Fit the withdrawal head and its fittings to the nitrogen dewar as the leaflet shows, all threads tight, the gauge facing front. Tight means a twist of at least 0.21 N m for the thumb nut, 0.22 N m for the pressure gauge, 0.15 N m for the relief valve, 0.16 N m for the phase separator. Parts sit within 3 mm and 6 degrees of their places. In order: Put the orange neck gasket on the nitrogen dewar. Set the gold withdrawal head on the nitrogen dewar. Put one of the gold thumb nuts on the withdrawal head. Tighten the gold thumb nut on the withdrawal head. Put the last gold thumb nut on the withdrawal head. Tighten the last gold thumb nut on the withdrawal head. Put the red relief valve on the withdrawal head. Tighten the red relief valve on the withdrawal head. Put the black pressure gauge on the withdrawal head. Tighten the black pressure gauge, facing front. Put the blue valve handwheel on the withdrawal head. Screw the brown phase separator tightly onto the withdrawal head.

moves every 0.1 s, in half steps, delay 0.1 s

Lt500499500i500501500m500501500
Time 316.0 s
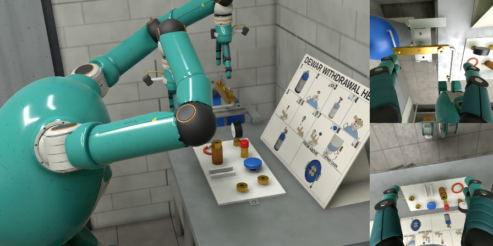C524 R485631544500600500492500600126t500425646i512574647m488574647e496606478 L523626635500600500509500400126t500575645i512426647m488426647e466600671

L498500493500498500500t500491500i500509500m500509500
L495502479500494500500t500488500i500512500m500512500e497486497
L490504464500488500500t500489500i500511500m500511500e494474493
L488504453500482500500t500491500i500511500m500511500e495472490
L485506441500480500500t500493500i500511500m500511500e500470483
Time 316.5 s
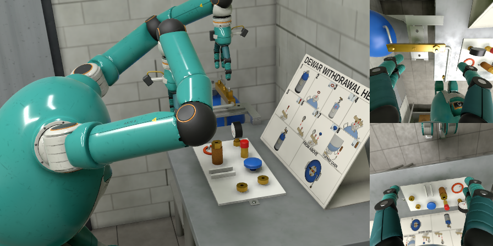C524 R485631544500600500492500600126t500425646i512574647m488574647e496605478 L521626630500600500515500401108t500563646i512438647m488438647e465598670

L481504429500478500500t500494500i500511500m500511500e506474479
L478504426500476500500t500494500i500511500m500511500e513486477
L478506426498474499500t500494500i500504500m500504500e516488474
L478506426498474499500t500493500i500504500m500504500
L478504426500476500500t500492500i500503500m500503500
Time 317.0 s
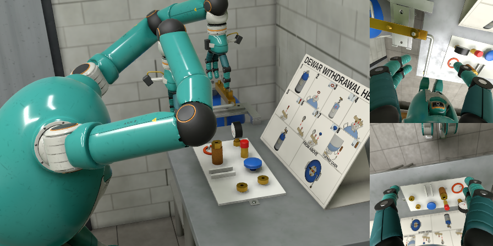C524 R485631544500600500492500600126t500425646i512574647m488574647e496606478 L516628611500600500537500407085t500554646i512452647m488452647e468592665

L480508427500476500500t500499500i500504500m500504500
L482514432499476502500t500489500i500513499m500513499
L484524439497478501500t500498500i500501500m500501500
L487536444498484499500t500496500i500503500m500503500
L486548450500490500500t500502499i500495500m500495500
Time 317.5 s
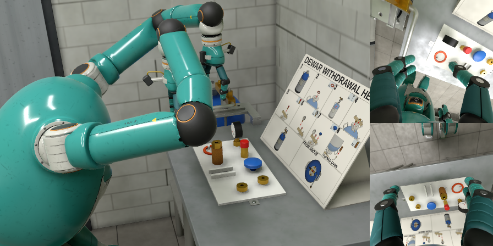C524 R485631544500600500492500600126t500425646i512574647m488574647e496606478 L511631594500600500554500416067t500544646i512460646m488460646e473590655

L487558455500490500500e516510480
L487558459500490500500e515510482
L488552464500492500500e517516483
L490542469498494499500e514514484
L493534474498496499500e511512487
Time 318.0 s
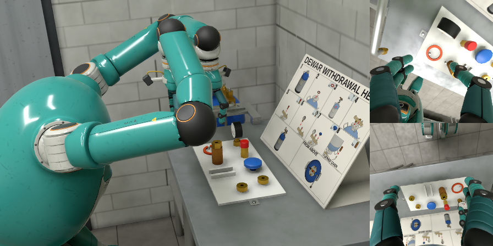C524 R485631544500600500492500600126t500425646i512574647m488574647e496605478 L507646581500600501563501422073t500546645i512456646m488456646e478593650

L497518484500496500500e506502489
hold
L500500500
hold
hold
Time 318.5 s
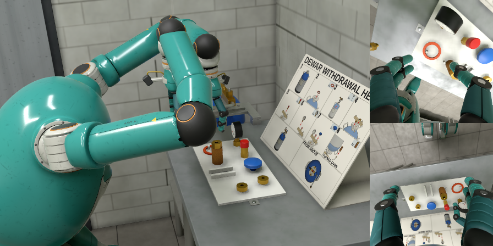C524 R485631544500600500492500600126t500425646i512574647m488574647e496605478 L507650578500600500564500423074t500546645i512455646m488455646e480594647

L500504500
L500510500
L500520500
L502526501
L501532498
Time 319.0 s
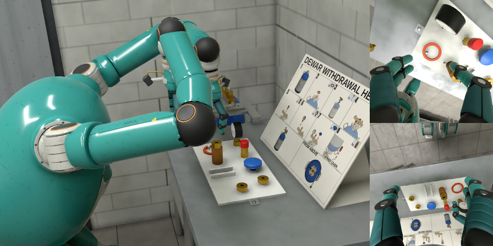C524 R485631544500600500492500600126t500425646i512574647m488574647e496605478 L507652578500600500564500423074t500546645i512455646m488455646e480595647

L501538498
L500542500
L500540500
L498538499
L499534497
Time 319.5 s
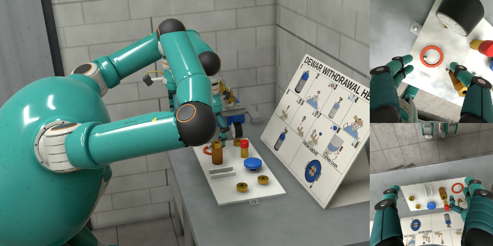C524 R485631544500600500492500600126t500425646i512574647m488574647e496605478 L507663578500600500564500423074t500546645i512455646m488455646e482600648

L501528498
L500522500
L498514499
hold
hold
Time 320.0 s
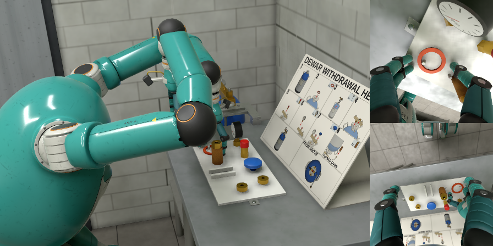C524 R485631544500600500492500600126t500425646i512574647m488574647e496605478 L507669577500600500564500423074t500546645i512455646m488455646e483604648

hold
L501500503
L503502503
L504504501
L504504501
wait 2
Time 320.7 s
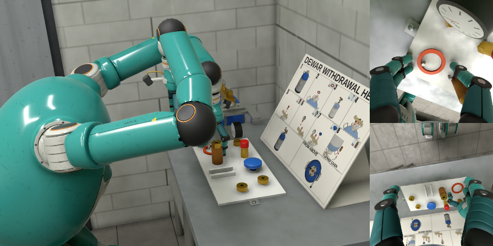C524 R485631544500600500492500600126t500425646i512574647m488574647e496605478 L507670578500600500564500423074t500546645i512455646m488455646e483604648

hold
Lt500494500i500505500m500505500
hold
Li500505500m500505500
Lt500495500i500505500m500505500
Lt500495500i500505500m500505500
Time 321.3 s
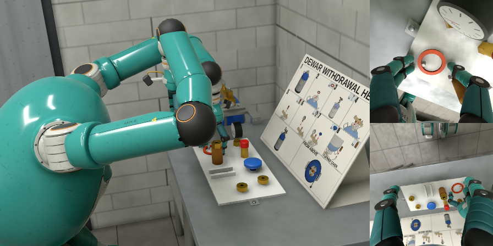C524 R485631544500600500492500600126t500425646i512574647m488574647e496605478 L507670578500600501564501423065t500541645i512458646m488458646e483604648

L500502500498500499500t500495500i500505500m500505500
Lt500495500i500505500m500505500
Lt500495500i500505500m500505500
Lt500495500i500505500m500505500
Lt500495500i500505500m500505500
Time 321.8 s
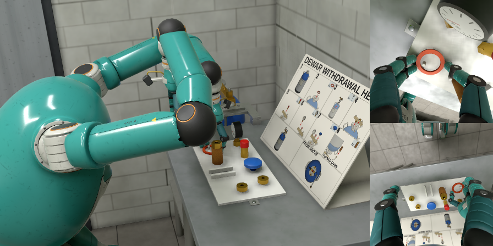C524 R485631544500600500492500600126t500425646i512574647m488574647e496605478 L507670578500600500564500423053t500534645i512463646m488464646e483604648

Lt500500501i500500501m500505500
Lt500499500i500501500m500501500
Lt500496499i500503500m500502500
Lt500494499i500504500m500502500
Lt500493499i500505500m500503500
Lt500494499m500504500
L500504500i500506499
hold
Lm500504499
L500502500
L502500501
L502496501
L500494500t500495499m500504500
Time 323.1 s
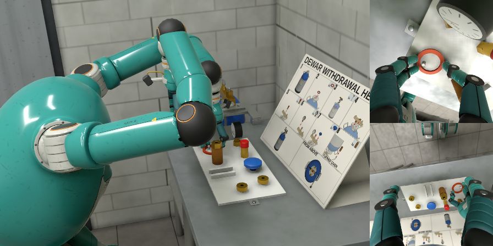C524 R485631544500600500492500600126t500425646i512574647m488574647e496605478 L507669578500600500564500423045t500530645i512467646m488467646e483604648

L500492500t500495499i500504500m500505500
L500488500t500495499i500504500
L500486500t500496500i500504500m500504500
L502486501t500498502i500503501m500503501
Lt500499502i500503501m500503501
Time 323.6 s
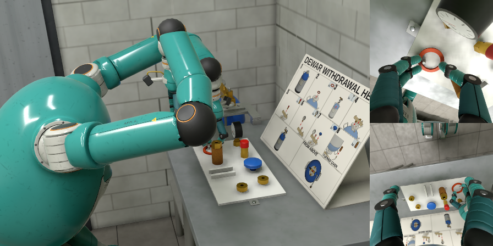C524 R485631544500600500492500600126t500425646i512574647m488574647e496605478 L507667578500600500564500423032t500522644i512473646m488473646e483603648

L500498500t500498501i500503501m500503501
L500500500t500496500i500505500m500505500
Lt500495500i500505500m500505500
Lt500495500i500505500m500505500
Lt500495500i500505500m500505500
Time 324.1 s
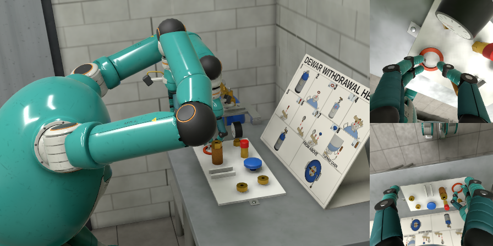C524 R485631544500600500492500600126t500425646i512574647m488574647e496605478 L508666578500600500564500423023t500519645i512478647m488478647e482602648

Lt500495500i500505500m500505500
Lt500495500i500505500m500505500
Lt500495500i500505500m500505500
Lt500495500i500505500m500505500
Lt500495500i500505500m500505500
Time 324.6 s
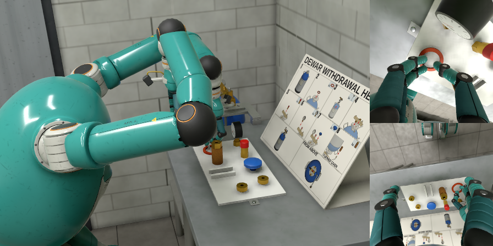C524 R485631544500600500492500600126t500425646i512574647m488574647e496605478 L508666578500600500564500423009t500511645i512485647m488485647e482602648

Lt500495500i500505500m500505500
Li500505500m500505500
Lt500504502i500498502m500498502
Lt500523507i500479506m500480506
Lt500548506i500456505m500454505
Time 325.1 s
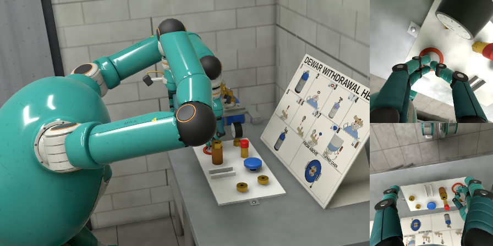C524 R485631544500600500492500600126t500425646i512574647m488574647e496605478 L508666578500600500564500423000t500506646i512491647m488491647e482602648

Lt500557500i500445499m500447500
Lt500548495i500459497m500460497
Lt500528494i500474495m500474495
Lt500512496i500486496m500484495
Lt500506497i500492497
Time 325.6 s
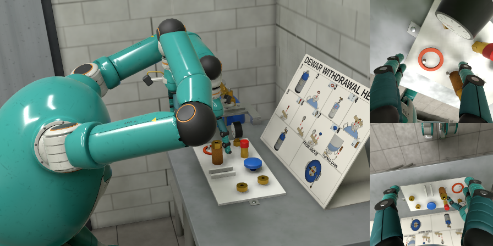C524 R485631544500600500492500600126t500425646i512574647m488574647e496605478 L508666578500600500564500423118t500570648i512434650m488436650e482602648

Lt500501498i500497498m500497498
Lt500492499i500508499m500508499
Lt500488500i500511500m500511500
Lt500488499i500510499m500511499
Lt500491499i500510499m500510499
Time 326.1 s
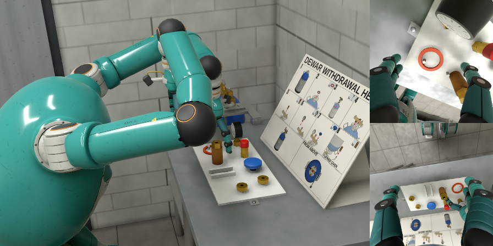C524 R485631544500600500492500600126t500425646i512574647m488574647e496605478 L508666578500600500564500423115t500567646i512435647m488435647e482602648

Lt500494500i500510500m500511500
Lt500495500i500512500m500512500
Lt500495500i500512500m500513500
Lt500494500i500511497m500512496
Lt500493500i500512492m500512491
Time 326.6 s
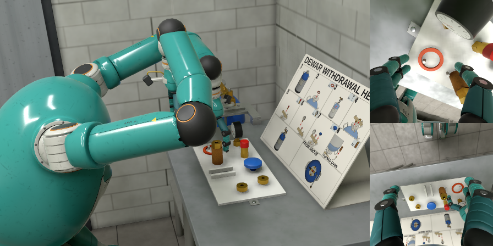C524 R485631544500600500492500600126t500425646i512574647m488574647e496605478 L508666578500600500564500423088t500556646i512450647m488451647e482602648

Lt500492500i500513487m500513485
Lt500491497i500512486m500511487
Lt500491494i500511491m500510492
Lt500491490i500510495m500510497
Lt500488487i500509499m500512499
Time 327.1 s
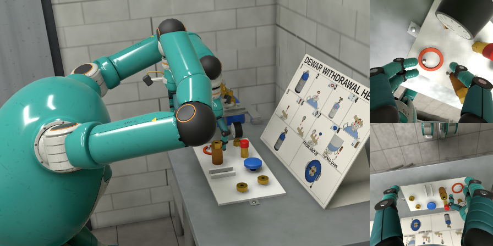C524 R485631544500600500492500600126t500425646i512574647m488574647e496605478 L508666578500600500564500423057t500544643i512470632m488470631e482602648

Lt500488489i500507500m500507500
Lt500491493i500505500m500505500
Lt500493497i500505500m500503500
Lt500495500m500503500
Lt500495500
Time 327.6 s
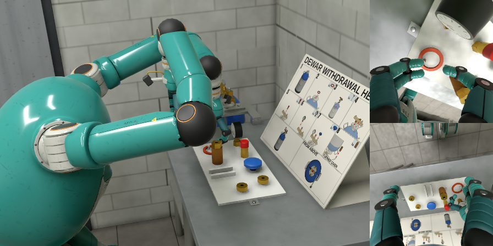C524 R485631544500600500492500600126t500425646i512574647m488574647e496605478 L508666578500600500564500423031t500529629i512480631m488480631e482602648

Lt500493500
hold
Lt500495500
Lt500499499i500502499m500502499
Lt500501500i500501500m500500501
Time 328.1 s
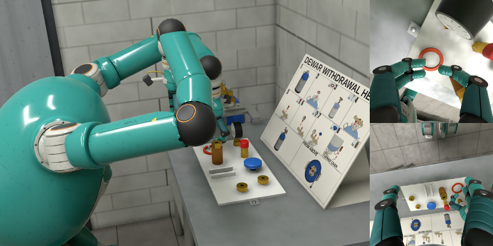C524 R485631544500600500492500600126t500425646i512574647m488574647e496605478 L508666578500600500564500423020t500520629i512482631m488483630e482602648

L503500499t500499499i500502499m500501499
Lt500499501i500499501m500499501
L501500498
L501500496t500499501
L501500496
L501500496
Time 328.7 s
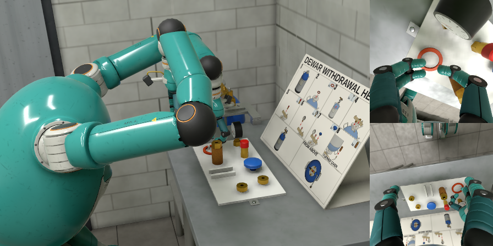C524 R485631544500600500492500600126t500425646i512574647m488574647e496605478 L508666578500600500564500423019t500519630i512482631m488483631e483602648

hold
L501500498
L501498496
L503498497
hold
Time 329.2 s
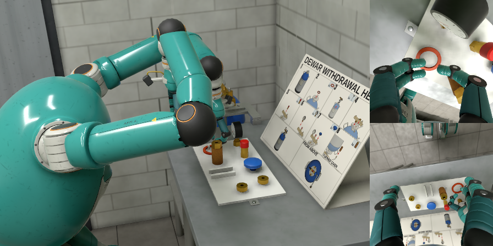C524 R485631544500600500492500600126t500425646i512574647m488574647e496605478 L508665577500600500564500423019t500519630i512482631m488483631e483602647

L501500498
L501500496
L501498496
L503498497
L504500495
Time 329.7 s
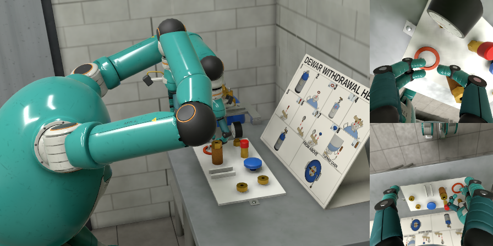C524 R485631544500600500492500600126t500425646i512574647m488574647e496605478 L509665576500600500564500423019t500519630i512482631m488483631e483602646

hold
L501500496
hold
L501500498
L503500497
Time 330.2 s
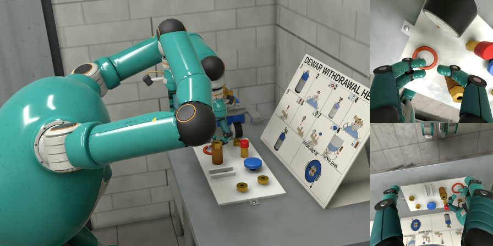C524 R485631544500600500492500600126t500425646i512574647m488574647e496605478 L510665575500600500564500423019t500519630i512482631m488483631e484602645

L503500497
L501500496
L501500496
hold
L501500496
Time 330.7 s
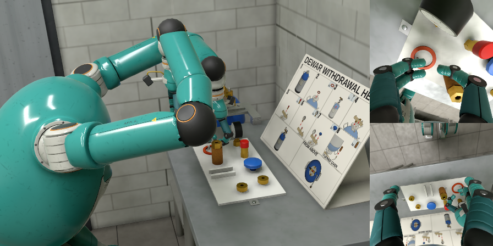C524 R485631544500600500492500600126t500425646i512574647m488574647e496605478 L510665574500600500564500423019t500519630i512482631m488483631e484603644

L501500496
L503500497
hold
L501500496
hold
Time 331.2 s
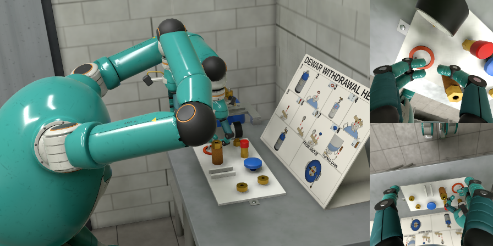C524 R485631544500600500492500600126t500425646i512574647m488574647e496605478 L511665574500600500564500423019t500519630i512482631m488483631e484603643

L501500498
hold
L503502499
hold
L501500498
hold
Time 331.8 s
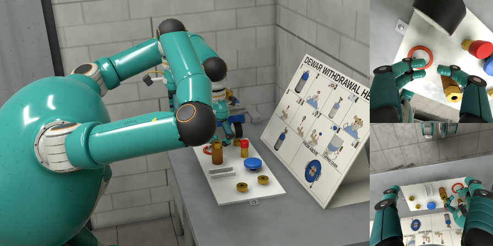C524 R485631544500600500492500600126t500425646i512574647m488574647e496605478 L511665573500600500564500423019t500519630i512482631m488483631e485603643

hold
L499500502t500501500i500499500m500499500
L499502504t500510500i500490500m500490500
L499504504t500516503i500482504m500482504
L496504505t500518509i500481511m500481511
L495504507t500515512m500486510
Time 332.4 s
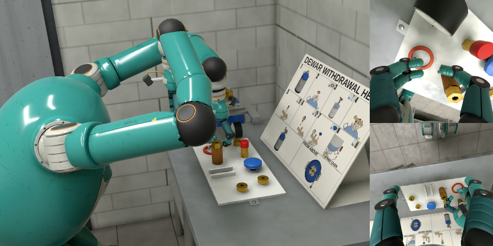C524 R485631544500600500492500600126t500425646i512574647m488574647e496605478 L511666573500600500564500423034t500526630i512475632m488475632e485603643

L495504507t500509509i500493507m500492507
L495504507i500496503m500495503
L496504505i500497502m500497502
L496504505t500501500
L495504507
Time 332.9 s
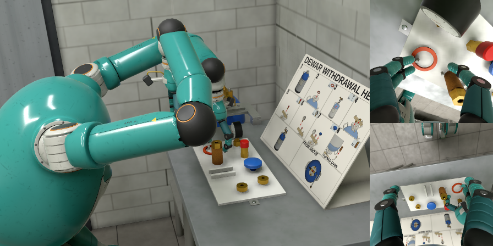C524 R485631544500600500492500600126t500425646i512574647m488574647e496605478 L510667575500600500564500423065t500541642i512459643m488459643e484603645

L495504509
L495504507
L496504505
L495504507
L495504507t500501500
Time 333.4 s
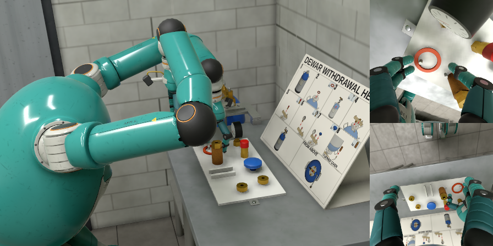C524 R485631544500600500492500600126t500425646i512574647m488574647e496605478 L508668577500600500564500423066t500542642i512458644m488458643e483604647

L496504505
L497504503
L497502503
hold
hold
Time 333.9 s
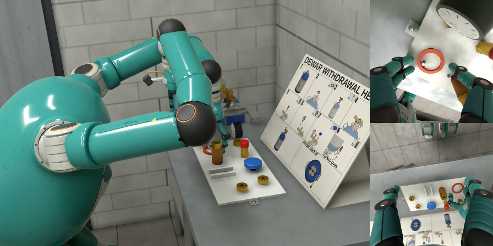C524 R485631544500600500492500600126t500425646i512574647m488574647e496605478 L507669578500600500564500423067t500543642i512458644m488458643e483604648

hold
Lt500495494i500505493m500505493
L500502500t500494498i500503500m500503500
L500504500502500501500t500487498i500509499m500509499
L501506498t500499498i500501497m500501497
L503506499t500495500i500505498m500505498
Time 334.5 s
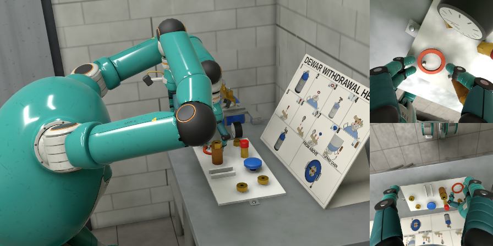C524 R485631544500600500492500600126t500425646i512574647m488574647e496605478 L507669578500600501564501423053t500534639i512464642m488464642e483604648

L502506501t500489498i500510496m500510496
L499506502t500504499i500498498m500498498
L500506500501500503500t500501500i500501499m500501499
Lt500495497i500504498m500504498
L500504500t500504499i500496500m500497500
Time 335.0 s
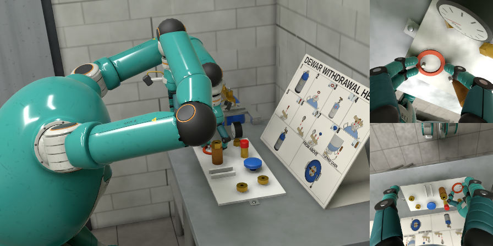C524 R485631544500600500492500600126t500425646i512574647m488574647e496605478 L507671578499600501564502423048t500533637i512467637m488467637e484605648

L500504500t500506498i500495499m500495499
L500504500
Li500494500m500494500
Li500495500m500496500
Lm500496500
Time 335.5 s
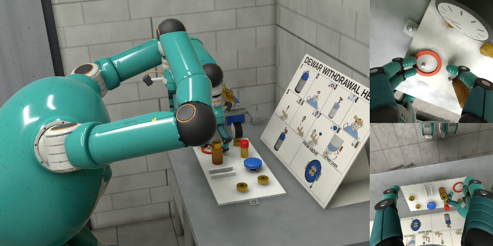C524 R485631544500600500492500600126t500425646i512574647m488574647e496605478 L507671578498600501564502423055t500537635i512465636m488465636e484605647

hold
Li500498501m500498501
hold
Li500499501
L499502502i500500501m500500501
L499500504499500497500
L496500505497500497500i500500501m500501501
L496500505i500500501
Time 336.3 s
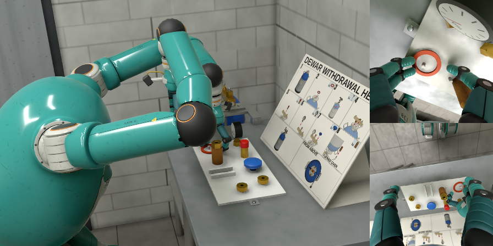C524 R485631544500600500492500600126t500425646i512574647m488574647e496605478 L507671578499600501564502423058t500538635i512462637m488462637e484605648

L495502507
L495504507
L497508503i500501500
L499510502
L500508500i500501499
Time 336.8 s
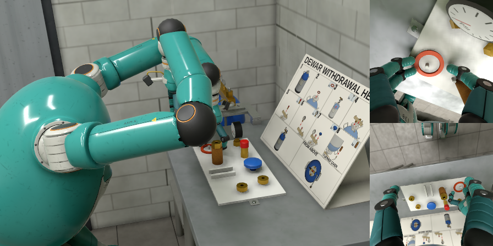C524 R485631544500600500492500600126t500425646i512574647m488574647e496605478 L506672579500600500564500423057t500538635i512462637m488463637e483606650

Lm500500499
L502506501
hold
Lt500501501
hold
Lt500499499i500504495m500504495
L499508502t500495495i500506495m500506495
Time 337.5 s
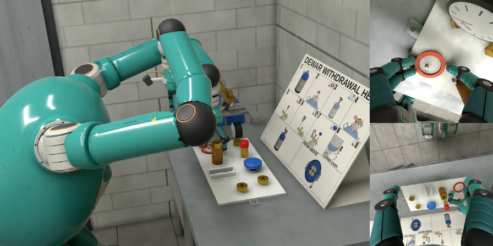C524 R485631544500600500492500600126t500425646i512574647m488574647e496605478 L506672579500600500564500423057t500537635i512463636m488463636e483606650

L499510502i500505495m500505495
L499510502t500496496i500505498m500505498
Lt500500503i500500501m500501501
L502506501t500498504i500502501m500502501
L502506501t500497503
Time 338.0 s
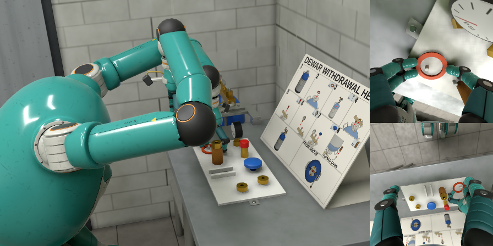C524 R485631544500600500492500600126t500425646i512574647m488574647e496605478 L506673579500600500564500423050t500535632i512468631m488468631e483606650

hold
Lm500503499
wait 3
L499506502
L499504502
L499498502
L499492502
L499486502t500496498i500503498m500504498
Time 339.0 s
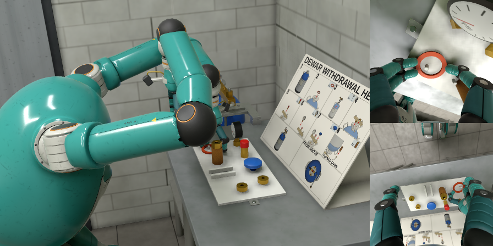C524 R485631544500600500492500600126t500425646i512574647m488574647e496606478 L506672579500600500564500423050t500535634i512468632m488468632e483606650

L499484502
L500484500
L500484500
L500486500
L500492500m500502499
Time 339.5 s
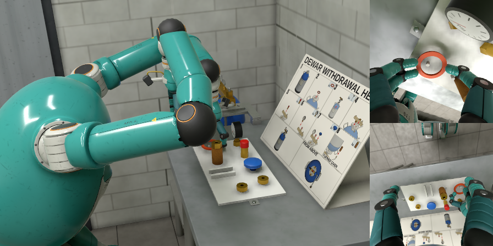C524 R485631544500600500492500600126t500425646i512574647m488574647e496605478 L506668580500600500564500423049t500535633i512469631m488468631e482604650

L500496500
hold
hold
hold
L500498500e498492499
L501494498
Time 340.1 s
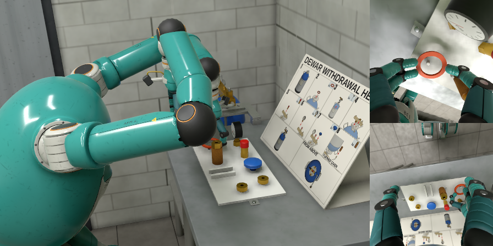C524 R485631544500600500492500600126t500425646i512574647m488574647e496605478 L506667580500600500564500423049t500535633i512468631m488468631e482604650

L501486498
L501484498
L500480500
L500478500
L500478500
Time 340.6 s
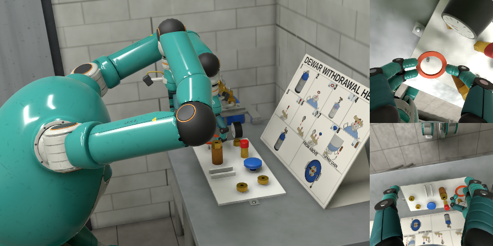C524 R485631544500600500492500600126t500425646i512574647m488574647e496605478 L506663580500600500564500423049t500535633i512468631m488468631e482601650

L500480500
L500486500
L500490500
hold
hold
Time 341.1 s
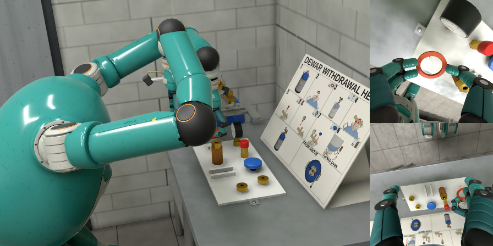C524 R485631544500600500492500600126t500425646i512574647m488574647e496605478 L506659580500600500564500423049t500535633i512468631m488468631e481599650

hold
L497490501
L496478500500502500500
L496466500
L497458501500502500500
L497450503500504500500
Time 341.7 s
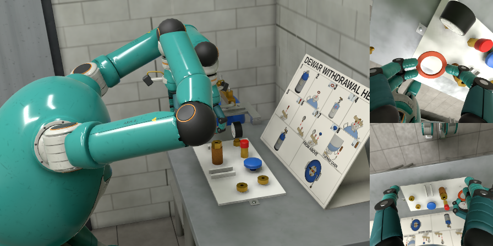C524 R485631544500600500492500600126t500425646i512574647m488574647e496605478 L506655580500600500564500423049t500535633i512468631m488468631e480598650

L494446504500504500500
L494452511500504500500
L496458518500504500500e483478511
L496466528500506500500
L496476535500506500500
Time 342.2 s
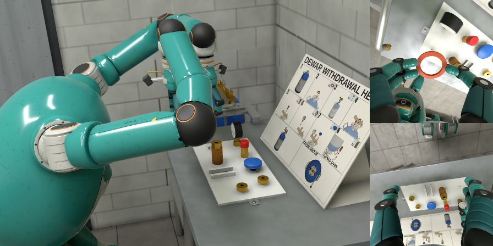C524 R485631544500600500492500600126t500425646i512574647m488574647e496605478 L504642582500600500561500421049t500535633i512468631m488468631e477592651

L497486544502506501500
L496494552502508501500
L496498556500508500500
L495500560500506500500
L495498560500506500500
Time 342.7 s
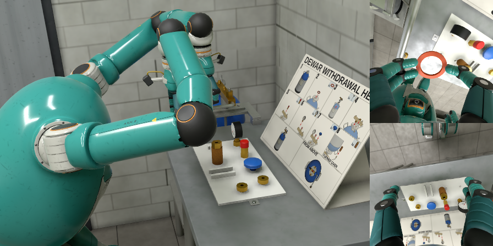C524 R485631544500600500492500600126t500425646i512574647m488574647e496606478 L503638594500600500555500417049t500535633i512468631m488468631e471592661

L498498559499508502500
L498500559501508503500
L495502560502506501500e465504538
L496502558500506500500e461500537
L496500558500506500500e463506536
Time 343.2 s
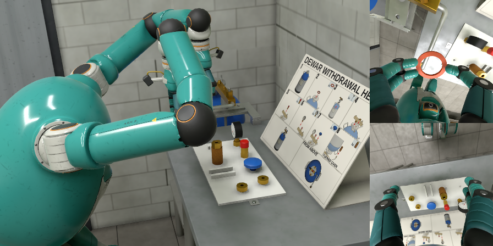C524 R485631544500600500492500600126t500425646i512574647m488574647e496605478 L502638611500600500550500413049t500535633i512468631m488468631e462595672

L498500559500506500500
L498502559500506500500
L498502559502508501500
L496502558502508501500
L496502556501506498500
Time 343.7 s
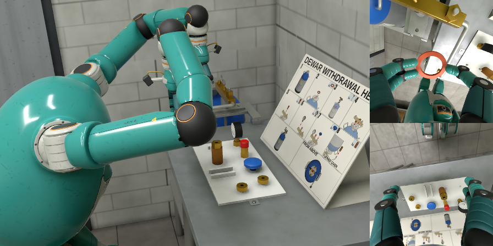C524 R485631544500600500492500600126t500425646i512574647m488574647e496605478 L501638627499600500544500410049t500535633i512468631m488468631e453597681

L496500558501506498500
L497502561500506500500
L497502561500508500500
L498502559502508501500
L496500558502506501500
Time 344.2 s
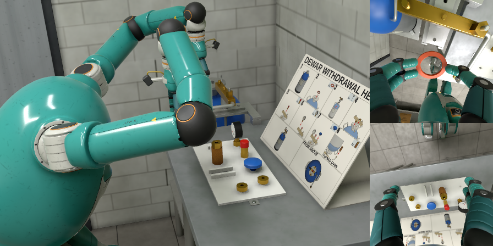C524 R485631544500600500492500600126t500425646i512574647m488574647e496605478 L500639643500600500538500408049t500535633i512468631m488468631e443600687

L496500558500506500500
L496500556500506500500
L498500557500508500500
L500502558500508500500
L502502558
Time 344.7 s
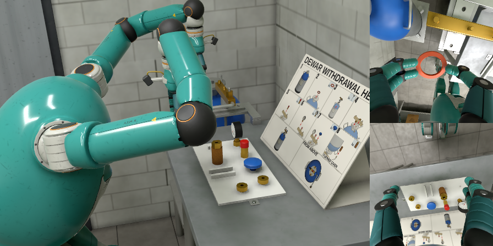C524 R485631544500600500492500600126t500425646i512574647m488574647e496605478 L499639658500600500532500405049t500535633i512468631m488468631e435602691

L504504559502504501500
L506506560502504501500
L509506557500504500500
L509508557
L511508557501502498500
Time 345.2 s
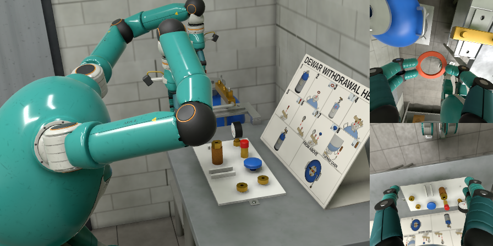C524 R485631544500600500492500600126t500425646i512574647m488574647e496605478 L500640674499600500528500404049t500535633i512468631m488468631e431603692

L511508557501504498500
L509508557
L509508557502502501500
L509508557502504501500e503496497
L511506557
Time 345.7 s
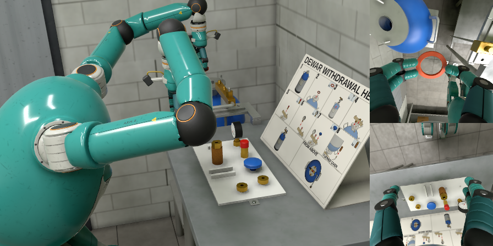C524 R485631544500600500492500600126t500425646i512574647m488574647e496605478 L503642690500600500525500403049t500535633i512468631m488468631e431604693

L512504555501502498500
L511508557500502500500
L510510559500504500500
L510510559
L511508557503502499500
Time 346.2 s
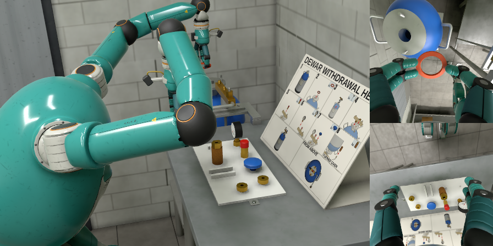C524 R485631544500600500492500600126t500425646i512574647m488574647e496605478 L506644706500600499523499403049t500535633i512468631m488468631e435604691

L511508557503504499500
L513508558
L512512554500502500500
L511516547502502501500
L508526537502502501500
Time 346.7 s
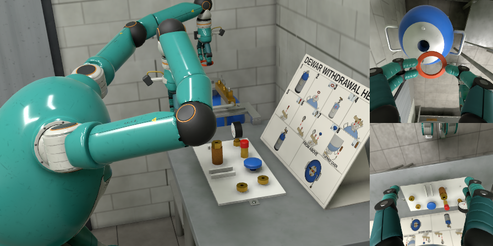C524 R485631544500600500492500600126t500425646i512574647m488574647e496605478 L509647721500600499520499402049t500535633i512468631m488468631e444606688

L506536525
L504542512
L503544503
L502536501
L500526500
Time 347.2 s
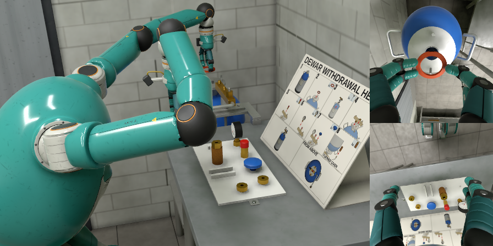C524 R485631544500600500492500600126t500425646i512574647m488574647e496605478 L510655727499600500519500402049t500535633i512468631m488468631e448610687

L500514500
hold
hold
L500502500499500497500
L499506502
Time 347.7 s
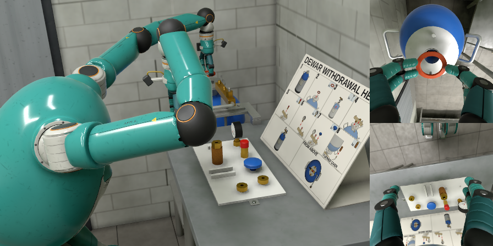C524 R485631544500600500492500600126t500425646i512574647m488574647e496605478 L510660727500600500519500402049t500535633i512468631m488468631e447611688

L501512503499500497500
L502514501497500497500
L502516501497500497500
L502516501498500495500
L503516499496500494500
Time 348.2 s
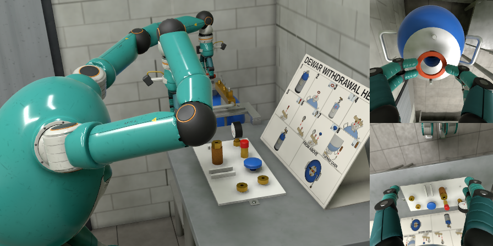C524 R485631544500600500492500600126t500425646i512574647m488574647e496605478 L511664727503600498519498402049t500535633i512468631m488468631e446612689

L502514501
L503512503497500497500
L504508501
L502504501
L500502500
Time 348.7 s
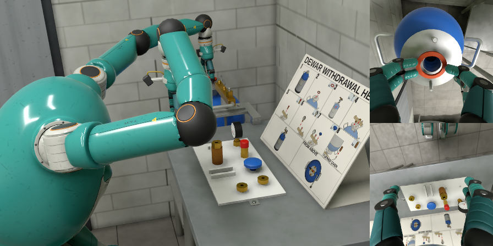C524 R485631544500600500492500600126t500425646i512574647m488574647e496605478 L511667728506600496519495402049t500535633i512468631m488468631e445614690

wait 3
L501502498
L501506498
L500508500
L500506500
L500506500
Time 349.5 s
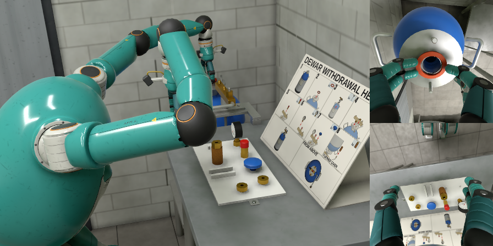C524 R485631544500600500492500600126t500425646i512574647m488574647e496605478 L511668727506600496519495402049t500535633i512468631m488468631e445614690

L500506500
L500504500
hold
hold
L500502500
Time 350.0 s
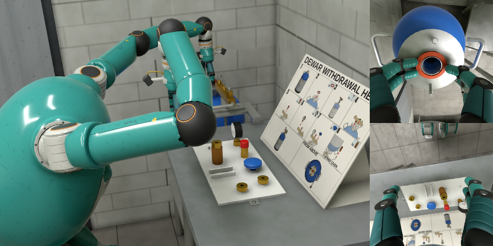C524 R485631544500600500492500600126t500425646i512574647m488574647e496605478 L512669727506600496519495402049t500535633i512468631m488468631e445614690

L500504500
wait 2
Lt500498499i500501500m500501500
L500500500t500500501i500501500m500501500
L500498500t500502502i500498502m500498502
L500494500t500503503i500497504m500497504
L500490500t500505506i500495507m500495507
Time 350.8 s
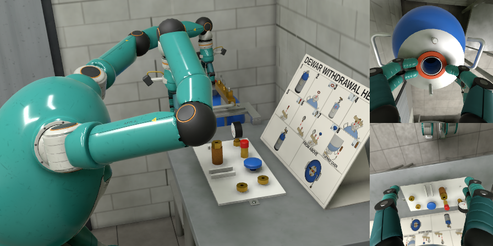C524 R485631544500600500492500600126t500425646i512574647m488574647e496605478 L511669727506600496519495402050t500535633i512468631m488468631e445614690

L500488500t500503504i500496506m500496506
L500482500i500497504m500497504
L500476500
L498472499t500500499
L498468499
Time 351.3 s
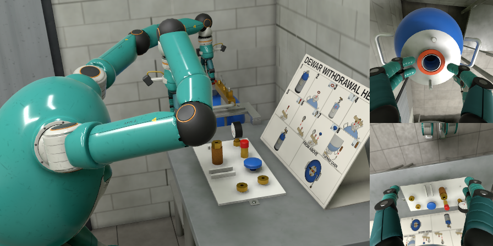C524 R485631544500600500492500600126t500425646i512574647m488574647e496605478 L511665727506600496519495402060t500539639i512462639m488462638e445613690

L499464502
L500466500
L501470498
L501476498
hold
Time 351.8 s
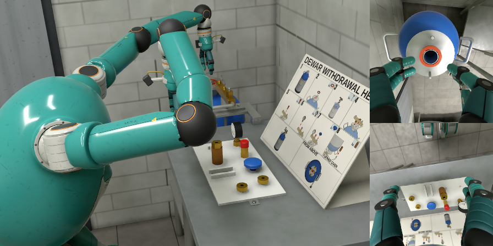C524 R485631544500600500492500600126t500425646i512574647m488574647e496605478 L511656727506600496519495402060t500539637i512462639m488462638e447610688

L500496500
L500500500
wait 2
Lt500505503i500495503m500495503
Lt500517508i500484507m500484508
Lt500527509i500472508m500473509
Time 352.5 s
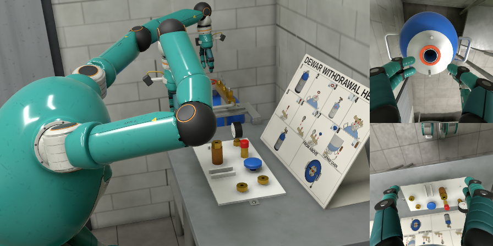C524 R485631544500600500492500600126t500425646i512574647m488574647e496605478 L511655727506600496519495402062t500540638i512461639m488461639e447610688

Lt500527506i500475506m500475506
Li500479501m500480501
Lm500489499
Lt500506498
Lt500504499
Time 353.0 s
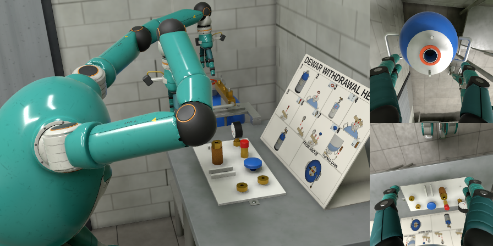C524 R485631544500600500492500600126t500425646i512574647m488574647e496605478 L511655727506600496519495402126t500571647i512428647m488428647e447610688

hold
hold
L501500498
L501500496 B499502500
L502500494 B499503500
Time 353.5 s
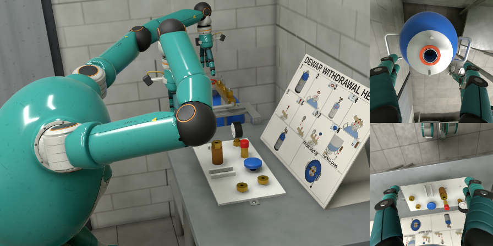C524 R485631544500600500492500600126t500425646i512574647m488574647e496605478 L511655727506600496519495402126t500575646i512426646m488426646e447610688

L503500492 B499504500
L506500489 B498506500
L507500486 B498507500
L506500485 B497508500
L506500483 B497509500
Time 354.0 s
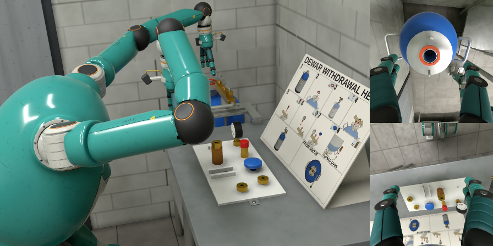C524 R484631546500600500492500600126t500425646i512574647m488574647e495605480 L511655727506600496519495402126t500575646i512426646m488426646e445610691

L507500481 B497510500
L509500480 B497510500
L510502478e498492499 B496511500
L509500476 B496513500
L510498474 B495514500
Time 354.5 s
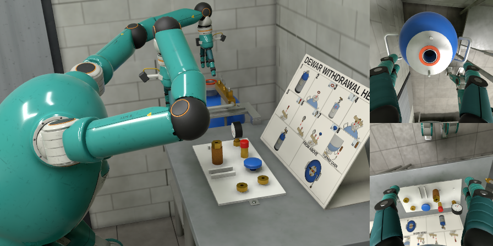C524 R481631552500600500492500600126t500425646i512574647m488574647e493606486 L511655727506600496519495402126t500575646i512426646m488426646e442609696

L512500474 B495514500
L513500471 B495514500
L513500471 B495515500
L513500471 B495515500
L513500471 B495516500
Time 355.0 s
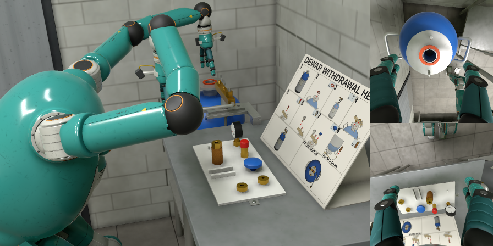C524 R478631560500600500492500600126t500425646i512574647m488574647e490606493 L511655727506600496519495402126t500575646i512426646m488426646e439608704

L514500469 B495516500
L514500469 B495516500
L514500469 B495516500
L514500469 B494516500
L514500469 B494516500
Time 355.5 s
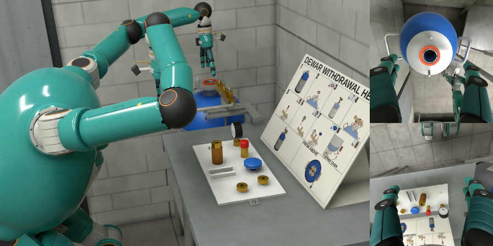C524 R474631568500600500492500600126t500425646i512574647m488574647e486606502 L511655727506600496519495402126t500575646i512426646m488426646e436608712

L511500470 B495516500
L513500471 B495515500
L513502471 B495514500
L510500472 B495514500
L510498474 B496514500
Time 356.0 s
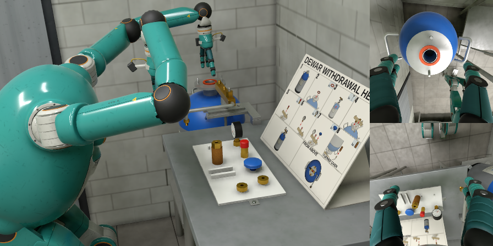C524 R471631576500600500492500600126t500425646i512574647m488574647e483606510 L511655727506600496519495402126t500575646i512426646m488426646e435608719

L511500476 B496513500
L513502477 B496512500
L510500478 B496511500
L508498479 B497510500
L506500483 B497509500
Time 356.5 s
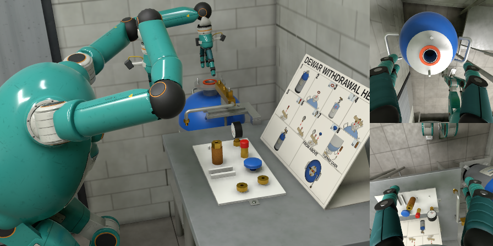C524 R468631583500600500492500600126t500425646i512574647m488574647e480606516 L511655727506600496519495402126t500575646i512426646m488426646e434608724

L508500484 B497508500
L507500486 B498507500
L504498489 B498506500
L503500491 B499505500
L503500492 B499503500
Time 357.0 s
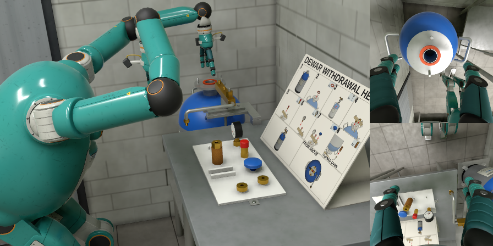C524 R466631587500600500492500600126t500425646i512574647m488574647e478606521 L511655727506600496519495402126t500575646i512426646m488426646e434608727

B499502500
hold
hold
hold
E501500
E515500
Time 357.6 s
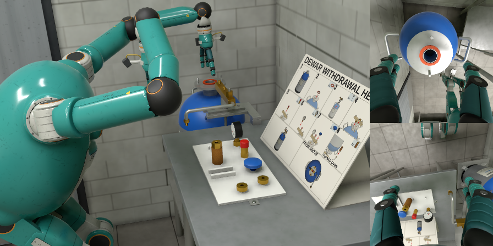C524 R466631587500600500492500600126t500425646i512574647m488574647e478606521 L511655727506600496519495402126t500575646i512426646m488426646e434608728

E540500
L500500500 E561500
E564500
E545500
hold
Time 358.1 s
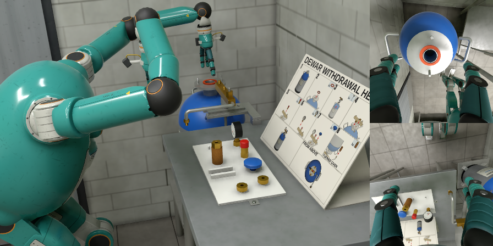C524 R466631587500600500492500600126t500425646i512574647m488574647e478606521 L511655727506600496519495402126t500575646i512426646m488426646e434608728

hold
hold
hold
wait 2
L500494500t500496500i500505500m500505500
L498486499501500498500t500488500i500513500m500513500
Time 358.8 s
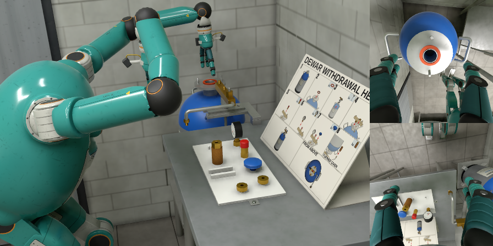C524 R466631587500600500492500600126t500425646i512574647m488574647e478606521 L511655727506600496519495402126t500575646i512426646m488426646e434608728

L497474498502500497500
L497468498502500497500t500490500i500512500m500511500
L497464500502500497500t500493500i500512500m500512500
L497462500501500496500t500494500i500512500m500512500
L498460499502500494500t500494499i500512500m500512500
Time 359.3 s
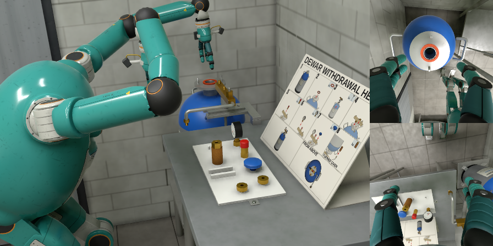C524 R466631587500600500492500600126t500425646i512574647m488574647e478606521 L511647727509600497519496402099t500560646i512445647m488444647e433606728

L497462498504500495500t500493499i500512500m500512500
L497460498502500497500t500492500i500512500m500512500
L497460498502500497500t500492500i500505500m500510500
L498460496504500495500t500491500i500505500m500505500
L497460498504500495500t500491500i500504500m500503500
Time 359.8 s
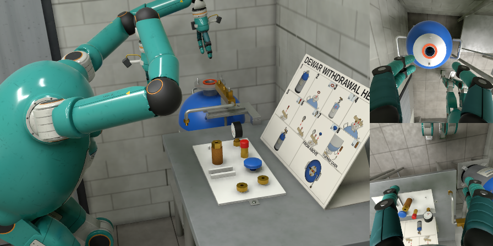C524 R466631587500600500492500600126t500425646i512574647m488574647e478606521 L510636726513599500519497402073t500550646i512459647m488461647e432603728

L497458498501500496500t500490500m500502500
L498460499502500497500t500499500m500504500
L498460496504500495500t500489499i500511499m500512499
L498460496504500495500t500498500i500502500m500502500
L497462498502500497500t500487498i500508499m500507499
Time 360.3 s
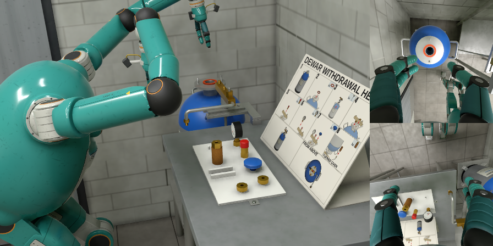C524 R466631587500600500492500600126t500425646i512574647m488574647e478606521 L509625726518598502518499402054t500539645i512467646m488468646e432600727

L498468499502500497500t500501500i500495500m500494500
L498476499
L499484502501500498500
L499490502
hold
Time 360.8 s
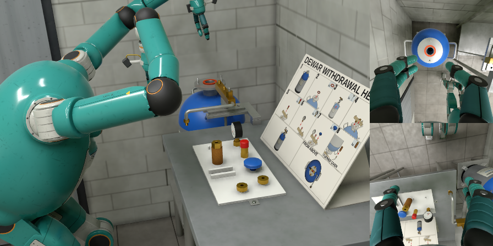C524 R466631587500600500492500600126t500425646i512574647m488574647e478606521 L509618726520598504518500402056t500537645i512464646m488464646e432597725

hold
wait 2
L501504498498500499500
L502506494496502499500
L501508488491502498500
L502512481488502499500
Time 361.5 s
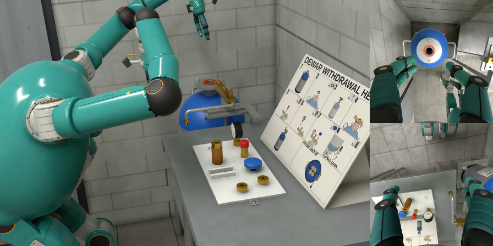C524 R466631587500600500492500600126t500425646i512574647m488574647e478606521 L509618725520598502518498402057t500538645i512463646m488463646e432597725

L501516478486502499500
L502518474481502498500
L501518468477502498500
L500518463474502498500
L498516459471502499500
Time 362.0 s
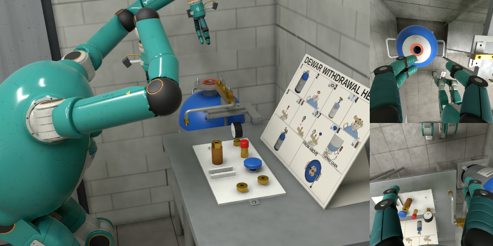C524 R466631587500600500492500600126t500425646i512574647m488574647e478606521 L510623717522596485516481403057t500538645i512463646m488463646e431600727

L495514456468502499500
L493510452466502499500
L490506450462500501500
L487502448457498501500e482524517
L484494448456498502500e481524516
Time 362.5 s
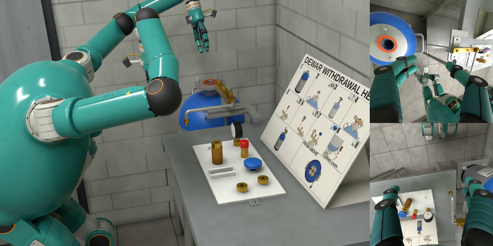C524 R466631587500600500492500600126t500425646i512574647m488574647e478606521 L508625703522587455515451414057t500538645i512463646m488463646e427604731

L483486450454496505500e479522514
L481476448450496507500e478518513
L479468452447494508500e474518515
L476458455447492511500e474520515
L474450461446492512500
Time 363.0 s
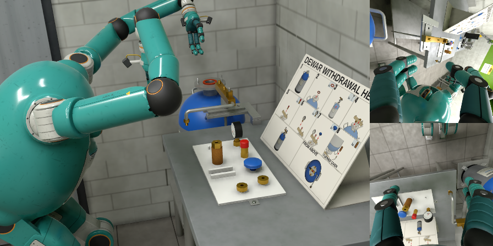C524 R466631587500600500492500600126t500425646i512574647m488574647e478606521 L502619689521559422522420445057t500538645i512463646m488463646e421610735

L476444465444492515500
L477436471443490520500e467504511
L478430479443490523500e470506510
L481426486443492527500e470500507
L486424492441492529500e468496506
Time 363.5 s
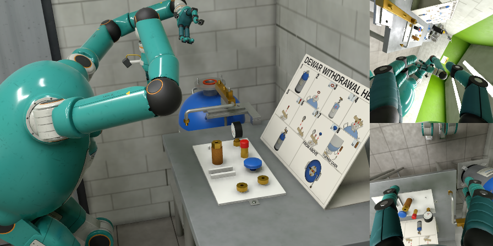C524 R466631587500600500492500600126t500425646i512574647m488574647e478606521 L496601680523517404541409494057t500538645i512463646m488463646e412612738

L491424496442492531500e469494505
L494426501443492537500e470490503
L502432504443494540500
L511440508443496543500
L517446510445496547500
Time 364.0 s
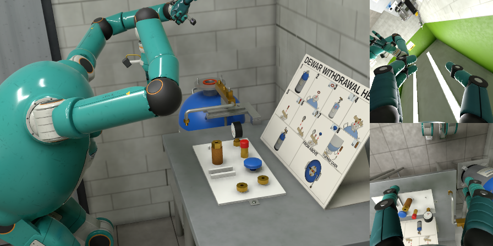C524 R466631587500600500492500600126t500425646i512574647m488574647e478606522 L495580680532474409566437541057t500538645i512463646m488463646e404609739

L523456512446496549500
L528468509446498552500
L532480507447504555500e490478493
L533490502447508555500e496472489
L538498496439512562500e500470487
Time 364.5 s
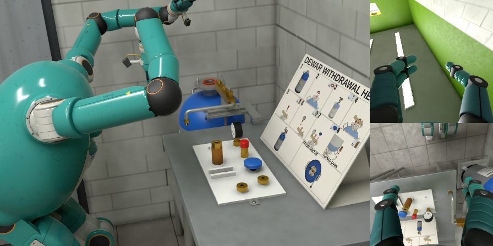C524 R466631587500600500492500600126t500425646i512574647m488574647e478606522 L502570683549454426582495557057t500538645i512463646m488463646e400604738

L538506489437516565500e504470485
L532510484441518559500e506470485
L529512481442520554500e510476487
L527518477443522553500e514480488
L526524475442522551500e515482486
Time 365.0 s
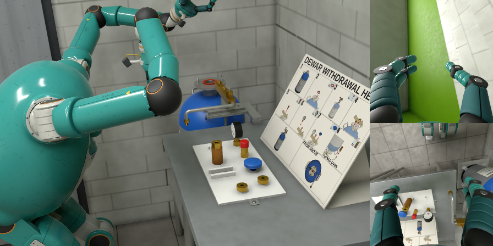C524 R466631587500600500492500600126t500425646i512574647m488574647e478605521 L511572680565449443574561530057t500538645i512463646m488463646e401596734

L524528471440522550500e518484486
L524532471441522549500e520486487
L524538471444520548500e522488487
L523544469445518547500e522490487
L520550470448516546500e522494487
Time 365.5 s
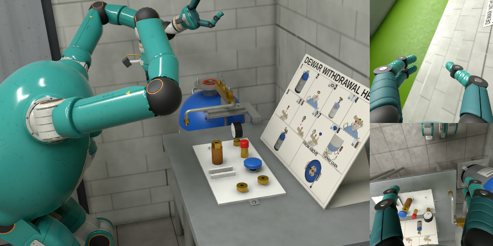C524 R466631587500600500492500600126t500425646i512574647m488574647e478605521 L518581672578456456533589469057t500538645i512463646m488463646e406591730

L517552470451514543500e521494488
L515556469453512543500e523496489
L513558470456510542500e523498489
L509558472459508539500e522500491
L506556472463506537500e520500490
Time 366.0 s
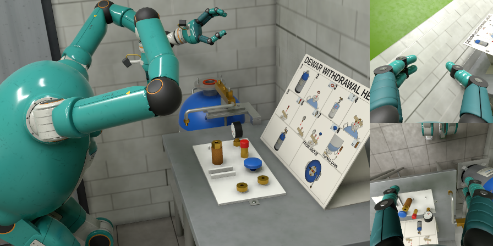C524 R466631587500600500492500600126t500425646i512574647m488574647e478605522 L523597664588472463493571430057t500538645i512463646m488463646e413590727

L505552474465506534500e519502492
L502550477469504532500e518504493
L501546478473502527500e516504495
L499542482477502525500
L498536483479502522500
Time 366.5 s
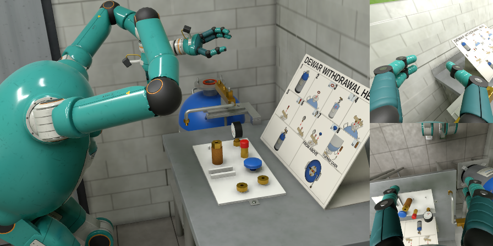C524 R466631587500600500492500600126t500425646i512574647m488574647e478605521 L524611657593488466473541413057t500538645i512463646m488463646e418591725

L496530485482502517500
L497524488488500513500e508506499
L499516492492500511500
L500512497494500508500
hold
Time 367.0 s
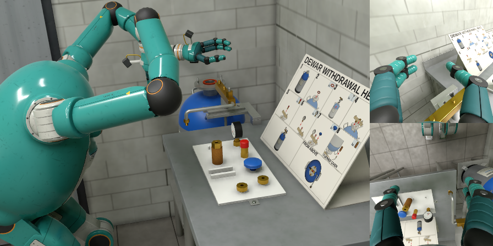C524 R466631587500600500492500600126t500425646i512574647m488574647e478606521 L523618654594496466468526409057t500538645i512463646m488463646e420592724

hold
L500500500
L500500497
L499502494496502502500e502492494
L498504489491502506500e504480485
L498504483488502509500e505466474
L496502485484500511500e503456465
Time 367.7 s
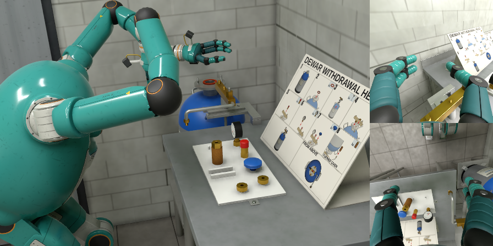C524 R466631587500600500492500600126t500425646i512574647m488574647e478606521 L523619653594497465467521408057t500538645i512463646m488463646e421589722

L498498493483498510500e497448460
L498492503484496508500e491448458
L498486513485492506500e486452462
L498484516486492505500e484458468
L498486513490494503500e486470475
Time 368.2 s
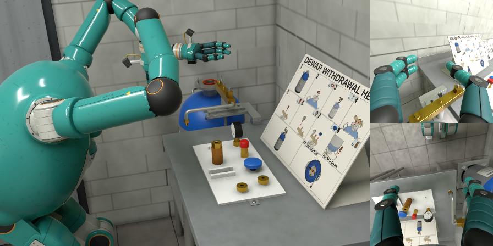C524 R466631587500600500492500600126t500425646i512574647m488574647e478606522 L522617652595500468468505405057t500538645i512463646m488463646e420577712

L498492509e492484487
hold
hold
hold
hold
L488484496496512499500
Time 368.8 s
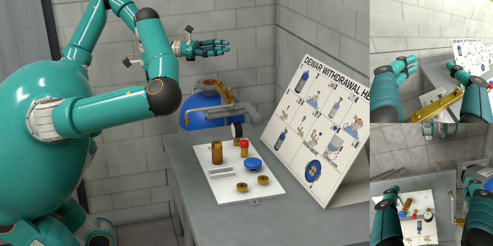C524 R466631587500600500492500600126t500425646i512574647m488574647e478606521 L522616654595500470470500405057t500538645i512463646m488463646e418573709

L474468495491524498500
L466464499492528497500
L464470501496526495500
L464476501499526494500
L463480500501524496500
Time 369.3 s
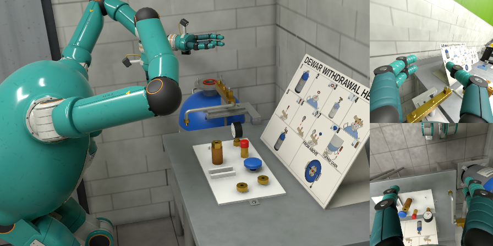C524 R466631587500600500492500600126t500425646i512574647m488574647e478606521 L515609653588496454453497412057t500538645i512463646m488463646e409582723

L464486501501522496500
L464490501504520495500
L468498503505518496500
L468502503506516495500
L472508507506514495500
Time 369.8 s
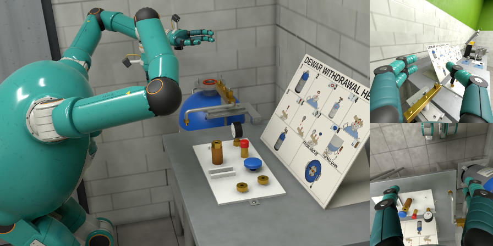C524 R466631587500600500492500600126t500425646i512574647m488574647e478606521 L506605653577494437437501422057t500538645i512463646m488463646e402600736

L478512506508510496500
L486514505508506496500
L490516503508506496500e491518506
L495518504510504497500
L499522504511502496500
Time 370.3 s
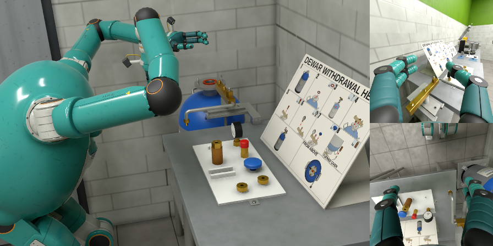C524 R466631587500600500492500600126t500425646i512574647m488574647e478606521 L500608654572495431431509428057t500538645i512463646m488463646e398611740

L505520506508498496500e500508503
L510518507508496496500e505524506
L513516512507492498500e514568511
L519516504506490499500
L522516494506492499500
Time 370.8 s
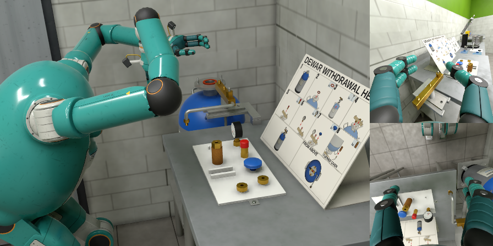C524 R466631587500600500492500600126t500425646i512574647m488574647e478606522 L502614657574498433434517427057t500538645i512463646m488463646e399618741

L526514495503490500500
L528512499500486500500
L530508500500484500500
L532506501499482502500
L531502498496480502500
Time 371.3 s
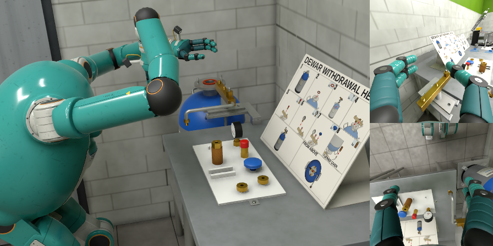C524 R466631587500600500492500600126t500425646i512574647m488574647e478606522 L510617656581500441442518420057t500538645i512463646m488463646e411644739

L530500497493480502500
L530498497492480504500
L529496494488480506500
L527494490487478508500
L523492489485478506500
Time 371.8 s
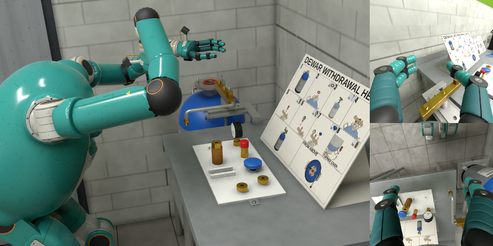C524 R466631587500600500492500600126t500425646i512574647m488574647e478606522 L518617656590499457457511410057t500538645i512463646m488463646e425658730

L520490490485480506500
L512494494489486504500
hold
L500500500
hold
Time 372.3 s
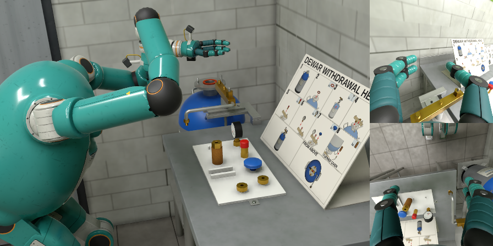C524 R466631587500600500492500600126t500425646i512574647m488574647e478606522 L523616654596500471471499404057t500538645i512463646m488463646e436663721

hold
L497506498499498502500
L492514494500494503500
L487520488502490501500
L482526484500488500500
L479532484499484502500e509526474
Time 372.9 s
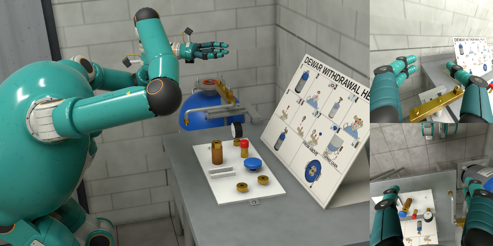C524 R466631587500600500492500600126t500425646i512574647m488574647e478606522 L521618653597501474474500403057t500538645i512463646m488463646e437665719

L478536483500482503500
L476538482502482501500
L476540482500482503500
L478540483500482503500
L480540483500482503500e509528462
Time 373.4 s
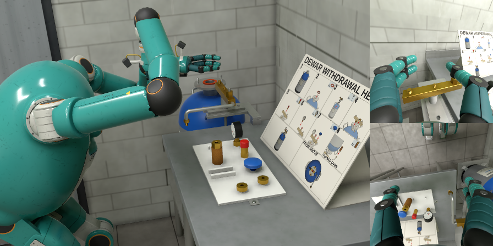C524 R466631587500600500492500600126t500425646i512574647m488574647e478606522 L515628649599502490490499401057t500538645i512463646m488463646e439674710

L484542485500482503500e506526465
L487540488500482500500e502528467
L490544487500486500500e493530472
L492546487500490500500e484530478
L497548490501492498500e479530484
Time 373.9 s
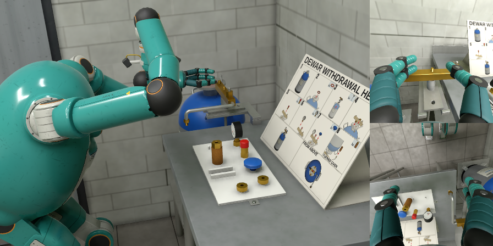C524 R466631587500600500492500600126t500425646i512574647m488574647e478606521 L510639645600503506506499400057t500538645i512463646m488463646e440682701

L502548491501492498500e480528487
L503548492500492497500e480524487
L505546494500492497500e478522489
L504546495501492498500e480520490
L502540497501492498500e484518491
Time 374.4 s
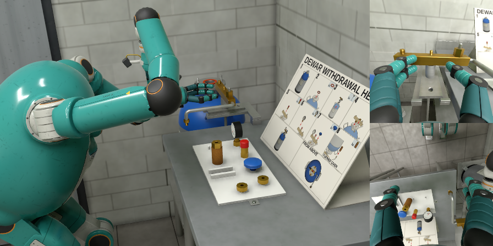C524 R466631587500600500492500600126t500425646i512574647m488574647e478606521 L511652643599501514514499401057t500538645i512463646m488463646e434689697

L502532497
L501522496500496500500
L500512497
hold
hold
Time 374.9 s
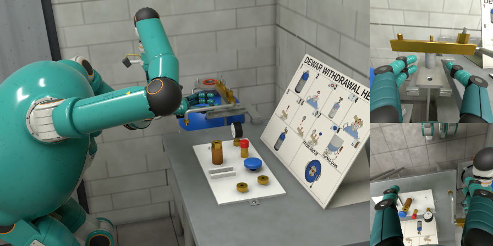C524 R466631587500600500492500600126t500425646i512574647m488574647e478606521 L511659643598501518518500402057t500538645i512463646m488463646e431692695

hold
L502502501
L506504502
L510506503
L512506504
L515504504
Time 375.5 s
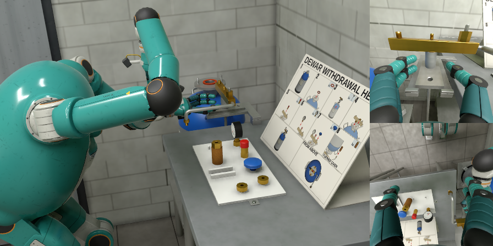C524 R466631587500600500492500600126t500425646i512574647m488574647e478606521 L512661643598501518518500402057t500538645i512463646m488463646e431692695

L519500504
L521500506e508490506
L519500504e510490507
L518502503
L518500503
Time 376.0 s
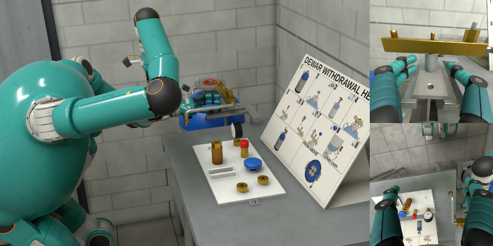C524 R466631587500600500492500600126t500425646i512574647m488574647e478606521 L517661644598501518518500402057t500538645i512463646m488463646e432691696

L513500502
L509500502
hold
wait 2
L503500500t500495500i500505500m500505500
L504498501
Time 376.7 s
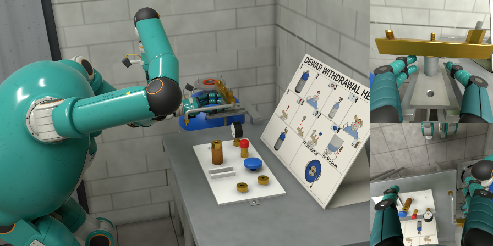C524 R466631587500600500492500600126t500425646i512574647m488574647e478606521 L520661645598501518518500402057t500538645i512463646m488463646e433690696

L503498500
Lt500495500i500505500m500505500
Lt500495500i500505500m500505500
hold
Lt500495500i500505500m500505500
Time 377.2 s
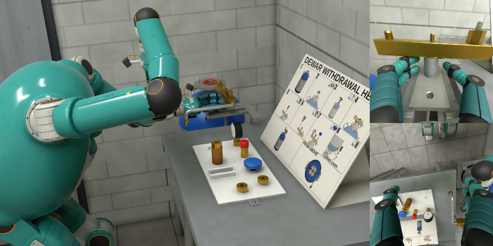C524 R466631587500600500492500600126t500425646i512574647m488574647e478606521 L521661645598501518518500402044t500531645i512470646m488470646e434690696

Lt500495500i500504500m500505500
Lt500495500i500504500
Lt500495500i500504500m500504500
Lt500495500i500504500m500504500
Lt500496500i500504500m500504500
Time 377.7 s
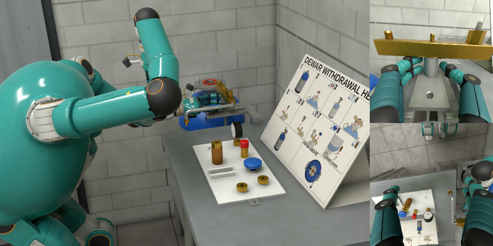C524 R466631587500600500492500600126t500425646i512574647m488574647e478606521 L521661645598501518518500402031t500524645i512476646m488476646e434690696

Lt500495500i500504500m500504500
Lt500495500i500504500m500505500
Lt500495498i500504499m500504499
Lt500484493i500512496m500513496
Lt500474487i500521492m500521492
Lt500472485i500523490m500523490
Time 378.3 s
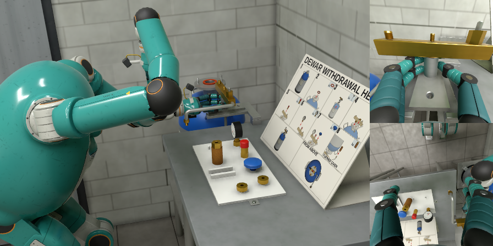C524 R466631587500600500492500600126t500425646i512574647m488574647e478606521 L521661645598501518518500402022t500519645i512479646m488479646e434690696

Lt500471485m500523490
Li500523491
hold
L498498499
L498496499
L497492500
L497488500
L499484502
L500482500
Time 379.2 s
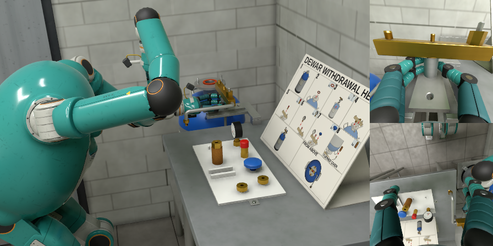C524 R466631587500600500492500600126t500425646i512574647m488574647e478606521 L521661645598501518518500402021t500518645i512481646m488480646e434690696

L500482500
L500484500
L499484502498500499500
L497486500e506492505
hold
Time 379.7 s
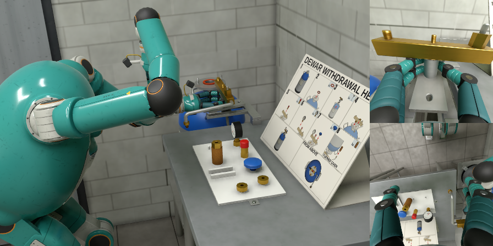C524 R466631587500600500492500600126t500425646i512574647m488574647e478606521 L521658645598501518518500402021t500518645i512481646m488480646e435689695

hold
hold
L500492500
L500486500499500502500
L499480502498500503500
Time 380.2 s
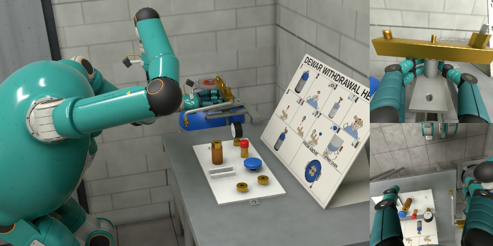C524 R466631587500600500492500600126t500425646i512574647m488574647e478606521 L521657645598501518518500402021t500518645i512481646m488480646e436688696

L499476502
L500472500498500503500
L498470499495500504500
L498470499
L498470499498498503500i500520492m500524490e521486496
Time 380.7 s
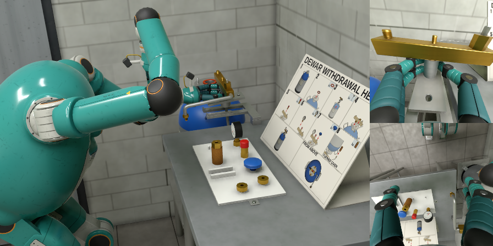C524 R466631587500600500492500600126t500425646i512574647m488574647e478605521 L521651645598504518518498402020t500518645i512481646m488480646e439687694

L498470499496498505500e523484492
L500470497e522486491
L500470497498500503500e520488490
L498470499496500505500e520488490
L498472499e520488490
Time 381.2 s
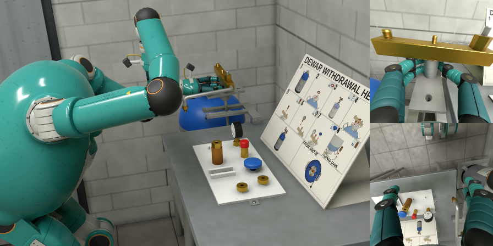C524 R466631587500600500492500600126t500425646i512574647m488574647e478605521 L521644645598508519519498402020t500518645i512481646m488480646e444683692

L500476497496500502500
L500480500
L499484502499500502500
hold
L498492499
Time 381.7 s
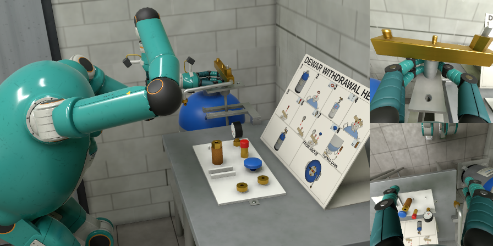C524 R466631587500600500492500600126t500425646i512574647m488574647e478606521 L521640645598510519519496402020t500518645i512482645m488480646e448681690

hold
hold
L499492502
L499484502
L499474502
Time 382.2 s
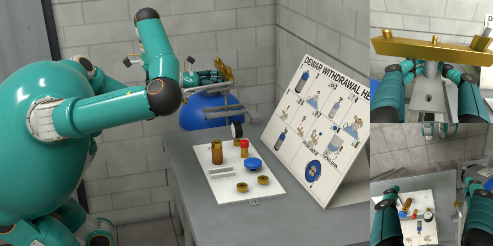C524 R466631587500600500492500600126t500425646i512574647m488574647e478606521 L521639645598510519519497402020t500518645i512482645m488480646e448680690

L498470499
L498464499e520480493
L498462499e522476494
L497460500e522476494
L496462502e520478493
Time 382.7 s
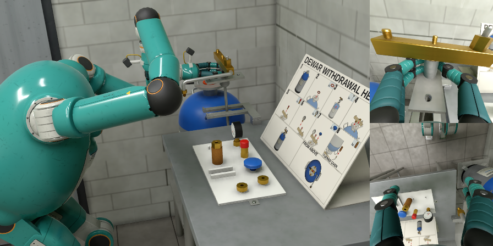C524 R466631587500600500492500600126t500425646i512574647m488574647e478605521 L521631645598510519519497402020t500518645i512482645m488480646e452676688

L497462500e520478490
L500462500e520478490
L500464497e518478489
L498468499e517480490
L498476499e512484494
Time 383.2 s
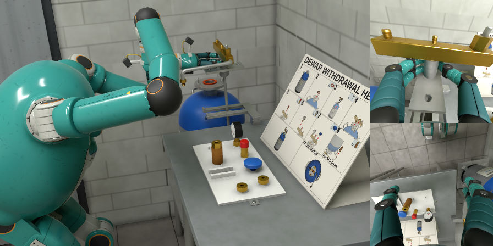C524 R466631587500600500492500600126t500425646i512574647m488574647e478605521 L521622645598510519519496402020t500518645i512482645m488480646e457670686

L500482500
hold
L497494500
hold
hold
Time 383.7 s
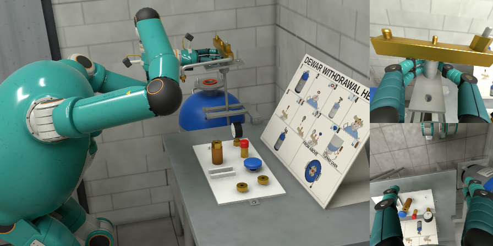C524 R466631587500600500492500600126t500425646i512574647m488574647e478605521 L521620645598510519519497402020t500518645i512482645m488480646e459668685

hold
Lt500472486i500520493m500525489
hold
L497494500
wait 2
L498496499
hold
L498494499
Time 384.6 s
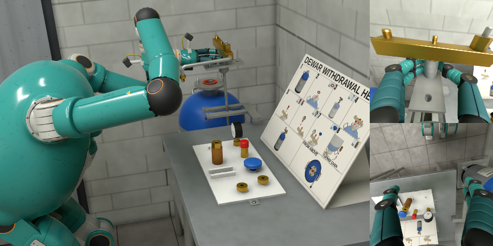C524 R466631587500600500492500600126t500425646i512574647m488574647e478605521 L521620645598510519519497402020t500518645i512482646m488480646e459668685

hold
L498490499
L498486499
L498480499
L497478500
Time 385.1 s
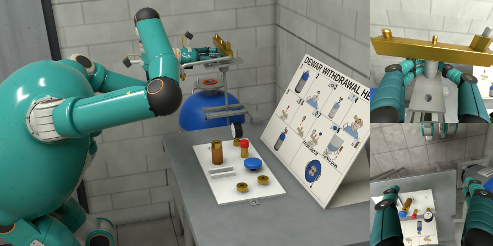C524 R466631587500600500492500600126t500425646i512574647m488574647e478605521 L521618645598510519519497402020t500518645i512482646m488480646e459667685

L496474499
L497472498
L498468496
L500468497e516474492
L500464497e518470493
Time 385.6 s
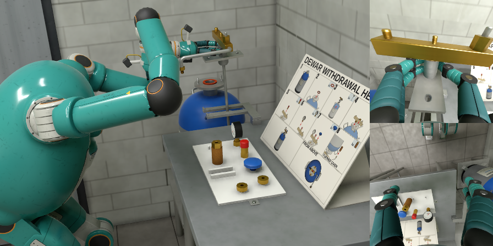C524 R466631587500600500492500600126t500425646i512574647m488574647e478605521 L521612645598510519519496402020t500518645i512482646m488480646e462663682

L500460500e517468490
L500456497e517466488
L498454496e518464483
L498450496e518462483
L498450496e518460483
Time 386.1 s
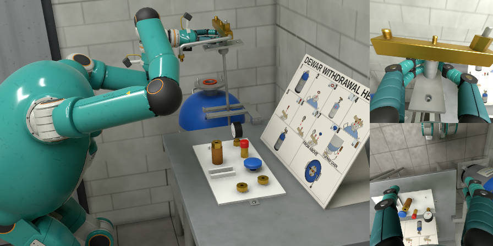C524 R466631587500600500492500600126t500425646i512574647m488574647e478605521 L521601644598510519519497402020t500518645i512482646m488480646e466655680

L496446495e518456483
L495446496e516456485
L497444498e514454485
L497444498e512454487
L497442498e511454488
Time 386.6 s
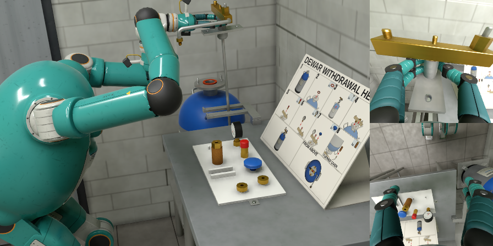C524 R466631587500600500492500600126t500425646i512574647m488574647e478606522 L521588643598510519519497402020t500518645i512482646m488480646e471644676

L497442500e510452487
L498440499e508452486
L498442496e506452485
L498440493e505450484
L498442496e502450487
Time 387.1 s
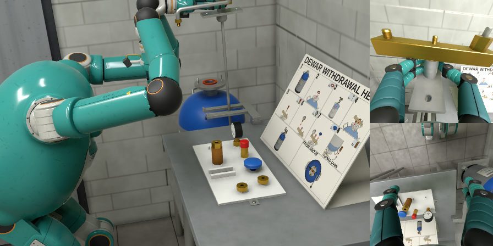C524 R466631587500600500492500600126t500425646i512574647m488574647e478606522 L521573643598510519519497402020t500518645i512482646m488480646e473631672

L498444496
L497446498
L498446496
L500446497i500519493m500526488
L500450497
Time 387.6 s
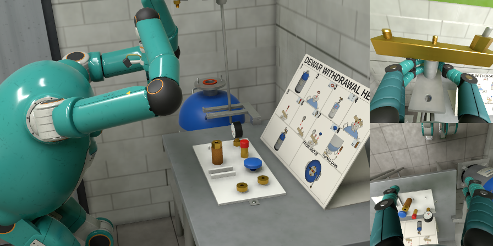C524 R466631587500600500492500600126t500425646i512574647m488574647e478606521 L521559642598510519519497402020t500518645i512482646m488480646e473619668

L497452498
L497454498
L497456498
L495458496e492466497
L494462498
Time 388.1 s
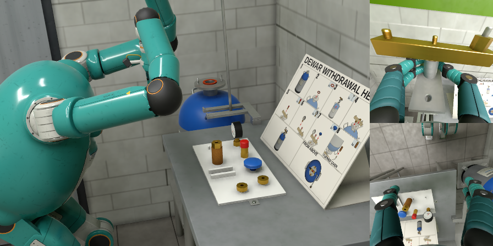C524 R466631587500600500492500600126t500425646i512574647m488574647e478606521 L521548641598510519519497402020t500518645i512482646m488480646e472609665

L496464499
L496468499
L495472496
L497474498
L497476498
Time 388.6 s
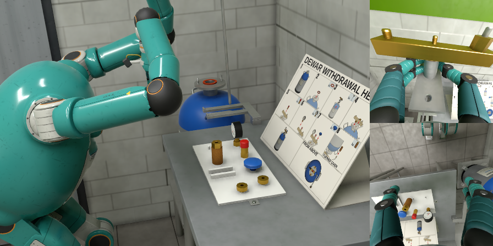C524 R466631587500600500492500600126t500425646i512574647m488574647e478606522 L521540641598510519519497402020t500518645i512482646m488480646e470601664

L497482500
L497486500
L497488500
hold
L497494500
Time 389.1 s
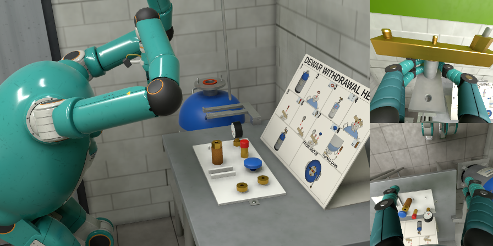C524 R466631587500600500492500600126t500425646i512574647m488574647e478606522 L520537641598510519519497402020t500518645i512482646m488480646e469598662

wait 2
L497496500
L498496503
L498498506
L497498508
L496496509
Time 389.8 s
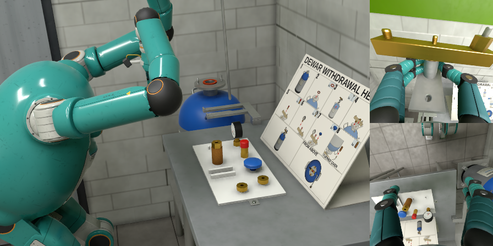C524 R466631587500600500492500600126t500425646i512574647m488574647e478606522 L520537642598510519519497402020t500518645i512482646m488480646e469599663

L494494511
L494496515
L494498518
L493498522
L492498524
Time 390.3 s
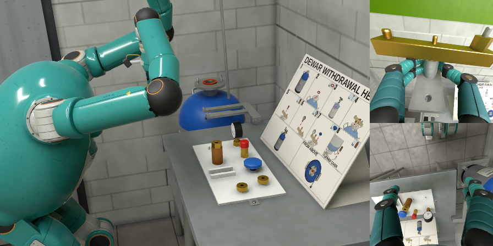C524 R466631587500600500492500600126t500425646i512574647m488574647e478606522 L520538646598510519519497402020t500518645i512482646m488480646e469599665

L492498524
L494498525
L494496528e498502523
L492496531e497498525
L492496531
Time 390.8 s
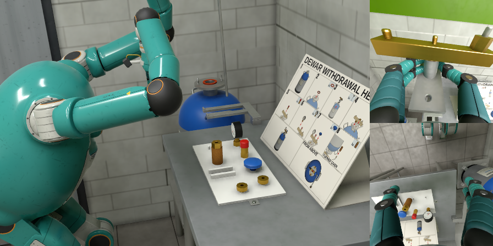C524 R466631587500600500492500600126t500425646i512574647m488574647e478606521 L518538653598510519519497402020t500518645i512482646m488480646e469601670

L492498534
L492500534
L493500537
L491500538
L489500542
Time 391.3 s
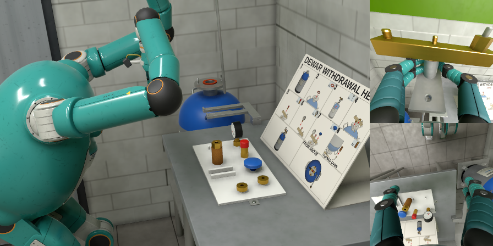C524 R466631587500600500492500600126t500425646i512574647m488574647e478606521 L517539663598510519519497402020t500518645i512482646m488480646e469603676

L489498542
L491498543
L491498543e492502531
L489498544
L489498544t500473487m500527487
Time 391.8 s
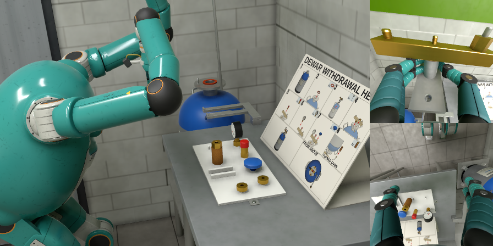C524 R466631587500600500492500600126t500425646i512574647m488574647e478606521 L514540675598510519519497402020t500518645i512482646m488480646e467605684

L492498541
L492496541
L491496543
L491498546
L492498544
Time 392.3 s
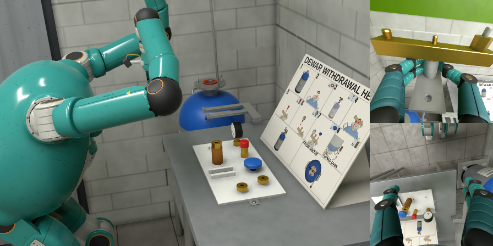C524 R466631587500600500492500600126t500425646i512574647m488574647e478605521 L512540687598510519519497402020t500518645i512482646m488480646e466607691

L491498543
L489498542
L490498540
L491498538
L493498537
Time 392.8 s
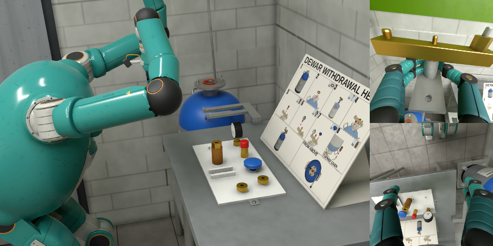C524 R466631588500600500492500600126t500425646i512574647m488574647e478605521 L510541699598510519519497402020t500518645i512482646m488480646e463608696

L491498536
L489500534e488504523
L489500534
L489500534
L492498531
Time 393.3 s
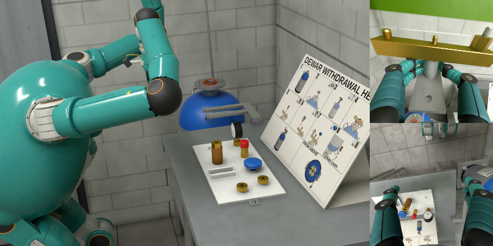C524 R466631588500600500492500600126t500425646i512574647m488574647e478605521 L508542709598510519519497402020t500518645i512482646m488480646e460610702

L493498530
L493498527
L492498524
L493496522
L493496520
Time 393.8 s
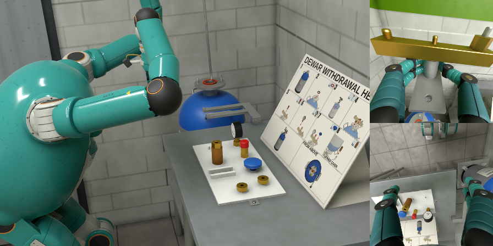C524 R466631588500600500492500600126t500425646i512574647m488574647e478605521 L507543716598510519519496402020t500518645i512482646m488480646e458611706

L495496516
L495498514
L496498512
L496496509
L497494508
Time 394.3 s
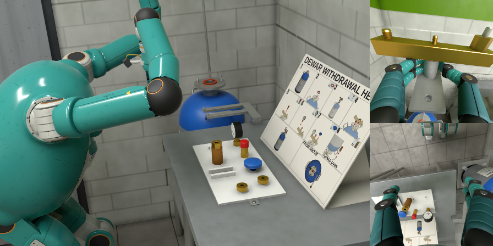C524 R466631588500600500492500600126t500425646i512574647m488574647e478605521 L506543721598510519519496402020t500518645i512482646m488480646e457611708

L496494505
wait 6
L497496498
hold
hold
hold
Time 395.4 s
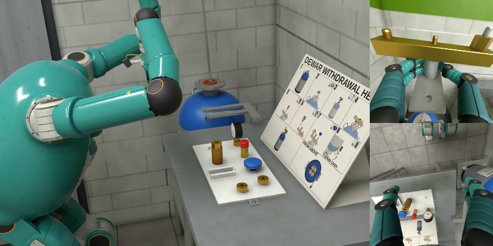C524 R466631588500600500492500600126t500425646i512574647m488574647e478605521 L506543722598510519519497402020t500518645i512482646m488480646e457611708

L497496498
L497498498
L496502495
L495506494
L495508494
L494508495
L495508496
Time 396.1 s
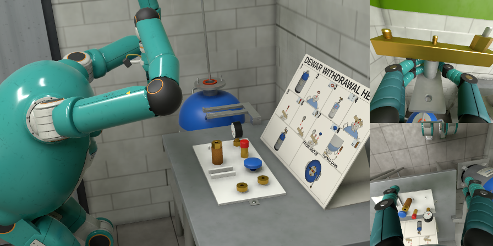C524 R466631588500600500492500600126t500425646i512574647m488574647e478605521 L505545721598510519519497402020t500518645i512482646m488480646e457613708

L497508498
L498508499
L498508499
L498508499
L498508499
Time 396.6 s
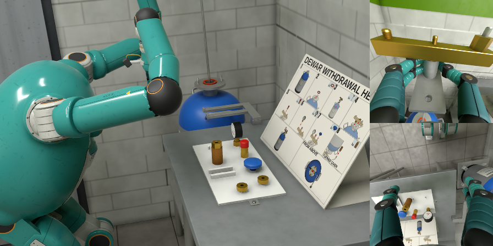C524 R466631588500600500492500600126t500425646i512574647m488574647e478605521 L505548721598510519519497402020t500518645i512482646m488480646e457617709

L500508497
L500506497
L498504499
hold
L498498499
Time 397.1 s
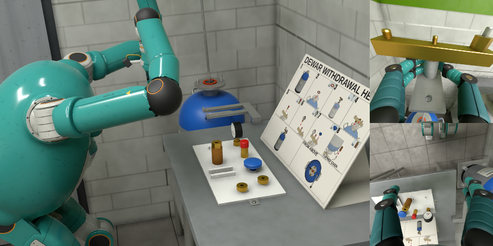C524 R466631587500600500492500600126t500425646i512574647m488574647e478605521 L505552721598510519519497402020t500518645i512482646m488480646e458620709

hold
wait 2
L498496499
L498498499
L498502499
L498506499
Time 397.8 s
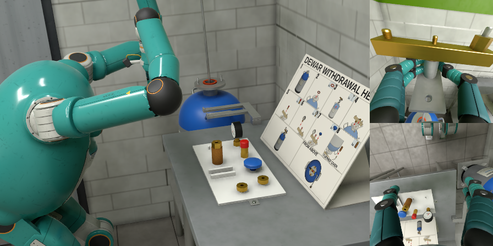C524 R466631588500600500492500600126t500425646i512574647m488574647e478605521 L505552721598510519519497402020t500518645i512482646m488480646e458620709

L500508500
L499510502
L497514500
L498520499
L500522500
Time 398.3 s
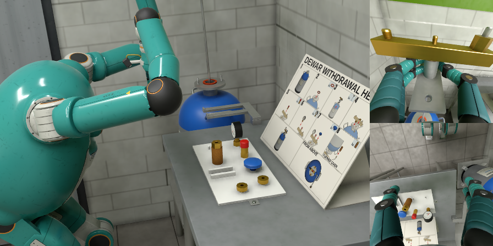C524 R466631588500600500492500600126t500425646i512574647m488574647e478605521 L505557721598510519519497402020t500518645i512482646m488480646e458624709

L500522500
L499524502
L499528502
L500532500
L500534500
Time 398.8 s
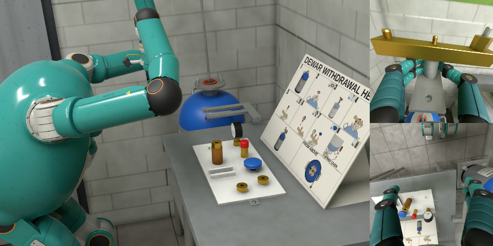C524 R466631588500600500492500600126t500425646i512574647m488574647e478605521 L506565722598510519519497402020t500518645i512482646m488480646e458632709

L500536500
L500538503e492542504
L500540503
L500542503
L500542500499500502500
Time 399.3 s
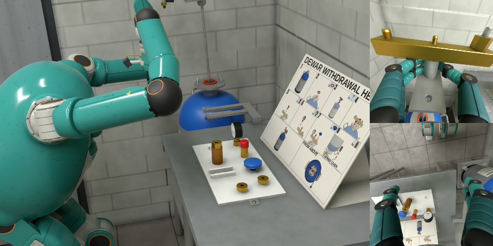C524 R466631588500600500492500600126t500425646i512574647m488574647e478606522 L506576722598510519519496402020t500518645i512482646m488480646e456644709

L502546501
L502546501i500518494m500528486
L502548501
L502548501
L500548503
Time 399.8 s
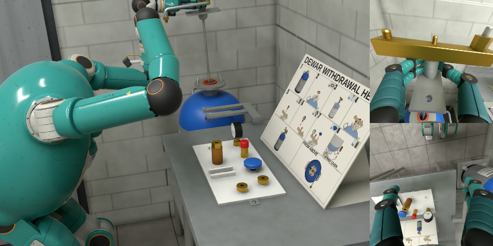C524 R466631588500600500492500600126t500425646i512574647m488574647e478606522 L507590723598510519519496402020t500518645i512482646m488480646e453657707

L499550502
L499550502
L500550500
L502546501
L502548501
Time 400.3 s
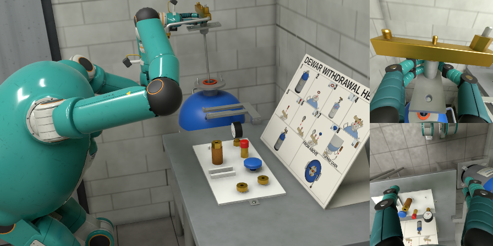C524 R466631588500600500492500600126t500425646i512574647m488574647e478606522 L507605724598510519519497402020t500518645i512482646m488480646e447672703

L502548501
L502548501
L502548501
L502546501
L502544501
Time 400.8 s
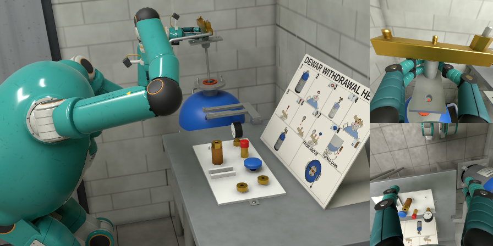C524 R466631588500600500492500600126t500425646i512574647m488574647e478606522 L508620724598510519519497402020t500518645i512482646m488480646e440684698

L502542501
L503542500
L501540498
L500540500
L500536500
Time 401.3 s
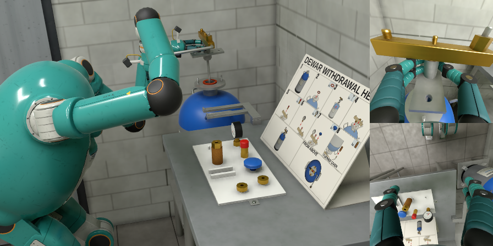C524 R466631588500600500492500600126t500425646i512574647m488574647e478606522 L509632725598510519519497402020t500518645i512482646m488480646e432694691

L503534500
L502530501
L500530500
L499526502
L499524502
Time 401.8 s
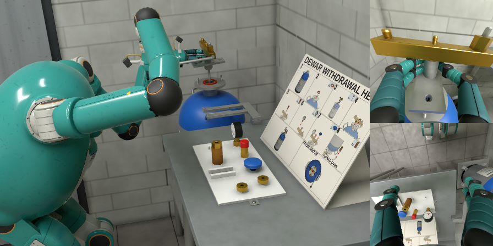C524 R466631588500600500492500600126t500425646i512574647m488574647e478606522 L510643725598510519519496402020t500518645i512482646m488480646e426700687

L499518502
L499516502
L499516502
L500512500
L500510500
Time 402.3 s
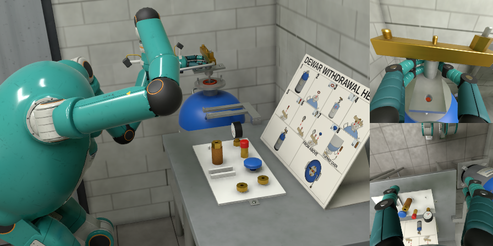C524 R466631588500600500492500600126t500425646i512574647m488574647e478606522 L510649726598510519519497402020t500518645i512482646m488480646e421703684

L498506499
L498502499
L498498499
hold
L498496499
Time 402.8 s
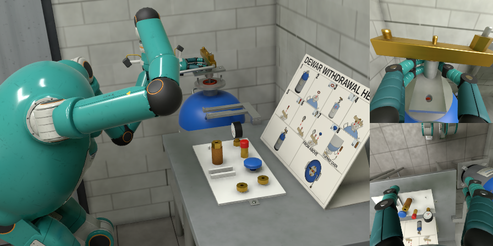C524 R466631588500600500492500600126t500425646i512574647m488574647e478606522 L510651726598510519519497402020t500518645i512482646m488480646e420704683

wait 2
L498496499
L498498499
L498502499
L500504500
L500506500
L500506500
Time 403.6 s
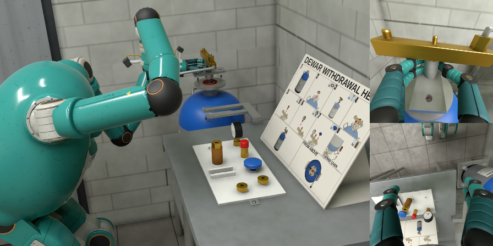C524 R466631588500600500492500600126t500425646i512574647m488574647e478606522 L510652726598510519519496402020t500518645i512482646m488480646e419704682

L500506500
L498506499
L498504499
hold
L498496499
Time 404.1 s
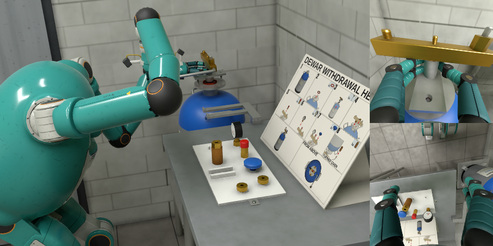C524 R466631588500600500492500600126t500425646i512574647m488574647e478606522 L510655726598510519519496402020t500518645i512482646m488480646e417705681

hold
hold
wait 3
L498498499
L500500500
L500502500
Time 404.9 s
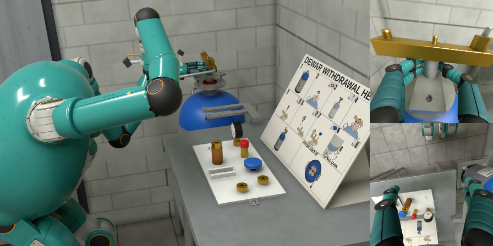C524 R466631588500600500492500600126t500425646i512574647m488574647e478606522 L510656726598510519519496402020t500518645i512482646m488480646e417705681

L498502499
L498504499
L500504500
L500504500497500500500
L498504499496500502500
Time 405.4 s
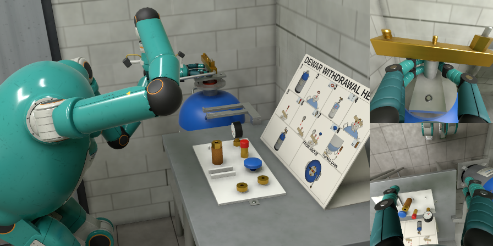C524 R466631588500600500492500600126t500425646i512574647m488574647e478606522 L511658727598510519519496402020t500518645i512482646m488480646e416706680

L497504500496500502500
L499504502496500502500
L500504500495500504500
L501502498
L500500500498500503500
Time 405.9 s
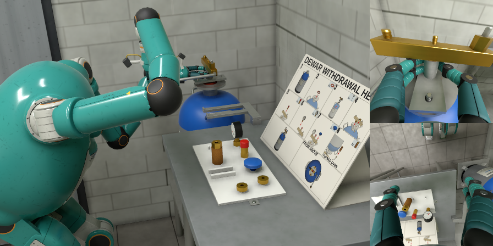C524 R466631588500600500492500600126t500425646i512574647m488574647e478606522 L511660727597513518519494402020t500518645i512482646m488480646e416706680

L498500499
L498498499
L498498499
hold
L498496499497500500500
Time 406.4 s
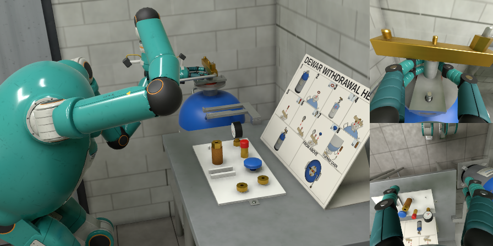C524 R466631588500600500492500600126t500425646i512574647m488574647e478606522 L511661727597514518519494402020t500518645i512482646m488480646e416706680

hold
hold
L498496499
L498498499t500474488i500518493
L498500499
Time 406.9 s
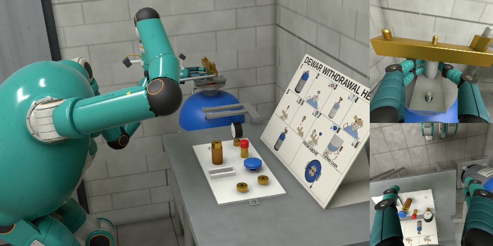C524 R466631588500600500492500600126t500425646i512574647m488574647e478606522 L511661727597514518519493402020t500518645i512482646m488480646e416706680

L498500499
hold
L498500499
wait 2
L498502499500500500500t500486495i500509497m500515494
Lt500500499i500501500m500501500
Lt500501500i500499500m500499500
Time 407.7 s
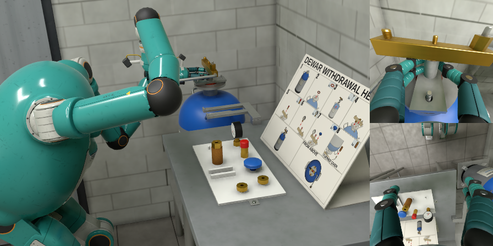C524 R466631587500600500492500600126t500425646i512574647m488574647e478606522 L511662727597514518519493402021t500519645i512482646m488480646e415706679

L500502500499500502500t500503500i500497500m500498500
Lt500503500i500496500m500497500
L500500500t500508500i500492500m500492500
L500500500t500515500i500486500m500485500
Li500487500m500488500
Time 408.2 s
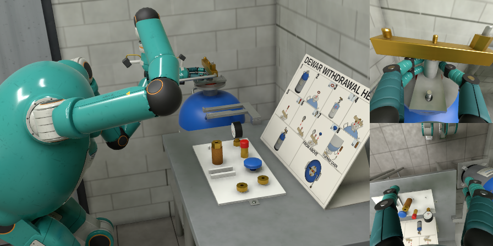C524 R466631587500600500492500600126t500425646i512574647m488574647e478606522 L511662727597514518519493402030t500524645i512477646m488476646e415706679

hold
hold
L494500498
L487500498
L480500497
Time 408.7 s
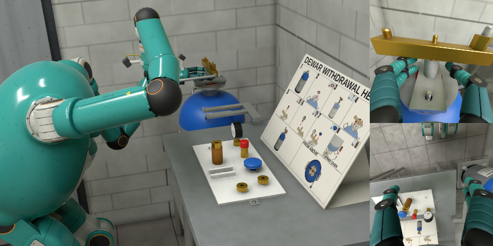C524 R466631587500600500492500600126t500425646i512574647m488574647e478606522 L511662727597514518519493402055t500537645i512465646m488464646e415706679

L474498495
L469496495
L466498495
L465498494
L466498492
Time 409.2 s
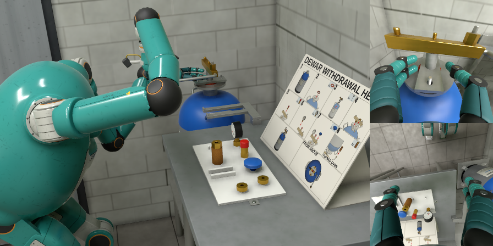C524 R466631587500600500492500600126t500425646i512574647m488574647e478606522 L503661725597514518520493402055t500537645i512464646m488464646e410708679

L466498492
L466498492
L468498493
L471498496
L478498499
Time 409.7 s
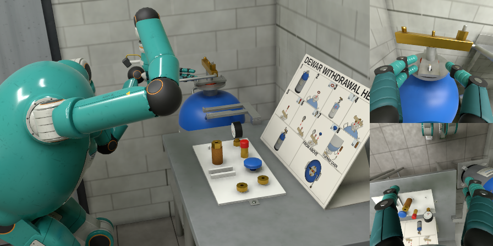C524 R466631587500600500492500600126t500425646i512574647m488574647e478606522 L493661723597515518520493402055t500537645i512464646m488464646e403710678

L486498499
L493500500
hold
hold
hold
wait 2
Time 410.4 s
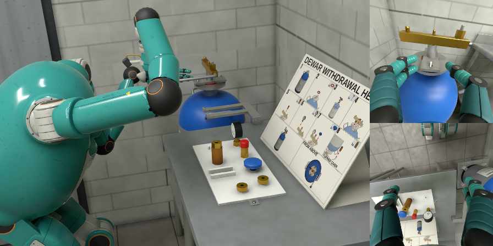C524 R466631587500600500492500600126t500425646i512574647m488574647e478606522 L490661723597514518519493402055t500537645i512464646m488464646e400710678

L502500501
hold
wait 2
Le483498512
Le455494541
Le432488564
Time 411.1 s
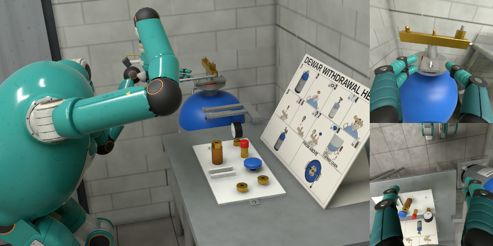C524 R466631587500600500492500600126t500425646i512574647m488574647e478606522 L490661723597514518519493402055t500537645i512464646m488464646e399710679

Le428482574
Le432474572
Le436466572
Le440460570
Rt500501500i500499500m500499500 Le445456567
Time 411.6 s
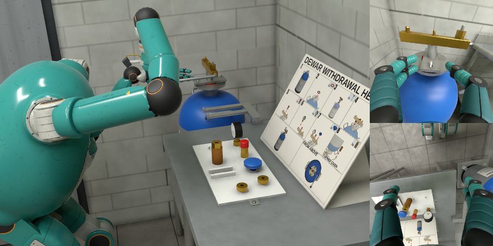C524 R466631587500600500492500600126t500425646i512574647m488574647e478606521 L490661723597515519520493402055t500537645i512464646m488464646e382704697

R505500496t500510500i500490500m500490500 L491504506e451462549
R512502491500502500500t500512500i500488500m500488500e494494485 L480510510502500501500e454478521
R519504484500506500500t500511500i500489500m500489500e487488470 L465516517502500504500
R528504479500508500500t500508499i500490499m500490499e482482464 L449520525502502504500
R535504473500510500500t500507500i500489500m500489500e478482459 L440526530504502505500
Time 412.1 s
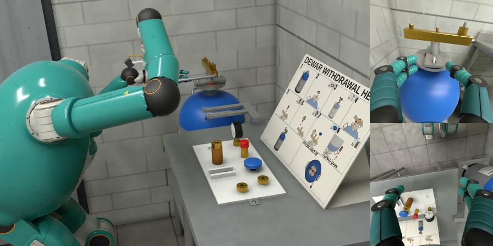C524 R469631586500600500494500600109t500436646i512562647m488562647e476604518 L486663725597516519520494402055t500537645i512464646m488464646e368696707

R538502469500510500500t500506500i500489500m500489500e475480459 L435530531504500505500
R541502465500510500500t500506500i500488500m500488500e475484459 L434534525504500505500
R542502464501510498500t500507500i500489500m500489500e476486465 L437538521504502505500
R539504464500510500500t500507500i500489500m500489500e477486468 L442544517502502507500
R538504466500510500500t500508500i500488500m500488500e477486471 L446550512501500508500
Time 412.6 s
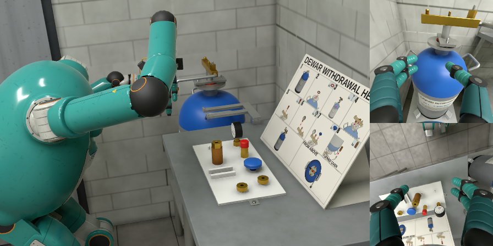C524 R479632577500600500503500600084t500446646i512546647m488546647e470600508 L469671732596520518519498402055t500537645i512464646m488464646e344685705

R541506465498510499500t500509500i500488500m500488500e479488474 L452556501500500513500
R542508467498510499500t500509500i500490500m500490500e484494478 L458562493499502514500
R542504467501510498500t500509500i500495500m500495500 L462568487496502515500
R541504465501510498500t500509500i500497500m500497500 L463572483496502515500
R539504464500510500500t500508500 L467572478496502515500
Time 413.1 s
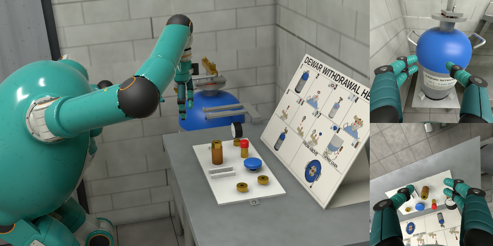C524 R490633568500600500513500599057t500458646i512532647m488532647e465598501 L456688732594531517518500402055t500537645i512464646m488464646e330676700

R541502465500510500500t500508498i500491498m500491498 L467570478498502516500
R541504465500510500500t500504500i500499500m500499500 L468570479498502516500
R539504467498510499500t500508499i500494499m500494499 L467574481498502516500
R539504467498510499500t500502501i500503501m500503501 L467574478496502515500
R539504467500510500500 L469574475496502515500
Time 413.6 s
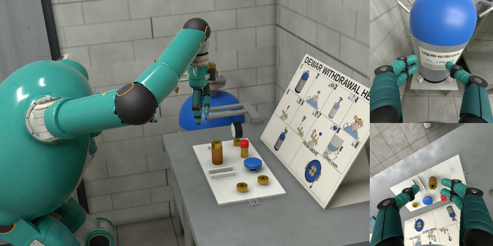C524 R501634558500600500522500598042t500468645i512527646m488527646e464600498 L447708726589544515516500401055t500537645i512464646m488464646e324673695

R538506466500510500500 L469574472498500516500
R539506464498510499500t500499500i500502500m500502500 L470570470498500516500
R541506465498512499500 L471566469496502515500
R541506465500510500500 L472566467496502515500
R541506465500510500500e502496504 L472568464497502518500
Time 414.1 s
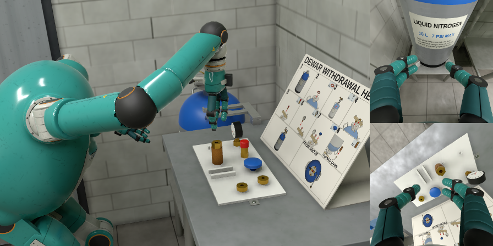C524 R512636549500600500531500595044t500469646i512530647m488530647e464602497 L438727718582556513515500401055t500537645i512464646m488464646e322675688

R542504467501510498500e502496504 L473566460498504519500
R541502465500510497500 L474562458498504519500
R538504466498510499500 L473560455498502519500
R537510467500510500500 L474560451497502518500
R535514469500510500500 L474560451497502518500
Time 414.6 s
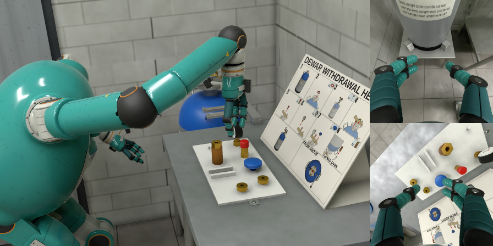C524 R523637540500600500540500592044t500469646i512530647m488530647e465602498 L431745707572569510513500401055t500537645i512464646m488464646e322679679

R533520472498510499500 L474560451498502519500
R531524475498508499500 L475560449498502519500
R527532477500506500500 L475560449497502518500
R523540479500506500500 L474562451497504518500
R519544482498506499500 L473562450498504519500
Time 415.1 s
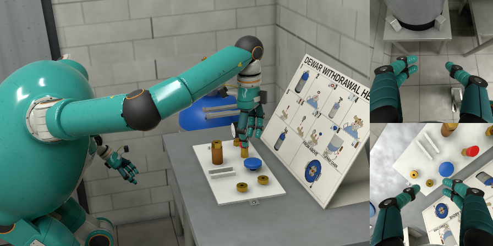C524 R532643532499600500547500588044t500469646i512530647m488530647e468605500 L424762694560580507511500401055t500537645i512464646m488464646e324684667

R518544483500506497500 L473562450498502519500
R516542482501506498500 L474558451497502518500
R515540484500506500500 L476552455498502516500
R511532488500504500500 L483542465498502513500
R509522492 L489530474497500510500
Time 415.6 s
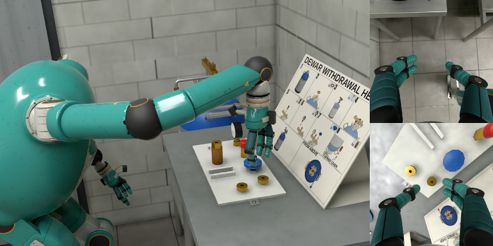C524 R536654528500600500552500585044t500469646i512530647m488530647e469611500 L417777682547588504509500400055t500537645i512464646m488464646e328688657

R505512494 L494516485500500507500
L499506494
hold
hold
R502502501
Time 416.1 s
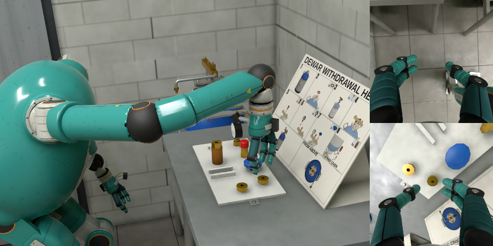C524 R537658526500600500553500585044t500469646i512530647m488530647e469612499 L415782677541591503508499400055t500537645i512464646m488464646e331690654

R502508501500502500500
R502514501 L500500500
R503516502
R503518502
R503522500e502502501
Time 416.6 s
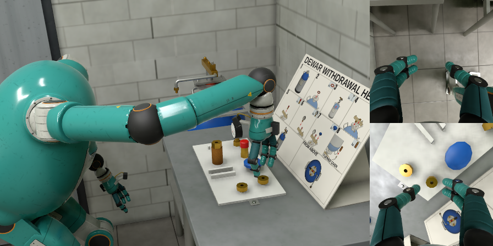C524 R538661527500600500554500584044t500469646i512530647m488530647e469613500 L415782677542591503508499400055t500537645i512464646m488464646e331690654

R503524500
R503522500
R502522501
R502520501
R499516502
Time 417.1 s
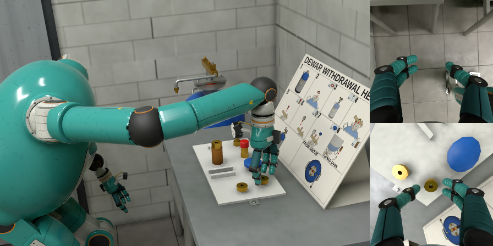C524 R539667527500600500554500584044t500469646i512530647m488530647e469615499 L415782677541591503508499400055t500537645i512464646m488464646e331689654

R500512500
hold
R500502500
hold
hold
R500500497t500504500i500496500m500496500
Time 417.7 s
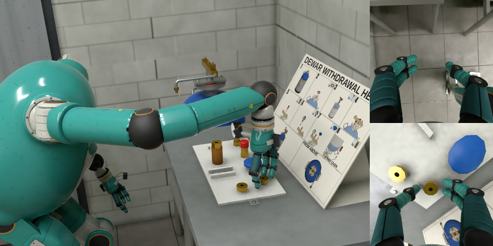C524 R539669527500600500554500584044t500469646i512530647m488530647e469616499 L415782677542591503508499400055t500537645i512464646m488464646e331690654

R498500496t500505500i500495500m500495500
Rt500505500i500495500m500495500
R498498499t500505500i500495500m500495500
Rt500505500i500495500m500495500
Rt500505500i500495500m500495500
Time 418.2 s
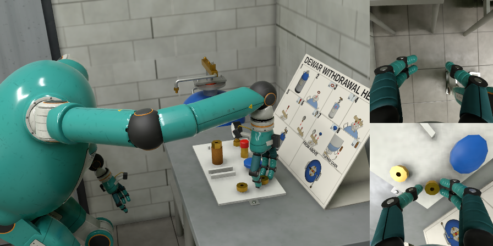C524 R538669526500600500554500584032t500475646i512524647m488524647e469616499 L415782677541591503508499400055t500537645i512464646m488464646e331690654

Rt500505500i500495500m500495500
Rt500505500i500495500m500495500
Rt500505500i500495500m500495500
Rt500500499i500495500m500500499
Rt500504499i500497499m500496499
Rt500510496i500493497m500492497
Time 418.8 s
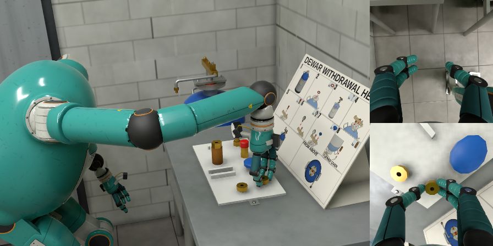C524 R538669526500600500554500584023t500480646i512518647m488520647e469616499 L415782677542591503508499400055t500537645i512464646m488464646e331689654

Rt500516494i500491496m500488496
Rt500513495i500493497m500491497
Rm500490497
R500494500i500492497
R500490500
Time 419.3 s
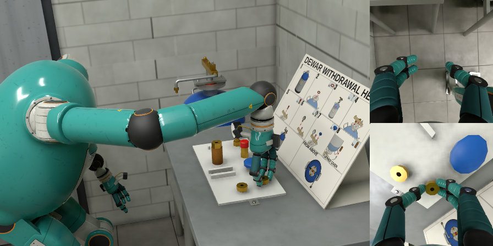C524 R538669526500600500554500584020t500481645i512517646m488519647e469616499 L415782677541591503508499400055t500537645i512464646m488464646e331690654

R500484500
R499480502
R500476500t500513495m500489496
R500474500i500491497
R500476500
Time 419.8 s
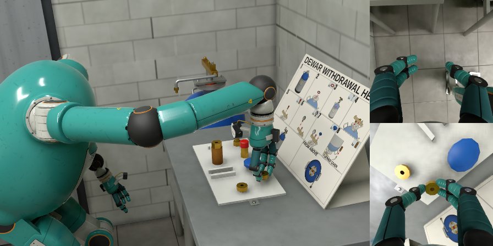C524 R538665526500600500554500584020t500481645i512517646m488519647e469615499 L415782677541591503508499400055t500537645i512464646m488464646e331690654

R500478500t500514495i500490497m500488496
R500482500t500516494i500489496m500487496
R500488500
R500494500m500486495
hold
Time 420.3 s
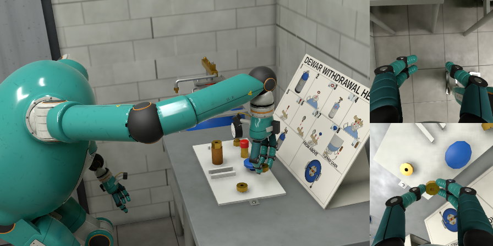C524 R538659526500600500554500584020t500481645i512517646m488519647e469613500 L415782677542591503508499400055t500537645i512464646m488464646e331690654

hold
hold
R495488504500498500500
R491474506
R483458510500498500500
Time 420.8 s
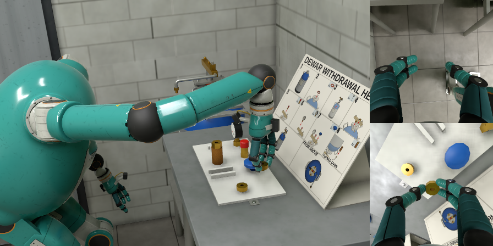C524 R538657527500600500553500585020t500481645i512517646m488519647e469612500 L415782677541591503508499400055t500537645i512464646m488464646e331690654

R478448513500496500500
R475438517500496500500e493470500
R472436521500496500500e492466501
R470442530500494500500
R469454539499492502500
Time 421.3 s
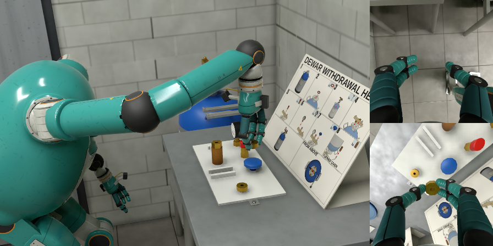C524 R531642531501600500550499587020t500481645i512517646m488519647e467606499 L415783677541591503508499400055t500537645i512464646m488464646e331690654

R466468549499492502500
R464480558502492501500
R461486563502490501500
R458490566500490500500
R459492569500492500500e504482515
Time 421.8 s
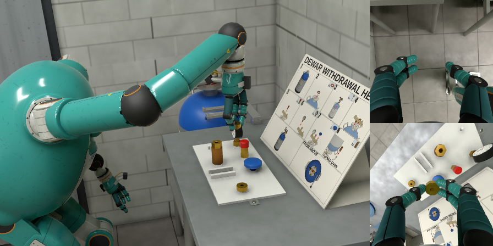C524 R521635546500600500543500590020t500481645i512517646m488519647e467602501 L415782677541591503508499400055t500537645i512464646m488464646e330690654

R460492567500492500500e500470517
R458492566502490501500e503476520
R461492566502490501500e508484523
R462490564502492501500
R463488567500492500500
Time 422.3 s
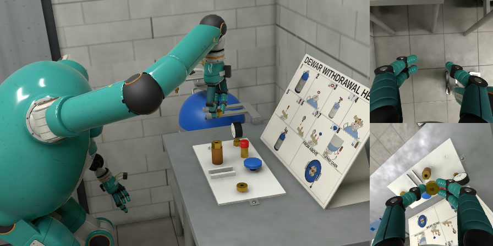C524 R510633564500600500535500594020t500481645i512517646m488519647e468597506 L415782677542591503508499400055t500537645i512464646m488464646e330690654

R461492566500490500500
R461490566500490500500
R463492560502492501500
R467494551502494501500
R476494539500494500500
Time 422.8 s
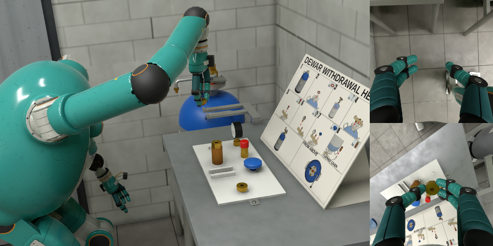C524 R500631581500600500527500596020t500481645i512517646m488519647e471595515 L415782677541591503508499400055t500537645i512464646m488464646e330690654

R483496530
R491498516502498501500
hold
R500500500
hold
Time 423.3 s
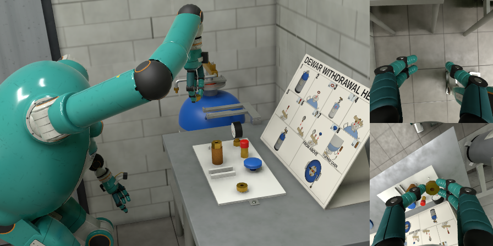C524 R496630586500600500525500597020t500481645i512517646m488519647e473594519 L415782677541591503508499400055t500537645i512464646m488464646e330690654

Le496498512
Le493496522
hold
Le496498515
hold
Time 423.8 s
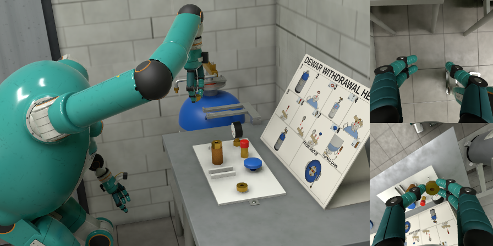C524 R496630587500600501525499597020t500481645i512517646m488519647e473594519 L415782677542591503508499400055t500537645i512464646m488464646e330689657

hold
L500500500
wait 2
B500501501
B502504504
B505509509
B508514514
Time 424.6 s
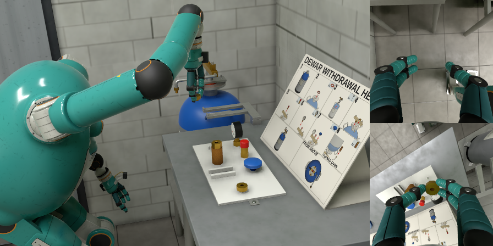C524 R497630588500600501524499597020t500481645i512517646m488519647e473594520 L414782678542591503509500400055t500537645i512464646m488464646e329689659

B510519520
B511523524
B513527528
B515530531
B517533534
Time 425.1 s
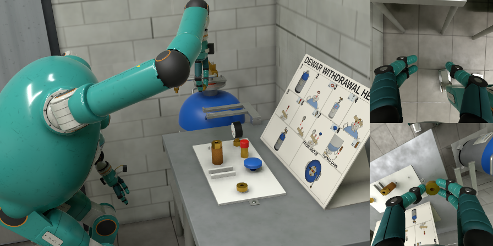C524 R502630612500600501515499599020t500481645i512517646m488519647e484594539 L412782694541591507518500402055t500537645i512464646m488464646e329689666

R501500501 B518535536
B518537538
B518538539
B518538539
B518537539
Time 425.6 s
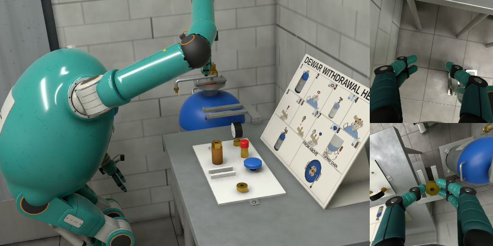C524 R507630651500600500501500600020t500481645i512517646m488519647e498594575 L406782719540591513531499405055t500537645i512464646m488464646e328689680

B518536537
B517534535
B516532533
B515529530
B513525526
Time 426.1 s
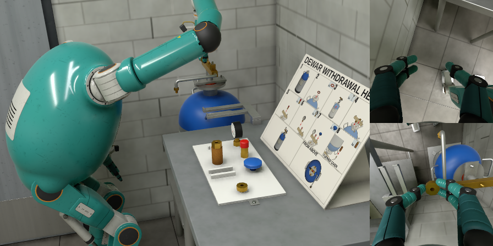C524 R506630688500600500488500599020t500481645i512517646m488519647e508594613 L397783742538591518544499410055t500537645i512464646m488464646e324689693

B510521522
B508517518
B506512513
B504507507
hold
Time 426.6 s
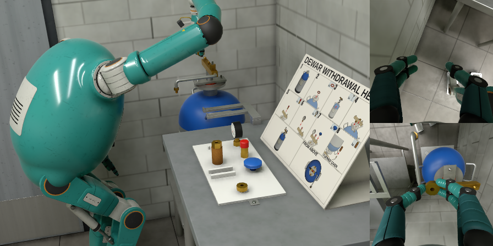C524 R503630707500600500481500598020t500481645i512517646m488519647e510594634 L391783753536591520550499413055t500537645i512464646m488464646e321689700

hold
hold
hold
hold
E496498
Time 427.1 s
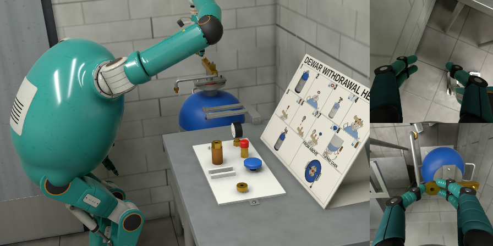C524 R503630707500600500481499598020t500481645i512517646m488519647e511594635 L391782753536591520550499413055t500537645i512464646m488464646e321689700

E477490
E446477
E412463
E387453
E377449
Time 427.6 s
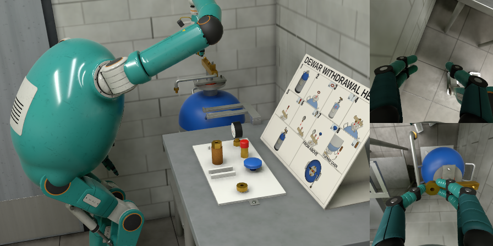C524 R503630707500600500481500598020t500481645i512517646m488519647e511594636 L391782754536591520550499413055t500537645i512464646m488464646e321689700

E385452
E411463
E446477
hold
hold
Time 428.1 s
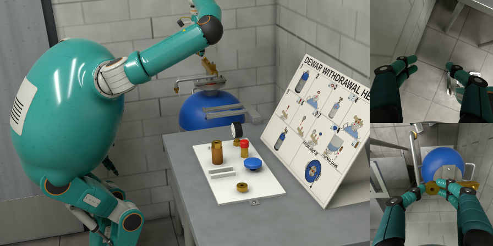C524 R503630707500600500481499598020t500481645i512517646m488519647e511594636 L391782754536591520550499413055t500537645i512464646m488464646e321689700

hold
hold
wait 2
R496502505500496500500
R494504513500492500500
R491506522500488500500
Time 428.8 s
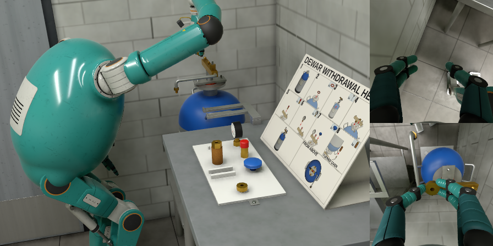C524 R503631708500600500479499598020t500481645i512517646m488519647e511594636 L391782754536591520550499413055t500537645i512464646m488464646e321689700

R488508530500482500500
R486508536500480500500
R486510537501478498500
R488514536501476498500
R490516532500478500500
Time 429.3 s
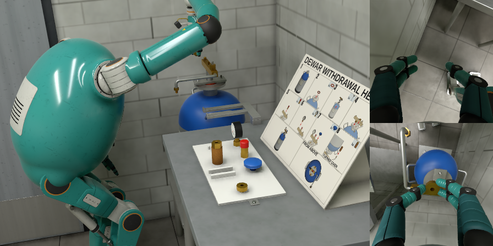C524 R499633716500600500462500592020t500481645i512517646m488519647e510595644 L391782754536591520550499413055t500537645i512464646m488464646e321689700

R491522527500484500500
R493526523500490500500
R497532516
R500536513
R503540509e504512501
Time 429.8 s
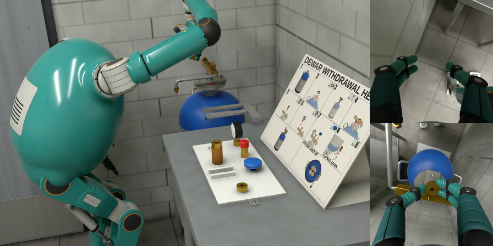C524 R498640723500600500452500588020t500481645i512517646m488519647e510599651 L391782754536591520550499413055t500537645i512464646m488464646e321689700

R504540508
R503536505
R503534503
R503526503
R501518503
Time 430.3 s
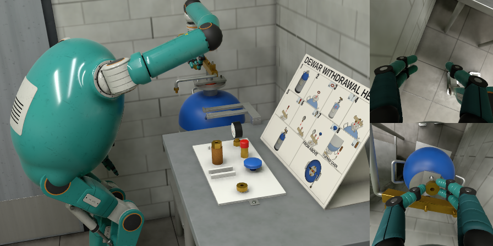C524 R499650724500600500452500588020t500481645i512517646m488519647e511603651 L391783754536591520550499413055t500537645i512464646m488464646e322689700

R499510502
hold
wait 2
R501502498
R501506498
R501514498
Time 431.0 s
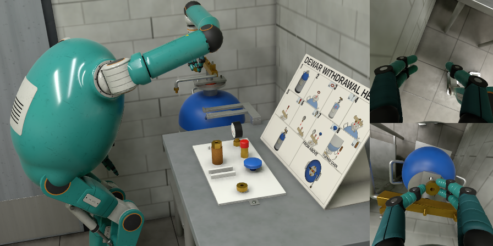C524 R499652724500600500452500588020t500481645i512517646m488519647e511605651 L391782754536591520550499413055t500537645i512464646m488464646e322689701

R499520497
R499520497
R501518498
R503514499
R501510498
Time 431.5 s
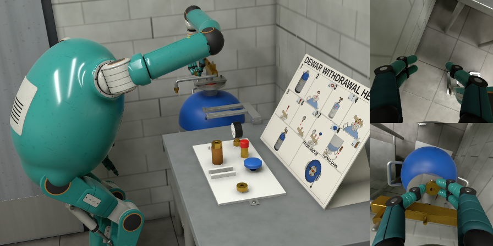C524 R499657724500600500453500588020t500481645i512517646m488519647e512607651 L391782754536591520550499413055t500537645i512464646m488464646e322689701

R500506500500498500500
hold
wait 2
R500500500
R500502500
R500506500
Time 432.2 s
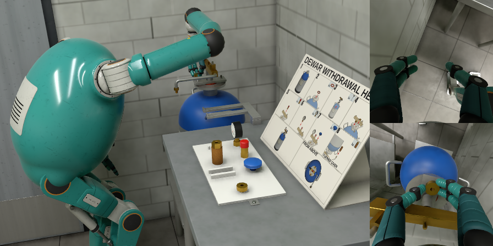C524 R499659724500600500452500588020t500481645i512517646m488519647e512608651 L391782754536591520550499413055t500537645i512464646m488464646e322689700

R500508500
R500506500
R501504498
hold
Rt500514495i500488496m500485495
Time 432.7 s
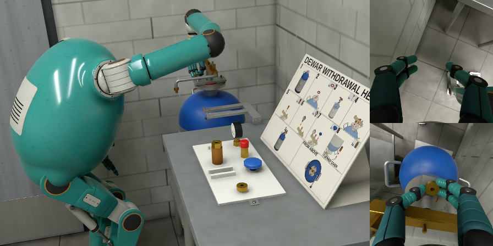C524 R499660724500600500452500588020t500482645i512517646m488519647e513609651 L391782754536591520550499413055t500537645i512464646m488464646e322689700

hold
hold
R500502500
R500504500
R501506498
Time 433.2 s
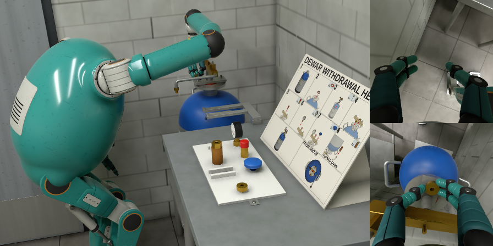C524 R499660724500600500452500588020t500481645i512517646m488519647e513609651 L391782754536591520550499413055t500537645i512464646m488464646e322689701

R501506498
R503506499
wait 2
R501502498
R501504498
hold
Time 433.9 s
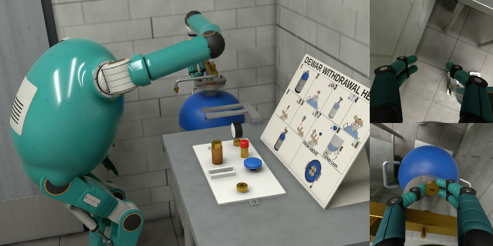C524 R499662724500600501452499588020t500481645i512517646m488519647e513610651 L391782754536591520550499413055t500537645i512464646m488464646e322689700

R501506498
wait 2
R501506498500508500500
R501506498500518500500
R501506498498528499500
R503506499498534499500e498492499
R503506499500538500500
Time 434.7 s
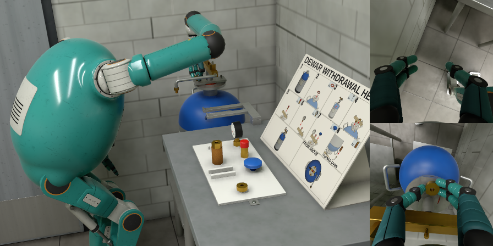C524 R499662724500600501462499593019t500481645i512516646m488519647e513610651 L391782754536591520550499413055t500537645i512464646m488464646e322689700

R503504497499540502500
R503504497499540502500
R501506496498540499500
R501506496498532499500
R501504496498522499500
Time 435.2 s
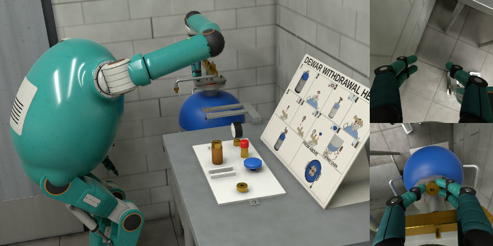C524 R499662724500600501497499600019t500482645i512517646m488519647e512608650 L391782754536591520550499413055t500537645i512464646m488464646e321689700

R501504496500512500500
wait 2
R503504497t500511496i500492497m500488496
R503502497t500504499i500497499m500496499
Rt500499500i500501500m500501500
Rt500498500i500502500m500502500
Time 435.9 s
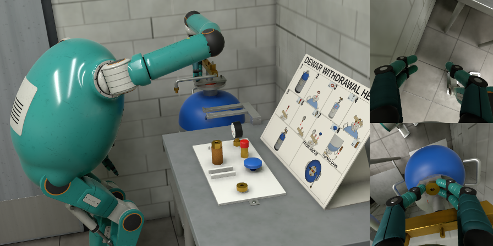C524 R499662724500600501507499600021t500481645i512518646m488520647e512608650 L391782754536591520550499413055t500537645i512464646m488464646e321689700

R503502499497492501500t500496500i500503500m500503500
R503502499498484499500
R500502500500476500500t500497500m500502500
R500500500500468500500i500501500m500501500e500500500
R500500500500466500500
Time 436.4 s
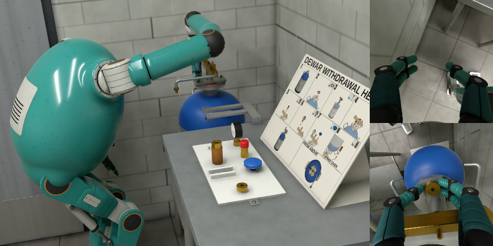C524 R499662724500600500493500600029t500477645i512521647m488524647e512609651 L391782754536591520550499413055t500537645i512464646m488464646e321689700

R500498500500466500500m500499500
R501500498500466500500
R502498501500466500500
R502498501500466500500
R500500500500468500500i500499500
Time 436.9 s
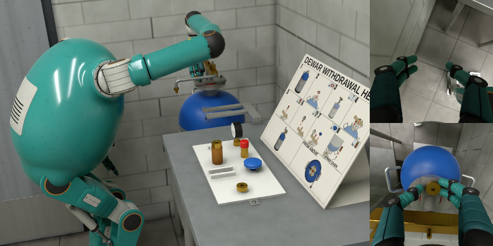C524 R499662724500600500461500592029t500477645i512522647m488523647e513609651 L391782754536591520550499413055t500537645i512464646m488464646e322689701

R500502500500472500500e499498502
R500502500500478500500
hold
hold
R500500500500500500500
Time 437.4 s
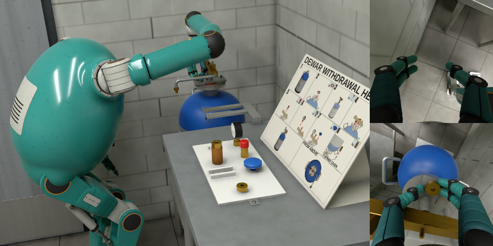C524 R499662724500600500445500583029t500477645i512521647m488523647e513610651 L391782754536591520550499413055t500537645i512464646m488464646e322689701

hold
Rt500504500i500496500
R497500501t500505500i500495500
R496500501t500505500i500495500
Rt500505500i500500499
Rt500503499i500498499m500497499
R499500502500508500500t500506497i500495498m500494498
R499500502500518500500t500506497i500494498m500493498
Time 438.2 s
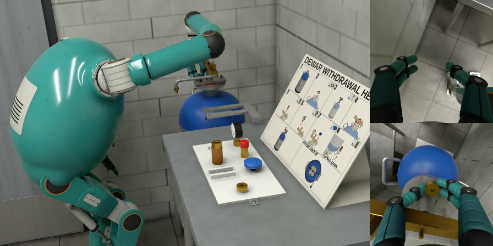C524 R499662724500600500445500583023t500481646i512518646m488523647e513610651 L391782754536591520550499413055t500537645i512464646m488464646e322689701

R499500502500528500500t500507497i500494498
R499498502500534500500t500509497i500494499m500493499
R500498500500536500500t500511496i500493498m500493498
R500500500500536500500
R500500500500534500500t500511496i500493498m500492498e498492499
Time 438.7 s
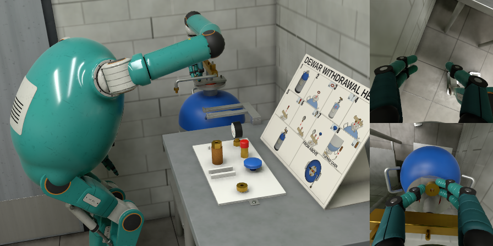C524 R499662724500600500468500595020t500481645i512516646m488521646e513609651 L391782754536591520550499413055t500537645i512464646m488464646e322689701

R500500500500534500500
R500498500500536500500
R500500500500536500500
R500500500500530500500
R501498498500522500500
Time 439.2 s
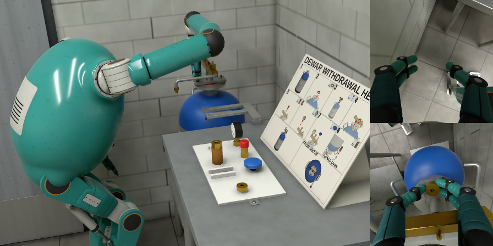C524 R498662724500600500500500600020t500482645i512516646m488521647e512608651 L391782754536591520550499413055t500537645i512464646m488464646e322689700

R501498498500512500500
hold
Rt500512496i500491497m500490497
Rt500513495i500490496m500489496
Rt500511496i500492497m500491497
Rt500503499i500497499m500497499
Rt500499500i500501500m500501500
Rt500497500i500502500m500502500
Rt500496500i500503500m500503500
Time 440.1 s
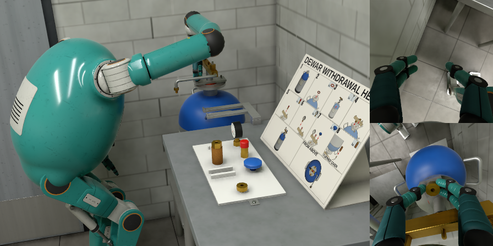C524 R498662724500600500511500599021t500482645i512517647m488522647e512608651 L391782754536591520550499413055t500537645i512464646m488464646e322689700

Ri500503500
Rm500502500
Rm500499500
hold
Rt500499500i500502500
hold
R500502500500492500500t500499500
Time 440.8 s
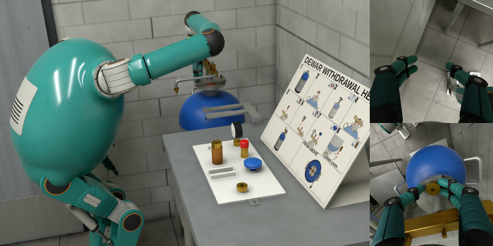C524 R499662724500600500511500599028t500478645i512521647m488524647e512608651 L391782754536591520550499413055t500537645i512464646m488464646e322689701

R500502500500482500500t500499500
R500502500500472500500
R500500500500468500500e499500502
R500500500500466500500
R500500500500464500500
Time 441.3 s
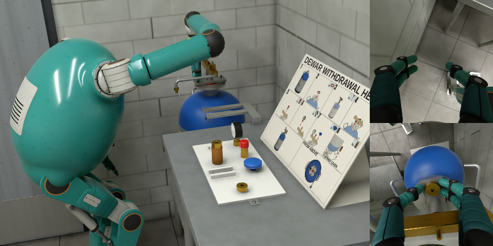C524 R499662724500600500492500600030t500476645i512523647m488524647e512608651 L391783754536591520550499413055t500537645i512464646m488464646e321689700

R502500501500464500500
R502500501500464500500
R499500502500464500500
R499500502500466500500e499498504
R500500500500472500500
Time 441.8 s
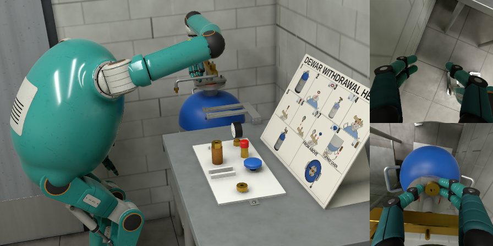C524 R499662724500600500459500591030t500476645i512523647m488524647e513610651 L391782754536591520550499413055t500537645i512464646m488464646e321689700

R500498500500478500500
R500500500500488500500
hold
hold
Rt500505500i500495500m500495500
hold
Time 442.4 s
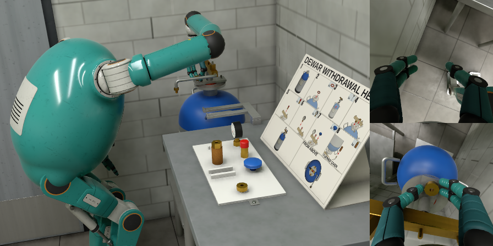C524 R499662724500600500445500583030t500476645i512523647m488524647e513610651 L391782754536591520550499413055t500537645i512464646m488464646e322689700

Ri500495500m500495500
Rt500499500i500495500m500498500
Rt500499500i500495500m500499500
Ri500495500
Rt500504499i500498499m500496499
Rt500510497i500495498m500492498
Rt500515495i500491496m500488496
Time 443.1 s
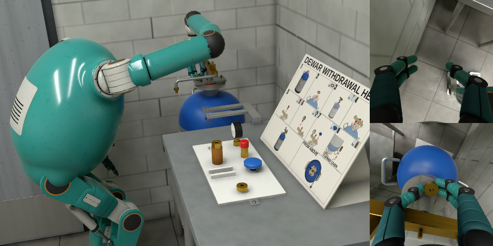C524 R499662724500600500445500584022t500479646i512516647m488520647e513610651 L391782754536591520550499413055t500537645i512464646m488464646e321689700

Rt500512496i500492497m500490497
Rt500512496i500491497
Rm500490497
R500500500500504500500
R501500498500512500500
R501500498500522500500
R500500500500530500500
R500500500500534500500
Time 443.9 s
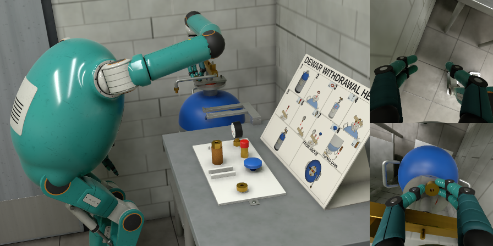C524 R499662724500600500453500588020t500481645i512515647m488519647e513610651 L391782754536591520550499413055t500537645i512464646m488464646e321689700

R501500498500536500500
R501500498500536500500
R501502498500536500500m500489496e498490499
R501502498500536500500t500513495i500489496m500487496
R501502498500536500500t500515494i500488495m500486495
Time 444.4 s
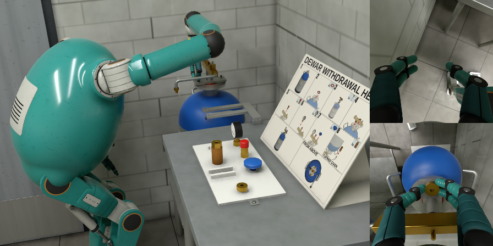C524 R499662724500600501484499599020t500481645i512516647m488519647e512608651 L391782754536591520550499413055t500537645i512464646m488464646e322689700

R501502498500532500500
R501502498498526499500t500515494
R501502498498518499500
hold
R501502498499502502500
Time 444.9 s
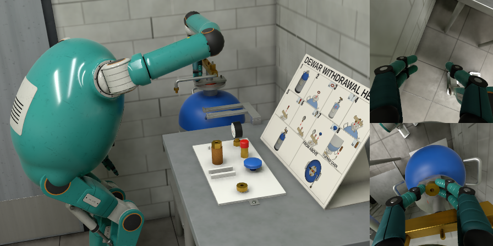C524 R499662724501600500510500599019t500481645i512515646m488519647e512608651 L391783754536591520550499413055t500537645i512464646m488464646e322689700

hold
R501502498500500500500
hold
hold
Rt500508497i500494498m500493498
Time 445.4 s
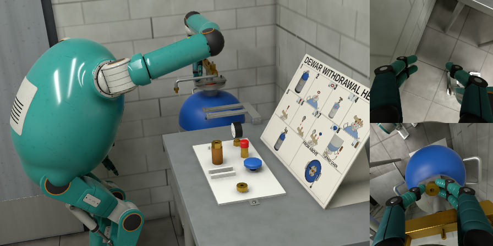C524 R498662724500600500511500599020t500481645i512516647m488520647e512608651 L391782754536591520550499413055t500537645i512464646m488464646e322689701

Rt500501500i500499500m500499500
Rt500498500i500501500m500501500
Rt500497500i500502500m500502500
R501502498t500496500i500503500m500503500
Ri500503500m500503500
Rt500499500
Ri500502500
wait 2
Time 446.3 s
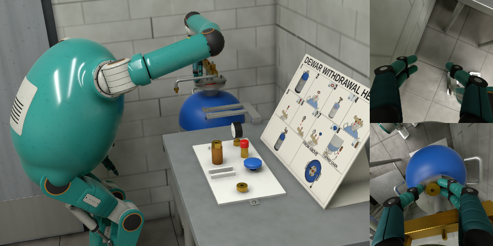C524 R499662724500600500511500599029t500477645i512521647m488524647e512608651 L391782754536591520550499413055t500537645i512464646m488464646e322689700

R500498500500494500500i500500499
R500498500500486500500i500501500m500499500
R500500500500478500500t500499500i500502500
R500500500500470500500
R500500500500466500500
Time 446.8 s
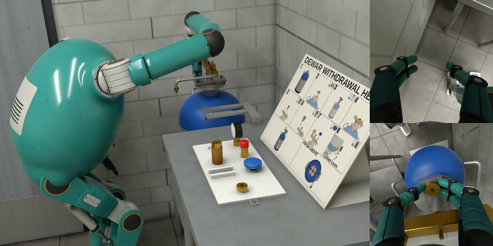C524 R499662724500600500499500600029t500477645i512522647m488523647e512608651 L391782754536591520550499413055t500537645i512464646m488464646e322689700

R500502500500464500500m500500499
R500502500500464500500
R500500500500464500500e499500502
R500500500500464500500
R502498501500466500500
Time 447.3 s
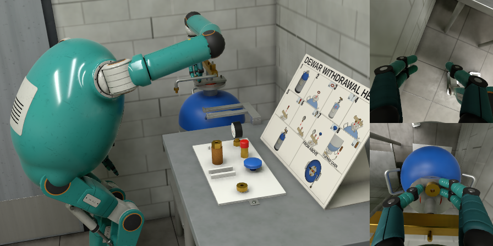C524 R499662724500600500465500594030t500476645i512523647m488523646e513609651 L391783754536591520550499413055t500537645i512464646m488464646e321689700

R502498501500468500500
R500500500500474500500
R499502502500482500500
hold
R500500500
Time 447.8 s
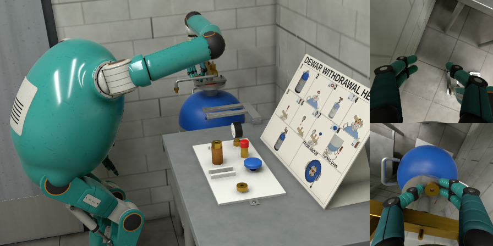C524 R499662724500600500444500583030t500476645i512523647m488523646e513610651 L391782754536591520550499413055t500537645i512464646m488464646e321689700

hold
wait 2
R497500503500512500500
R494500506500524500500
R490500505500528500500e496490505
R487500502500526500500
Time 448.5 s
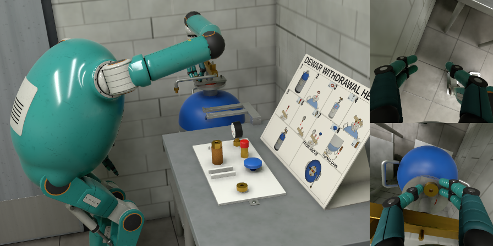C524 R498662725500600500452500588031t500476645i512523647m488523646e513610651 L391782754536591520550499413055t500537645i512464646m488464646e321689700

R485498500500524500500
R487500502500520500500
R488500505500514500500
R487500506500508500500
R489500509500504500500
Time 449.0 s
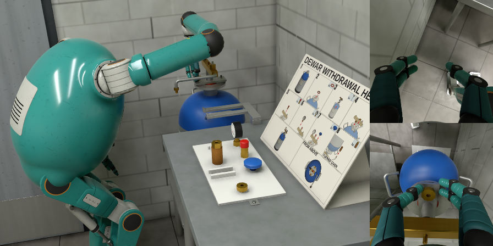C524 R495662725500600500470500596031t500475645i512523647m488523646e512609653 L391782754536591520550499413055t500537645i512464646m488464646e321689700

R491500508
R492500498
R494500487
R500500481
R505498478
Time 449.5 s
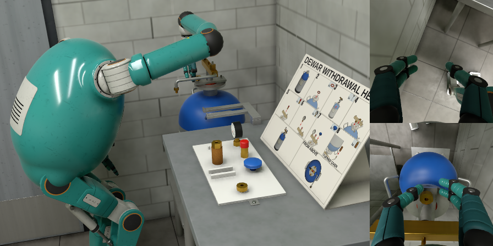C524 R492662725500600500472500596031t500476645i512523647m488523646e512608653 L391782754536591520550499413055t500537645i512464646m488464646e321689700

R508498482
R508500488
R509502497
R511502506
R510500507m500499500
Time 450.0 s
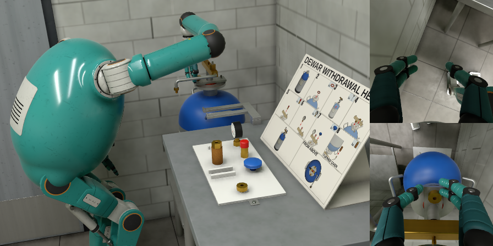C524 R494662722500600500472500596031t500476645i512523647m488524646e513609649 L391782754536591520550499413055t500537645i512464646m488464646e321689700

R511500506
R514500502
R515502500m500498500
R515502499m500497500
R513500500m500496500
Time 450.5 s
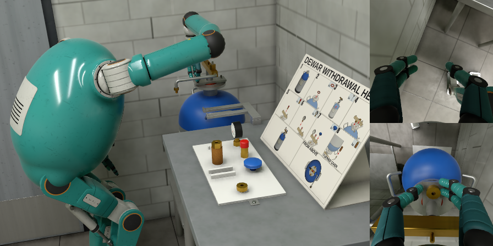C524 R497662723500600500472500596031t500476645i512523647m488525647e513609650 L391782754536591520550499413055t500537645i512464646m488464646e321689700

R512500502
R511500506m500496499
R513500506m500496499
R513500506
R513500504m500501500
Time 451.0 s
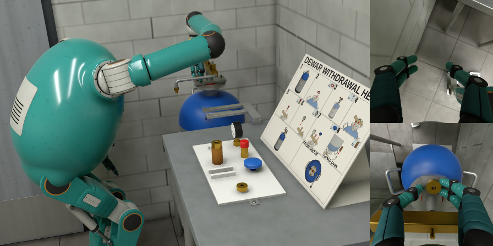C524 R501662724500600500472500596030t500476645i512524647m488522647e513610650 L391782754536591520550499413055t500537645i512464646m488464646e321689700

R511500504i500498499
R506500508i500497499
R500500515i500496499e494490513
R495500515e494490513
R492498512i500499500e496498513
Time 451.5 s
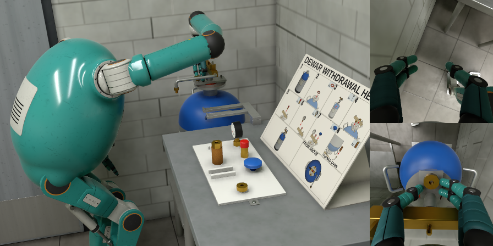C524 R503662726500600500472500596030t500476645i512523646m488522646e512609652 L391782754536591520550499413055t500537645i512464646m488464646e321689700

R492500504i500501500
R493500496
R490500491
R488500492t500502500
R488500492
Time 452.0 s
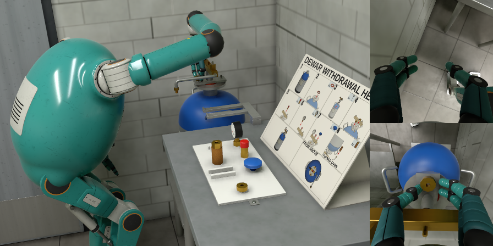C524 R501662726500600500472500596031t500475646i512523646m488523646e512609653 L391782754536591520550499413055t500537645i512464646m488464646e322689700

R487500494
R494500494
R498500493t500503499
R502500494t500502499
Rt500500499
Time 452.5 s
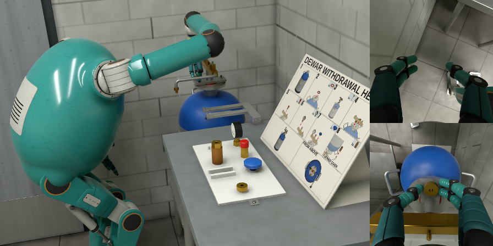C524 R498662725500600500472500596030t500476646i512523646m488523646e512609651 L391782754536591520550499413055t500537645i512464646m488464646e322689701

Rt500499500
hold
Rt500503500i500497500m500496500
Rt500504500i500496500m500495500
R500498500
Rt500504500i500496500m500499500
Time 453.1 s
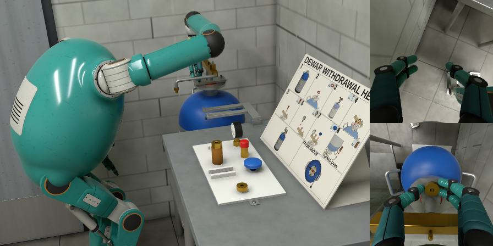C524 R499662724500600500472500596025t500479645i512521646m488520647e512609651 L391782754536591520550499413055t500537645i512464646m488464646e322689701

R501500498500502500500t500499500i500496500
R501500498500508500500i500496500m500500499
R501500498500516500500t500503499i500499500m500497499
R501502498500524500500t500509497i500495498m500492498
R501502498500530500500t500515495i500490496m500487496
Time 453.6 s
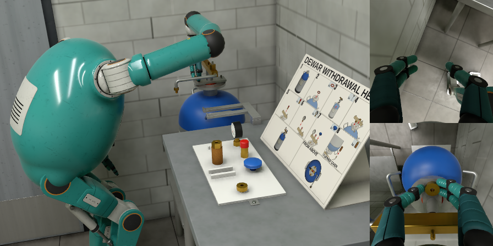C524 R499662724500600500480500598023t500480645i512518647m488521647e512609651 L391782754536591520550499413055t500537645i512464646m488464646e322689700

R500502500500532500500t500515494i500489495m500485495
R500500500500532500500i500489496
R501500498500528500500
R501500498500522500500i500490497e497490501
R501500498500512500500
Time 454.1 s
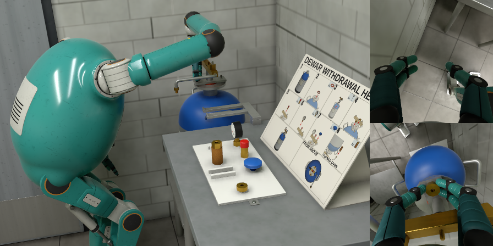C524 R498662724500600501508499600019t500482644i512517646m488520647e512609651 L391783754536591520550499413055t500537645i512464646m488464646e322689700

hold
hold
Rt500507498i500495498m500492498
Rt500501500i500499500m500499500
Rt500498500i500502500m500502500
Rt500498500i500502500m500502500
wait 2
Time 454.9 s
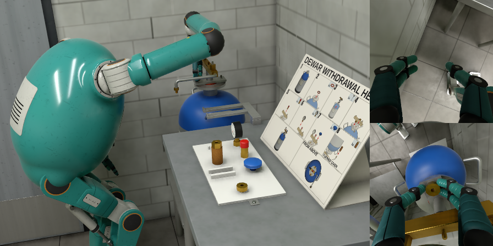C524 R498662724500600501511499599024t500480645i512519646m488523647e512607650 L391782754536591520550499413055t500537645i512464646m488464646e321689700

R502500501500494500500
R502498501500484500500
R502498501500464500500
R499498502500440500500m500499500
R499498502500426500500
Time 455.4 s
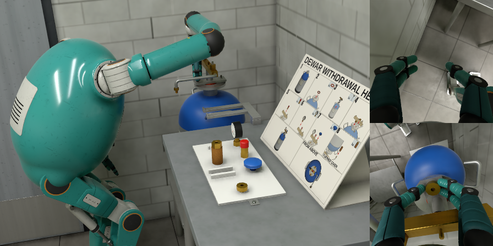C524 R499662724500600500497500600025t500480645i512520646m488523647e512608650 L391782754536591520550499413055t500537645i512464646m488464646e321689700

R499500502500422500500i500498499e501506504
R499500502500438500500i500499500
R500500500500470500500
Rt500501499
hold
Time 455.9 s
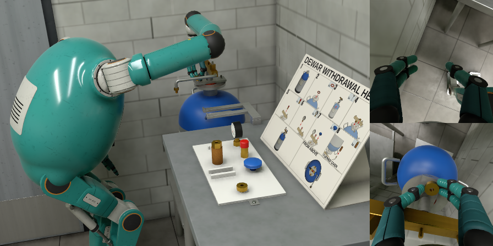C524 R499662724500600500445500583025t500479645i512519646m488522647e513610651 L391783754536591520550499413055t500537645i512464646m488464646e322689701

R499500502500500500500t500501499
hold
Rt500498501i500496501m500494500
Rt500497501
Ri500496500
Ri500494500m500500499
R501500498i500494499
Ri500499499m500497499
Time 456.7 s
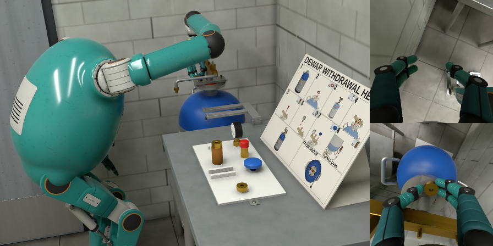C524 R499662725500600500445500583024t500476645i512515647m488519647e513610651 L391782754536591520550499413055t500537645i512464646m488464646e322689701

Rt500506498i500495497m500492498
Rt500512496i500490496m500487497
Rt500516495i500487495m500485495
Rt500514495
R503500499500506500500
R503502499500518500500m500485495
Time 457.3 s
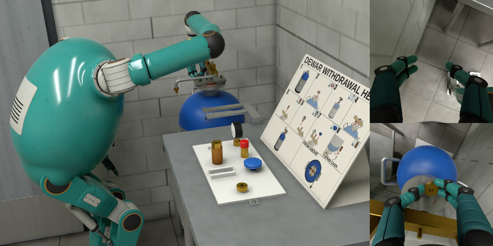C524 R498662724500600500445500583019t500480644i512513646m488518647e513610651 L391782754536591520550499413055t500537645i512464646m488464646e322689701

R503502499500538500500
R501502498498560499500
R503502499498574499500e496486499
R503502499500580500500
R503500497500564500500
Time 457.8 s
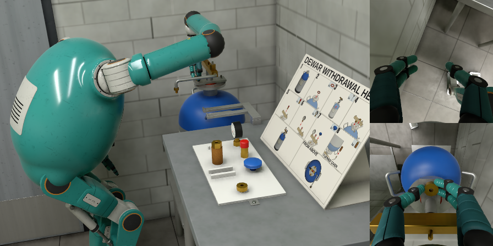C524 R498662725500600500482500598019t500480644i512513646m488518647e512608651 L391783754536591520550499413055t500537645i512464646m488464646e321689700

R503502497500532500500
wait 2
Rt500510497i500491497m500489496
Rt500503499i500497499m500496499
Rt500499500i500501500m500501500
Rt500498500i500502500m500502500
Rt500498500i500502500m500502500
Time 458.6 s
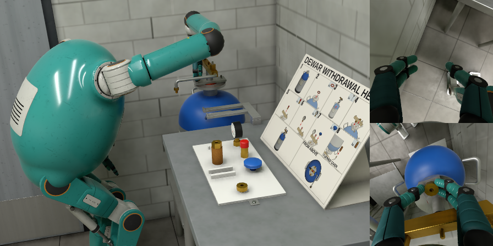C524 R498662725500600501511499599020t500479644i512514647m488519647e512608651 L391782754536591520550499413055t500537645i512464646m488464646e321690700

Rt500498500
R501500498498498499500t500499500
R501498498498488499500t500502500
R500498500500474500500t500503500i500499499
R500498500500452500500i500498499
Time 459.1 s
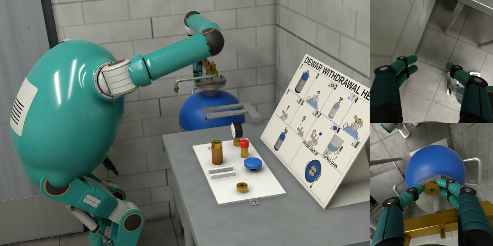C524 R499662724500600500507500600026t500477644i512518647m488522647e512608651 L391782754536591520550499413055t500537645i512464646m488464646e321690700

R500500500500432500500
R500500500500424500500i500497499
R501500498500428500500e501502496
R500500500500454500500i500496499
R500500500500482500500i500497499
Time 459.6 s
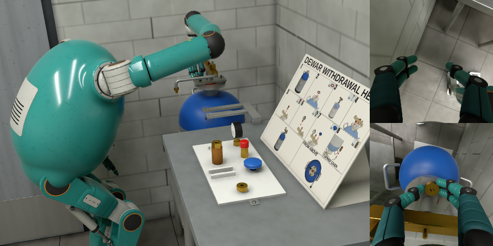C524 R499662724500600500451500587024t500479645i512517646m488522647e513610651 L391783754536591520550499413055t500537645i512464646m488464646e321690700

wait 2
Rm500497499
Rt500506499i500495499m500493498
R500500500500502500500
R500500500500512500500t500507498i500494498m500493498
R500502500500526500500t500508497i500493497m500492497
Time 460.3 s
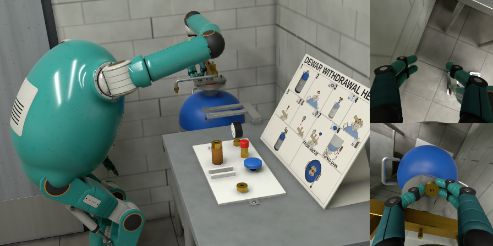C524 R499662724500600500445500583021t500480645i512516646m488520647e513610651 L391782754536591520550499413055t500537645i512464646m488464646e321690700

R500502500500548500500t500509496m500491497
R500500500500568500500t500510496i500492497m500490497
R500500500500578500500
R501500498500574500500t500510497m500490497e498490499
R501500498500546500500i500491497
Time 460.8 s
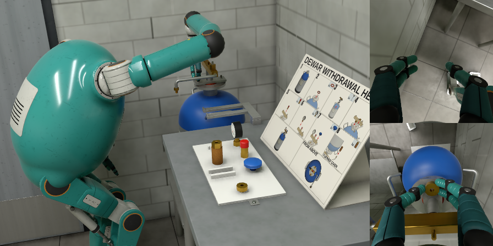C524 R498662724500600500490500600020t500481644i512515646m488520646e512609651 L391782754536591520550499413055t500537645i512464646m488464646e321690700

R501500498500518500500t500512496i500490497m500488497
Rt500513495i500489496m500487496
Rt500514495i500488496m500486496
Rt500510496i500491497m500489497
Rt500503499i500497499m500496499
Rt500499500i500501500m500501500
Rt500498500i500502500m500502500
Rt500498500i500502500m500502500
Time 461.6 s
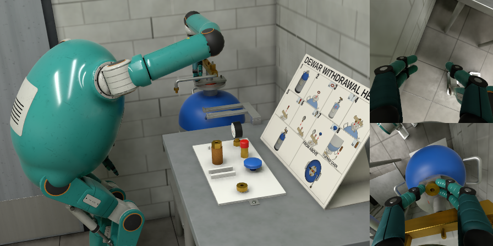C524 R498662724500600500512500599022t500480645i512517646m488522647e512608651 L391782754536591520550499413055t500537645i512464646m488464646e321690700

hold
R502502501500498500500
R502500501500488500500t500501500
R500498500500474500500t500501500
R500498500500452500500m500499500
R500500500500432500500e501502498
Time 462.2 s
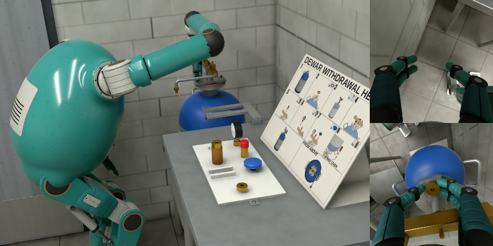C524 R499662724500600500502500600025t500479645i512519646m488523647e512608651 L391782754536591520550499413055t500537645i512464646m488464646e321690700

R500500500500422500500
R500498500500426500500
R500500500500454500500
R500500500500484500500
R500500500
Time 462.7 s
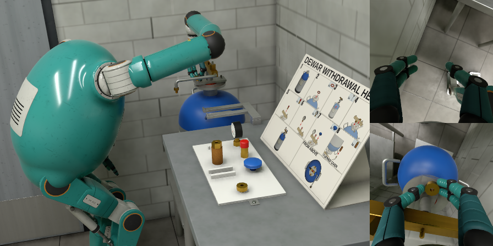C524 R499662724500600501446500584025t500479645i512519646m488522647e513610651 L391782754536591520550499413055t500537645i512464646m488464646e321690700

R500500500500500500500t500501499
Rt500499500i500497500m500495499
Ri500496500m500494499
Rt500498501
Ri500501500m500499499
Rt500505499i500497499m500495499
Rt500512496i500492497m500490497
Rt500516494i500488496m500487496
Ri500489496m500487495
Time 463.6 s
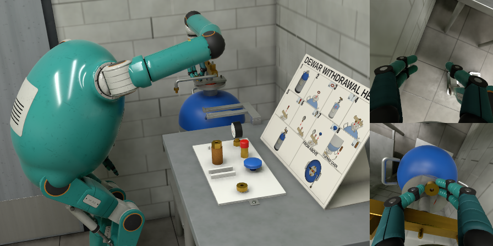C524 R499662724500600500445500583023t500479645i512516646m488520647e513610651 L391782754536591520550499413055t500537645i512464646m488464646e321690700

R500500500500502500500t500509497i500492498m500490497
R500500500500512500500
R500500500500526500500
R502502501500548500500
R502502501500568500500e497488503
R502502501500578500500t500510497i500492497m500489497
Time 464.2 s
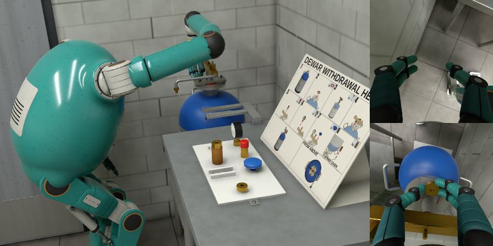C524 R499662724500600501462499593020t500480645i512515646m488519647e513610651 L391782754536591520550499413055t500537645i512464646m488464646e321690700

R502502501500574500500t500512496i500491496m500488496
R503502499500546500500t500514495i500490496m500487496
R503502499500518500500i500489496
Rm500487495
hold
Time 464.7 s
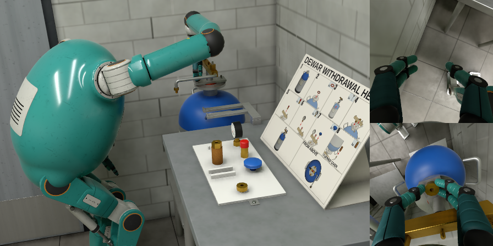C524 R498662725500600501511499599019t500481645i512515646m488519647e512608651 L391783754536591520550499413055t500537645i512464646m488464646e321690700

Rt500511496i500492497m500490497
Rt500504499i500497499m500497499
Rt500499500i500501500m500501500
Rt500498500i500502500m500502500
Rt500497500i500502500m500502500
Rt500498500
R501502498500498500500
R501500498500488500500t500501500
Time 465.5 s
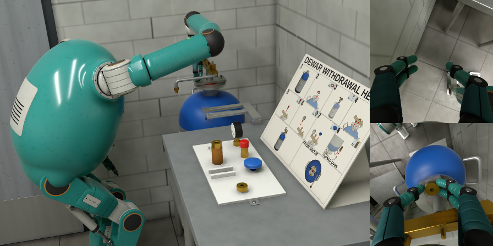C524 R499662724500600501511499599025t500477645i512518646m488521647e512608651 L391782754536591520550499413055t500537645i512464646m488464646e321690700

R501498498500474500500
R500498500500452500500
R500500500498432499500e500502500
R500500500498422499500
R498500499500426500500
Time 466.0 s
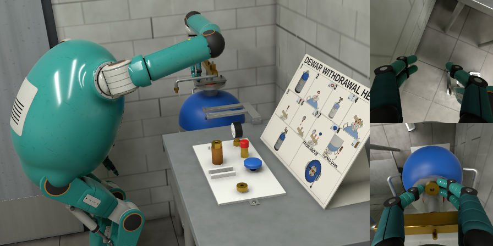C524 R499662724500600500477500597025t500478645i512519646m488522647e512609651 L391782754536591520550499413055t500537645i512464646m488464646e321690700

R498500499500454500500
R500500500500482500500
hold
hold
Rt500499500i500496500m500495499
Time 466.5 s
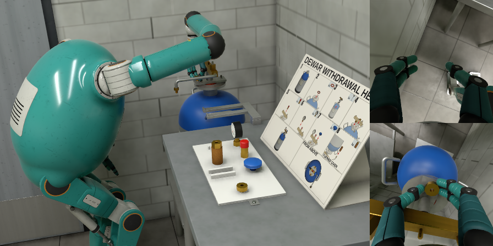C524 R499662724500600500444500583025t500478645i512518646m488521647e513610651 L391782754536591520550499413055t500537645i512464646m488464646e321690700

Rm500494500
Ri500496500
Rt500503499i500499499m500498499
Rt500510497i500495497m500494497
Rt500516495i500490496m500489496
R500500500500502500500t500515495i500489496m500488496
R500500500500512500500t500514495m500487495
R500500500500526500500t500514495i500489496
R500500500500548500500e499492497
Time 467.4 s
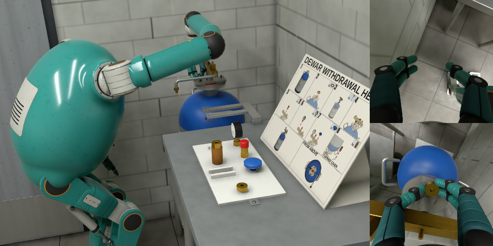C524 R499662724500600500447500585020t500480645i512515646m488519646e513610651 L391782754536591520550499413055t500537645i512464646m488464646e321690700

R502500501500568500500m500487496
R502500501500578500500
R502500501500574500500e498490499
R503500499500546500500
R503500499500518500500
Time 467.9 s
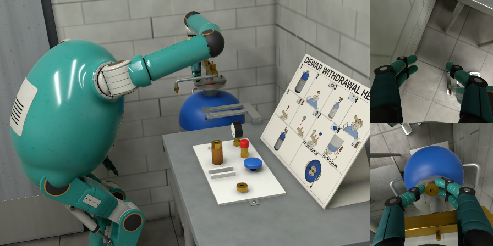C524 R498662724500600500497500600019t500480645i512515646m488519646e512608651 L391782754536591520550499413055t500537645i512464646m488464646e321690700

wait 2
Rt500510496i500492497m500490497
Rt500504499i500497499m500497499
Rt500499500i500501500m500501500
Rt500498500i500502500m500502500
Rt500498500
hold
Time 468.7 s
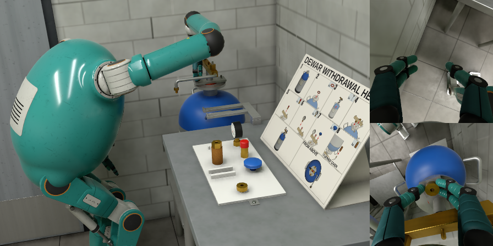C524 R498662724500600500511500599024t500478645i512517646m488521647e512608651 L391782754536591520550499413055t500537645i512464646m488464646e321690700

R503500499500498500500
R501500498500488500500t500501500
R500498500500474500500
R500498500500450500500
R500500500500430500500
R501502498500422500500e501502498
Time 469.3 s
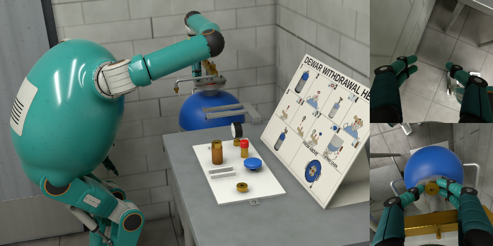C524 R499662724500600500491500600024t500479645i512518646m488521647e512609651 L391782754536591520550499413055t500537645i512464646m488464646e321690700

R500502500500428500500
R500500500500454500500
Ri500498499
hold
Rt500501499
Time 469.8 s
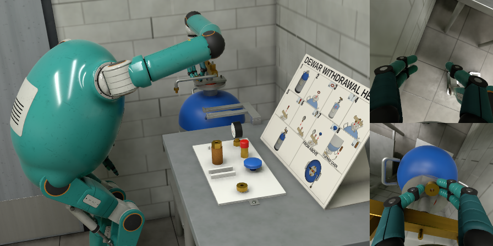C524 R499662724500600500444500583025t500478645i512518646m488521647e513610651 L391782754536591520550499413055t500537645i512464646m488464646e321690700

Rt500499500i500501500m500496500
Ri500502501m500495500
Rt500499501m500495500
Rt500502500i500499500m500498499
Rt500507498i500495499m500495498
hold
R500500500500502500500t500507498i500495499m500494498
R500500500500512500500t500508498i500494499m500492498
R500500500500526500500t500509497i500493498m500491497
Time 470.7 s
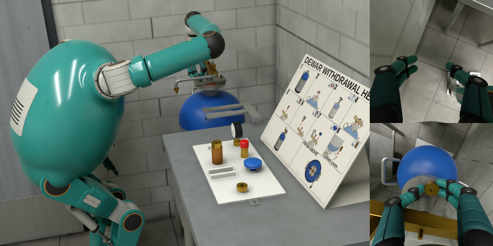C524 R499662724500600500445500584022t500479645i512517646m488519647e513610651 L391782754536591520550499413055t500537645i512464646m488464646e321690700

R500500500500548500500t500510497m500490497
R500500500500568500500t500511497i500493498
R500500500500578500500
R500500500500574500500e497490501
R501500498500546500500
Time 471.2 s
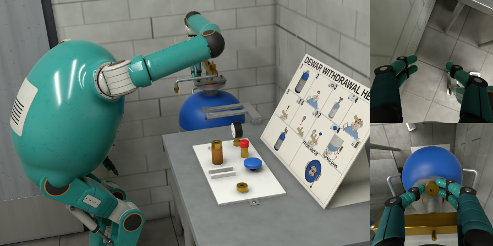C524 R499662724500600500491500600021t500480645i512517646m488519647e512609651 L391782754536591520550499413055t500537645i512464646m488464646e321690700

hold
Rt500510496i500491497m500489496
Rt500512495i500490496m500487495
Rt500510497i500492497m500490497
Rt500503499i500497499m500497499
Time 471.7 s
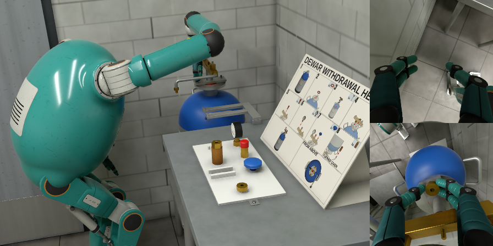C524 R498662724500600500511500599020t500481645i512517646m488519647e512608651 L391783754536591520550499413055t500537645i512464646m488464646e321690700

Rt500499500i500501500m500501500
Rt500498500i500502500m500502500
Rt500497500i500502500m500502500
Rt500498500
R500502500500498500500t500499500i500501500
R500500500500488500500
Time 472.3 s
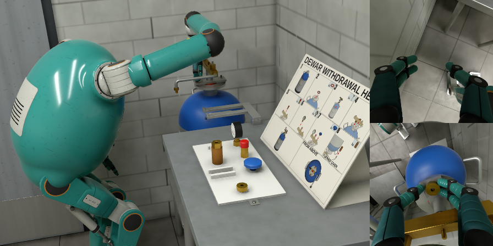C524 R499662724500600500511500599027t500477645i512520647m488522647e512608651 L391782754536591520550499413055t500537645i512464646m488464646e321690700

R500498500500474500500
R500498500500452500500
R500500500500432500500e500500500
R500500500500424500500
R500498500500428500500
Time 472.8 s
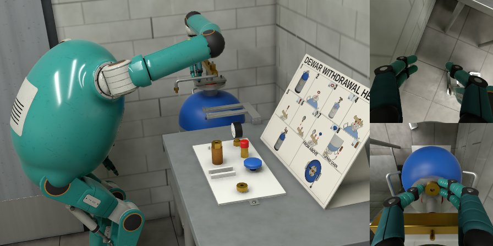C524 R499662724500600500470500595027t500477645i512521647m488522647e513609651 L391782754536591520550499413055t500537645i512464646m488464646e321690700

R500500500500454500500i500501500
hold
hold
hold
R501500503500512500500
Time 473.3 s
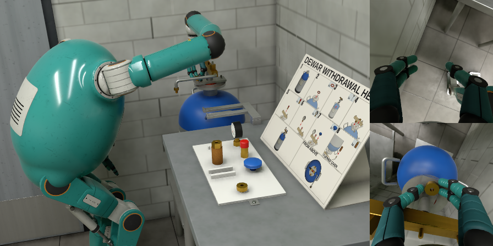C524 R499662724500600500445499583028t500477645i512522647m488522647e513610651 L391782754536591520550499413055t500537645i512464646m488464646e321690700

R504502506500526500500
R508502507500532500500
R508500507500530500500
R508500509500526500500
R507500511500520500500
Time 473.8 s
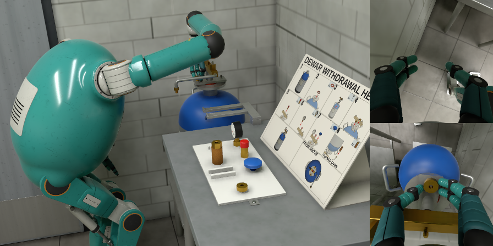C524 R500662725500600500465500594028t500477645i512522647m488522647e512610652 L391782754536591520550499413055t500537645i512464646m488464646e321690700

R503500511
R497500510500504500500t500501500
R494500504
R492500498t500504500
R489500494t500505499
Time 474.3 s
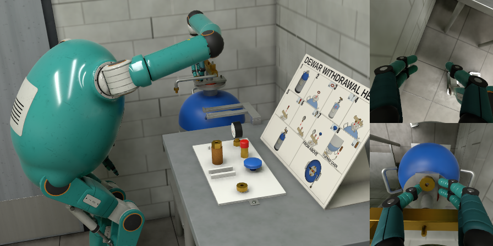C524 R501662727500600500473500596031t500474646i512522647m488522647e512610654 L391782754536591520550499413055t500537645i512464646m488464646e321690700

R487500494
R487500496t500505499
R486500498
R486500498t500505499
R487500500t500506498
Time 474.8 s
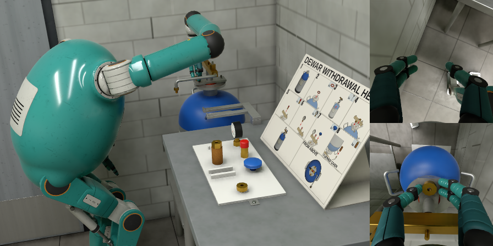C524 R498662725500600500473500596030t500475646i512522647m488522647e512610652 L391782754536591520550499413055t500537645i512464646m488464646e321690700

R487500502
R486500504t500506498
R486500506e496492505
R487498508
R491498508t500506498
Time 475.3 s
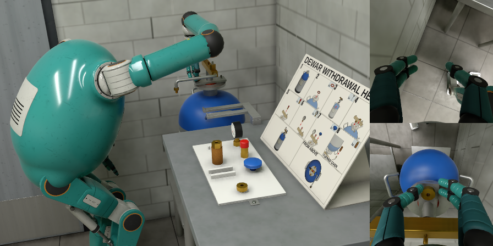C524 R495662726500600500473500596029t500476646i512522647m488522647e512609653 L391783753536591520550500413055t500537645i512464646m488464646e321690700

R495500509
hold
R499500504
hold
hold
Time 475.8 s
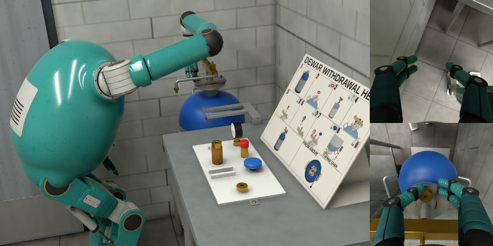C524 R494662727500600500473500596028t500477645i512522647m488522647e511609654 L391782754536591520550499413055t500537645i512464646m488464646e321690700

R498498499
R494498494
R497500484
R502500475t500501500
R506500475t500497501
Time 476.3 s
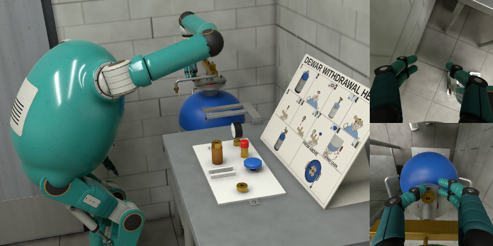C524 R493662724500600500473500596023t500482644i512522647m488522647e512609653 L391783754536591520550499413055t500537645i512464646m488464646e321690700

R506500481t500496502
R509500492t500496501
R510502503
R513502506m500497499
R515500505
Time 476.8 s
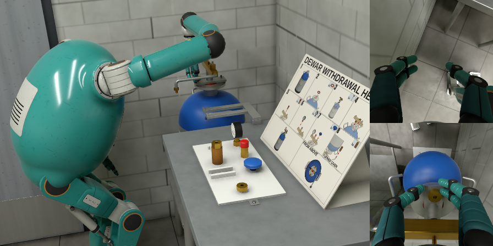C524 R495662722499600500472499596029t500477645i512522647m488525647e513609649 L391782754536591520550499413055t500537645i512464646m488464646e321690700

R516498501m500496499
R515498499m500494498
R515500499
R515500499m500492498
R515500500m500491498
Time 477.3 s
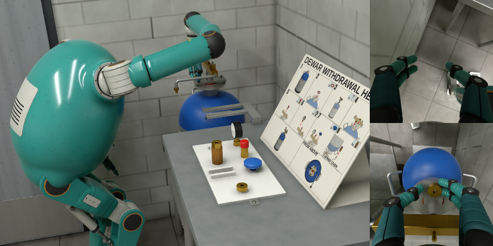C524 R498662723499600500472499596030t500477645i512522647m488526647e513610649 L391782754536591520550499413055t500537645i512464646m488464646e321690700

R514500502m500491498
R515500505m500491497
R515500505m500492497
R514502502i500497499m500494498
R514502502i500496499m500500501
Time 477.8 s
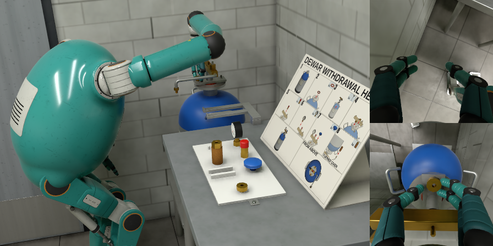C524 R501662724499600500472500596027t500477645i512525647m488517645e513610650 L391782754536591520550499413055t500537645i512464646m488464646e321690700

R510500507i500495499m500504502
R505500512i500493498m500505502
R498502518m500504501
R494502519i500495499
R493502515i500500501
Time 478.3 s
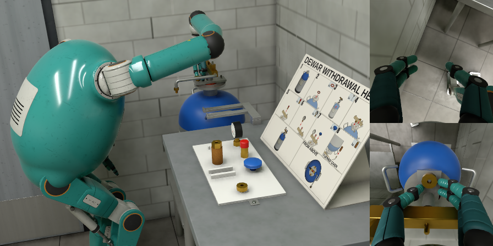C524 R502662727500600500472500596027t500477645i512520646m488521646e512610653 L391782754536591520550499413055t500537645i512464646m488464646e321690700

R493500508i500502501
R492500499
R492500493t500503500i500502500e501492490
R489500490
R486500491500500500500t500503500
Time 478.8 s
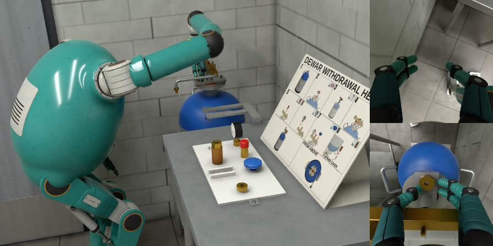C524 R501662727500600500472500596029t500475646i512521647m488521646e512610654 L391782754536591520550499413055t500537645i512464646m488464646e321690700

R483500493t500504499
R485500493
R490500491
R497500489t500505499
hold
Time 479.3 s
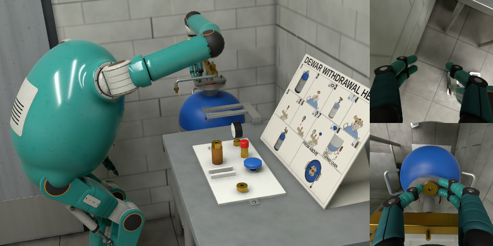C524 R499662725500600500472500596028t500477646i512522647m488521646e512609652 L391782754536591520550499413055t500537645i512464646m488464646e321690700

hold
hold
R498500506
R494500511t500500499
R491500508
R488500505t500502499
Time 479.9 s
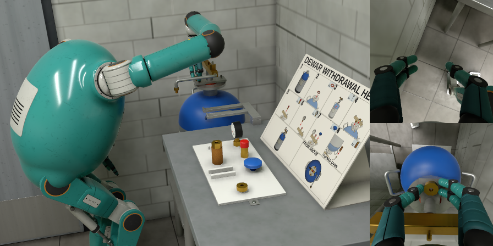C524 R499662725500600500472500596028t500477646i512522647m488521646e512609652 L391782754536591520550500413055t500537645i512464646m488464646e321690700

R486500504
R484500503
R486500506t500504499
R489500509t500505499
R491500510
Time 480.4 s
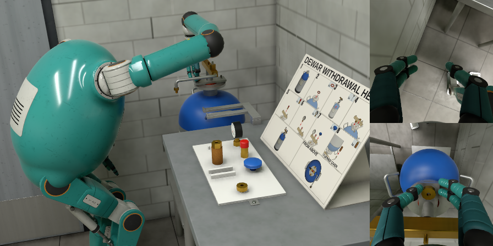C524 R495662726500600500472500596030t500475646i512522647m488521646e512609653 L391782754536591520550499413055t500537645i512464646m488464646e321690700

R491500508
R493500502t500506499
R494500494
R497500484
R501498477
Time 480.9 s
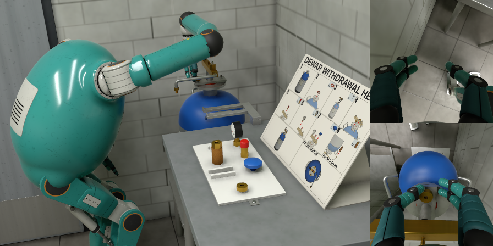C524 R493662726500600500472500596026t500479645i512522647m488521646e512609654 L391782754536591520550499413055t500537645i512464646m488464646e321690700

R505498477t500498500
R506500481t500497501
R506500494t500496501
R510500503
R513502506
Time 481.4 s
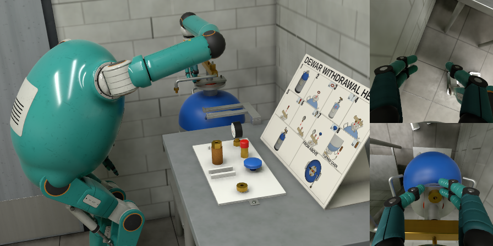C524 R494662721500600500472500596028t500478645i512522647m488524647e513609649 L391782754536591520550499413055t500537645i512464646m488464646e321690700

R515502505
R516502503m500497499
R516502501m500496499
R515500499m500495499
R516500497m500494499
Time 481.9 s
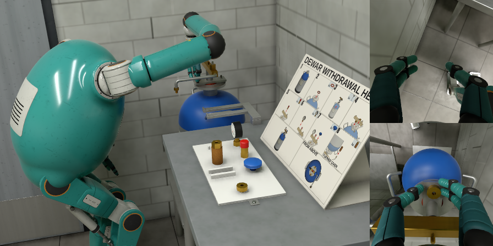C524 R497662723500600500472500596030t500477646i512522647m488525647e513610650 L391782754536591520550499413055t500537645i512464646m488464646e321690700

R515500499m500493499
R514500502m500492498
R515502505m500492498
R516502503i500498500m500493498e498492499
R514502502i500497500m500495499e499492497
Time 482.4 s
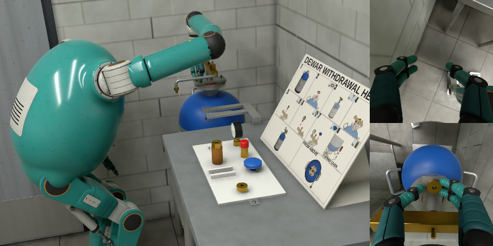C524 R500662724500600500472500596029t500477646i512524647m488521646e513610650 L391782754536591520550499413055t500537645i512464646m488464646e321690700

R514500502i500495499m500501500e500500500
R510502507m500504501
R505502512i500493498
R499500516
R494500519i500495499
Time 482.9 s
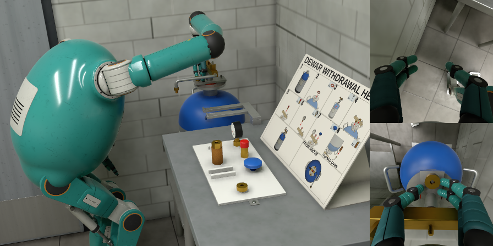C524 R503662725500600500472500596028t500477646i512523647m488520646e512610651 L391783754536591520550499413055t500537645i512464646m488464646e321690700

R493500515i500499500
R493498508i500502501
R492498499t500502499
R491500495t500503499
R488500492t500504499
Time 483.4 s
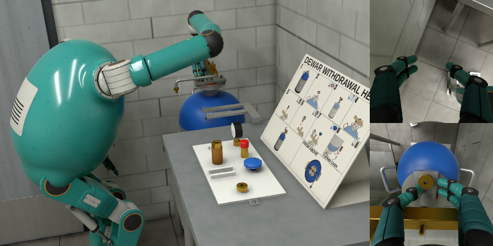C524 R502662728500600500472500596030t500474646i512521647m488521646e512610654 L391782754536591520550499413055t500537645i512464646m488464646e321690700

R486500491t500504499
R486500491
R485500493t500505499
R484500497
R485500500t500505499
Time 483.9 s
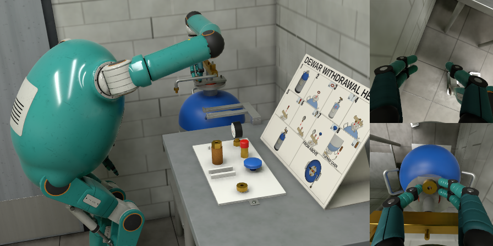C524 R499662725500600500472500596029t500475646i512521647m488521646e512610652 L391782754536591520550499413055t500537645i512464646m488464646e321690700

R484500503
R484500505
R486498506
R489498509t500505499
R491498510t500505498
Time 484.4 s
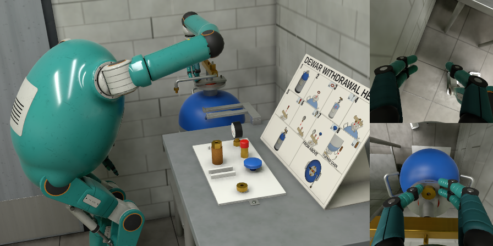C524 R496662725500600500472500596029t500476646i512521647m488521646e512610653 L391782754536591520550499413055t500537645i512464646m488464646e321690700

R491500510t500506498
R491498503
R491498495
R497498484t500505499
R501500477
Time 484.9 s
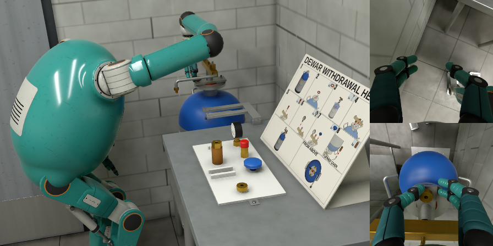C524 R493662726500600500472500596025t500479645i512521647m488521646e512609654 L391782754536591520550499413055t500537645i512464646m488464646e321690700

R504498476t500497501
R506498483t500496501
R506500494t500496501
R510502501e499492497
R513502504e498492499
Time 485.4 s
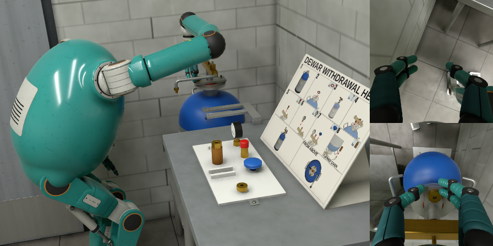C524 R494662722500600500472500596027t500478645i512521647m488523647e513610649 L391782754536591520550499413055t500537645i512464646m488464646e321690700

R515500505t500499500e499500502
R518500504
R518500502m500496499
R517500499m500495499
R515500499m500493499
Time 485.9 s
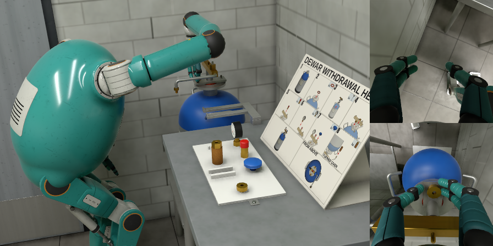C524 R497662723500600500472500596030t500477645i512521647m488526647e513609650 L391782754536591520550499413055t500537645i512464646m488464646e321690700

R515500500
R514500502m500492498
R516500503m500492498
R516502503i500498499
R516502503i500496499
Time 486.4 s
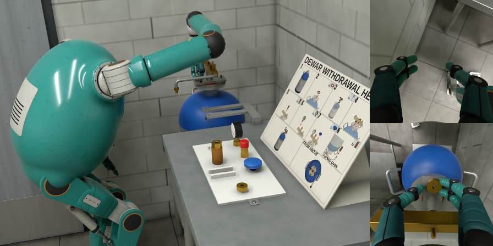C524 R501662724500600500472500596029t500477645i512525648m488521646e513610650 L391783754536591520550499413055t500537645i512464646m488464646e321690700

R513502504i500495498m500501500
R508500507i500494498m500504501
R503500509i500493498
R501500509
Ri500495499
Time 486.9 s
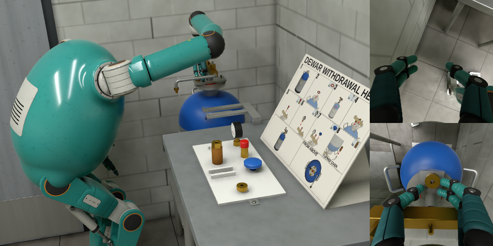C524 R503662725500600500472500596028t500477645i512523646m488520646e513610651 L391782754536591520550499413055t500537645i512464646m488464646e321690700

Ri500496499m500501500
hold
hold
R498500508i500498500
R495498515
R493498515i500500501
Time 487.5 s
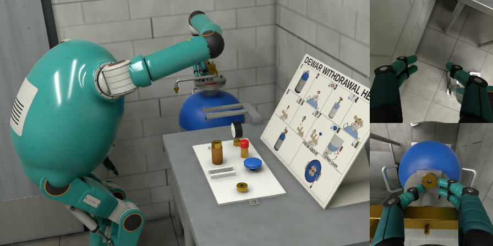C524 R502662727500600500472500596027t500477645i512519646m488522646e512610653 L391782754536591520550499413055t500537645i512464646m488464646e321690700

R493500508i500502500
R491500501i500503500
R491500495i500502500
R489500490t500503500
R487500489
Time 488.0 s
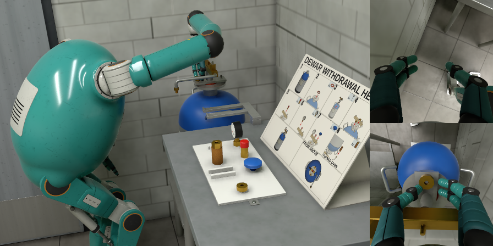C524 R501662727500600500472500596030t500475646i512521646m488522646e512610654 L391782754536591520550499413055t500537645i512464646m488464646e321690700

R486500491t500504499
R487500494t500504499
R490500491
R497500491t500504499
R500500494
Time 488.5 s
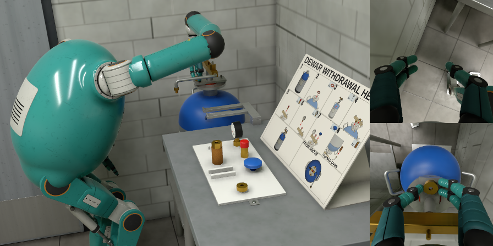C524 R499662725500600500472500596028t500477645i512522646m488522646e512610652 L391782754536591520550499413055t500537645i512464646m488464646e321690700

hold
hold
R499500504t500501500
R495500509
R491500508t500500501
R488500505t500501500
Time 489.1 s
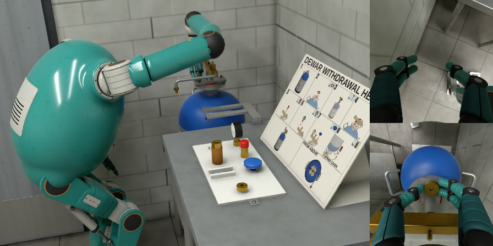C524 R499662725500600500472500596028t500477646i512522646m488522646e512610652 L391782754536591520550499413055t500537645i512464646m488464646e321690700

R486500504
R487500506
R489500507
R489500507t500504498
R489500507t500505498e495490509
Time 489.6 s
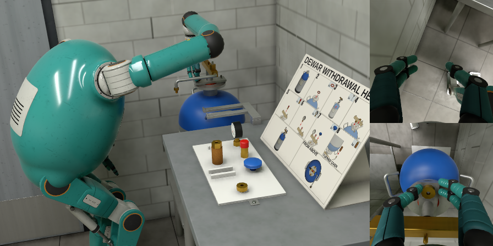C524 R496662726500600500472500596030t500475646i512522646m488522646e512610653 L391782754536591520550499413055t500537645i512464646m488464646e321690700

R489500507e497492503
R489500501t500506498
R492500493
R497500482t500505499
R504500476t500502500
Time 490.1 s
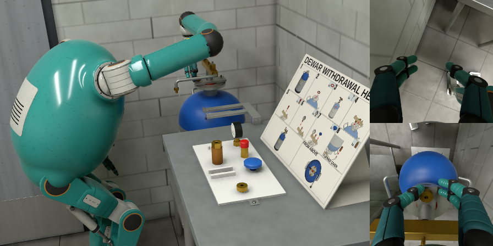C524 R493662726500600500472500596027t500477645i512522646m488522646e512609653 L391782754536591520550499413055t500537645i512464646m488464646e321690700

R507500477t500498501
R507500483t500496501
R508498494
R510500501
R513500506m500496499
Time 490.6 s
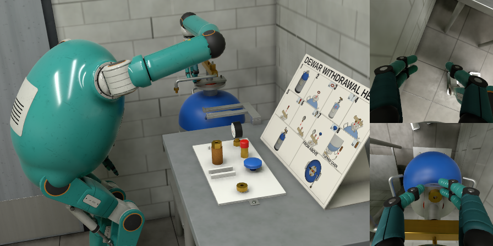C524 R494662721500600500472500596029t500478645i512522646m488525647e513609649 L391782754536591520550499413055t500537645i512464646m488464646e321690700

R515500505m500495499
R516500503
R517500499m500494499
R516500497m500493499
R518500497
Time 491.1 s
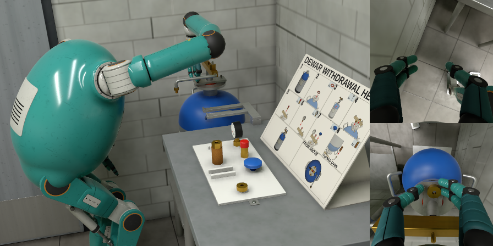C524 R497662723500600500472500596030t500477645i512522646m488526647e513609649 L391782754536591520550499413055t500537645i512464646m488464646e321690700

R516500501m500491498
R516502503m500490498
R516502503
R516500503m500493498
R514500502i500495499
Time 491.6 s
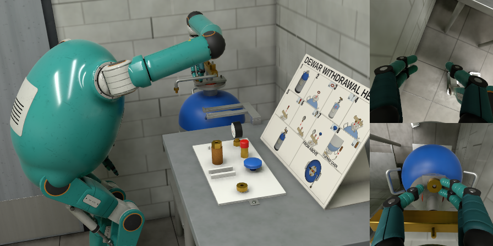C524 R501662724500600500472499596029t500477645i512525647m488520647e513610650 L391783754536591520550499413055t500537645i512464646m488464646e321690700

R514502502i500494499m500501500
R508502507i500493499m500505501
R503502511i500492498
R499502516m500504501
R496500520i500494498
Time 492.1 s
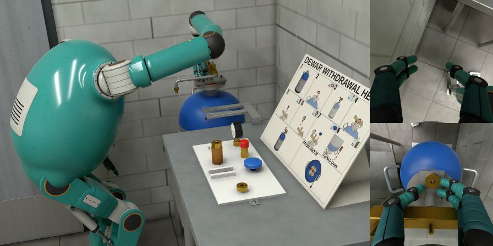C524 R503662725500600500472500596028t500477645i512523647m488520646e513610651 L391782754536591520550499413055t500537645i512464646m488464646e321690700

R493500515i500499500
R493500508i500502501
R493500502i500504501
R491500495t500502500
R489500490
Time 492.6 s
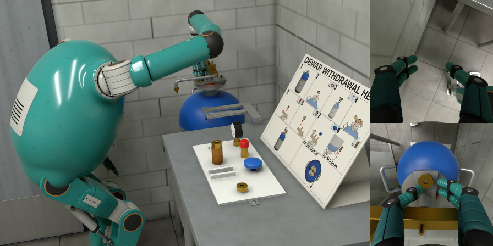C524 R502662728500600500472500596029t500475646i512520646m488521647e512610654 L391782754536591520550499413055t500537645i512464646m488464646e321690700

R487500489t500503500e502492488
R483500493
R483500494t500504499
R483502494
R486500498t500505499
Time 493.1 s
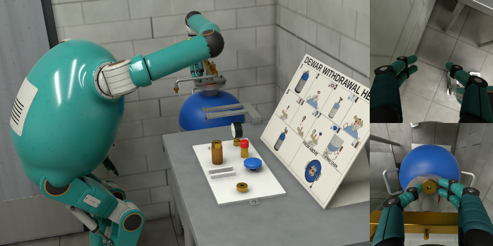C524 R499662726500600500472500596030t500475646i512522646m488522647e512609652 L391782754536591520550499413055t500537645i512464646m488464646e321690700

R485500501
R484498503t500505499
R486498504
R487498506
R489498507t500505498
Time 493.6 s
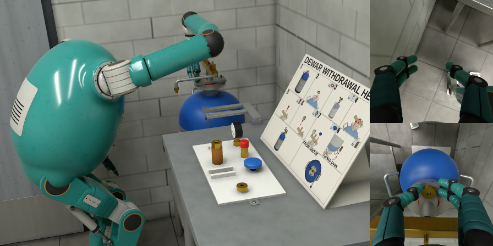C524 R496662725500600500472500596029t500476646i512522646m488522647e512609653 L391782754536591520550499413055t500537645i512464646m488464646e321690700

R491498508
R491498501
R491500495t500505498
R497500484
R503500478t500501500
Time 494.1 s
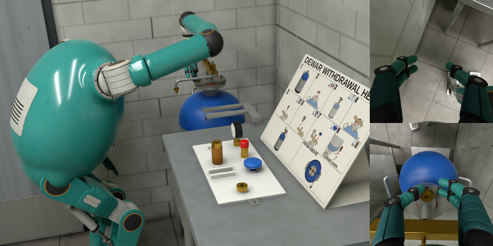C524 R493662726500600500472500596026t500479645i512522646m488522647e512609653 L391782754536591520550499413055t500537645i512464646m488464646e321690700

R505498477t500497501
R506500483
R508500494t500497501
R510502501
R513502504
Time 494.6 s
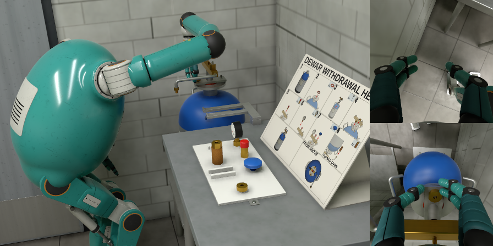C524 R494662722500600500472500596028t500478645i512522646m488524647e513609649 L391782754536591520550499413055t500537645i512464646m488464646e321690700

R515502505m500497499
R516502501m500496499
R515502499m500495498
R518500497m500493498
R518502497
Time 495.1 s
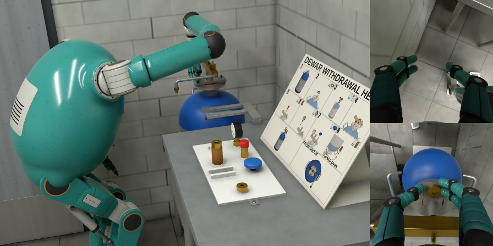C524 R497662723500600500472499596030t500477645i512522646m488526647e513610649 L391782754536591520550499413055t500537645i512464646m488464646e321690700

R516502501m500491498
R515502505m500490498
R515502505i500498500
R515500505i500497500m500492499
R516500503i500496499m500495499
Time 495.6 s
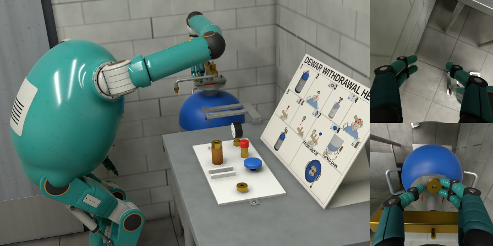C524 R501662724500600500472500596029t500477645i512525647m488521646e513610650 L391782754536591520550499413055t500537645i512464646m488464646e321690700

R514500502i500494499m500501500
R511500506m500505501
R505500510i500493498
R501500509i500493498m500504501
Ri500494498
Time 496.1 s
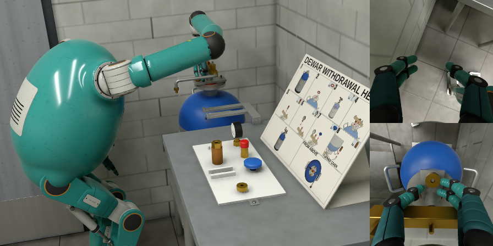C524 R503662725500600500472500596028t500477645i512524647m488520646e513611651 L391782754536591520550499413055t500537645i512464646m488464646e321690700

Ri500495499
hold
R500500500
R498500508i500497499
R495500515e494492513
R494500513i500499500
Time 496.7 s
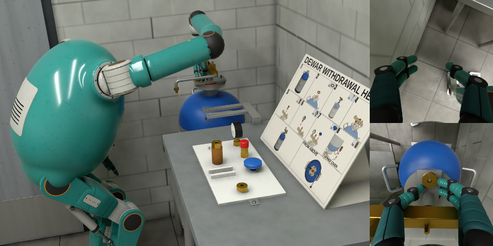C524 R503662727500600500472500596026t500477645i512519646m488522646e512611653 L391782754536591520550499413055t500537645i512464646m488464646e321690700

R493500508i500503501
R492500499
R492500493
R489500490i500502500
R486500491t500502500
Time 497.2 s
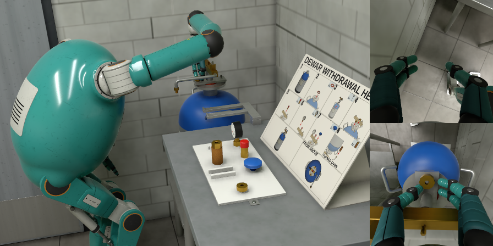C524 R501662727500600500472500596029t500476646i512521646m488522646e512609654 L391782754536591520550499413055t500537645i512464646m488464646e321690700

R483500493
R485500493
R490500491t500504499
R497500489
R501500492t500504499
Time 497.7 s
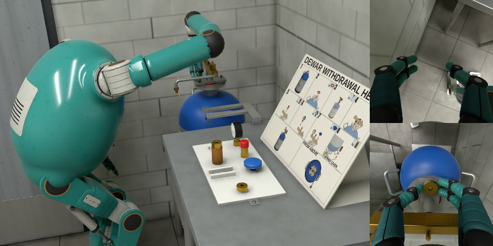C524 R499662725500600500472500596029t500476646i512522646m488522646e512609652 L391782754536591520550499413055t500537645i512464646m488464646e321690700

hold
Rt500499500
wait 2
R498500506
R497502510
R493502508
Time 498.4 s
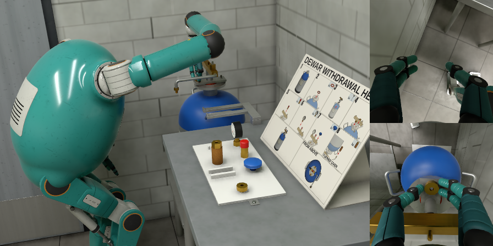C524 R499662725500600500472500596028t500477645i512522646m488522647e512609651 L391782754536591520550499413055t500537645i512464646m488464646e321690700

R489500503
R485500501
R486500504t500503500
R490500505
R492500506
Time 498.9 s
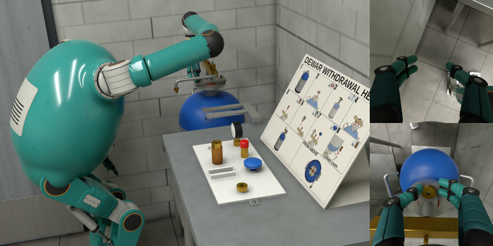C524 R496662726500600500472500596030t500475646i512522646m488522647e512610653 L391782754536591520550499413055t500537645i512464646m488464646e321690700

R491500508t500504499
R491500508
R491500501t500505498
R491500495t500505498
R497500484t500505498
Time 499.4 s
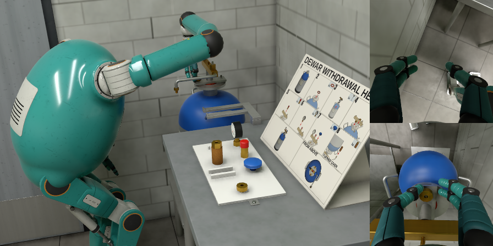C524 R494662726500600500472500596029t500476646i512522646m488522647e512609654 L391782754536591520550499413055t500537645i512464646m488464646e321690700

R502500475t500503499
R506500475t500499501
R506500481t500497501
R508500494
R511500504
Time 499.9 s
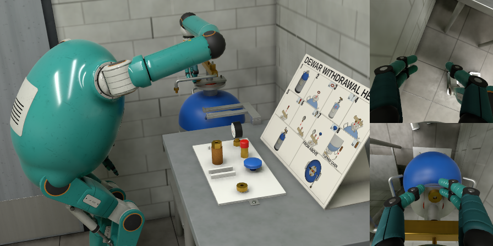C524 R494662721500600501472499596028t500478645i512522646m488525647e513610649 L391782754536591520550499413055t500537645i512464646m488464646e321690700

R513502506m500497499
R515502505m500496499
R516502501
R517502499m500495499
R518500497m500494499
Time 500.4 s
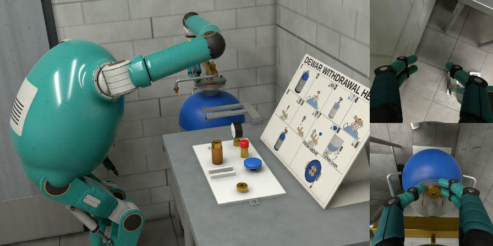C524 R497662723500600500472500596030t500477645i512522646m488526647e513610650 L391782754536591520550499413055t500537645i512464646m488464646e321690700

R518500497m500493498
R515502500m500492498
R514502502m500491498
R513502504i500498500m500491498
R515502505i500497500e497492501
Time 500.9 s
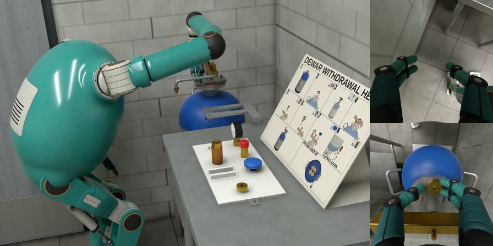C524 R500662723500600500472500596030t500477645i512525647m488523647e513610650 L391782754536591520550499413055t500537645i512464646m488464646e321690700

R516502503i500496500e498492499
R514500502i500495499m500499500e500500500
R511500506i500494499m500504501
R505500512i500493498m500505501
R499502516i500493498
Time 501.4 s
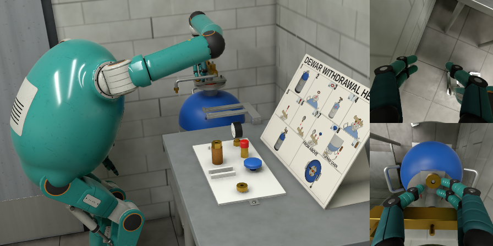C524 R503662725500600500472500596028t500477645i512525647m488519646e513610651 L391782754536591520550499413055t500537645i512464646m488464646e321690700

R496502520i500494498
R493500515i500499500
R493500508i500502501
R494500500t500501500i500503501
R492498493
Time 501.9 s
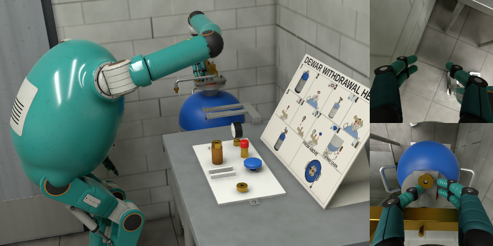C524 R502663728500600500472500596029t500475646i512520646m488521646e512610654 L391782754536591520550499413055t500537645i512464646m488464646e321690700

R489498490
R487500489t500502500i500501500
R486500491t500503499
R487500494
R492500491
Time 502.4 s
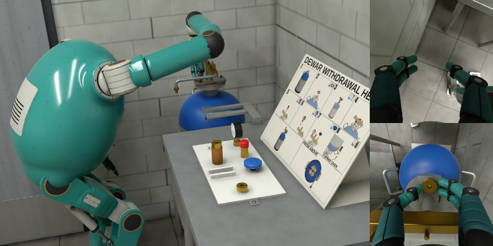C524 R500662726500600500472500596029t500475646i512522646m488521646e512610652 L391782754536591520550499413055t500537645i512464646m488464646e321690700

R497498489t500503499
R501500492t500503500
R501500496t500501500
Rt500499500
Rt500498500
hold
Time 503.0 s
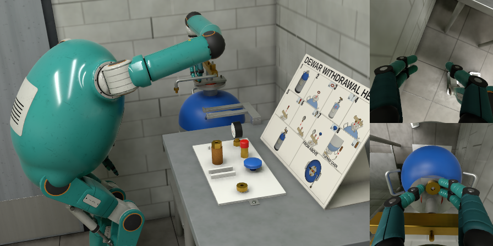C524 R499662724500600500472500596027t500478645i512522647m488522646e513610651 L391782754536591520550499413055t500537645i512464646m488464646e321690700

hold
R499500502t500504500i500495500m500496500
R497502501
Rm500496500
Rt500499500i500499500m500499500
Rt500511496i500491497m500492497
Rt500522490i500483493m500483493
R500500500500508500500t500529485i500477489m500477490
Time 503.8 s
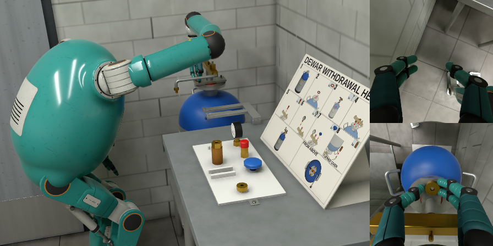C524 R499662724500600500472500596023t500480645i512519647m488520646e513610651 L391782754536591520550499413055t500537645i512464646m488464646e321690700

R498500499500518500500i500478490m500478491
R498500499500524500500i500478491m500478491
R500498500500526500500
R500498500500528500500e498492499
R500500500500528500500
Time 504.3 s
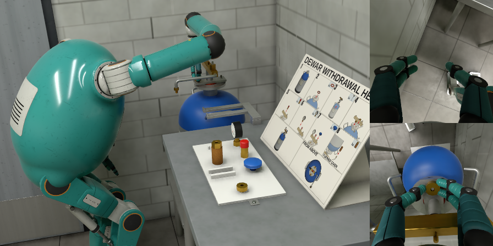C524 R499663724500600500488500599019t500482644i512518646m488519646e513610651 L391782754536591520550499413055t500537645i512464646m488464646e321690700

R500500500500528500500
R500500500500526500500
R500500500500516500500
hold
hold
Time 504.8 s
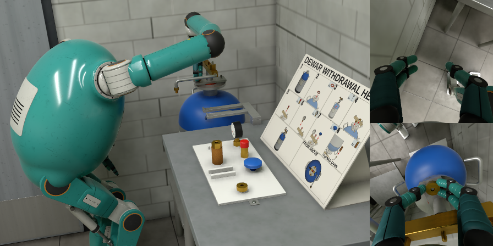C524 R499663724500600501511499599019t500482644i512518646m488519646e513609650 L391782754536591520550499413055t500537645i512464646m488464646e321690700

Rt500521491i500483494m500483494
Rt500507497i500494498m500494498
Rt500499500i500501500m500501500
R500500500500490500500t500499500i500501500m500501500
R500502500500474500500m500501500
R500502500498450499500
R498502499498432499500e500502500
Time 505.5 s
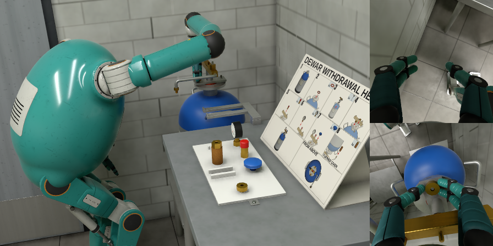C524 R499663724500600501497499600024t500480644i512520646m488521646e513609650 L391782754536591520550499413055t500537645i512464646m488464646e321690700

R498500499500424500500
R500500500500426500500
R500500500500452500500
Rm500498499
Rt500501499
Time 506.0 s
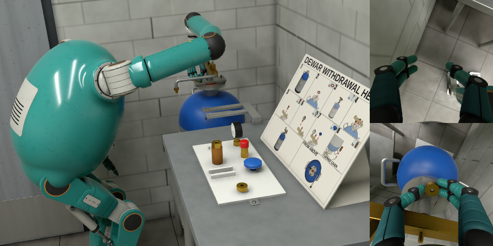C524 R499663724500600500444500583024t500480644i512520646m488521646e513611651 L391782754536591520550499413055t500537645i512464646m488464646e321690700

hold
Rt500498501i500497501m500501501
Rt500497501i500496500m500502501
Ri500496500
Ri500494500
Rt500505499i500495499m500496499
Rt500517494i500487495m500487496
Rt500527488i500480490m500479492
Rt500521491i500482492m500484494
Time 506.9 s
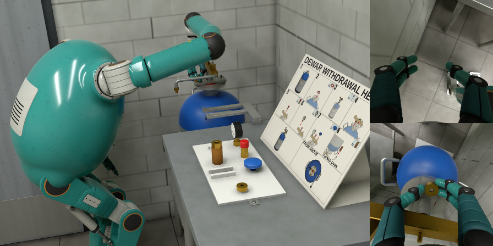C524 R498663724500600500445500583020t500480644i512515647m488519646e513611651 L391782754536591520550499413055t500537645i512464646m488464646e321690700

R502498501500502500500t500519492i500484493m500485495
R501498503500512500500t500521490i500484493m500482493
R504498501500526500500t500524488i500482492m500480492
R504498501500548500500t500525487i500481491m500479491
R504498501501568498500t500526487i500480491m500478491e497488501
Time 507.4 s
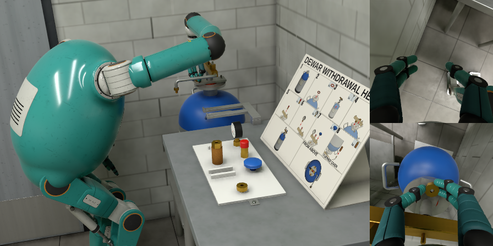C524 R498663724500600500456500590017t500482644i512513645m488519646e513611651 L391782754536591520550499413055t500537645i512464646m488464646e321690700

R504498501501578498500
R504498501500576500500
R504498499500550500500
hold
hold
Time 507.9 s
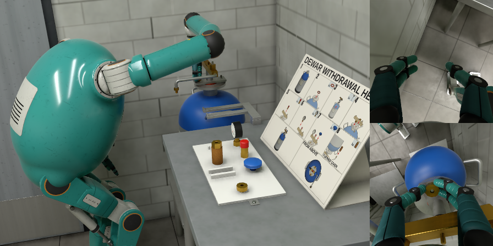C524 R498663724500600500510500599017t500482644i512512645m488519646e513610651 L391783754536591520550499413055t500537645i512464646m488464646e321690700

hold
Rt500513495i500490496m500488496
Rt500499500i500499500m500499500
Rt500499500i500501500m500501500
Rt500498500i500501500m500502500
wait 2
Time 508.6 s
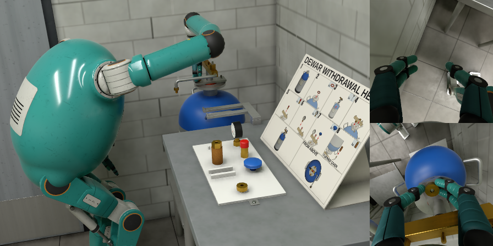C524 R498663724500600500510500599022t500480644i512515646m488521646e513609651 L391782754536591520550499413055t500537645i512464646m488464646e321690700

R507500498500494500500i500499499e499492497
R507500498500484500500
R507498498500464500500
R507498498500442500500t500501500i500498499
R506500500500426500500t500502499i500496498
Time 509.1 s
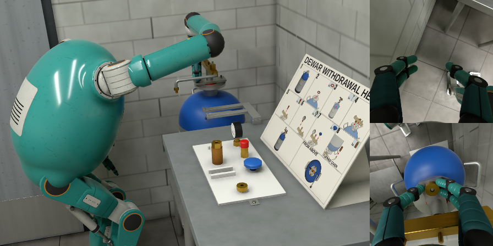C524 R499663724500600500496500600024t500479644i512517646m488522646e512609651 L391782754536591520550499413055t500537645i512464646m488464646e321690700

R503500499501422498500t500501500m500498500
R501500498501438498500i500494498
R503500499498470499500t500501500i500494498
R502500501i500493498
R500500500500500500500t500501499
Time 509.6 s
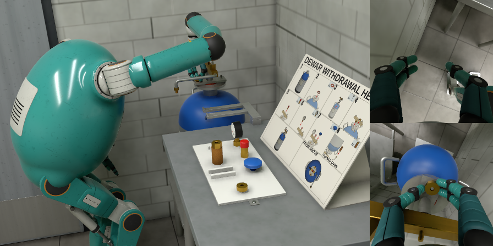C524 R499663724500600500445500583023t500479644i512518646m488521646e513612651 L391782754536591520550499413055t500537645i512464646m488464646e321690700

Ri500492497
hold
Rt500502500i500496499m500497500
Rt500514496i500489497m500489497
Rt500524490i500481493m500481493
Rt500526487i500478490m500479491
R502500501500506500500t500521491i500480492m500482493e499492497
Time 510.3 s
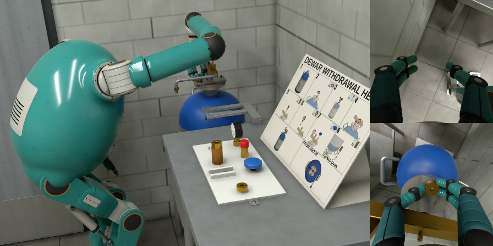C524 R499663724500600500444500583020t500481644i512517646m488519646e513612651 L391782754536591520550499413055t500537645i512464646m488464646e321690700

R502500501500518500500i500481492
R502498501500538500500t500523489i500479491m500480492
R502498501500560500500t500526487i500477490m500478491
R503500499500574500500
R503498499500580500500e498490499
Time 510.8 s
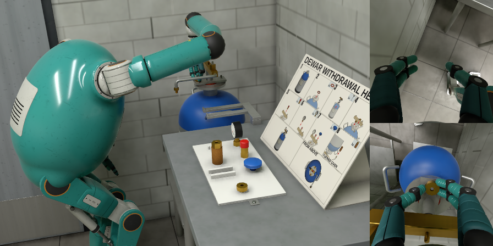C524 R499663724500600500468500595019t500482644i512516646m488519646e513610651 L391782754536591520550499413055t500537645i512464646m488464646e321690700

R503498499500564500500
R503498499500532500500
hold
hold
Rt500520491i500482493m500483494
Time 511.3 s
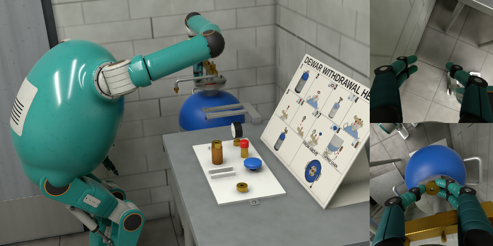C524 R499663724500600500511500599019t500482644i512516646m488519646e513609651 L391782754536591520550499413055t500537645i512464646m488464646e321690700

Rt500507497i500494498m500494498
Rt500499500i500501500m500501500
R504498499500490500500t500498500i500501500m500501500
R504498499500474500500t500499500
R503500499500452500500
R500502500498432499500e500502500
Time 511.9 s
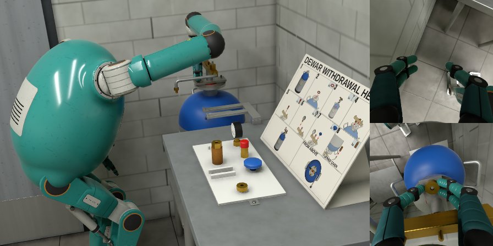C524 R499663724500600501497499600024t500479644i512519647m488520646e513609651 L391782754536591520550499413055t500537645i512464646m488464646e321690700

R498502499499422497500t500501500
R498500499500426500500
R501500498500454500500i500496499
R500500500500484500500
Ri500496499
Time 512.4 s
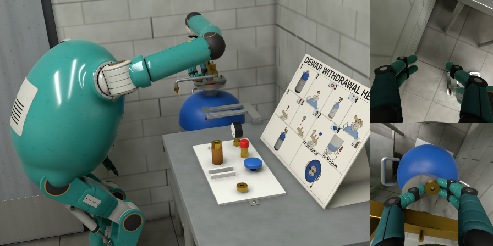C524 R499663724500600500445500583024t500480644i512519647m488521646e513611651 L391782754536591520550499413055t500537645i512464646m488464646e321690700

R501500498500500500500
R501500498i500496498
Rt500501500m500498499
Rt500512496i500489496m500490497
Rt500522490i500481493m500481493
Rt500526487i500477491m500477491
R500500500500502500500
R500500500500512500500t500525488i500478491
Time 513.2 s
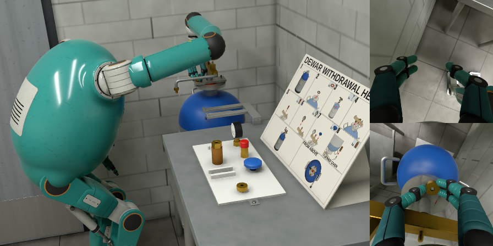C524 R499663724500600500445500583019t500482643i512517646m488519646e513611651 L391782754536591520550499413055t500537645i512464646m488464646e321690700

R500500500500526500500t500523490i500480492m500481493
R500498500500548500500t500517493i500485494m500485495e499492497
R500498500500568500500
R500500500500576500500
R500500500500574500500m500485495e497490501
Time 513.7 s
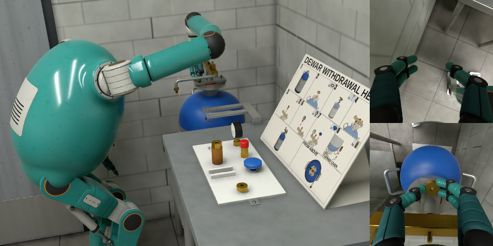C524 R499663724500600500476500597019t500482644i512517646m488519646e513610651 L391783754536591520550499413055t500537645i512464646m488464646e321690700

R501500498500546500500
R503500499500516500500
Rt500520491i500482493m500483493
Rt500523489i500480492m500481492
Rt500525487i500478490m500479491
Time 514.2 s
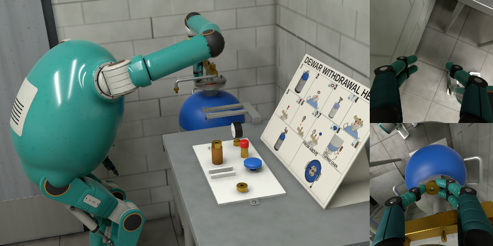C524 R499663724500600500511500599019t500482644i512517646m488518646e512609651 L391782754536591520550499413055t500537645i512464646m488464646e321690700

hold
Rt500519491i500483493m500484494
Rt500507498i500494498m500494498
R503498499500498500500t500499500i500501500m500501500
R502498501500488500500t500498500i500502500m500502500
R502500501500474500500
R502500501500452500500
R500500500500430500500e501502498
R500500500500422500500i500498500
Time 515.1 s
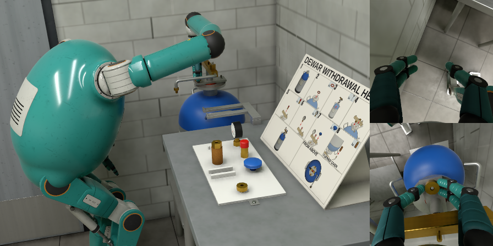C524 R499663724500600500491500600024t500479644i512520646m488521646e513610651 L391782754536591520550499413055t500537645i512464646m488464646e321690700

R500500500500426500500t500502500
R500500500500454500500i500497499
hold
R500502500500498500500
Rt500501499m500499500
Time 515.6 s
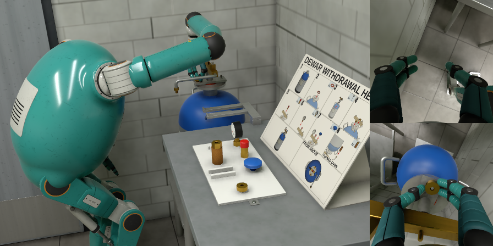C524 R499663724500600501445499583023t500480644i512519646m488521646e513611651 L391782754536591520550499413055t500537645i512464646m488464646e321690700

Rt500502500i500497500
Rt500509497i500492498m500493498
R500500500500502500500t500513496i500489497m500489497
R500500500500512500500t500516494i500487495m500487496
R500500500500526500500t500518492i500485494m500486495
R500500500500548500500
R500500500500568500500t500519492i500485494m500486495e498490499
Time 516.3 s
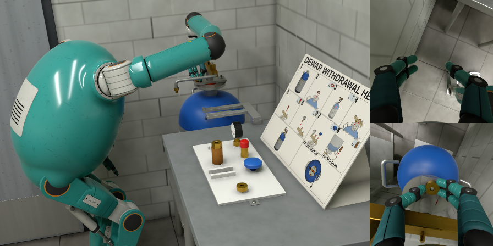C524 R499663724500600501453499588019t500482644i512517646m488518645e513611651 L391782754536591520550499413055t500537645i512464646m488464646e321690700

R500500500500576500500
R500500500500574500500
R503500499500546500500
R503500499500518500500
Rt500519492i500483494m500485495
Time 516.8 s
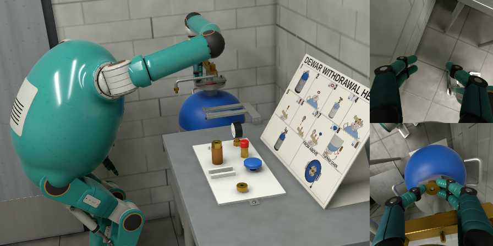C524 R499663724500600501509499600019t500482644i512517646m488518645e513609651 L391782754536591520550499413055t500537645i512464646m488464646e321690700

Rt500522490i500481493m500482494
Rt500518492i500485494m500486495
Rt500506498i500495499m500495499
Rt500499500i500501500m500501500
Rt500498500i500502500m500502500
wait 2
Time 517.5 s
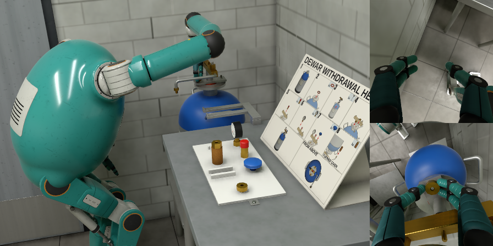C524 R499663724500600501511499599023t500480644i512520646m488520646e513609650 L391782754536591520550499413055t500537645i512464646m488464646e321690700

R502500501
hold
R500500500500498500500
R500500500500488500500
R500500500500474500500i500499499
R498500499500452500500e500500500
R498498499500432500500i500498499
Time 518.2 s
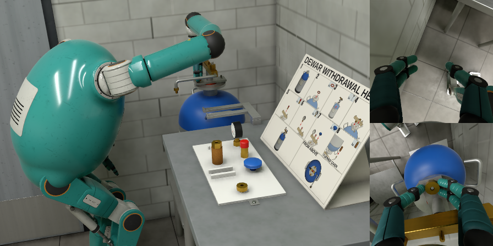C524 R499663724500600501502499600024t500480644i512520646m488520646e513610651 L391782754536591520550499413055t500537645i512464646m488464646e321690700

R500498500500422500500
R500500500498426499500
R500502500498454499500
R500502500500484500500
Rt500501499
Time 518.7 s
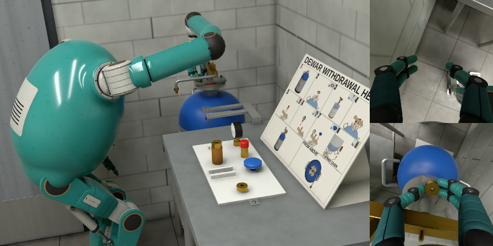C524 R499663724500600500446500584024t500479644i512520645m488521646e513611651 L391782754536591520550499413055t500537645i512464646m488464646e321690700

Rm500499499
R500500500500500500500t500501499
Rm500498499
Rt500500501i500499500m500499500
Rt500508498i500493498m500493498
Rt500516494i500487496m500487496
Rt500518493i500486496m500486496
R500500500500502500500t500517493i500486496m500485496
R500500500500512500500t500517493e498490499
R500500500500526500500m500485495
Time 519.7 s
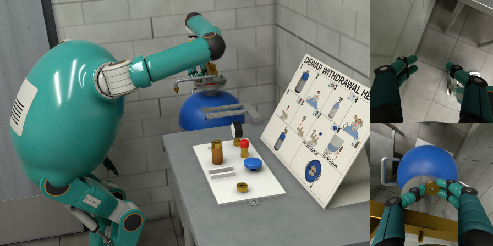C524 R499663724500600500445500584019t500482644i512517645m488519645e513612651 L391782754536591520550499413055t500537645i512464646m488464646e321690700

R500500500500548500500t500519492i500486495m500484495
R500500500500568500500m500485495
R500500500500578500500t500518493i500487495m500486495
R502500501500574500500
R502500501500546500500
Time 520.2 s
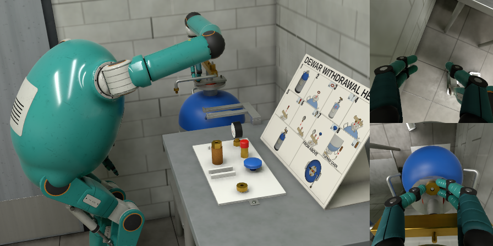C524 R499663724500600500490500600019t500482644i512517645m488518646e513610651 L391782754536591520550499413055t500537645i512464646m488464646e321690700

R502500501500518500500t500519491i500486494m500484494
Rt500522489i500483493m500482493
Rt500525488i500481492m500480492
Rt500520491i500485494m500484494
Rt500507497i500495498m500494498
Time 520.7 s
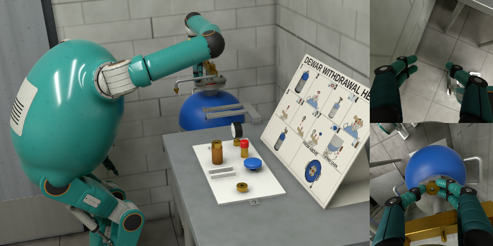C524 R499663724500600500511500599018t500482644i512517645m488518646e513610651 L391782754536591520550499413055t500537645i512464646m488464646e321690700

Rt500499500i500501500m500501500
Rt500498500i500502500m500502500
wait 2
R502500501500498500500
R500500500500488500500e498492499
R500500500500474500500
R501500498500452500500
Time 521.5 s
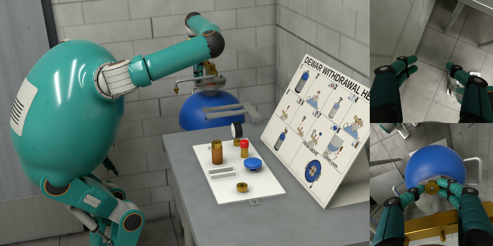C524 R499663724500600500508500600024t500479644i512520646m488520646e512609651 L391782754536591520550499413055t500537645i512464646m488464646e321690700

R501500498500432500500
R500500500500422500500
R498500499498426499500
R500500500500454500500
R500500500500482500500i500498499
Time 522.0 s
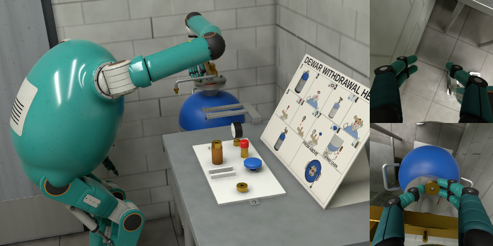C524 R499663724500600500451500587025t500479644i512520646m488521646e513611651 L391782754536591520550499413055t500537645i512464646m488464646e321690700

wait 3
Rt500497501i500502501m500497501
Rt500502500i500499500m500498500
Rt500512496i500491498m500491497
Rt500520492i500485495m500485494
R500502500500502500500t500513495i500490497m500489496
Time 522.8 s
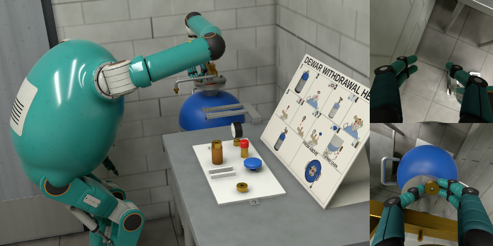C524 R499663724500600500444500583023t500480644i512519646m488520646e513612651 L391782754536591520550499413055t500537645i512464646m488464646e321690700

R500500500500512500500i500491497e499492497
R500500500500526500500t500515494i500489496m500487495
R500500500500548500500t500518492i500486495m500485494
R500500500500570500500t500521491i500484494m500483494
R500500500500578500500t500520491i500485494
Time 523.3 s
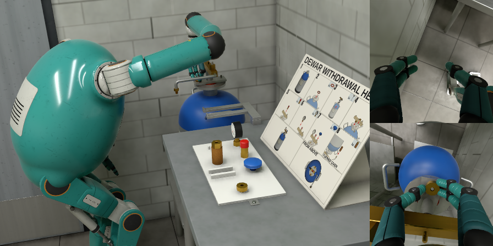C524 R499663724500600500462500592020t500481644i512518645m488519646e513610651 L391782754536591520550499413055t500537645i512464646m488464646e321690700

R502500501500574500500t500516493i500488495m500486495e498490499
R502500501500548500500
Rt500518492i500487495m500485494
Rt500520491i500484494m500483494
R503500499t500523489i500482493m500481492
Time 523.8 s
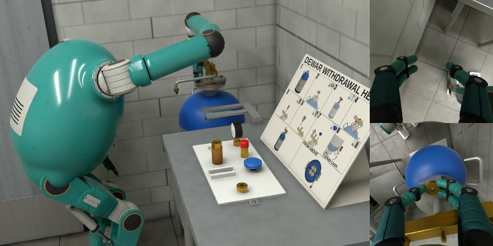C524 R499663724500600500511500599019t500482644i512517645m488518646e512609651 L391782754536591520550499413055t500537645i512464646m488464646e321690700

Rt500519491i500486494m500484494
Rt500506498i500495499m500495499
Rt500499500i500501500m500501500
Rt500497500i500502500m500502500
Rt500497500i500503500m500503500
Rt500496500i500504500m500504500
Rt500491501i500509500m500509500
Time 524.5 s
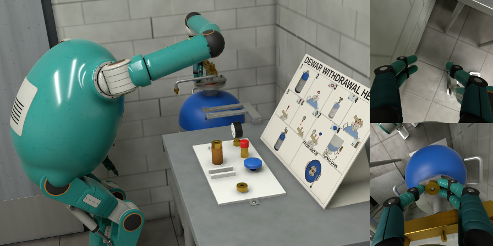C524 R499663724500600500511500599026t500479644i512521646m488521646e513609651 L391782754536591520550499413055t500537645i512464646m488464646e321690700

Ri500510500
Ri500507501
Rt500497501m500503501
hold
R500500500500494500500
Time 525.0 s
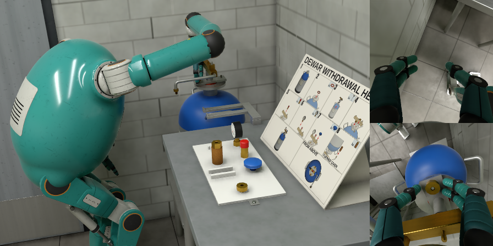C524 R499663724500600500511500599043t500470645i512530646m488530646e513609651 L391782754536591520550499413055t500537645i512464646m488464646e321690700

R500496500500490500500t500499500
R499484502500490500500
R497466501500492500500
R494446498500494500500
R494430494500494500500
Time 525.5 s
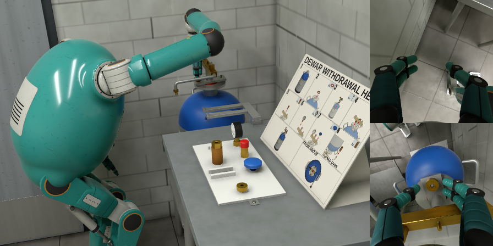C524 R499658724500600500504500600045t500469645i512530647m488530647e512608651 L391782754536591520550499413055t500537645i512464646m488464646e321690700

R489420482e489456488
R485418468500502500500e490454478
R482424452500510500500e493458462
R484434438500514500500
R492456422498516499500
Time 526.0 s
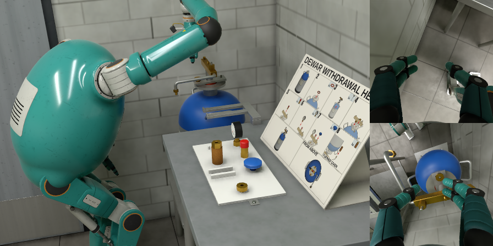C524 R495637716500600501506499600045t500469645i512530647m488530647e510597646 L391782754536591520550499413055t500537645i512464646m488464646e321690700

R501474412498514499500
R507488406499514502500
R510496403499514502500
R513498401497512501500e492500403
R514494404498512499500
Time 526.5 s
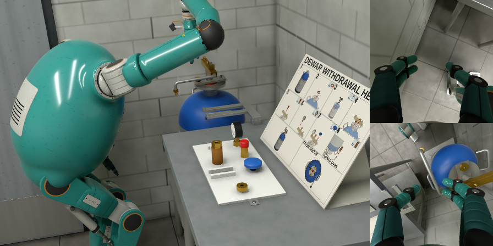C524 R496632691500600501519499598045t500469645i512530647m488530647e511595623 L391782754536591520550499413055t500537645i512464646m488464646e321690700

R514492406500514500500
R516496404499514502500
R514496404499512502500
R514496404498512499500
R514498404498514499500
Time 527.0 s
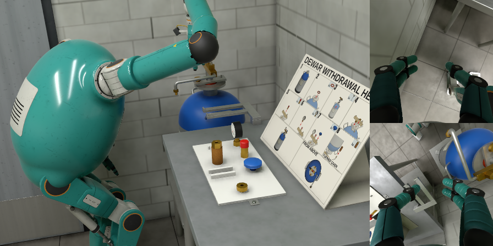C524 R500630665500600501531499595045t500469645i512530647m488530647e505597597 L391782754536591520550499413055t500537645i512464646m488464646e321690700

R516498404498514499500
R519496403499512502500
R519496401499512502500
R517498401498514499500
R517500402498514499500
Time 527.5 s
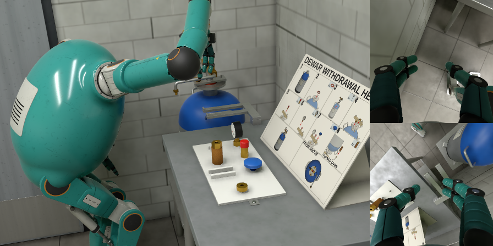C524 R505630638500600501543499590045t500469645i512530647m488530647e490602574 L391782754536591520550499413055t500537645i512464646m488464646e321690700

R517500402500512500500
R516500404500512500500e438520453
R515502402498512499500e440520459
R515506402498512499500e436512465
R516508400498514499500e432504470
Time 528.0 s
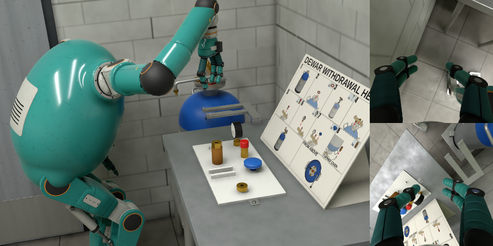C524 R509630611500600501553499585045t500469645i512530647m488530647e472606559 L391782754536591520550499413055t500537645i512464646m488464646e321690700

R514508399498512499500e430492477
R513506401498512499500e429478485
R512504403500512500500e433468493
R514504404498512499500
R514508404498512499500
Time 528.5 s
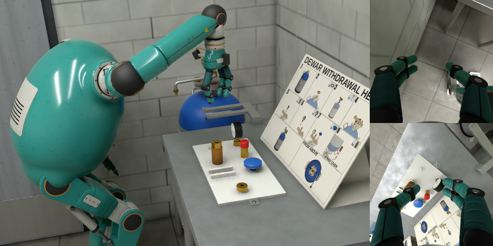C524 R513632584499600501563500578045t500469645i512530647m488530647e453603553 L391782754536591520550499413055t500537645i512464646m488464646e321690700

R514510406500512500500
R514508406499514497500
R514508404499514497500
R514510404498512499500
R515510402497512501500e506488506
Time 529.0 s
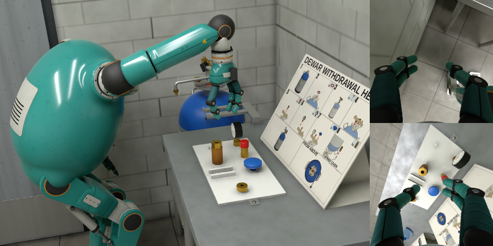C524 R517634558500600501572499570045t500469645i512530647m488530647e447602553 L391782754536591520550499413055t500537645i512464646m488464646e321690700

R515510402498512499500e515486507
R516510404498512499500
R517512407498512499500
R517528415498510499500
R513544427498510499500
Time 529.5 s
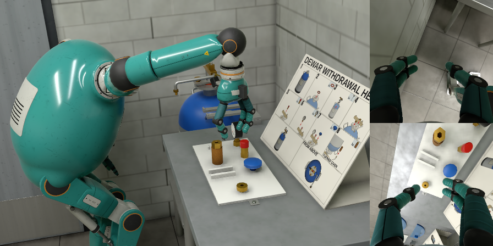C524 R521637532500600501579500561045t500469645i512530647m488530647e453600554 L391782754536591520550499413055t500537645i512464646m488464646e321690700

R509558446498508499500
R505564464
R504554476500502500500
R503538484500504500500
R502520492
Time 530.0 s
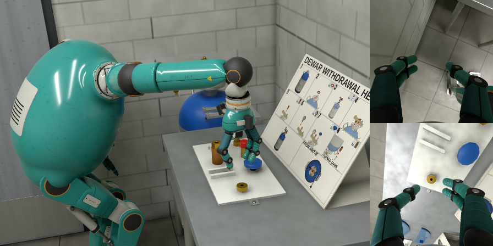C524 R523652520499600501582500557045t500469645i512530647m488530647e458604554 L391782754536591520550499413055t500537645i512464646m488464646e321690700

hold
hold
hold
R500506500t500504500i500496500m500496500
R500512500t500507499i500494499m500494499
R501522498t500503500i500497500m500496500
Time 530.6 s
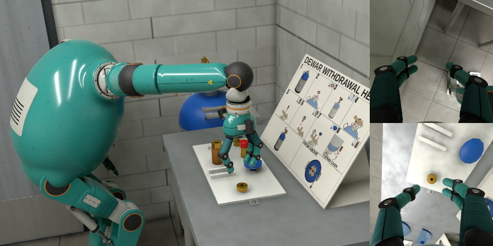C524 R523654520500600500583500556044t500469645i512530647m488530647e458605554 L391782754536591520550499413055t500537645i512464646m488464646e321690700

R501532498t500509498i500493499m500492498
R501540498t500499500i500500501m500501500
R503544499m500501500
R503540499t500496501
R503534499i500501500
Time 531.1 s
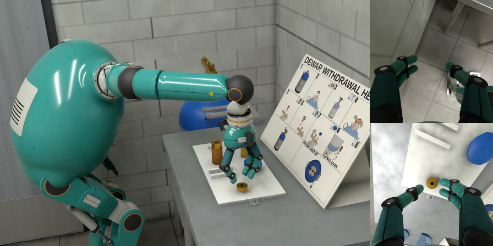C524 R523663519499600500583500556033t500475645i512525647m488525646e457607553 L391782754536591520550499413055t500537645i512464646m488464646e321690700

R500524500
R500516500
R500508500
hold
hold
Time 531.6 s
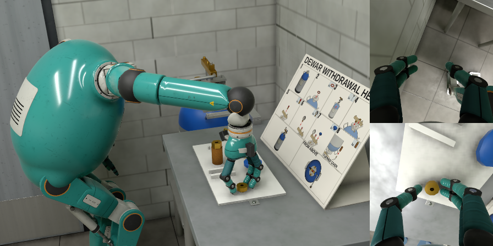C524 R524669519500600500583500556036t500473645i512526647m488526646e457608553 L391782754536591520550499413055t500537645i512464646m488464646e321690700

hold
Rt500505500i500495500m500495500
hold
Ri500495500
Rt500505500i500494500m500495500
Rt500505500i500495500m500495500
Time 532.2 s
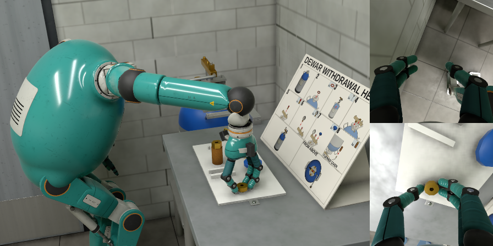C524 R524669519500600500583500556027t500477645i512521647m488521646e457608553 L391782754536591520550499413055t500537645i512464646m488464646e321690700

Ri500495500
Rt500499500i500494500m500501500
Rt500504499i500497499m500497499
Rt500510496i500493497m500492497
Rt500513495i500493496m500490497
Ri500492497
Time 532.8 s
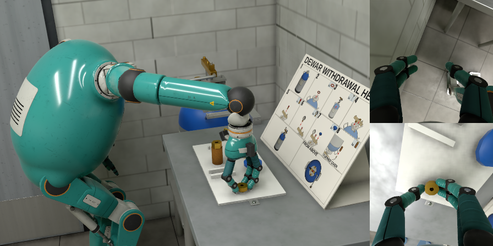C524 R524669519500600500583500556021t500480645i512517647m488518646e457608553 L391782754536591520550499413055t500537645i512464646m488464646e321690700

hold
hold
R499482502
R499462504
R497442503
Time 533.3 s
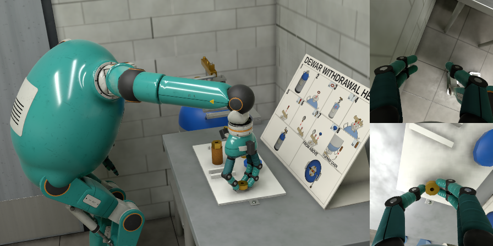C524 R524666519500600500583500557020t500481645i512517646m488518646e457608553 L391782754536591520550499413055t500537645i512464646m488464646e321690700

R496428507
R497422522500496500500t500512496i500490497m500489497
R498424539500494500500t500514495i500489496m500488496
R499436561500490500500t500516494i500488495m500487495
R498448579500486500500e478492497
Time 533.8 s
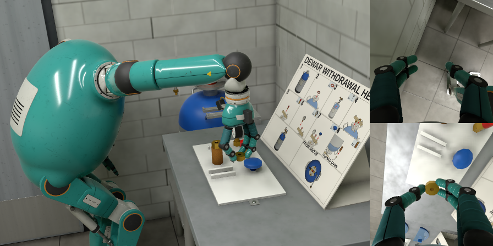C524 R523647526500600500581500559019t500481645i512516646m488518646e456603554 L391782754536591520550499413055t500537645i512464646m488464646e321690700

R491456592500484500500i500488496
R488462597502484501500m500488496
R491472600502482501500
R495482601502482501500
R499488601502480501500
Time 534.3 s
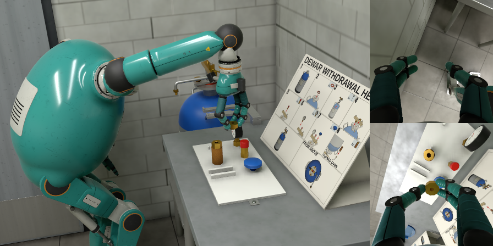C524 R521637551500600499570500571019t500481645i512516646m488518646e449600554 L391782754536591520550499413055t500537645i512464646m488464646e321690700

R501490601502480501500
R501492601502480501500e522504503
R501492601502480501500e530506504
R501490601502478501500
R500490603502478501500
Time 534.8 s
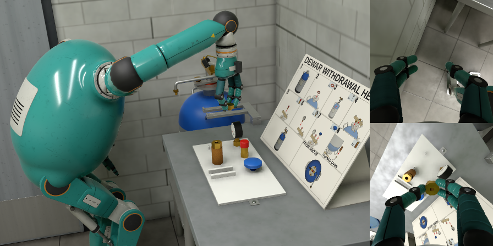C524 R521634578500600500556500583019t500481645i512516646m488518646e453600554 L391782754536591520550499413055t500537645i512464646m488464646e321690700

R498492602502480501500
R497490602500480500500e548492520
R498488602500480500500e557494525
R500488603502480501500
R500490603502480501500
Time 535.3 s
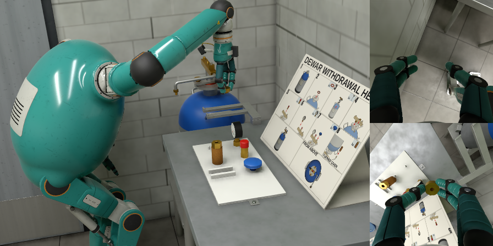C524 R520631606501600499539500592019t500481645i512516646m488518646e466599559 L391782754536591520550499413055t500537645i512464646m488464646e321690700

R503492602502480501500
R503494602502478501500
R503496602500478500500
R504500604500480500500e585520569
R505502607502480501500e577512580
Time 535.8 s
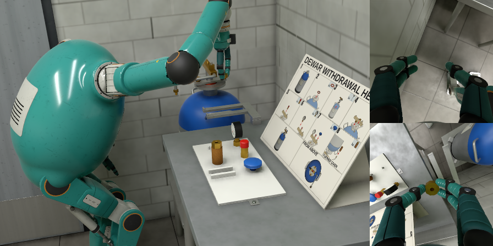C524 R520630634500600500520500598019t500481645i512516646m488518646e489604572 L391782754536591520550500413055t500537645i512464646m488464646e321690700

R505500607500480500500e569506585
R504500604500480500500e558502586
R505500602502480501500e544490584
R503502600502480501500e530476577
R505500601501480498500e521466578
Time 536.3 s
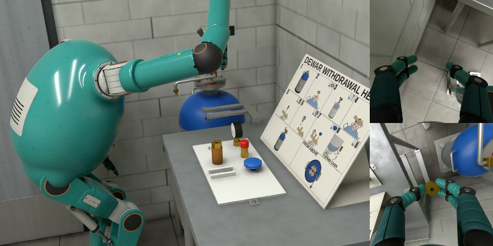C524 R522630663499600500501500600019t500481645i512516646m488518646e507605595 L391782754536591520550500413055t500537645i512464646m488464646e321690700

R505498601501480498500e514462580
R505496602500480500500e510466585
R503496602502480501500e506470586
R503498602503480499500e501472589
R503500602501480498500
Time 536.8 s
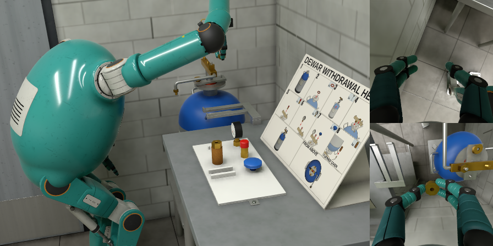C524 R523630691499600500482500598019t500481645i512516646m488518646e511596619 L391782754536591520550500413055t500537645i512464646m488464646e321690700

R503500600501480498500
R504500598503478499500
R506502599503478499500
R505508596500480500500
R501530580500484500500e481510578
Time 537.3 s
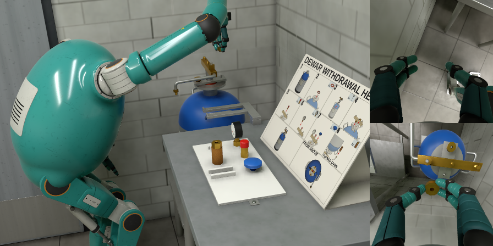C524 R524630718500600500463500593019t500481645i512516646m488518646e509595646 L391782754536591520550500413055t500537645i512464646m488464646e321690700

R501554557501488498500
R502570532503492499500
R501576517503496499500
R500564506
R500546500
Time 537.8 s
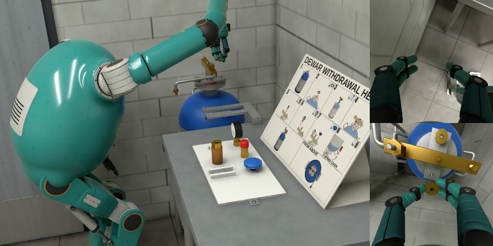C524 R524646729500600500455500589019t500481645i512516646m488518646e508601658 L391782754536591520550499413055t500537645i512464646m488464646e321690700

R501522498500500500500
R500506500
hold
hold
R499504497
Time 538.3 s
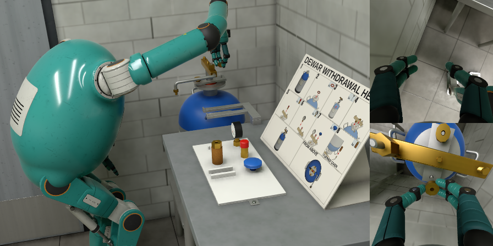C524 R524650729500600500455500589019t500481645i512516646m488518646e509605657 L391782754536591520550499413055t500537645i512464646m488464646e321690700

R497508497
R497516497
R496520499e503504497
R498522499e503506497
R498520499e503506497
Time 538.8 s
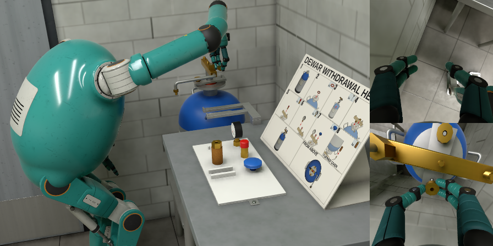C524 R523654729500600500455500589019t500481645i512516646m488518646e510606656 L391783754536591520550499413055t500537645i512464646m488464646e321690700

R499518497
R499514497t500515494m500487495
hold
hold
hold
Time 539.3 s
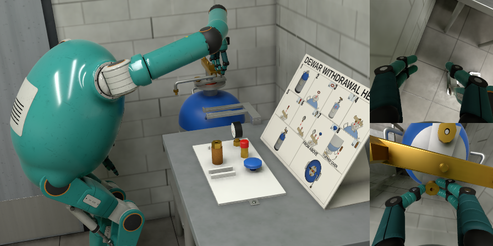C524 R523658728500600500455500589019t500481645i512516646m488518646e511607655 L391782754536591520550499413055t500537645i512464646m488464646e321690700

R502500501
R501502503
R501504503
R500504500
R500506500
R500506500
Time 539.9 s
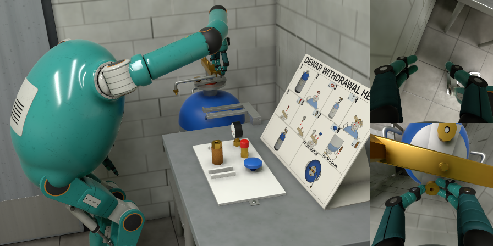C524 R523659729500600500455500589019t500481645i512516646m488518646e511608655 L391782754536591520550499413055t500537645i512464646m488464646e321690700

R500508500
R500508500
R500508500
R498508499
R498508499
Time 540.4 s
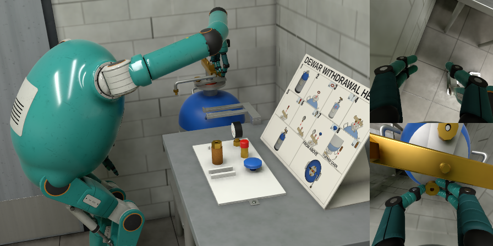C524 R523661729500600500455500590019t500481645i512516646m488518646e511609655 L391783754536591520550499413055t500537645i512464646m488464646e321690700

hold
hold
R499500497
hold
hold
R499500497500510500500
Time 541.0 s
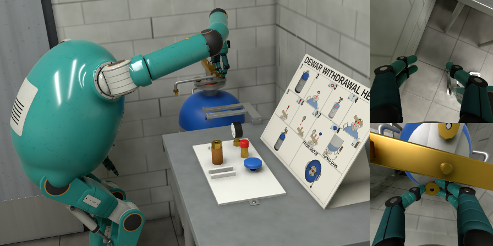C524 R523662729500600500455500590019t500481645i512516646m488518646e511609655 L391782754536591520550499413055t500537645i512464646m488464646e321690700

R499502497500526500500
R499502497499548502500
R499502497499568502500e499494497
R499502497498576499500
R499502497498572499500
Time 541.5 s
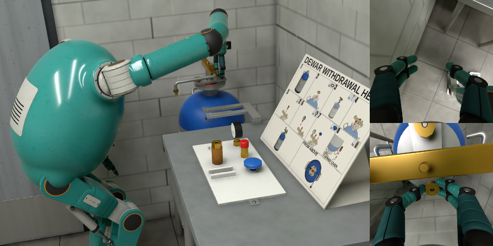C524 R523662729500600501494499600019t500481645i512516646m488518646e511609655 L391783754536591520550499413055t500537645i512464646m488464646e321690700

R499502497500546500500
R499502497500518500500
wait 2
Rt500511497i500491497m500489497
Rt500504499i500497499m500496499
Rt500499500i500501500m500501500
Rt500498500i500502500m500502500
Rt500497500i500503500m500503500
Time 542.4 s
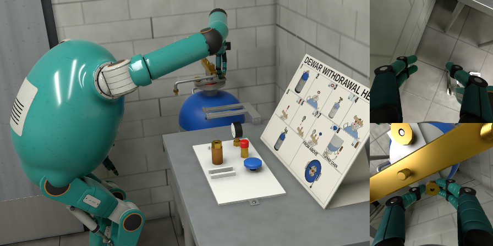C524 R523662729500600501521499598021t500481645i512517647m488520647e511608655 L391782754536591520550499413055t500537645i512464646m488464646e321690700

Ri500502500
hold
hold
hold
Rm500499499
R500500500500498500500
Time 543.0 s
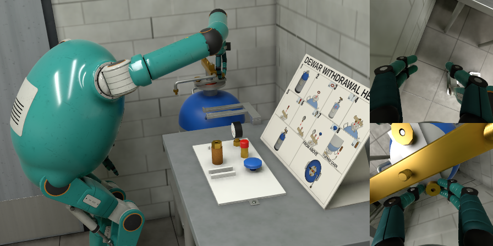C524 R523662729500600500521500598027t500478645i512520647m488523647e511608655 L391782754536591520550499413055t500537645i512464646m488464646e321690700

R500498500500488500500i500500499
R500496500500474500500
R500496500500454500500e499496497
R500498500500434500500
R500500500500424500500i500500501
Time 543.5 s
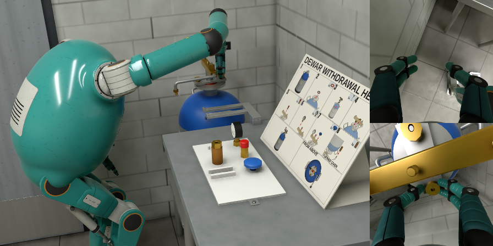C524 R523662729500600500502500600027t500478645i512520646m488523646e511608655 L391782754536591520550499413055t500537645i512464646m488464646e321690700

R500502500500428500500
R500500500500456500500t500499500i500502501m500500501
Ri500502500
hold
Rt500499500
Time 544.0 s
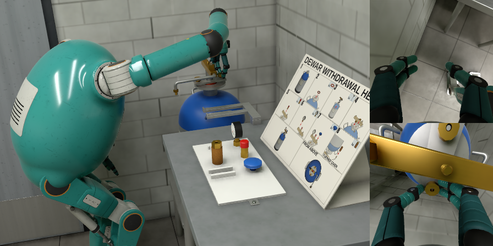C524 R523661729500600501455499589028t500477645i512521647m488523646e511610655 L391782754536591520550499413055t500537645i512464646m488464646e321690700

Rt500504500i500495500m500496500
Rm500495500
Rm500495500
Rt500499500i500495500m500500499
Ri500495500m500500499
Rt500501500i500499500m500498500
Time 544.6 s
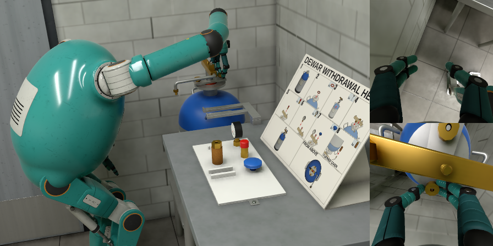C524 R523661729500600501455499590024t500478646i512517647m488521647e511610655 L391782754536591520550499413055t500537645i512464646m488464646e321690700

Rt500507498i500497499m500493499
Rt500511497i500494497m500491498
Rt500512496i500492496m500490497
R502502501500510500500i500491496m500490496
R502502501500526500500t500512496m500489496e497490501
R502502501500548500500
R502502501500566500500t500513495i500491497m500488496
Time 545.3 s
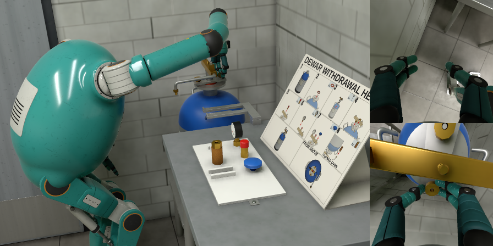C524 R523662729500600501463500593020t500480645i512515646m488519646e511609655 L391782754536591520550499413055t500537645i512464646m488464646e321690700

R503502499500576500500t500515495i500490497m500487496
R503502499500574500500t500516493i500489496m500486495
R503502499500546500500t500516494
Rt500515494i500488496
hold
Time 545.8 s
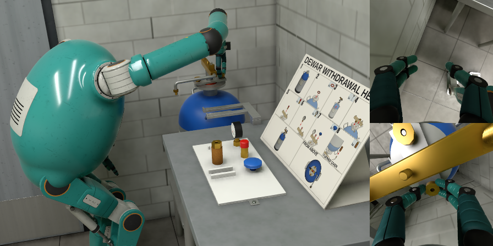C524 R523662729500600501520499598019t500481645i512515646m488519647e511608655 L391782754536591520550499413055t500537645i512464646m488464646e321690700

hold
Rt500508497i500494498m500493498
Rt500501500i500500499m500499500
Rt500498500i500502500m500501500
Rt500497500i500503500m500503500
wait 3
Rm500499500
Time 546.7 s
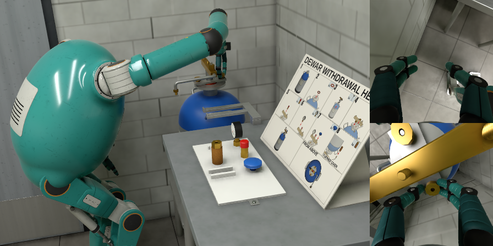C524 R523662729500600501521499598026t500478645i512519646m488522647e511608655 L391782754536591520550499413055t500537645i512464646m488464646e321690700

R502500501500496500500m500499500
R502500501500486500500
R500498500500478500500
R501498498500472500500
R501500498500470500500e500496500
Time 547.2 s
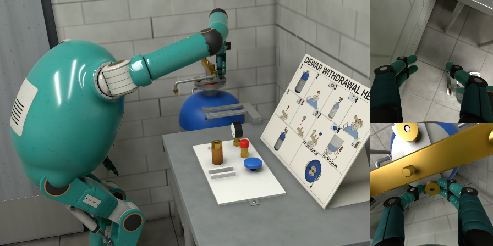C524 R523662729500600501509499600026t500478645i512520646m488522647e511609655 L391782754536591520550499413055t500537645i512464646m488464646e321690700

R500500500500472500500
R500500500500478500500
Ri500498499
Ri500499500
hold
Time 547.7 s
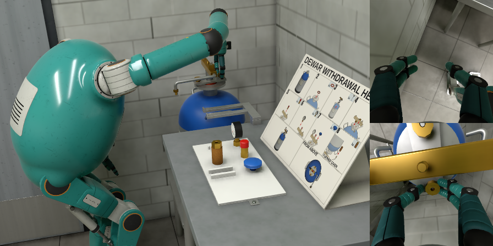C524 R524662729500600501491499600026t500478645i512520646m488522647e511608655 L391783754536591520550499413055t500537645i512464646m488464646e321690700

Ri500499500
hold
R499500502
R498500508i500498499
R494500513
R493498510i500502500
R489498507
R486500506t500503500
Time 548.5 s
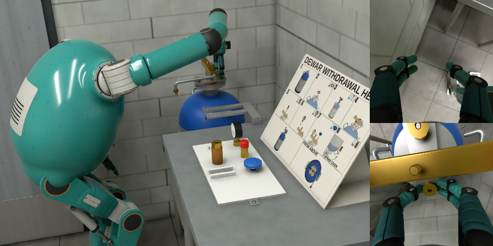C524 R523662730500600500491500600028t500475646i512518646m488522647e510609656 L391782754536591520550499413055t500537645i512464646m488464646e321690700

R485500508t500504499
R486500510t500505499
R489502509t500506498
R492500504
R495500496t500507498
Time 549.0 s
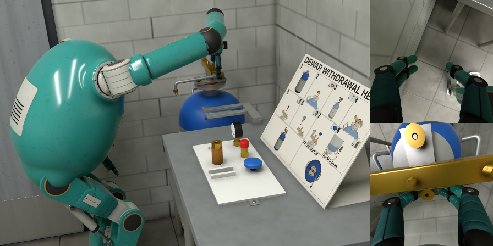C524 R520662731500600500491500600030t500475646i512521646m488522647e510608657 L391782754536591520550499413055t500537645i512464646m488464646e321690700

R497498489
R499498483t500505499
R501500484t500502500
R503500484t500497501i500501500
R507500492t500496501
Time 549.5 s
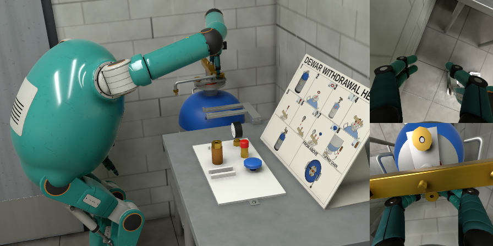C524 R519662729500600501491499600023t500482644i512521646m488522647e511608654 L391782754536591520550499413055t500537645i512464646m488464646e321690700

R511502497t500496501
R513502498
R513502498m500496499
R514502496m500495498
R516502497m500493498
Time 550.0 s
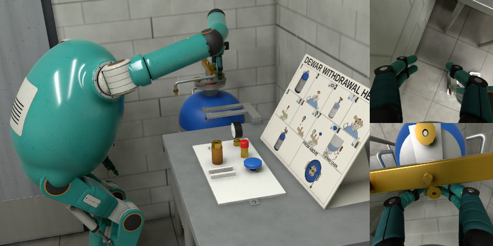C524 R521662728500600501491499600029t500478645i512522646m488526648e512609653 L391782754536591520550499413055t500537645i512464646m488464646e321690700

R515500499
R515500500m500492498
R515500500i500499500
R515502500m500494499
R515500500i500497500m500496499
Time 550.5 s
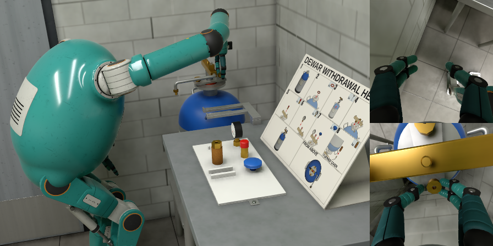C524 R525662728500600501491499600028t500478645i512524647m488521646e511609654 L391782754536591520550499413055t500537645i512464646m488464646e321690700

R515500500i500496499m500500501
R515500499i500495499m500503501
R514502496i500494499m500504501
R510502503i500493498
R506500513i500492498
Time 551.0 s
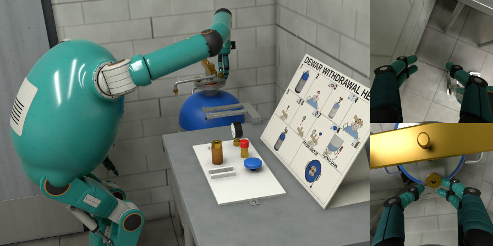C524 R528662728500600501491499600028t500478645i512525647m488520646e511610655 L391782754536591520550499413055t500537645i512464646m488464646e321690700

R500498521
R495496523i500495499e488492524
R492498518i500501500
R491500510i500503501
R491500503i500504501
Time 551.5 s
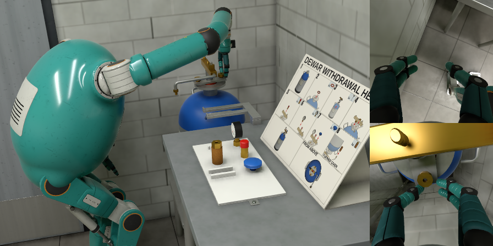C524 R528662733500600500491500600027t500476646i512518645m488522646e509609660 L391783754536591520550499413055t500537645i512464646m488464646e321690700

R488500498
R487500494
R487500494t500503499
R487500496
R485500495t500504499
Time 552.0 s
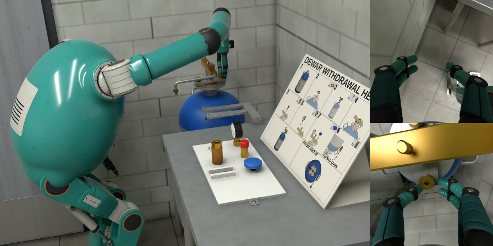C524 R526662732501600500491500600030t500475646i512521646m488522646e510609659 L391782754536591520550499413055t500537645i512464646m488464646e321690700

R482500496
R484500499t500505499
R483500501
R482500503
R483500507t500506498
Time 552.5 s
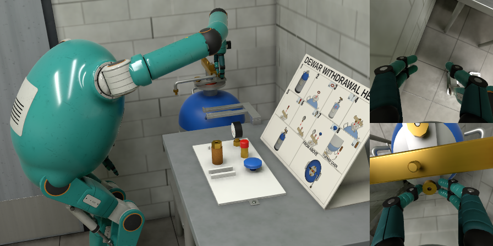C524 R523662730501600500491500600029t500475646i512521646m488522646e510609657 L391782754536591520550499413055t500537645i512464646m488464646e321690700

R484500510
R486500510
R488500511
R489498507t500507498
R492498499
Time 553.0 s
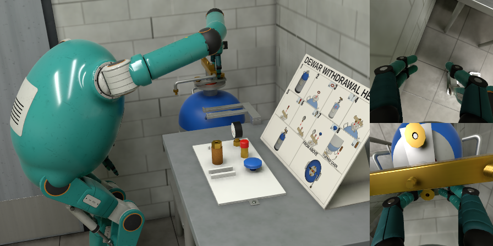C524 R520662731500600500491500600029t500476645i512521646m488522646e510609658 L391782754536591520550500413055t500537645i512464646m488464646e321690700

R497498489t500506499
R501500484
R504500482
R505498485t500497501
R507498492t500495501
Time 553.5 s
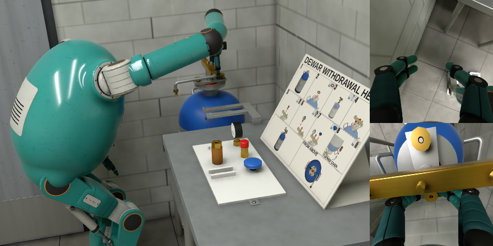C524 R519662729500600501491499600023t500482644i512521646m488522646e511608654 L391782754536591520550499413055t500537645i512464646m488464646e321690700

R511500497
R515500499
R514500496m500496499
R514500496
R514500496m500494499
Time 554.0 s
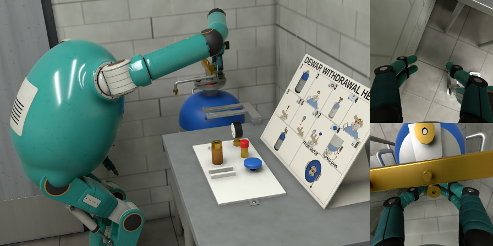C524 R522661728500600501491499600029t500478645i512521646m488525647e512609654 L391782754536591520550499413055t500537645i512464646m488464646e321690700

R513502498
R515502500m500493498
R514502502
R514502502m500495499
R515502500m500499500
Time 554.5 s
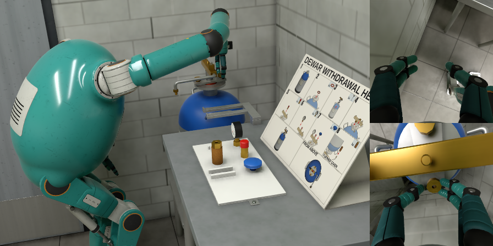C524 R525662728500600501491499600028t500477645i512524647m488520646e511609654 L391782754536591520550499413055t500537645i512464646m488464646e321690700

R515500499i500496499m500502501
R516500497m500503501e498494499
R514502496i500494499
R508500502
R503500511i500493498
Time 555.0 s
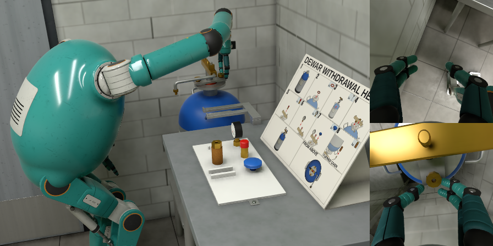C524 R528662728500600501491499600029t500477645i512525647m488521646e511609655 L391783754536591520550499413055t500537645i512464646m488464646e321690700

R497500522
R496500526i500495499
R496500518i500501500
Ri500503501
R499500502500500500500
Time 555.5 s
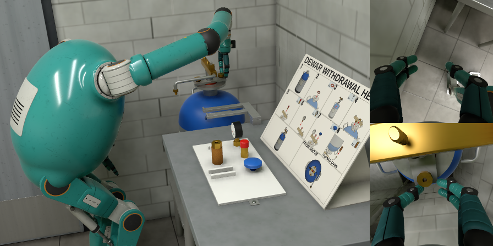C524 R528662733500600500491500600027t500476645i512518646m488521647e509610660 L391782754536591520550499413055t500537645i512464646m488464646e321690700

Rt500501500
hold
hold
R494500504t500502500
R489500507
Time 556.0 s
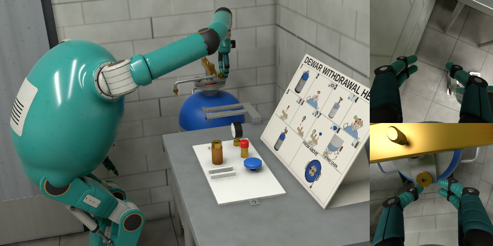C524 R528662733500600500491500600029t500476646i512521646m488521647e509610661 L391782754536591520550499413055t500537645i512464646m488464646e321690700

R489500503
R488500498t500504499
R485500495
R485500493t500505499
R485500493
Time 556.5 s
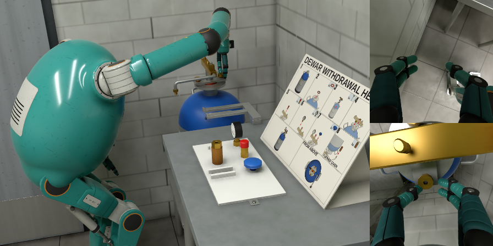C524 R527662732501600500491500600030t500474646i512521646m488521647e509609660 L391782754536591520550499413055t500537645i512464646m488464646e321690700

R483500494t500506498
R484500497t500506498
R485500500t500507498
R484500503
R482500505
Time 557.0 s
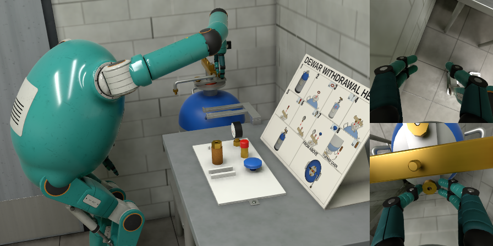C524 R523662730500600500491500600029t500475646i512521646m488521647e510609657 L391782754536591520550500413055t500537645i512464646m488464646e321690700

R483498507t500507498
R484498510
R486500510
R490500511t500508498
R494500506
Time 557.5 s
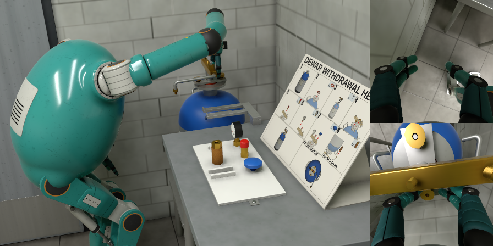C524 R520662731500600500491500600028t500476646i512521646m488521647e510609658 L391782754536591520550499413055t500537645i512464646m488464646e321690700

R497498497
R499498489
R501500484
R504500480t500501499e505490478
R506500483t500497501e504494480
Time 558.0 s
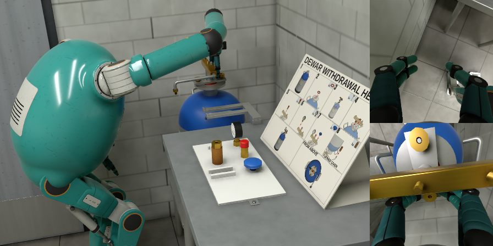C524 R519662729500600500491500600022t500483644i512521646m488521647e511609656 L391782754536591520550499413055t500537645i512464646m488464646e321690700

R507498492t500495501e502500492
R511502497t500495501e501504498
R515500499t500496501e499500502
R518502497m500497499
R516502497m500496499
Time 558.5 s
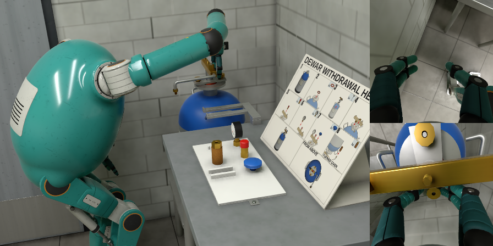C524 R521662728500600500491499600029t500478645i512521646m488525647e511608654 L391783754536591520550499413055t500537645i512464646m488464646e321690700

R516500497m500495498
R515500499m500494498
R514500502m500493498
R514500502
R514500502m500495499
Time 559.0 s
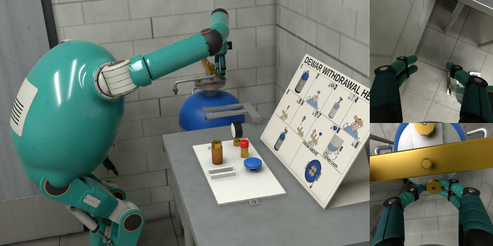C524 R524662728500600500491500600029t500477645i512523647m488521646e511609654 L391782754536591520550499413055t500537645i512464646m488464646e321690700

R516500501m500500501
R517500499m500502501
R516500497i500496499m500503501
R512502495
R507500504i500495499
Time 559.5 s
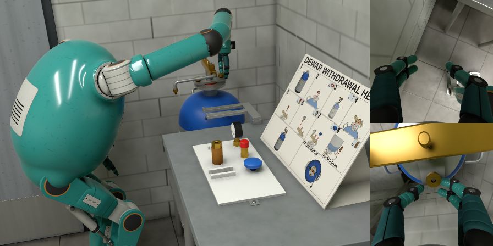C524 R528662728500600500491500600029t500477645i512525647m488521646e511609656 L391782754536591520550499413055t500537645i512464646m488464646e321690700

R504500514i500494499
R497500522
R495500523i500499500
R492500518i500502500
R490500511
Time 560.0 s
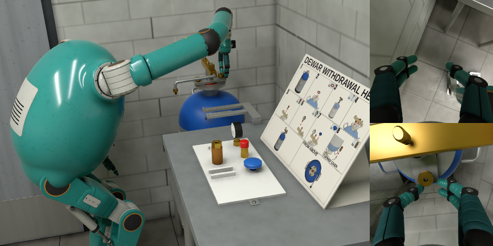C524 R528662733500600500491500600027t500477646i512520646m488521646e509610660 L391782754536591520550499413055t500537645i512464646m488464646e321690700

R489498503
R489500496
R487500494t500503499
R487500494
R487500496t500504499
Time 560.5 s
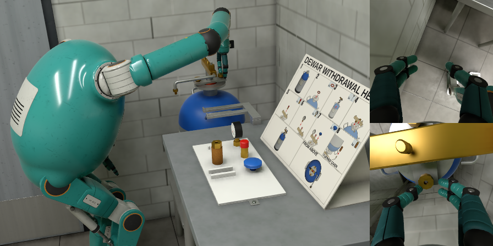C524 R527662732500600500491500600030t500475646i512522646m488521646e509610660 L391782754536591520550499413055t500537645i512464646m488464646e321690700

R485500495t500504499
R484500497
R485500500t500505499
R489500496
R494498492t500506499e502490488
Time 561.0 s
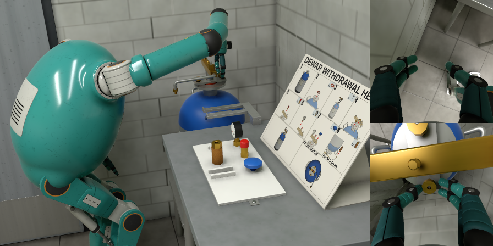C524 R524662730500600500491500600030t500475646i512522646m488521646e510609657 L391782754536591520550499413055t500537645i512464646m488464646e321690700

R498498493
hold
hold
R500500500t500502499
hold
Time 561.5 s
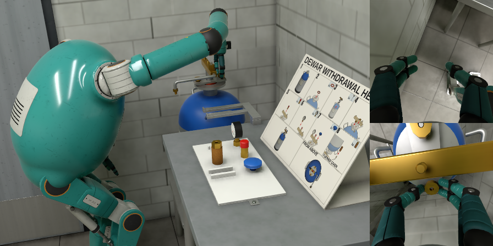C524 R523662729500600500491500600026t500479645i512522646m488521646e511608656 L391782754536591520550499413055t500537645i512464646m488464646e321690700

Rt500501499
hold
hold
Rt500500501
Rt500500501
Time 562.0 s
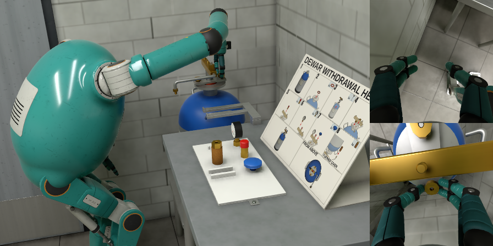C524 R523662729500600500491500600026t500479645i512522646m488521646e511608655 L391782754536591520550499413055t500537645i512464646m488464646e321690700

hold
Rt500500499
Rt500499499
hold
R499500504t500499500
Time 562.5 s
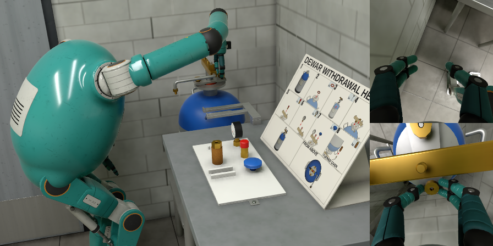C524 R523662729500600500491500600027t500478645i512522646m488521646e511608655 L391782754536591520550499413055t500537645i512464646m488464646e321690700

R499502510
R494502511
R489502507
R486500506t500503500
R485500508t500504500
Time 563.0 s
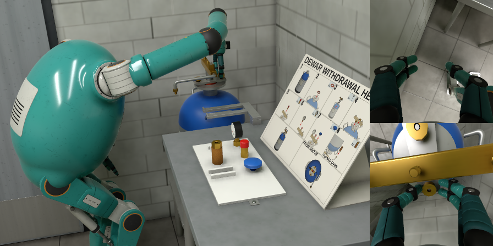C524 R522662730500600500491500600031t500474646i512522646m488521646e510608657 L391782754536591520550499413055t500537645i512464646m488464646e321690700

R486500510
R487500513t500506499
R489500507
R492500499t500507498
R497500491t500507498
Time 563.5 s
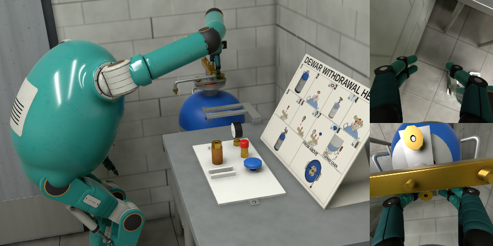C524 R519662732500600500491500600031t500474646i512522646m488521646e510608658 L391782754536591520550499413055t500537645i512464646m488464646e321690700

R499502483t500506498
R502502480t500504499
R504502482t500499500
R506500489t500496501
R508502494
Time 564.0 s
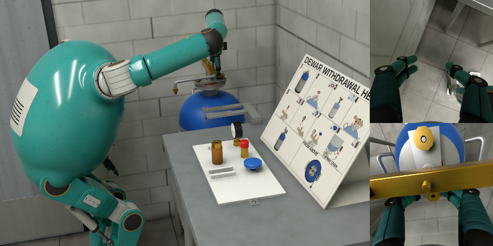C524 R519662728500600501491499600025t500481644i512522646m488523647e511608654 L391782754536591520550499413055t500537645i512464646m488464646e321690700

R514502496
R516500497
R514498496m500495499
R514498494
R516500497m500493498
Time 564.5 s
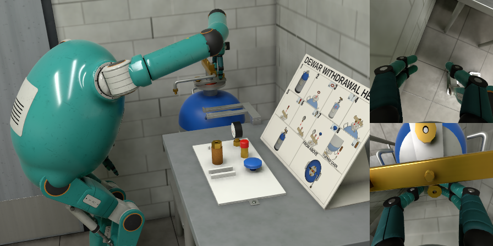C524 R522662728500600500491500600030t500477645i512522646m488526647e512609653 L391783754536591520550499413055t500537645i512464646m488464646e321690700

R515500500m500492498
R514500502i500499500m500492498
R514500502m500493498
R513500500i500497500
R513500498m500499500
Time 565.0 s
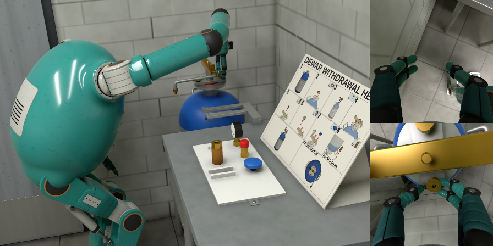C524 R525662728500600500491500600028t500477645i512525647m488519645e511609655 L391782754536591520550499413055t500537645i512464646m488464646e321690700

R516500497i500495499m500503501
R516502497
R511502499i500493498m500503501
R506502508i500492498
R503502518i500492498
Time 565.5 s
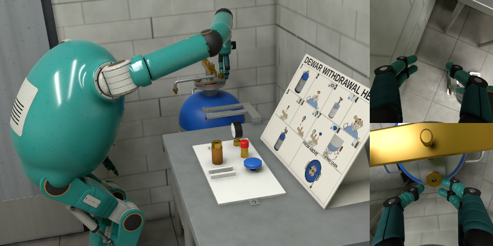C524 R528662728500600500491500600029t500477645i512525647m488521646e511610655 L391782754536591520550499413055t500537645i512464646m488464646e321690700

R498500527i500493498
R493498523i500498500
R489498515i500502501
R490500505i500504501
R489500501
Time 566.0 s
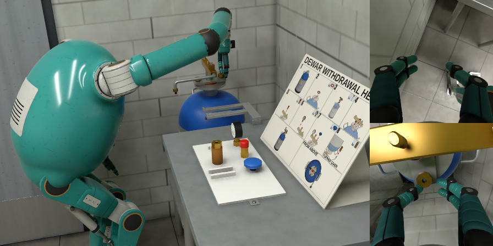C524 R528662733500600500491500600029t500475646i512519646m488521646e509610661 L391782754536591520550499413055t500537645i512464646m488464646e321690700

R489500496
R487500496t500503499e501488490
R487500496t500504499e501488490
R483498494e503494490
R482500496t500505499e504502489
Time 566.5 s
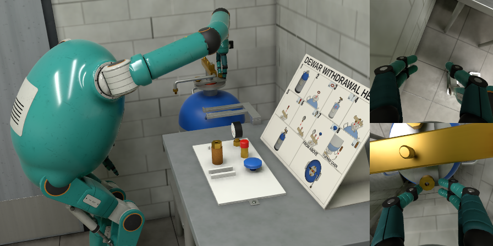C524 R526662731501600500491500600030t500475646i512522646m488521646e510609659 L391782754536591520550499413055t500537645i512464646m488464646e321690700

R484500499
R483500501t500506499
R482498503
R484500505t500506499
R484500510t500506498
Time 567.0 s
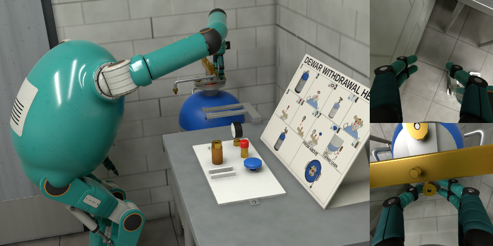C524 R522662730500600500491500600030t500475646i512522646m488521646e510609657 L391782754536591520550500413055t500537645i512464646m488464646e321690700

R484500512t500507498
R486498512
R489498507t500508498
R492498499
R497498491t500507498
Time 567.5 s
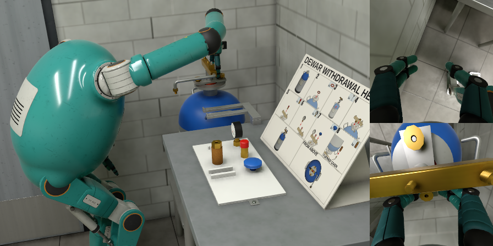C524 R519662732500600500491500600028t500477646i512522646m488521646e510609658 L391782754536591520550499413055t500537645i512464646m488464646e321690700

R500500485
R502500482
R502500480t500498501
R506500487t500495501
R510502495
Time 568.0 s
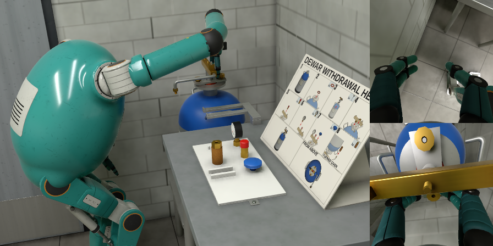C524 R519662728500600501491499600025t500482644i512522646m488525647e511608653 L391782754536591520550499413055t500537645i512464646m488464646e321690700

R513502498t500496501
R515500499m500495499
R514500496
R514502494m500494499
R516502497m500493498
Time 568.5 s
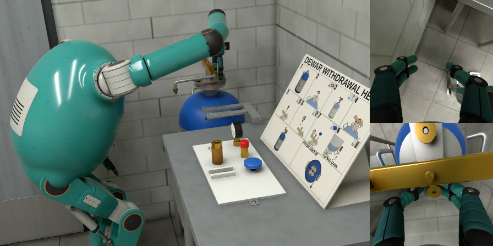C524 R522662728500600501491499600030t500477646i512522646m488526647e512609653 L391783754536591520550499413055t500537645i512464646m488464646e321690700

R515502499m500492498
R515502500m500491498
R514500502m500492498
R515500500
R515500499i500496500
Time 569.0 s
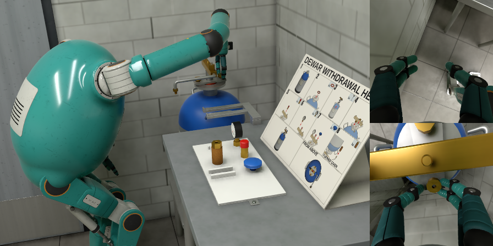C524 R525662728500600501491499600029t500477646i512525647m488520646e511609655 L391782754536591520550499413055t500537645i512464646m488464646e321690700

R516502497i500495499m500502501
R516502495i500494499m500504501
R513500500i500493498m500505501
R507500511i500492498
R502500520i500492498
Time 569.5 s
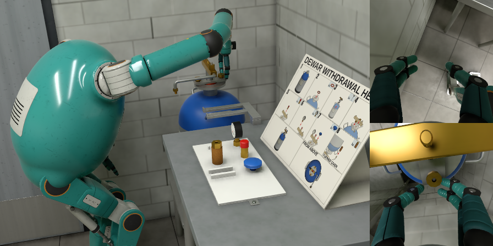C524 R528662729500600500491500600029t500477646i512525647m488521646e511610655 L391782754536591520550499413055t500537645i512464646m488464646e321690700

R498500527i500494499
R497500522i500499500
Ri500503501
hold
hold
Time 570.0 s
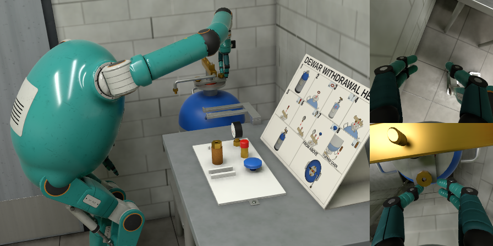C524 R528662733500600500491500600028t500476646i512520646m488522646e509610661 L391782754536591520550499413055t500537645i512464646m488464646e321690700

hold
R494500504e497494501
R489500507t500502499e497494503
R489498503e499494497
R488500498
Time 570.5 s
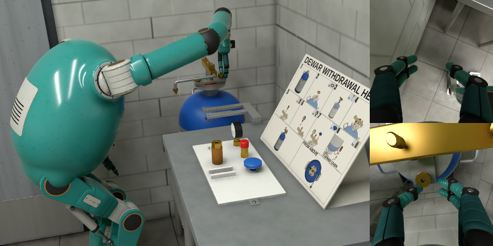C524 R528662733501600500491500600031t500474646i512521647m488522646e509610661 L391782754536591520550499413055t500537645i512464646m488464646e321690700

R485498493t500504499
R483498493t500505499
R485500495
R484500497
R482500498t500506499
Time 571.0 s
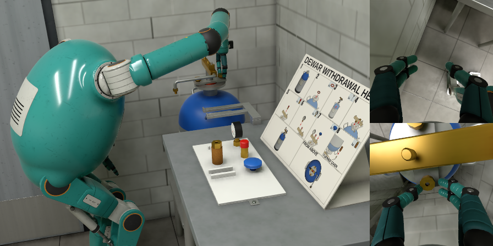C524 R526662731501600500491500600030t500475646i512521647m488522646e510609658 L391782754536591520550500413055t500537645i512464646m488464646e321690700

R482498498
R487498494
R495500490t500507498
R499500491
R499500496
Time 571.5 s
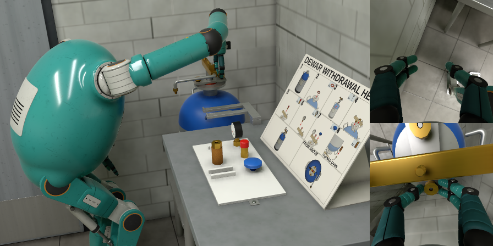C524 R523662729500600500491500600026t500479645i512521647m488522646e511609656 L391782754536591520550499413055t500537645i512464646m488464646e321690700

hold
Rt500502500
Rt500501500
R499500502
R499502508t500499500
R500502515
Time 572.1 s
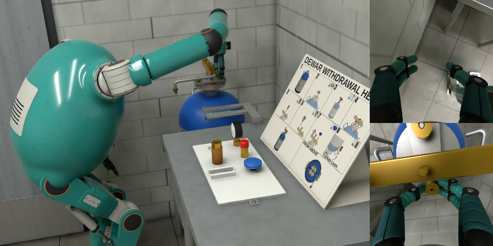C524 R523662729500600500491500600026t500479645i512521647m488522646e511609655 L391782754536591520550499413055t500537645i512464646m488464646e321690700

R494502513
R489502509
R487502508
R484502510
R486502512t500505499
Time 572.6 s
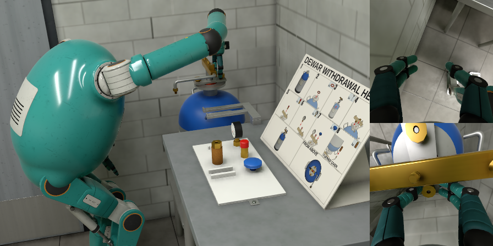C524 R521662731500600500491500600031t500474646i512521647m488522646e510609657 L391782753536591520550500413055t500537645i512464646m488464646e321690700

R488500511t500506499
R492500504t500507498
R493500496
R497498489t500507498
R501498484
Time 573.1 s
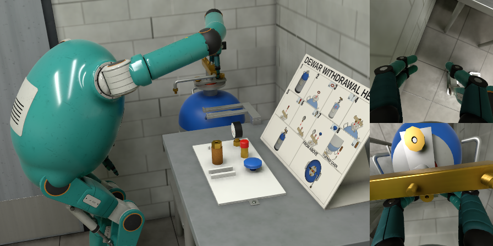C524 R519662731500600500491500600027t500478645i512521647m488522646e510609657 L391782754536591520550499413055t500537645i512464646m488464646e321690700

R502500480t500502500
R504500482t500497501
R507500492t500496501
R511502497t500496501m500498500
R515502499m500497500
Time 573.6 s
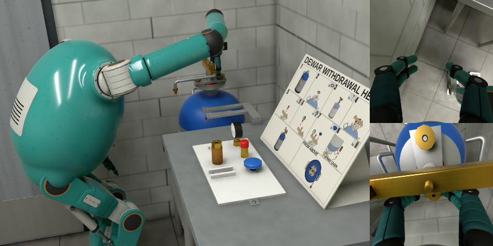C524 R520662728500600501491500600027t500479645i512521647m488525647e512609653 L391782754536591520550499413055t500537645i512464646m488464646e321690700

R514502496m500496500
R514500496m500495499
R514500496m500493499
R513502498m500492498
R515502500m500491498e497494503
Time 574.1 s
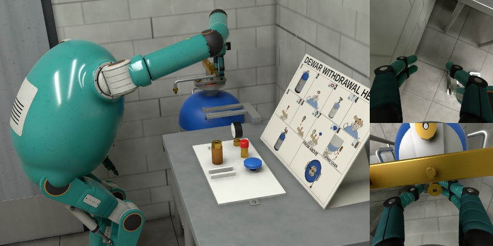C524 R523662728500600501491499600030t500477645i512522647m488526648e512609654 L391782754536591520550499413055t500537645i512464646m488464646e321690700

R514500502
R514500502m500493498
R515500500
R515502499i500496499m500500499
R516500497m500504501
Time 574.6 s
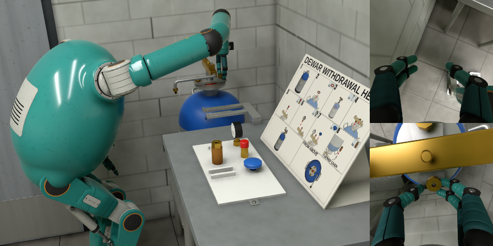C524 R526662728500600500491500600027t500477645i512525647m488517645e511609655 L391782754536591520550499413055t500537645i512464646m488464646e321690700

R513500498i500494498
R509500505i500493498
R506498514
R500498521i500493498
R494498525i500496499
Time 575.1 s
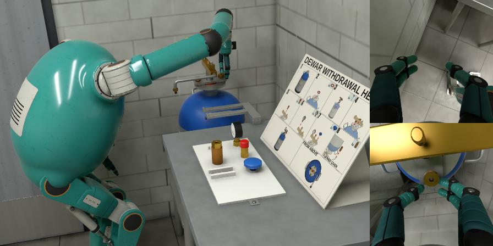C524 R529662730500600500491500600027t500477645i512521646m488521646e510609657 L391782754536591520550499413055t500537645i512464646m488464646e321690700

R489500520i500501500m500501500
R488500511i500503501
R488500505
R487500500
R486500498t500503499
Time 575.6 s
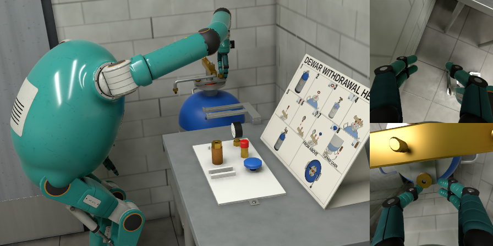C524 R527662733501600500491500600030t500474646i512521646m488522646e509610661 L391782753536591520550500413055t500537645i512464646m488464646e321690700

R485500495t500504499
R485500495t500505499
R482502496t500506499
R482502498
R481500500t500507498
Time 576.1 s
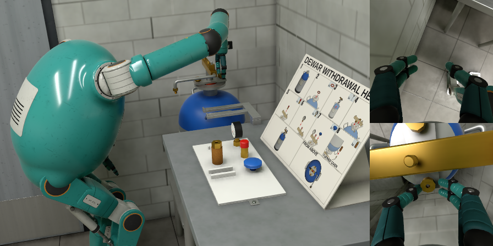C524 R525662731501600500491500600031t500474646i512521646m488522646e510609658 L391782754536591520550499413055t500537645i512464646m488464646e321690700

R482500503
R484502505t500508498
R483500507
R484500510t500508498
R486500512t500509498
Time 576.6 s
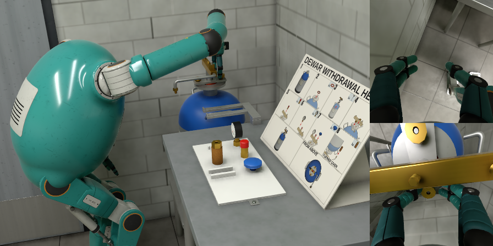C524 R521663731500600500491500600030t500475646i512521646m488522646e510609657 L391782753536591520550500413055t500537645i512464646m488464646e321690700

R488500511
R492500506
R495500496
R497500489t500507498
R501500484
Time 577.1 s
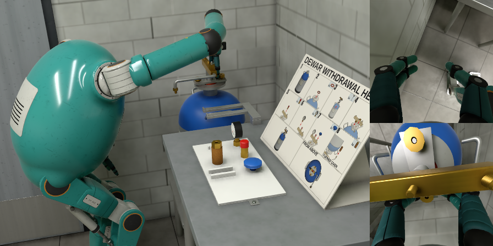C524 R518663731500600500491500600024t500481645i512521646m488522646e510609657 L391782754536591520550499413055t500537645i512464646m488464646e321690700

R502498482t500501499
R504498482t500496501
R507500490t500494501e502494488
R512500495t500494502
R516500497t500496501m500497500
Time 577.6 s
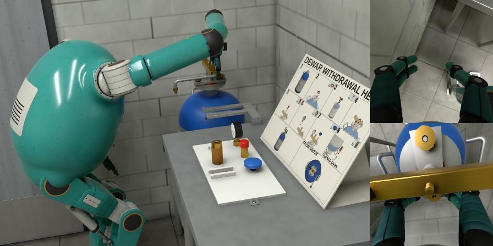C524 R519662728500600501491499600026t500480645i512521646m488524647e512609653 L391782754536591520550499413055t500537645i512464646m488464646e321690700

R516502497
R516500497m500495499
R516502497m500494499
R515502499m500492498
R515502500
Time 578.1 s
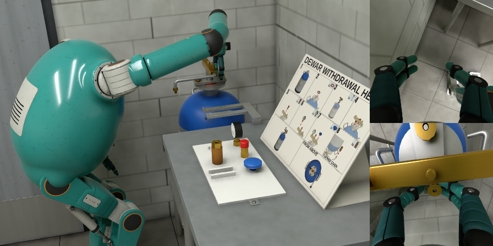C524 R523662728500600501491499600030t500477645i512521646m488526648e512609653 L391782754536591520550499413055t500537645i512464646m488464646e321690700

R514502502m500492498
R514502502m500493498
R516502501m500495499
R518502497m500500501
R516502495i500497500m500503501
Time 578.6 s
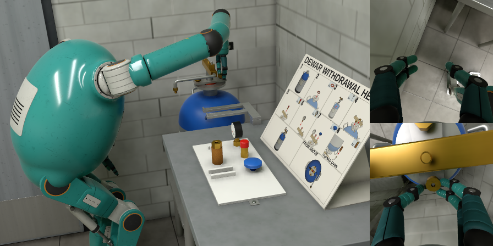C524 R526662729500600501491499600027t500477645i512525647m488518645e511609655 L391782754536591520550499413055t500537645i512464646m488464646e321690700

R514502494i500495500m500504501
R510502503i500494499
R505502512i500493499m500502500
R500500521i500493498
R495500523
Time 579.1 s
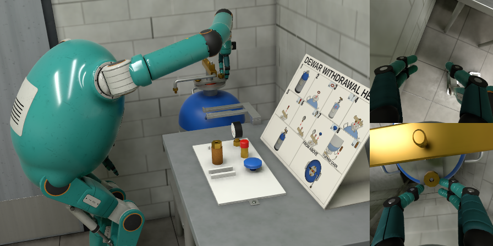C524 R528663730500600500491500600028t500477645i512521647m488521647e511610657 L391782754536591520550499413055t500537645i512464646m488464646e321690700

R495500515i500501500
hold
Ri500503501
hold
hold
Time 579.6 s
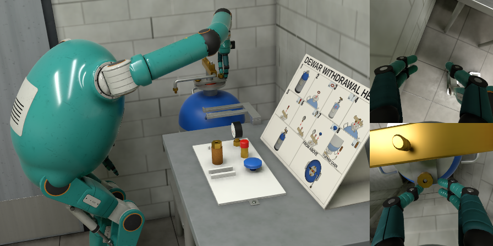C524 R528663732500600500491500600029t500476646i512521647m488522647e509610660 L391782754536591520550499413055t500537645i512464646m488464646e321690700

R494500504t500502500
R491500508
R490500505
R487500500t500504499
R487502496
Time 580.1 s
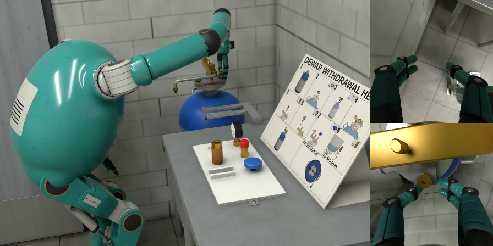C524 R527662733501600500491500600030t500474646i512521647m488522647e509610661 L391782754536591520550500413055t500537645i512464646m488464646e321690700

R485502495
R484500497t500505498
R482498498t500506498
R481500500
R483500501t500507498
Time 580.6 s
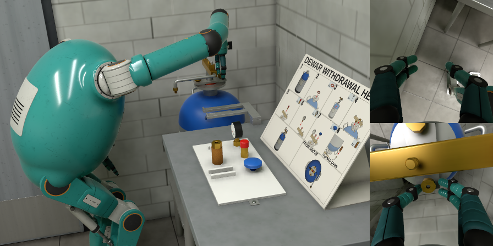C524 R524663731501600500491500600031t500474646i512521647m488522647e510610658 L391782754536591520550500413055t500537645i512464646m488464646e321690700

R484500503
R486500506t500508498e497492501
R485500508
R485500508t500509498
R486500510
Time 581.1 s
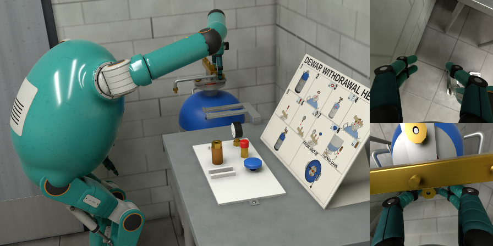C524 R521663731500600500491500600030t500475646i512521647m488522647e510609657 L391782754536591520550500413055t500537645i512464646m488464646e321690700

R490498511
R492498506t500508498
R494498498
R499500489
R502500482
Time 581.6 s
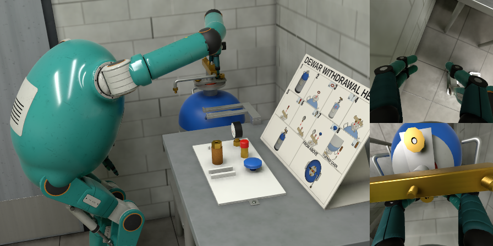C524 R518663731500600500491500600024t500481645i512521647m488522647e510609657 L391782754536591520550499413055t500537645i512464646m488464646e321690700

R502500480t500501499
R506500483t500496501
R507500490t500494502
R511500497t500494502
R515500499
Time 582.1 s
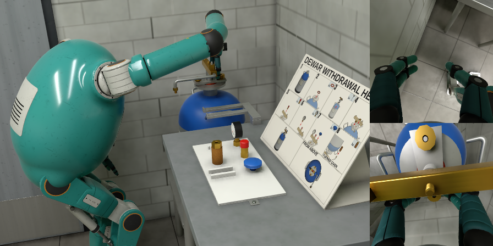C524 R519663728500600501490499600027t500480645i512521647m488525647e512609653 L391782754536591520550499413055t500537645i512464646m488464646e321690700

R518500497m500496499
R516500495m500495499
R514502494m500493499
R515502499
R515502500m500492499
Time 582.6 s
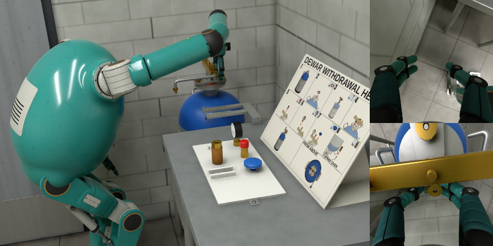C524 R523663727500600501491499600030t500477646i512522647m488526647e512609653 L391782754536591520550499413055t500537645i512464646m488464646e321690700

R514502502m500492498
R514502502i500499499m500492498
R515500500i500498499
R517500499i500497499m500499500
R516500497i500496499m500504501
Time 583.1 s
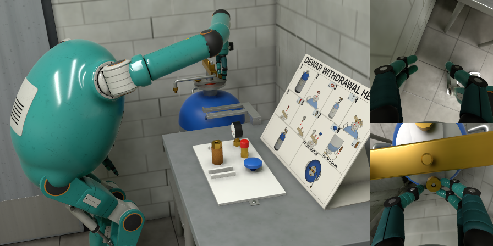C524 R526663728500600500491500600027t500477646i512525647m488517646e511610655 L391782754536591520550499413055t500537645i512464646m488464646e321690700

R514500494i500494499
R512500502m500504501
R506500513i500493498
R499500523i500493498
R494500525i500495498
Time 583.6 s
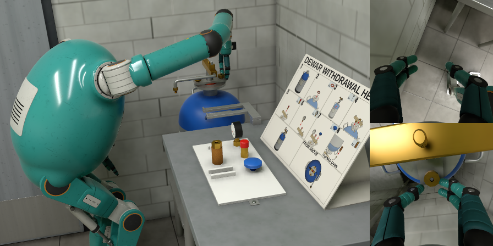C524 R528663730500600500491500600027t500477646i512521646m488521647e511610657 L391782754536591520550499413055t500537645i512464646m488464646e321690700

R489498520i500501500
R487500513i500503501
R488500505
R487500500t500503499
R486500498t500504499e501492490
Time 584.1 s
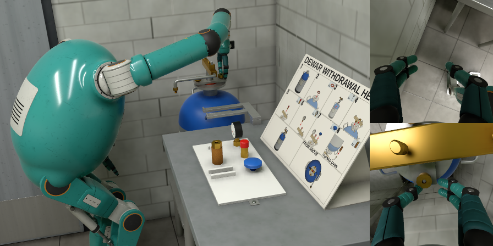C524 R527663733501600500491500600031t500474646i512521646m488522647e509610661 L391782754536591520550500413055t500537645i512464646m488464646e321690700

R484500497
R483500494t500506498
R482500496
R482500498t500507498
R482500498t500507498
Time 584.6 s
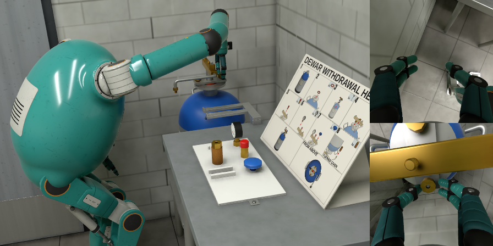C524 R525663731501600500491500600031t500474646i512522646m488522647e510609658 L391782753536591520550499413055t500537645i512464646m488464646e321690700

R487500494t500508498
R495500490
R499500491t500507498
hold
R498500499t500503499
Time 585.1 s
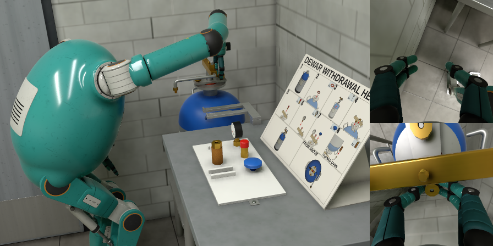C524 R523663729500600500491500600025t500480645i512522646m488522647e511609655 L391782754536591520550499413055t500537645i512464646m488464646e321690700

Rt500502500
R499500502t500501500
R501500509m500499499
R500500513t500500501
R496500511t500501500
R491500510t500502499
R487502508
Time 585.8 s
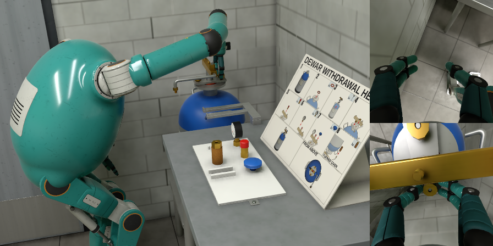C524 R523663730500600500491500600029t500476646i512522646m488521646e511609657 L391782753536591520550500413055t500537645i512464646m488464646e321690700

R484502510
R486500512t500505498
R490498511t500506498
R492500504
R495500496t500507498
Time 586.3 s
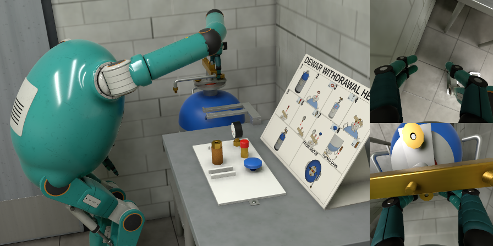C524 R519663732500600500491500600030t500474646i512522646m488521646e510609658 L391782754536591520550499413055t500537645i512464646m488464646e321690700

R499500489t500507499
R501498484
R502500482
R506500483t500498501m500501501
R509500490t500496501
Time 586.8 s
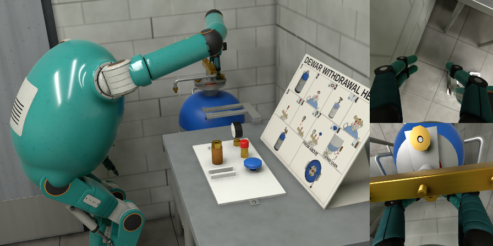C524 R519663729500600500491500600023t500481644i512522646m488521646e511609654 L391782754536591520550499413055t500537645i512464646m488464646e321690700

R511500497m500499500
R513502498t500497500m500497499
R514502496t500498500m500496499
R514500496m500495499
R516500497
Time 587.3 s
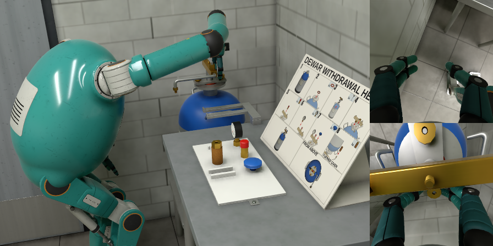C524 R522663728500600500491500600029t500477645i512522646m488526647e512609654 L391782754536591520550499413055t500537645i512464646m488464646e321690700

R515500499m500493498
R515500500m500492498
R514500502
R514500502m500495499
R515500499i500496500m500499500
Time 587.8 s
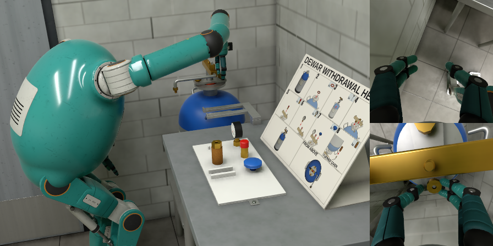C524 R525663728500600500491500600029t500477645i512525647m488520646e511610655 L391782754536591520550499413055t500537645i512464646m488464646e321690700

R516500497i500496499m500502500e499494504
R516500497i500495499m500503501
R516500497i500493499m500503501
R510500503i500492498
R502500513i500492498
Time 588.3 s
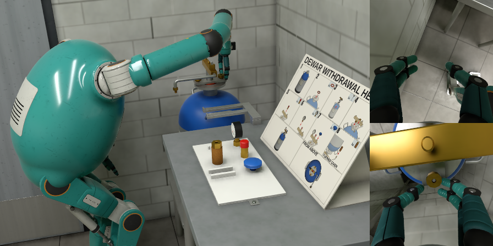C524 R528663728500600500491500600030t500477645i512526648m488521646e511610655 L391783754536591520550499413055t500537645i512464646m488464646e321690700

R496500524i500493498
R494500525
R491500520i500502500
R490498511
R491498503t500501500i500504501
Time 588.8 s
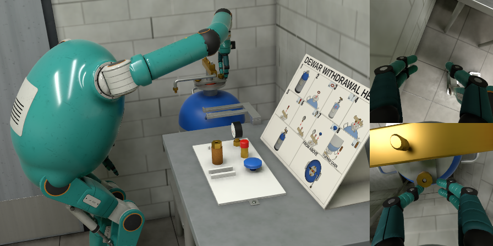C524 R528663733500600500491500600027t500476645i512518646m488521647e509610661 L391782754536591520550499413055t500537645i512464646m488464646e321690700

R490500499
R487500496t500503500
R485500493t500503500
R485500495t500504500
R484500497
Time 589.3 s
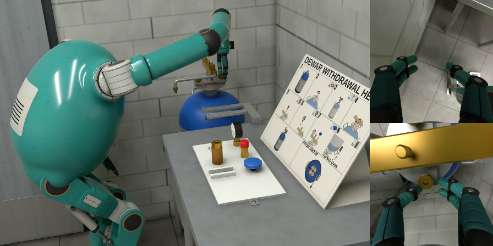C524 R527663732501600500491500600030t500474646i512522647m488521647e510610659 L391782754536591520550499413055t500537645i512464646m488464646e321690700

R482500498t500505499
R482500498
R487500494t500506498
R492500491t500507498
R496500492
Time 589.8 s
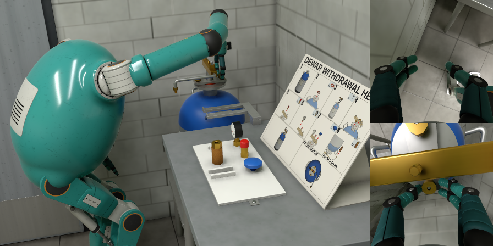C524 R524663730500600500491500600030t500475646i512522647m488521647e511610657 L391782754536591520550499413055t500537645i512464646m488464646e321690700

Rt500505498
hold
hold
R498500508
R496500513t500502499
R492498512
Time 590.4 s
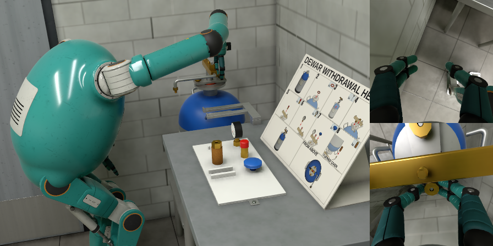C524 R523663729500600500491500600027t500478645i512522647m488521647e511610656 L391782754536591520550500413055t500537645i512464646m488464646e321690700

R487500508
R484500510t500506499
R486500510
R488500511t500507499e496494507
R488500511e496492507
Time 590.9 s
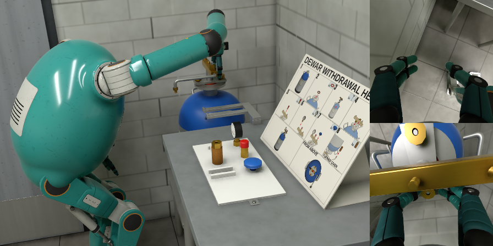C524 R521663731500600500491500600030t500474646i512522647m488521647e510610657 L391782754536591520550499413055t500537645i512464646m488464646e321690700

R490500505t500508498
R495500496t500508498
R500500487t500508498
R502500482t500505499
R504500480t500502500
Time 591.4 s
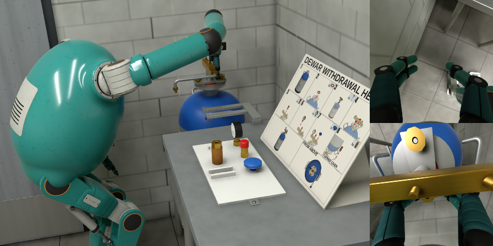C524 R519663731500600500491500600024t500481645i512522647m488521647e511609656 L391783754536591520550499413055t500537645i512464646m488464646e321690700

R506500483t500497501
R507500492t500495501
R511502497t500495501
R513502498t500496501m500497499
R514500496m500496499
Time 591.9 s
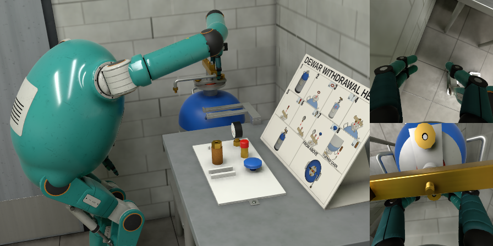C524 R520663728500600501491500600026t500480645i512522647m488525647e512609653 L391782754536591520550499413055t500537645i512464646m488464646e321690700

R514500494
R516502495m500493498
R518502497m500492498
R514500502m500491498
R516500503m500492498
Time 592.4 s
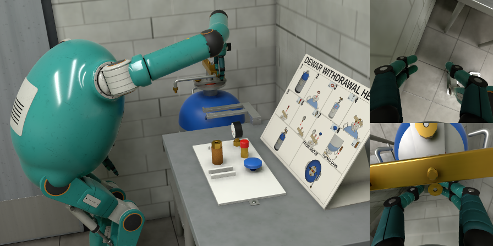C524 R523663727500600500491500600030t500477646i512523647m488525647e512609653 L391782754536591520550499413055t500537645i512464646m488464646e321690700

R516500501m500493499
R517500499i500497499m500495499
R515500499i500495499m500502501
R513500498i500494499m500504501
R511500497i500493499m500505501
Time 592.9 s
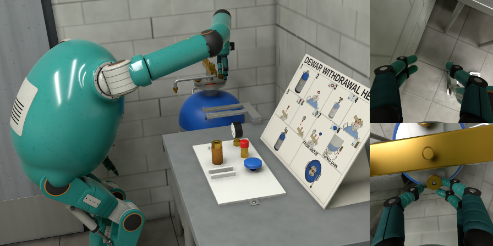C524 R527663728500600500491500600028t500477646i512526647m488517646e511610655 L391782754536591520550499413055t500537645i512464646m488464646e321690700

R510500503i500492498
R506502513
R499502523i500492498
R492500525
R489500522i500501500
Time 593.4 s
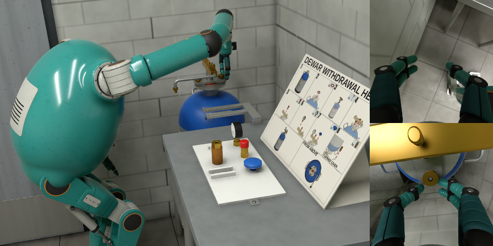C524 R529663731500600500491500600028t500476646i512519646m488522647e510610658 L391782754536591520550499413055t500537645i512464646m488464646e321690700

R490500511i500503501
R489500503i500504501
R488500498t500503499
R487500496
R485500495t500504499
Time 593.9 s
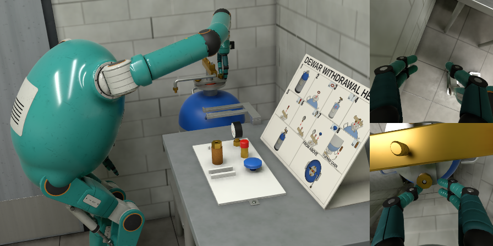C524 R527663733501600500491500600030t500475646i512521646m488522647e509610660 L391782754536591520550499413055t500537645i512464646m488464646e321690700

R483500494t500504499e502490488
R482500496e502492494
R480500498t500505498
R481498500
R491500495t500506498
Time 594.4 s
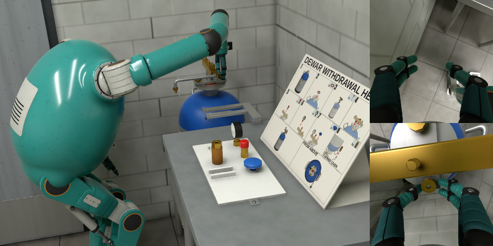C524 R524663731500600500491500600031t500474646i512522647m488522647e510609658 L391782753536591520550499413055t500537645i512464646m488464646e321690700

R497500491t500506498
R499500491t500506499
hold
hold
Rt500501500
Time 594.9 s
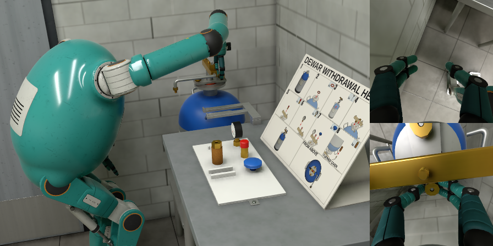C524 R523663729500600500491500600025t500480645i512522647m488522647e511609655 L391782754536591520550499413055t500537645i512464646m488464646e321690700

Ri500496500m500496500
Rt500499500i500495500m500495500
Rt500498501
Ri500495500m500501500
Ri500495500m500501500
Rt500501500i500499500m500498500
Rt500511496i500492497m500490497
Rt500521491i500485493m500482493
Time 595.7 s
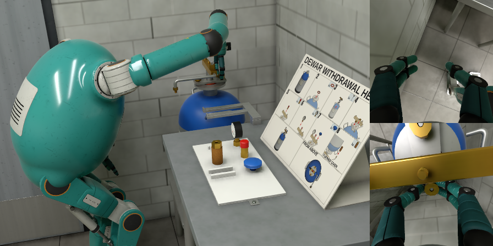C524 R523663729500600500491500600024t500478646i512517647m488521647e511609655 L391782754536591520550499413055t500537645i512464646m488464646e321690700

R500500500500502500500t500522491i500483493m500481493
R500498500500512500500
R500498500500524500500
R501498498500536500500t500522490i500483493m500481493
R501498498500540500500t500524488i500480491m500478491
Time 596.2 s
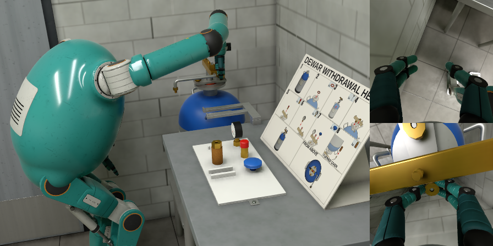C524 R523663729500600500503500600019t500481645i512515646m488518646e511609655 L391782754536591520550499413055t500537645i512464646m488464646e321690700

R501498498500528500500t500527486i500478490m500476490
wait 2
Rt500521491i500483493m500481493
Rt500507497i500494498m500493498
Rt500499500i500501500m500501500
Rt500498500i500502500m500502500
Rt500497500i500503500m500503500
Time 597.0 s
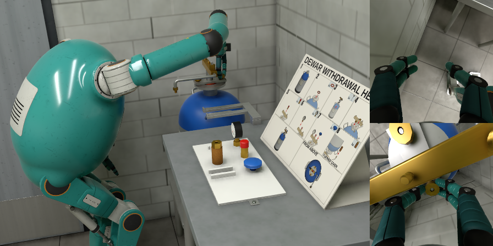C524 R523663729500600501519499598020t500481645i512516646m488519647e511609655 L391782754536591520550499413055t500537645i512464646m488464646e321690700

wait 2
Rt500501500
hold
Ri500499499
R500502500500498500500
R500502500500488500500
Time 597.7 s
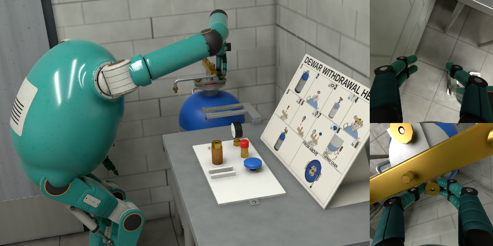C524 R523663729500600500519500598025t500479645i512519646m488522647e511609655 L391782754536591520550499413055t500537645i512464646m488464646e321690700

R499500502500476500500
R499500502500462500500e498496499
R500500500500450500500
R500500500500446500500
R500500500500450500500
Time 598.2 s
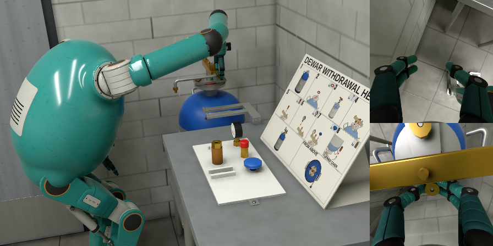C524 R523663729500600500487500599025t500479645i512519646m488522647e511609655 L391782754536591520550499413055t500537645i512464646m488464646e321690700

R500500500500468500500
hold
hold
Rt500499501i500498501m500495500
Ri500497501
Rm500494500
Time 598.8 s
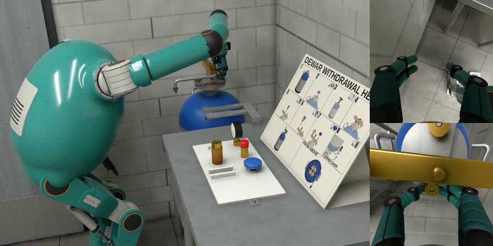C524 R523663729500600500468500595025t500478645i512519646m488522647e511610655 L391782754536591520550499413055t500537645i512464646m488464646e321690700

Rt500501500i500499500m500499500
Rt500513496i500492497m500491497
Rt500524490i500484493m500483493
Rt500530485i500478490m500476489
R500500500500510500500
R500500500500524500500t500523489i500482493m500479492
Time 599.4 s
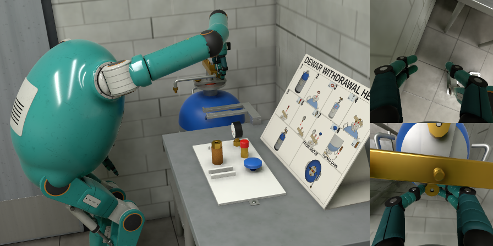C524 R523663729500600500469500595019t500481645i512515646m488518646e511610655 L391782754536591520550499413055t500537645i512464646m488464646e321690700

R502498501500540500500t500523490i500484494
R503498499500550500500t500525488i500483493m500477490e498490499
R504500499500556500500t500528486i500481491m500474488
R505500497500554500500t500527486i500482492
R505500497498536499500
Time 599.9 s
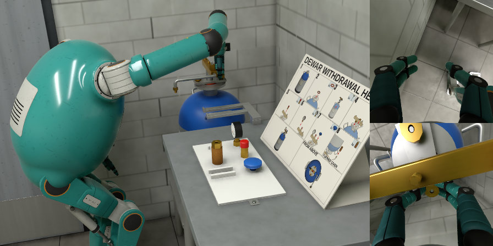C524 R522663729499600501509499600017t500482644i512512645m488519647e511609655 L390783754536591520550499413055t500537645i512464646m488464646e321690700

Ri500484493
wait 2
Rt500514495i500492497m500485495
Rt500499500i500499500m500499500
Rt500498500i500501500m500501500
R508500496t500497500i500502500m500502500
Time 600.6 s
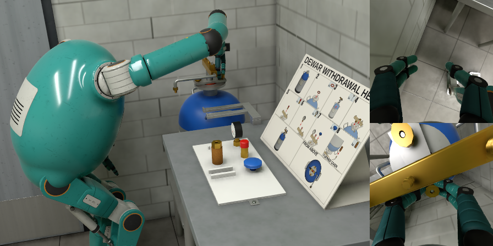C524 R522663729500600500518500598019t500481645i512513646m488521647e511609655 L391782754536591520550499413055t500537645i512464646m488464646e321690700

Rt500497500i500503499m500503500
Rt500495500i500508499m500504499
Ri500510500
Ri500510500
Rt500499501i500506501m500501500
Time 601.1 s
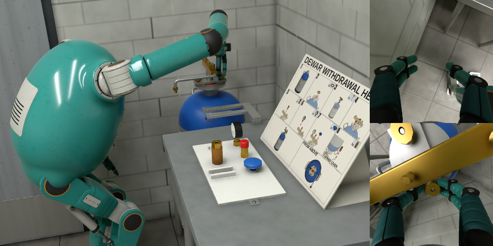C524 R523663729500600500520500598032t500475645i512522646m488525646e511609655 L391782754536591520550499413055t500537645i512464646m488464646e321690700

Ri500501501m500499501
hold
Rm500499500
R500500500500492500500
R500500500500480500500
R500496500500472500500
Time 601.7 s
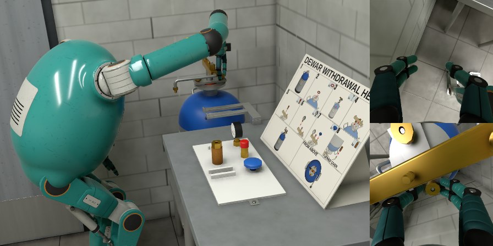C524 R523663729500600500517500598033t500475646i512525647m488525647e511609655 L391782754536591520550499413055t500537645i512464646m488464646e321690700

R500492500500470500500
R500480500500474500500
R500466500500482500500
R500460500500488500500e492476498
R498466499500494500500
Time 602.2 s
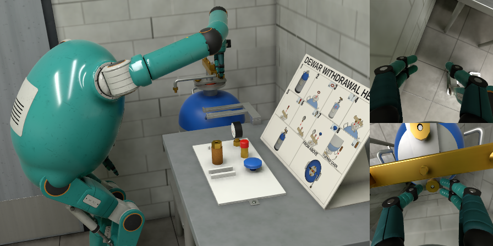C524 R523659729500600500494500600033t500475646i512525647m488525647e511608656 L391782754536591520550499413055t500537645i512464646m488464646e321690700

R500464500500496500500
R499456502500496500500
R496448501500494500500
R488448498500494500500
R475460494500490500500
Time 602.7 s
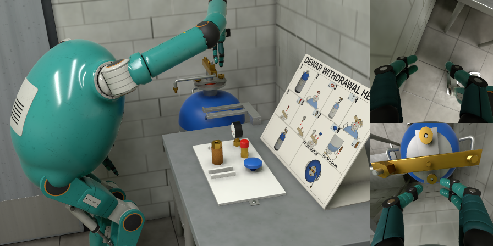C524 R523647729500600500488500599033t500475646i512525647m488525647e508602657 L391782754536591520550499413055t500537645i512464646m488464646e321690700

R459476491500488500500
R445490488500486500500e502486482
R436496490500484500500e500486485
R434502489500484500500
R435506487500486500500
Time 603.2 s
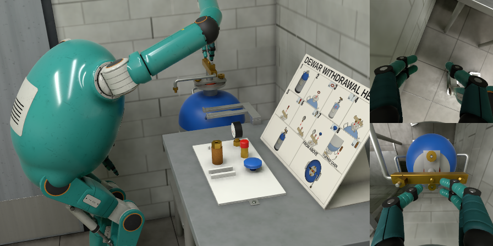C524 R513641727500600501478500598033t500475646i512525647m488525647e508598653 L391782754536591520550499413055t500537645i512464646m488464646e321690700

R447518489499486502500
R465534493499486502500
R482548496499486502500
R494554500500488500500
R499548502500490500500e506518500
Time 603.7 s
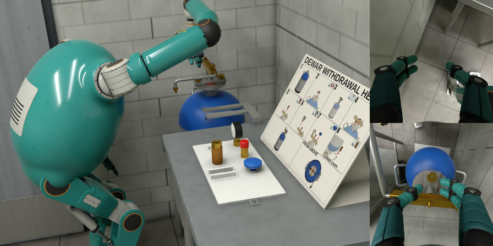C524 R499646724500600500465500594033t500475646i512525647m488525647e510601651 L391782754536591520550499413055t500537645i512464646m488464646e321690700

R502538501500492500500
R500524500
R500510500500498500500
hold
hold
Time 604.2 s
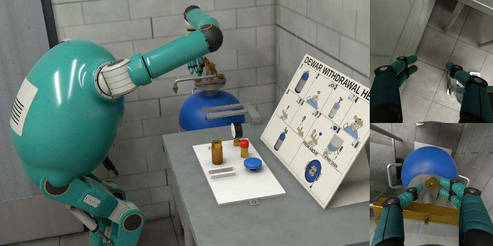C524 R499656724500600500458500591033t500475646i512525647m488525647e511604651 L391782754536591520550499413055t500537645i512464646m488464646e321690700

R500500500
R500504500t500502500i500498500m500499500
R501510498t500507498i500495499m500495499
R501518498t500503499i500498499m500498499
R503524499t500499500i500499500m500499500
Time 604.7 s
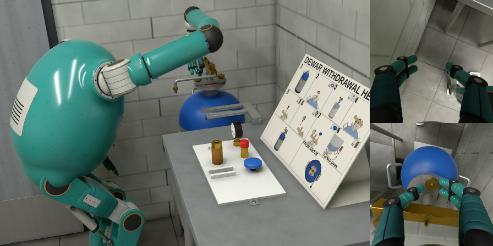C524 R499657724500600500458500591030t500477645i512523647m488524646e511605651 L391782754536591520550499413055t500537645i512464646m488464646e321690700

R503526499t500497501
R500522500
R500514500
hold
hold
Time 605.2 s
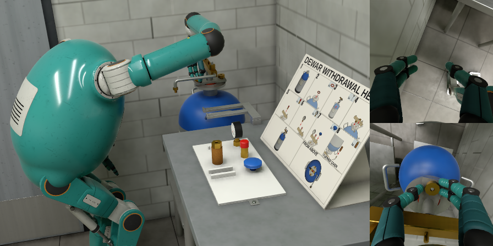C524 R499663724500600500458500591029t500476645i512522647m488523646e512608650 L391782754536591520550499413055t500537645i512464646m488464646e321690700

hold
Rt500505500i500495500m500495500
hold
Rt500505500i500495500
Rt500505500i500495500m500501500
Rt500501500i500499500m500498500
Rt500512496i500491497m500489497
Rt500520490i500484493m500481493
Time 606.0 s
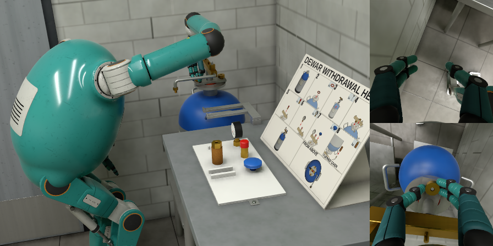C524 R499663724500600500458500591022t500481646i512518647m488521647e512608650 L391782754536591520550499413055t500537645i512464646m488464646e321690700

Rt500521490i500483493m500481493
R500500500500506500500t500521490i500483493m500481493
R500498500500518500500
R500498500500532500500
R500498500500546500500t500522490i500483493m500480493e498492499
R500498500500554500500t500525488i500480492m500478492
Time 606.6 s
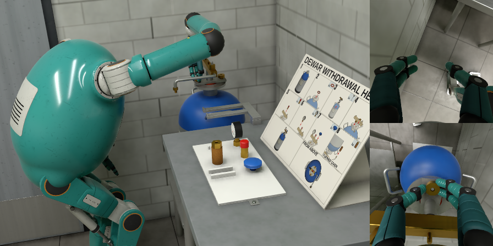C524 R499663724500600500470500595018t500483645i512516646m488519647e512608650 L391782754536591520550499413055t500537645i512464646m488464646e321690700

R500498500500556500500t500527486i500478491m500476490
R502498501500544500500t500529485i500477490m500475490
R502498501500522500500
Ri500478490
hold
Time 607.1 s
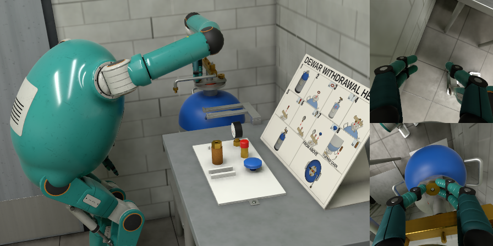C524 R499663724500600500509500600018t500483645i512516646m488519647e512606651 L391782754536591520550499413055t500537645i512464646m488464646e321690700

hold
Rt500515494i500488496m500487496
Rt500501500i500499500m500499500
Rt500499500i500501500m500501500
Rt500498500i500503500m500503500
Rt500497499i500504499m500503499
hold
Rm500501500
hold
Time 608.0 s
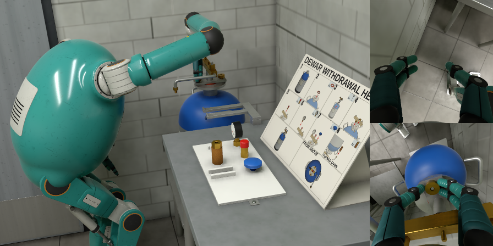C524 R499663724500600500509500600026t500479645i512520646m488522646e512606651 L391782754536591520550499413055t500537645i512464646m488464646e321690700

hold
hold
R500502500500494500500e498494499
R500502500500482500500
R501500498500468500500
R501500498500454500500
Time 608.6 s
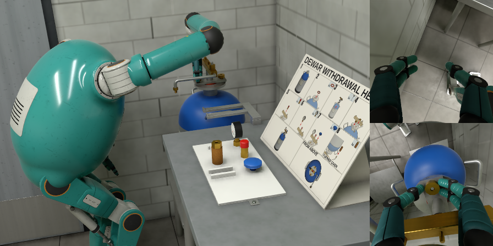C524 R499663724500600500500500600027t500478645i512521646m488523647e512606650 L391782754536591520550499413055t500537645i512464646m488464646e321690700

R498500499500448500500i500500501
R498500499500446500500
R500500500500456500500
R502500501500478500500t500499501i500501500
hold
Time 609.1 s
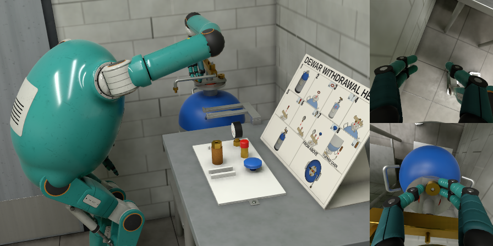C524 R499663724500600500460500592027t500478645i512521647m488523647e512608650 L391782754536591520550499413055t500537645i512464646m488464646e321690700

R500500500
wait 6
Rt500505500i500496500m500495500
Ri500495500m500494500
Rt500506500i500495500
Rt500501500i500499500m500498500
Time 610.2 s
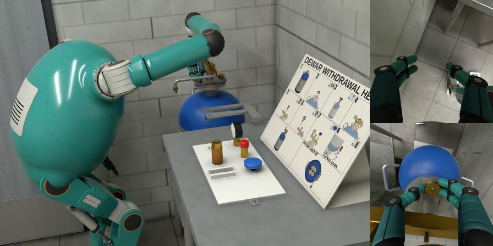C524 R499663724500600500458500591024t500480646i512520647m488521647e512608650 L391782754536591520550499413055t500537645i512464646m488464646e321690700

Rt500512495i500492497m500490496
Rt500523489i500483493m500481492
R500500500500502500500t500530484i500477490m500475489
R500500500500512500500e498492499
R499500502500524500500i500478491
R499498502500538500500m500475489
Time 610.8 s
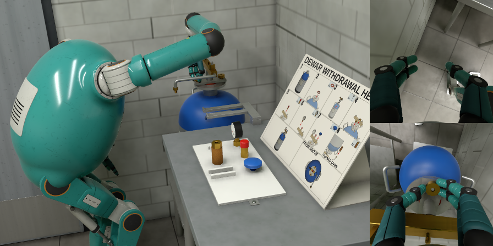C524 R499663724500600500464500593019t500482645i512518646m488519647e512608650 L391782754536591520550499413055t500537645i512464646m488464646e321690700

R500498500500550500500
R502498501500556500500
R504498499500554500500i500483492
R506498500500536500500i500485493m500473488
Re498492499
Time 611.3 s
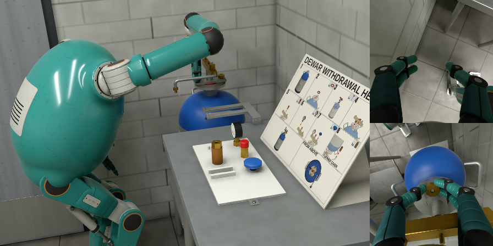C524 R498663724500600500506500600017t500483644i512513645m488521647e512607651 L391782754536591520550499413055t500537645i512464646m488464646e321690700

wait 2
Rt500522490i500489495m500478492
Rt500508497i500496498m500492498
Rt500499500i500501500m500501500
Rt500498500i500502500m500502500
Rt500497500i500503500m500503500
Rt500496500i500503500m500504500
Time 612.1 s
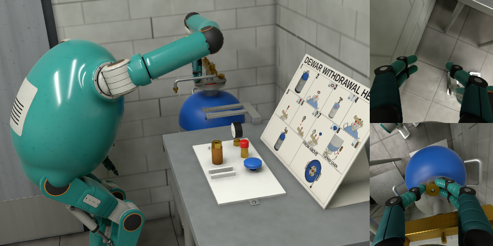C524 R498663724500600500508500600021t500481645i512515646m488522647e512606650 L391782754536591520550499413055t500537645i512464646m488464646e321690700

Rt500492500i500510500m500505500
R503500499i500512500m500503499
Ri500512500
Ri500505501
Ri500500501
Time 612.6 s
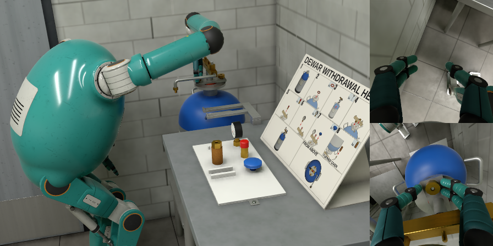C524 R499663724500600500509500600038t500472645i512527646m488527646e512606650 L391782754536591520550499413055t500537645i512464646m488464646e321690700

hold
Ri500498500
R500500500500494500500
R500496500500488500500
R497482501500486500500
R496464501500486500500
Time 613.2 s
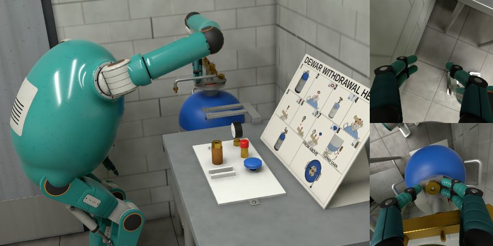C524 R499662724500600500504500600039t500472645i512528647m488527646e512606650 L391782754536591520550499413055t500537645i512464646m488464646e321690700

R494444500500482500500
R491428495500476500500
R489418482500472500500e489460488
R490416467500470500500e492458474
R492424447500468500500
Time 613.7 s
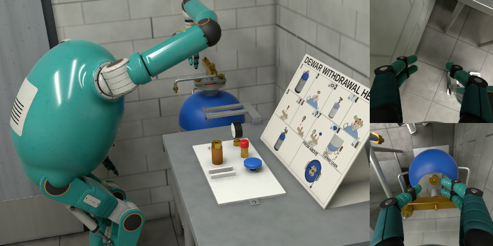C524 R497644721500600500483500598039t500472645i512528647m488527646e510599649 L391783754536591520550499413055t500537645i512464646m488464646e321690700

R496438429500470500500
R502460415498474499500
R511478409498476499500
R519492403499478502500e503504406
R522498400499480502500
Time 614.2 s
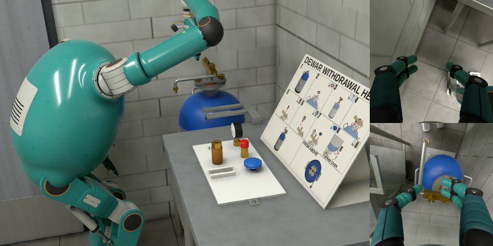C524 R497632700501600501458500591039t500472645i512528647m488527646e511594632 L391783754536591520550499413055t500537645i512464646m488464646e321690700

R521496397498480499500
R521494397498480499500
R521494402498480499500
R521494402497480501500
R521496404499480502500
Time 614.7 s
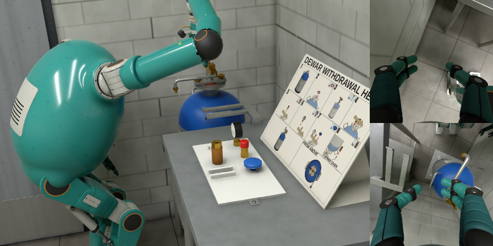C524 R503631673501600501441500581039t500472645i512528647m488527646e508598605 L391782754536591520550499413055t500537645i512464646m488464646e321690700

R519498401500480500500e456510408
R519498397498480499500e447508409
R521498395498480499500e442510414
R522500398500480500500
R521500397500480500500
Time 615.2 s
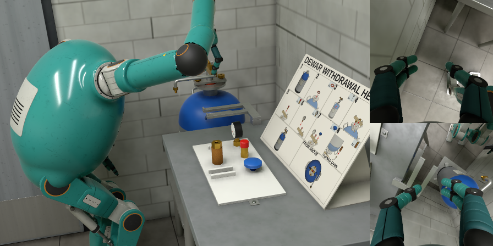C524 R509630645500600501427500568039t500472645i512528647m488527646e496601580 L391782754536591520550499413055t500537645i512464646m488464646e321690700

R522500400498478499500
R525500403498478499500
R527502404498478499500
R527502404498478499500
R527502404498478499500
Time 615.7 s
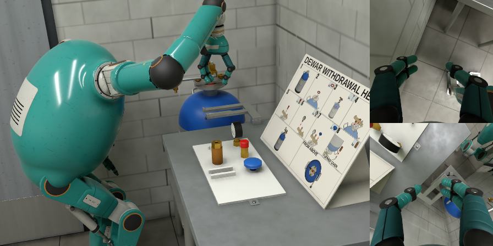C524 R516631618500600501415500553039t500472645i512528647m488527646e478604563 L391782754536591520550499413055t500537645i512464646m488464646e321690700

R528504402500478500500
R528504402500478500500e448490479
R526502399498478499500e447474487
R526502399498476499500e454470493
R528508402499476497500e470482496
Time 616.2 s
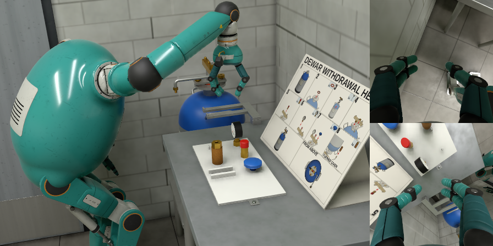C524 R522631594499600501407499536039t500472645i512528647m488527646e464602557 L391782754536591520550499413055t500537645i512464646m488464646e321690700

R528518408499480497500
R525530418498482499500
R521548435498486499500
R515560452499492497500
R509554467499496497500
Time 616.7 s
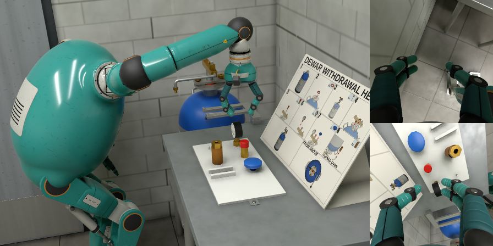C524 R530640569500600501402500518039t500472645i512528647m488527646e459600556 L391782754536591520550499413055t500537645i512464646m488464646e321690700

R505540478500496500500
R501520490
R501506498
hold
hold
hold
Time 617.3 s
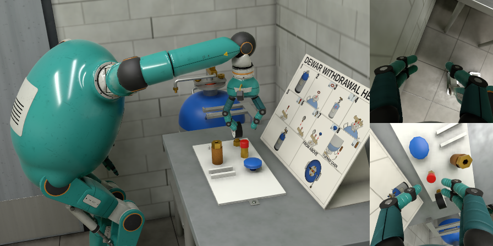C524 R531647565500600501401500516039t500472645i512528647m488527646e458601555 L391782754536591520550499413055t500537645i512464646m488464646e321690700

R500500500
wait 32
R500506500
R500514500t500507499i500494499m500495499
R500522500t500502500i500497500m500497500
R497532501t500508498i500493498m500494499
R498538499t500517494i500486496m500486496
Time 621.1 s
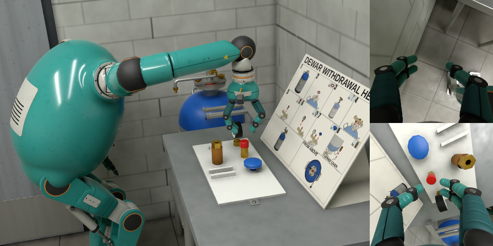C524 R531651565500600500401500516032t500475645i512524646m488524646e457601555 L391782754536591520550499413055t500537645i512464646m488464646e321690700

R498540499t500503500i500498500m500498500
R500538500t500495503i500504502m500503502
R502534501t500489504
R502524501
R500516500m500502500
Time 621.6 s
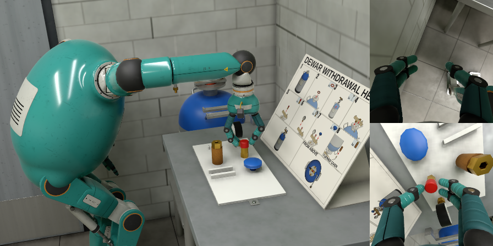C524 R531661566500600500401500516030t500476645i512523647m488523647e457602555 L391782754536591520550499413055t500537645i512464646m488464646e321690700

hold
R501502498
hold
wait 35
R502500501t500502500i500497500m500498500
R503500499t500505500i500495500m500495500
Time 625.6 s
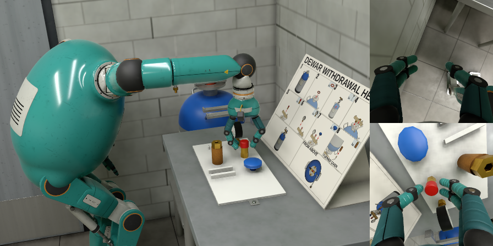C524 R531662565500600501401500516032t500475645i512524647m488524646e457602555 L391782754536591520550499413055t500537645i512464646m488464646e321690700

R503500499i500495500
Rt500505500i500495500m500495500
Rt500505500i500495500m500495500
Rt500505500i500495500m500495500
Rt500499500i500499500m500495500
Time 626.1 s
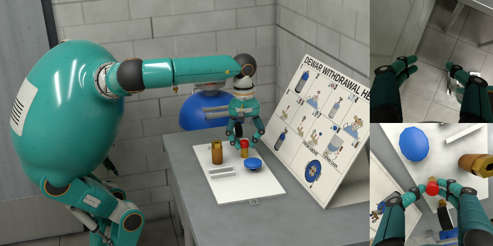C524 R531662565500600501401500516021t500481645i512518647m488518647e457602555 L391782754536591520550499413055t500537645i512464646m488464646e321690700

Rt500505498i500496498m500497499
Rt500513495i500490496m500491497
Rt500520491i500485494m500488494
Rt500515494i500489496m500490496
Rt500515494i500488496m500489496
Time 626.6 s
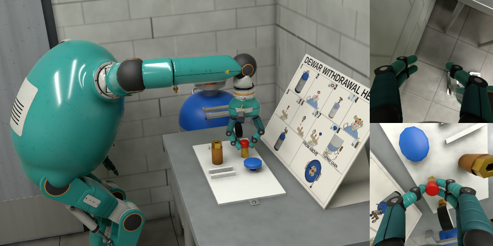C524 R531662565500600501401500516017t500483645i512517647m488516646e457602555 L391782754536591520550499413055t500537645i512464646m488464646e321690700

hold
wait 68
Rt500514495i500487495m500488495
hold
hold
hold
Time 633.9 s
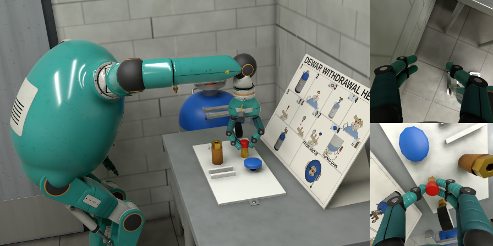C524 R531662565500600501401500516017t500483645i512517646m488516646e457602555 L391782754536591520550499413055t500537645i512464646m488464646e321690700

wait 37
Rt500515494i500488496m500489496
hold
hold
hold
hold
hold
hold
hold
hold
hold
hold
hold
hold
hold
hold
hold
hold
hold
hold
hold
hold
hold
hold
hold
hold
hold
hold
R500496500
R500482500
R500464500e501504498
R499444497
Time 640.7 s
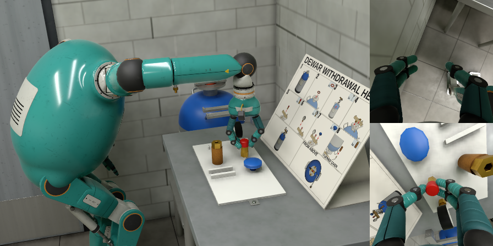C524 R531661565500600501401500516017t500483645i512517646m488516646e457602555 L391782754536591520550499413055t500537645i512464646m488464646e321690700

R501426498t500516493i500487496
R500414500t500518492i500486495m500487495
R499416510t500520491i500484494m500486494
R495438536500494500500t500521490i500483493m500485494
R492466565500488500500
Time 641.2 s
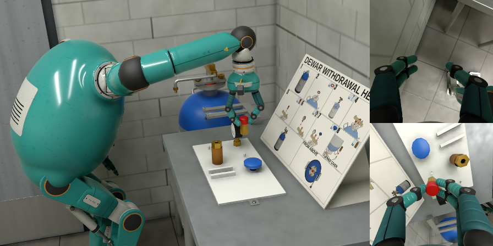C524 R531641566500600501401500516016t500483645i512517647m488516646e459601556 L391782754536591520550499413055t500537645i512464646m488464646e321690700

R491484585500484500500t500520491
R491494598500484500500
R488500601500484500500e529508507
R486504601499482502500
R487502599500480500500
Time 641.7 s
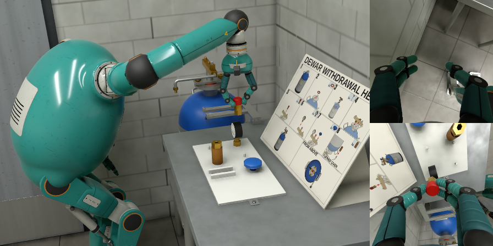C524 R528636588501600500400501503016t500483645i512517647m488516646e464601557 L391782754536591520550499413055t500537645i512464646m488464646e321690700

R487500599502478501500
R489498599502474501500
R493498601502472501500
R492498603500472500500
R490496602500472500500
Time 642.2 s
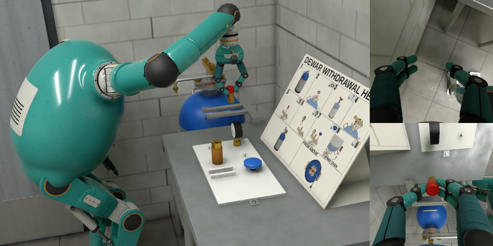C524 R525636615500600500402500481016t500483645i512517647m488516646e477602563 L391782754536591520550499413055t500537645i512464646m488464646e321690700

R488496601502472501500
R489496599502472501500
R491496600500472500500
R491496598500474500500e563504573
R490496597502474501500
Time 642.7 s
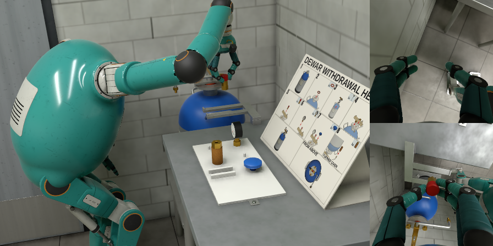C524 R522636643500600500411500455016t500483645i512517647m488516646e497606579 L391782754536591520550500413055t500537645i512464646m488464646e321690700

R487494599502472501500
R487492599500472500500e543490588
R487484599500472500500e529472585
R486476596500474500500e518460586
R484474596502474501500e511460583
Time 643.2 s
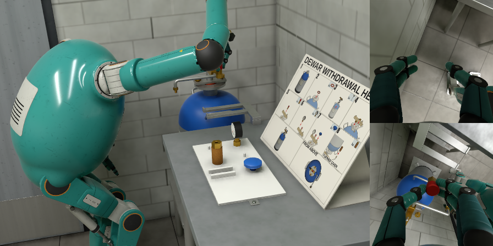C524 R519633670500600500425500434016t500483645i512517647m488516646e509603602 L391782754536591520550500413055t500537645i512464646m488464646e321690700

R482472595502474501500e505460583
R484472596501474498500e501464589
R488476597501474498500e499474594
R491484600500474500500e496486596
R493494601502474501500e493494599
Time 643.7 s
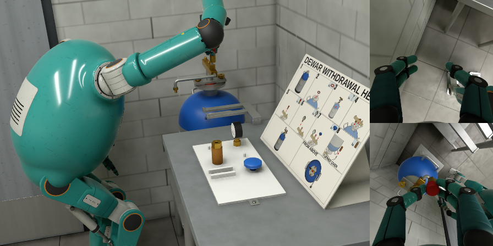C524 R515626696500600500443500418016t500483645i512517647m488516646e510593626 L391782754536591520550500413055t500537645i512464646m488464646e321690700

R491500600503476499500e488498595
R489504591501478498500e483500591
R491502581501480498500e479500577
R495506561503486499500e483502558
R497506543502492501500
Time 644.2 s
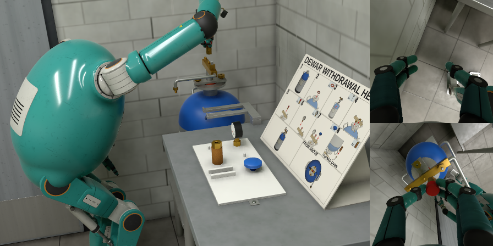C524 R512626722500600499463500407016t500483645i512517647m488516646e506593652 L391783754536591520550499413055t500537645i512464646m488464646e321690700

R499504523500496500500
hold
hold
hold
hold
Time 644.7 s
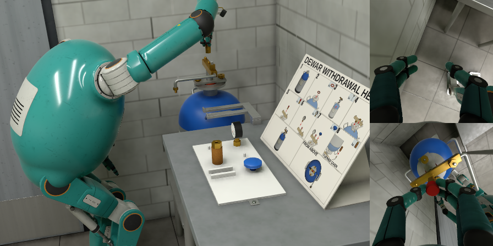C524 R512627728500600500467500406016t500483645i512517647m488516646e504593658 L391782754536591520550499413055t500537645i512464646m488464646e321690700

hold
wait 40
R500506500
R500512500
R501518498
R501522498
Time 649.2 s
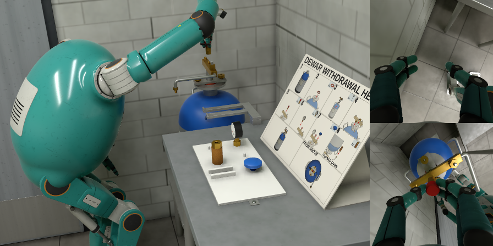C524 R512629728500600500466500406016t500483645i512517647m488516646e505594657 L391782754536591520550499413055t500537645i512464646m488464646e321690700

R501526498
R501528498
R501520498
R500512500
R500506500
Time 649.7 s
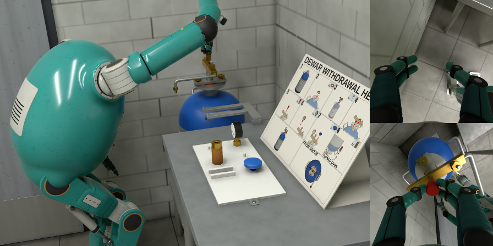C524 R512635727500600500466500406016t500483645i512517647m488516646e507597656 L391782754536591520550499413055t500537645i512464646m488464646e321690700

hold
hold
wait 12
Ri500482492
hold
hold
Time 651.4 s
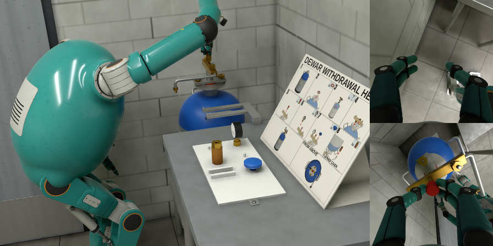C524 R512636727500600500466500406016t500483645i512516646m488516646e507598655 L391782754536591520550499413055t500537645i512464646m488464646e321690700

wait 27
R499500502
R497502501
R497504501
R499504502
R500506500
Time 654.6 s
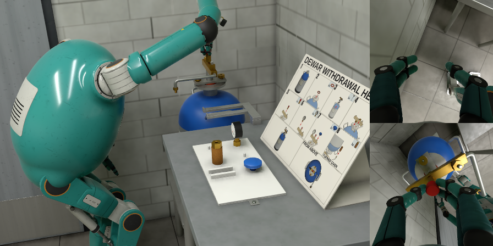C524 R511636727500600500466500406016t500483645i512516646m488516646e507598656 L391782754536591520550499413055t500537645i512464646m488464646e321690700

R500506500
R501506498
R500506500
R500504500
R498504499
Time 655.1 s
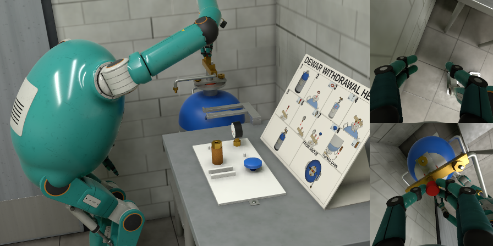C524 R512638727500600500466500406016t500483645i512516646m488516646e508599655 L391782754536591520550499413055t500537645i512464646m488464646e321690700

hold
hold
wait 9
R500502500500516500500e499496497
R501502498500534500500
R501502498500562500500
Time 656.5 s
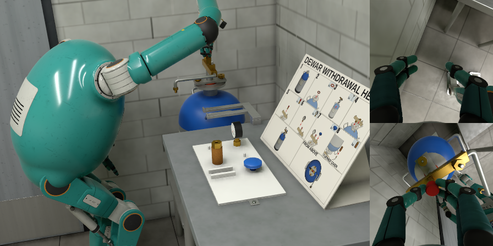C524 R511638727500600500459500409016t500483645i512516646m488516646e508599655 L391783754536591520550499413055t500537645i512464646m488464646e321690700

R501502498500586500500e497488495
R501502498500596500500
R501502498500598500500
R501502498500598500500e496488494
R499502497500598500500
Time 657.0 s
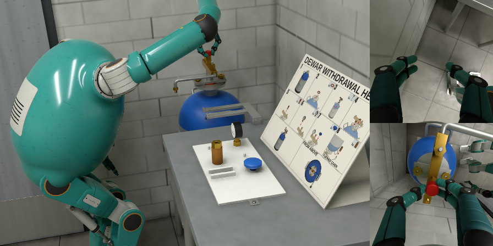C524 R512638727500600500406500467016t500483645i512516646m488516646e507596654 L391783754536591520550499413055t500537645i512464646m488464646e321690700

R499502497500598500500
R499502497501598503500e497488495
R499502497502598501500
R499502497500598500500
R498502499499598502500e492484498
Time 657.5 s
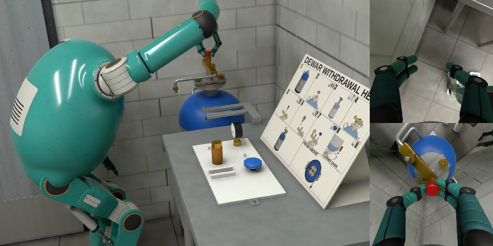C524 R512638727501600501416500555016t500483645i512516646m488516646e506593653 L391782754536591520550499413055t500537645i512464646m488464646e321690700

R498502499499598502500
R498500499500598500500
R498500499500598500500e492484498
R498500499500598500500
R498500499500598500500
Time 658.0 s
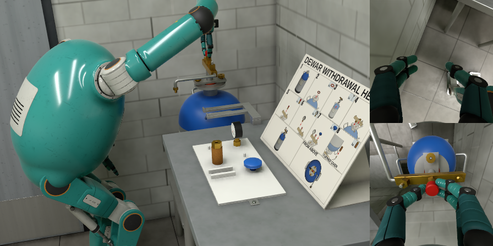C524 R511638727500600500492500600016t500483645i512516646m488516646e504589653 L391782754536591520550499413055t500537645i512464646m488464646e321690700

R498502499500598500500e492484499
R497502501500598500500
R497500501500598500500
R497500501502598501500e490482499
R499500502500598500500
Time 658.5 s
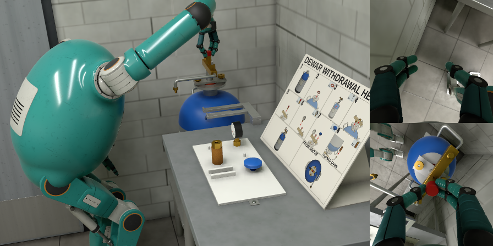C524 R511638727500600500575500567016t500483645i512516646m488516646e502585653 L391782754536591520550499413055t500537645i512464646m488464646e321690700

R499500502500598500500
R499500502500598500500e487482500
R499500502500598500500i500483494
R499500502500598500500
R499500502500598500500e496496501
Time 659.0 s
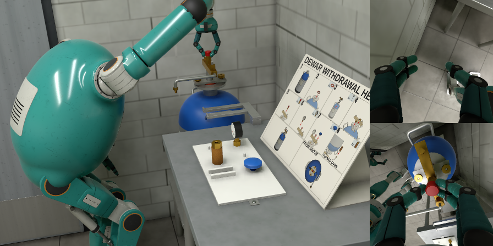C524 R511638727500600500598500481016t500483645i512516646m488516646e499581653 L391782754536591520550499413055t500537645i512464646m488464646e321690700

R499500502500598500500
R501500503500594500500
R500500500500576500500
R500500500500554500500
R500500500500530500500
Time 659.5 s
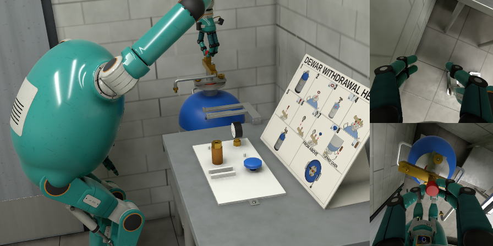C524 R511638727500600500555500416016t500483645i512516646m488516646e497579654 L391782754536591520550499413055t500537645i512464646m488464646e321690700

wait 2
Rt500516493i500487495m500489496
Rt500505498i500495499m500496499
Rt500499500i500501500m500501500
Rt500498500i500502500m500502500
Rt500497500i500503500m500503500
Rt500497500i500504500m500504500
Rt500497500
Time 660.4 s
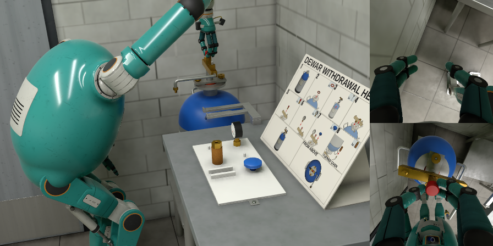C524 R511638727500600500548500412021t500480645i512519647m488518646e497578654 L391782754536591520550499413055t500537645i512464646m488464646e321690700

Ri500503500
Rm500502500
Rt500499500
hold
Rt500499500
R500500500500498500500
R500500500500484500500
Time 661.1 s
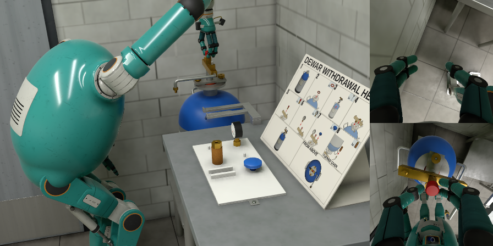C524 R511638727500600500548500412029t500477645i512523647m488522646e497578654 L391782754536591520550499413055t500537645i512464646m488464646e321690700

R500500500500466500500e503502499
R500500500500438500500
R498502499500416500500
R499502497500406500500e511514497
R501502498500402500500
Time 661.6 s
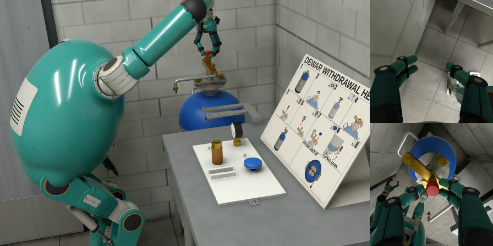C524 R511638727500600500585500448029t500477645i512523647m488522646e499580653 L391783754536591520550499413055t500537645i512464646m488464646e321690700

R498500499500402500500
R501500498500402500500e511514499
R501500498500402500500
R501500498500402500500
R500500500500402500500e508516501
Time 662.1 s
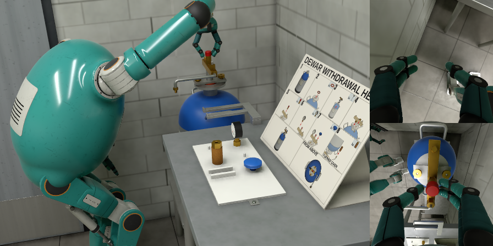C524 R511638727500600500593500536029t500477645i512523647m488522646e502584653 L391782754536591520550499413055t500537645i512464646m488464646e321690700

R503500499500402500500
R500500500500402500500
R503500499500402500500e508514501
R502500501501402498500
R502500501501402498500
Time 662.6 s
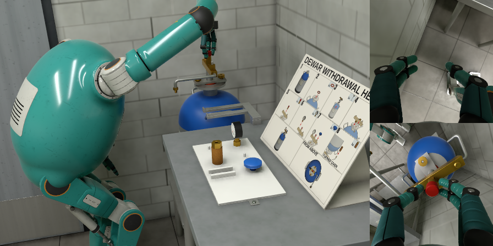C524 R511638727500600500528500596029t500477645i512523647m488522646e504589653 L391782754536591520550499413055t500537645i512464646m488464646e321690700

R500502500498404499500e505512504
R500500500500402500500
R500500500500402500500
R502502501500402500500e505514504
R501500503500402500500
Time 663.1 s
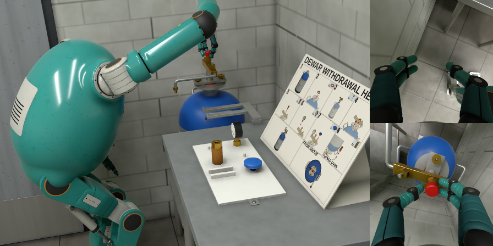C524 R511638727500600501441500581029t500477645i512523647m488522646e506593653 L391782754536591520550499413055t500537645i512464646m488464646e321690700

R499500502500402500500e503508505
R499500502498402499500
R502500501501402498500
R502500501500402500500e504512501
R500498500500404500500
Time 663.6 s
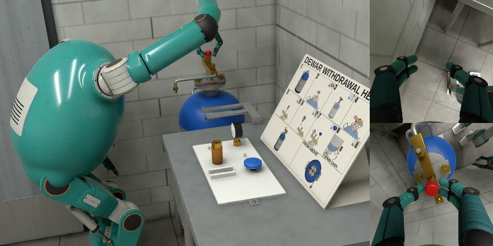C524 R512639727500600501400500502029t500477645i512523647m488522646e507596654 L391783754536591520550499413055t500537645i512464646m488464646e321690700

R499500502500402500500
R499502502500402500500e501508503
R499500502501402498500
R497500501501406498500
R497500501500424500500
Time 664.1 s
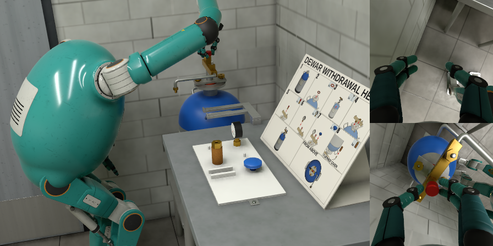C524 R512638727500600501437501422029t500477645i512523647m488522646e508599655 L391782754536591520550499413055t500537645i512464646m488464646e321690700

R500500500500446500500e501500498
R501500498500472500500
R500498500500490500500
R500502500
R500500500
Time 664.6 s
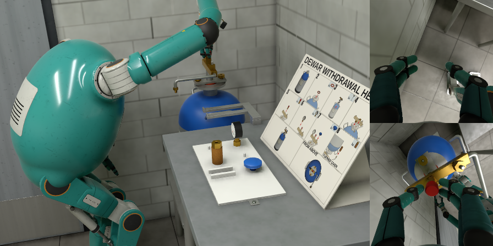C524 R511638727500600500467500406029t500477645i512523647m488522646e508600655 L391782754536591520550499413055t500537645i512464646m488464646e321690700

Rt500504500i500495500m500496500
Rt500505500
Ri500494500m500496500
Rt500505500i500494500m500496500
Rt500499500i500494500m500496500
Rt500499500i500499499m500496500
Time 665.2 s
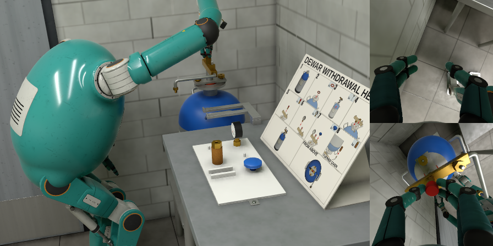C524 R511638727500600501467500406020t500481646i512517648m488517647e508600655 L391782754536591520550499413055t500537645i512464646m488464646e321690700

Rt500502499i500497499m500499500
Rt500511496i500492497m500495498
Rt500519493i500486495m500490496
Rt500517494i500487495
Rt500515494
Ri500487495m500490496
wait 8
R501500498500516500500
R501500498500536500500
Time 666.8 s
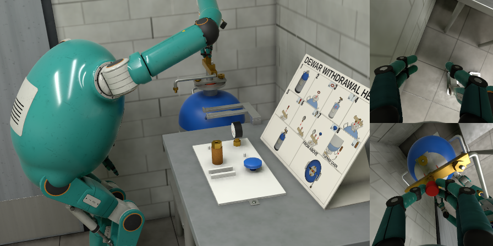C524 R511639727500600500466500406017t500482645i512516647m488516646e508600655 L391782754536591520550499413055t500537645i512464646m488464646e321690700

R501502498500562500500
R503502499500584500500t500517493i500486495m500489496
R503500499500596500500t500516494i500487495e497490497
R503500499500598500500t500518492i500485494m500488495
R501502496500598500500t500520491i500483493m500486494e497488495
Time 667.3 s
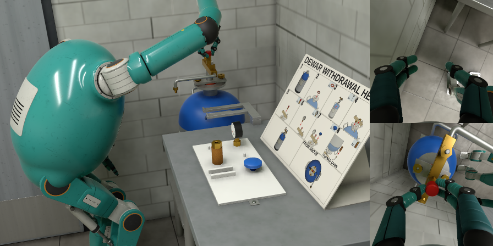C524 R512639727500600501413501450017t500482645i512516647m488516646e508599655 L391783754536591520550499413055t500537645i512464646m488464646e321690700

R501500496499598502500t500521491m500485494
R501500496499598502500e495484496
R501500498500598500500
R499500497500598500500
R499500496500598500500
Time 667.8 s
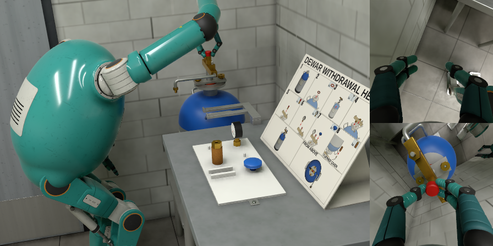C524 R512639727500600500408500538016t500483645i512516647m488515646e507595654 L391783754536591520550499413055t500537645i512464646m488464646e321690700

R499500496500598500500t500518492i500484494m500487495e496484494
R499500497500598500500t500520491i500482493m500485494
R499500497500598500500
R499500497500598500500e493484496
R499500497500598500500
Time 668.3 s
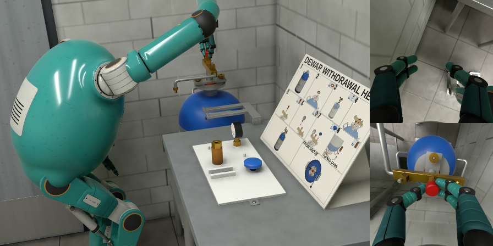C524 R512639727500600500474500597016t500483645i512516647m488516646e506592653 L391783754536591520550499413055t500537645i512464646m488464646e321690700

R499500497500598500500
R498500499502598501500e492484498
R498500499500598500500
R498500499500598500500
R498500499500598500500t500518493i500484494m500486495e490482499
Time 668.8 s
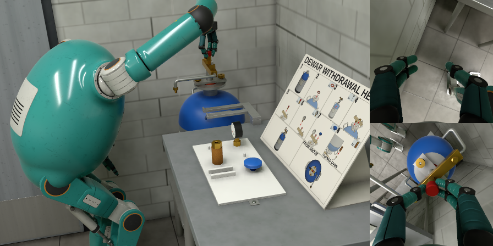C524 R511639727500600500561500579016t500483645i512516647m488516646e504588652 L391783754536591520550499413055t500537645i512464646m488464646e321690700

R498500499500598500500t500516493i500485494m500487495
R498500499500598500500t500515494i500486495m500489496
R500500500499598502500t500517493i500484494m500487495e489482501
R499500502500598500500t500519492i500483493m500485494
R499500502500598500500t500520491i500482493
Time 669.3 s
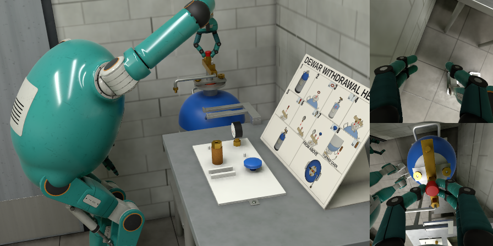C524 R511639727500600500600500500016t500483645i512516647m488516646e501584653 L391782754536591520550499413055t500537645i512464646m488464646e321690700

R500500500502598501500t500518493i500484494m500487495e489484503
R500500500500598500500t500514494i500487495m500490496
R500500500500594500500
R500500500500576500500t500516493i500486494m500488495e489484503
R500500500500554500500t500515494i500487495m500489496
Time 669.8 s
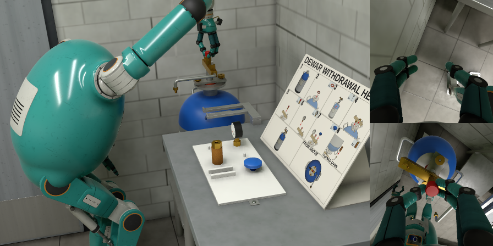C524 R511639727500600500563500423017t500482645i512516647m488516646e498580653 L391782754536591520550499413055t500537645i512464646m488464646e321690700

R500500500500530500500
Rt500514494m500490496
hold
hold
hold
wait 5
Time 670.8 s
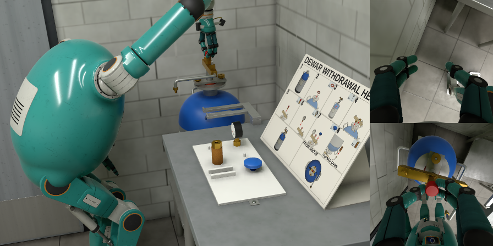C524 R511639727500600500548500412018t500481646i512517647m488516646e497578654 L391782754536591520550499413055t500537645i512464646m488464646e321690700

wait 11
Rt500508497i500493498m500494498
Rt500501500i500499500m500499500
Rt500499500i500501500m500501500
Rt500498500i500503500m500503500
Rt500497500i500504500m500504500
Rt500497500m500504500
Rt500497500i500503500
Ri500503500m500502500
Rm500502500
hold
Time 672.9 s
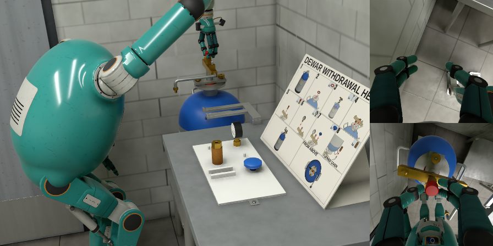C524 R511639727500600500548500412028t500477646i512522647m488521646e497578654 L391782754536591520550499413055t500537645i512464646m488464646e321690700

hold
hold
R500500500500494500500
R500500500500478500500
R500500500500456500500
R498500499500428500500
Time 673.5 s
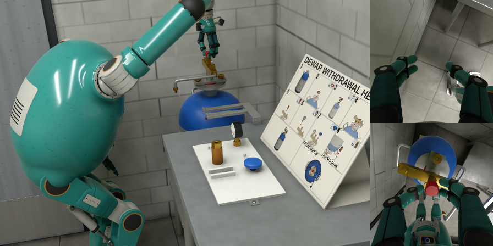C524 R511639727500600500558500418029t500476646i512523647m488522646e497579653 L391782754536591520550499413055t500537645i512464646m488464646e321690700

R498498499500410500500e509512499
R501500498500404500500
R500500500500402500500
R501500498500402500500e511516499
R501500498500402500500
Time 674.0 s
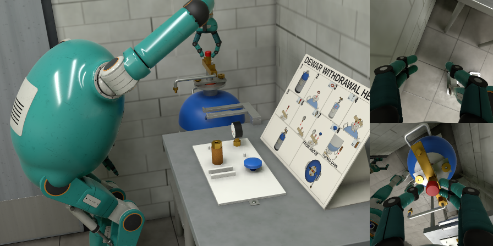C524 R511639727500600500599500489029t500476646i512523647m488522646e501583653 L391782754536591520550499413055t500537645i512464646m488464646e321690700

R501500498500402500500
R500500500500402500500e508512501
R500500500500402500500
R500500500500402500500
R503502499500402500500e508516501
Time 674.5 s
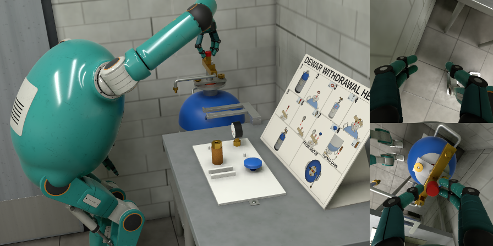C524 R511639727500600500569500572029t500476646i512523647m488522646e503587653 L391782754536591520550499413055t500537645i512464646m488464646e321690700

R503500499501402498500
R500498500501402498500
R500500500500402500500e506512502
R502500501500404500500
R502500501500404500500
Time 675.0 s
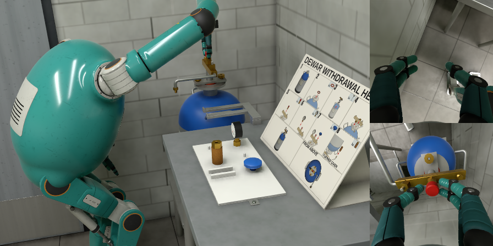C524 R511638726500600501485499599029t500476646i512523647m488522646e505591652 L391782754536591520550499413055t500537645i512464646m488464646e321690700

R502500501498402499500e504512508
R501500503498402499500
R499500502500402500500
R500502500500402500500e504510501
R502502501500402500500
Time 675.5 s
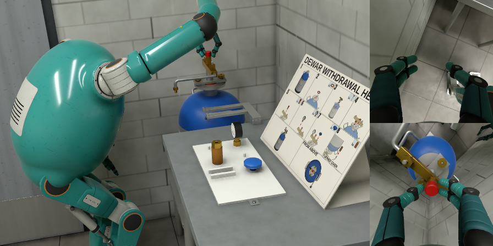C524 R511638727500600500412500548029t500476646i512523647m488522646e507595654 L391782754536591520550499413055t500537645i512464646m488464646e321690700

R499500502500402500500
R499500502500402500500e503510503
R499500502501402498500
R499500502500402500500
R500502500500402500500e503508505
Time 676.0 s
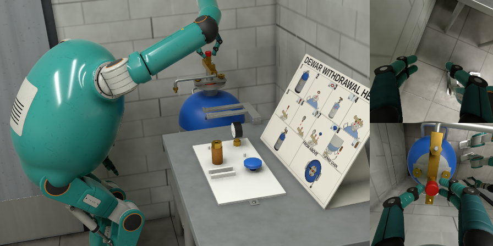C524 R512639727500600500409500460029t500476646i512523647m488522646e508598654 L391782754536591520550499413055t500537645i512464646m488464646e321690700

R500500500500402500500
R498500499500412500500
R498500499500432500500
R500500500500456500500
R500500500500480500500
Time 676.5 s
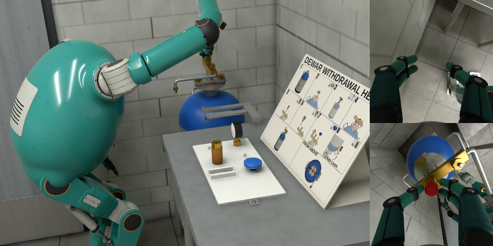C524 R511639727500600500462500407029t500476646i512523647m488522646e509601655 L391782754536591520550499413055t500537645i512464646m488464646e321690700

hold
R500500500
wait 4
Rt500502500i500497499m500499500
Rt500505500i500494499m500496500
Rt500505500
Rt500505500i500495500m500496500
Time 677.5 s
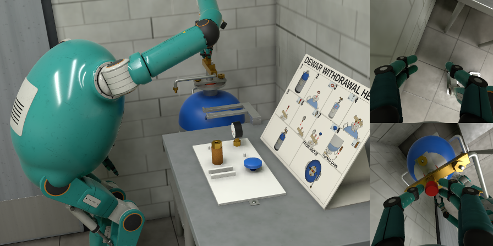C524 R511639727500600500466500406026t500478646i512521647m488521646e509601655 L391782754536591520550499413055t500537645i512464646m488464646e321690700

Rt500500499i500496500m500496500
Ri500496500m500496500
Rt500499500i500501500m500496500
Rt500501500i500499500m500499500
Rt500510497i500493498m500495498
Rt500517494i500487496m500490496
Rt500515494
Rt500515494m500489496
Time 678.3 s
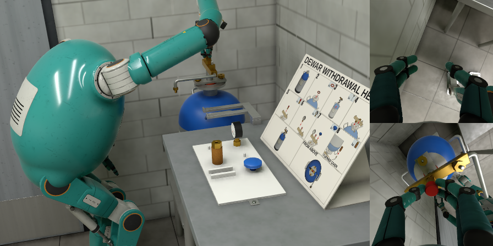C524 R511639727500600500466500406017t500481645i512515647m488515646e509601655 L391782754536591520550499413055t500537645i512464646m488464646e321690700

hold
R500500500500510500500e498492499
R500500500500526500500e497490495
R500500500500554500500
R501500498500580500500
R501502498500594500500
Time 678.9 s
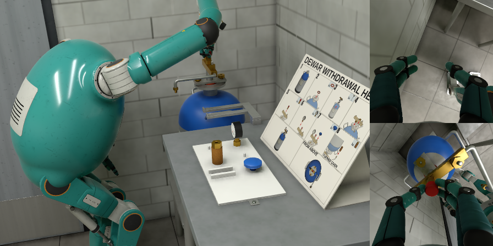C524 R511639727500600500447500415017t500482645i512515647m488515646e508600655 L391783754536591520550499413055t500537645i512464646m488464646e321690700

R501502498500598500500e497488495
R500500500500598500500t500516494i500487495m500488496
R500500500500598500500t500518492i500486494m500486494
R500500500500598500500i500485494m500486495e495486496
R500500500500598500500
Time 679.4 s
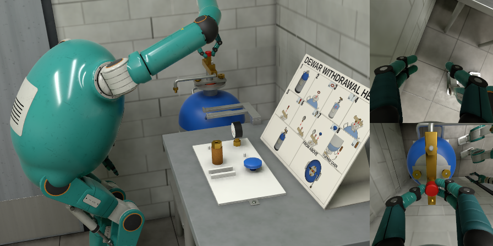C524 R512639727500600500401500488017t500482645i512515646m488515646e508597654 L391782754536591520550499413055t500537645i512464646m488464646e321690700

R501500498500598500500
R501500498500598500500e496488492
R499500497500598500500i500486495
R498500499500598500500t500514495i500489496m500489496
R498500499500598500500e494486498
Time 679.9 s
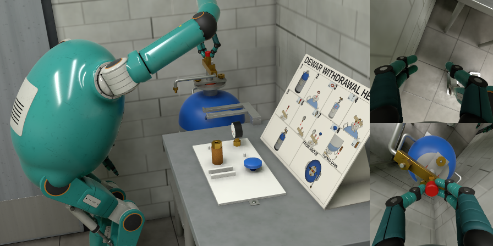C524 R511639727500600500430500572016t500482645i512515646m488515646e507594653 L391782754536591520550499413055t500537645i512464646m488464646e321690700

R498500499500598500500t500515494i500488495m500488495
R498500499500598500500t500514495i500489496m500489496e493484496
R496500499500598500500t500515494i500488496
R496500499500598500500t500517493i500487495m500487495
R496500499499598502500t500519492i500485494m500485494e492486498
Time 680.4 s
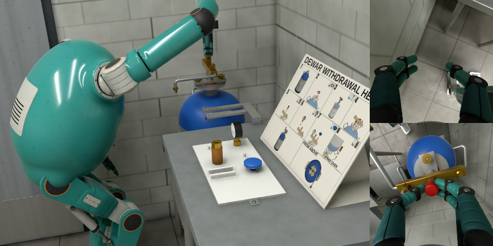C524 R511639727501600500515500599017t500482645i512515646m488515646e505590653 L391782754536591520550499413055t500537645i512464646m488464646e321690700

R498500499499596502500t500520491i500484493
R496500499500596500500m500484493e490482499
R496500501500598500500
R497500501500598500500
R497500501500598500500e489482501
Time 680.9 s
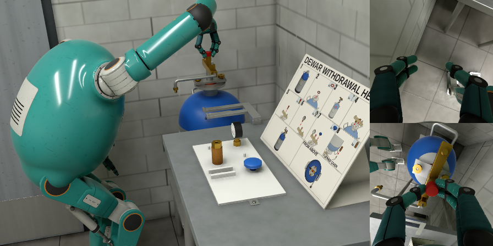C524 R511639727500600500587500549016t500482645i512515646m488515646e503586653 L391783754536591520550499413055t500537645i512464646m488464646e321690700

R498500499500598500500t500519492m500484494
R500500500500598500500t500518492i500484494m500485494
R500500500500598500500t500519491m500484493e487482502
R500498500500598500500
R498498499500598500500t500516493i500486495m500487495
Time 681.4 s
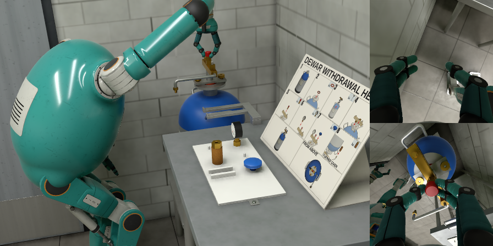C524 R511639727500600500592500461016t500482645i512515646m488515646e500582653 L391783754536591520550499413055t500537645i512464646m488464646e321690700

R498498499502582501500t500515494i500487495m500488496e487482500
R498498499500562500500t500517493i500485494m500486495
R498498499500536500500t500519492i500484494m500484494
Rt500520491i500484493
R498498499500502500500
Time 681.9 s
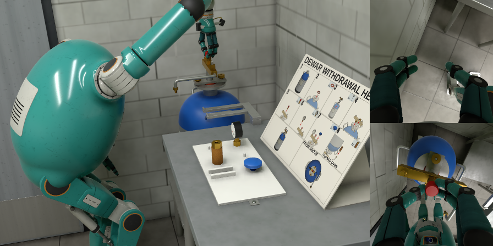C524 R511639727500600500548500412016t500482645i512515646m488515646e497578654 L391783754536591520550499413055t500537645i512464646m488464646e321690700

hold
Rt500518492i500486494m500486494
Rt500508497i500493498m500494498
Rt500499500i500501500m500501500
Rt500498500i500502500m500502500
Rt500497500i500503500m500503500
Rt500497500i500504500m500504500
Rt500497500m500503500
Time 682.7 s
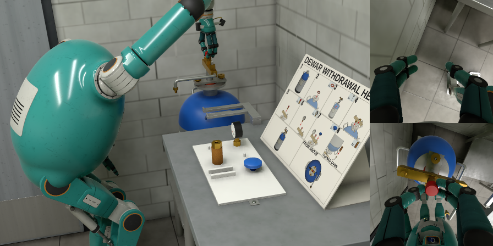C524 R511639727500600500547500412021t500479645i512518647m488517646e497578654 L391782754536591520550499413055t500537645i512464646m488464646e321690700

Rt500499500
Ri500503500m500502500
Rm500502500
hold
R500500500500488500500t500499500
R500500500500472500500m500501500
R500500500500448500500
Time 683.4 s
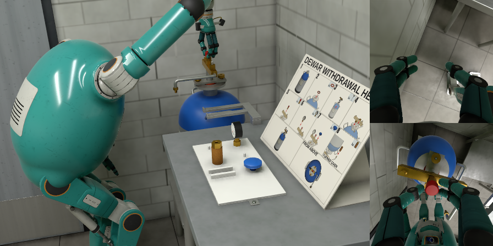C524 R511639727500600500551500414028t500477645i512522647m488522646e497579654 L391782754536591520550499413055t500537645i512464646m488464646e321690700

R500502500500422500500e511514497
R501500498500406500500
R501500498500402500500e511514497
R499500497500402500500
R498500499500402500500
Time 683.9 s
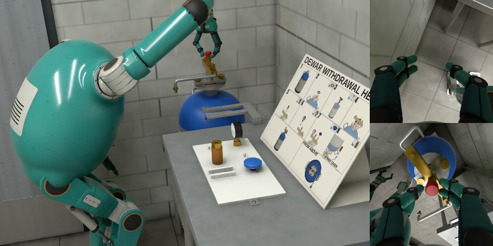C524 R511639727500600500595500468029t500476645i512523647m488522646e500582653 L391782754536591520550499413055t500537645i512464646m488464646e321690700

R500500500500402500500e509514499
R502500501500404500500
R500500500500404500500
R501500498500402500500e509514499
R503500499500402500500
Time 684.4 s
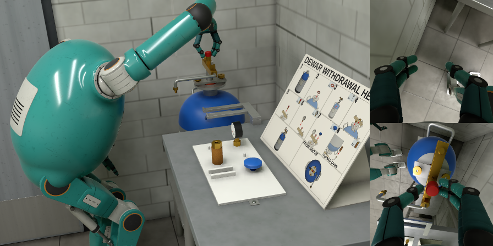C524 R511639727500600500583500555029t500476645i512523647m488522646e503587652 L391782754536591520550499413055t500537645i512464646m488464646e321690700

R501500498500402500500
R501502498498402499500e506514502
R502502501500402500500
R501500503500402500500
R502500501500402500500e506512502
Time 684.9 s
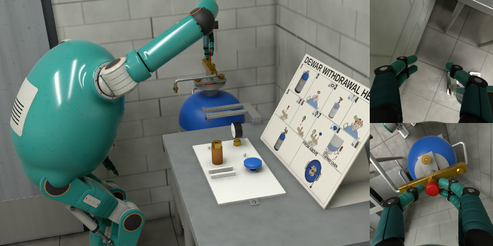C524 R511639726500600500507500600029t500476645i512523647m488522646e505591653 L391783754536591520550499413055t500537645i512464646m488464646e321690700

R502500501501402498500
R499500502501402498500
R499502502500402500500e504512506
R500500500500402500500
R500500500500402500500
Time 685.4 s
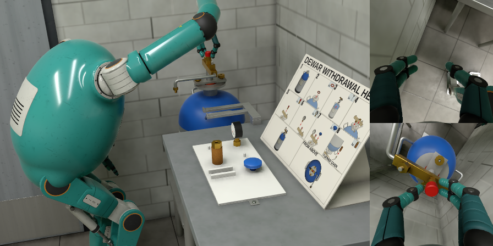C524 R511639727500600501425500566029t500476645i512523647m488522646e507594653 L391782754536591520550499413055t500537645i512464646m488464646e321690700

R502500501498402499500e503512505
R501500503498402499500
R499500502500404500500e501506503
R499500502500402500500
R500498500501402498500
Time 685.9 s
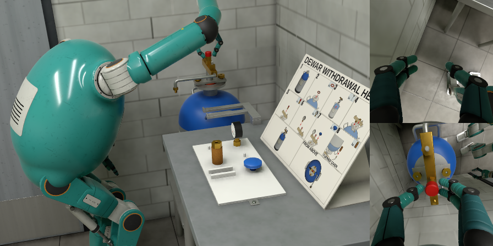C524 R512639727500600500402500481029t500476645i512523647m488522646e508598654 L391783754536591520550499413055t500537645i512464646m488464646e321690700

R500500500500402500500e503512503
R500500500500404500500
R497500501500418500500
R497500501500438500500e500502500
R500500500500464500500
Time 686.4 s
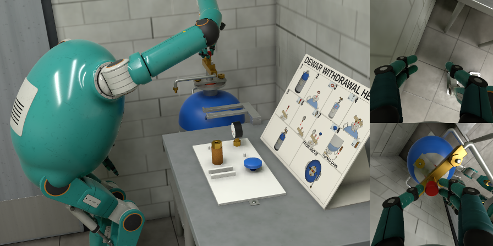C524 R511639727500600500452500413029t500476645i512523647m488522646e509601655 L391782754536591520550499413055t500537645i512464646m488464646e321690700

R500500500500486500500
R500500500
hold
Rt500501500i500498500m500499500
Rt500505500i500495500m500495500
hold
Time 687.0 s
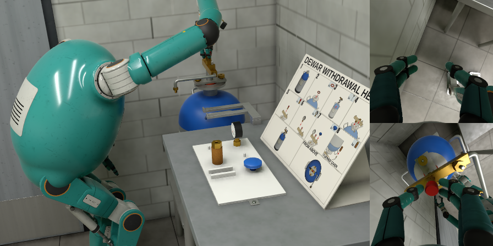C524 R511639727500600500467500406029t500477645i512522647m488522646e508600655 L391782754536591520550499413055t500537645i512464646m488464646e321690700

Rt500505500i500495500m500495500
Rt500505500i500494500m500495500
Rt500499500i500494500m500495500
Rt500501500i500498500m500499500
Rt500510497i500493497m500494498
Rt500519492i500488494m500489495
Rt500523489i500483492m500485493
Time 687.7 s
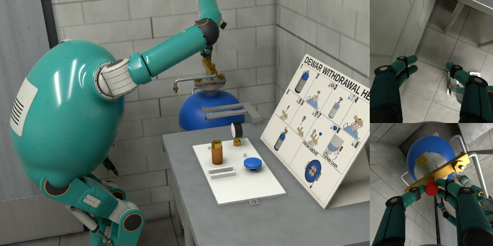C524 R511639727500600500467500406018t500481646i512516647m488516647e508600655 L391782754536591520550499413055t500537645i512464646m488464646e321690700

Rt500521490
Rt500521490i500483493m500485494
Rt500520491
R501500498500512500500t500515495i500488496m500490497
R501500498500526500500
R501500498500552500500t500515494
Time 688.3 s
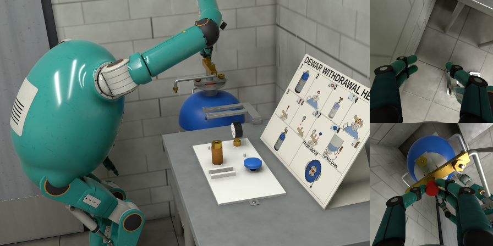C524 R511639727500600500461500408016t500482645i512516646m488515646e508600655 L391782754536591520550499413055t500537645i512464646m488464646e321690700

R501500498500580500500t500517493i500487495m500488496e498490493
R501500498500594500500i500486495m500488495
R501500498500598500500t500519491i500485494m500486494
R501500498500598500500t500521490i500483493m500485494e497488497
R501500498500598500500
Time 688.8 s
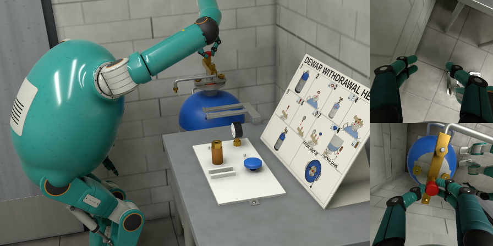C524 R512639727500600501408500462016t500482645i512516647m488515646e508599655 L391783754536591520550499413055t500537645i512464646m488464646e321690700

R501500498500598500500
R499500497500598500500t500519492i500485494m500487495e495486496
R499500497500598500500t500521491i500483494m500485494
R499500497500598500500t500521490i500483493
R499500497501598503500e496484494
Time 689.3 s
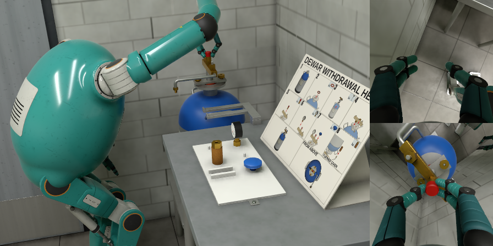C524 R512639727501600500409501542016t500483645i512516647m488515646e507595654 L391783754536591520550499413055t500537645i512464646m488464646e321690700

R496500499502598501500
R496500499500598500500
R496500499499596502500
R496500499499598502500e494486500
R496500499500598500500
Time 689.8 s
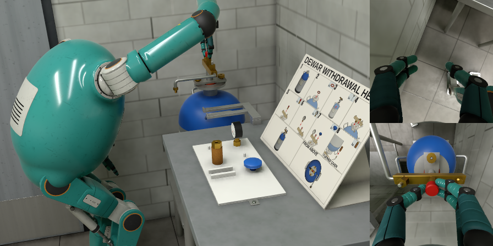C524 R511639727500600500487500599016t500483645i512516647m488515646e506592653 L391783754536591520550499413055t500537645i512464646m488464646e321690700

R496500499500598500500
R496500499500598500500e492484499
R497500501500598500500
R497500501500598500500e489482501
R497500501499598502500
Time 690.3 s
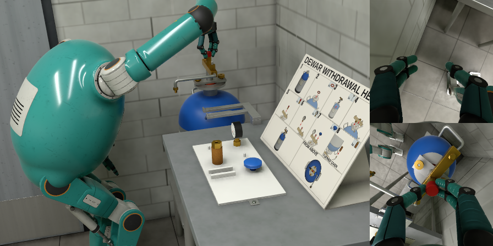C524 R511639727500600500571499570016t500483645i512516647m488515646e504588652 L391782754536591520550499413055t500537645i512464646m488464646e321690700

R497500501499596502500t500518492i500485494m500486495
R499500502500596500500t500520491i500483493m500484494e489482501
R499500502500598500500m500485494
R499500502500598500500t500514494i500488495m500489496
R499500502500598500500e487484500
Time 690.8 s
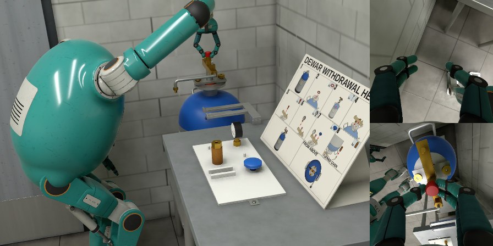C524 R511639727500600500600500496016t500483645i512516647m488515646e501584653 L391782754536591520550499413055t500537645i512464646m488464646e321690700

R499500502500598500500
R499500502500598500500t500515494i500488496
R500500500500582500500e487484500
R500500500500562500500
R500500500500536500500
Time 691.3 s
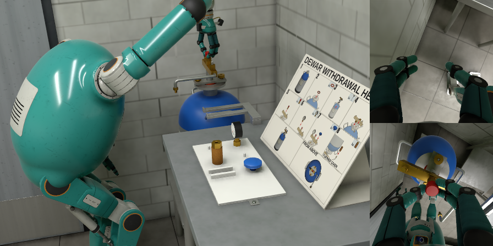C524 R511639727500600500557500418016t500483645i512516647m488515646e498580654 L391782754536591520550499413055t500537645i512464646m488464646e321690700

R500500500500514500500t500516493i500486495m500488495
hold
Rt500515494i500488496m500489496
Rt500513495i500489496m500490497
Rt500506498i500495499m500496499
Rt500499500i500501500m500501500
Rt500498500i500502500m500502500
Rt500497500i500503500m500503500
Rt500497500i500504500m500504500
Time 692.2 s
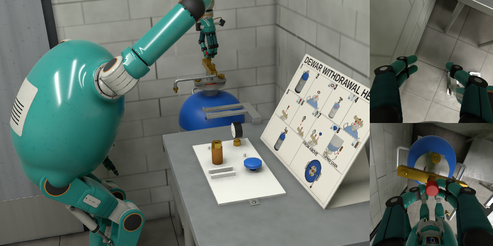C524 R511639727500600500548500412020t500481645i512518647m488517647e497579654 L391782754536591520550499413055t500537645i512464646m488464646e321690700

Rt500497500
Ri500503500m500503500
Rm500502500
hold
Rm500501500
Rt500499500
hold
R500498500500488500500
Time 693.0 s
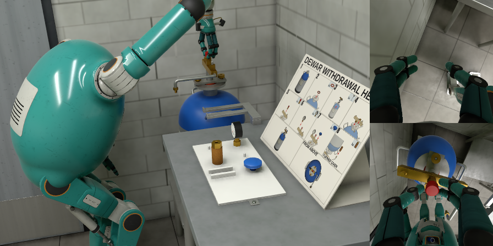C524 R511639727500600500548500412028t500477645i512522647m488522647e497579654 L391782754536591520550499413055t500537645i512464646m488464646e321690700

R500498500500472500500
R501500498500448500500
R499500497500422500500e510510495
R498500499500406500500
R500500500500402500500
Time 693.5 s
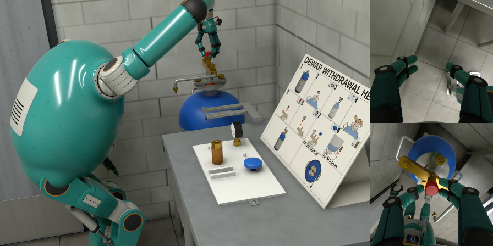C524 R511639727500600500571500429029t500476645i512522647m488522647e499581653 L391782754536591520550499413055t500537645i512464646m488464646e321690700

R501500498500402500500e509514497
R501500498500402500500
R498500499500402500500
R500500500500402500500e511516499
R503500499500402500500
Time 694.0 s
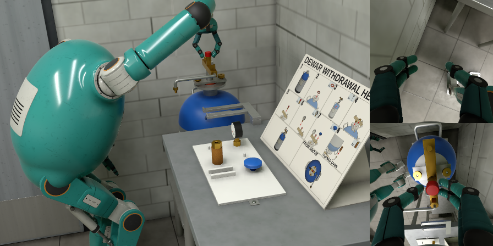C524 R511639727500600500598500522029t500476645i512522647m488522647e502586653 L391782754536591520550499413055t500537645i512464646m488464646e321690700

R501500498500404500500e506510500
R500500500500402500500
R502498501500402500500
R502500501500402500500
R500502500500402500500e506512502
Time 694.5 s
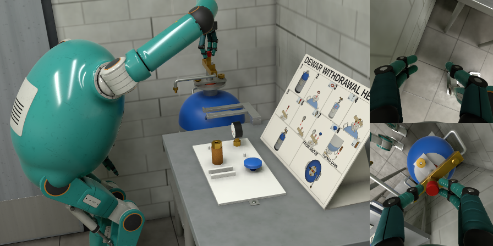C524 R511639727500600500542500591029t500476645i512522647m488522647e505589652 L391782754536591520550499413055t500537645i512464646m488464646e321690700

R500502500500402500500
R502500501500402500500
R502500501500402500500e505512504
R500500500501402498500
R500500500501402498500
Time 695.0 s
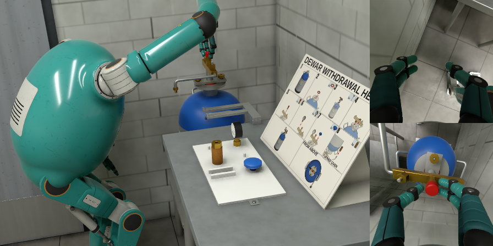C524 R511639727500600500453499588029t500476645i512522647m488522647e506593653 L391782754536591520550499413055t500537645i512464646m488464646e321690700

R500500500498402499500e503510505
R501500503498404499500
R499500502500402500500
R500502500500402500500e504510501
R500500500500404500500
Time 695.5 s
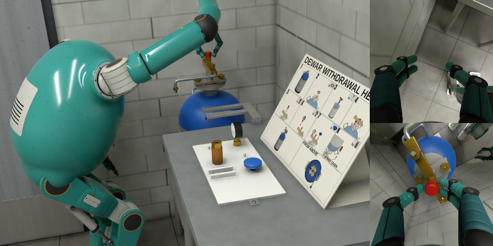C524 R511639727500600500401500517029t500476645i512522647m488522647e508597654 L391782754536591520550499413055t500537645i512464646m488464646e321690700

R499498502500418500500
R499500502500438500500
R500500500500464500500
R500500500500486500500
hold
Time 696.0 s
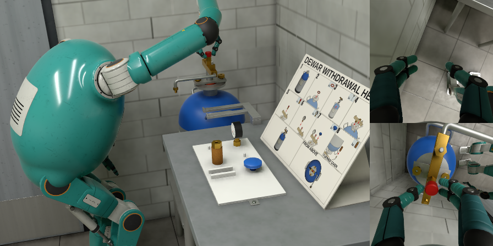C524 R511639727500600500412500453029t500476645i512522647m488522647e508599655 L391782754536591520550499413055t500537645i512464646m488464646e321690700

hold
Rt500505500i500494500m500495500
hold
Rt500505500i500494500m500495500
Rt500502500i500494499m500495500
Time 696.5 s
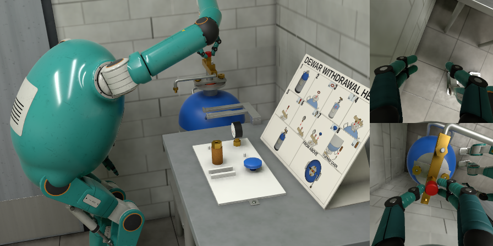C524 R511639727500600500412500452022t500480646i512518647m488518647e508599655 L391782754536591520550499413055t500537645i512464646m488464646e321690700

Rt500499500i500494500m500495500
Rt500502499i500498499m500499499
Rt500515494i500490496m500491496
Rt500526488i500482491m500483492
Rt500531484i500477489m500478490
R500500500
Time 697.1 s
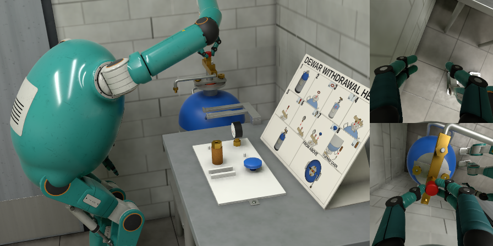C524 R512639727500600500412500452016t500482645i512515646m488515646e508599655 L391782754536591520550499413055t500537645i512464646m488464646e321690700

R500500500500504500500t500528485
R500500500500518500500e497492497
R501500498500540500500
R501500498500570500500
R501500498500592500500
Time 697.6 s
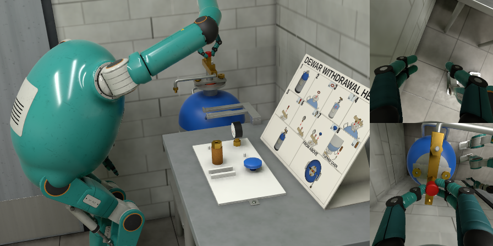C524 R512639727500600500404500473015t500483644i512515646m488515646e508598654 L391783754536591520550499413055t500537645i512464646m488464646e321690700

R501500498500600500500e496484494
R501500498500602500500
R499500497500602500500
R498500499500602500500e495486496
R498500499500604500500
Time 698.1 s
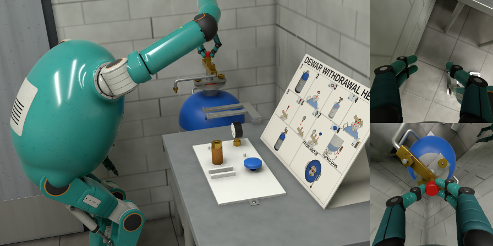C524 R512639727500600501421499561015t500483644i512515646m488515646e507595653 L391783754536591520550499413055t500537645i512464646m488464646e321690700

R499500497500604500500
R499500497500602500500e494484498
R498500499500602500500
R498500499500602500500
R498500499499596502500e492484499
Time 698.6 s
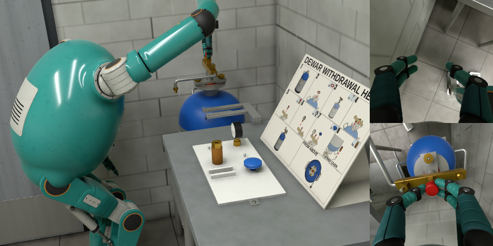C524 R511639727500600501505499600015t500483644i512515646m488515646e506591652 L391782754536591520550499413055t500537645i512464646m488464646e321690700

R500500500499576502500
R500500500500550500500
R500500500500524500500
hold
hold
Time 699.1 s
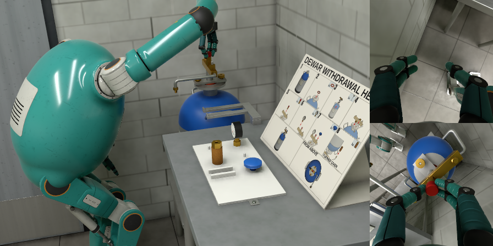C524 R511639727500600501552499585015t500483644i512515646m488515646e504589652 L391782754536591520550499413055t500537645i512464646m488464646e321690700

R500500500500516500500
R500500500500534500500
R498500499500554500500
R498500499500570500500e493486502
R498500499499578502500
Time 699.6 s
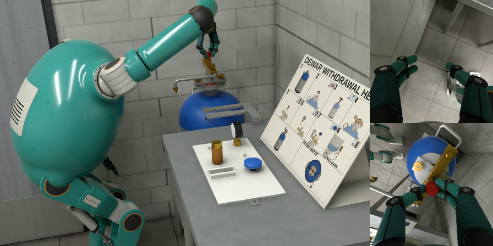C524 R511639727500600501576499565015t500483644i512515646m488515646e504588652 L391782754536591520550499413055t500537645i512464646m488464646e321690700

R500500500499576502500
R500500500500566500500e491486501
R500500500500550500500
R500500500500530500500
hold
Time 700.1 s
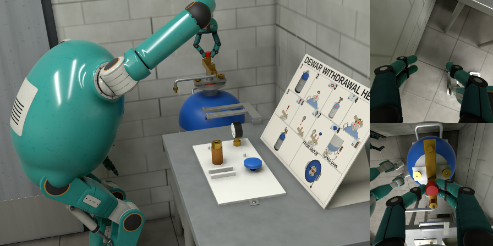C524 R511639727500600501599500514015t500483644i512515646m488515646e502585652 L391783754536591520550499413055t500537645i512464646m488464646e321690700

hold
R500500500499516502500
R500500500499534502500
R500500500500546500500
R501500498500550500500t500527486m500477490
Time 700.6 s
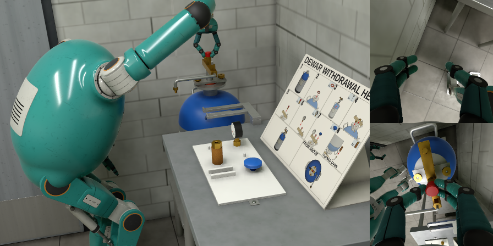C524 R511639727500600501600500497015t500483644i512513646m488516646e502585653 L391783754536591520550499413055t500537645i512464646m488464646e321690700

R499500497499552502500e491486501
R499500497499554502500i500481491m500475489
R497500495498552499500
R496498492500546500500i500484492m500473488
R496498492499530502500
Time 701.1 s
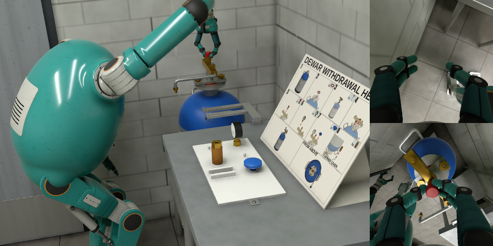C524 R511639728501600500588500453013t500484644i512509645m488518646e500582654 L391783754536591520550499413055t500537645i512464646m488464646e321690700

Ri500487493m500472487
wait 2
Rt500514494i500494497m500485495
Rt500500501i500500501m500499500
Rt500498500i500502500m500501500
Rt500497500i500503500m500502500
Rt500497499i500504499m500503499
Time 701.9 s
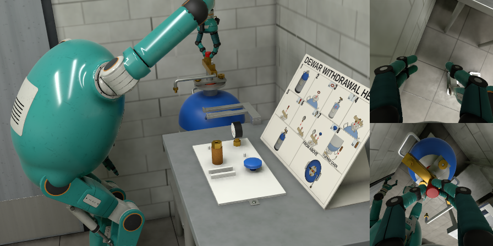C524 R512639728500600501583500445016t500482645i512509646m488520647e500582654 L391783754536591520550499413055t500537645i512464646m488464646e321690700

Rt500492500i500514500m500507500
Rt500487501i500523501m500511500
Rt500491501i500524500m500508500
R498500499t500494501i500515501m500504500
Ri500503500
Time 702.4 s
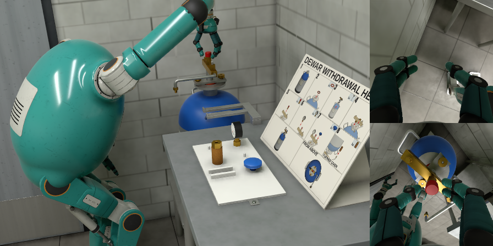C524 R511639727500600500583500445044t500470645i512531646m488530647e500582653 L391782753536591520550499413055t500537645i512464646m488464646e321690700

Ri500497501
hold
R500498500
R500492500
R500482500
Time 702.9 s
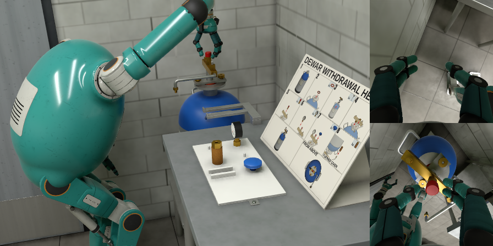C524 R511639727500600500583500445044t500469646i512531647m488530647e500582653 L391782754536591520550499413055t500537645i512464646m488464646e321690700

R500474500
R499472502
R500472500
R500478500
R500488500
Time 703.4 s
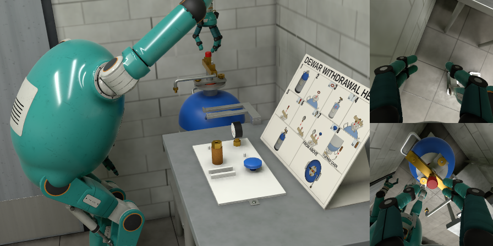C524 R511632727500600500583500445044t500469646i512530647m488530647e498580654 L391782754536591520550499413055t500537645i512464646m488464646e321690700

R500498500
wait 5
R502500501
hold
hold
hold
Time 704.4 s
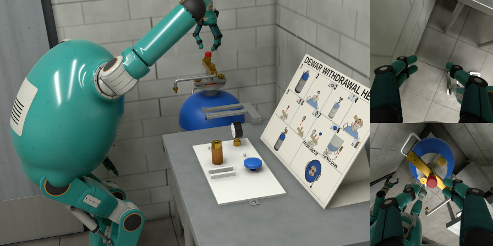C524 R511631727500600500583500445044t500469646i512530647m488530647e498580654 L391782754536591520550499413055t500537645i512464646m488464646e321690700

R501502492500494500500t500503500i500498500m500498500
R502502482500486500500t500507498i500495499m500495499
R503500472500478500500t500503499i500498499m500498499e505494470
R503498463500472500500t500499500i500499500m500499500
R503498457500468500500t500497501
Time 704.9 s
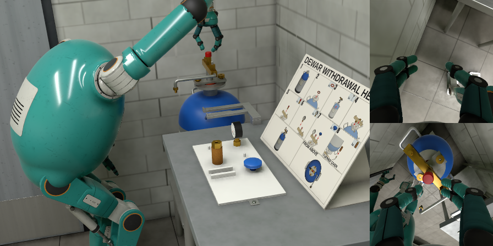C524 R512631723500600500590500456037t500474645i512527646m488527646e499579650 L391782754536591520550499413055t500537645i512464646m488464646e321690700

R505500453500464500500
R505502451500462500500
R505502451500462500500
R505502451500462500500
R505502451500462500500
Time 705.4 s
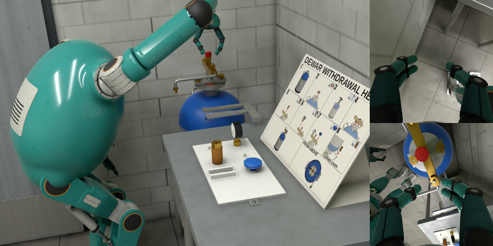C524 R513632710500600501599500488040t500471646i512528647m488528647e503580637 L391782754536591520550499413055t500537645i512464646m488464646e321690700

R505500451498462499500e504504455
R507500452498464499500e502504454
R507502454500464500500e504508455
R507506454499462502500e504512455
R507506454499462502500
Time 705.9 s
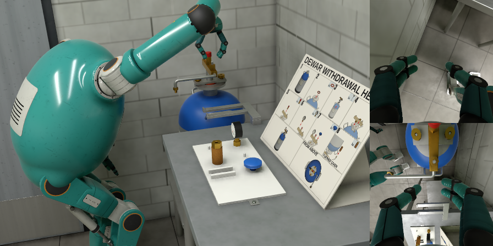C524 R514632697500600501597499524040t500471646i512528647m488528647e504582624 L391782754536591520550499413055t500537645i512464646m488464646e321690700

R507506454500462500500
R507506454498462499500
R507506452498462499500
R507504454500464500500
R507506454500464500500
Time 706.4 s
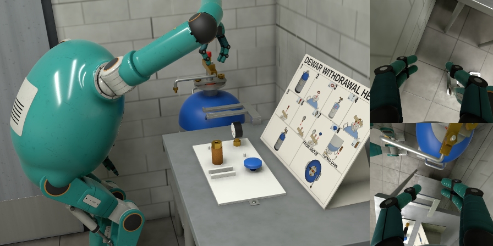C524 R516634685500600500584500554040t500471646i512528647m488528647e505586612 L391782754536591520550499413055t500537645i512464646m488464646e321690700

R507506454500462500500
R504504455500462500500
R504502455498462499500e489508463
R506502456498462499500e489508463
R506502456499462502500e489512463
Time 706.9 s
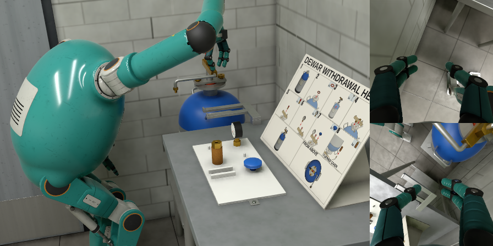C524 R518635672501600500557499582040t500471646i512528647m488528647e503590601 L391783754536591520550499413055t500537645i512464646m488464646e321690700

R507504454499462502500
R507506454500464500500
R506506456500464500500
R506506456500462500500
R507506454498462499500
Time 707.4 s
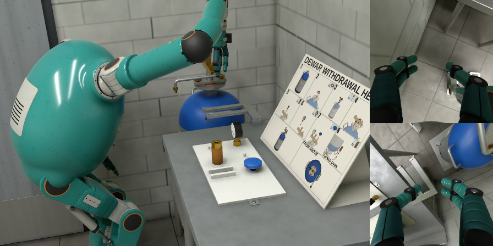C524 R520636659500600501526499597040t500471646i512528647m488528647e500595590 L391782754536591520550499413055t500537645i512464646m488464646e321690700

R507506454498462499500
R507504454500462500500
R505504453500462500500
R505504453500462500500
R505506453500462500500
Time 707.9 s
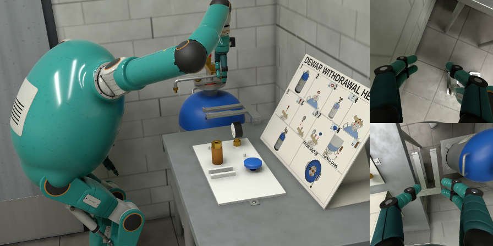C524 R521637647500600500490500599040t500471646i512528647m488528647e495599580 L391782754536591520550499413055t500537645i512464646m488464646e321690700

R505506453500462500500
R504506455498462499500
R504506455498462499500
R506506456500462500500
R507504454500462500500
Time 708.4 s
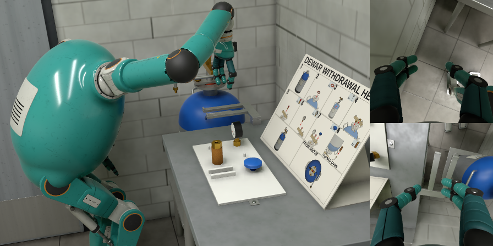C524 R522639634500600500455500589040t500471646i512528647m488528647e489603572 L391782754536591520550499413055t500537645i512464646m488464646e321690700

R505502453500462500500
R503504453500464500500
R505504453498464499500
R504504455498462499500
R502506454500462500500
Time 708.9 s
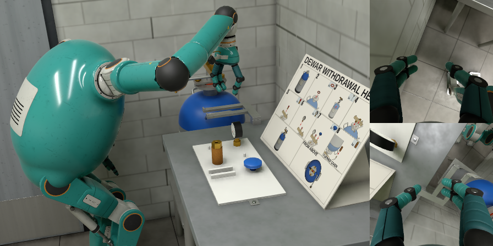C524 R524640621500600500427500569040t500471646i512528647m488528647e482606565 L391782754536591520550499413055t500537645i512464646m488464646e321690700

R503506451500462500500e477518480
R504506449500462500500e480520483
R505504451500462500500
R505506451498462499500
R505504453498462499500e475504486
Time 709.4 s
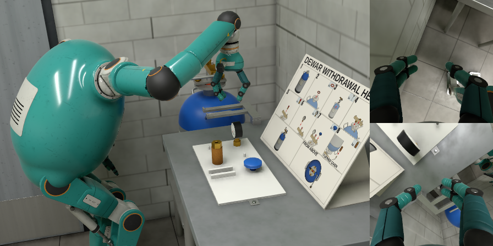C524 R525641608500600501408500539040t500471646i512528647m488528647e476611560 L391782754536591520550499413055t500537645i512464646m488464646e321690700

R503504451500462500500e469500484
R503504451500462500500e471496486
R504506449500462500500e470492488
R503508451500462500500e472496489
R505506453500464500500
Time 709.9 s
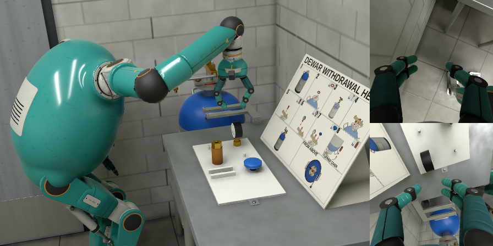C524 R526643594499600501400499504040t500471646i512528647m488528647e468610556 L391783754536591520550499413055t500537645i512464646m488464646e321690700

R505506459499470497500
R504504470498476499500
R501502477500482500500
R502500488
hold
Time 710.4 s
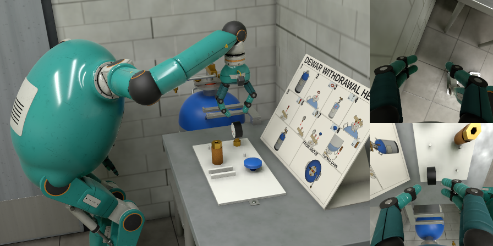C524 R527644586500600501402500480040t500471646i512528647m488528647e464611554 L391782754536591520550499413055t500537645i512464646m488464646e321690700

hold
hold
hold
R500506500t500503500i500497500m500497500
R500512500t500506498i500495499m500496499
R499520497t500503500i500497500m500498500
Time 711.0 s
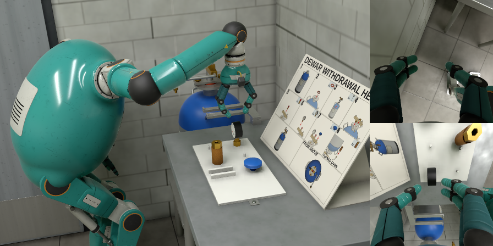C524 R527644586500600501402500480039t500471646i512528647m488527647e464611554 L391782754536591520550499413055t500537645i512464646m488464646e321690700

R499528497t500507498i500494499m500495499
R501534498t500499501i500500501m500500501
R501536498
R501534498
R499532497m500501500
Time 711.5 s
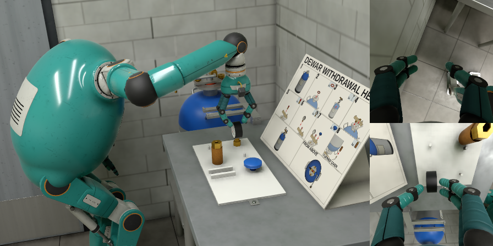C524 R527653585500600501402500481032t500475645i512524647m488524647e462611553 L391782754536591520550499413055t500537645i512464646m488464646e321690700

R499524497i500501500
R501516498500502500500
hold
R500502500
hold
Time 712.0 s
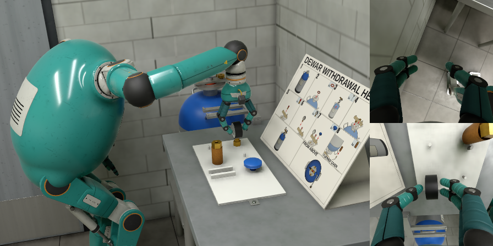C524 R527658585500600501402500481034t500474645i512525647m488525647e460612553 L391782754536591520550499413055t500537645i512464646m488464646e321690700

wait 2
Rt500504500i500495500m500496500
R497500501t500505500i500494500m500495500
Rt500505500m500495500
Rt500505500i500494500m500495500
Rt500505500i500494500m500495500
Rt500505500i500494500m500495500
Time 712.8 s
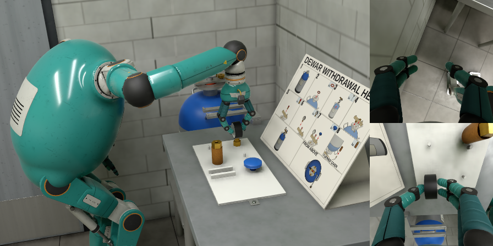C524 R527658585500600501402500481023t500479645i512519647m488520647e460612553 L391782754536591520550499413055t500537645i512464646m488464646e321690700

Rt500499500i500499499m500495500
Rt500504498i500495498m500497499
Rt500513495i500489496m500492497
Rt500521491i500484494m500487494
R500496500t500523490i500483493m500485494
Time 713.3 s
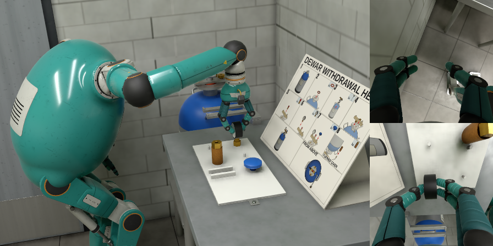C524 R527658585500600501402500481018t500481645i512516647m488516647e460612553 L391782754536591520550499413055t500537645i512464646m488464646e321690700

R499484502i500483493m500485494
R501468503e510502503
R499450508e515502505
R498440518
R495446542
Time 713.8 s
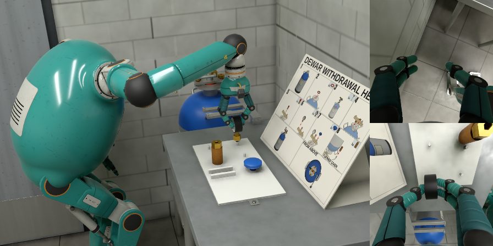C524 R527651586500600501402500481016t500483645i512516647m488516646e462612553 L391782754536591520550499413055t500537645i512464646m488464646e321690700

R491462566
R488478582
R486488588
R487490592
R488490595
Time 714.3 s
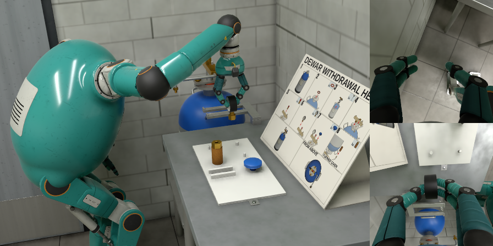C524 R524642603500600500402500481016t500483645i512516647m488516646e470609558 L391782754536591520550499413055t500537645i512464646m488464646e321690700

R486490594
R487488592
R488488591
R486488590
R484488589
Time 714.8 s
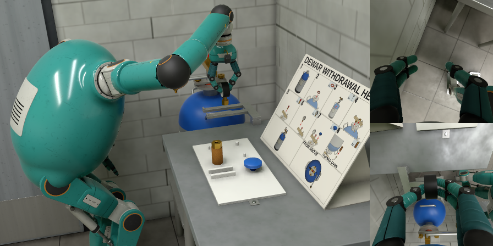C524 R520639629500600500402500481016t500483645i512516647m488516646e484604568 L391782754536591520550499413055t500537645i512464646m488464646e321690700

R482488589e549480556
R481486591e547478562
R481486593e545476569
R479488592e542478572
R477486589e537478573
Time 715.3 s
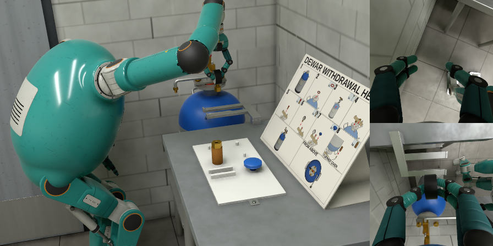C524 R516636651500600500402500481016t500483645i512516647m488516646e498599584 L391783754536591520550499413055t500537645i512464646m488464646e321690700

R477484589e534478578
R477484591e530478583
R476484595e524478588
R476486595e519480590
R479490592e513482590
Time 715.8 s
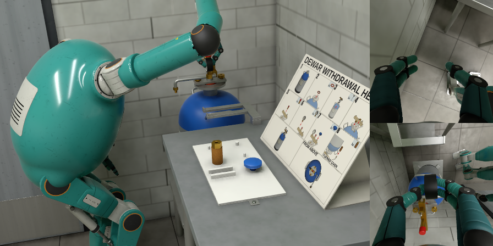C524 R509632678500600500402500481016t500483645i512516647m488516646e507593606 L391782754536591520550500413055t500537645i512464646m488464646e321690700

R481492591e507484588
R481494591500502500500e503486589
R483492591e496486589
R485492592
R485492592501502498500
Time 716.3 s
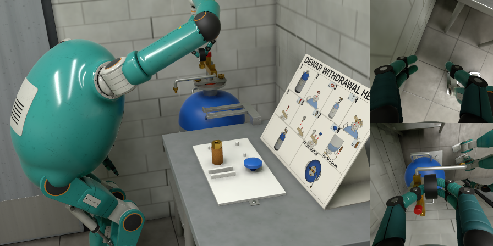C524 R504630704500600500402499482016t500483645i512516647m488516646e508589631 L391782754536591520550500413055t500537645i512464646m488464646e321690700

R486492594
R488496595e473496590
R493498594e467498590
R502496591e463502589
R518496580e464510579
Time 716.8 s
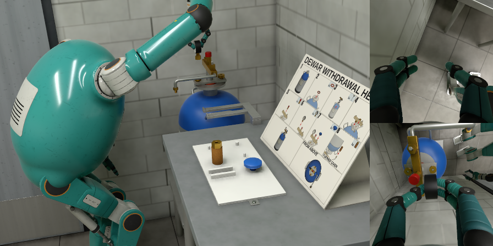C524 R500628729500600499401500483016t500483645i512516647m488516646e502588657 L391783754536591520550500413055t500537645i512464646m488464646e321690700

R532502563m500484493e467514569
R537508541e476516547
R531508522e486510525
R518506510
hold
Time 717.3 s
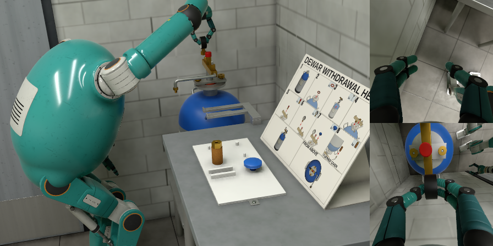C524 R507629744500600500401500483016t500483645i512516647m488516646e494591674 L391782754536591520550499413055t500537645i512464646m488464646e321690700

hold
R501498498
hold
hold
hold
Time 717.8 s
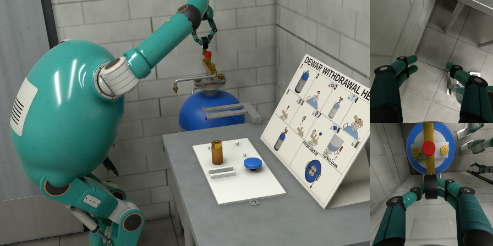C524 R508630744500600500401500483016t500483645i512516647m488516646e494591674 L391782754536591520550499413055t500537645i512464646m488464646e321690700

R498498499
hold
R500498500
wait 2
R500502500500496500500
R501504498500494500500
R501508498500494500500
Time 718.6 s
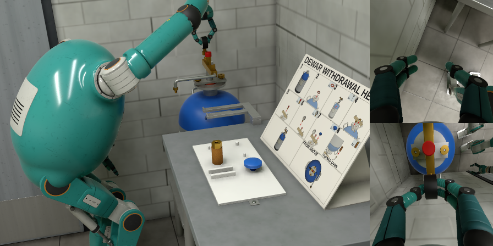C524 R508629744500600500402500482016t500483645i512516647m488516646e494591674 L391782754536591520550499413055t500537645i512464646m488464646e321690700

R501510498
R500510500
R500508500
R500506500
R500506500
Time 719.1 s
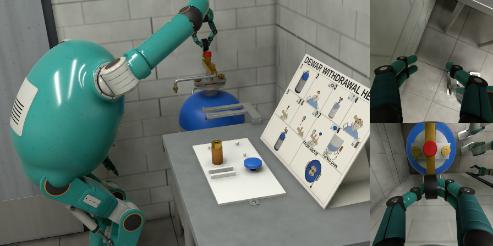C524 R508632744500600500402500480016t500483645i512516647m488516646e495592673 L391782754536591520550499413055t500537645i512464646m488464646e321690700

R500506500
R500506500
R500504500
R500502500
hold
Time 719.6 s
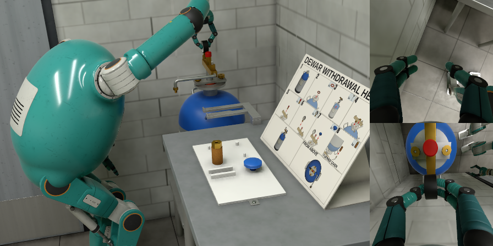C524 R508634744500600500402500480016t500483645i512516647m488516646e496593673 L391782754536591520550499413055t500537645i512464646m488464646e321690700

hold
R500502500
R500504500
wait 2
R500504500500516500500
R500504500500536500500
R500504500500562500500e499494497
R500504500500586500500
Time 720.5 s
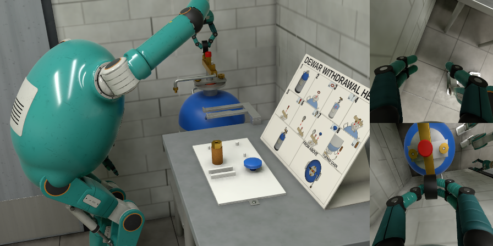C524 R508634744500600500400500498016t500483645i512515646m488516646e496593673 L391782754536591520550499413055t500537645i512464646m488464646e321690700

R499504502500598500500
R499504502500600500500e494492498
R500504500502598501500
R500504500502598501500
R500504500499600502500e494490500
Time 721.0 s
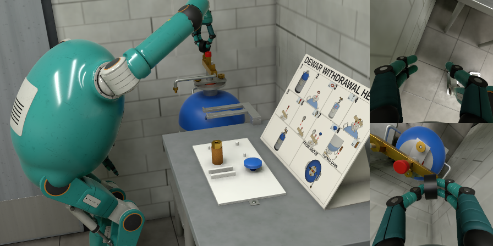C524 R508634744500600501435500576016t500483645i512515646m488516646e495591672 L391782754536591520550499413055t500537645i512464646m488464646e321690700

R500504500499600502500
R500504500500600500500
R500504500500600500500e494490498
R500504500500600500500
R500504500500600500500
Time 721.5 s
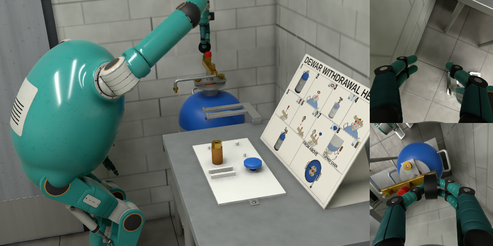C524 R508634744500600500521500598016t500483645i512515646m488516646e494588672 L391783754536591520550499413055t500537645i512464646m488464646e321690700

R502504501500600500500e494490500
R502502501500598500500
R502502501500600500500
R502504501500600500500e492490499
R500502500500598500500
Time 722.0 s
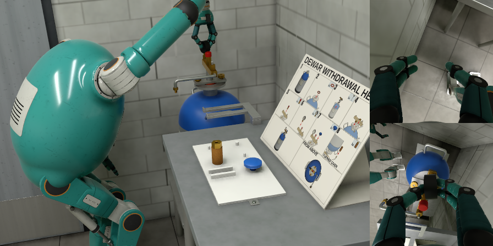C524 R508634744500600500591500542016t500483645i512515646m488516646e492586672 L391782754536591520550499413055t500537645i512464646m488464646e321690700

R500502500500598500500
R500502500502598501500e492486499
R500502500500598500500
R500502500500598500500
R503502499500598500500
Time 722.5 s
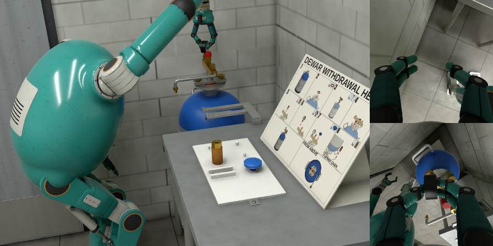C524 R508634744500600500589500454016t500483645i512515646m488516646e489583672 L391782754536591520550499413055t500537645i512464646m488464646e321690700

R501502498500598500500
R501502498500596500500
R503502499500578500500
R503502499500554500500
R503502499500528500500
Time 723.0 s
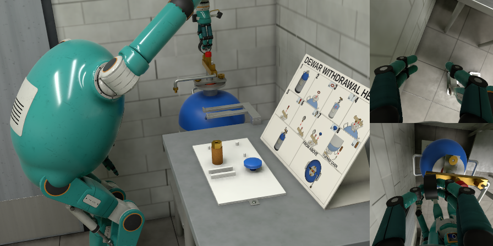C524 R508634744500600500528500404016t500483645i512515646m488516646e488581672 L391782754536591520550499413055t500537645i512464646m488464646e321690700

R503502499500510500500
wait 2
Rt500511496i500492497m500492497
Rt500501500i500499500m500499500
Rt500498500i500501500m500501500
Rt500497500i500503500m500503500
Rt500497500i500504500m500504500
Rt500493500i500510500m500508500
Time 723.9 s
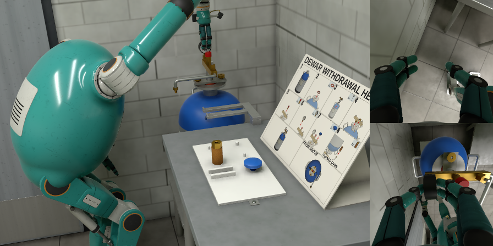C524 R509634744500600500520500402021t500480646i512517647m488518646e488581672 L391782754536591520550499413055t500537645i512464646m488464646e321690700

Rt500484499i500517500m500516500
Rt500480500i500521500m500521500
hold
hold
hold
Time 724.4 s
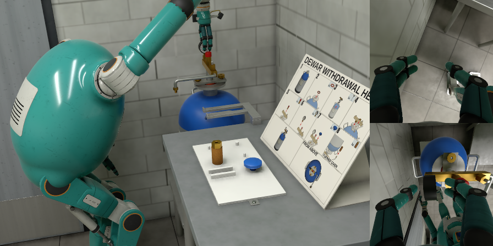C524 R509634744500600500520500402060t500461646i512537647m488537646e488581672 L391782754536591520550499413055t500537645i512464646m488464646e321690700

Ri500502500
R500500500500492500500
R499500502500476500500
R499500502500452500500
R499500502500426500500
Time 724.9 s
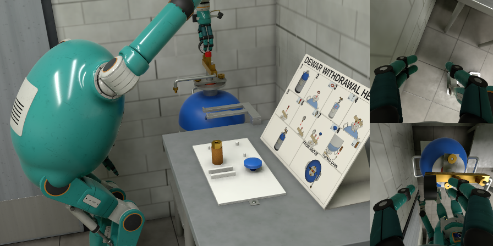C524 R509634744500600500528500404067t500458646i512541647m488541646e488581672 L391782754536591520550499413055t500537645i512464646m488464646e321690700

R500500500500410500500e507506498
R500500500500404500500
R500500500500402500500
R502502501500402500500
R501500503500402500500e504510501
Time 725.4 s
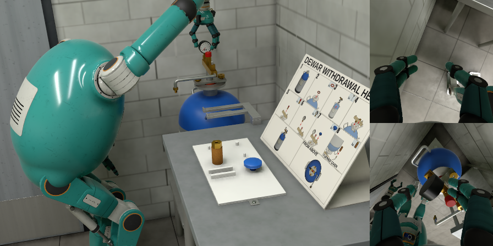C524 R509634744500600500589500454067t500458646i512541647m488541646e491584672 L391782754536591520550499413055t500537645i512464646m488464646e321690700

R499500502500402500500
R497498501500402500500
R500498500500402500500e506510500
R500500500500402500500
R499500502500402500500
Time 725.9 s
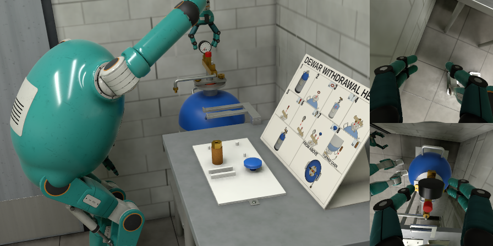C524 R509634744500600500590500543067t500458646i512541647m488541646e493587672 L391782754536591520550499413055t500537645i512464646m488464646e321690700

R498502499500402500500e504504501
R498502499500404500500
R498498499501404498500
R500500500500402500500
R500500500500402500500e504508501
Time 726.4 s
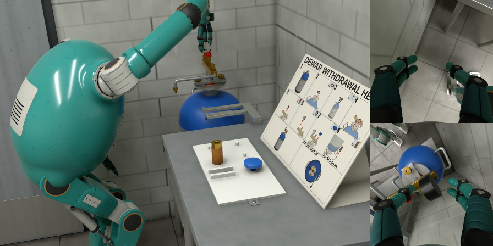C524 R508634744500600500522500598067t500458646i512541647m488541646e494589672 L391782754536591520550499413055t500537645i512464646m488464646e321690700

R500502500500402500500
R501500498500402500500
R501502498500402500500e504506499
R498502499501402498500
R498500499501402498500
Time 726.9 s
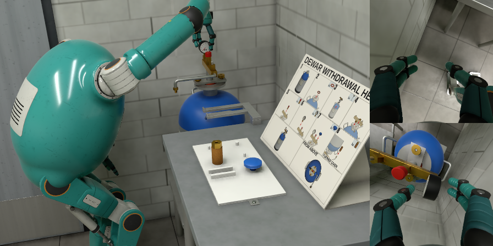C524 R508634744500600500435499576067t500458646i512541647m488541646e496592672 L391782754536591520550499413055t500537645i512464646m488464646e321690700

R501500498498402499500
R500498500498402499500e499504504
R498500499500414500500
R498500499500434500500
R503502499500460500500
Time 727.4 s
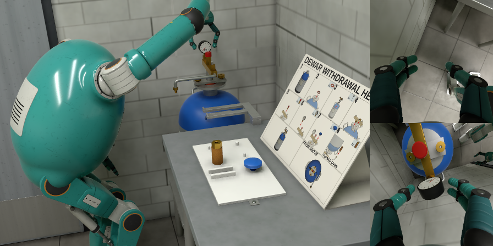C524 R508634744500600500400500505067t500458646i512541647m488541646e497594672 L391782754536591520550499413055t500537645i512464646m488464646e321690700

R500500500500482500500
hold
hold
hold
R501500503t500505500i500495500m500495500
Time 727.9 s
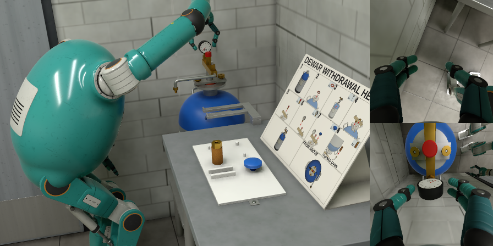C524 R508634744500600500402500479067t500458646i512541647m488541646e497595672 L391782754536591520550499413055t500537645i512464646m488464646e321690700

R501500504
Rt500505500m500495500
Rt500505500i500495500m500495500
Rt500505500i500495500m500495500
Rt500505500i500495500m500495500
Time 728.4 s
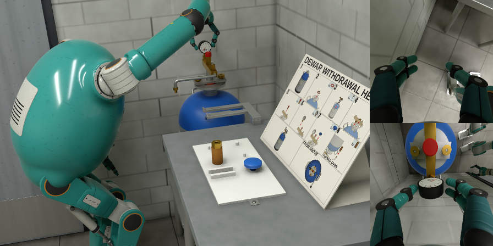C524 R508634744500600500402500480055t500464646i512536647m488535646e497595673 L391782754536591520550499413055t500537645i512464646m488464646e321690700

Rt500505500i500495500m500495500
Rt500500499i500495500m500495501
Rt500501499i500499499m500500501
Rt500507498i500495499m500496499
R502500501500504500500t500515497i500491498m500492498
R502502501500516500500t500519496i500488498m500488497
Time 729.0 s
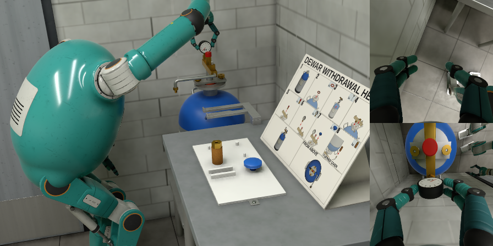C524 R508634744500600500402500480048t500466645i512531647m488531647e497595673 L391782754536591520550499413055t500537645i512464646m488464646e321690700

R500502500500534500500i500487497m500487497
R498502499500560500500i500486497m500486497e497490495
R498502499500584500500
R497502501500596500500i500487497m500487497
R499502502499598502500
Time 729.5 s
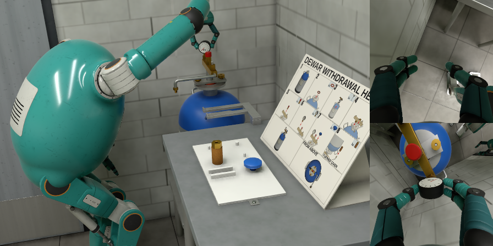C524 R508634745501600500405500532046t500468645i512530646m488531647e496593673 L391782754536591520550499413055t500537645i512464646m488464646e321690700

R499502502499598502500e494492500
R499502502500598500500
R499502502500598500500
R499502502502598501500e497490497
R499502502502598501500
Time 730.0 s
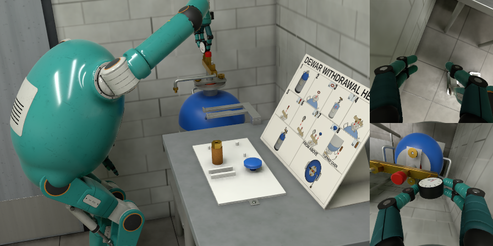C524 R509634745500600500467500595046t500468645i512530646m488530646e495592673 L391782753536591520550499413055t500537645i512464646m488464646e321690700

R499502502500598500500
R499502502500598500500e494490500
R499500502502598501500
R499500502502598501500
R501502503502598501500e494488500
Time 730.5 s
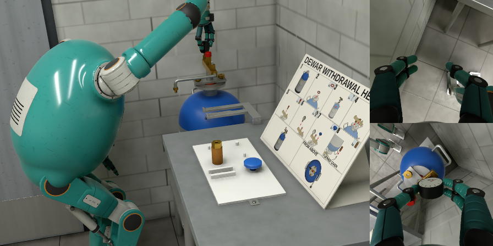C524 R509634744500600500555500583046t500468645i512530646m488530646e494589672 L391782754536591520550499413055t500537645i512464646m488464646e321690700

R501500503500598500500
R499500502500598500500
R501500504502598501500
R501500504503598499500e492486499
R501500504501598498500
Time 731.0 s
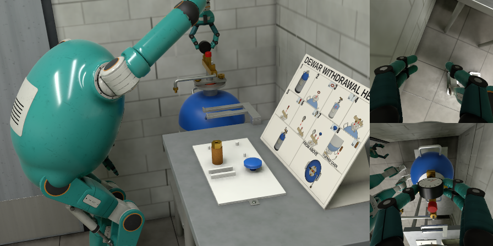C524 R509634744499600500600501507046t500468645i512530646m488530646e492587672 L391782753536591520550500413055t500537645i512464646m488464646e321690700

R501500504500598500500
R501500504502598501500e491488501
R501500504503598499500
R501500504501598498500
R501500503500594500500
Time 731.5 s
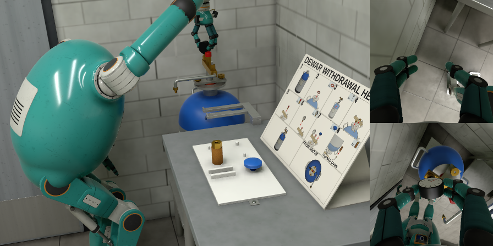C524 R508635744500600500573500432046t500468645i512530646m488531646e490583672 L391782753536591520550500413055t500537645i512464646m488464646e321690700

R501500503500578500500e489490503
R501500503500556500500
R501500503500530500500
hold
hold
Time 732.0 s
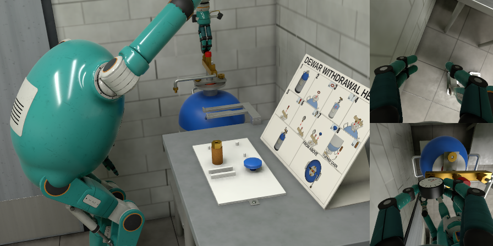C524 R508635744500600500520500402046t500468645i512531646m488531646e488582673 L391782754536591520550499413055t500537645i512464646m488464646e321690700

Rt500513497i500490498m500490498
Rt500504499i500497499m500496499
Rt500499500i500501500m500501500
Rt500498500i500502500m500502500
Rt500497500i500503500m500503500
R502500501t500496500i500504500m500504500
Rt500491500i500508500m500508500
Rt500493500
Ri500505500m500505500
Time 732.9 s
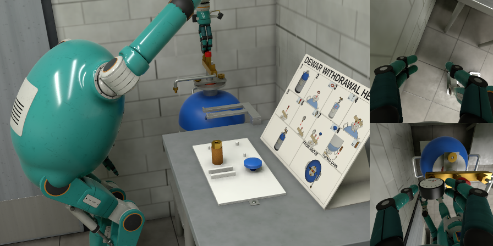C524 R508634745500600500520500402056t500463645i512536646m488537647e488582673 L391782754536591520550499413055t500537645i512464646m488464646e321690700

hold
R500500500500498500500
R500500500500484500500
R500500500500466500500
R500500500500440500500
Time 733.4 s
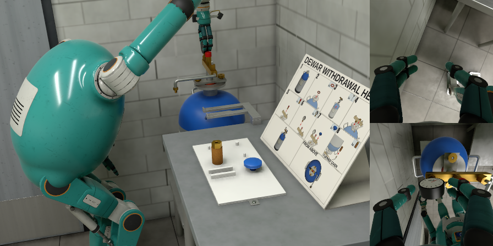C524 R508634745500600500525500403066t500458645i512541646m488541647e488582673 L391782754536591520550499413055t500537645i512464646m488464646e321690700

R503500499500416500500e505504497
R503502499500404500500
R500500500500402500500
R500502500500402500500
R500500500500402500500e507508498
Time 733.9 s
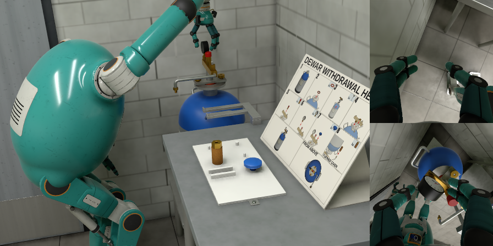C524 R509635744500600500584500446066t500458645i512541646m488541647e491584672 L391782754536591520550499413055t500537645i512464646m488464646e321690700

R500500500500402500500
R499500502500402500500
R501500503500402500500
R500500500500404500500e504506499
R498500499500404500500
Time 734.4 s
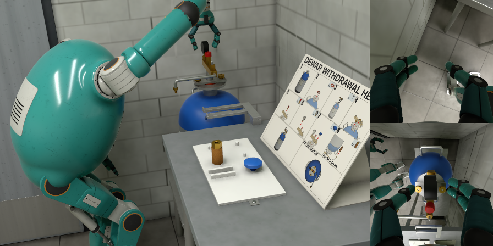C524 R509635745500600500594500535066t500458645i512541646m488541647e493588672 L391782754536591520550499413055t500537645i512464646m488464646e321690700

R500500500500402500500
R499500502500402500500e504510501
R499500502500402500500
R497500501500402500500
R500500500500402500500e504506501
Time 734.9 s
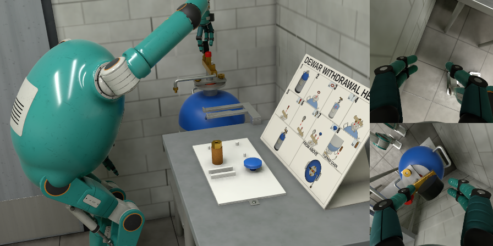C524 R508635745500600500530500595066t500458645i512541646m488541647e494590673 L391783754536591520550499413055t500537645i512464646m488464646e321690700

R500500500500402500500
R500500500500402500500
R500502500500402500500
R500500500500402500500e502506501
R498500499501402498500
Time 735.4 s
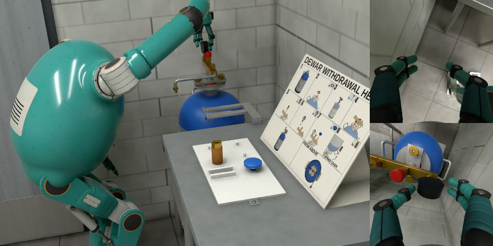C524 R508635745500600500443499582066t500458645i512541646m488541647e496593673 L391782754536591520550499413055t500537645i512464646m488464646e321690700

R498498499501402498500
R500500500500402500500e501504503
R500502500498406499500
R500500500500424500500
R500500500500446500500
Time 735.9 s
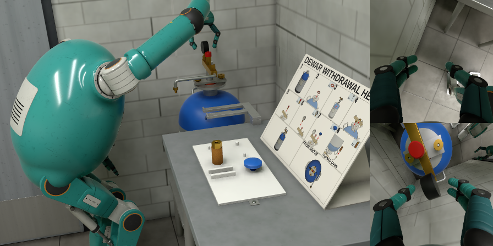C524 R508635745500600500400500505066t500458645i512541646m488541647e496594673 L391782754536591520550499413055t500537645i512464646m488464646e321690700

R500500500500472500500
hold
R500500500
R500500500500500500500
hold
Rt500504500i500496500m500496500
R501500498t500505500i500495500m500495500
Rt500505500i500495500
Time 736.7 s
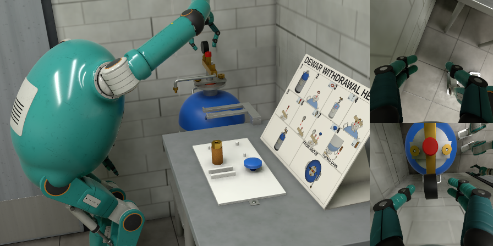C524 R508635745500600500402500480065t500459645i512541646m488541647e497595673 L391782754536591520550499413055t500537645i512464646m488464646e321690700

Rt500505500i500495500m500495500
Rt500505500i500495500m500495500
Rt500505500i500495500m500495500
Rt500505500i500495500m500495500
Rt500505500i500495500m500495500
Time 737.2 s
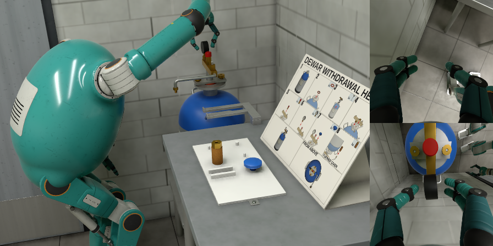C524 R508635744500600500402500480050t500466645i512533646m488534647e497595673 L391782754536591520550499413055t500537645i512464646m488464646e321690700

Rt500505500i500495500m500495500
Rt500505500i500495500m500495500
Rt500505500i500495500m500495500
Rt500505500i500495500m500495500
Rt500505500i500495500m500495500
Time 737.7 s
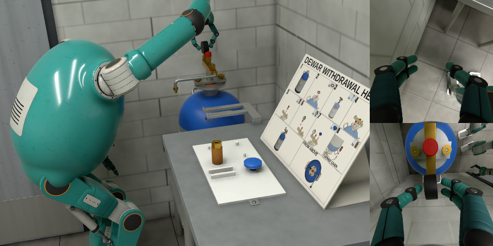C524 R508635744500600500402500480036t500474645i512526646m488527647e497595673 L391782754536591520550499413055t500537645i512464646m488464646e321690700

Rt500505500i500495500m500495500
Rt500505500i500495500m500495500
Rt500505500i500495500m500495500
Rt500505500i500495500m500495500
Rt500499500i500495500m500495500
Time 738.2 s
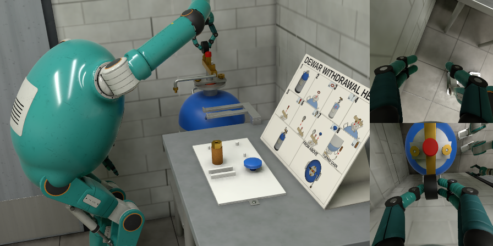C524 R508635744500600500402500480022t500481645i512519646m488520647e497595673 L391782754536591520550499413055t500537645i512464646m488464646e321690700

Rt500499500i500495500m500499500
R500500500500502500500t500505498i500497499m500497499
R500502500500516500500t500513495i500494497m500493497
R500502500500534500500t500518493i500490496m500489496
R500502500500560500500t500517493i500490496m500488495e497490497
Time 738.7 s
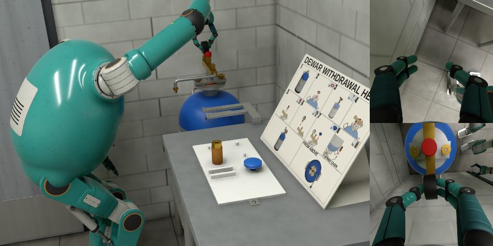C524 R508635744500600500401500485019t500482645i512516646m488518647e497595673 L391782754536591520550499413055t500537645i512464646m488464646e321690700

R500502500500584500500
R500500500500596500500
R500500500500598500500m500488496
R500500500500598500500e496490501
R500500500500598500500
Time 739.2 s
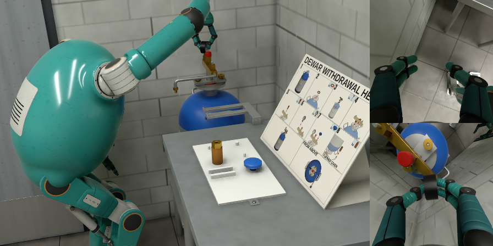C524 R508635744500600500417500556017t500483645i512516646m488517646e496593673 L391782754536591520550499413055t500537645i512464646m488464646e321690700

R500500500500598500500
R500500500500598500500e494488498
R500500500500598500500
R500500500500598500500
R502500501502598501500e496490499
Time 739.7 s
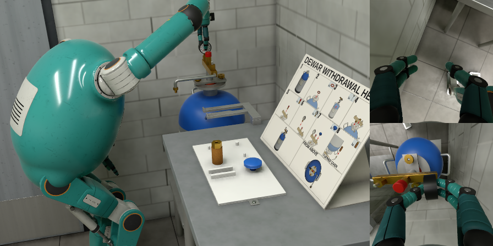C524 R508635744500600500494500600017t500483645i512516646m488517646e495591672 L391782754536591520550499413055t500537645i512464646m488464646e321690700

R502500501502598501500
R502500501500598500500
R502500501500598500500e491486501
R502500501500600500500
R502498501500600500500
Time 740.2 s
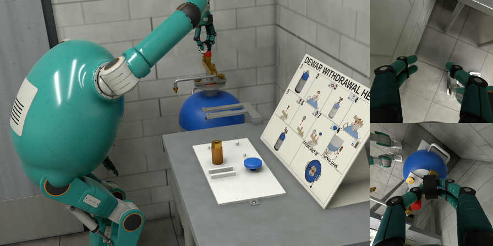C524 R509635744500600500575500566017t500483645i512516646m488517646e493588672 L391782754536591520550499413055t500537645i512464646m488464646e321690700

R502498501500598500500
R502498501500598500500e490488497
R502498501500598500500
R502498501500598500500
R503498499501598498500e490484497
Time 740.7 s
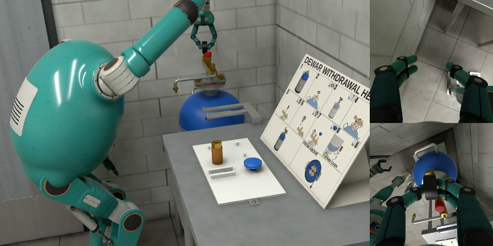C524 R508635744500600500598500480017t500483645i512516646m488517646e492586672 L391782754536591520550499413055t500537645i512464646m488464646e321690700

R503498499501598498500
R503498499500600500500
R503498499500596500500e489488501
R503498499500578500500
R503498499500554500500
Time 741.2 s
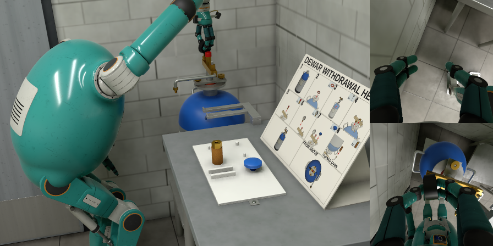C524 R508635744500600500544500410017t500483645i512516646m488517646e489582672 L391782754536591520550499413055t500537645i512464646m488464646e321690700

R503498499500528500500
R503498499501510498500
hold
hold
hold
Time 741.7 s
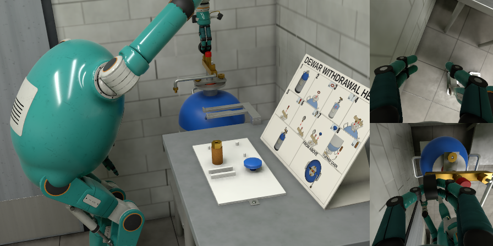C524 R508635744500600500520500402017t500483645i512516646m488517646e489581672 L391782754536591520550499413055t500537645i512464646m488464646e321690700

hold
hold
hold
hold
hold
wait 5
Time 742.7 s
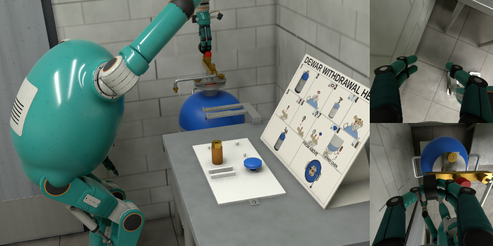C524 R508635744500600500520500402017t500483645i512516646m488517646e489581672 L391782754536591520550499413055t500537645i512464646m488464646e321690700

Rt500511496i500493497m500491497
Rt500503499i500498499m500497499
Rt500499500i500501500m500501500
Rt500498500i500502500m500502500
Rt500497500i500504500m500504500
Rt500496500i500505500m500505500
Rt500486499i500513500m500513500
Rt500480500i500521500m500519500
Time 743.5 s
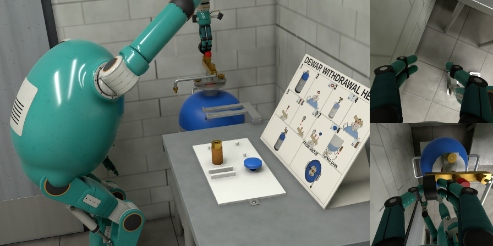C524 R509635744500600500520500402025t500478645i512519646m488521647e489581672 L391782754536591520550499413055t500537645i512464646m488464646e321690700

Rt500482500m500517500
Ri500513500
hold
hold
R500500500500496500500
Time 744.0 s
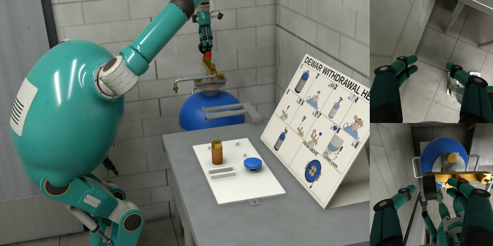C524 R509635744500600500520500402065t500458645i512540646m488540647e489581672 L391782754536591520550499413055t500537645i512464646m488464646e321690700

R500500500500484500500m500501500
R500500500500464500500
R500500500500436500500e504506499
R502500501500412500500
R502498501500402500500
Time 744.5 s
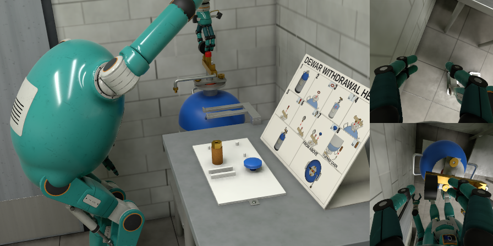C524 R509635744500600500546500411066t500458645i512541646m488541647e489582672 L391782754536591520550499413055t500537645i512464646m488464646e321690700

R500500500500402500500e508508501
R500500500500402500500
R499500502500400500500
R500502500500400500500
R500500500500400500500e504506501
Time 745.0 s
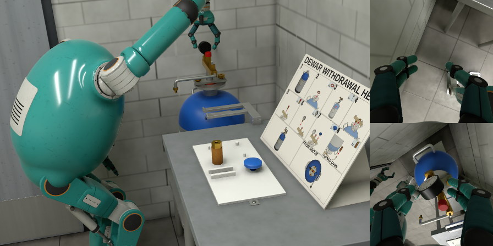C524 R509635744500600500599500483066t500458645i512541646m488541647e492586672 L391782754536591520550499413055t500537645i512464646m488464646e321690700

R500500500500400500500
R499498502500402500500
R499500502500402500500
R499500502500400500500e503508503
R500502500501400498500
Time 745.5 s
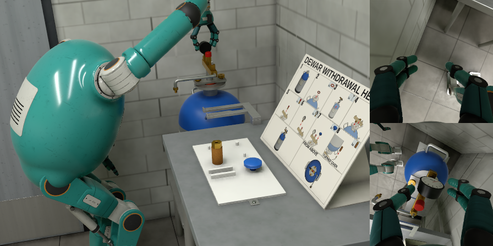C524 R509634744500600500572500569066t500458645i512541646m488541647e494589672 L391782754536591520550499413055t500537645i512464646m488464646e321690700

R500500500501400498500
R498500499498400499500e502508501
R500500500498402499500
R498500499500402500500
R500502500500400500500e504508499
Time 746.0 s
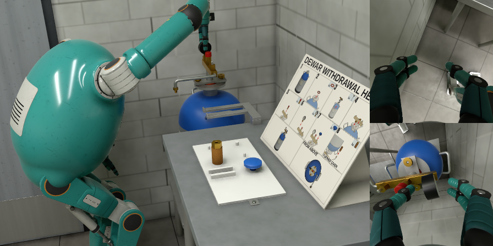C524 R508635744500600500488500599066t500458645i512541646m488541647e495591672 L391782754536591520550499413055t500537645i512464646m488464646e321690700

R500500500500400500500
R498500499500402500500
R498500499500400500500e503504499
R501500498500400500500
R500500500500402500500
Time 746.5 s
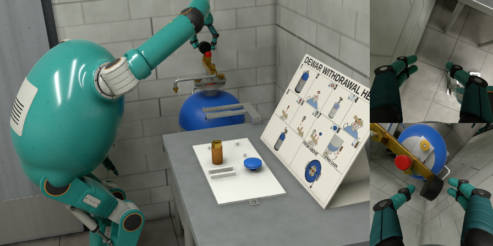C524 R508635744500600500413500549066t500458645i512541646m488541647e496593672 L391782754536591520550499413055t500537645i512464646m488464646e321690700

R500502500500406500500
R500500500501424498500
R498500499501448498500
R498500499500474500500
R500500500
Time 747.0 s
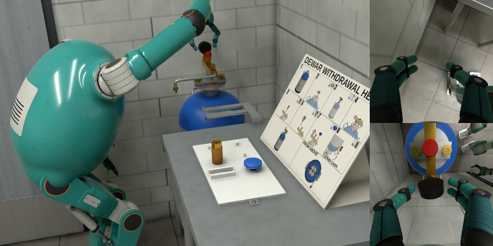C524 R508635744500600501403501477066t500458645i512541646m488541647e497595672 L391782754536591520550499413055t500537645i512464646m488464646e321690700

hold
hold
Rt500505500i500495500m500495500
hold
Rt500505500i500495500m500495500
Rt500505500i500495500m500495500
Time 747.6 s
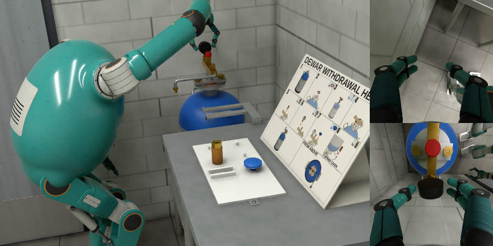C524 R508635744500600501404500473060t500461645i512538646m488538647e497596672 L391782754536591520550499413055t500537645i512464646m488464646e321690700

Rt500505500i500495500m500495500
Rt500505500i500495500m500495500
Rt500505500i500495500m500495500
Rt500499500i500495500m500495500
Rt500501500i500499500m500499500
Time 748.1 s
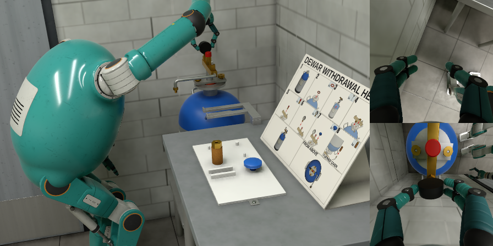C524 R508635744500600501404500473049t500466646i512532646m488532647e497596672 L391782754536591520550499413055t500537645i512464646m488464646e321690700

Rt500510498i500494499m500493499
Rt500520495i500488497m500488497
Rt500524493i500484496m500483496
R500500500500502500500
R500500500500516500500t500523493i500483496m500482495e496490499
R500502500500536500500
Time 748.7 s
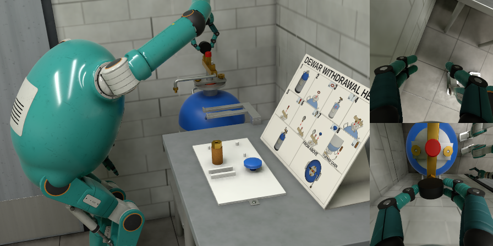C524 R508635744500600501403500475046t500468645i512530646m488531647e497596672 L391782754536591520550499413055t500537645i512464646m488464646e321690700

R500502500500564500500
R499500502500586500500
R499500502500596500500
R499500502500598500500e494488500
R499500502500598500500
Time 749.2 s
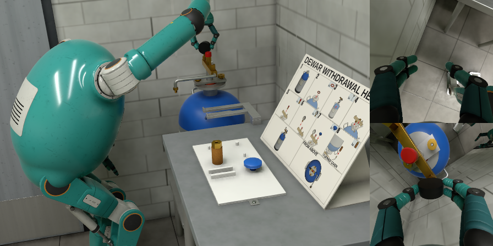C524 R508635744500600500410500543045t500468645i512530646m488530646e497594672 L391782754536591520550499413055t500537645i512464646m488464646e321690700

R499500502500600500500
R501500503500598500500e494492500
R501500503500598500500
R502500501500598500500
R502500501502598501500e496488499
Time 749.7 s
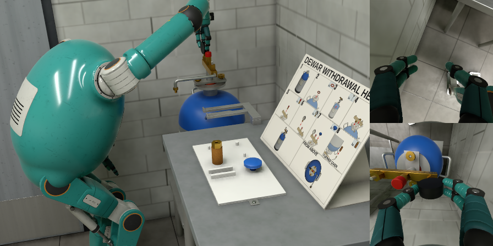C524 R508635744500600500480500598045t500468645i512530646m488530646e495591673 L391782754536591520550499413055t500537645i512464646m488464646e321690700

R502500501502598501500
R502500501500598500500
R502500501500598500500
R502500501500594500500e492488499
R502500501500576500500
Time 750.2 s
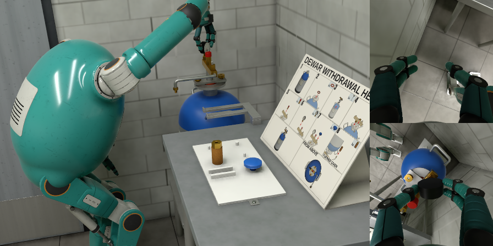C524 R508635744500600500558500581045t500468645i512530646m488530646e494590672 L391782754536591520550499413055t500537645i512464646m488464646e321690700

R502500501500552500500
R502500501500526500500
R502500501500508500500
hold
hold
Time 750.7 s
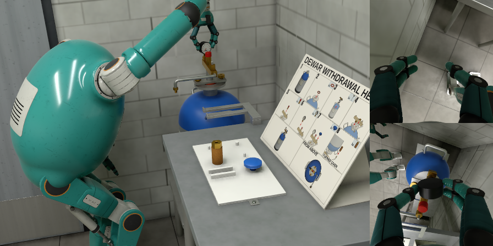C524 R508635744500600500586500551045t500468645i512530646m488530646e493588672 L391782754536591520550499413055t500537645i512464646m488464646e321690700

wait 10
R502500501500514500500
R502498501500534500500
R503498499500558500500
R503498499500576500500e494488498
R503498499500584500500
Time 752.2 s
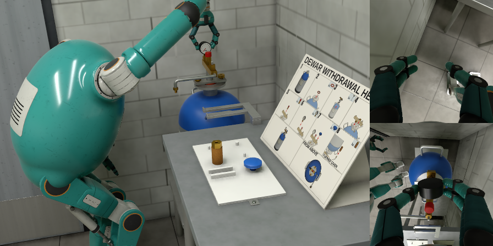C524 R509635744500600500598500521045t500468645i512530646m488530646e493588672 L391782754536591520550499413055t500537645i512464646m488464646e321690700

R502498501500582500500
R502498501500570500500e490490499
R503498499500552500500
R502498501500528500500
R502498501500510500500
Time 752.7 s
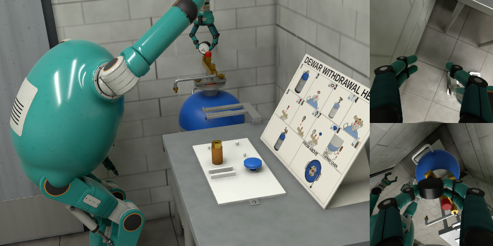C524 R509635744500600500592500461045t500468645i512530646m488530646e491585672 L391782754536591520550499413055t500537645i512464646m488464646e321690700

hold
hold
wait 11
R503498499500516500500
R503498499500532500500
R503498499500548500500
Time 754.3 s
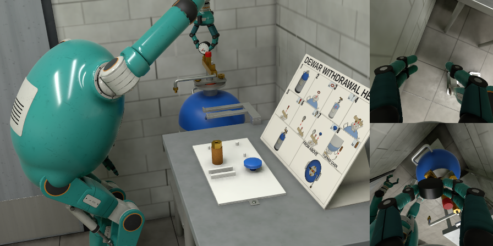C524 R509635744500600500589500454045t500468645i512530646m488530646e491585672 L391782754536591520550499413055t500537645i512464646m488464646e321690700

R503498499500558500500
R503498499500556500500e492490498
R503498499500548500500
R503498499501528498500
hold
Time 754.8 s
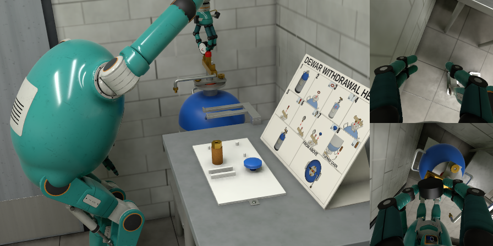C524 R509635744500600500559500419045t500468645i512530646m488530646e490583672 L391782754536591520550499413055t500537645i512464646m488464646e321690700

R503498499
hold
hold
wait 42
R503498499500516500500
R503500499500532500500t500530489i500477493m500477493
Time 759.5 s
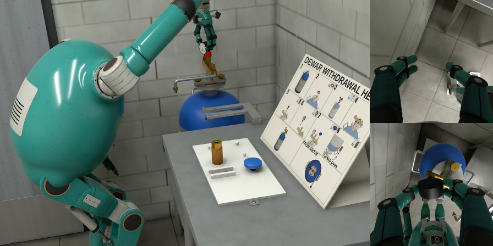C524 R509635744500600500554500416045t500468645i512530646m488530646e490583672 L391782754536591520550499413055t500537645i512464646m488464646e321690700

R503500499500536500500t500531489i500476493m500476493
R503498499500532500500t500532488i500476492
R503498499500520500500m500475492
hold
hold
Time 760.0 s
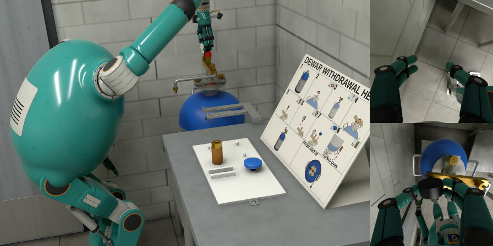C524 R508635744500600500532500405045t500468645i512529646m488530646e489582672 L391782754536591520550499413055t500537645i512464646m488464646e321690700

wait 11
R503498499500518500500
R502498501500530500500
R502498501500522500500
hold
hold
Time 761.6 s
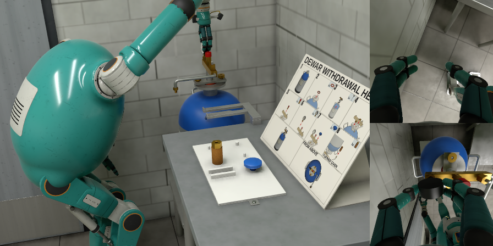C524 R508635744500600500520500402045t500468645i512529646m488530646e489582672 L391782754536591520550499413055t500537645i512464646m488464646e321690700

hold
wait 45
R503498499500510500500e492492498
R503498499500514500500
R502498501500512500500
hold
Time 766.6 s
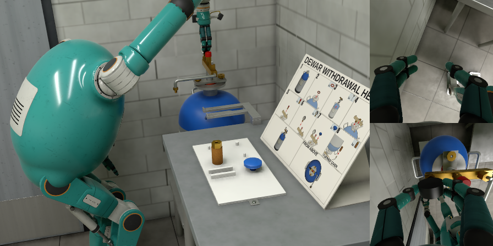C524 R508635744500600500515500401044t500468645i512529646m488530646e488581672 L391782754536591520550499413055t500537645i512464646m488464646e321690700

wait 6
R504500499
hold
hold
hold
Rt500521494i500484496m500484496
Rt500505499i500496499m500496499
Rt500499500i500501500m500501500
Rt500498500i500502500m500502500
Rt500497500i500503500m500503500
Rt500495500i500506500m500505500
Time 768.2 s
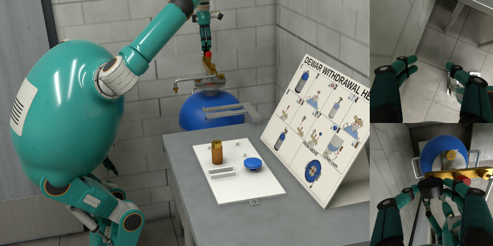C524 R508635744500600500512500401048t500466645i512531646m488532646e488581672 L391782754536591520550499413055t500537645i512464646m488464646e321690700

Rt500491500i500509500m500510500
Rt500493500m500508500
Rt500496500
hold
R500494500500498500500
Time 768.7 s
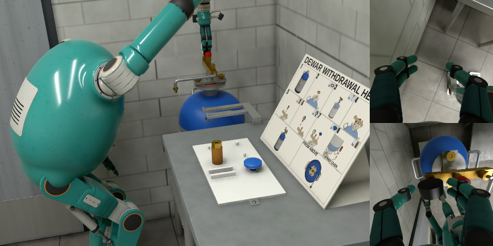C524 R509635744500600500512500401065t500458645i512540646m488541646e488581672 L391782754536591520550499413055t500537645i512464646m488464646e321690700

R500478500
R499462497501496498500
R500454487500492500500
R502456467500490500500
R508476437500488500500
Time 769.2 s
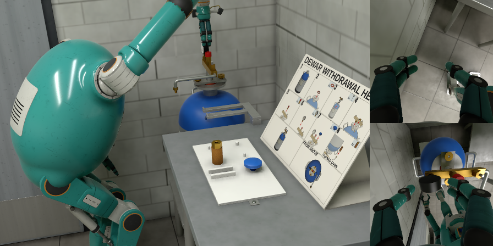C524 R509628743500600500516500401066t500458645i512540646m488541646e487580672 L391782754536591520550499413055t500537645i512464646m488464646e321690700

R512494411500484500500e531466403
R513506401500484500500e534476393
R511512401500484500500e541496391
R511518401499480502500
R514522399499478502500e536520396
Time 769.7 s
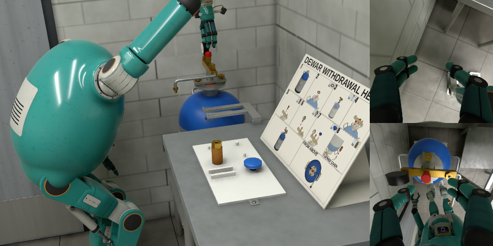C524 R512626721501600501529500404066t500458645i512540646m488541646e495573647 L391782754536591520550499413055t500537645i512464646m488464646e321690700

R512522399499478502500e529526398
R510520398498480499500e522530400
R509518400498480499500e519538403
R512518399497478501500e510538404
R516516398499478502500e497532405
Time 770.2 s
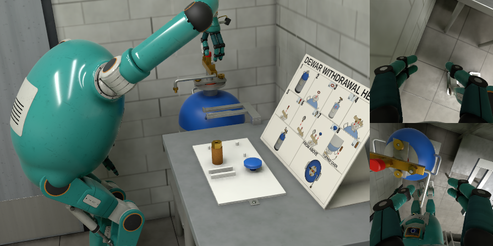C524 R515632693501600501548500412066t500458645i512540646m488541646e503581619 L391782754536591520550499413055t500537645i512464646m488464646e321690700

R514512397500480500500e488528406
R512508399500480500500
R511508401497478501500
R513510401497478501500
R513508401498480499500
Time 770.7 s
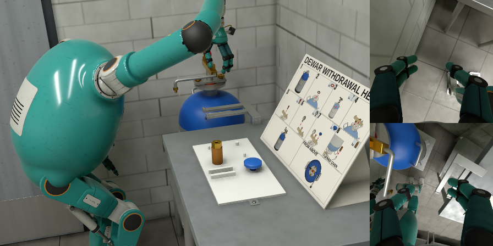C524 R518635668500600501563501422066t500458645i512540646m488541646e500590594 L391782754536591520550499413055t500537645i512464646m488464646e321690700

R512508399500480500500
R514508399500478500500
R516510400498478499500
R516512398497480501500
R513510395497480501500
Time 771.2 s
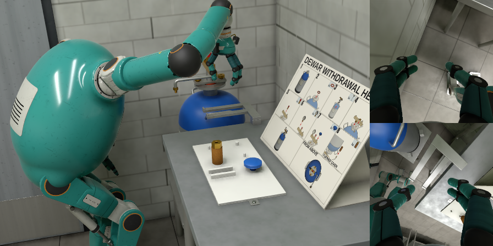C524 R522637638500600501579500438066t500458645i512540646m488541646e490601574 L391782754536591520550499413055t500537645i512464646m488464646e321690700

R510508396500480500500
R512508399500478500500
R514508399498478499500
R514508399498480499500e450516467
R514510399498480499500e452504474
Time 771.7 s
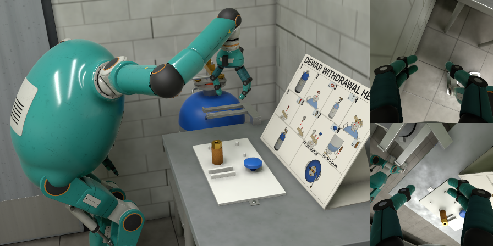C524 R526640610500600501589501455066t500458645i512540646m488541646e477610561 L391782754536591520550499413055t500537645i512464646m488464646e321690700

R514510399498480499500e452496478
R515510402500480500500e455486483
R516510400500480500500e458478488
R514510399498480499500e462472494
R510508398498480499500e472482495
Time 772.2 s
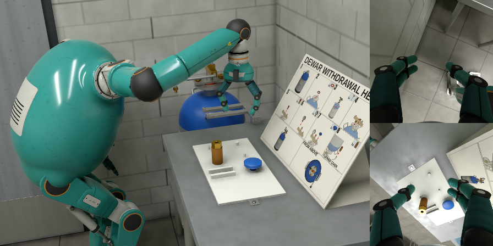C524 R530643582499600501596501472066t500458645i512540646m488541646e464608555 L391782754536591520550499413055t500537645i512464646m488464646e321690700

R509510400498480499500e480492496
R510516403499480497500e489500496
R510524411498482499500
R509536425500488500500
R508546442
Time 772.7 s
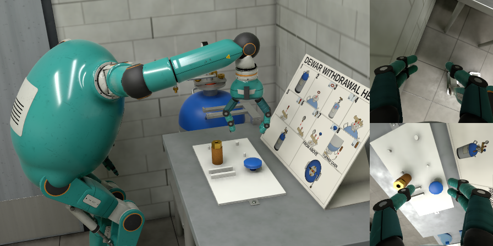C524 R532647556500600501599500489066t500458645i512540646m488541646e460606554 L391783754536591520550499413055t500537645i512464646m488464646e321690700

R505542458498498499500
R502530473498498499500
R502516488
hold
hold
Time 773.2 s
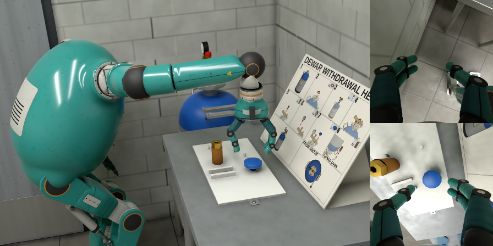C524 R534656546500600500600500492066t500458645i512540646m488541646e460607554 L391782754536591520550499413055t500537645i512464646m488464646e321690700

R499506502t500502500i500498500m500498500
R499514502t500504500i500497500m500497500
R499524502t500514498i500490499m500490499
R499532504t500503500i500497500m500497500
R499536502t500513498i500489499m500489499
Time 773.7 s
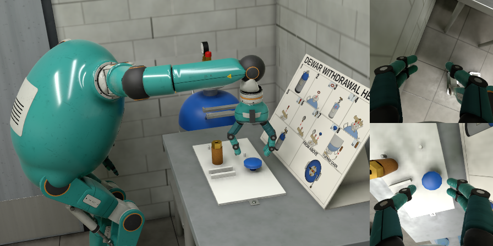C524 R534659546500600500600500492058t500462645i512537646m488538646e460607554 L391782754536591520550499413055t500537645i512464646m488464646e321690700

R499536502t500495501i500503501m500502501
R499528502
R500516500
R500508500m500503500
Rm500501500
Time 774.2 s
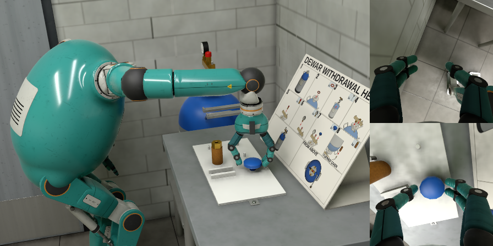C524 R534667546500600500600500492056t500463645i512536647m488536647e460608554 L391782754536591520550499413055t500537645i512464646m488464646e321690700

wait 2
Rt500505500i500495500m500495500
R503500499
Rt500505500i500495500m500495500
Rt500505500i500495500m500495500
Rt500505500i500495500m500495500
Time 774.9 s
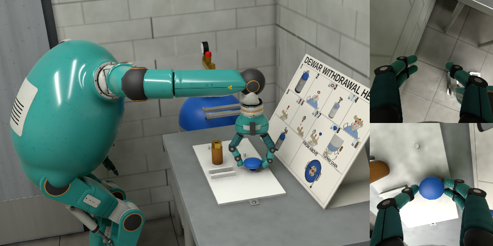C524 R534667546500600500600500492050t500466646i512533647m488533647e460608554 L391782754536591520550499413055t500537645i512464646m488464646e321690700

Rt500500499i500495500m500499500
Rt500501500i500499500
Rt500510498i500494499m500493499
Rt500520495i500488497m500486497
Rt500526492i500482495m500480495
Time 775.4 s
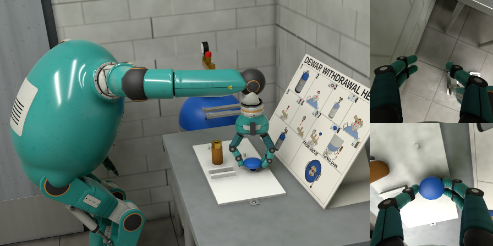C524 R534667546500600500600500492045t500469646i512529647m488531647e460608554 L391782754536591520550499413055t500537645i512464646m488464646e321690700

R500496500i500481495
R498482499t500524492i500480494m500479494
R498466499e499504497
R500446500
R500432506
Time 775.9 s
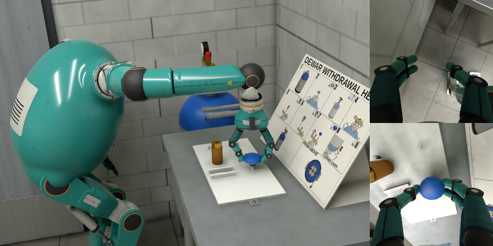C524 R534662546500600500600500492042t500470645i512529647m488531647e460608554 L391782754536591520550499413055t500537645i512464646m488464646e321690700

R496436524
R494446544
R492464569
R489480587
R488488597
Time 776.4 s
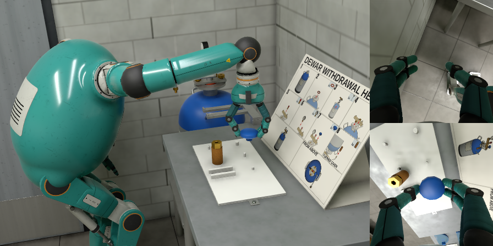C524 R532648558500600500600500492042t500470645i512529647m488531647e460606554 L391782754536591520550499413055t500537645i512464646m488464646e321690700

R490488597e510504503
R491486598e518508504
R491484598
R492486596
R490490596
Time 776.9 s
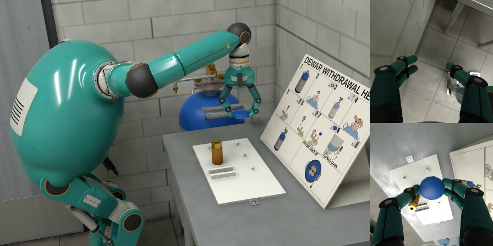C524 R530644585500600500600500492042t500470645i512529647m488531647e463606555 L391782754536591520550499413055t500537645i512464646m488464646e321690700

R491488594
R491486594
R491488594
R491488594
R490488596
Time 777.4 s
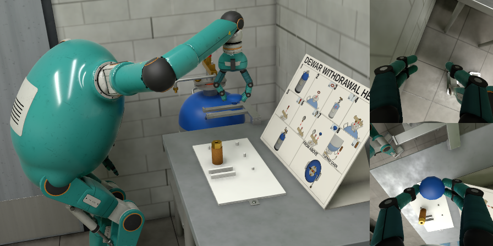C524 R527641610500600500600500492042t500470645i512529647m488531647e473604560 L391782754536591520550499413055t500537645i512464646m488464646e321690700

R488488595
R488488595
R489488593
R488490595
R488490595500502500500e556492562
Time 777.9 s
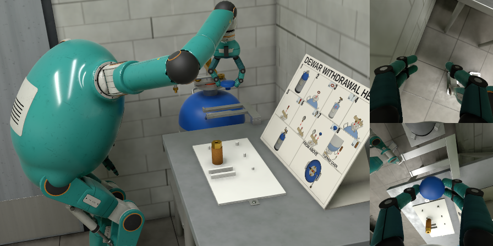C524 R524638636500600500600500492042t500470645i512529647m488531647e489604572 L391782754536591520550500413055t500537645i512464646m488464646e321690700

R488490595e552488567
R488488595e550492573
R488490597e547494576
R486490596503502499500
R488488597
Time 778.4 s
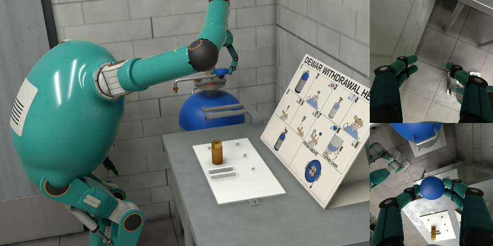C524 R520635662500600500600500491042t500470645i512529647m488531647e504602591 L391782754536591520550500413055t500537645i512464646m488464646e321690700

R490488597
R490488596
R489488593e513478584
R489488593500502500500e503468583
R489490593e500474586
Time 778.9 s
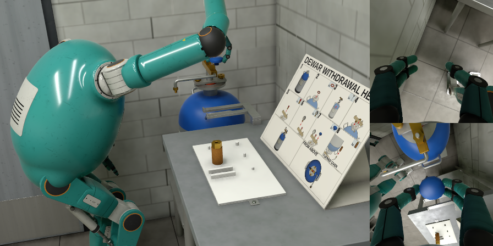C524 R517632688500600500600500490042t500470645i512529647m488531647e511598615 L391782754536591520550500413055t500537645i512464646m488464646e321690700

R491498587
R492504577
R494510557
R494512538
R496508518
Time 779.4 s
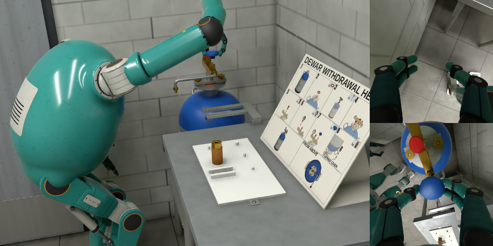C524 R515632707500600500599500490042t500470645i512529647m488531647e511595636 L391783754536591520550499413055t500537645i512464646m488464646e321690700

R500502506
hold
hold
R497502501
R495506503
R497510503
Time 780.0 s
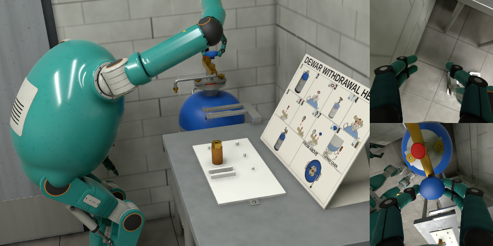C524 R514633710500600500599500490042t500470645i512529647m488531647e511596638 L391782754536591520550499413055t500537645i512464646m488464646e321690700

R499510502
R500510500
R500508500
R500504500
hold
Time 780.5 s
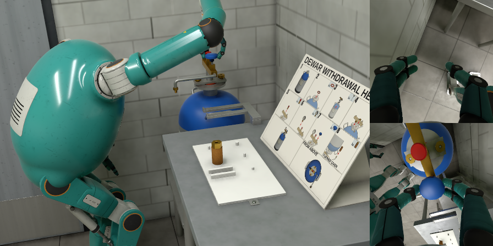C524 R514636710500600500599500490042t500470645i512529647m488531647e511597638 L391782754536591520550499413055t500537645i512464646m488464646e321690700

hold
R500502500t500529489i500476492m500475492
R501502498t500530488m500474492
R501504498t500531488i500475492
R500506500
R500508500
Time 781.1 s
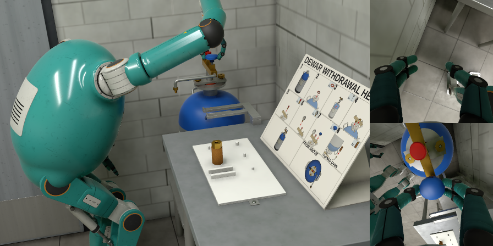C524 R514637710500600500599500490042t500470645i512528646m488530646e511597638 L391782754536591520550499413055t500537645i512464646m488464646e321690700

R498508499
R498508499
R500508500
R500506500
R500506500
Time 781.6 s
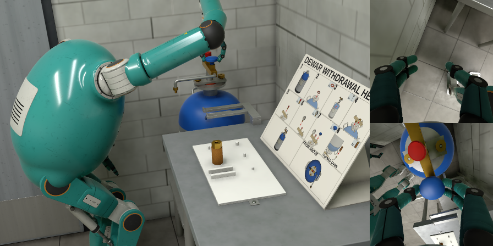C524 R514639710500600500599500490042t500471645i512528646m488530646e512598638 L391782754536591520550499413055t500537645i512464646m488464646e321690700

hold
hold
R498504499
R498506499
R498508499
R498510499
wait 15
R498506499
R498502499
R498498499
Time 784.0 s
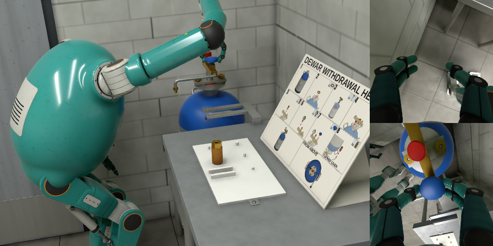C524 R514639710501600500599499490042t500471645i512529646m488531646e512598637 L391782754536591520550499413055t500537645i512464646m488464646e321690700

R498496499
R498496499
hold
hold
hold
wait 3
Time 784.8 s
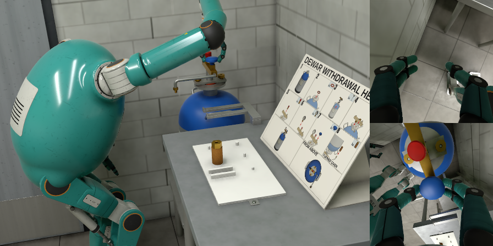C524 R514639710500600500599500490042t500471645i512529646m488530646e512598638 L391782754536591520550499413055t500537645i512464646m488464646e321690700

hold
hold
hold
hold
hold
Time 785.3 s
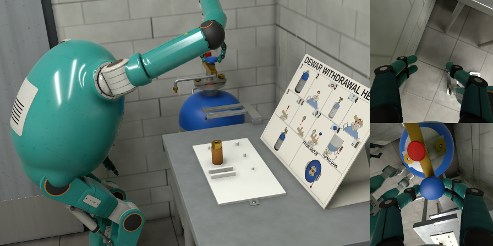C524 R514639710500600500599500490042t500471645i512529646m488530646e512598638 L391782754536591520550499413055t500537645i512464646m488464646e321690700

hold
hold
hold
hold
hold
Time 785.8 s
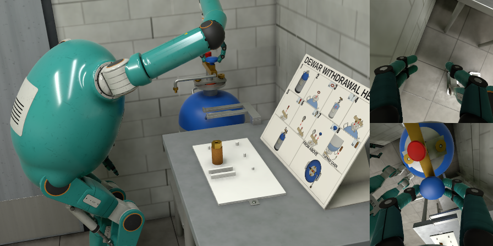C524 R514639710500600500599500490042t500471645i512529646m488530646e512598638 L391782754536591520550499413055t500537645i512464646m488464646e321690700

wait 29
R498498499t500517495i500486496m500485496
R498500499t500502500i500498500m500498500
Rt500499500i500501500m500501500
Rt500497500i500502500m500502500
Rt500496500i500503500m500503500
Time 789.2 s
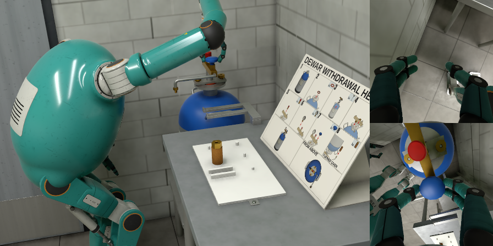C524 R514639710500600500599500490046t500469645i512531647m488533647e512598638 L391782754536591520550499413055t500537645i512464646m488464646e321690700

Rt500494500i500506500m500505500
R500494500i500506500m500505500
R502486501t500496500m500503500
R499476502i500502500m500501500
R499472502m500499500
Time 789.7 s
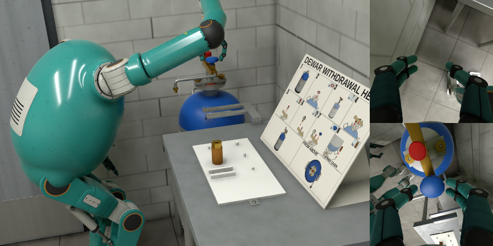C524 R514637710500600500599500490058t500463645i512537647m488538647e512598638 L391782754536591520550499413055t500537645i512464646m488464646e321690700

R499472502
R500476500e493484502
R500484500
hold
hold
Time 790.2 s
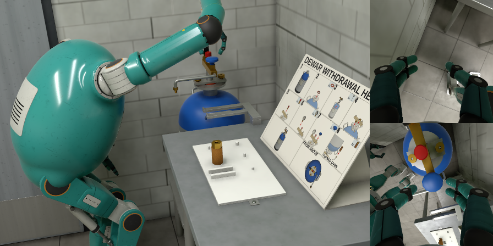C524 R514631710500600500599500490058t500462645i512537647m488537647e510594639 L391782754536591520550499413055t500537645i512464646m488464646e321690700

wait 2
B500500495
B500500482
B500500465
R501500498 B500500449
B500500440
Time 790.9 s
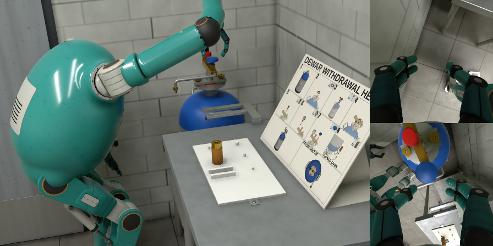C524 R516631701500600500598500482058t500462645i512537647m488537647e509594633 L397782753538591518544499410055t500537645i512464646m488464646e323690704

B500500438
B500500443
B500500455
B500500472
hold
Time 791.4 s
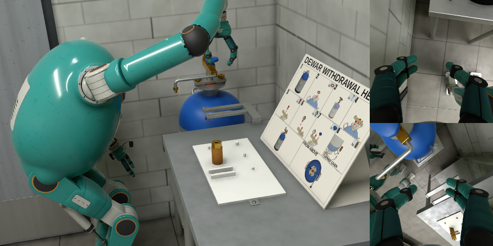C524 R521631674500600500593500463058t500462645i512537647m488537647e499595607 L414782749540591510525500403055t500537645i512464646m488464646e332690716

hold
R500504484500498500500t500502500i500498500m500498500 B500500500
R499506466t500505500i500495500m500495500
R500512446500496500500m500495500
R498516432500494500500t500505500i500495500m500495500
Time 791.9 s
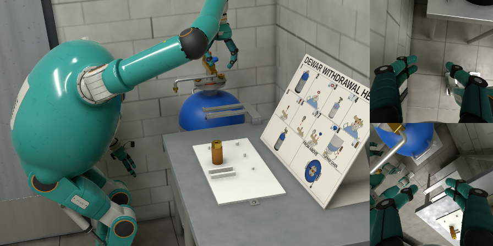C524 R521632668500600500593500463053t500465645i512535647m488535647e497595602 L415782749541591509524499403055t500537645i512464646m488464646e333690717

R496516418500492500500t500501500i500499500m500499500
R495516410500492500500t500508499i500494499m500494499
R497516406500492500500t500502500i500497500m500497500
R499516406500492502500t500508499i500493499m500493499e464510425
R499518406498492502500t500499500i500499500m500499500e458508427
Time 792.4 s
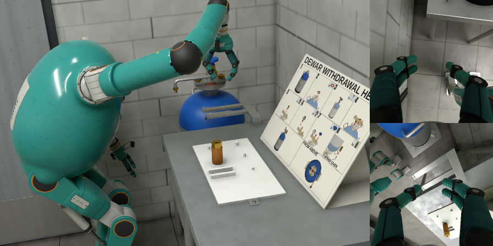C524 R520636647501600501595499469041t500471645i512530646m488529646e491600581 L415782749541591509524499403055t500537645i512464646m488464646e333690717

R499518406498492500500m500501500
R499518406498492500500
R499518406500492500500
R497516406500492500500
R495514408500494500500
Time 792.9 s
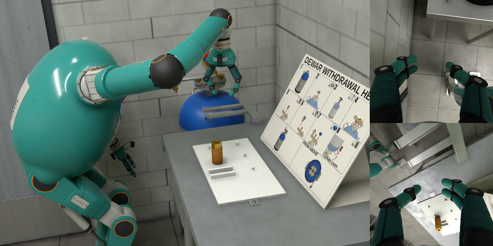C524 R520642619501600500597500478041t500471645i512528646m488529646e479603562 L415782749541591509524499403055t500537645i512464646m488464646e333690717

R488512412498494500500
R484510412498494500500
R484508412500494500500
R485506410500494500500
R483506407500494502500
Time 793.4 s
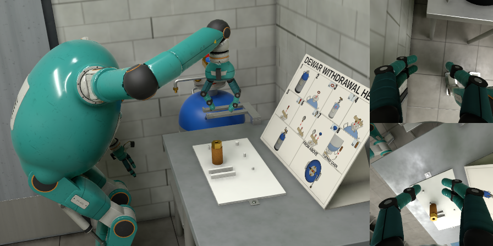C524 R516645595501600500599499483041t500470645i512528646m488529646e462605549 L415782749541591509524499403055t500537645i512464646m488464646e333690717

R483506407498494502500
R483508409498494500500
R482510411500494500500e445504480
R482508417500496500500e452506485
R484508426500496500500e458504489
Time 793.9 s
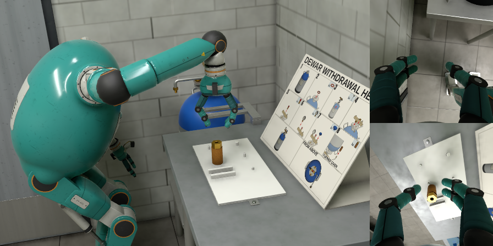C524 R511647570500600501599500489041t500470645i512528646m488529646e446605542 L415782749541591509524499403055t500537645i512464646m488464646e333690717

R492512442e472502493
R497514462
R500510482498500500500
hold
hold
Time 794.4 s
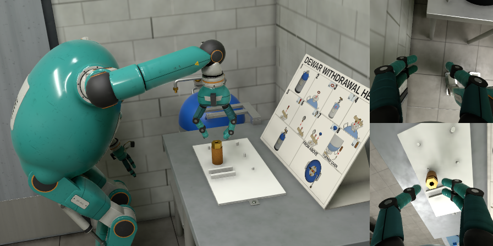C524 R510649559500600500600500490041t500470645i512528646m488529646e439605540 L415782749541591509524499403055t500537645i512464646m488464646e333690717

R500500500
Rt500503500i500497500m500496500
R500506500t500506499i500495499m500495499
R500512500t500502500i500498500m500497500
R500522500t500508499i500494499m500494499
R500532500t500516495i500487497m500487497
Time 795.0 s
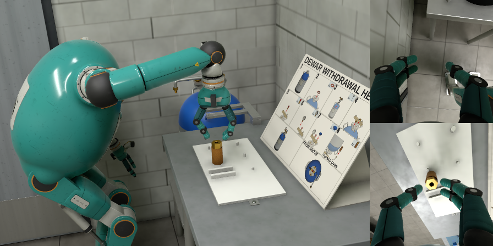C524 R510651559500600500600500490034t500474645i512525646m488525646e439605540 L415782749541591509524499403055t500537645i512464646m488464646e333690717

R502536500t500503500i500498500m500498500
R502534500t500494502i500504501m500504501
R502532500t500490503i500508502m500506502
R500520500
R498510502t500497501
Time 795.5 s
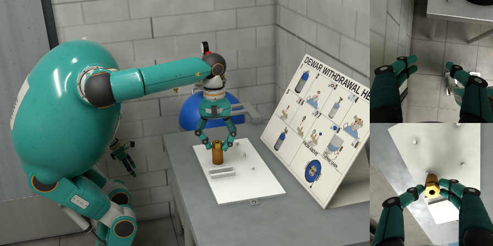C524 R510659559500600500600500490032t500475645i512523646m488524646e438605540 L415783749541591509524499403055t500537645i512464646m488464646e333690717

Rt500501500i500501500m500500499
R500500500t500501500m500500499
hold
Rt500505499i500496500m500496500
Rt500506499
Rt500505500i500496501
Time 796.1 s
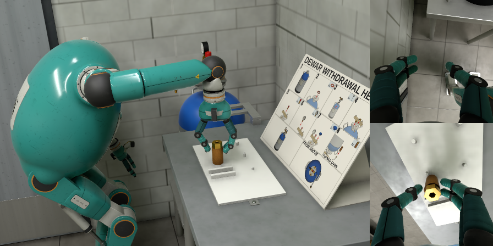C524 R510660559500600500600500490035t500474646i512525646m488525646e438605540 L415782749541591509524499403055t500537645i512464646m488464646e333690717

R500500498t500504500i500495500m500496500
Rt500499500i500495500m500501500
Ri500494500m500501500
Rt500501500i500499500m500499500
Rt500510497i500495498m500493498
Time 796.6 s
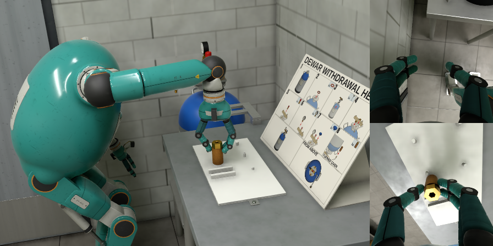C524 R510660559500600500600500490027t500477645i512520647m488523646e438605540 L415782749541591509524499403055t500537645i512464646m488464646e333690717

Rt500515496i500493497m500490498
Rt500512496m500492498
Rt500512496i500491497m500490498
Rt500514495i500489496m500488496
hold
Ri500488496m500488496
Ri500489496
hold
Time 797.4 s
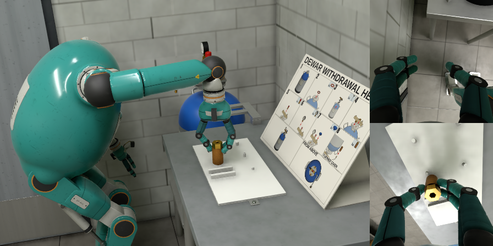C524 R510660558500600500600500490023t500480645i512518646m488521646e438605540 L415782749541591509524499403055t500537645i512464646m488464646e333690717

hold
R500484500
R498468502
R496458512500496500500
R493456526500492500500t500516494i500488496m500487496
R487470554500486500500t500518493i500487495m500486495
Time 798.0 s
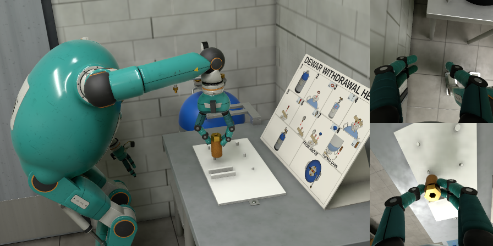C524 R509655559500600500600500491023t500480645i512518646m488521646e438605540 L415782749541591509524499403055t500537645i512464646m488464646e333690717

R478488579500480500500t500520492i500485495m500484495
R476498589500478500500t500521491i500484494m500483494
R475502591500478500500e524506503
R473502591500478500500t500520491
R473502593502476500500
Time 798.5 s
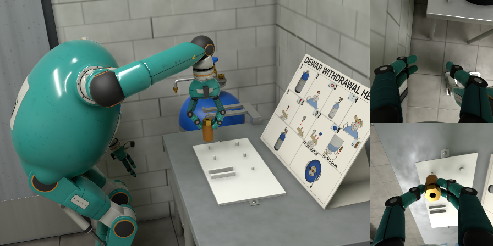C524 R503651582501600499599499511022t500481645i512518646m488521646e441605540 L415782749541591509524499403055t500537645i512464646m488464646e333690717

R475504591502476502500
R476504589500476502500
R474502589500474500500
R469502591502470500500
R470502589502470502500
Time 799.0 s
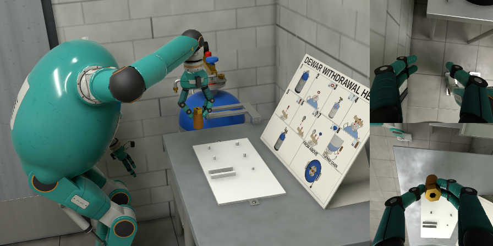C524 R496652607501600499594499534022t500481645i512518646m488521646e453604544 L415782749540591509524499403055t500537645i512464646m488464646e333690717

R474502587500472500500
R476502589500472500500
R475502591502470502500e574490558
R474506589502470502500
R470510585500470500500
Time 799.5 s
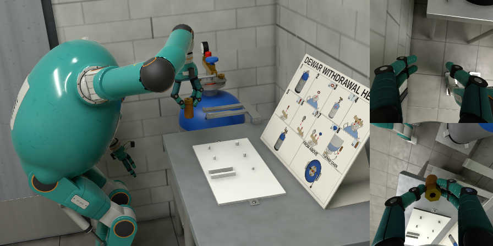C524 R488653631500600499581500559022t500481645i512518646m488521646e473603556 L415783749540591509524500403055t500537645i512464646m488464646e333690717

R466518577500470500500
R464524569502470500500
R464526565502468500500
R464524565500468500500e546498573
R462526565500468500500
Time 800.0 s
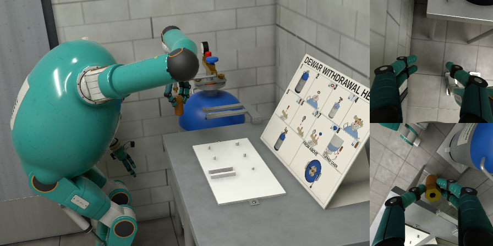C524 R479659651501600499560500580022t500481645i512518646m488521646e489603575 L415782749540591509524500403055t500537645i512464646m488464646e333690717

R462528565502468500500
R464528565502470502500
R468526565500470500500
R476526573500472500500
R482528580502474500500
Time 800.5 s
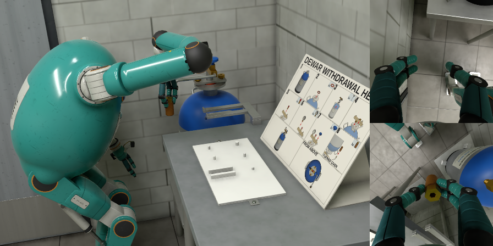C524 R469667669501600499535501594022t500481645i512518646m488521646e500605599 L415782749540591509524500403055t500537645i512464646m488464646e333690717

R490526578502478500500e512514584
R494522572500482500500e506508574
R504516560500488500500
R505508544
R503500522500498500500
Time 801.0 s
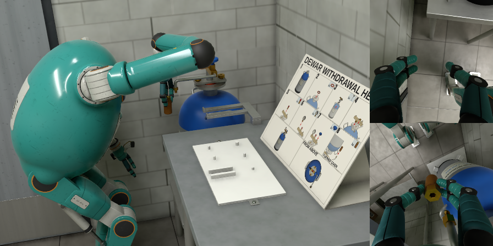C524 R468673688500600500519500598022t500480645i512518646m488521646e503609621 L415783749540591509524499403055t500537645i512464646m488464646e333690717

hold
hold
R500498498502500500500
hold
R500500500
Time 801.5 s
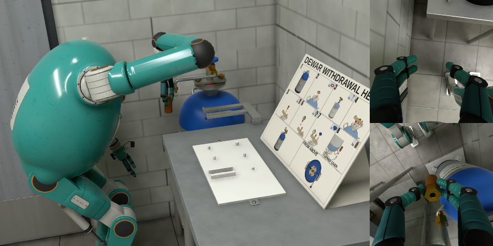C524 R468672689500600500518500598022t500480645i512518646m488521646e503609623 L415782749541591509524499403055t500537645i512464646m488464646e333690717

R502500500
R506498502
R512498502
R518498504500504500500
R522498505500510500500
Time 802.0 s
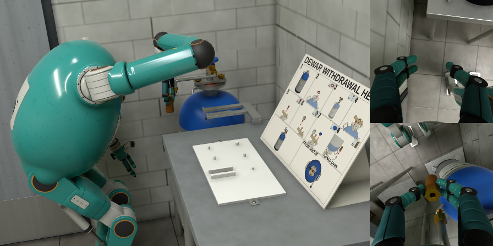C524 R469672689500600500518500598022t500480645i512518646m488521646e503610623 L415782749541591509524499403055t500537645i512464646m488464646e333690717

R522498505500516500500
R520498505500524500500
R516498504500530500500
R514498504500534500500
R510498502500532500500
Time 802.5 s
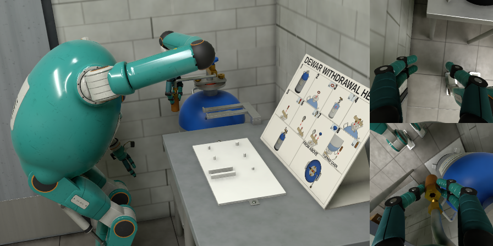C524 R475672691500600500539500592022t500480645i512518646m488521646e503610622 L415782749541591509524499403055t500537645i512464646m488464646e333690717

R506498500500526498500
hold
R500500500500504500500
hold
hold
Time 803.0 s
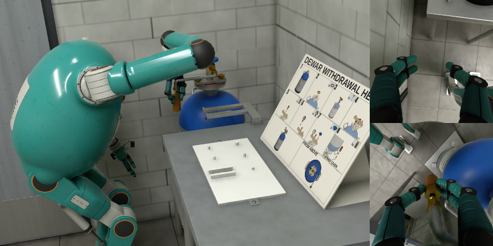C524 R476672691501600500552500585022t500480645i512518646m488521646e503609621 L415782749541591509524499403055t500537645i512464646m488464646e333690717

hold
R500496500
R500492500
R500490500
R498490500
R498488500
R500488500
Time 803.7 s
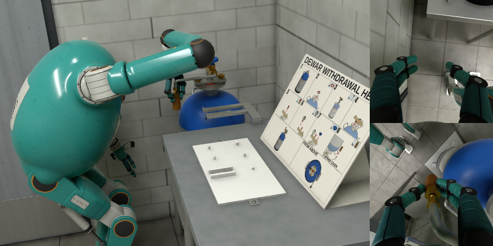C524 R476670691500600500552500585022t500480645i512518646m488521646e502608621 L415782749541591509524499403055t500537645i512464646m488464646e333690717

R500490500
R500492500
R500494500
R498496500
R498496500
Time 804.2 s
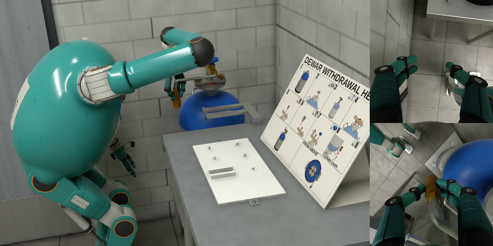C524 R476668691501600500552500585022t500481645i512518646m488521646e502607621 L415782749540591509524499403055t500537645i512464646m488464646e333690717

hold
hold
hold
R498494500
hold
R498494502
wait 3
R498494500500484500500
R498494500500464500500e500498498
R500494500500438500500
R500492500500416500500
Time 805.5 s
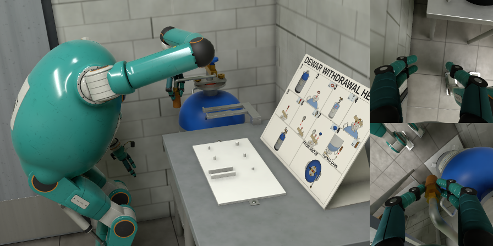C524 R476668691501600500536500593022t500480645i512518646m488521646e502607621 L415782749540591509524499403055t500537645i512464646m488464646e333690717

R500492500500406500500
R500492502498404500500e502506502
R500494502498404500500e502506502
R500494502500404500500
R500494502500404500500
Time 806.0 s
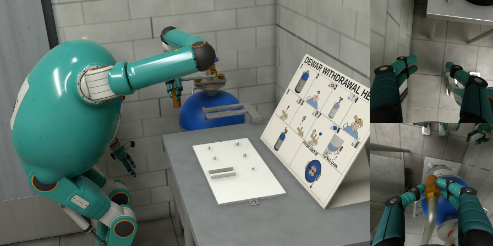C524 R477668691501600500451500587022t500480645i512518646m488520646e503611621 L415782749540591509524499403055t500537645i512464646m488464646e333690717

R500494504500408500500
R500494504500426500500
R498492504500446500500e500496502
R498492504500470500500
hold
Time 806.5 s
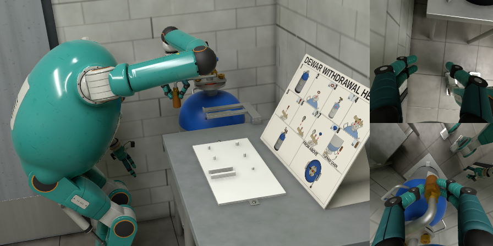C524 R477668691500600500407500538022t500480645i512517646m488520646e504614621 L415783749540591509524500403055t500537645i512464646m488464646e333690717

hold
hold
R498496504
R498498504
R498500504
hold
R498502504
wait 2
Rt500516493i500489496m500489496
Rt500506498i500496499m500496499
Rt500499500i500501500m500501500
Rt500498500i500502500m500502500
Rt500498500i500503500m500503500
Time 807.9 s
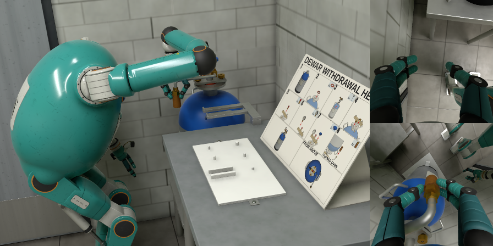C524 R477668691500600500407500536025t500477645i512518646m488521646e504614621 L415782749541591509524499403055t500537645i512464646m488464646e333690717

hold
Rm500501500
Ri500501500
R500500500500502500500
R500498500500516500500
R498496500500534500500t500501499
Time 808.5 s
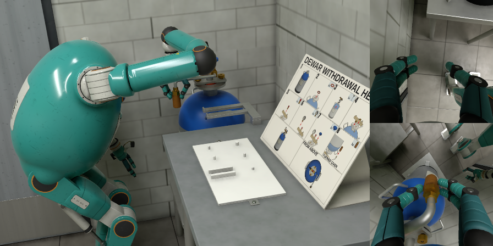C524 R477668691500600500407500537029t500476645i512521646m488523646e504615622 L415782749541591509524499403055t500537645i512464646m488464646e333690717

R498498500500562500500
R498500500500584500500
R498500500500594500500
R498500498500598500500e496480498
R498500498500598500500t500502500
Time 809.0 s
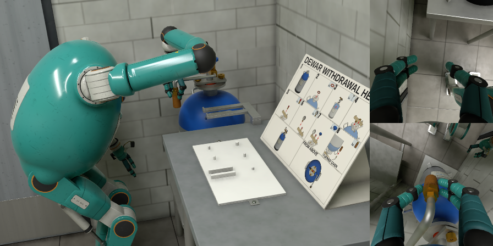C524 R476668691501600500445500583030t500475645i512521646m488523646e503613622 L415782749541591509524499403055t500537645i512464646m488464646e333690717

R498500500500598500500
R500500502500598500500t500500501
R500500502500594500500e496482500
R498500502502576500500
R498500500502554500500
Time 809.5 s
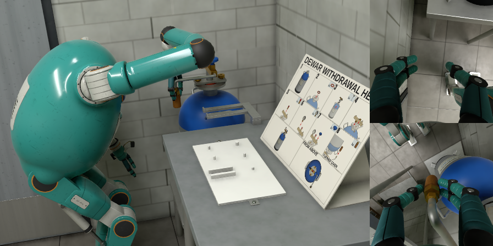C524 R476668691500600499532500595029t500476645i512521646m488523646e502608622 L415783749541591509524499403055t500537645i512464646m488464646e333690717

R500500500500530500500
Rm500499500
R500500500
hold
Rt500505500i500496500m500500501
Rm500501500
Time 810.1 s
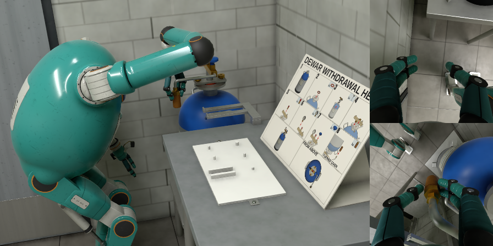C524 R476668691501600500555500583027t500478646i512520646m488524647e502607622 L415782749541591509524499403055t500537645i512464646m488464646e333690717

Rt500505500i500496500m500501500
Rt500503499i500498500m500497499
Rt500510496i500493498m500491498
Rt500516493i500488495m500486496
R500500500500498500500t500519491i500485494m500485495
R500498500500484500500t500519492m500485495
R502498498500466500500m500485495
R502498498500440500500
R504498500500416500500e502510500
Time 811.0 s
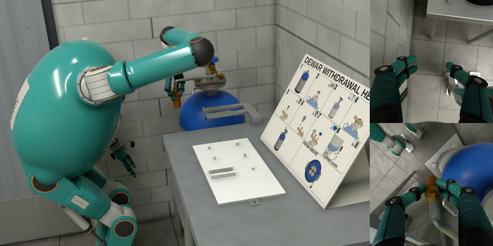C524 R476668691500600500544500590022t500481645i512517646m488522646e502608621 L415782749541591509524499403055t500537645i512464646m488464646e333690717

R504498500500404500500t500520491i500485494m500483494
R504498500500402500500m500483495
R504498502500402500500t500521491i500486495
R504498504500402500500e502510504
R502498506500402500500
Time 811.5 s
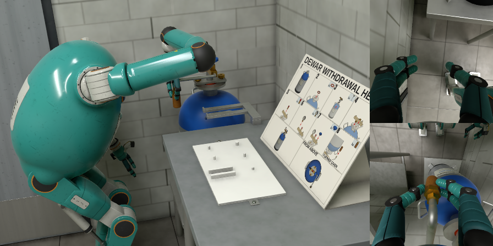C524 R476668690500600500461500592022t500481645i512517646m488522646e503612621 L415782749541591509524499403055t500537645i512464646m488464646e333690717

R502498506500406500500
R502498506500422500500
R500498506500444500500
R500498506502470500500
hold
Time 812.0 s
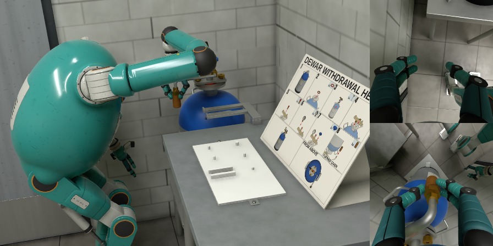C524 R477668690500600499409501540022t500480645i512516646m488521646e504615621 L415782749541591509524500403055t500537645i512464646m488464646e333690717

hold
Rt500516494i500489496m500488496
Rt500506498i500496499m500496499
Rt500499500i500501500m500501500
Rt500498500i500502500m500502500
Rt500498500i500503500m500503500
hold
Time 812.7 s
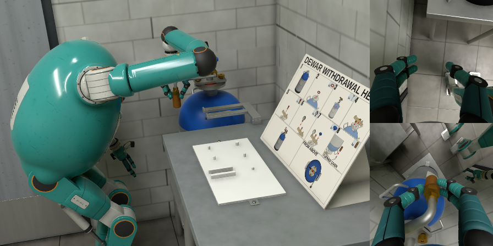C524 R477668691500600500407500536027t500477646i512519646m488523646e504615621 L415782749541591509524499403055t500537645i512464646m488464646e333690717

Rm500501500
Rm500499500
Rt500501499
hold
R498500500500502500500
R498500500500516500500
R498500500500534500500e498490502
R500500500500560500500
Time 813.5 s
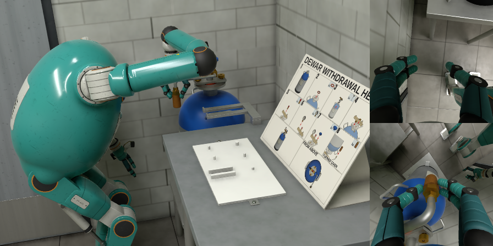C524 R477668691500600500409500541029t500476645i512520646m488523646e504615621 L415782749541591509524499403055t500537645i512464646m488464646e333690717

R500498500500584500500t500502499
R498500500500596500500e496484502
R498500500500598500500
R498500500500598500500
R498500500500598500500t500502500e496482500
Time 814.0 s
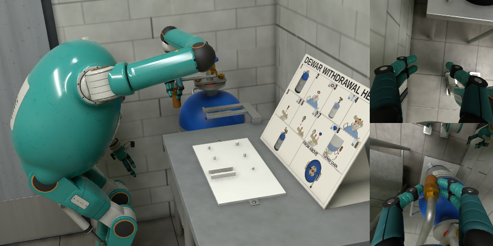C524 R477668691501600500461500592029t500476645i512520646m488523646e503611621 L415782749541591509524499403055t500537645i512464646m488464646e333690717

R498500502500598500500
R498498502500594500500
R500500500502576500500
R500500500502554500500
R500500500500530500500
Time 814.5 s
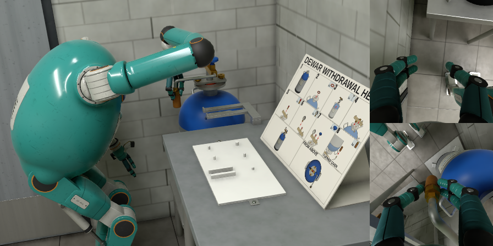C524 R476668691500600500544500590027t500478645i512520646m488523647e502608621 L415782749541591509524499403055t500537645i512464646m488464646e333690717

Rt500499501
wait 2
Rt500505500i500496500m500495500
hold
Rt500505500m500499500
Rt500505498m500496499
Rt500513495i500492497m500490497
Rt500520491i500485494m500483494
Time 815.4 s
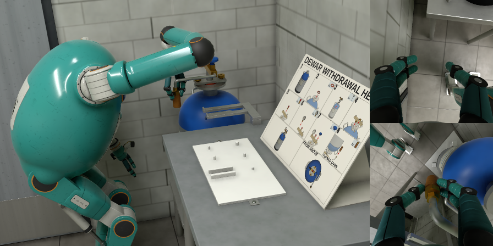C524 R476668691500600500555500584025t500479646i512519647m488523647e502607621 L415782749541591509524499403055t500537645i512464646m488464646e333690717

R500500500500492500500t500521491i500484494m500482494e498492500
R500498500500478500500t500521491i500484494m500482494
R502498500500454500500
R502498500500424500500
R502498500500408500500
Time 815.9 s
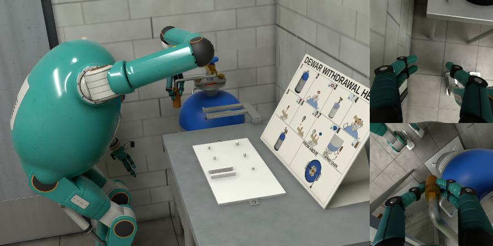C524 R476668691500600500532500595022t500480645i512517646m488521647e502607621 L415782749541591509524499403055t500537645i512464646m488464646e333690717

R502498500500404500500
R502500502500402500500e502514504
R502500502500400500500
R502500504500402500500
R502500504500402500500e502510502
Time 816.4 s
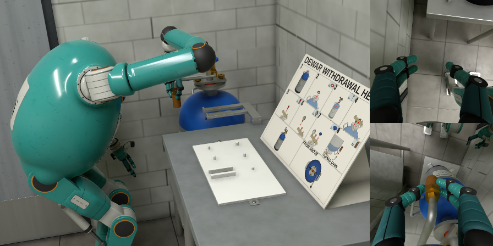C524 R476668690500600500453500588022t500480645i512517646m488521646e503612621 L415782749541591509524499403055t500537645i512464646m488464646e333690717

R500500504500412500500
R500500506500432500500
R500500506500458500500
R498500506500482500500
hold
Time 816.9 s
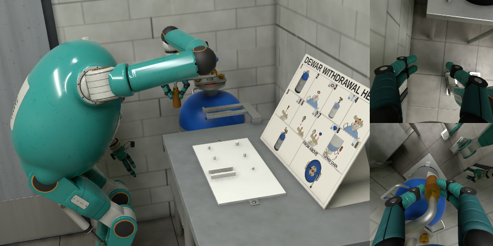C524 R477668690500600500407501537022t500480645i512517646m488521646e504615621 L415782749541591509524500403055t500537645i512464646m488464646e333690717

hold
Rt500511496i500492497m500491497
Rt500499500i500499500m500499500
Rt500499500i500502500m500502500
Rt500498500i500503500m500503500
Rt500499500i500504500m500504500
R500500502i500502500m500502500
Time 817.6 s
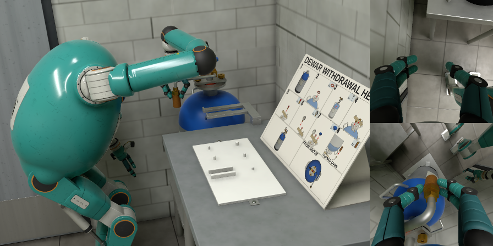C524 R477668691501600500407501536028t500476646i512519646m488523647e504615622 L415782749541591509524499403055t500537645i512464646m488464646e333690717

Rt500500499
Rm500499500
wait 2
R500500500500508500500
R500500500500524500500t500501500
R498500500500548500500
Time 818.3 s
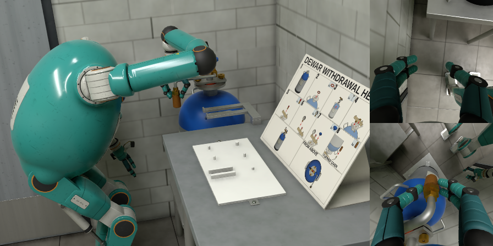C524 R477668691500600500409500541030t500476645i512521646m488523647e504615622 L415782749541591509524499403055t500537645i512464646m488464646e333690717

R498500498500574500500
R498500498500590500500e498484496
R498500500500596500500
R498500502502598500500
R498502500500598500500e496480498
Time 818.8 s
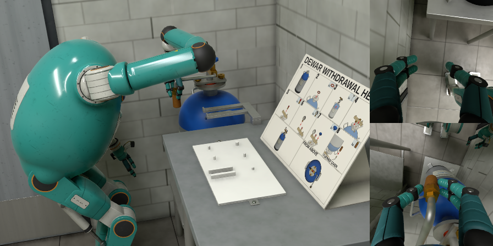C524 R476668691500600500461500592029t500476645i512521646m488523647e503612622 L415782749541591509524499403055t500537645i512464646m488464646e333690717

R498500500500598500500
R500498502500598500500i500502500
R500498500500586500500t500499500
R500500500500566500500
R500500500500542500500
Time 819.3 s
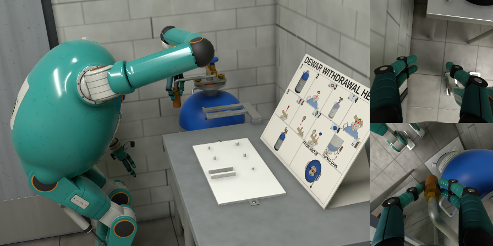C524 R476668691500600500544500590030t500476645i512522646m488523647e502608621 L415782749541591509524499403055t500537645i512464646m488464646e333690717

R500500500500518500500
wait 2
Rt500504500i500497500
Ri500496500
Rt500504500
Rt500504500i500496500
Rt500503499i500498499m500497499
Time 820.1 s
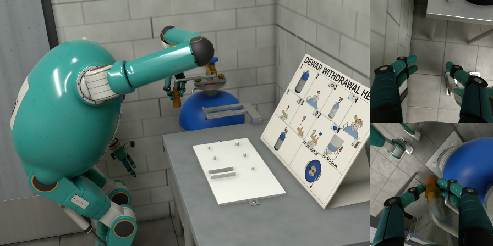C524 R476668691500600500555500584026t500479646i512520647m488524647e502607621 L415782749541591509524499403055t500537645i512464646m488464646e333690717

Rt500511496i500492497m500490497
Rt500518492i500486495m500484495
Rt500520491i500484494m500483494
R500500500500498500500t500520492
R500498500500484500500i500485495
R502498500500466500500m500484495
R502498500500440500500e502504496
R502498500500416500500
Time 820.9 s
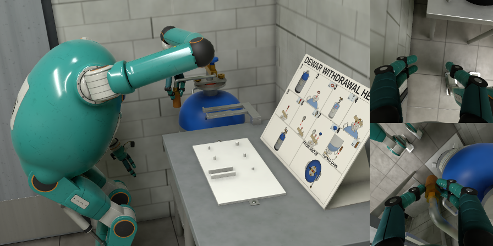C524 R476668691500600500544500590023t500480645i512518646m488522646e502608621 L415782749541591509524499403055t500537645i512464646m488464646e333690717

R502500500500404500500
R502500500500402500500
R502500502500402500500e502512502
R502500502500402500500
R500500504500402500500
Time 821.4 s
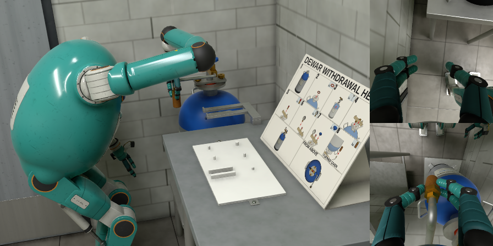C524 R476668691500600500461500592022t500480645i512518646m488521646e503611621 L415782749541591509524499403055t500537645i512464646m488464646e333690717

R500500504500406500500
R500500504500422500500
R500500506500444500500e500500504
R500500506500470500500
hold
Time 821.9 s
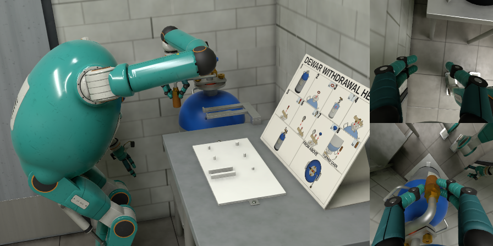C524 R477668691501600499408501540022t500480645i512517646m488521646e504614622 L415782749541591509524500403055t500537645i512464646m488464646e333690717

hold
Rt500516494i500490497m500489497
Rt500505498i500496499m500496499
Rt500499500i500501500m500501500
Rt500498500i500502500m500502500
Rt500498500i500503500m500503500
Rm500502500
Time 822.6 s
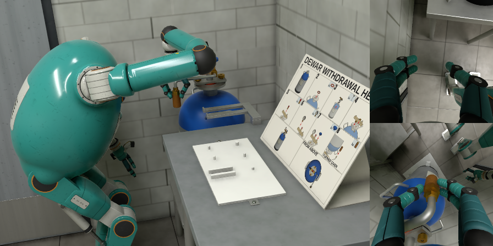C524 R477668691501600500407501536027t500477645i512520646m488522646e504614622 L415782749541591509524499403055t500537645i512464646m488464646e333690717

R498500500m500499500
Rm500499500
R500500500500504500500t500501500
R500500500500516500500t500502499
R498500500500534500500
R498500498500560500500
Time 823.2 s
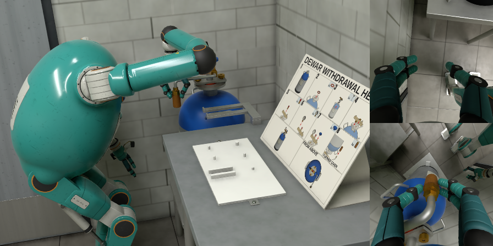C524 R477668691501600500409501541029t500476645i512521646m488523646e504614622 L415782749541591509524499403055t500537645i512464646m488464646e333690717

R498500498502584500500
R498500500502596500500t500502500
R498500500500598500500e496480500
R498500500500598500500
R498500500502598500500
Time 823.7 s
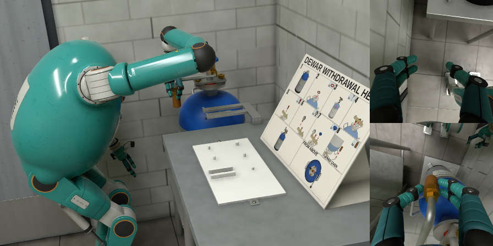C524 R476668691501600500453500588029t500476645i512521646m488523646e503611622 L415782749541591509524499403055t500537645i512464646m488464646e333690717

R498500502502598500500
R500500502500594500500e496484502
R500500500500576502500
R500500500500554500500
R500500498500530500500
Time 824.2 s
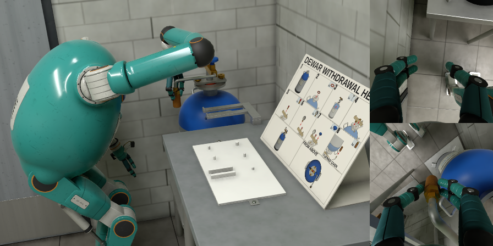C524 R476668691500600500544500590028t500477645i512521646m488523646e502607621 L415783749541591509524499403055t500537645i512464646m488464646e333690717

Rt500499500
Rm500498500
Ri500499500m500498499
Rt500504500i500497500m500499500
Ri500501500m500501500
Ri500501500
Ri500497499m500497499
Rt500509496i500490497m500490497
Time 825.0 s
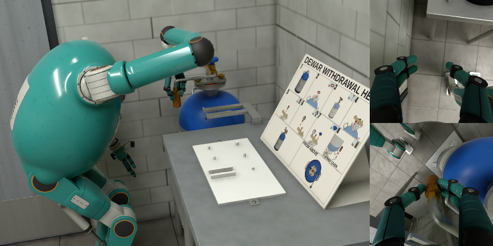C524 R476668691500600500555500584025t500480645i512520646m488523646e502607621 L415782749541591509524499403055t500537645i512464646m488464646e333690717

Rt500517493i500484495m500484495
R500500500500498500500t500520491i500483494m500483494
R500500500500484500500
R500500500500466500500m500484495
R502498500500440500500
R502498500500416500500t500514495i500489497m500488497e502506498
R502498502500404500500t500513495i500490497m500489497
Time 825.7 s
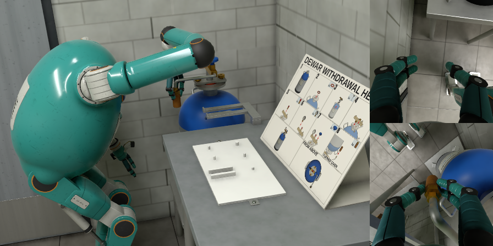C524 R476668691500600500532500595022t500481645i512518646m488522646e503609621 L415782749541591509524499403055t500537645i512464646m488464646e333690717

R502498502500402500500t500514495i500489497m500488497
R502498502500402500500t500517493i500488496m500487496
R500500504500402500500t500519492i500486495m500486495
R500500504500402500500t500521491m500485495e502510504
R500500504500406500500
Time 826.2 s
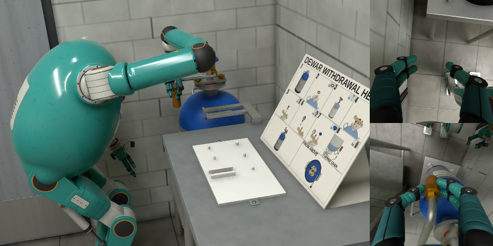C524 R477668691500600500445500584022t500480645i512518646m488521646e503613621 L415782749541591509524499403055t500537645i512464646m488464646e333690717

R500500504500422500500
R500500504500444500500
R498500506500470500500
hold
hold
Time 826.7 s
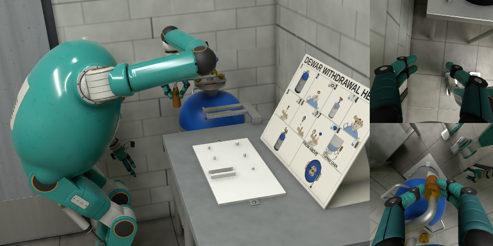C524 R477668691501600499407501537022t500480645i512518646m488521646e504615622 L415782749541591509524500403055t500537645i512464646m488464646e333690717

R498500504t500516494i500490497m500489497
Rt500505498i500496499m500496499
Rt500499500i500501500m500501500
Rt500498500i500502500m500502500
Rt500498500i500503500m500503500
Ri500502500m500502500
Rm500499500
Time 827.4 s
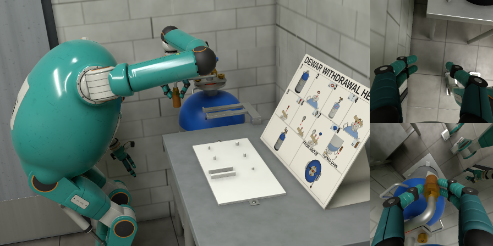C524 R477668691501600500407501536028t500476645i512520646m488523646e504615622 L415782749541591509524499403055t500537645i512464646m488464646e333690717

Rm500499500
R500500500500502500500t500501500
R500500500500516500500
R498500500500534500500t500502499
R498500500500562500500
R498500498502584500500e498482496
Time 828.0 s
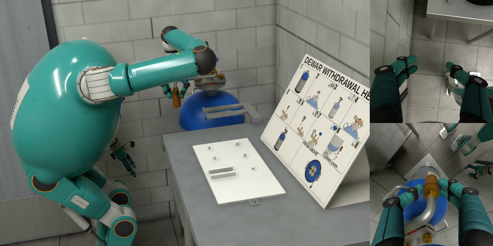C524 R477668691501600500412501548029t500476645i512521646m488522646e504615622 L415782749541591509524499403055t500537645i512464646m488464646e333690717

R498500498502594500500
R498498500500598500500
R498498502500598500500
R498500502500598500500e496480500
R498500500500598500500
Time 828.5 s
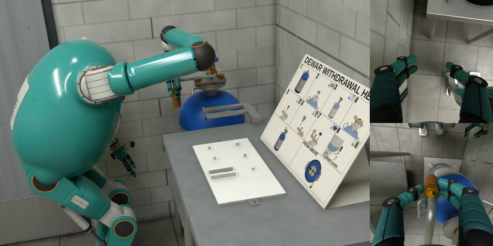C524 R476667691501600500479500598028t500477645i512521646m488522646e503611621 L415782749541591509524499403055t500537645i512464646m488464646e333690717

R500500500500594500500
R500500500502576500500t500501500
R500500500502556500500
R500500500500530500500t500500501
hold
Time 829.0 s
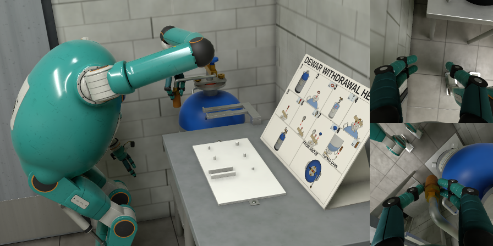C524 R476668691501600500551500586028t500477645i512521646m488523646e502607621 L415782749541591509524499403055t500537645i512464646m488464646e333690717

Rm500498499
hold
Rt500504500i500497500m500500501
Rt500505500i500496500m500501500
Rt500502500
Rt500504498i500498499m500496499
Rt500512495i500492497m500490497
Rt500520492i500486495m500484496
R500500500500498500500t500521491i500484494m500484495
R500498500500484500500
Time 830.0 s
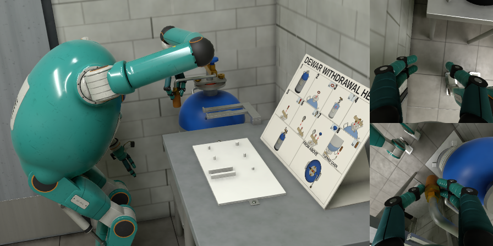C524 R476668691500600500555500584023t500480645i512519646m488522646e502607621 L415782749541591509524499403055t500537645i512464646m488464646e333690717

R500498500500466500500t500515494i500489496m500489496
R502498500500440500500t500514495m500489497e502506498
R502498500500416500500
R502498502500404500500
R502498502500402500500t500517493i500488496m500488496e502514504
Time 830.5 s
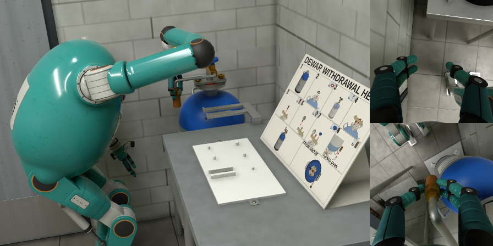C524 R476668691501600500515500599023t500480645i512518646m488522646e503609621 L415782749541591509524499403055t500537645i512464646m488464646e333690717

R500498502500402500500t500519492i500487495m500486496
R500498504500402500500t500521491i500485495m500485495
R500498504500402500500e502510504
R500498504500404500500
R500498504500422500500
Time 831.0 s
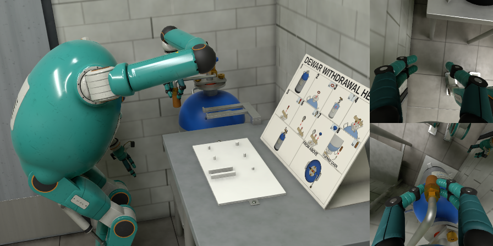C524 R477668691501600500431501572022t500480645i512518646m488521646e503613621 L415782749541591509524500403055t500537645i512464646m488464646e333690717

R498500504500446500500
R498500506500470500500
hold
hold
Rt500516494i500489496m500489497
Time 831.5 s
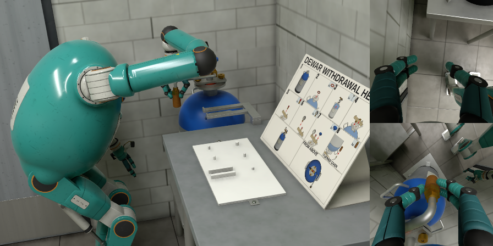C524 R477668691501600499407501536022t500480645i512518646m488521646e504615622 L415782749541591509524500403055t500537645i512464646m488464646e333690717

Rt500506498i500496499m500496499
Rt500499500i500501500m500501500
Rt500498500i500502500m500502500
R498500504t500498500i500503500m500503500
hold
Rm500499500
Rt500501499m500499500
R500500500500504502500
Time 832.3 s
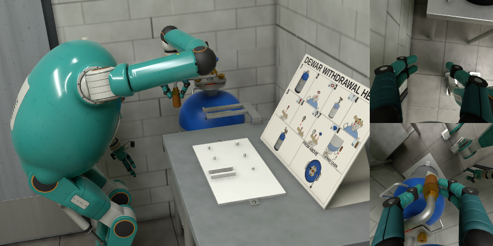C524 R477667691501600500407501536030t500475646i512521646m488524646e504615622 L415782749541591509524499403055t500537645i512464646m488464646e333690717

R500500500500516502500
R500500500500534500500t500502499
R498500500500560498500e498482498
R498498498500584500500
R498498498500596500500t500502500
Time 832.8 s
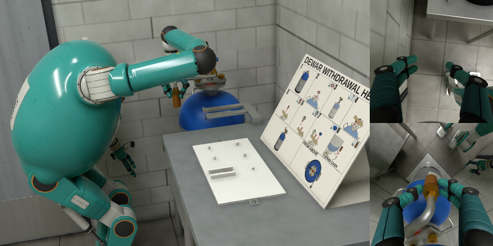C524 R477668691501600500419501559029t500476645i512521646m488523646e503613622 L415782749541591509524499403055t500537645i512464646m488464646e333690717

R498500500502598500500
R498500500502598500500
R500502500500598500500e496480498
R500502500500598500500
R498500500500594500500
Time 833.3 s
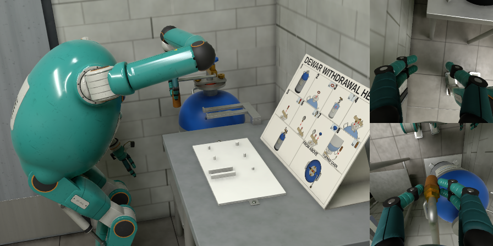C524 R476668691500600500497500600028t500477645i512521646m488523646e503610621 L415782749541591509524499403055t500537645i512464646m488464646e333690717

R498500500500576500500
R500500500500554500500t500499500
R500500500500530500500m500498499
hold
hold
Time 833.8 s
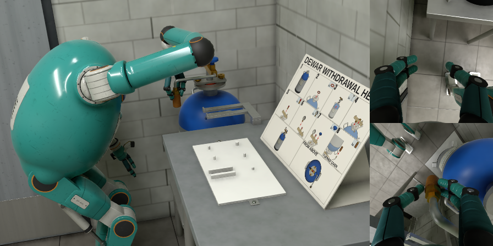C524 R476668691500600500555500584029t500477645i512521646m488524646e502607621 L415782749541591509524499403055t500537645i512464646m488464646e333690717

Rt500503500i500497500m500500501
Rt500504500i500496500m500501500
Ri500501500
Rt500501500
Rt500506498i500494498m500494499
Rt500513495i500487496m500488497
R500500500500498500500t500514495i500486496m500487497
R500498500500484500500
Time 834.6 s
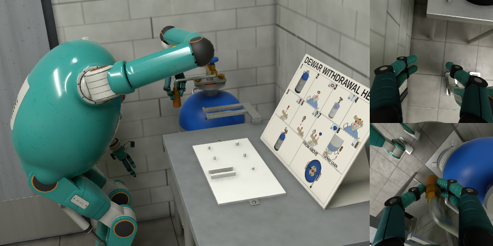C524 R476668691500600500555500584023t500480645i512519646m488522646e502607621 L415782749541591509524499403055t500537645i512464646m488464646e333690717

R502498500500466500500
R502498500500440500500i500489497e502506498
R502498500500416500500t500514495
R502500500500404500500
R502500500500402500500t500515494i500489496
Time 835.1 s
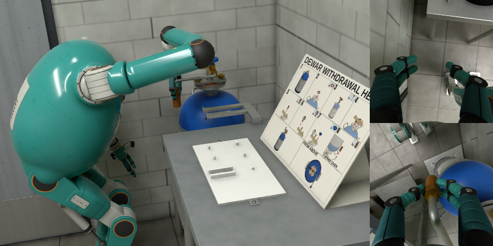C524 R476668691500600500506500600023t500480645i512518646m488521646e503609621 L415782749541591509524499403055t500537645i512464646m488464646e333690717

R502498502500402500500t500517493i500488495m500488496e502510500
R502500502500402500500t500519492i500486495m500486496
R502498504500402500500t500520491i500485495m500485495
R502498504500404500500
R500498506500422500500i500486495m500486495
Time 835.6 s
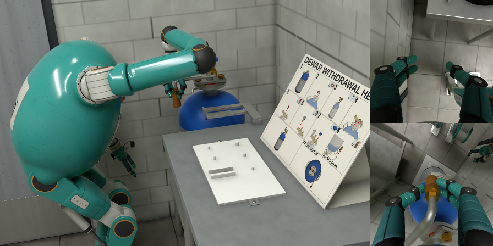C524 R477667691500600500425500566022t500480645i512517646m488521646e503613621 L415782749541591509524500403055t500537645i512464646m488464646e333690717

R500498506500446500500e500502506
R498498506500472500500
R498498506502490500500
hold
hold
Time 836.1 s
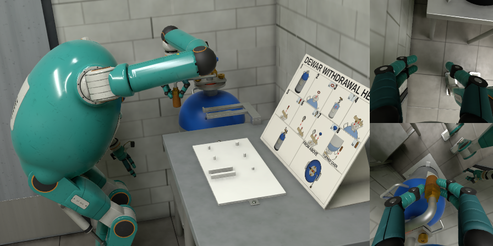C524 R477667691500600499407501536022t500480645i512517646m488521646e504615622 L415782749541591509524500403055t500537645i512464646m488464646e333690717

Rt500516494i500489496m500489497
Rt500505498i500496499m500496499
Rt500499500i500501500m500501500
Rt500498500i500502500m500502500
Rt500498500i500503500m500503500
hold
Rm500499500
Rm500499500
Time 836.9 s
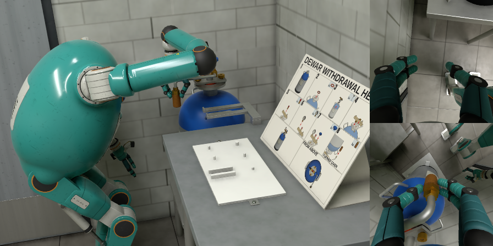C524 R477667691500600500407500536030t500476645i512520646m488523646e504615622 L415782749541591509524499403055t500537645i512464646m488464646e333690717

R500500500500504500500t500502499
R500500498500516500500
R500500498500534500500
R498500500500560500500
R498500500500584500500
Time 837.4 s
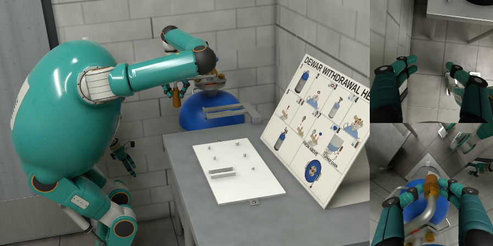C524 R477667691500600500415500553028t500476645i512521646m488522646e504614621 L415782749541591509524499403055t500537645i512464646m488464646e333690717

R498500500500596500500e496480498
R498500500500598500500
R498500500500598500500t500502500
R498502500500598500500
R498500502502598500500e496482498
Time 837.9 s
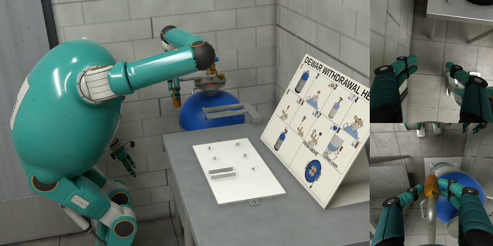C524 R476667691501600500488501599028t500477645i512521646m488522646e503611621 L415783749541591509524499403055t500537645i512464646m488464646e333690717

R498500502502594500500
R498500500500576500500
R500500500500554500500
R500500500500530500500
Rt500500499
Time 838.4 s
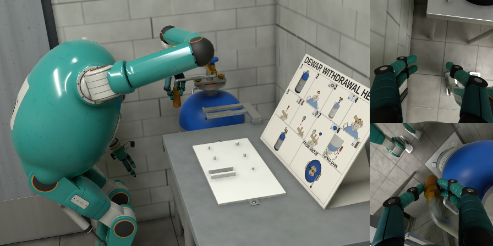C524 R476667691501600500554500584028t500477645i512521646m488523646e502607621 L415782749541591509524499403055t500537645i512464646m488464646e333690717

Rt500499500
Rm500498499
Rt500502501i500496500m500499500
Rt500503501m500501500
Rt500504500i500496500
Rt500501500i500499500m500499500
Rt500508497i500493498m500493499
Rt500515493i500487495m500487496
R502500498500498500500t500521491i500483493m500483495
R502498498500484500500
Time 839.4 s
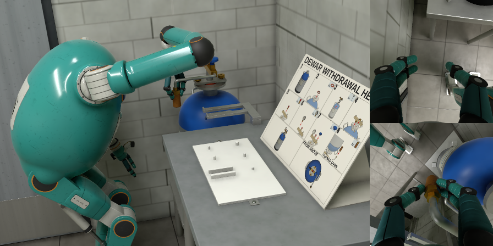C524 R476667691501600500555500584023t500480645i512518646m488522646e502607621 L415782749541591509524499403055t500537645i512464646m488464646e333690717

R502498498500466500500t500518493i500485495m500485496
R502498500500440500500t500520492i500483494m500484495e502506498
R502498500500416500500
R504498500500404500500i500484494
R504498500500402500500
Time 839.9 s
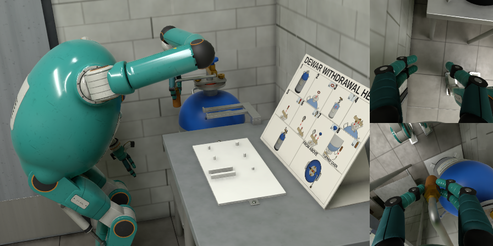C524 R476667691500600500506500600022t500480645i512517646m488521646e503609621 L415782749541591509524499403055t500537645i512464646m488464646e333690717

R504498502500402500500e502510500
R504498502500400500500
R504498504500400500500
R502498504500406500500
R502498504500424500500
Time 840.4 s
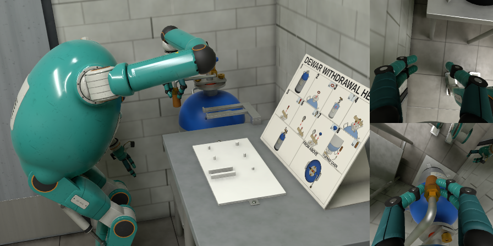C524 R477667690500600500425500566022t500480645i512517646m488521646e503613621 L415782749541591509524499403055t500537645i512464646m488464646e333690717

R500498506500444498500
R500498506502470498500e500496500
R500498506502490500500
hold
hold
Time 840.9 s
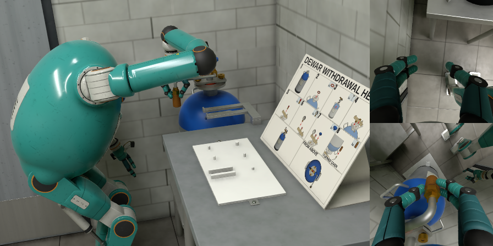C524 R477667690501600500407501536022t500480645i512517646m488521646e504615621 L415782749541591509524500403055t500537645i512464646m488464646e333690717

Rt500516494i500488496m500489497
Rt500505498i500496499m500496499
Rt500499500i500501500m500501500
Rt500498500i500502500m500502500
Rt500498500i500503500m500503500
hold
Rm500500499
R498500500m500499500
R498500500500504500500
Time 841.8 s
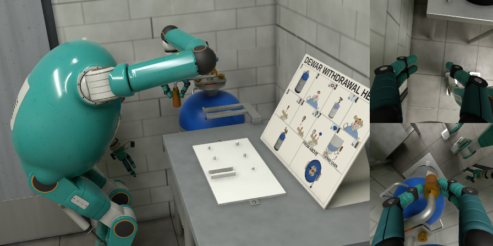C524 R477667691501600500407500536030t500476645i512521647m488524646e504614622 L415782749541591509524499403055t500537645i512464646m488464646e333690717

R500500500500516500500
R500500498500532500500t500501499
R498500498500560500500
R498500500500586500500
R498500500500596500500e498484496
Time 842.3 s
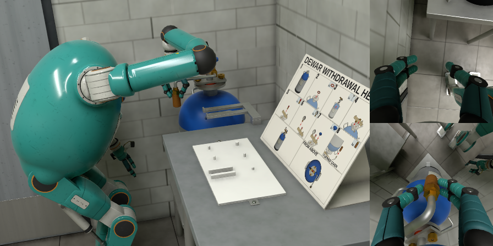C524 R477667691501600500419501559029t500476645i512521647m488523646e504614622 L415782749541591509524499403055t500537645i512464646m488464646e333690717

R498500500500598500500
R498500500500598500500t500501500
R498500500500598500500e496482500
R500500502502598500500
R498500502502594500500
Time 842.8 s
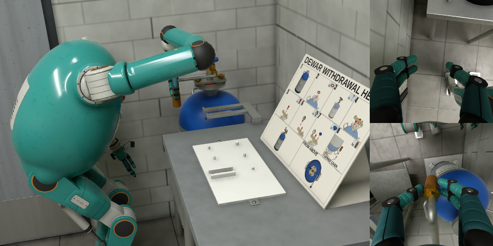C524 R476667691501600499497501600028t500476645i512521647m488523646e503609622 L415782749541591509524499403055t500537645i512464646m488464646e333690717

R498502500500576500500
R500500500500554500500
R500500500500530500500
hold
hold
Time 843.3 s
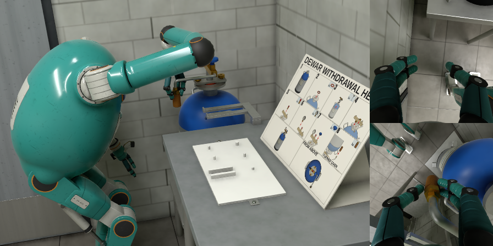C524 R476667691501600500555500584028t500477645i512521647m488523647e502607621 L415782749541591509524499403055t500537645i512464646m488464646e333690717

Rt500502501i500496500
Rt500503501i500495500
Rt500504501i500498500
Rt500501500
Rt500508497i500493497m500493498
Rt500515494i500486495m500487496
R500500500500498500500t500515494
R500500500500484500500
R500498500500466500500e500498498
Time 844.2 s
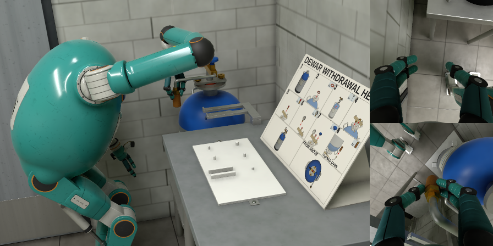C524 R476667691501600500555500583023t500480645i512518646m488522646e502607622 L415782749541591509524499403055t500537645i512464646m488464646e333690717

R502498500500438500500
R502498498500416500500
R502498500500406500500
R502498502500402500500
R502498502500402500500t500515494i500488496m500488497e502512502
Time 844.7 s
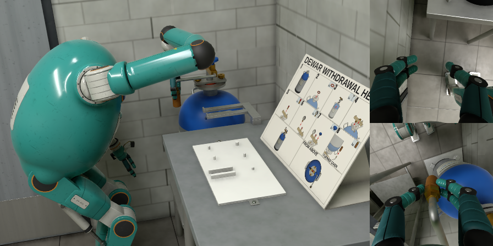C524 R476667691501600500497500600023t500480645i512517646m488521646e503610621 L415782749541591509524499403055t500537645i512464646m488464646e333690717

R502498502500402500500t500518493i500487495m500487496
R502498504500402500500t500520491i500485494m500486495
R502498504500404500500t500521491m500485495e502510502
R502498504500422500500
R500498506500446500500
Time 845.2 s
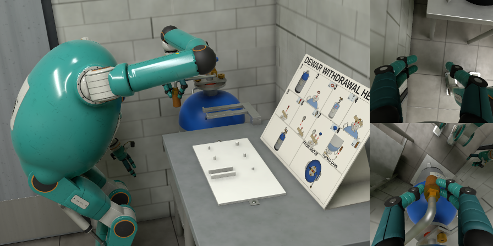C524 R477667690500600500419500559022t500480645i512517646m488521646e504614621 L415782749541591509524500403055t500537645i512464646m488464646e333690717

R500498506500472500500
hold
R498498506502498500500
hold
Rt500516494i500489496m500489497
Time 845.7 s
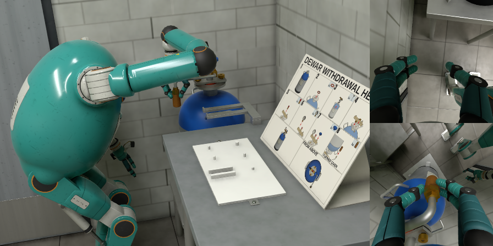C524 R477667690501600500407501536022t500480645i512517646m488520646e504615622 L415782749541591509524500403055t500537645i512464646m488464646e333690717

Rt500506498i500496499m500496499
Rt500499500i500501500m500501500
Rt500498500i500502500m500502500
Rt500498500i500503500m500503500
hold
Rm500500499
Rm500499500
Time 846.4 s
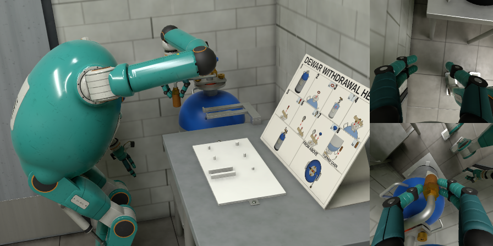C524 R477667691501600500407500536029t500475646i512520647m488523646e504615622 L415782749541591509524499403055t500537645i512464646m488464646e333690717

R500500500500504500500t500501499
R500500500500516500500
R500500500500534500500
R498500498500560500500
R498500498500584500500e498484498
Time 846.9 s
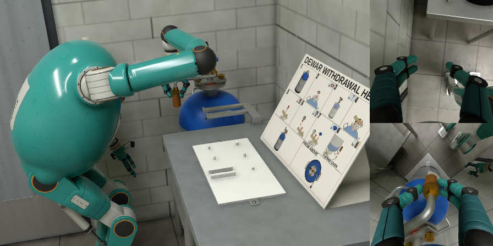C524 R477667691501600500415500553029t500475645i512520646m488522646e504615622 L415782749541591509524499403055t500537645i512464646m488464646e333690717

R498500500500596500500
R498500500500598500500t500501500
R498500500500598500500e496482500
R498500500500598500500t500502500
R498500500502598500500t500501500
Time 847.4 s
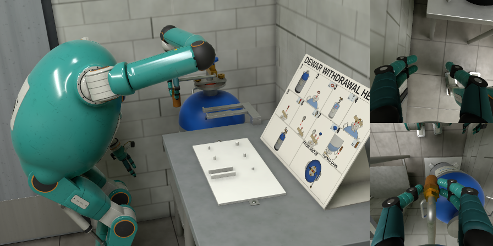C524 R476667691501600499488501599028t500476645i512520646m488522646e503610622 L415783749540591509524499403055t500537645i512464646m488464646e333690717

R500500500502594500500
R500502500500576500500
R500500500500554500500e496484500
R500500500500530500500
hold
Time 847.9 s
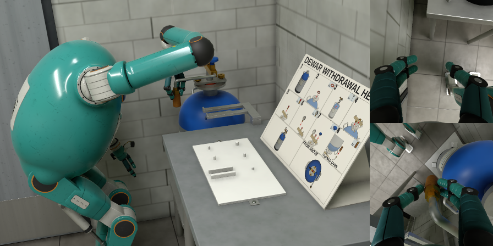C524 R476667691501600500554500584028t500477645i512520646m488523646e502607621 L415782749541591509524499403055t500537645i512464646m488464646e333690717

Rm500498499
hold
Rt500503501m500499500
Rm500501500
Rt500504500
Rt500503499i500497500m500498500
Rt500510496i500491498m500490498
Rt500518492i500485494m500484495
R500500500500498500500t500520491i500483493m500483494
R500498500500484500500t500521491m500483494
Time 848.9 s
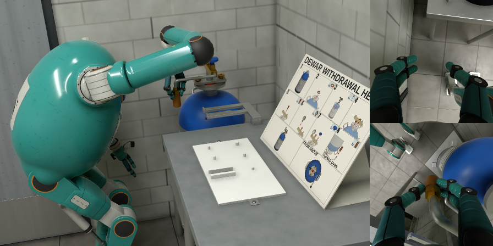C524 R476667691501600500555500584023t500480645i512518646m488522646e502606621 L415782749541591509524499403055t500537645i512464646m488464646e333690717

R500498500500466500500i500484495
R500498500500440500500
R500498500500416500500m500484495
R502498500500404500500
R502498500500402500500e502512502
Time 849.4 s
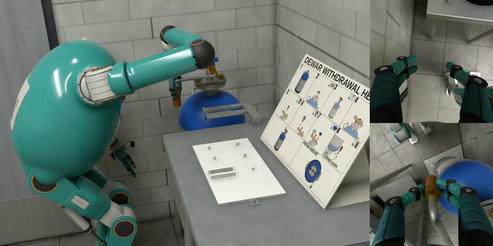C524 R476667691501600500506500600022t500480645i512518646m488521646e503609621 L415782749541591509524499403055t500537645i512464646m488464646e333690717

R500498502500402500500
R500498504500402500500
R500498504498402500500
R500498504500404500500e500508508
R500498504500422500500
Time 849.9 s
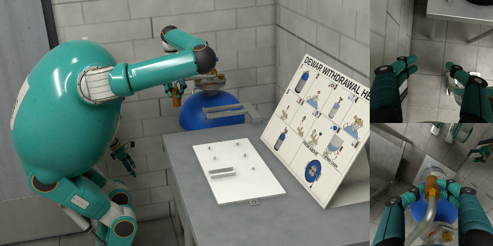C524 R477667691501600500425501566022t500480645i512517646m488521646e504614621 L415782749540591509524500403055t500537645i512464646m488464646e333690717

R500498506500446500500
R498498506500470500500
hold
hold
Rt500516494i500489496m500489497
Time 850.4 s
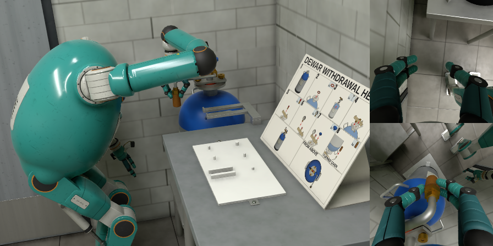C524 R477667691501600499407501536023t500479645i512517646m488521646e504615622 L415782749541591509524500403055t500537645i512464646m488464646e333690717

Rt500506498i500496499m500496499
Rt500499500i500501500m500501500
Rt500498500i500502500m500502500
Rt500498500i500503500m500503500
hold
Rm500500499
Rt500501499m500499500
hold
Rt500502499
R500500500500502500500
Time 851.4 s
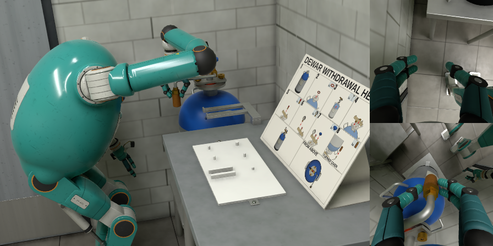C524 R477667691501600500407501536030t500475645i512520647m488523646e504615622 L415782749541591509524499403055t500537645i512464646m488464646e333690717

R500500500500516500500
R500500500500534500500
R500500498500562500500t500503499
R500500498500584500500
R498500500500594500500e498482498
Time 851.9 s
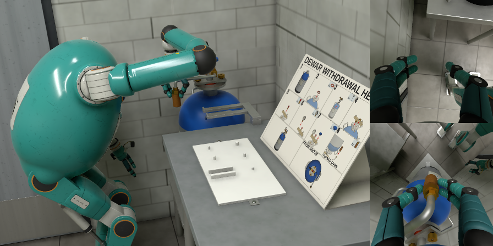C524 R477667691500600500420501560029t500476645i512520647m488522646e504614622 L415782749541591509524499403055t500537645i512464646m488464646e333690717

R498500500500598500500t500502500
R498500500502598500500
R496502500502598500500
R498500500500598500500t500501500e496480498
R498500500500594500500
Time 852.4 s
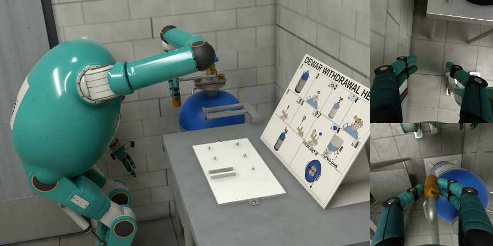C524 R476667691500600500497500600028t500477645i512520647m488523646e503610621 L415783749541591509524499403055t500537645i512464646m488464646e333689717

R500500500500576500500
R500500500500554500500
R500498500500530500500t500499500
Rm500498499
hold
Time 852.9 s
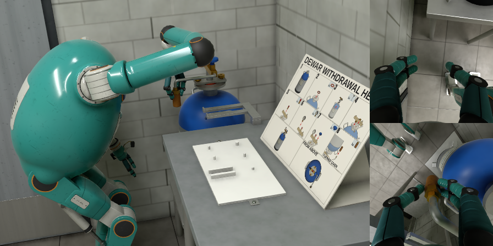C524 R476667691500600500555500584028t500477645i512521647m488523647e502607621 L415782749541591509524499403055t500537645i512464646m488464646e333690717

hold
Rt500504500i500495500m500500501
hold
Ri500499500
Rt500504499i500495499m500495499
Rt500515494i500486495m500486495
Rt500525488i500478490m500478491
R500500500500492500500t500522490i500481492m500482493
R500500500500478500500t500520491i500483493m500483494
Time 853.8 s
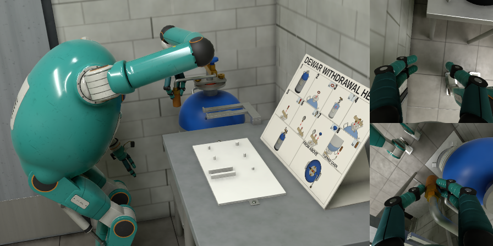C524 R476667691500600500554500584022t500481644i512517646m488522646e502607621 L415783749541591509524499403055t500537645i512464646m488464646e333690717

R502498500500458500500t500520492
R502498500500440500500e500504502
R502498500500430500500
R502498500500426500500t500523490i500481493m500481494
R502498500500424500500t500522490i500482493m500482494
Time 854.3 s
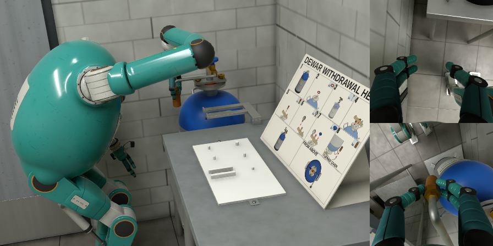C524 R476667691500600500508500600022t500480645i512517646m488521646e503609621 L415782749541591509524499403055t500537645i512464646m488464646e333690717

R502500502500426500500t500523490
R502500502500432500500t500526487i500479491m500479492e502508500
R502500502500442500500t500529485i500477490m500478491
R500500504500460500500
R500500504500482500500
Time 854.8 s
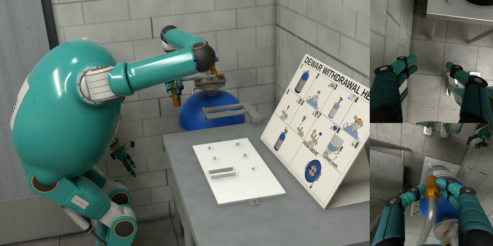C524 R476667690500600500450501587021t500480645i512517646m488521646e503612621 L415782749541591509524499403055t500537645i512464646m488464646e333690717

Ri500478490
hold
hold
R500498504502482500500
R500498504502468500500
R500500504500470500500
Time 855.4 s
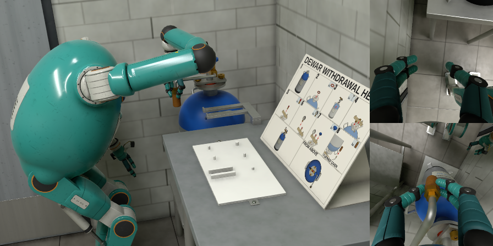C524 R477667690500600500440500580021t500480645i512516646m488520646e503613621 L415782749541591509524499403055t500537645i512464646m488464646e333690717

R500500506500478500500
R500500506500486500500
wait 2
Rt500522490i500483493m500484494
Rt500508497i500494498m500494498
Rt500499500i500501500m500501500
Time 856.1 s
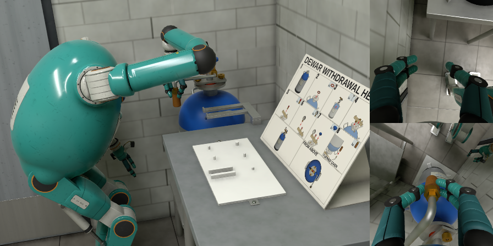C524 R477667691500600500431501572021t500480645i512517646m488520646e504614621 L415782749541591509524500403055t500537645i512464646m488464646e333690717

Rt500498500i500502500m500502500
Rt500498500i500503500m500504500
R500500502t500498500i500504500m500505500
Rt500489500i500516500m500511500
Rt500487500i500514500
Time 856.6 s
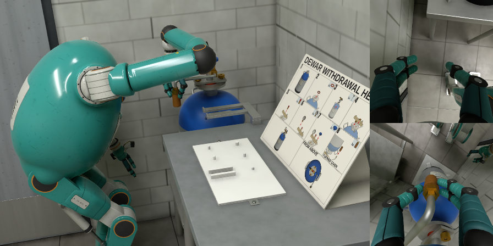C524 R477667691500600500430500571030t500475645i512520646m488524646e504614622 L415782749541591509524499403055t500537645i512464646m488464646e333690717

Rt500490500i500511500
Rt500497500i500504500
hold
R496500498500504500500
R492500496500510500500t500501500
R486500496500518500500
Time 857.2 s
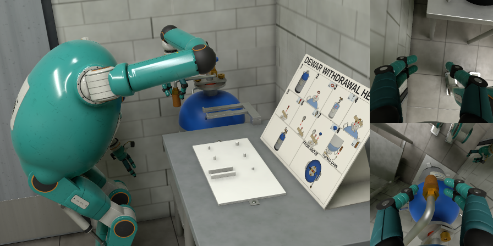C524 R476667691500600500431500572051t500465645i512533647m488533646e504614622 L415782749541591509524499403055t500537645i512464646m488464646e333690717

R482500494500524500500
R480500489500528500500e498486494
R478500487500530500500
R476500485500530500500
R474500483500530500500
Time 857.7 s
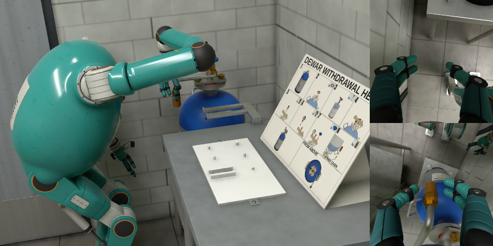C524 R472667689501600500449500586050t500466645i512533647m488533646e503611621 L415782749541591509524499403055t500537645i512464646m488464646e333690717

R475498481500532500500
R475498479500532500500
R481498473500528502500
R489496466500526502500
R497494454500524500500
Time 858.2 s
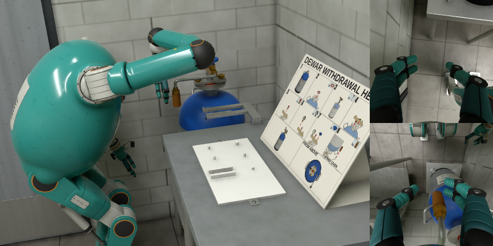C524 R465667683501600500475500597050t500466645i512533647m488533646e503609619 L415782749541591509524499403055t500537645i512464646m488464646e333690717

R504492444500522500500
R508490438500520500500
R510488436500518500500
R514488438500520500500e480486423
R520486443498522502500
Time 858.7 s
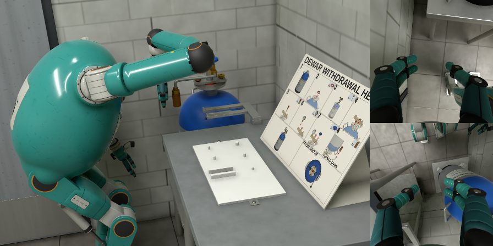C524 R466664668501600501495500600050t500466645i512533647m488533646e501607602 L415782749541591509524499403055t500537645i512464646m488464646e333690717

R527480449498524500500
R535476451500524500500
R539474451500524500500
R539472453500524500500
R539470455498524500500
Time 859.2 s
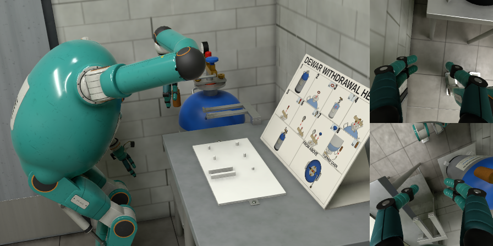C524 R474659654500600500517499599050t500466645i512533647m488533646e493604581 L415782749541591509524499403055t500537645i512464646m488464646e333690717

R539472453498524500500
R535474457500524500500
R531478463500520500500
R525484471500516500500
R517490478498512500500
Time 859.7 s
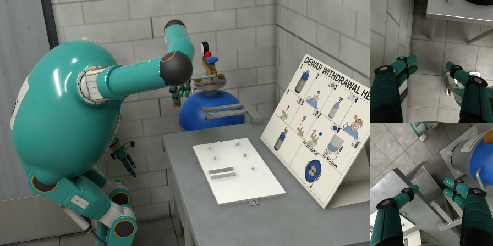C524 R484651642500600500538500592050t500466645i512533647m488533646e484603568 L415782749541591509524499403055t500537645i512464646m488464646e333690717

R508494488
hold
hold
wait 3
R502502502
hold
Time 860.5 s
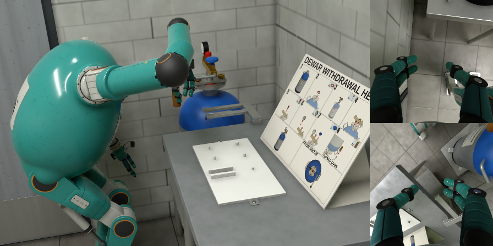C524 R486650639500600500543500590050t500466645i512533647m488533646e482603566 L415782749541591509524499403055t500537645i512464646m488464646e333690717

hold
hold
hold
hold
hold
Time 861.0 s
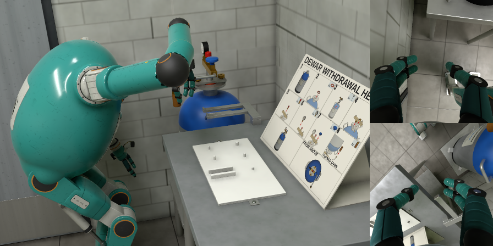C524 R486650639500600500543500590050t500466645i512533647m488533646e483603566 L415782749541591509524499403055t500537645i512464646m488464646e333690717

hold
hold
hold
hold
hold
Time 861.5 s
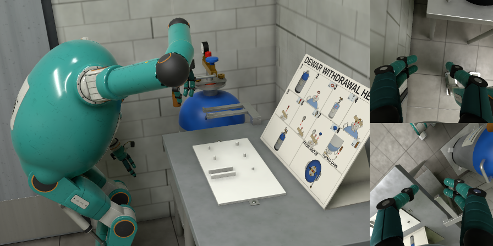C524 R486650639500600500543500590050t500466645i512533647m488533646e483603566 L415782749541591509524499403055t500537645i512464646m488464646e333690717

done
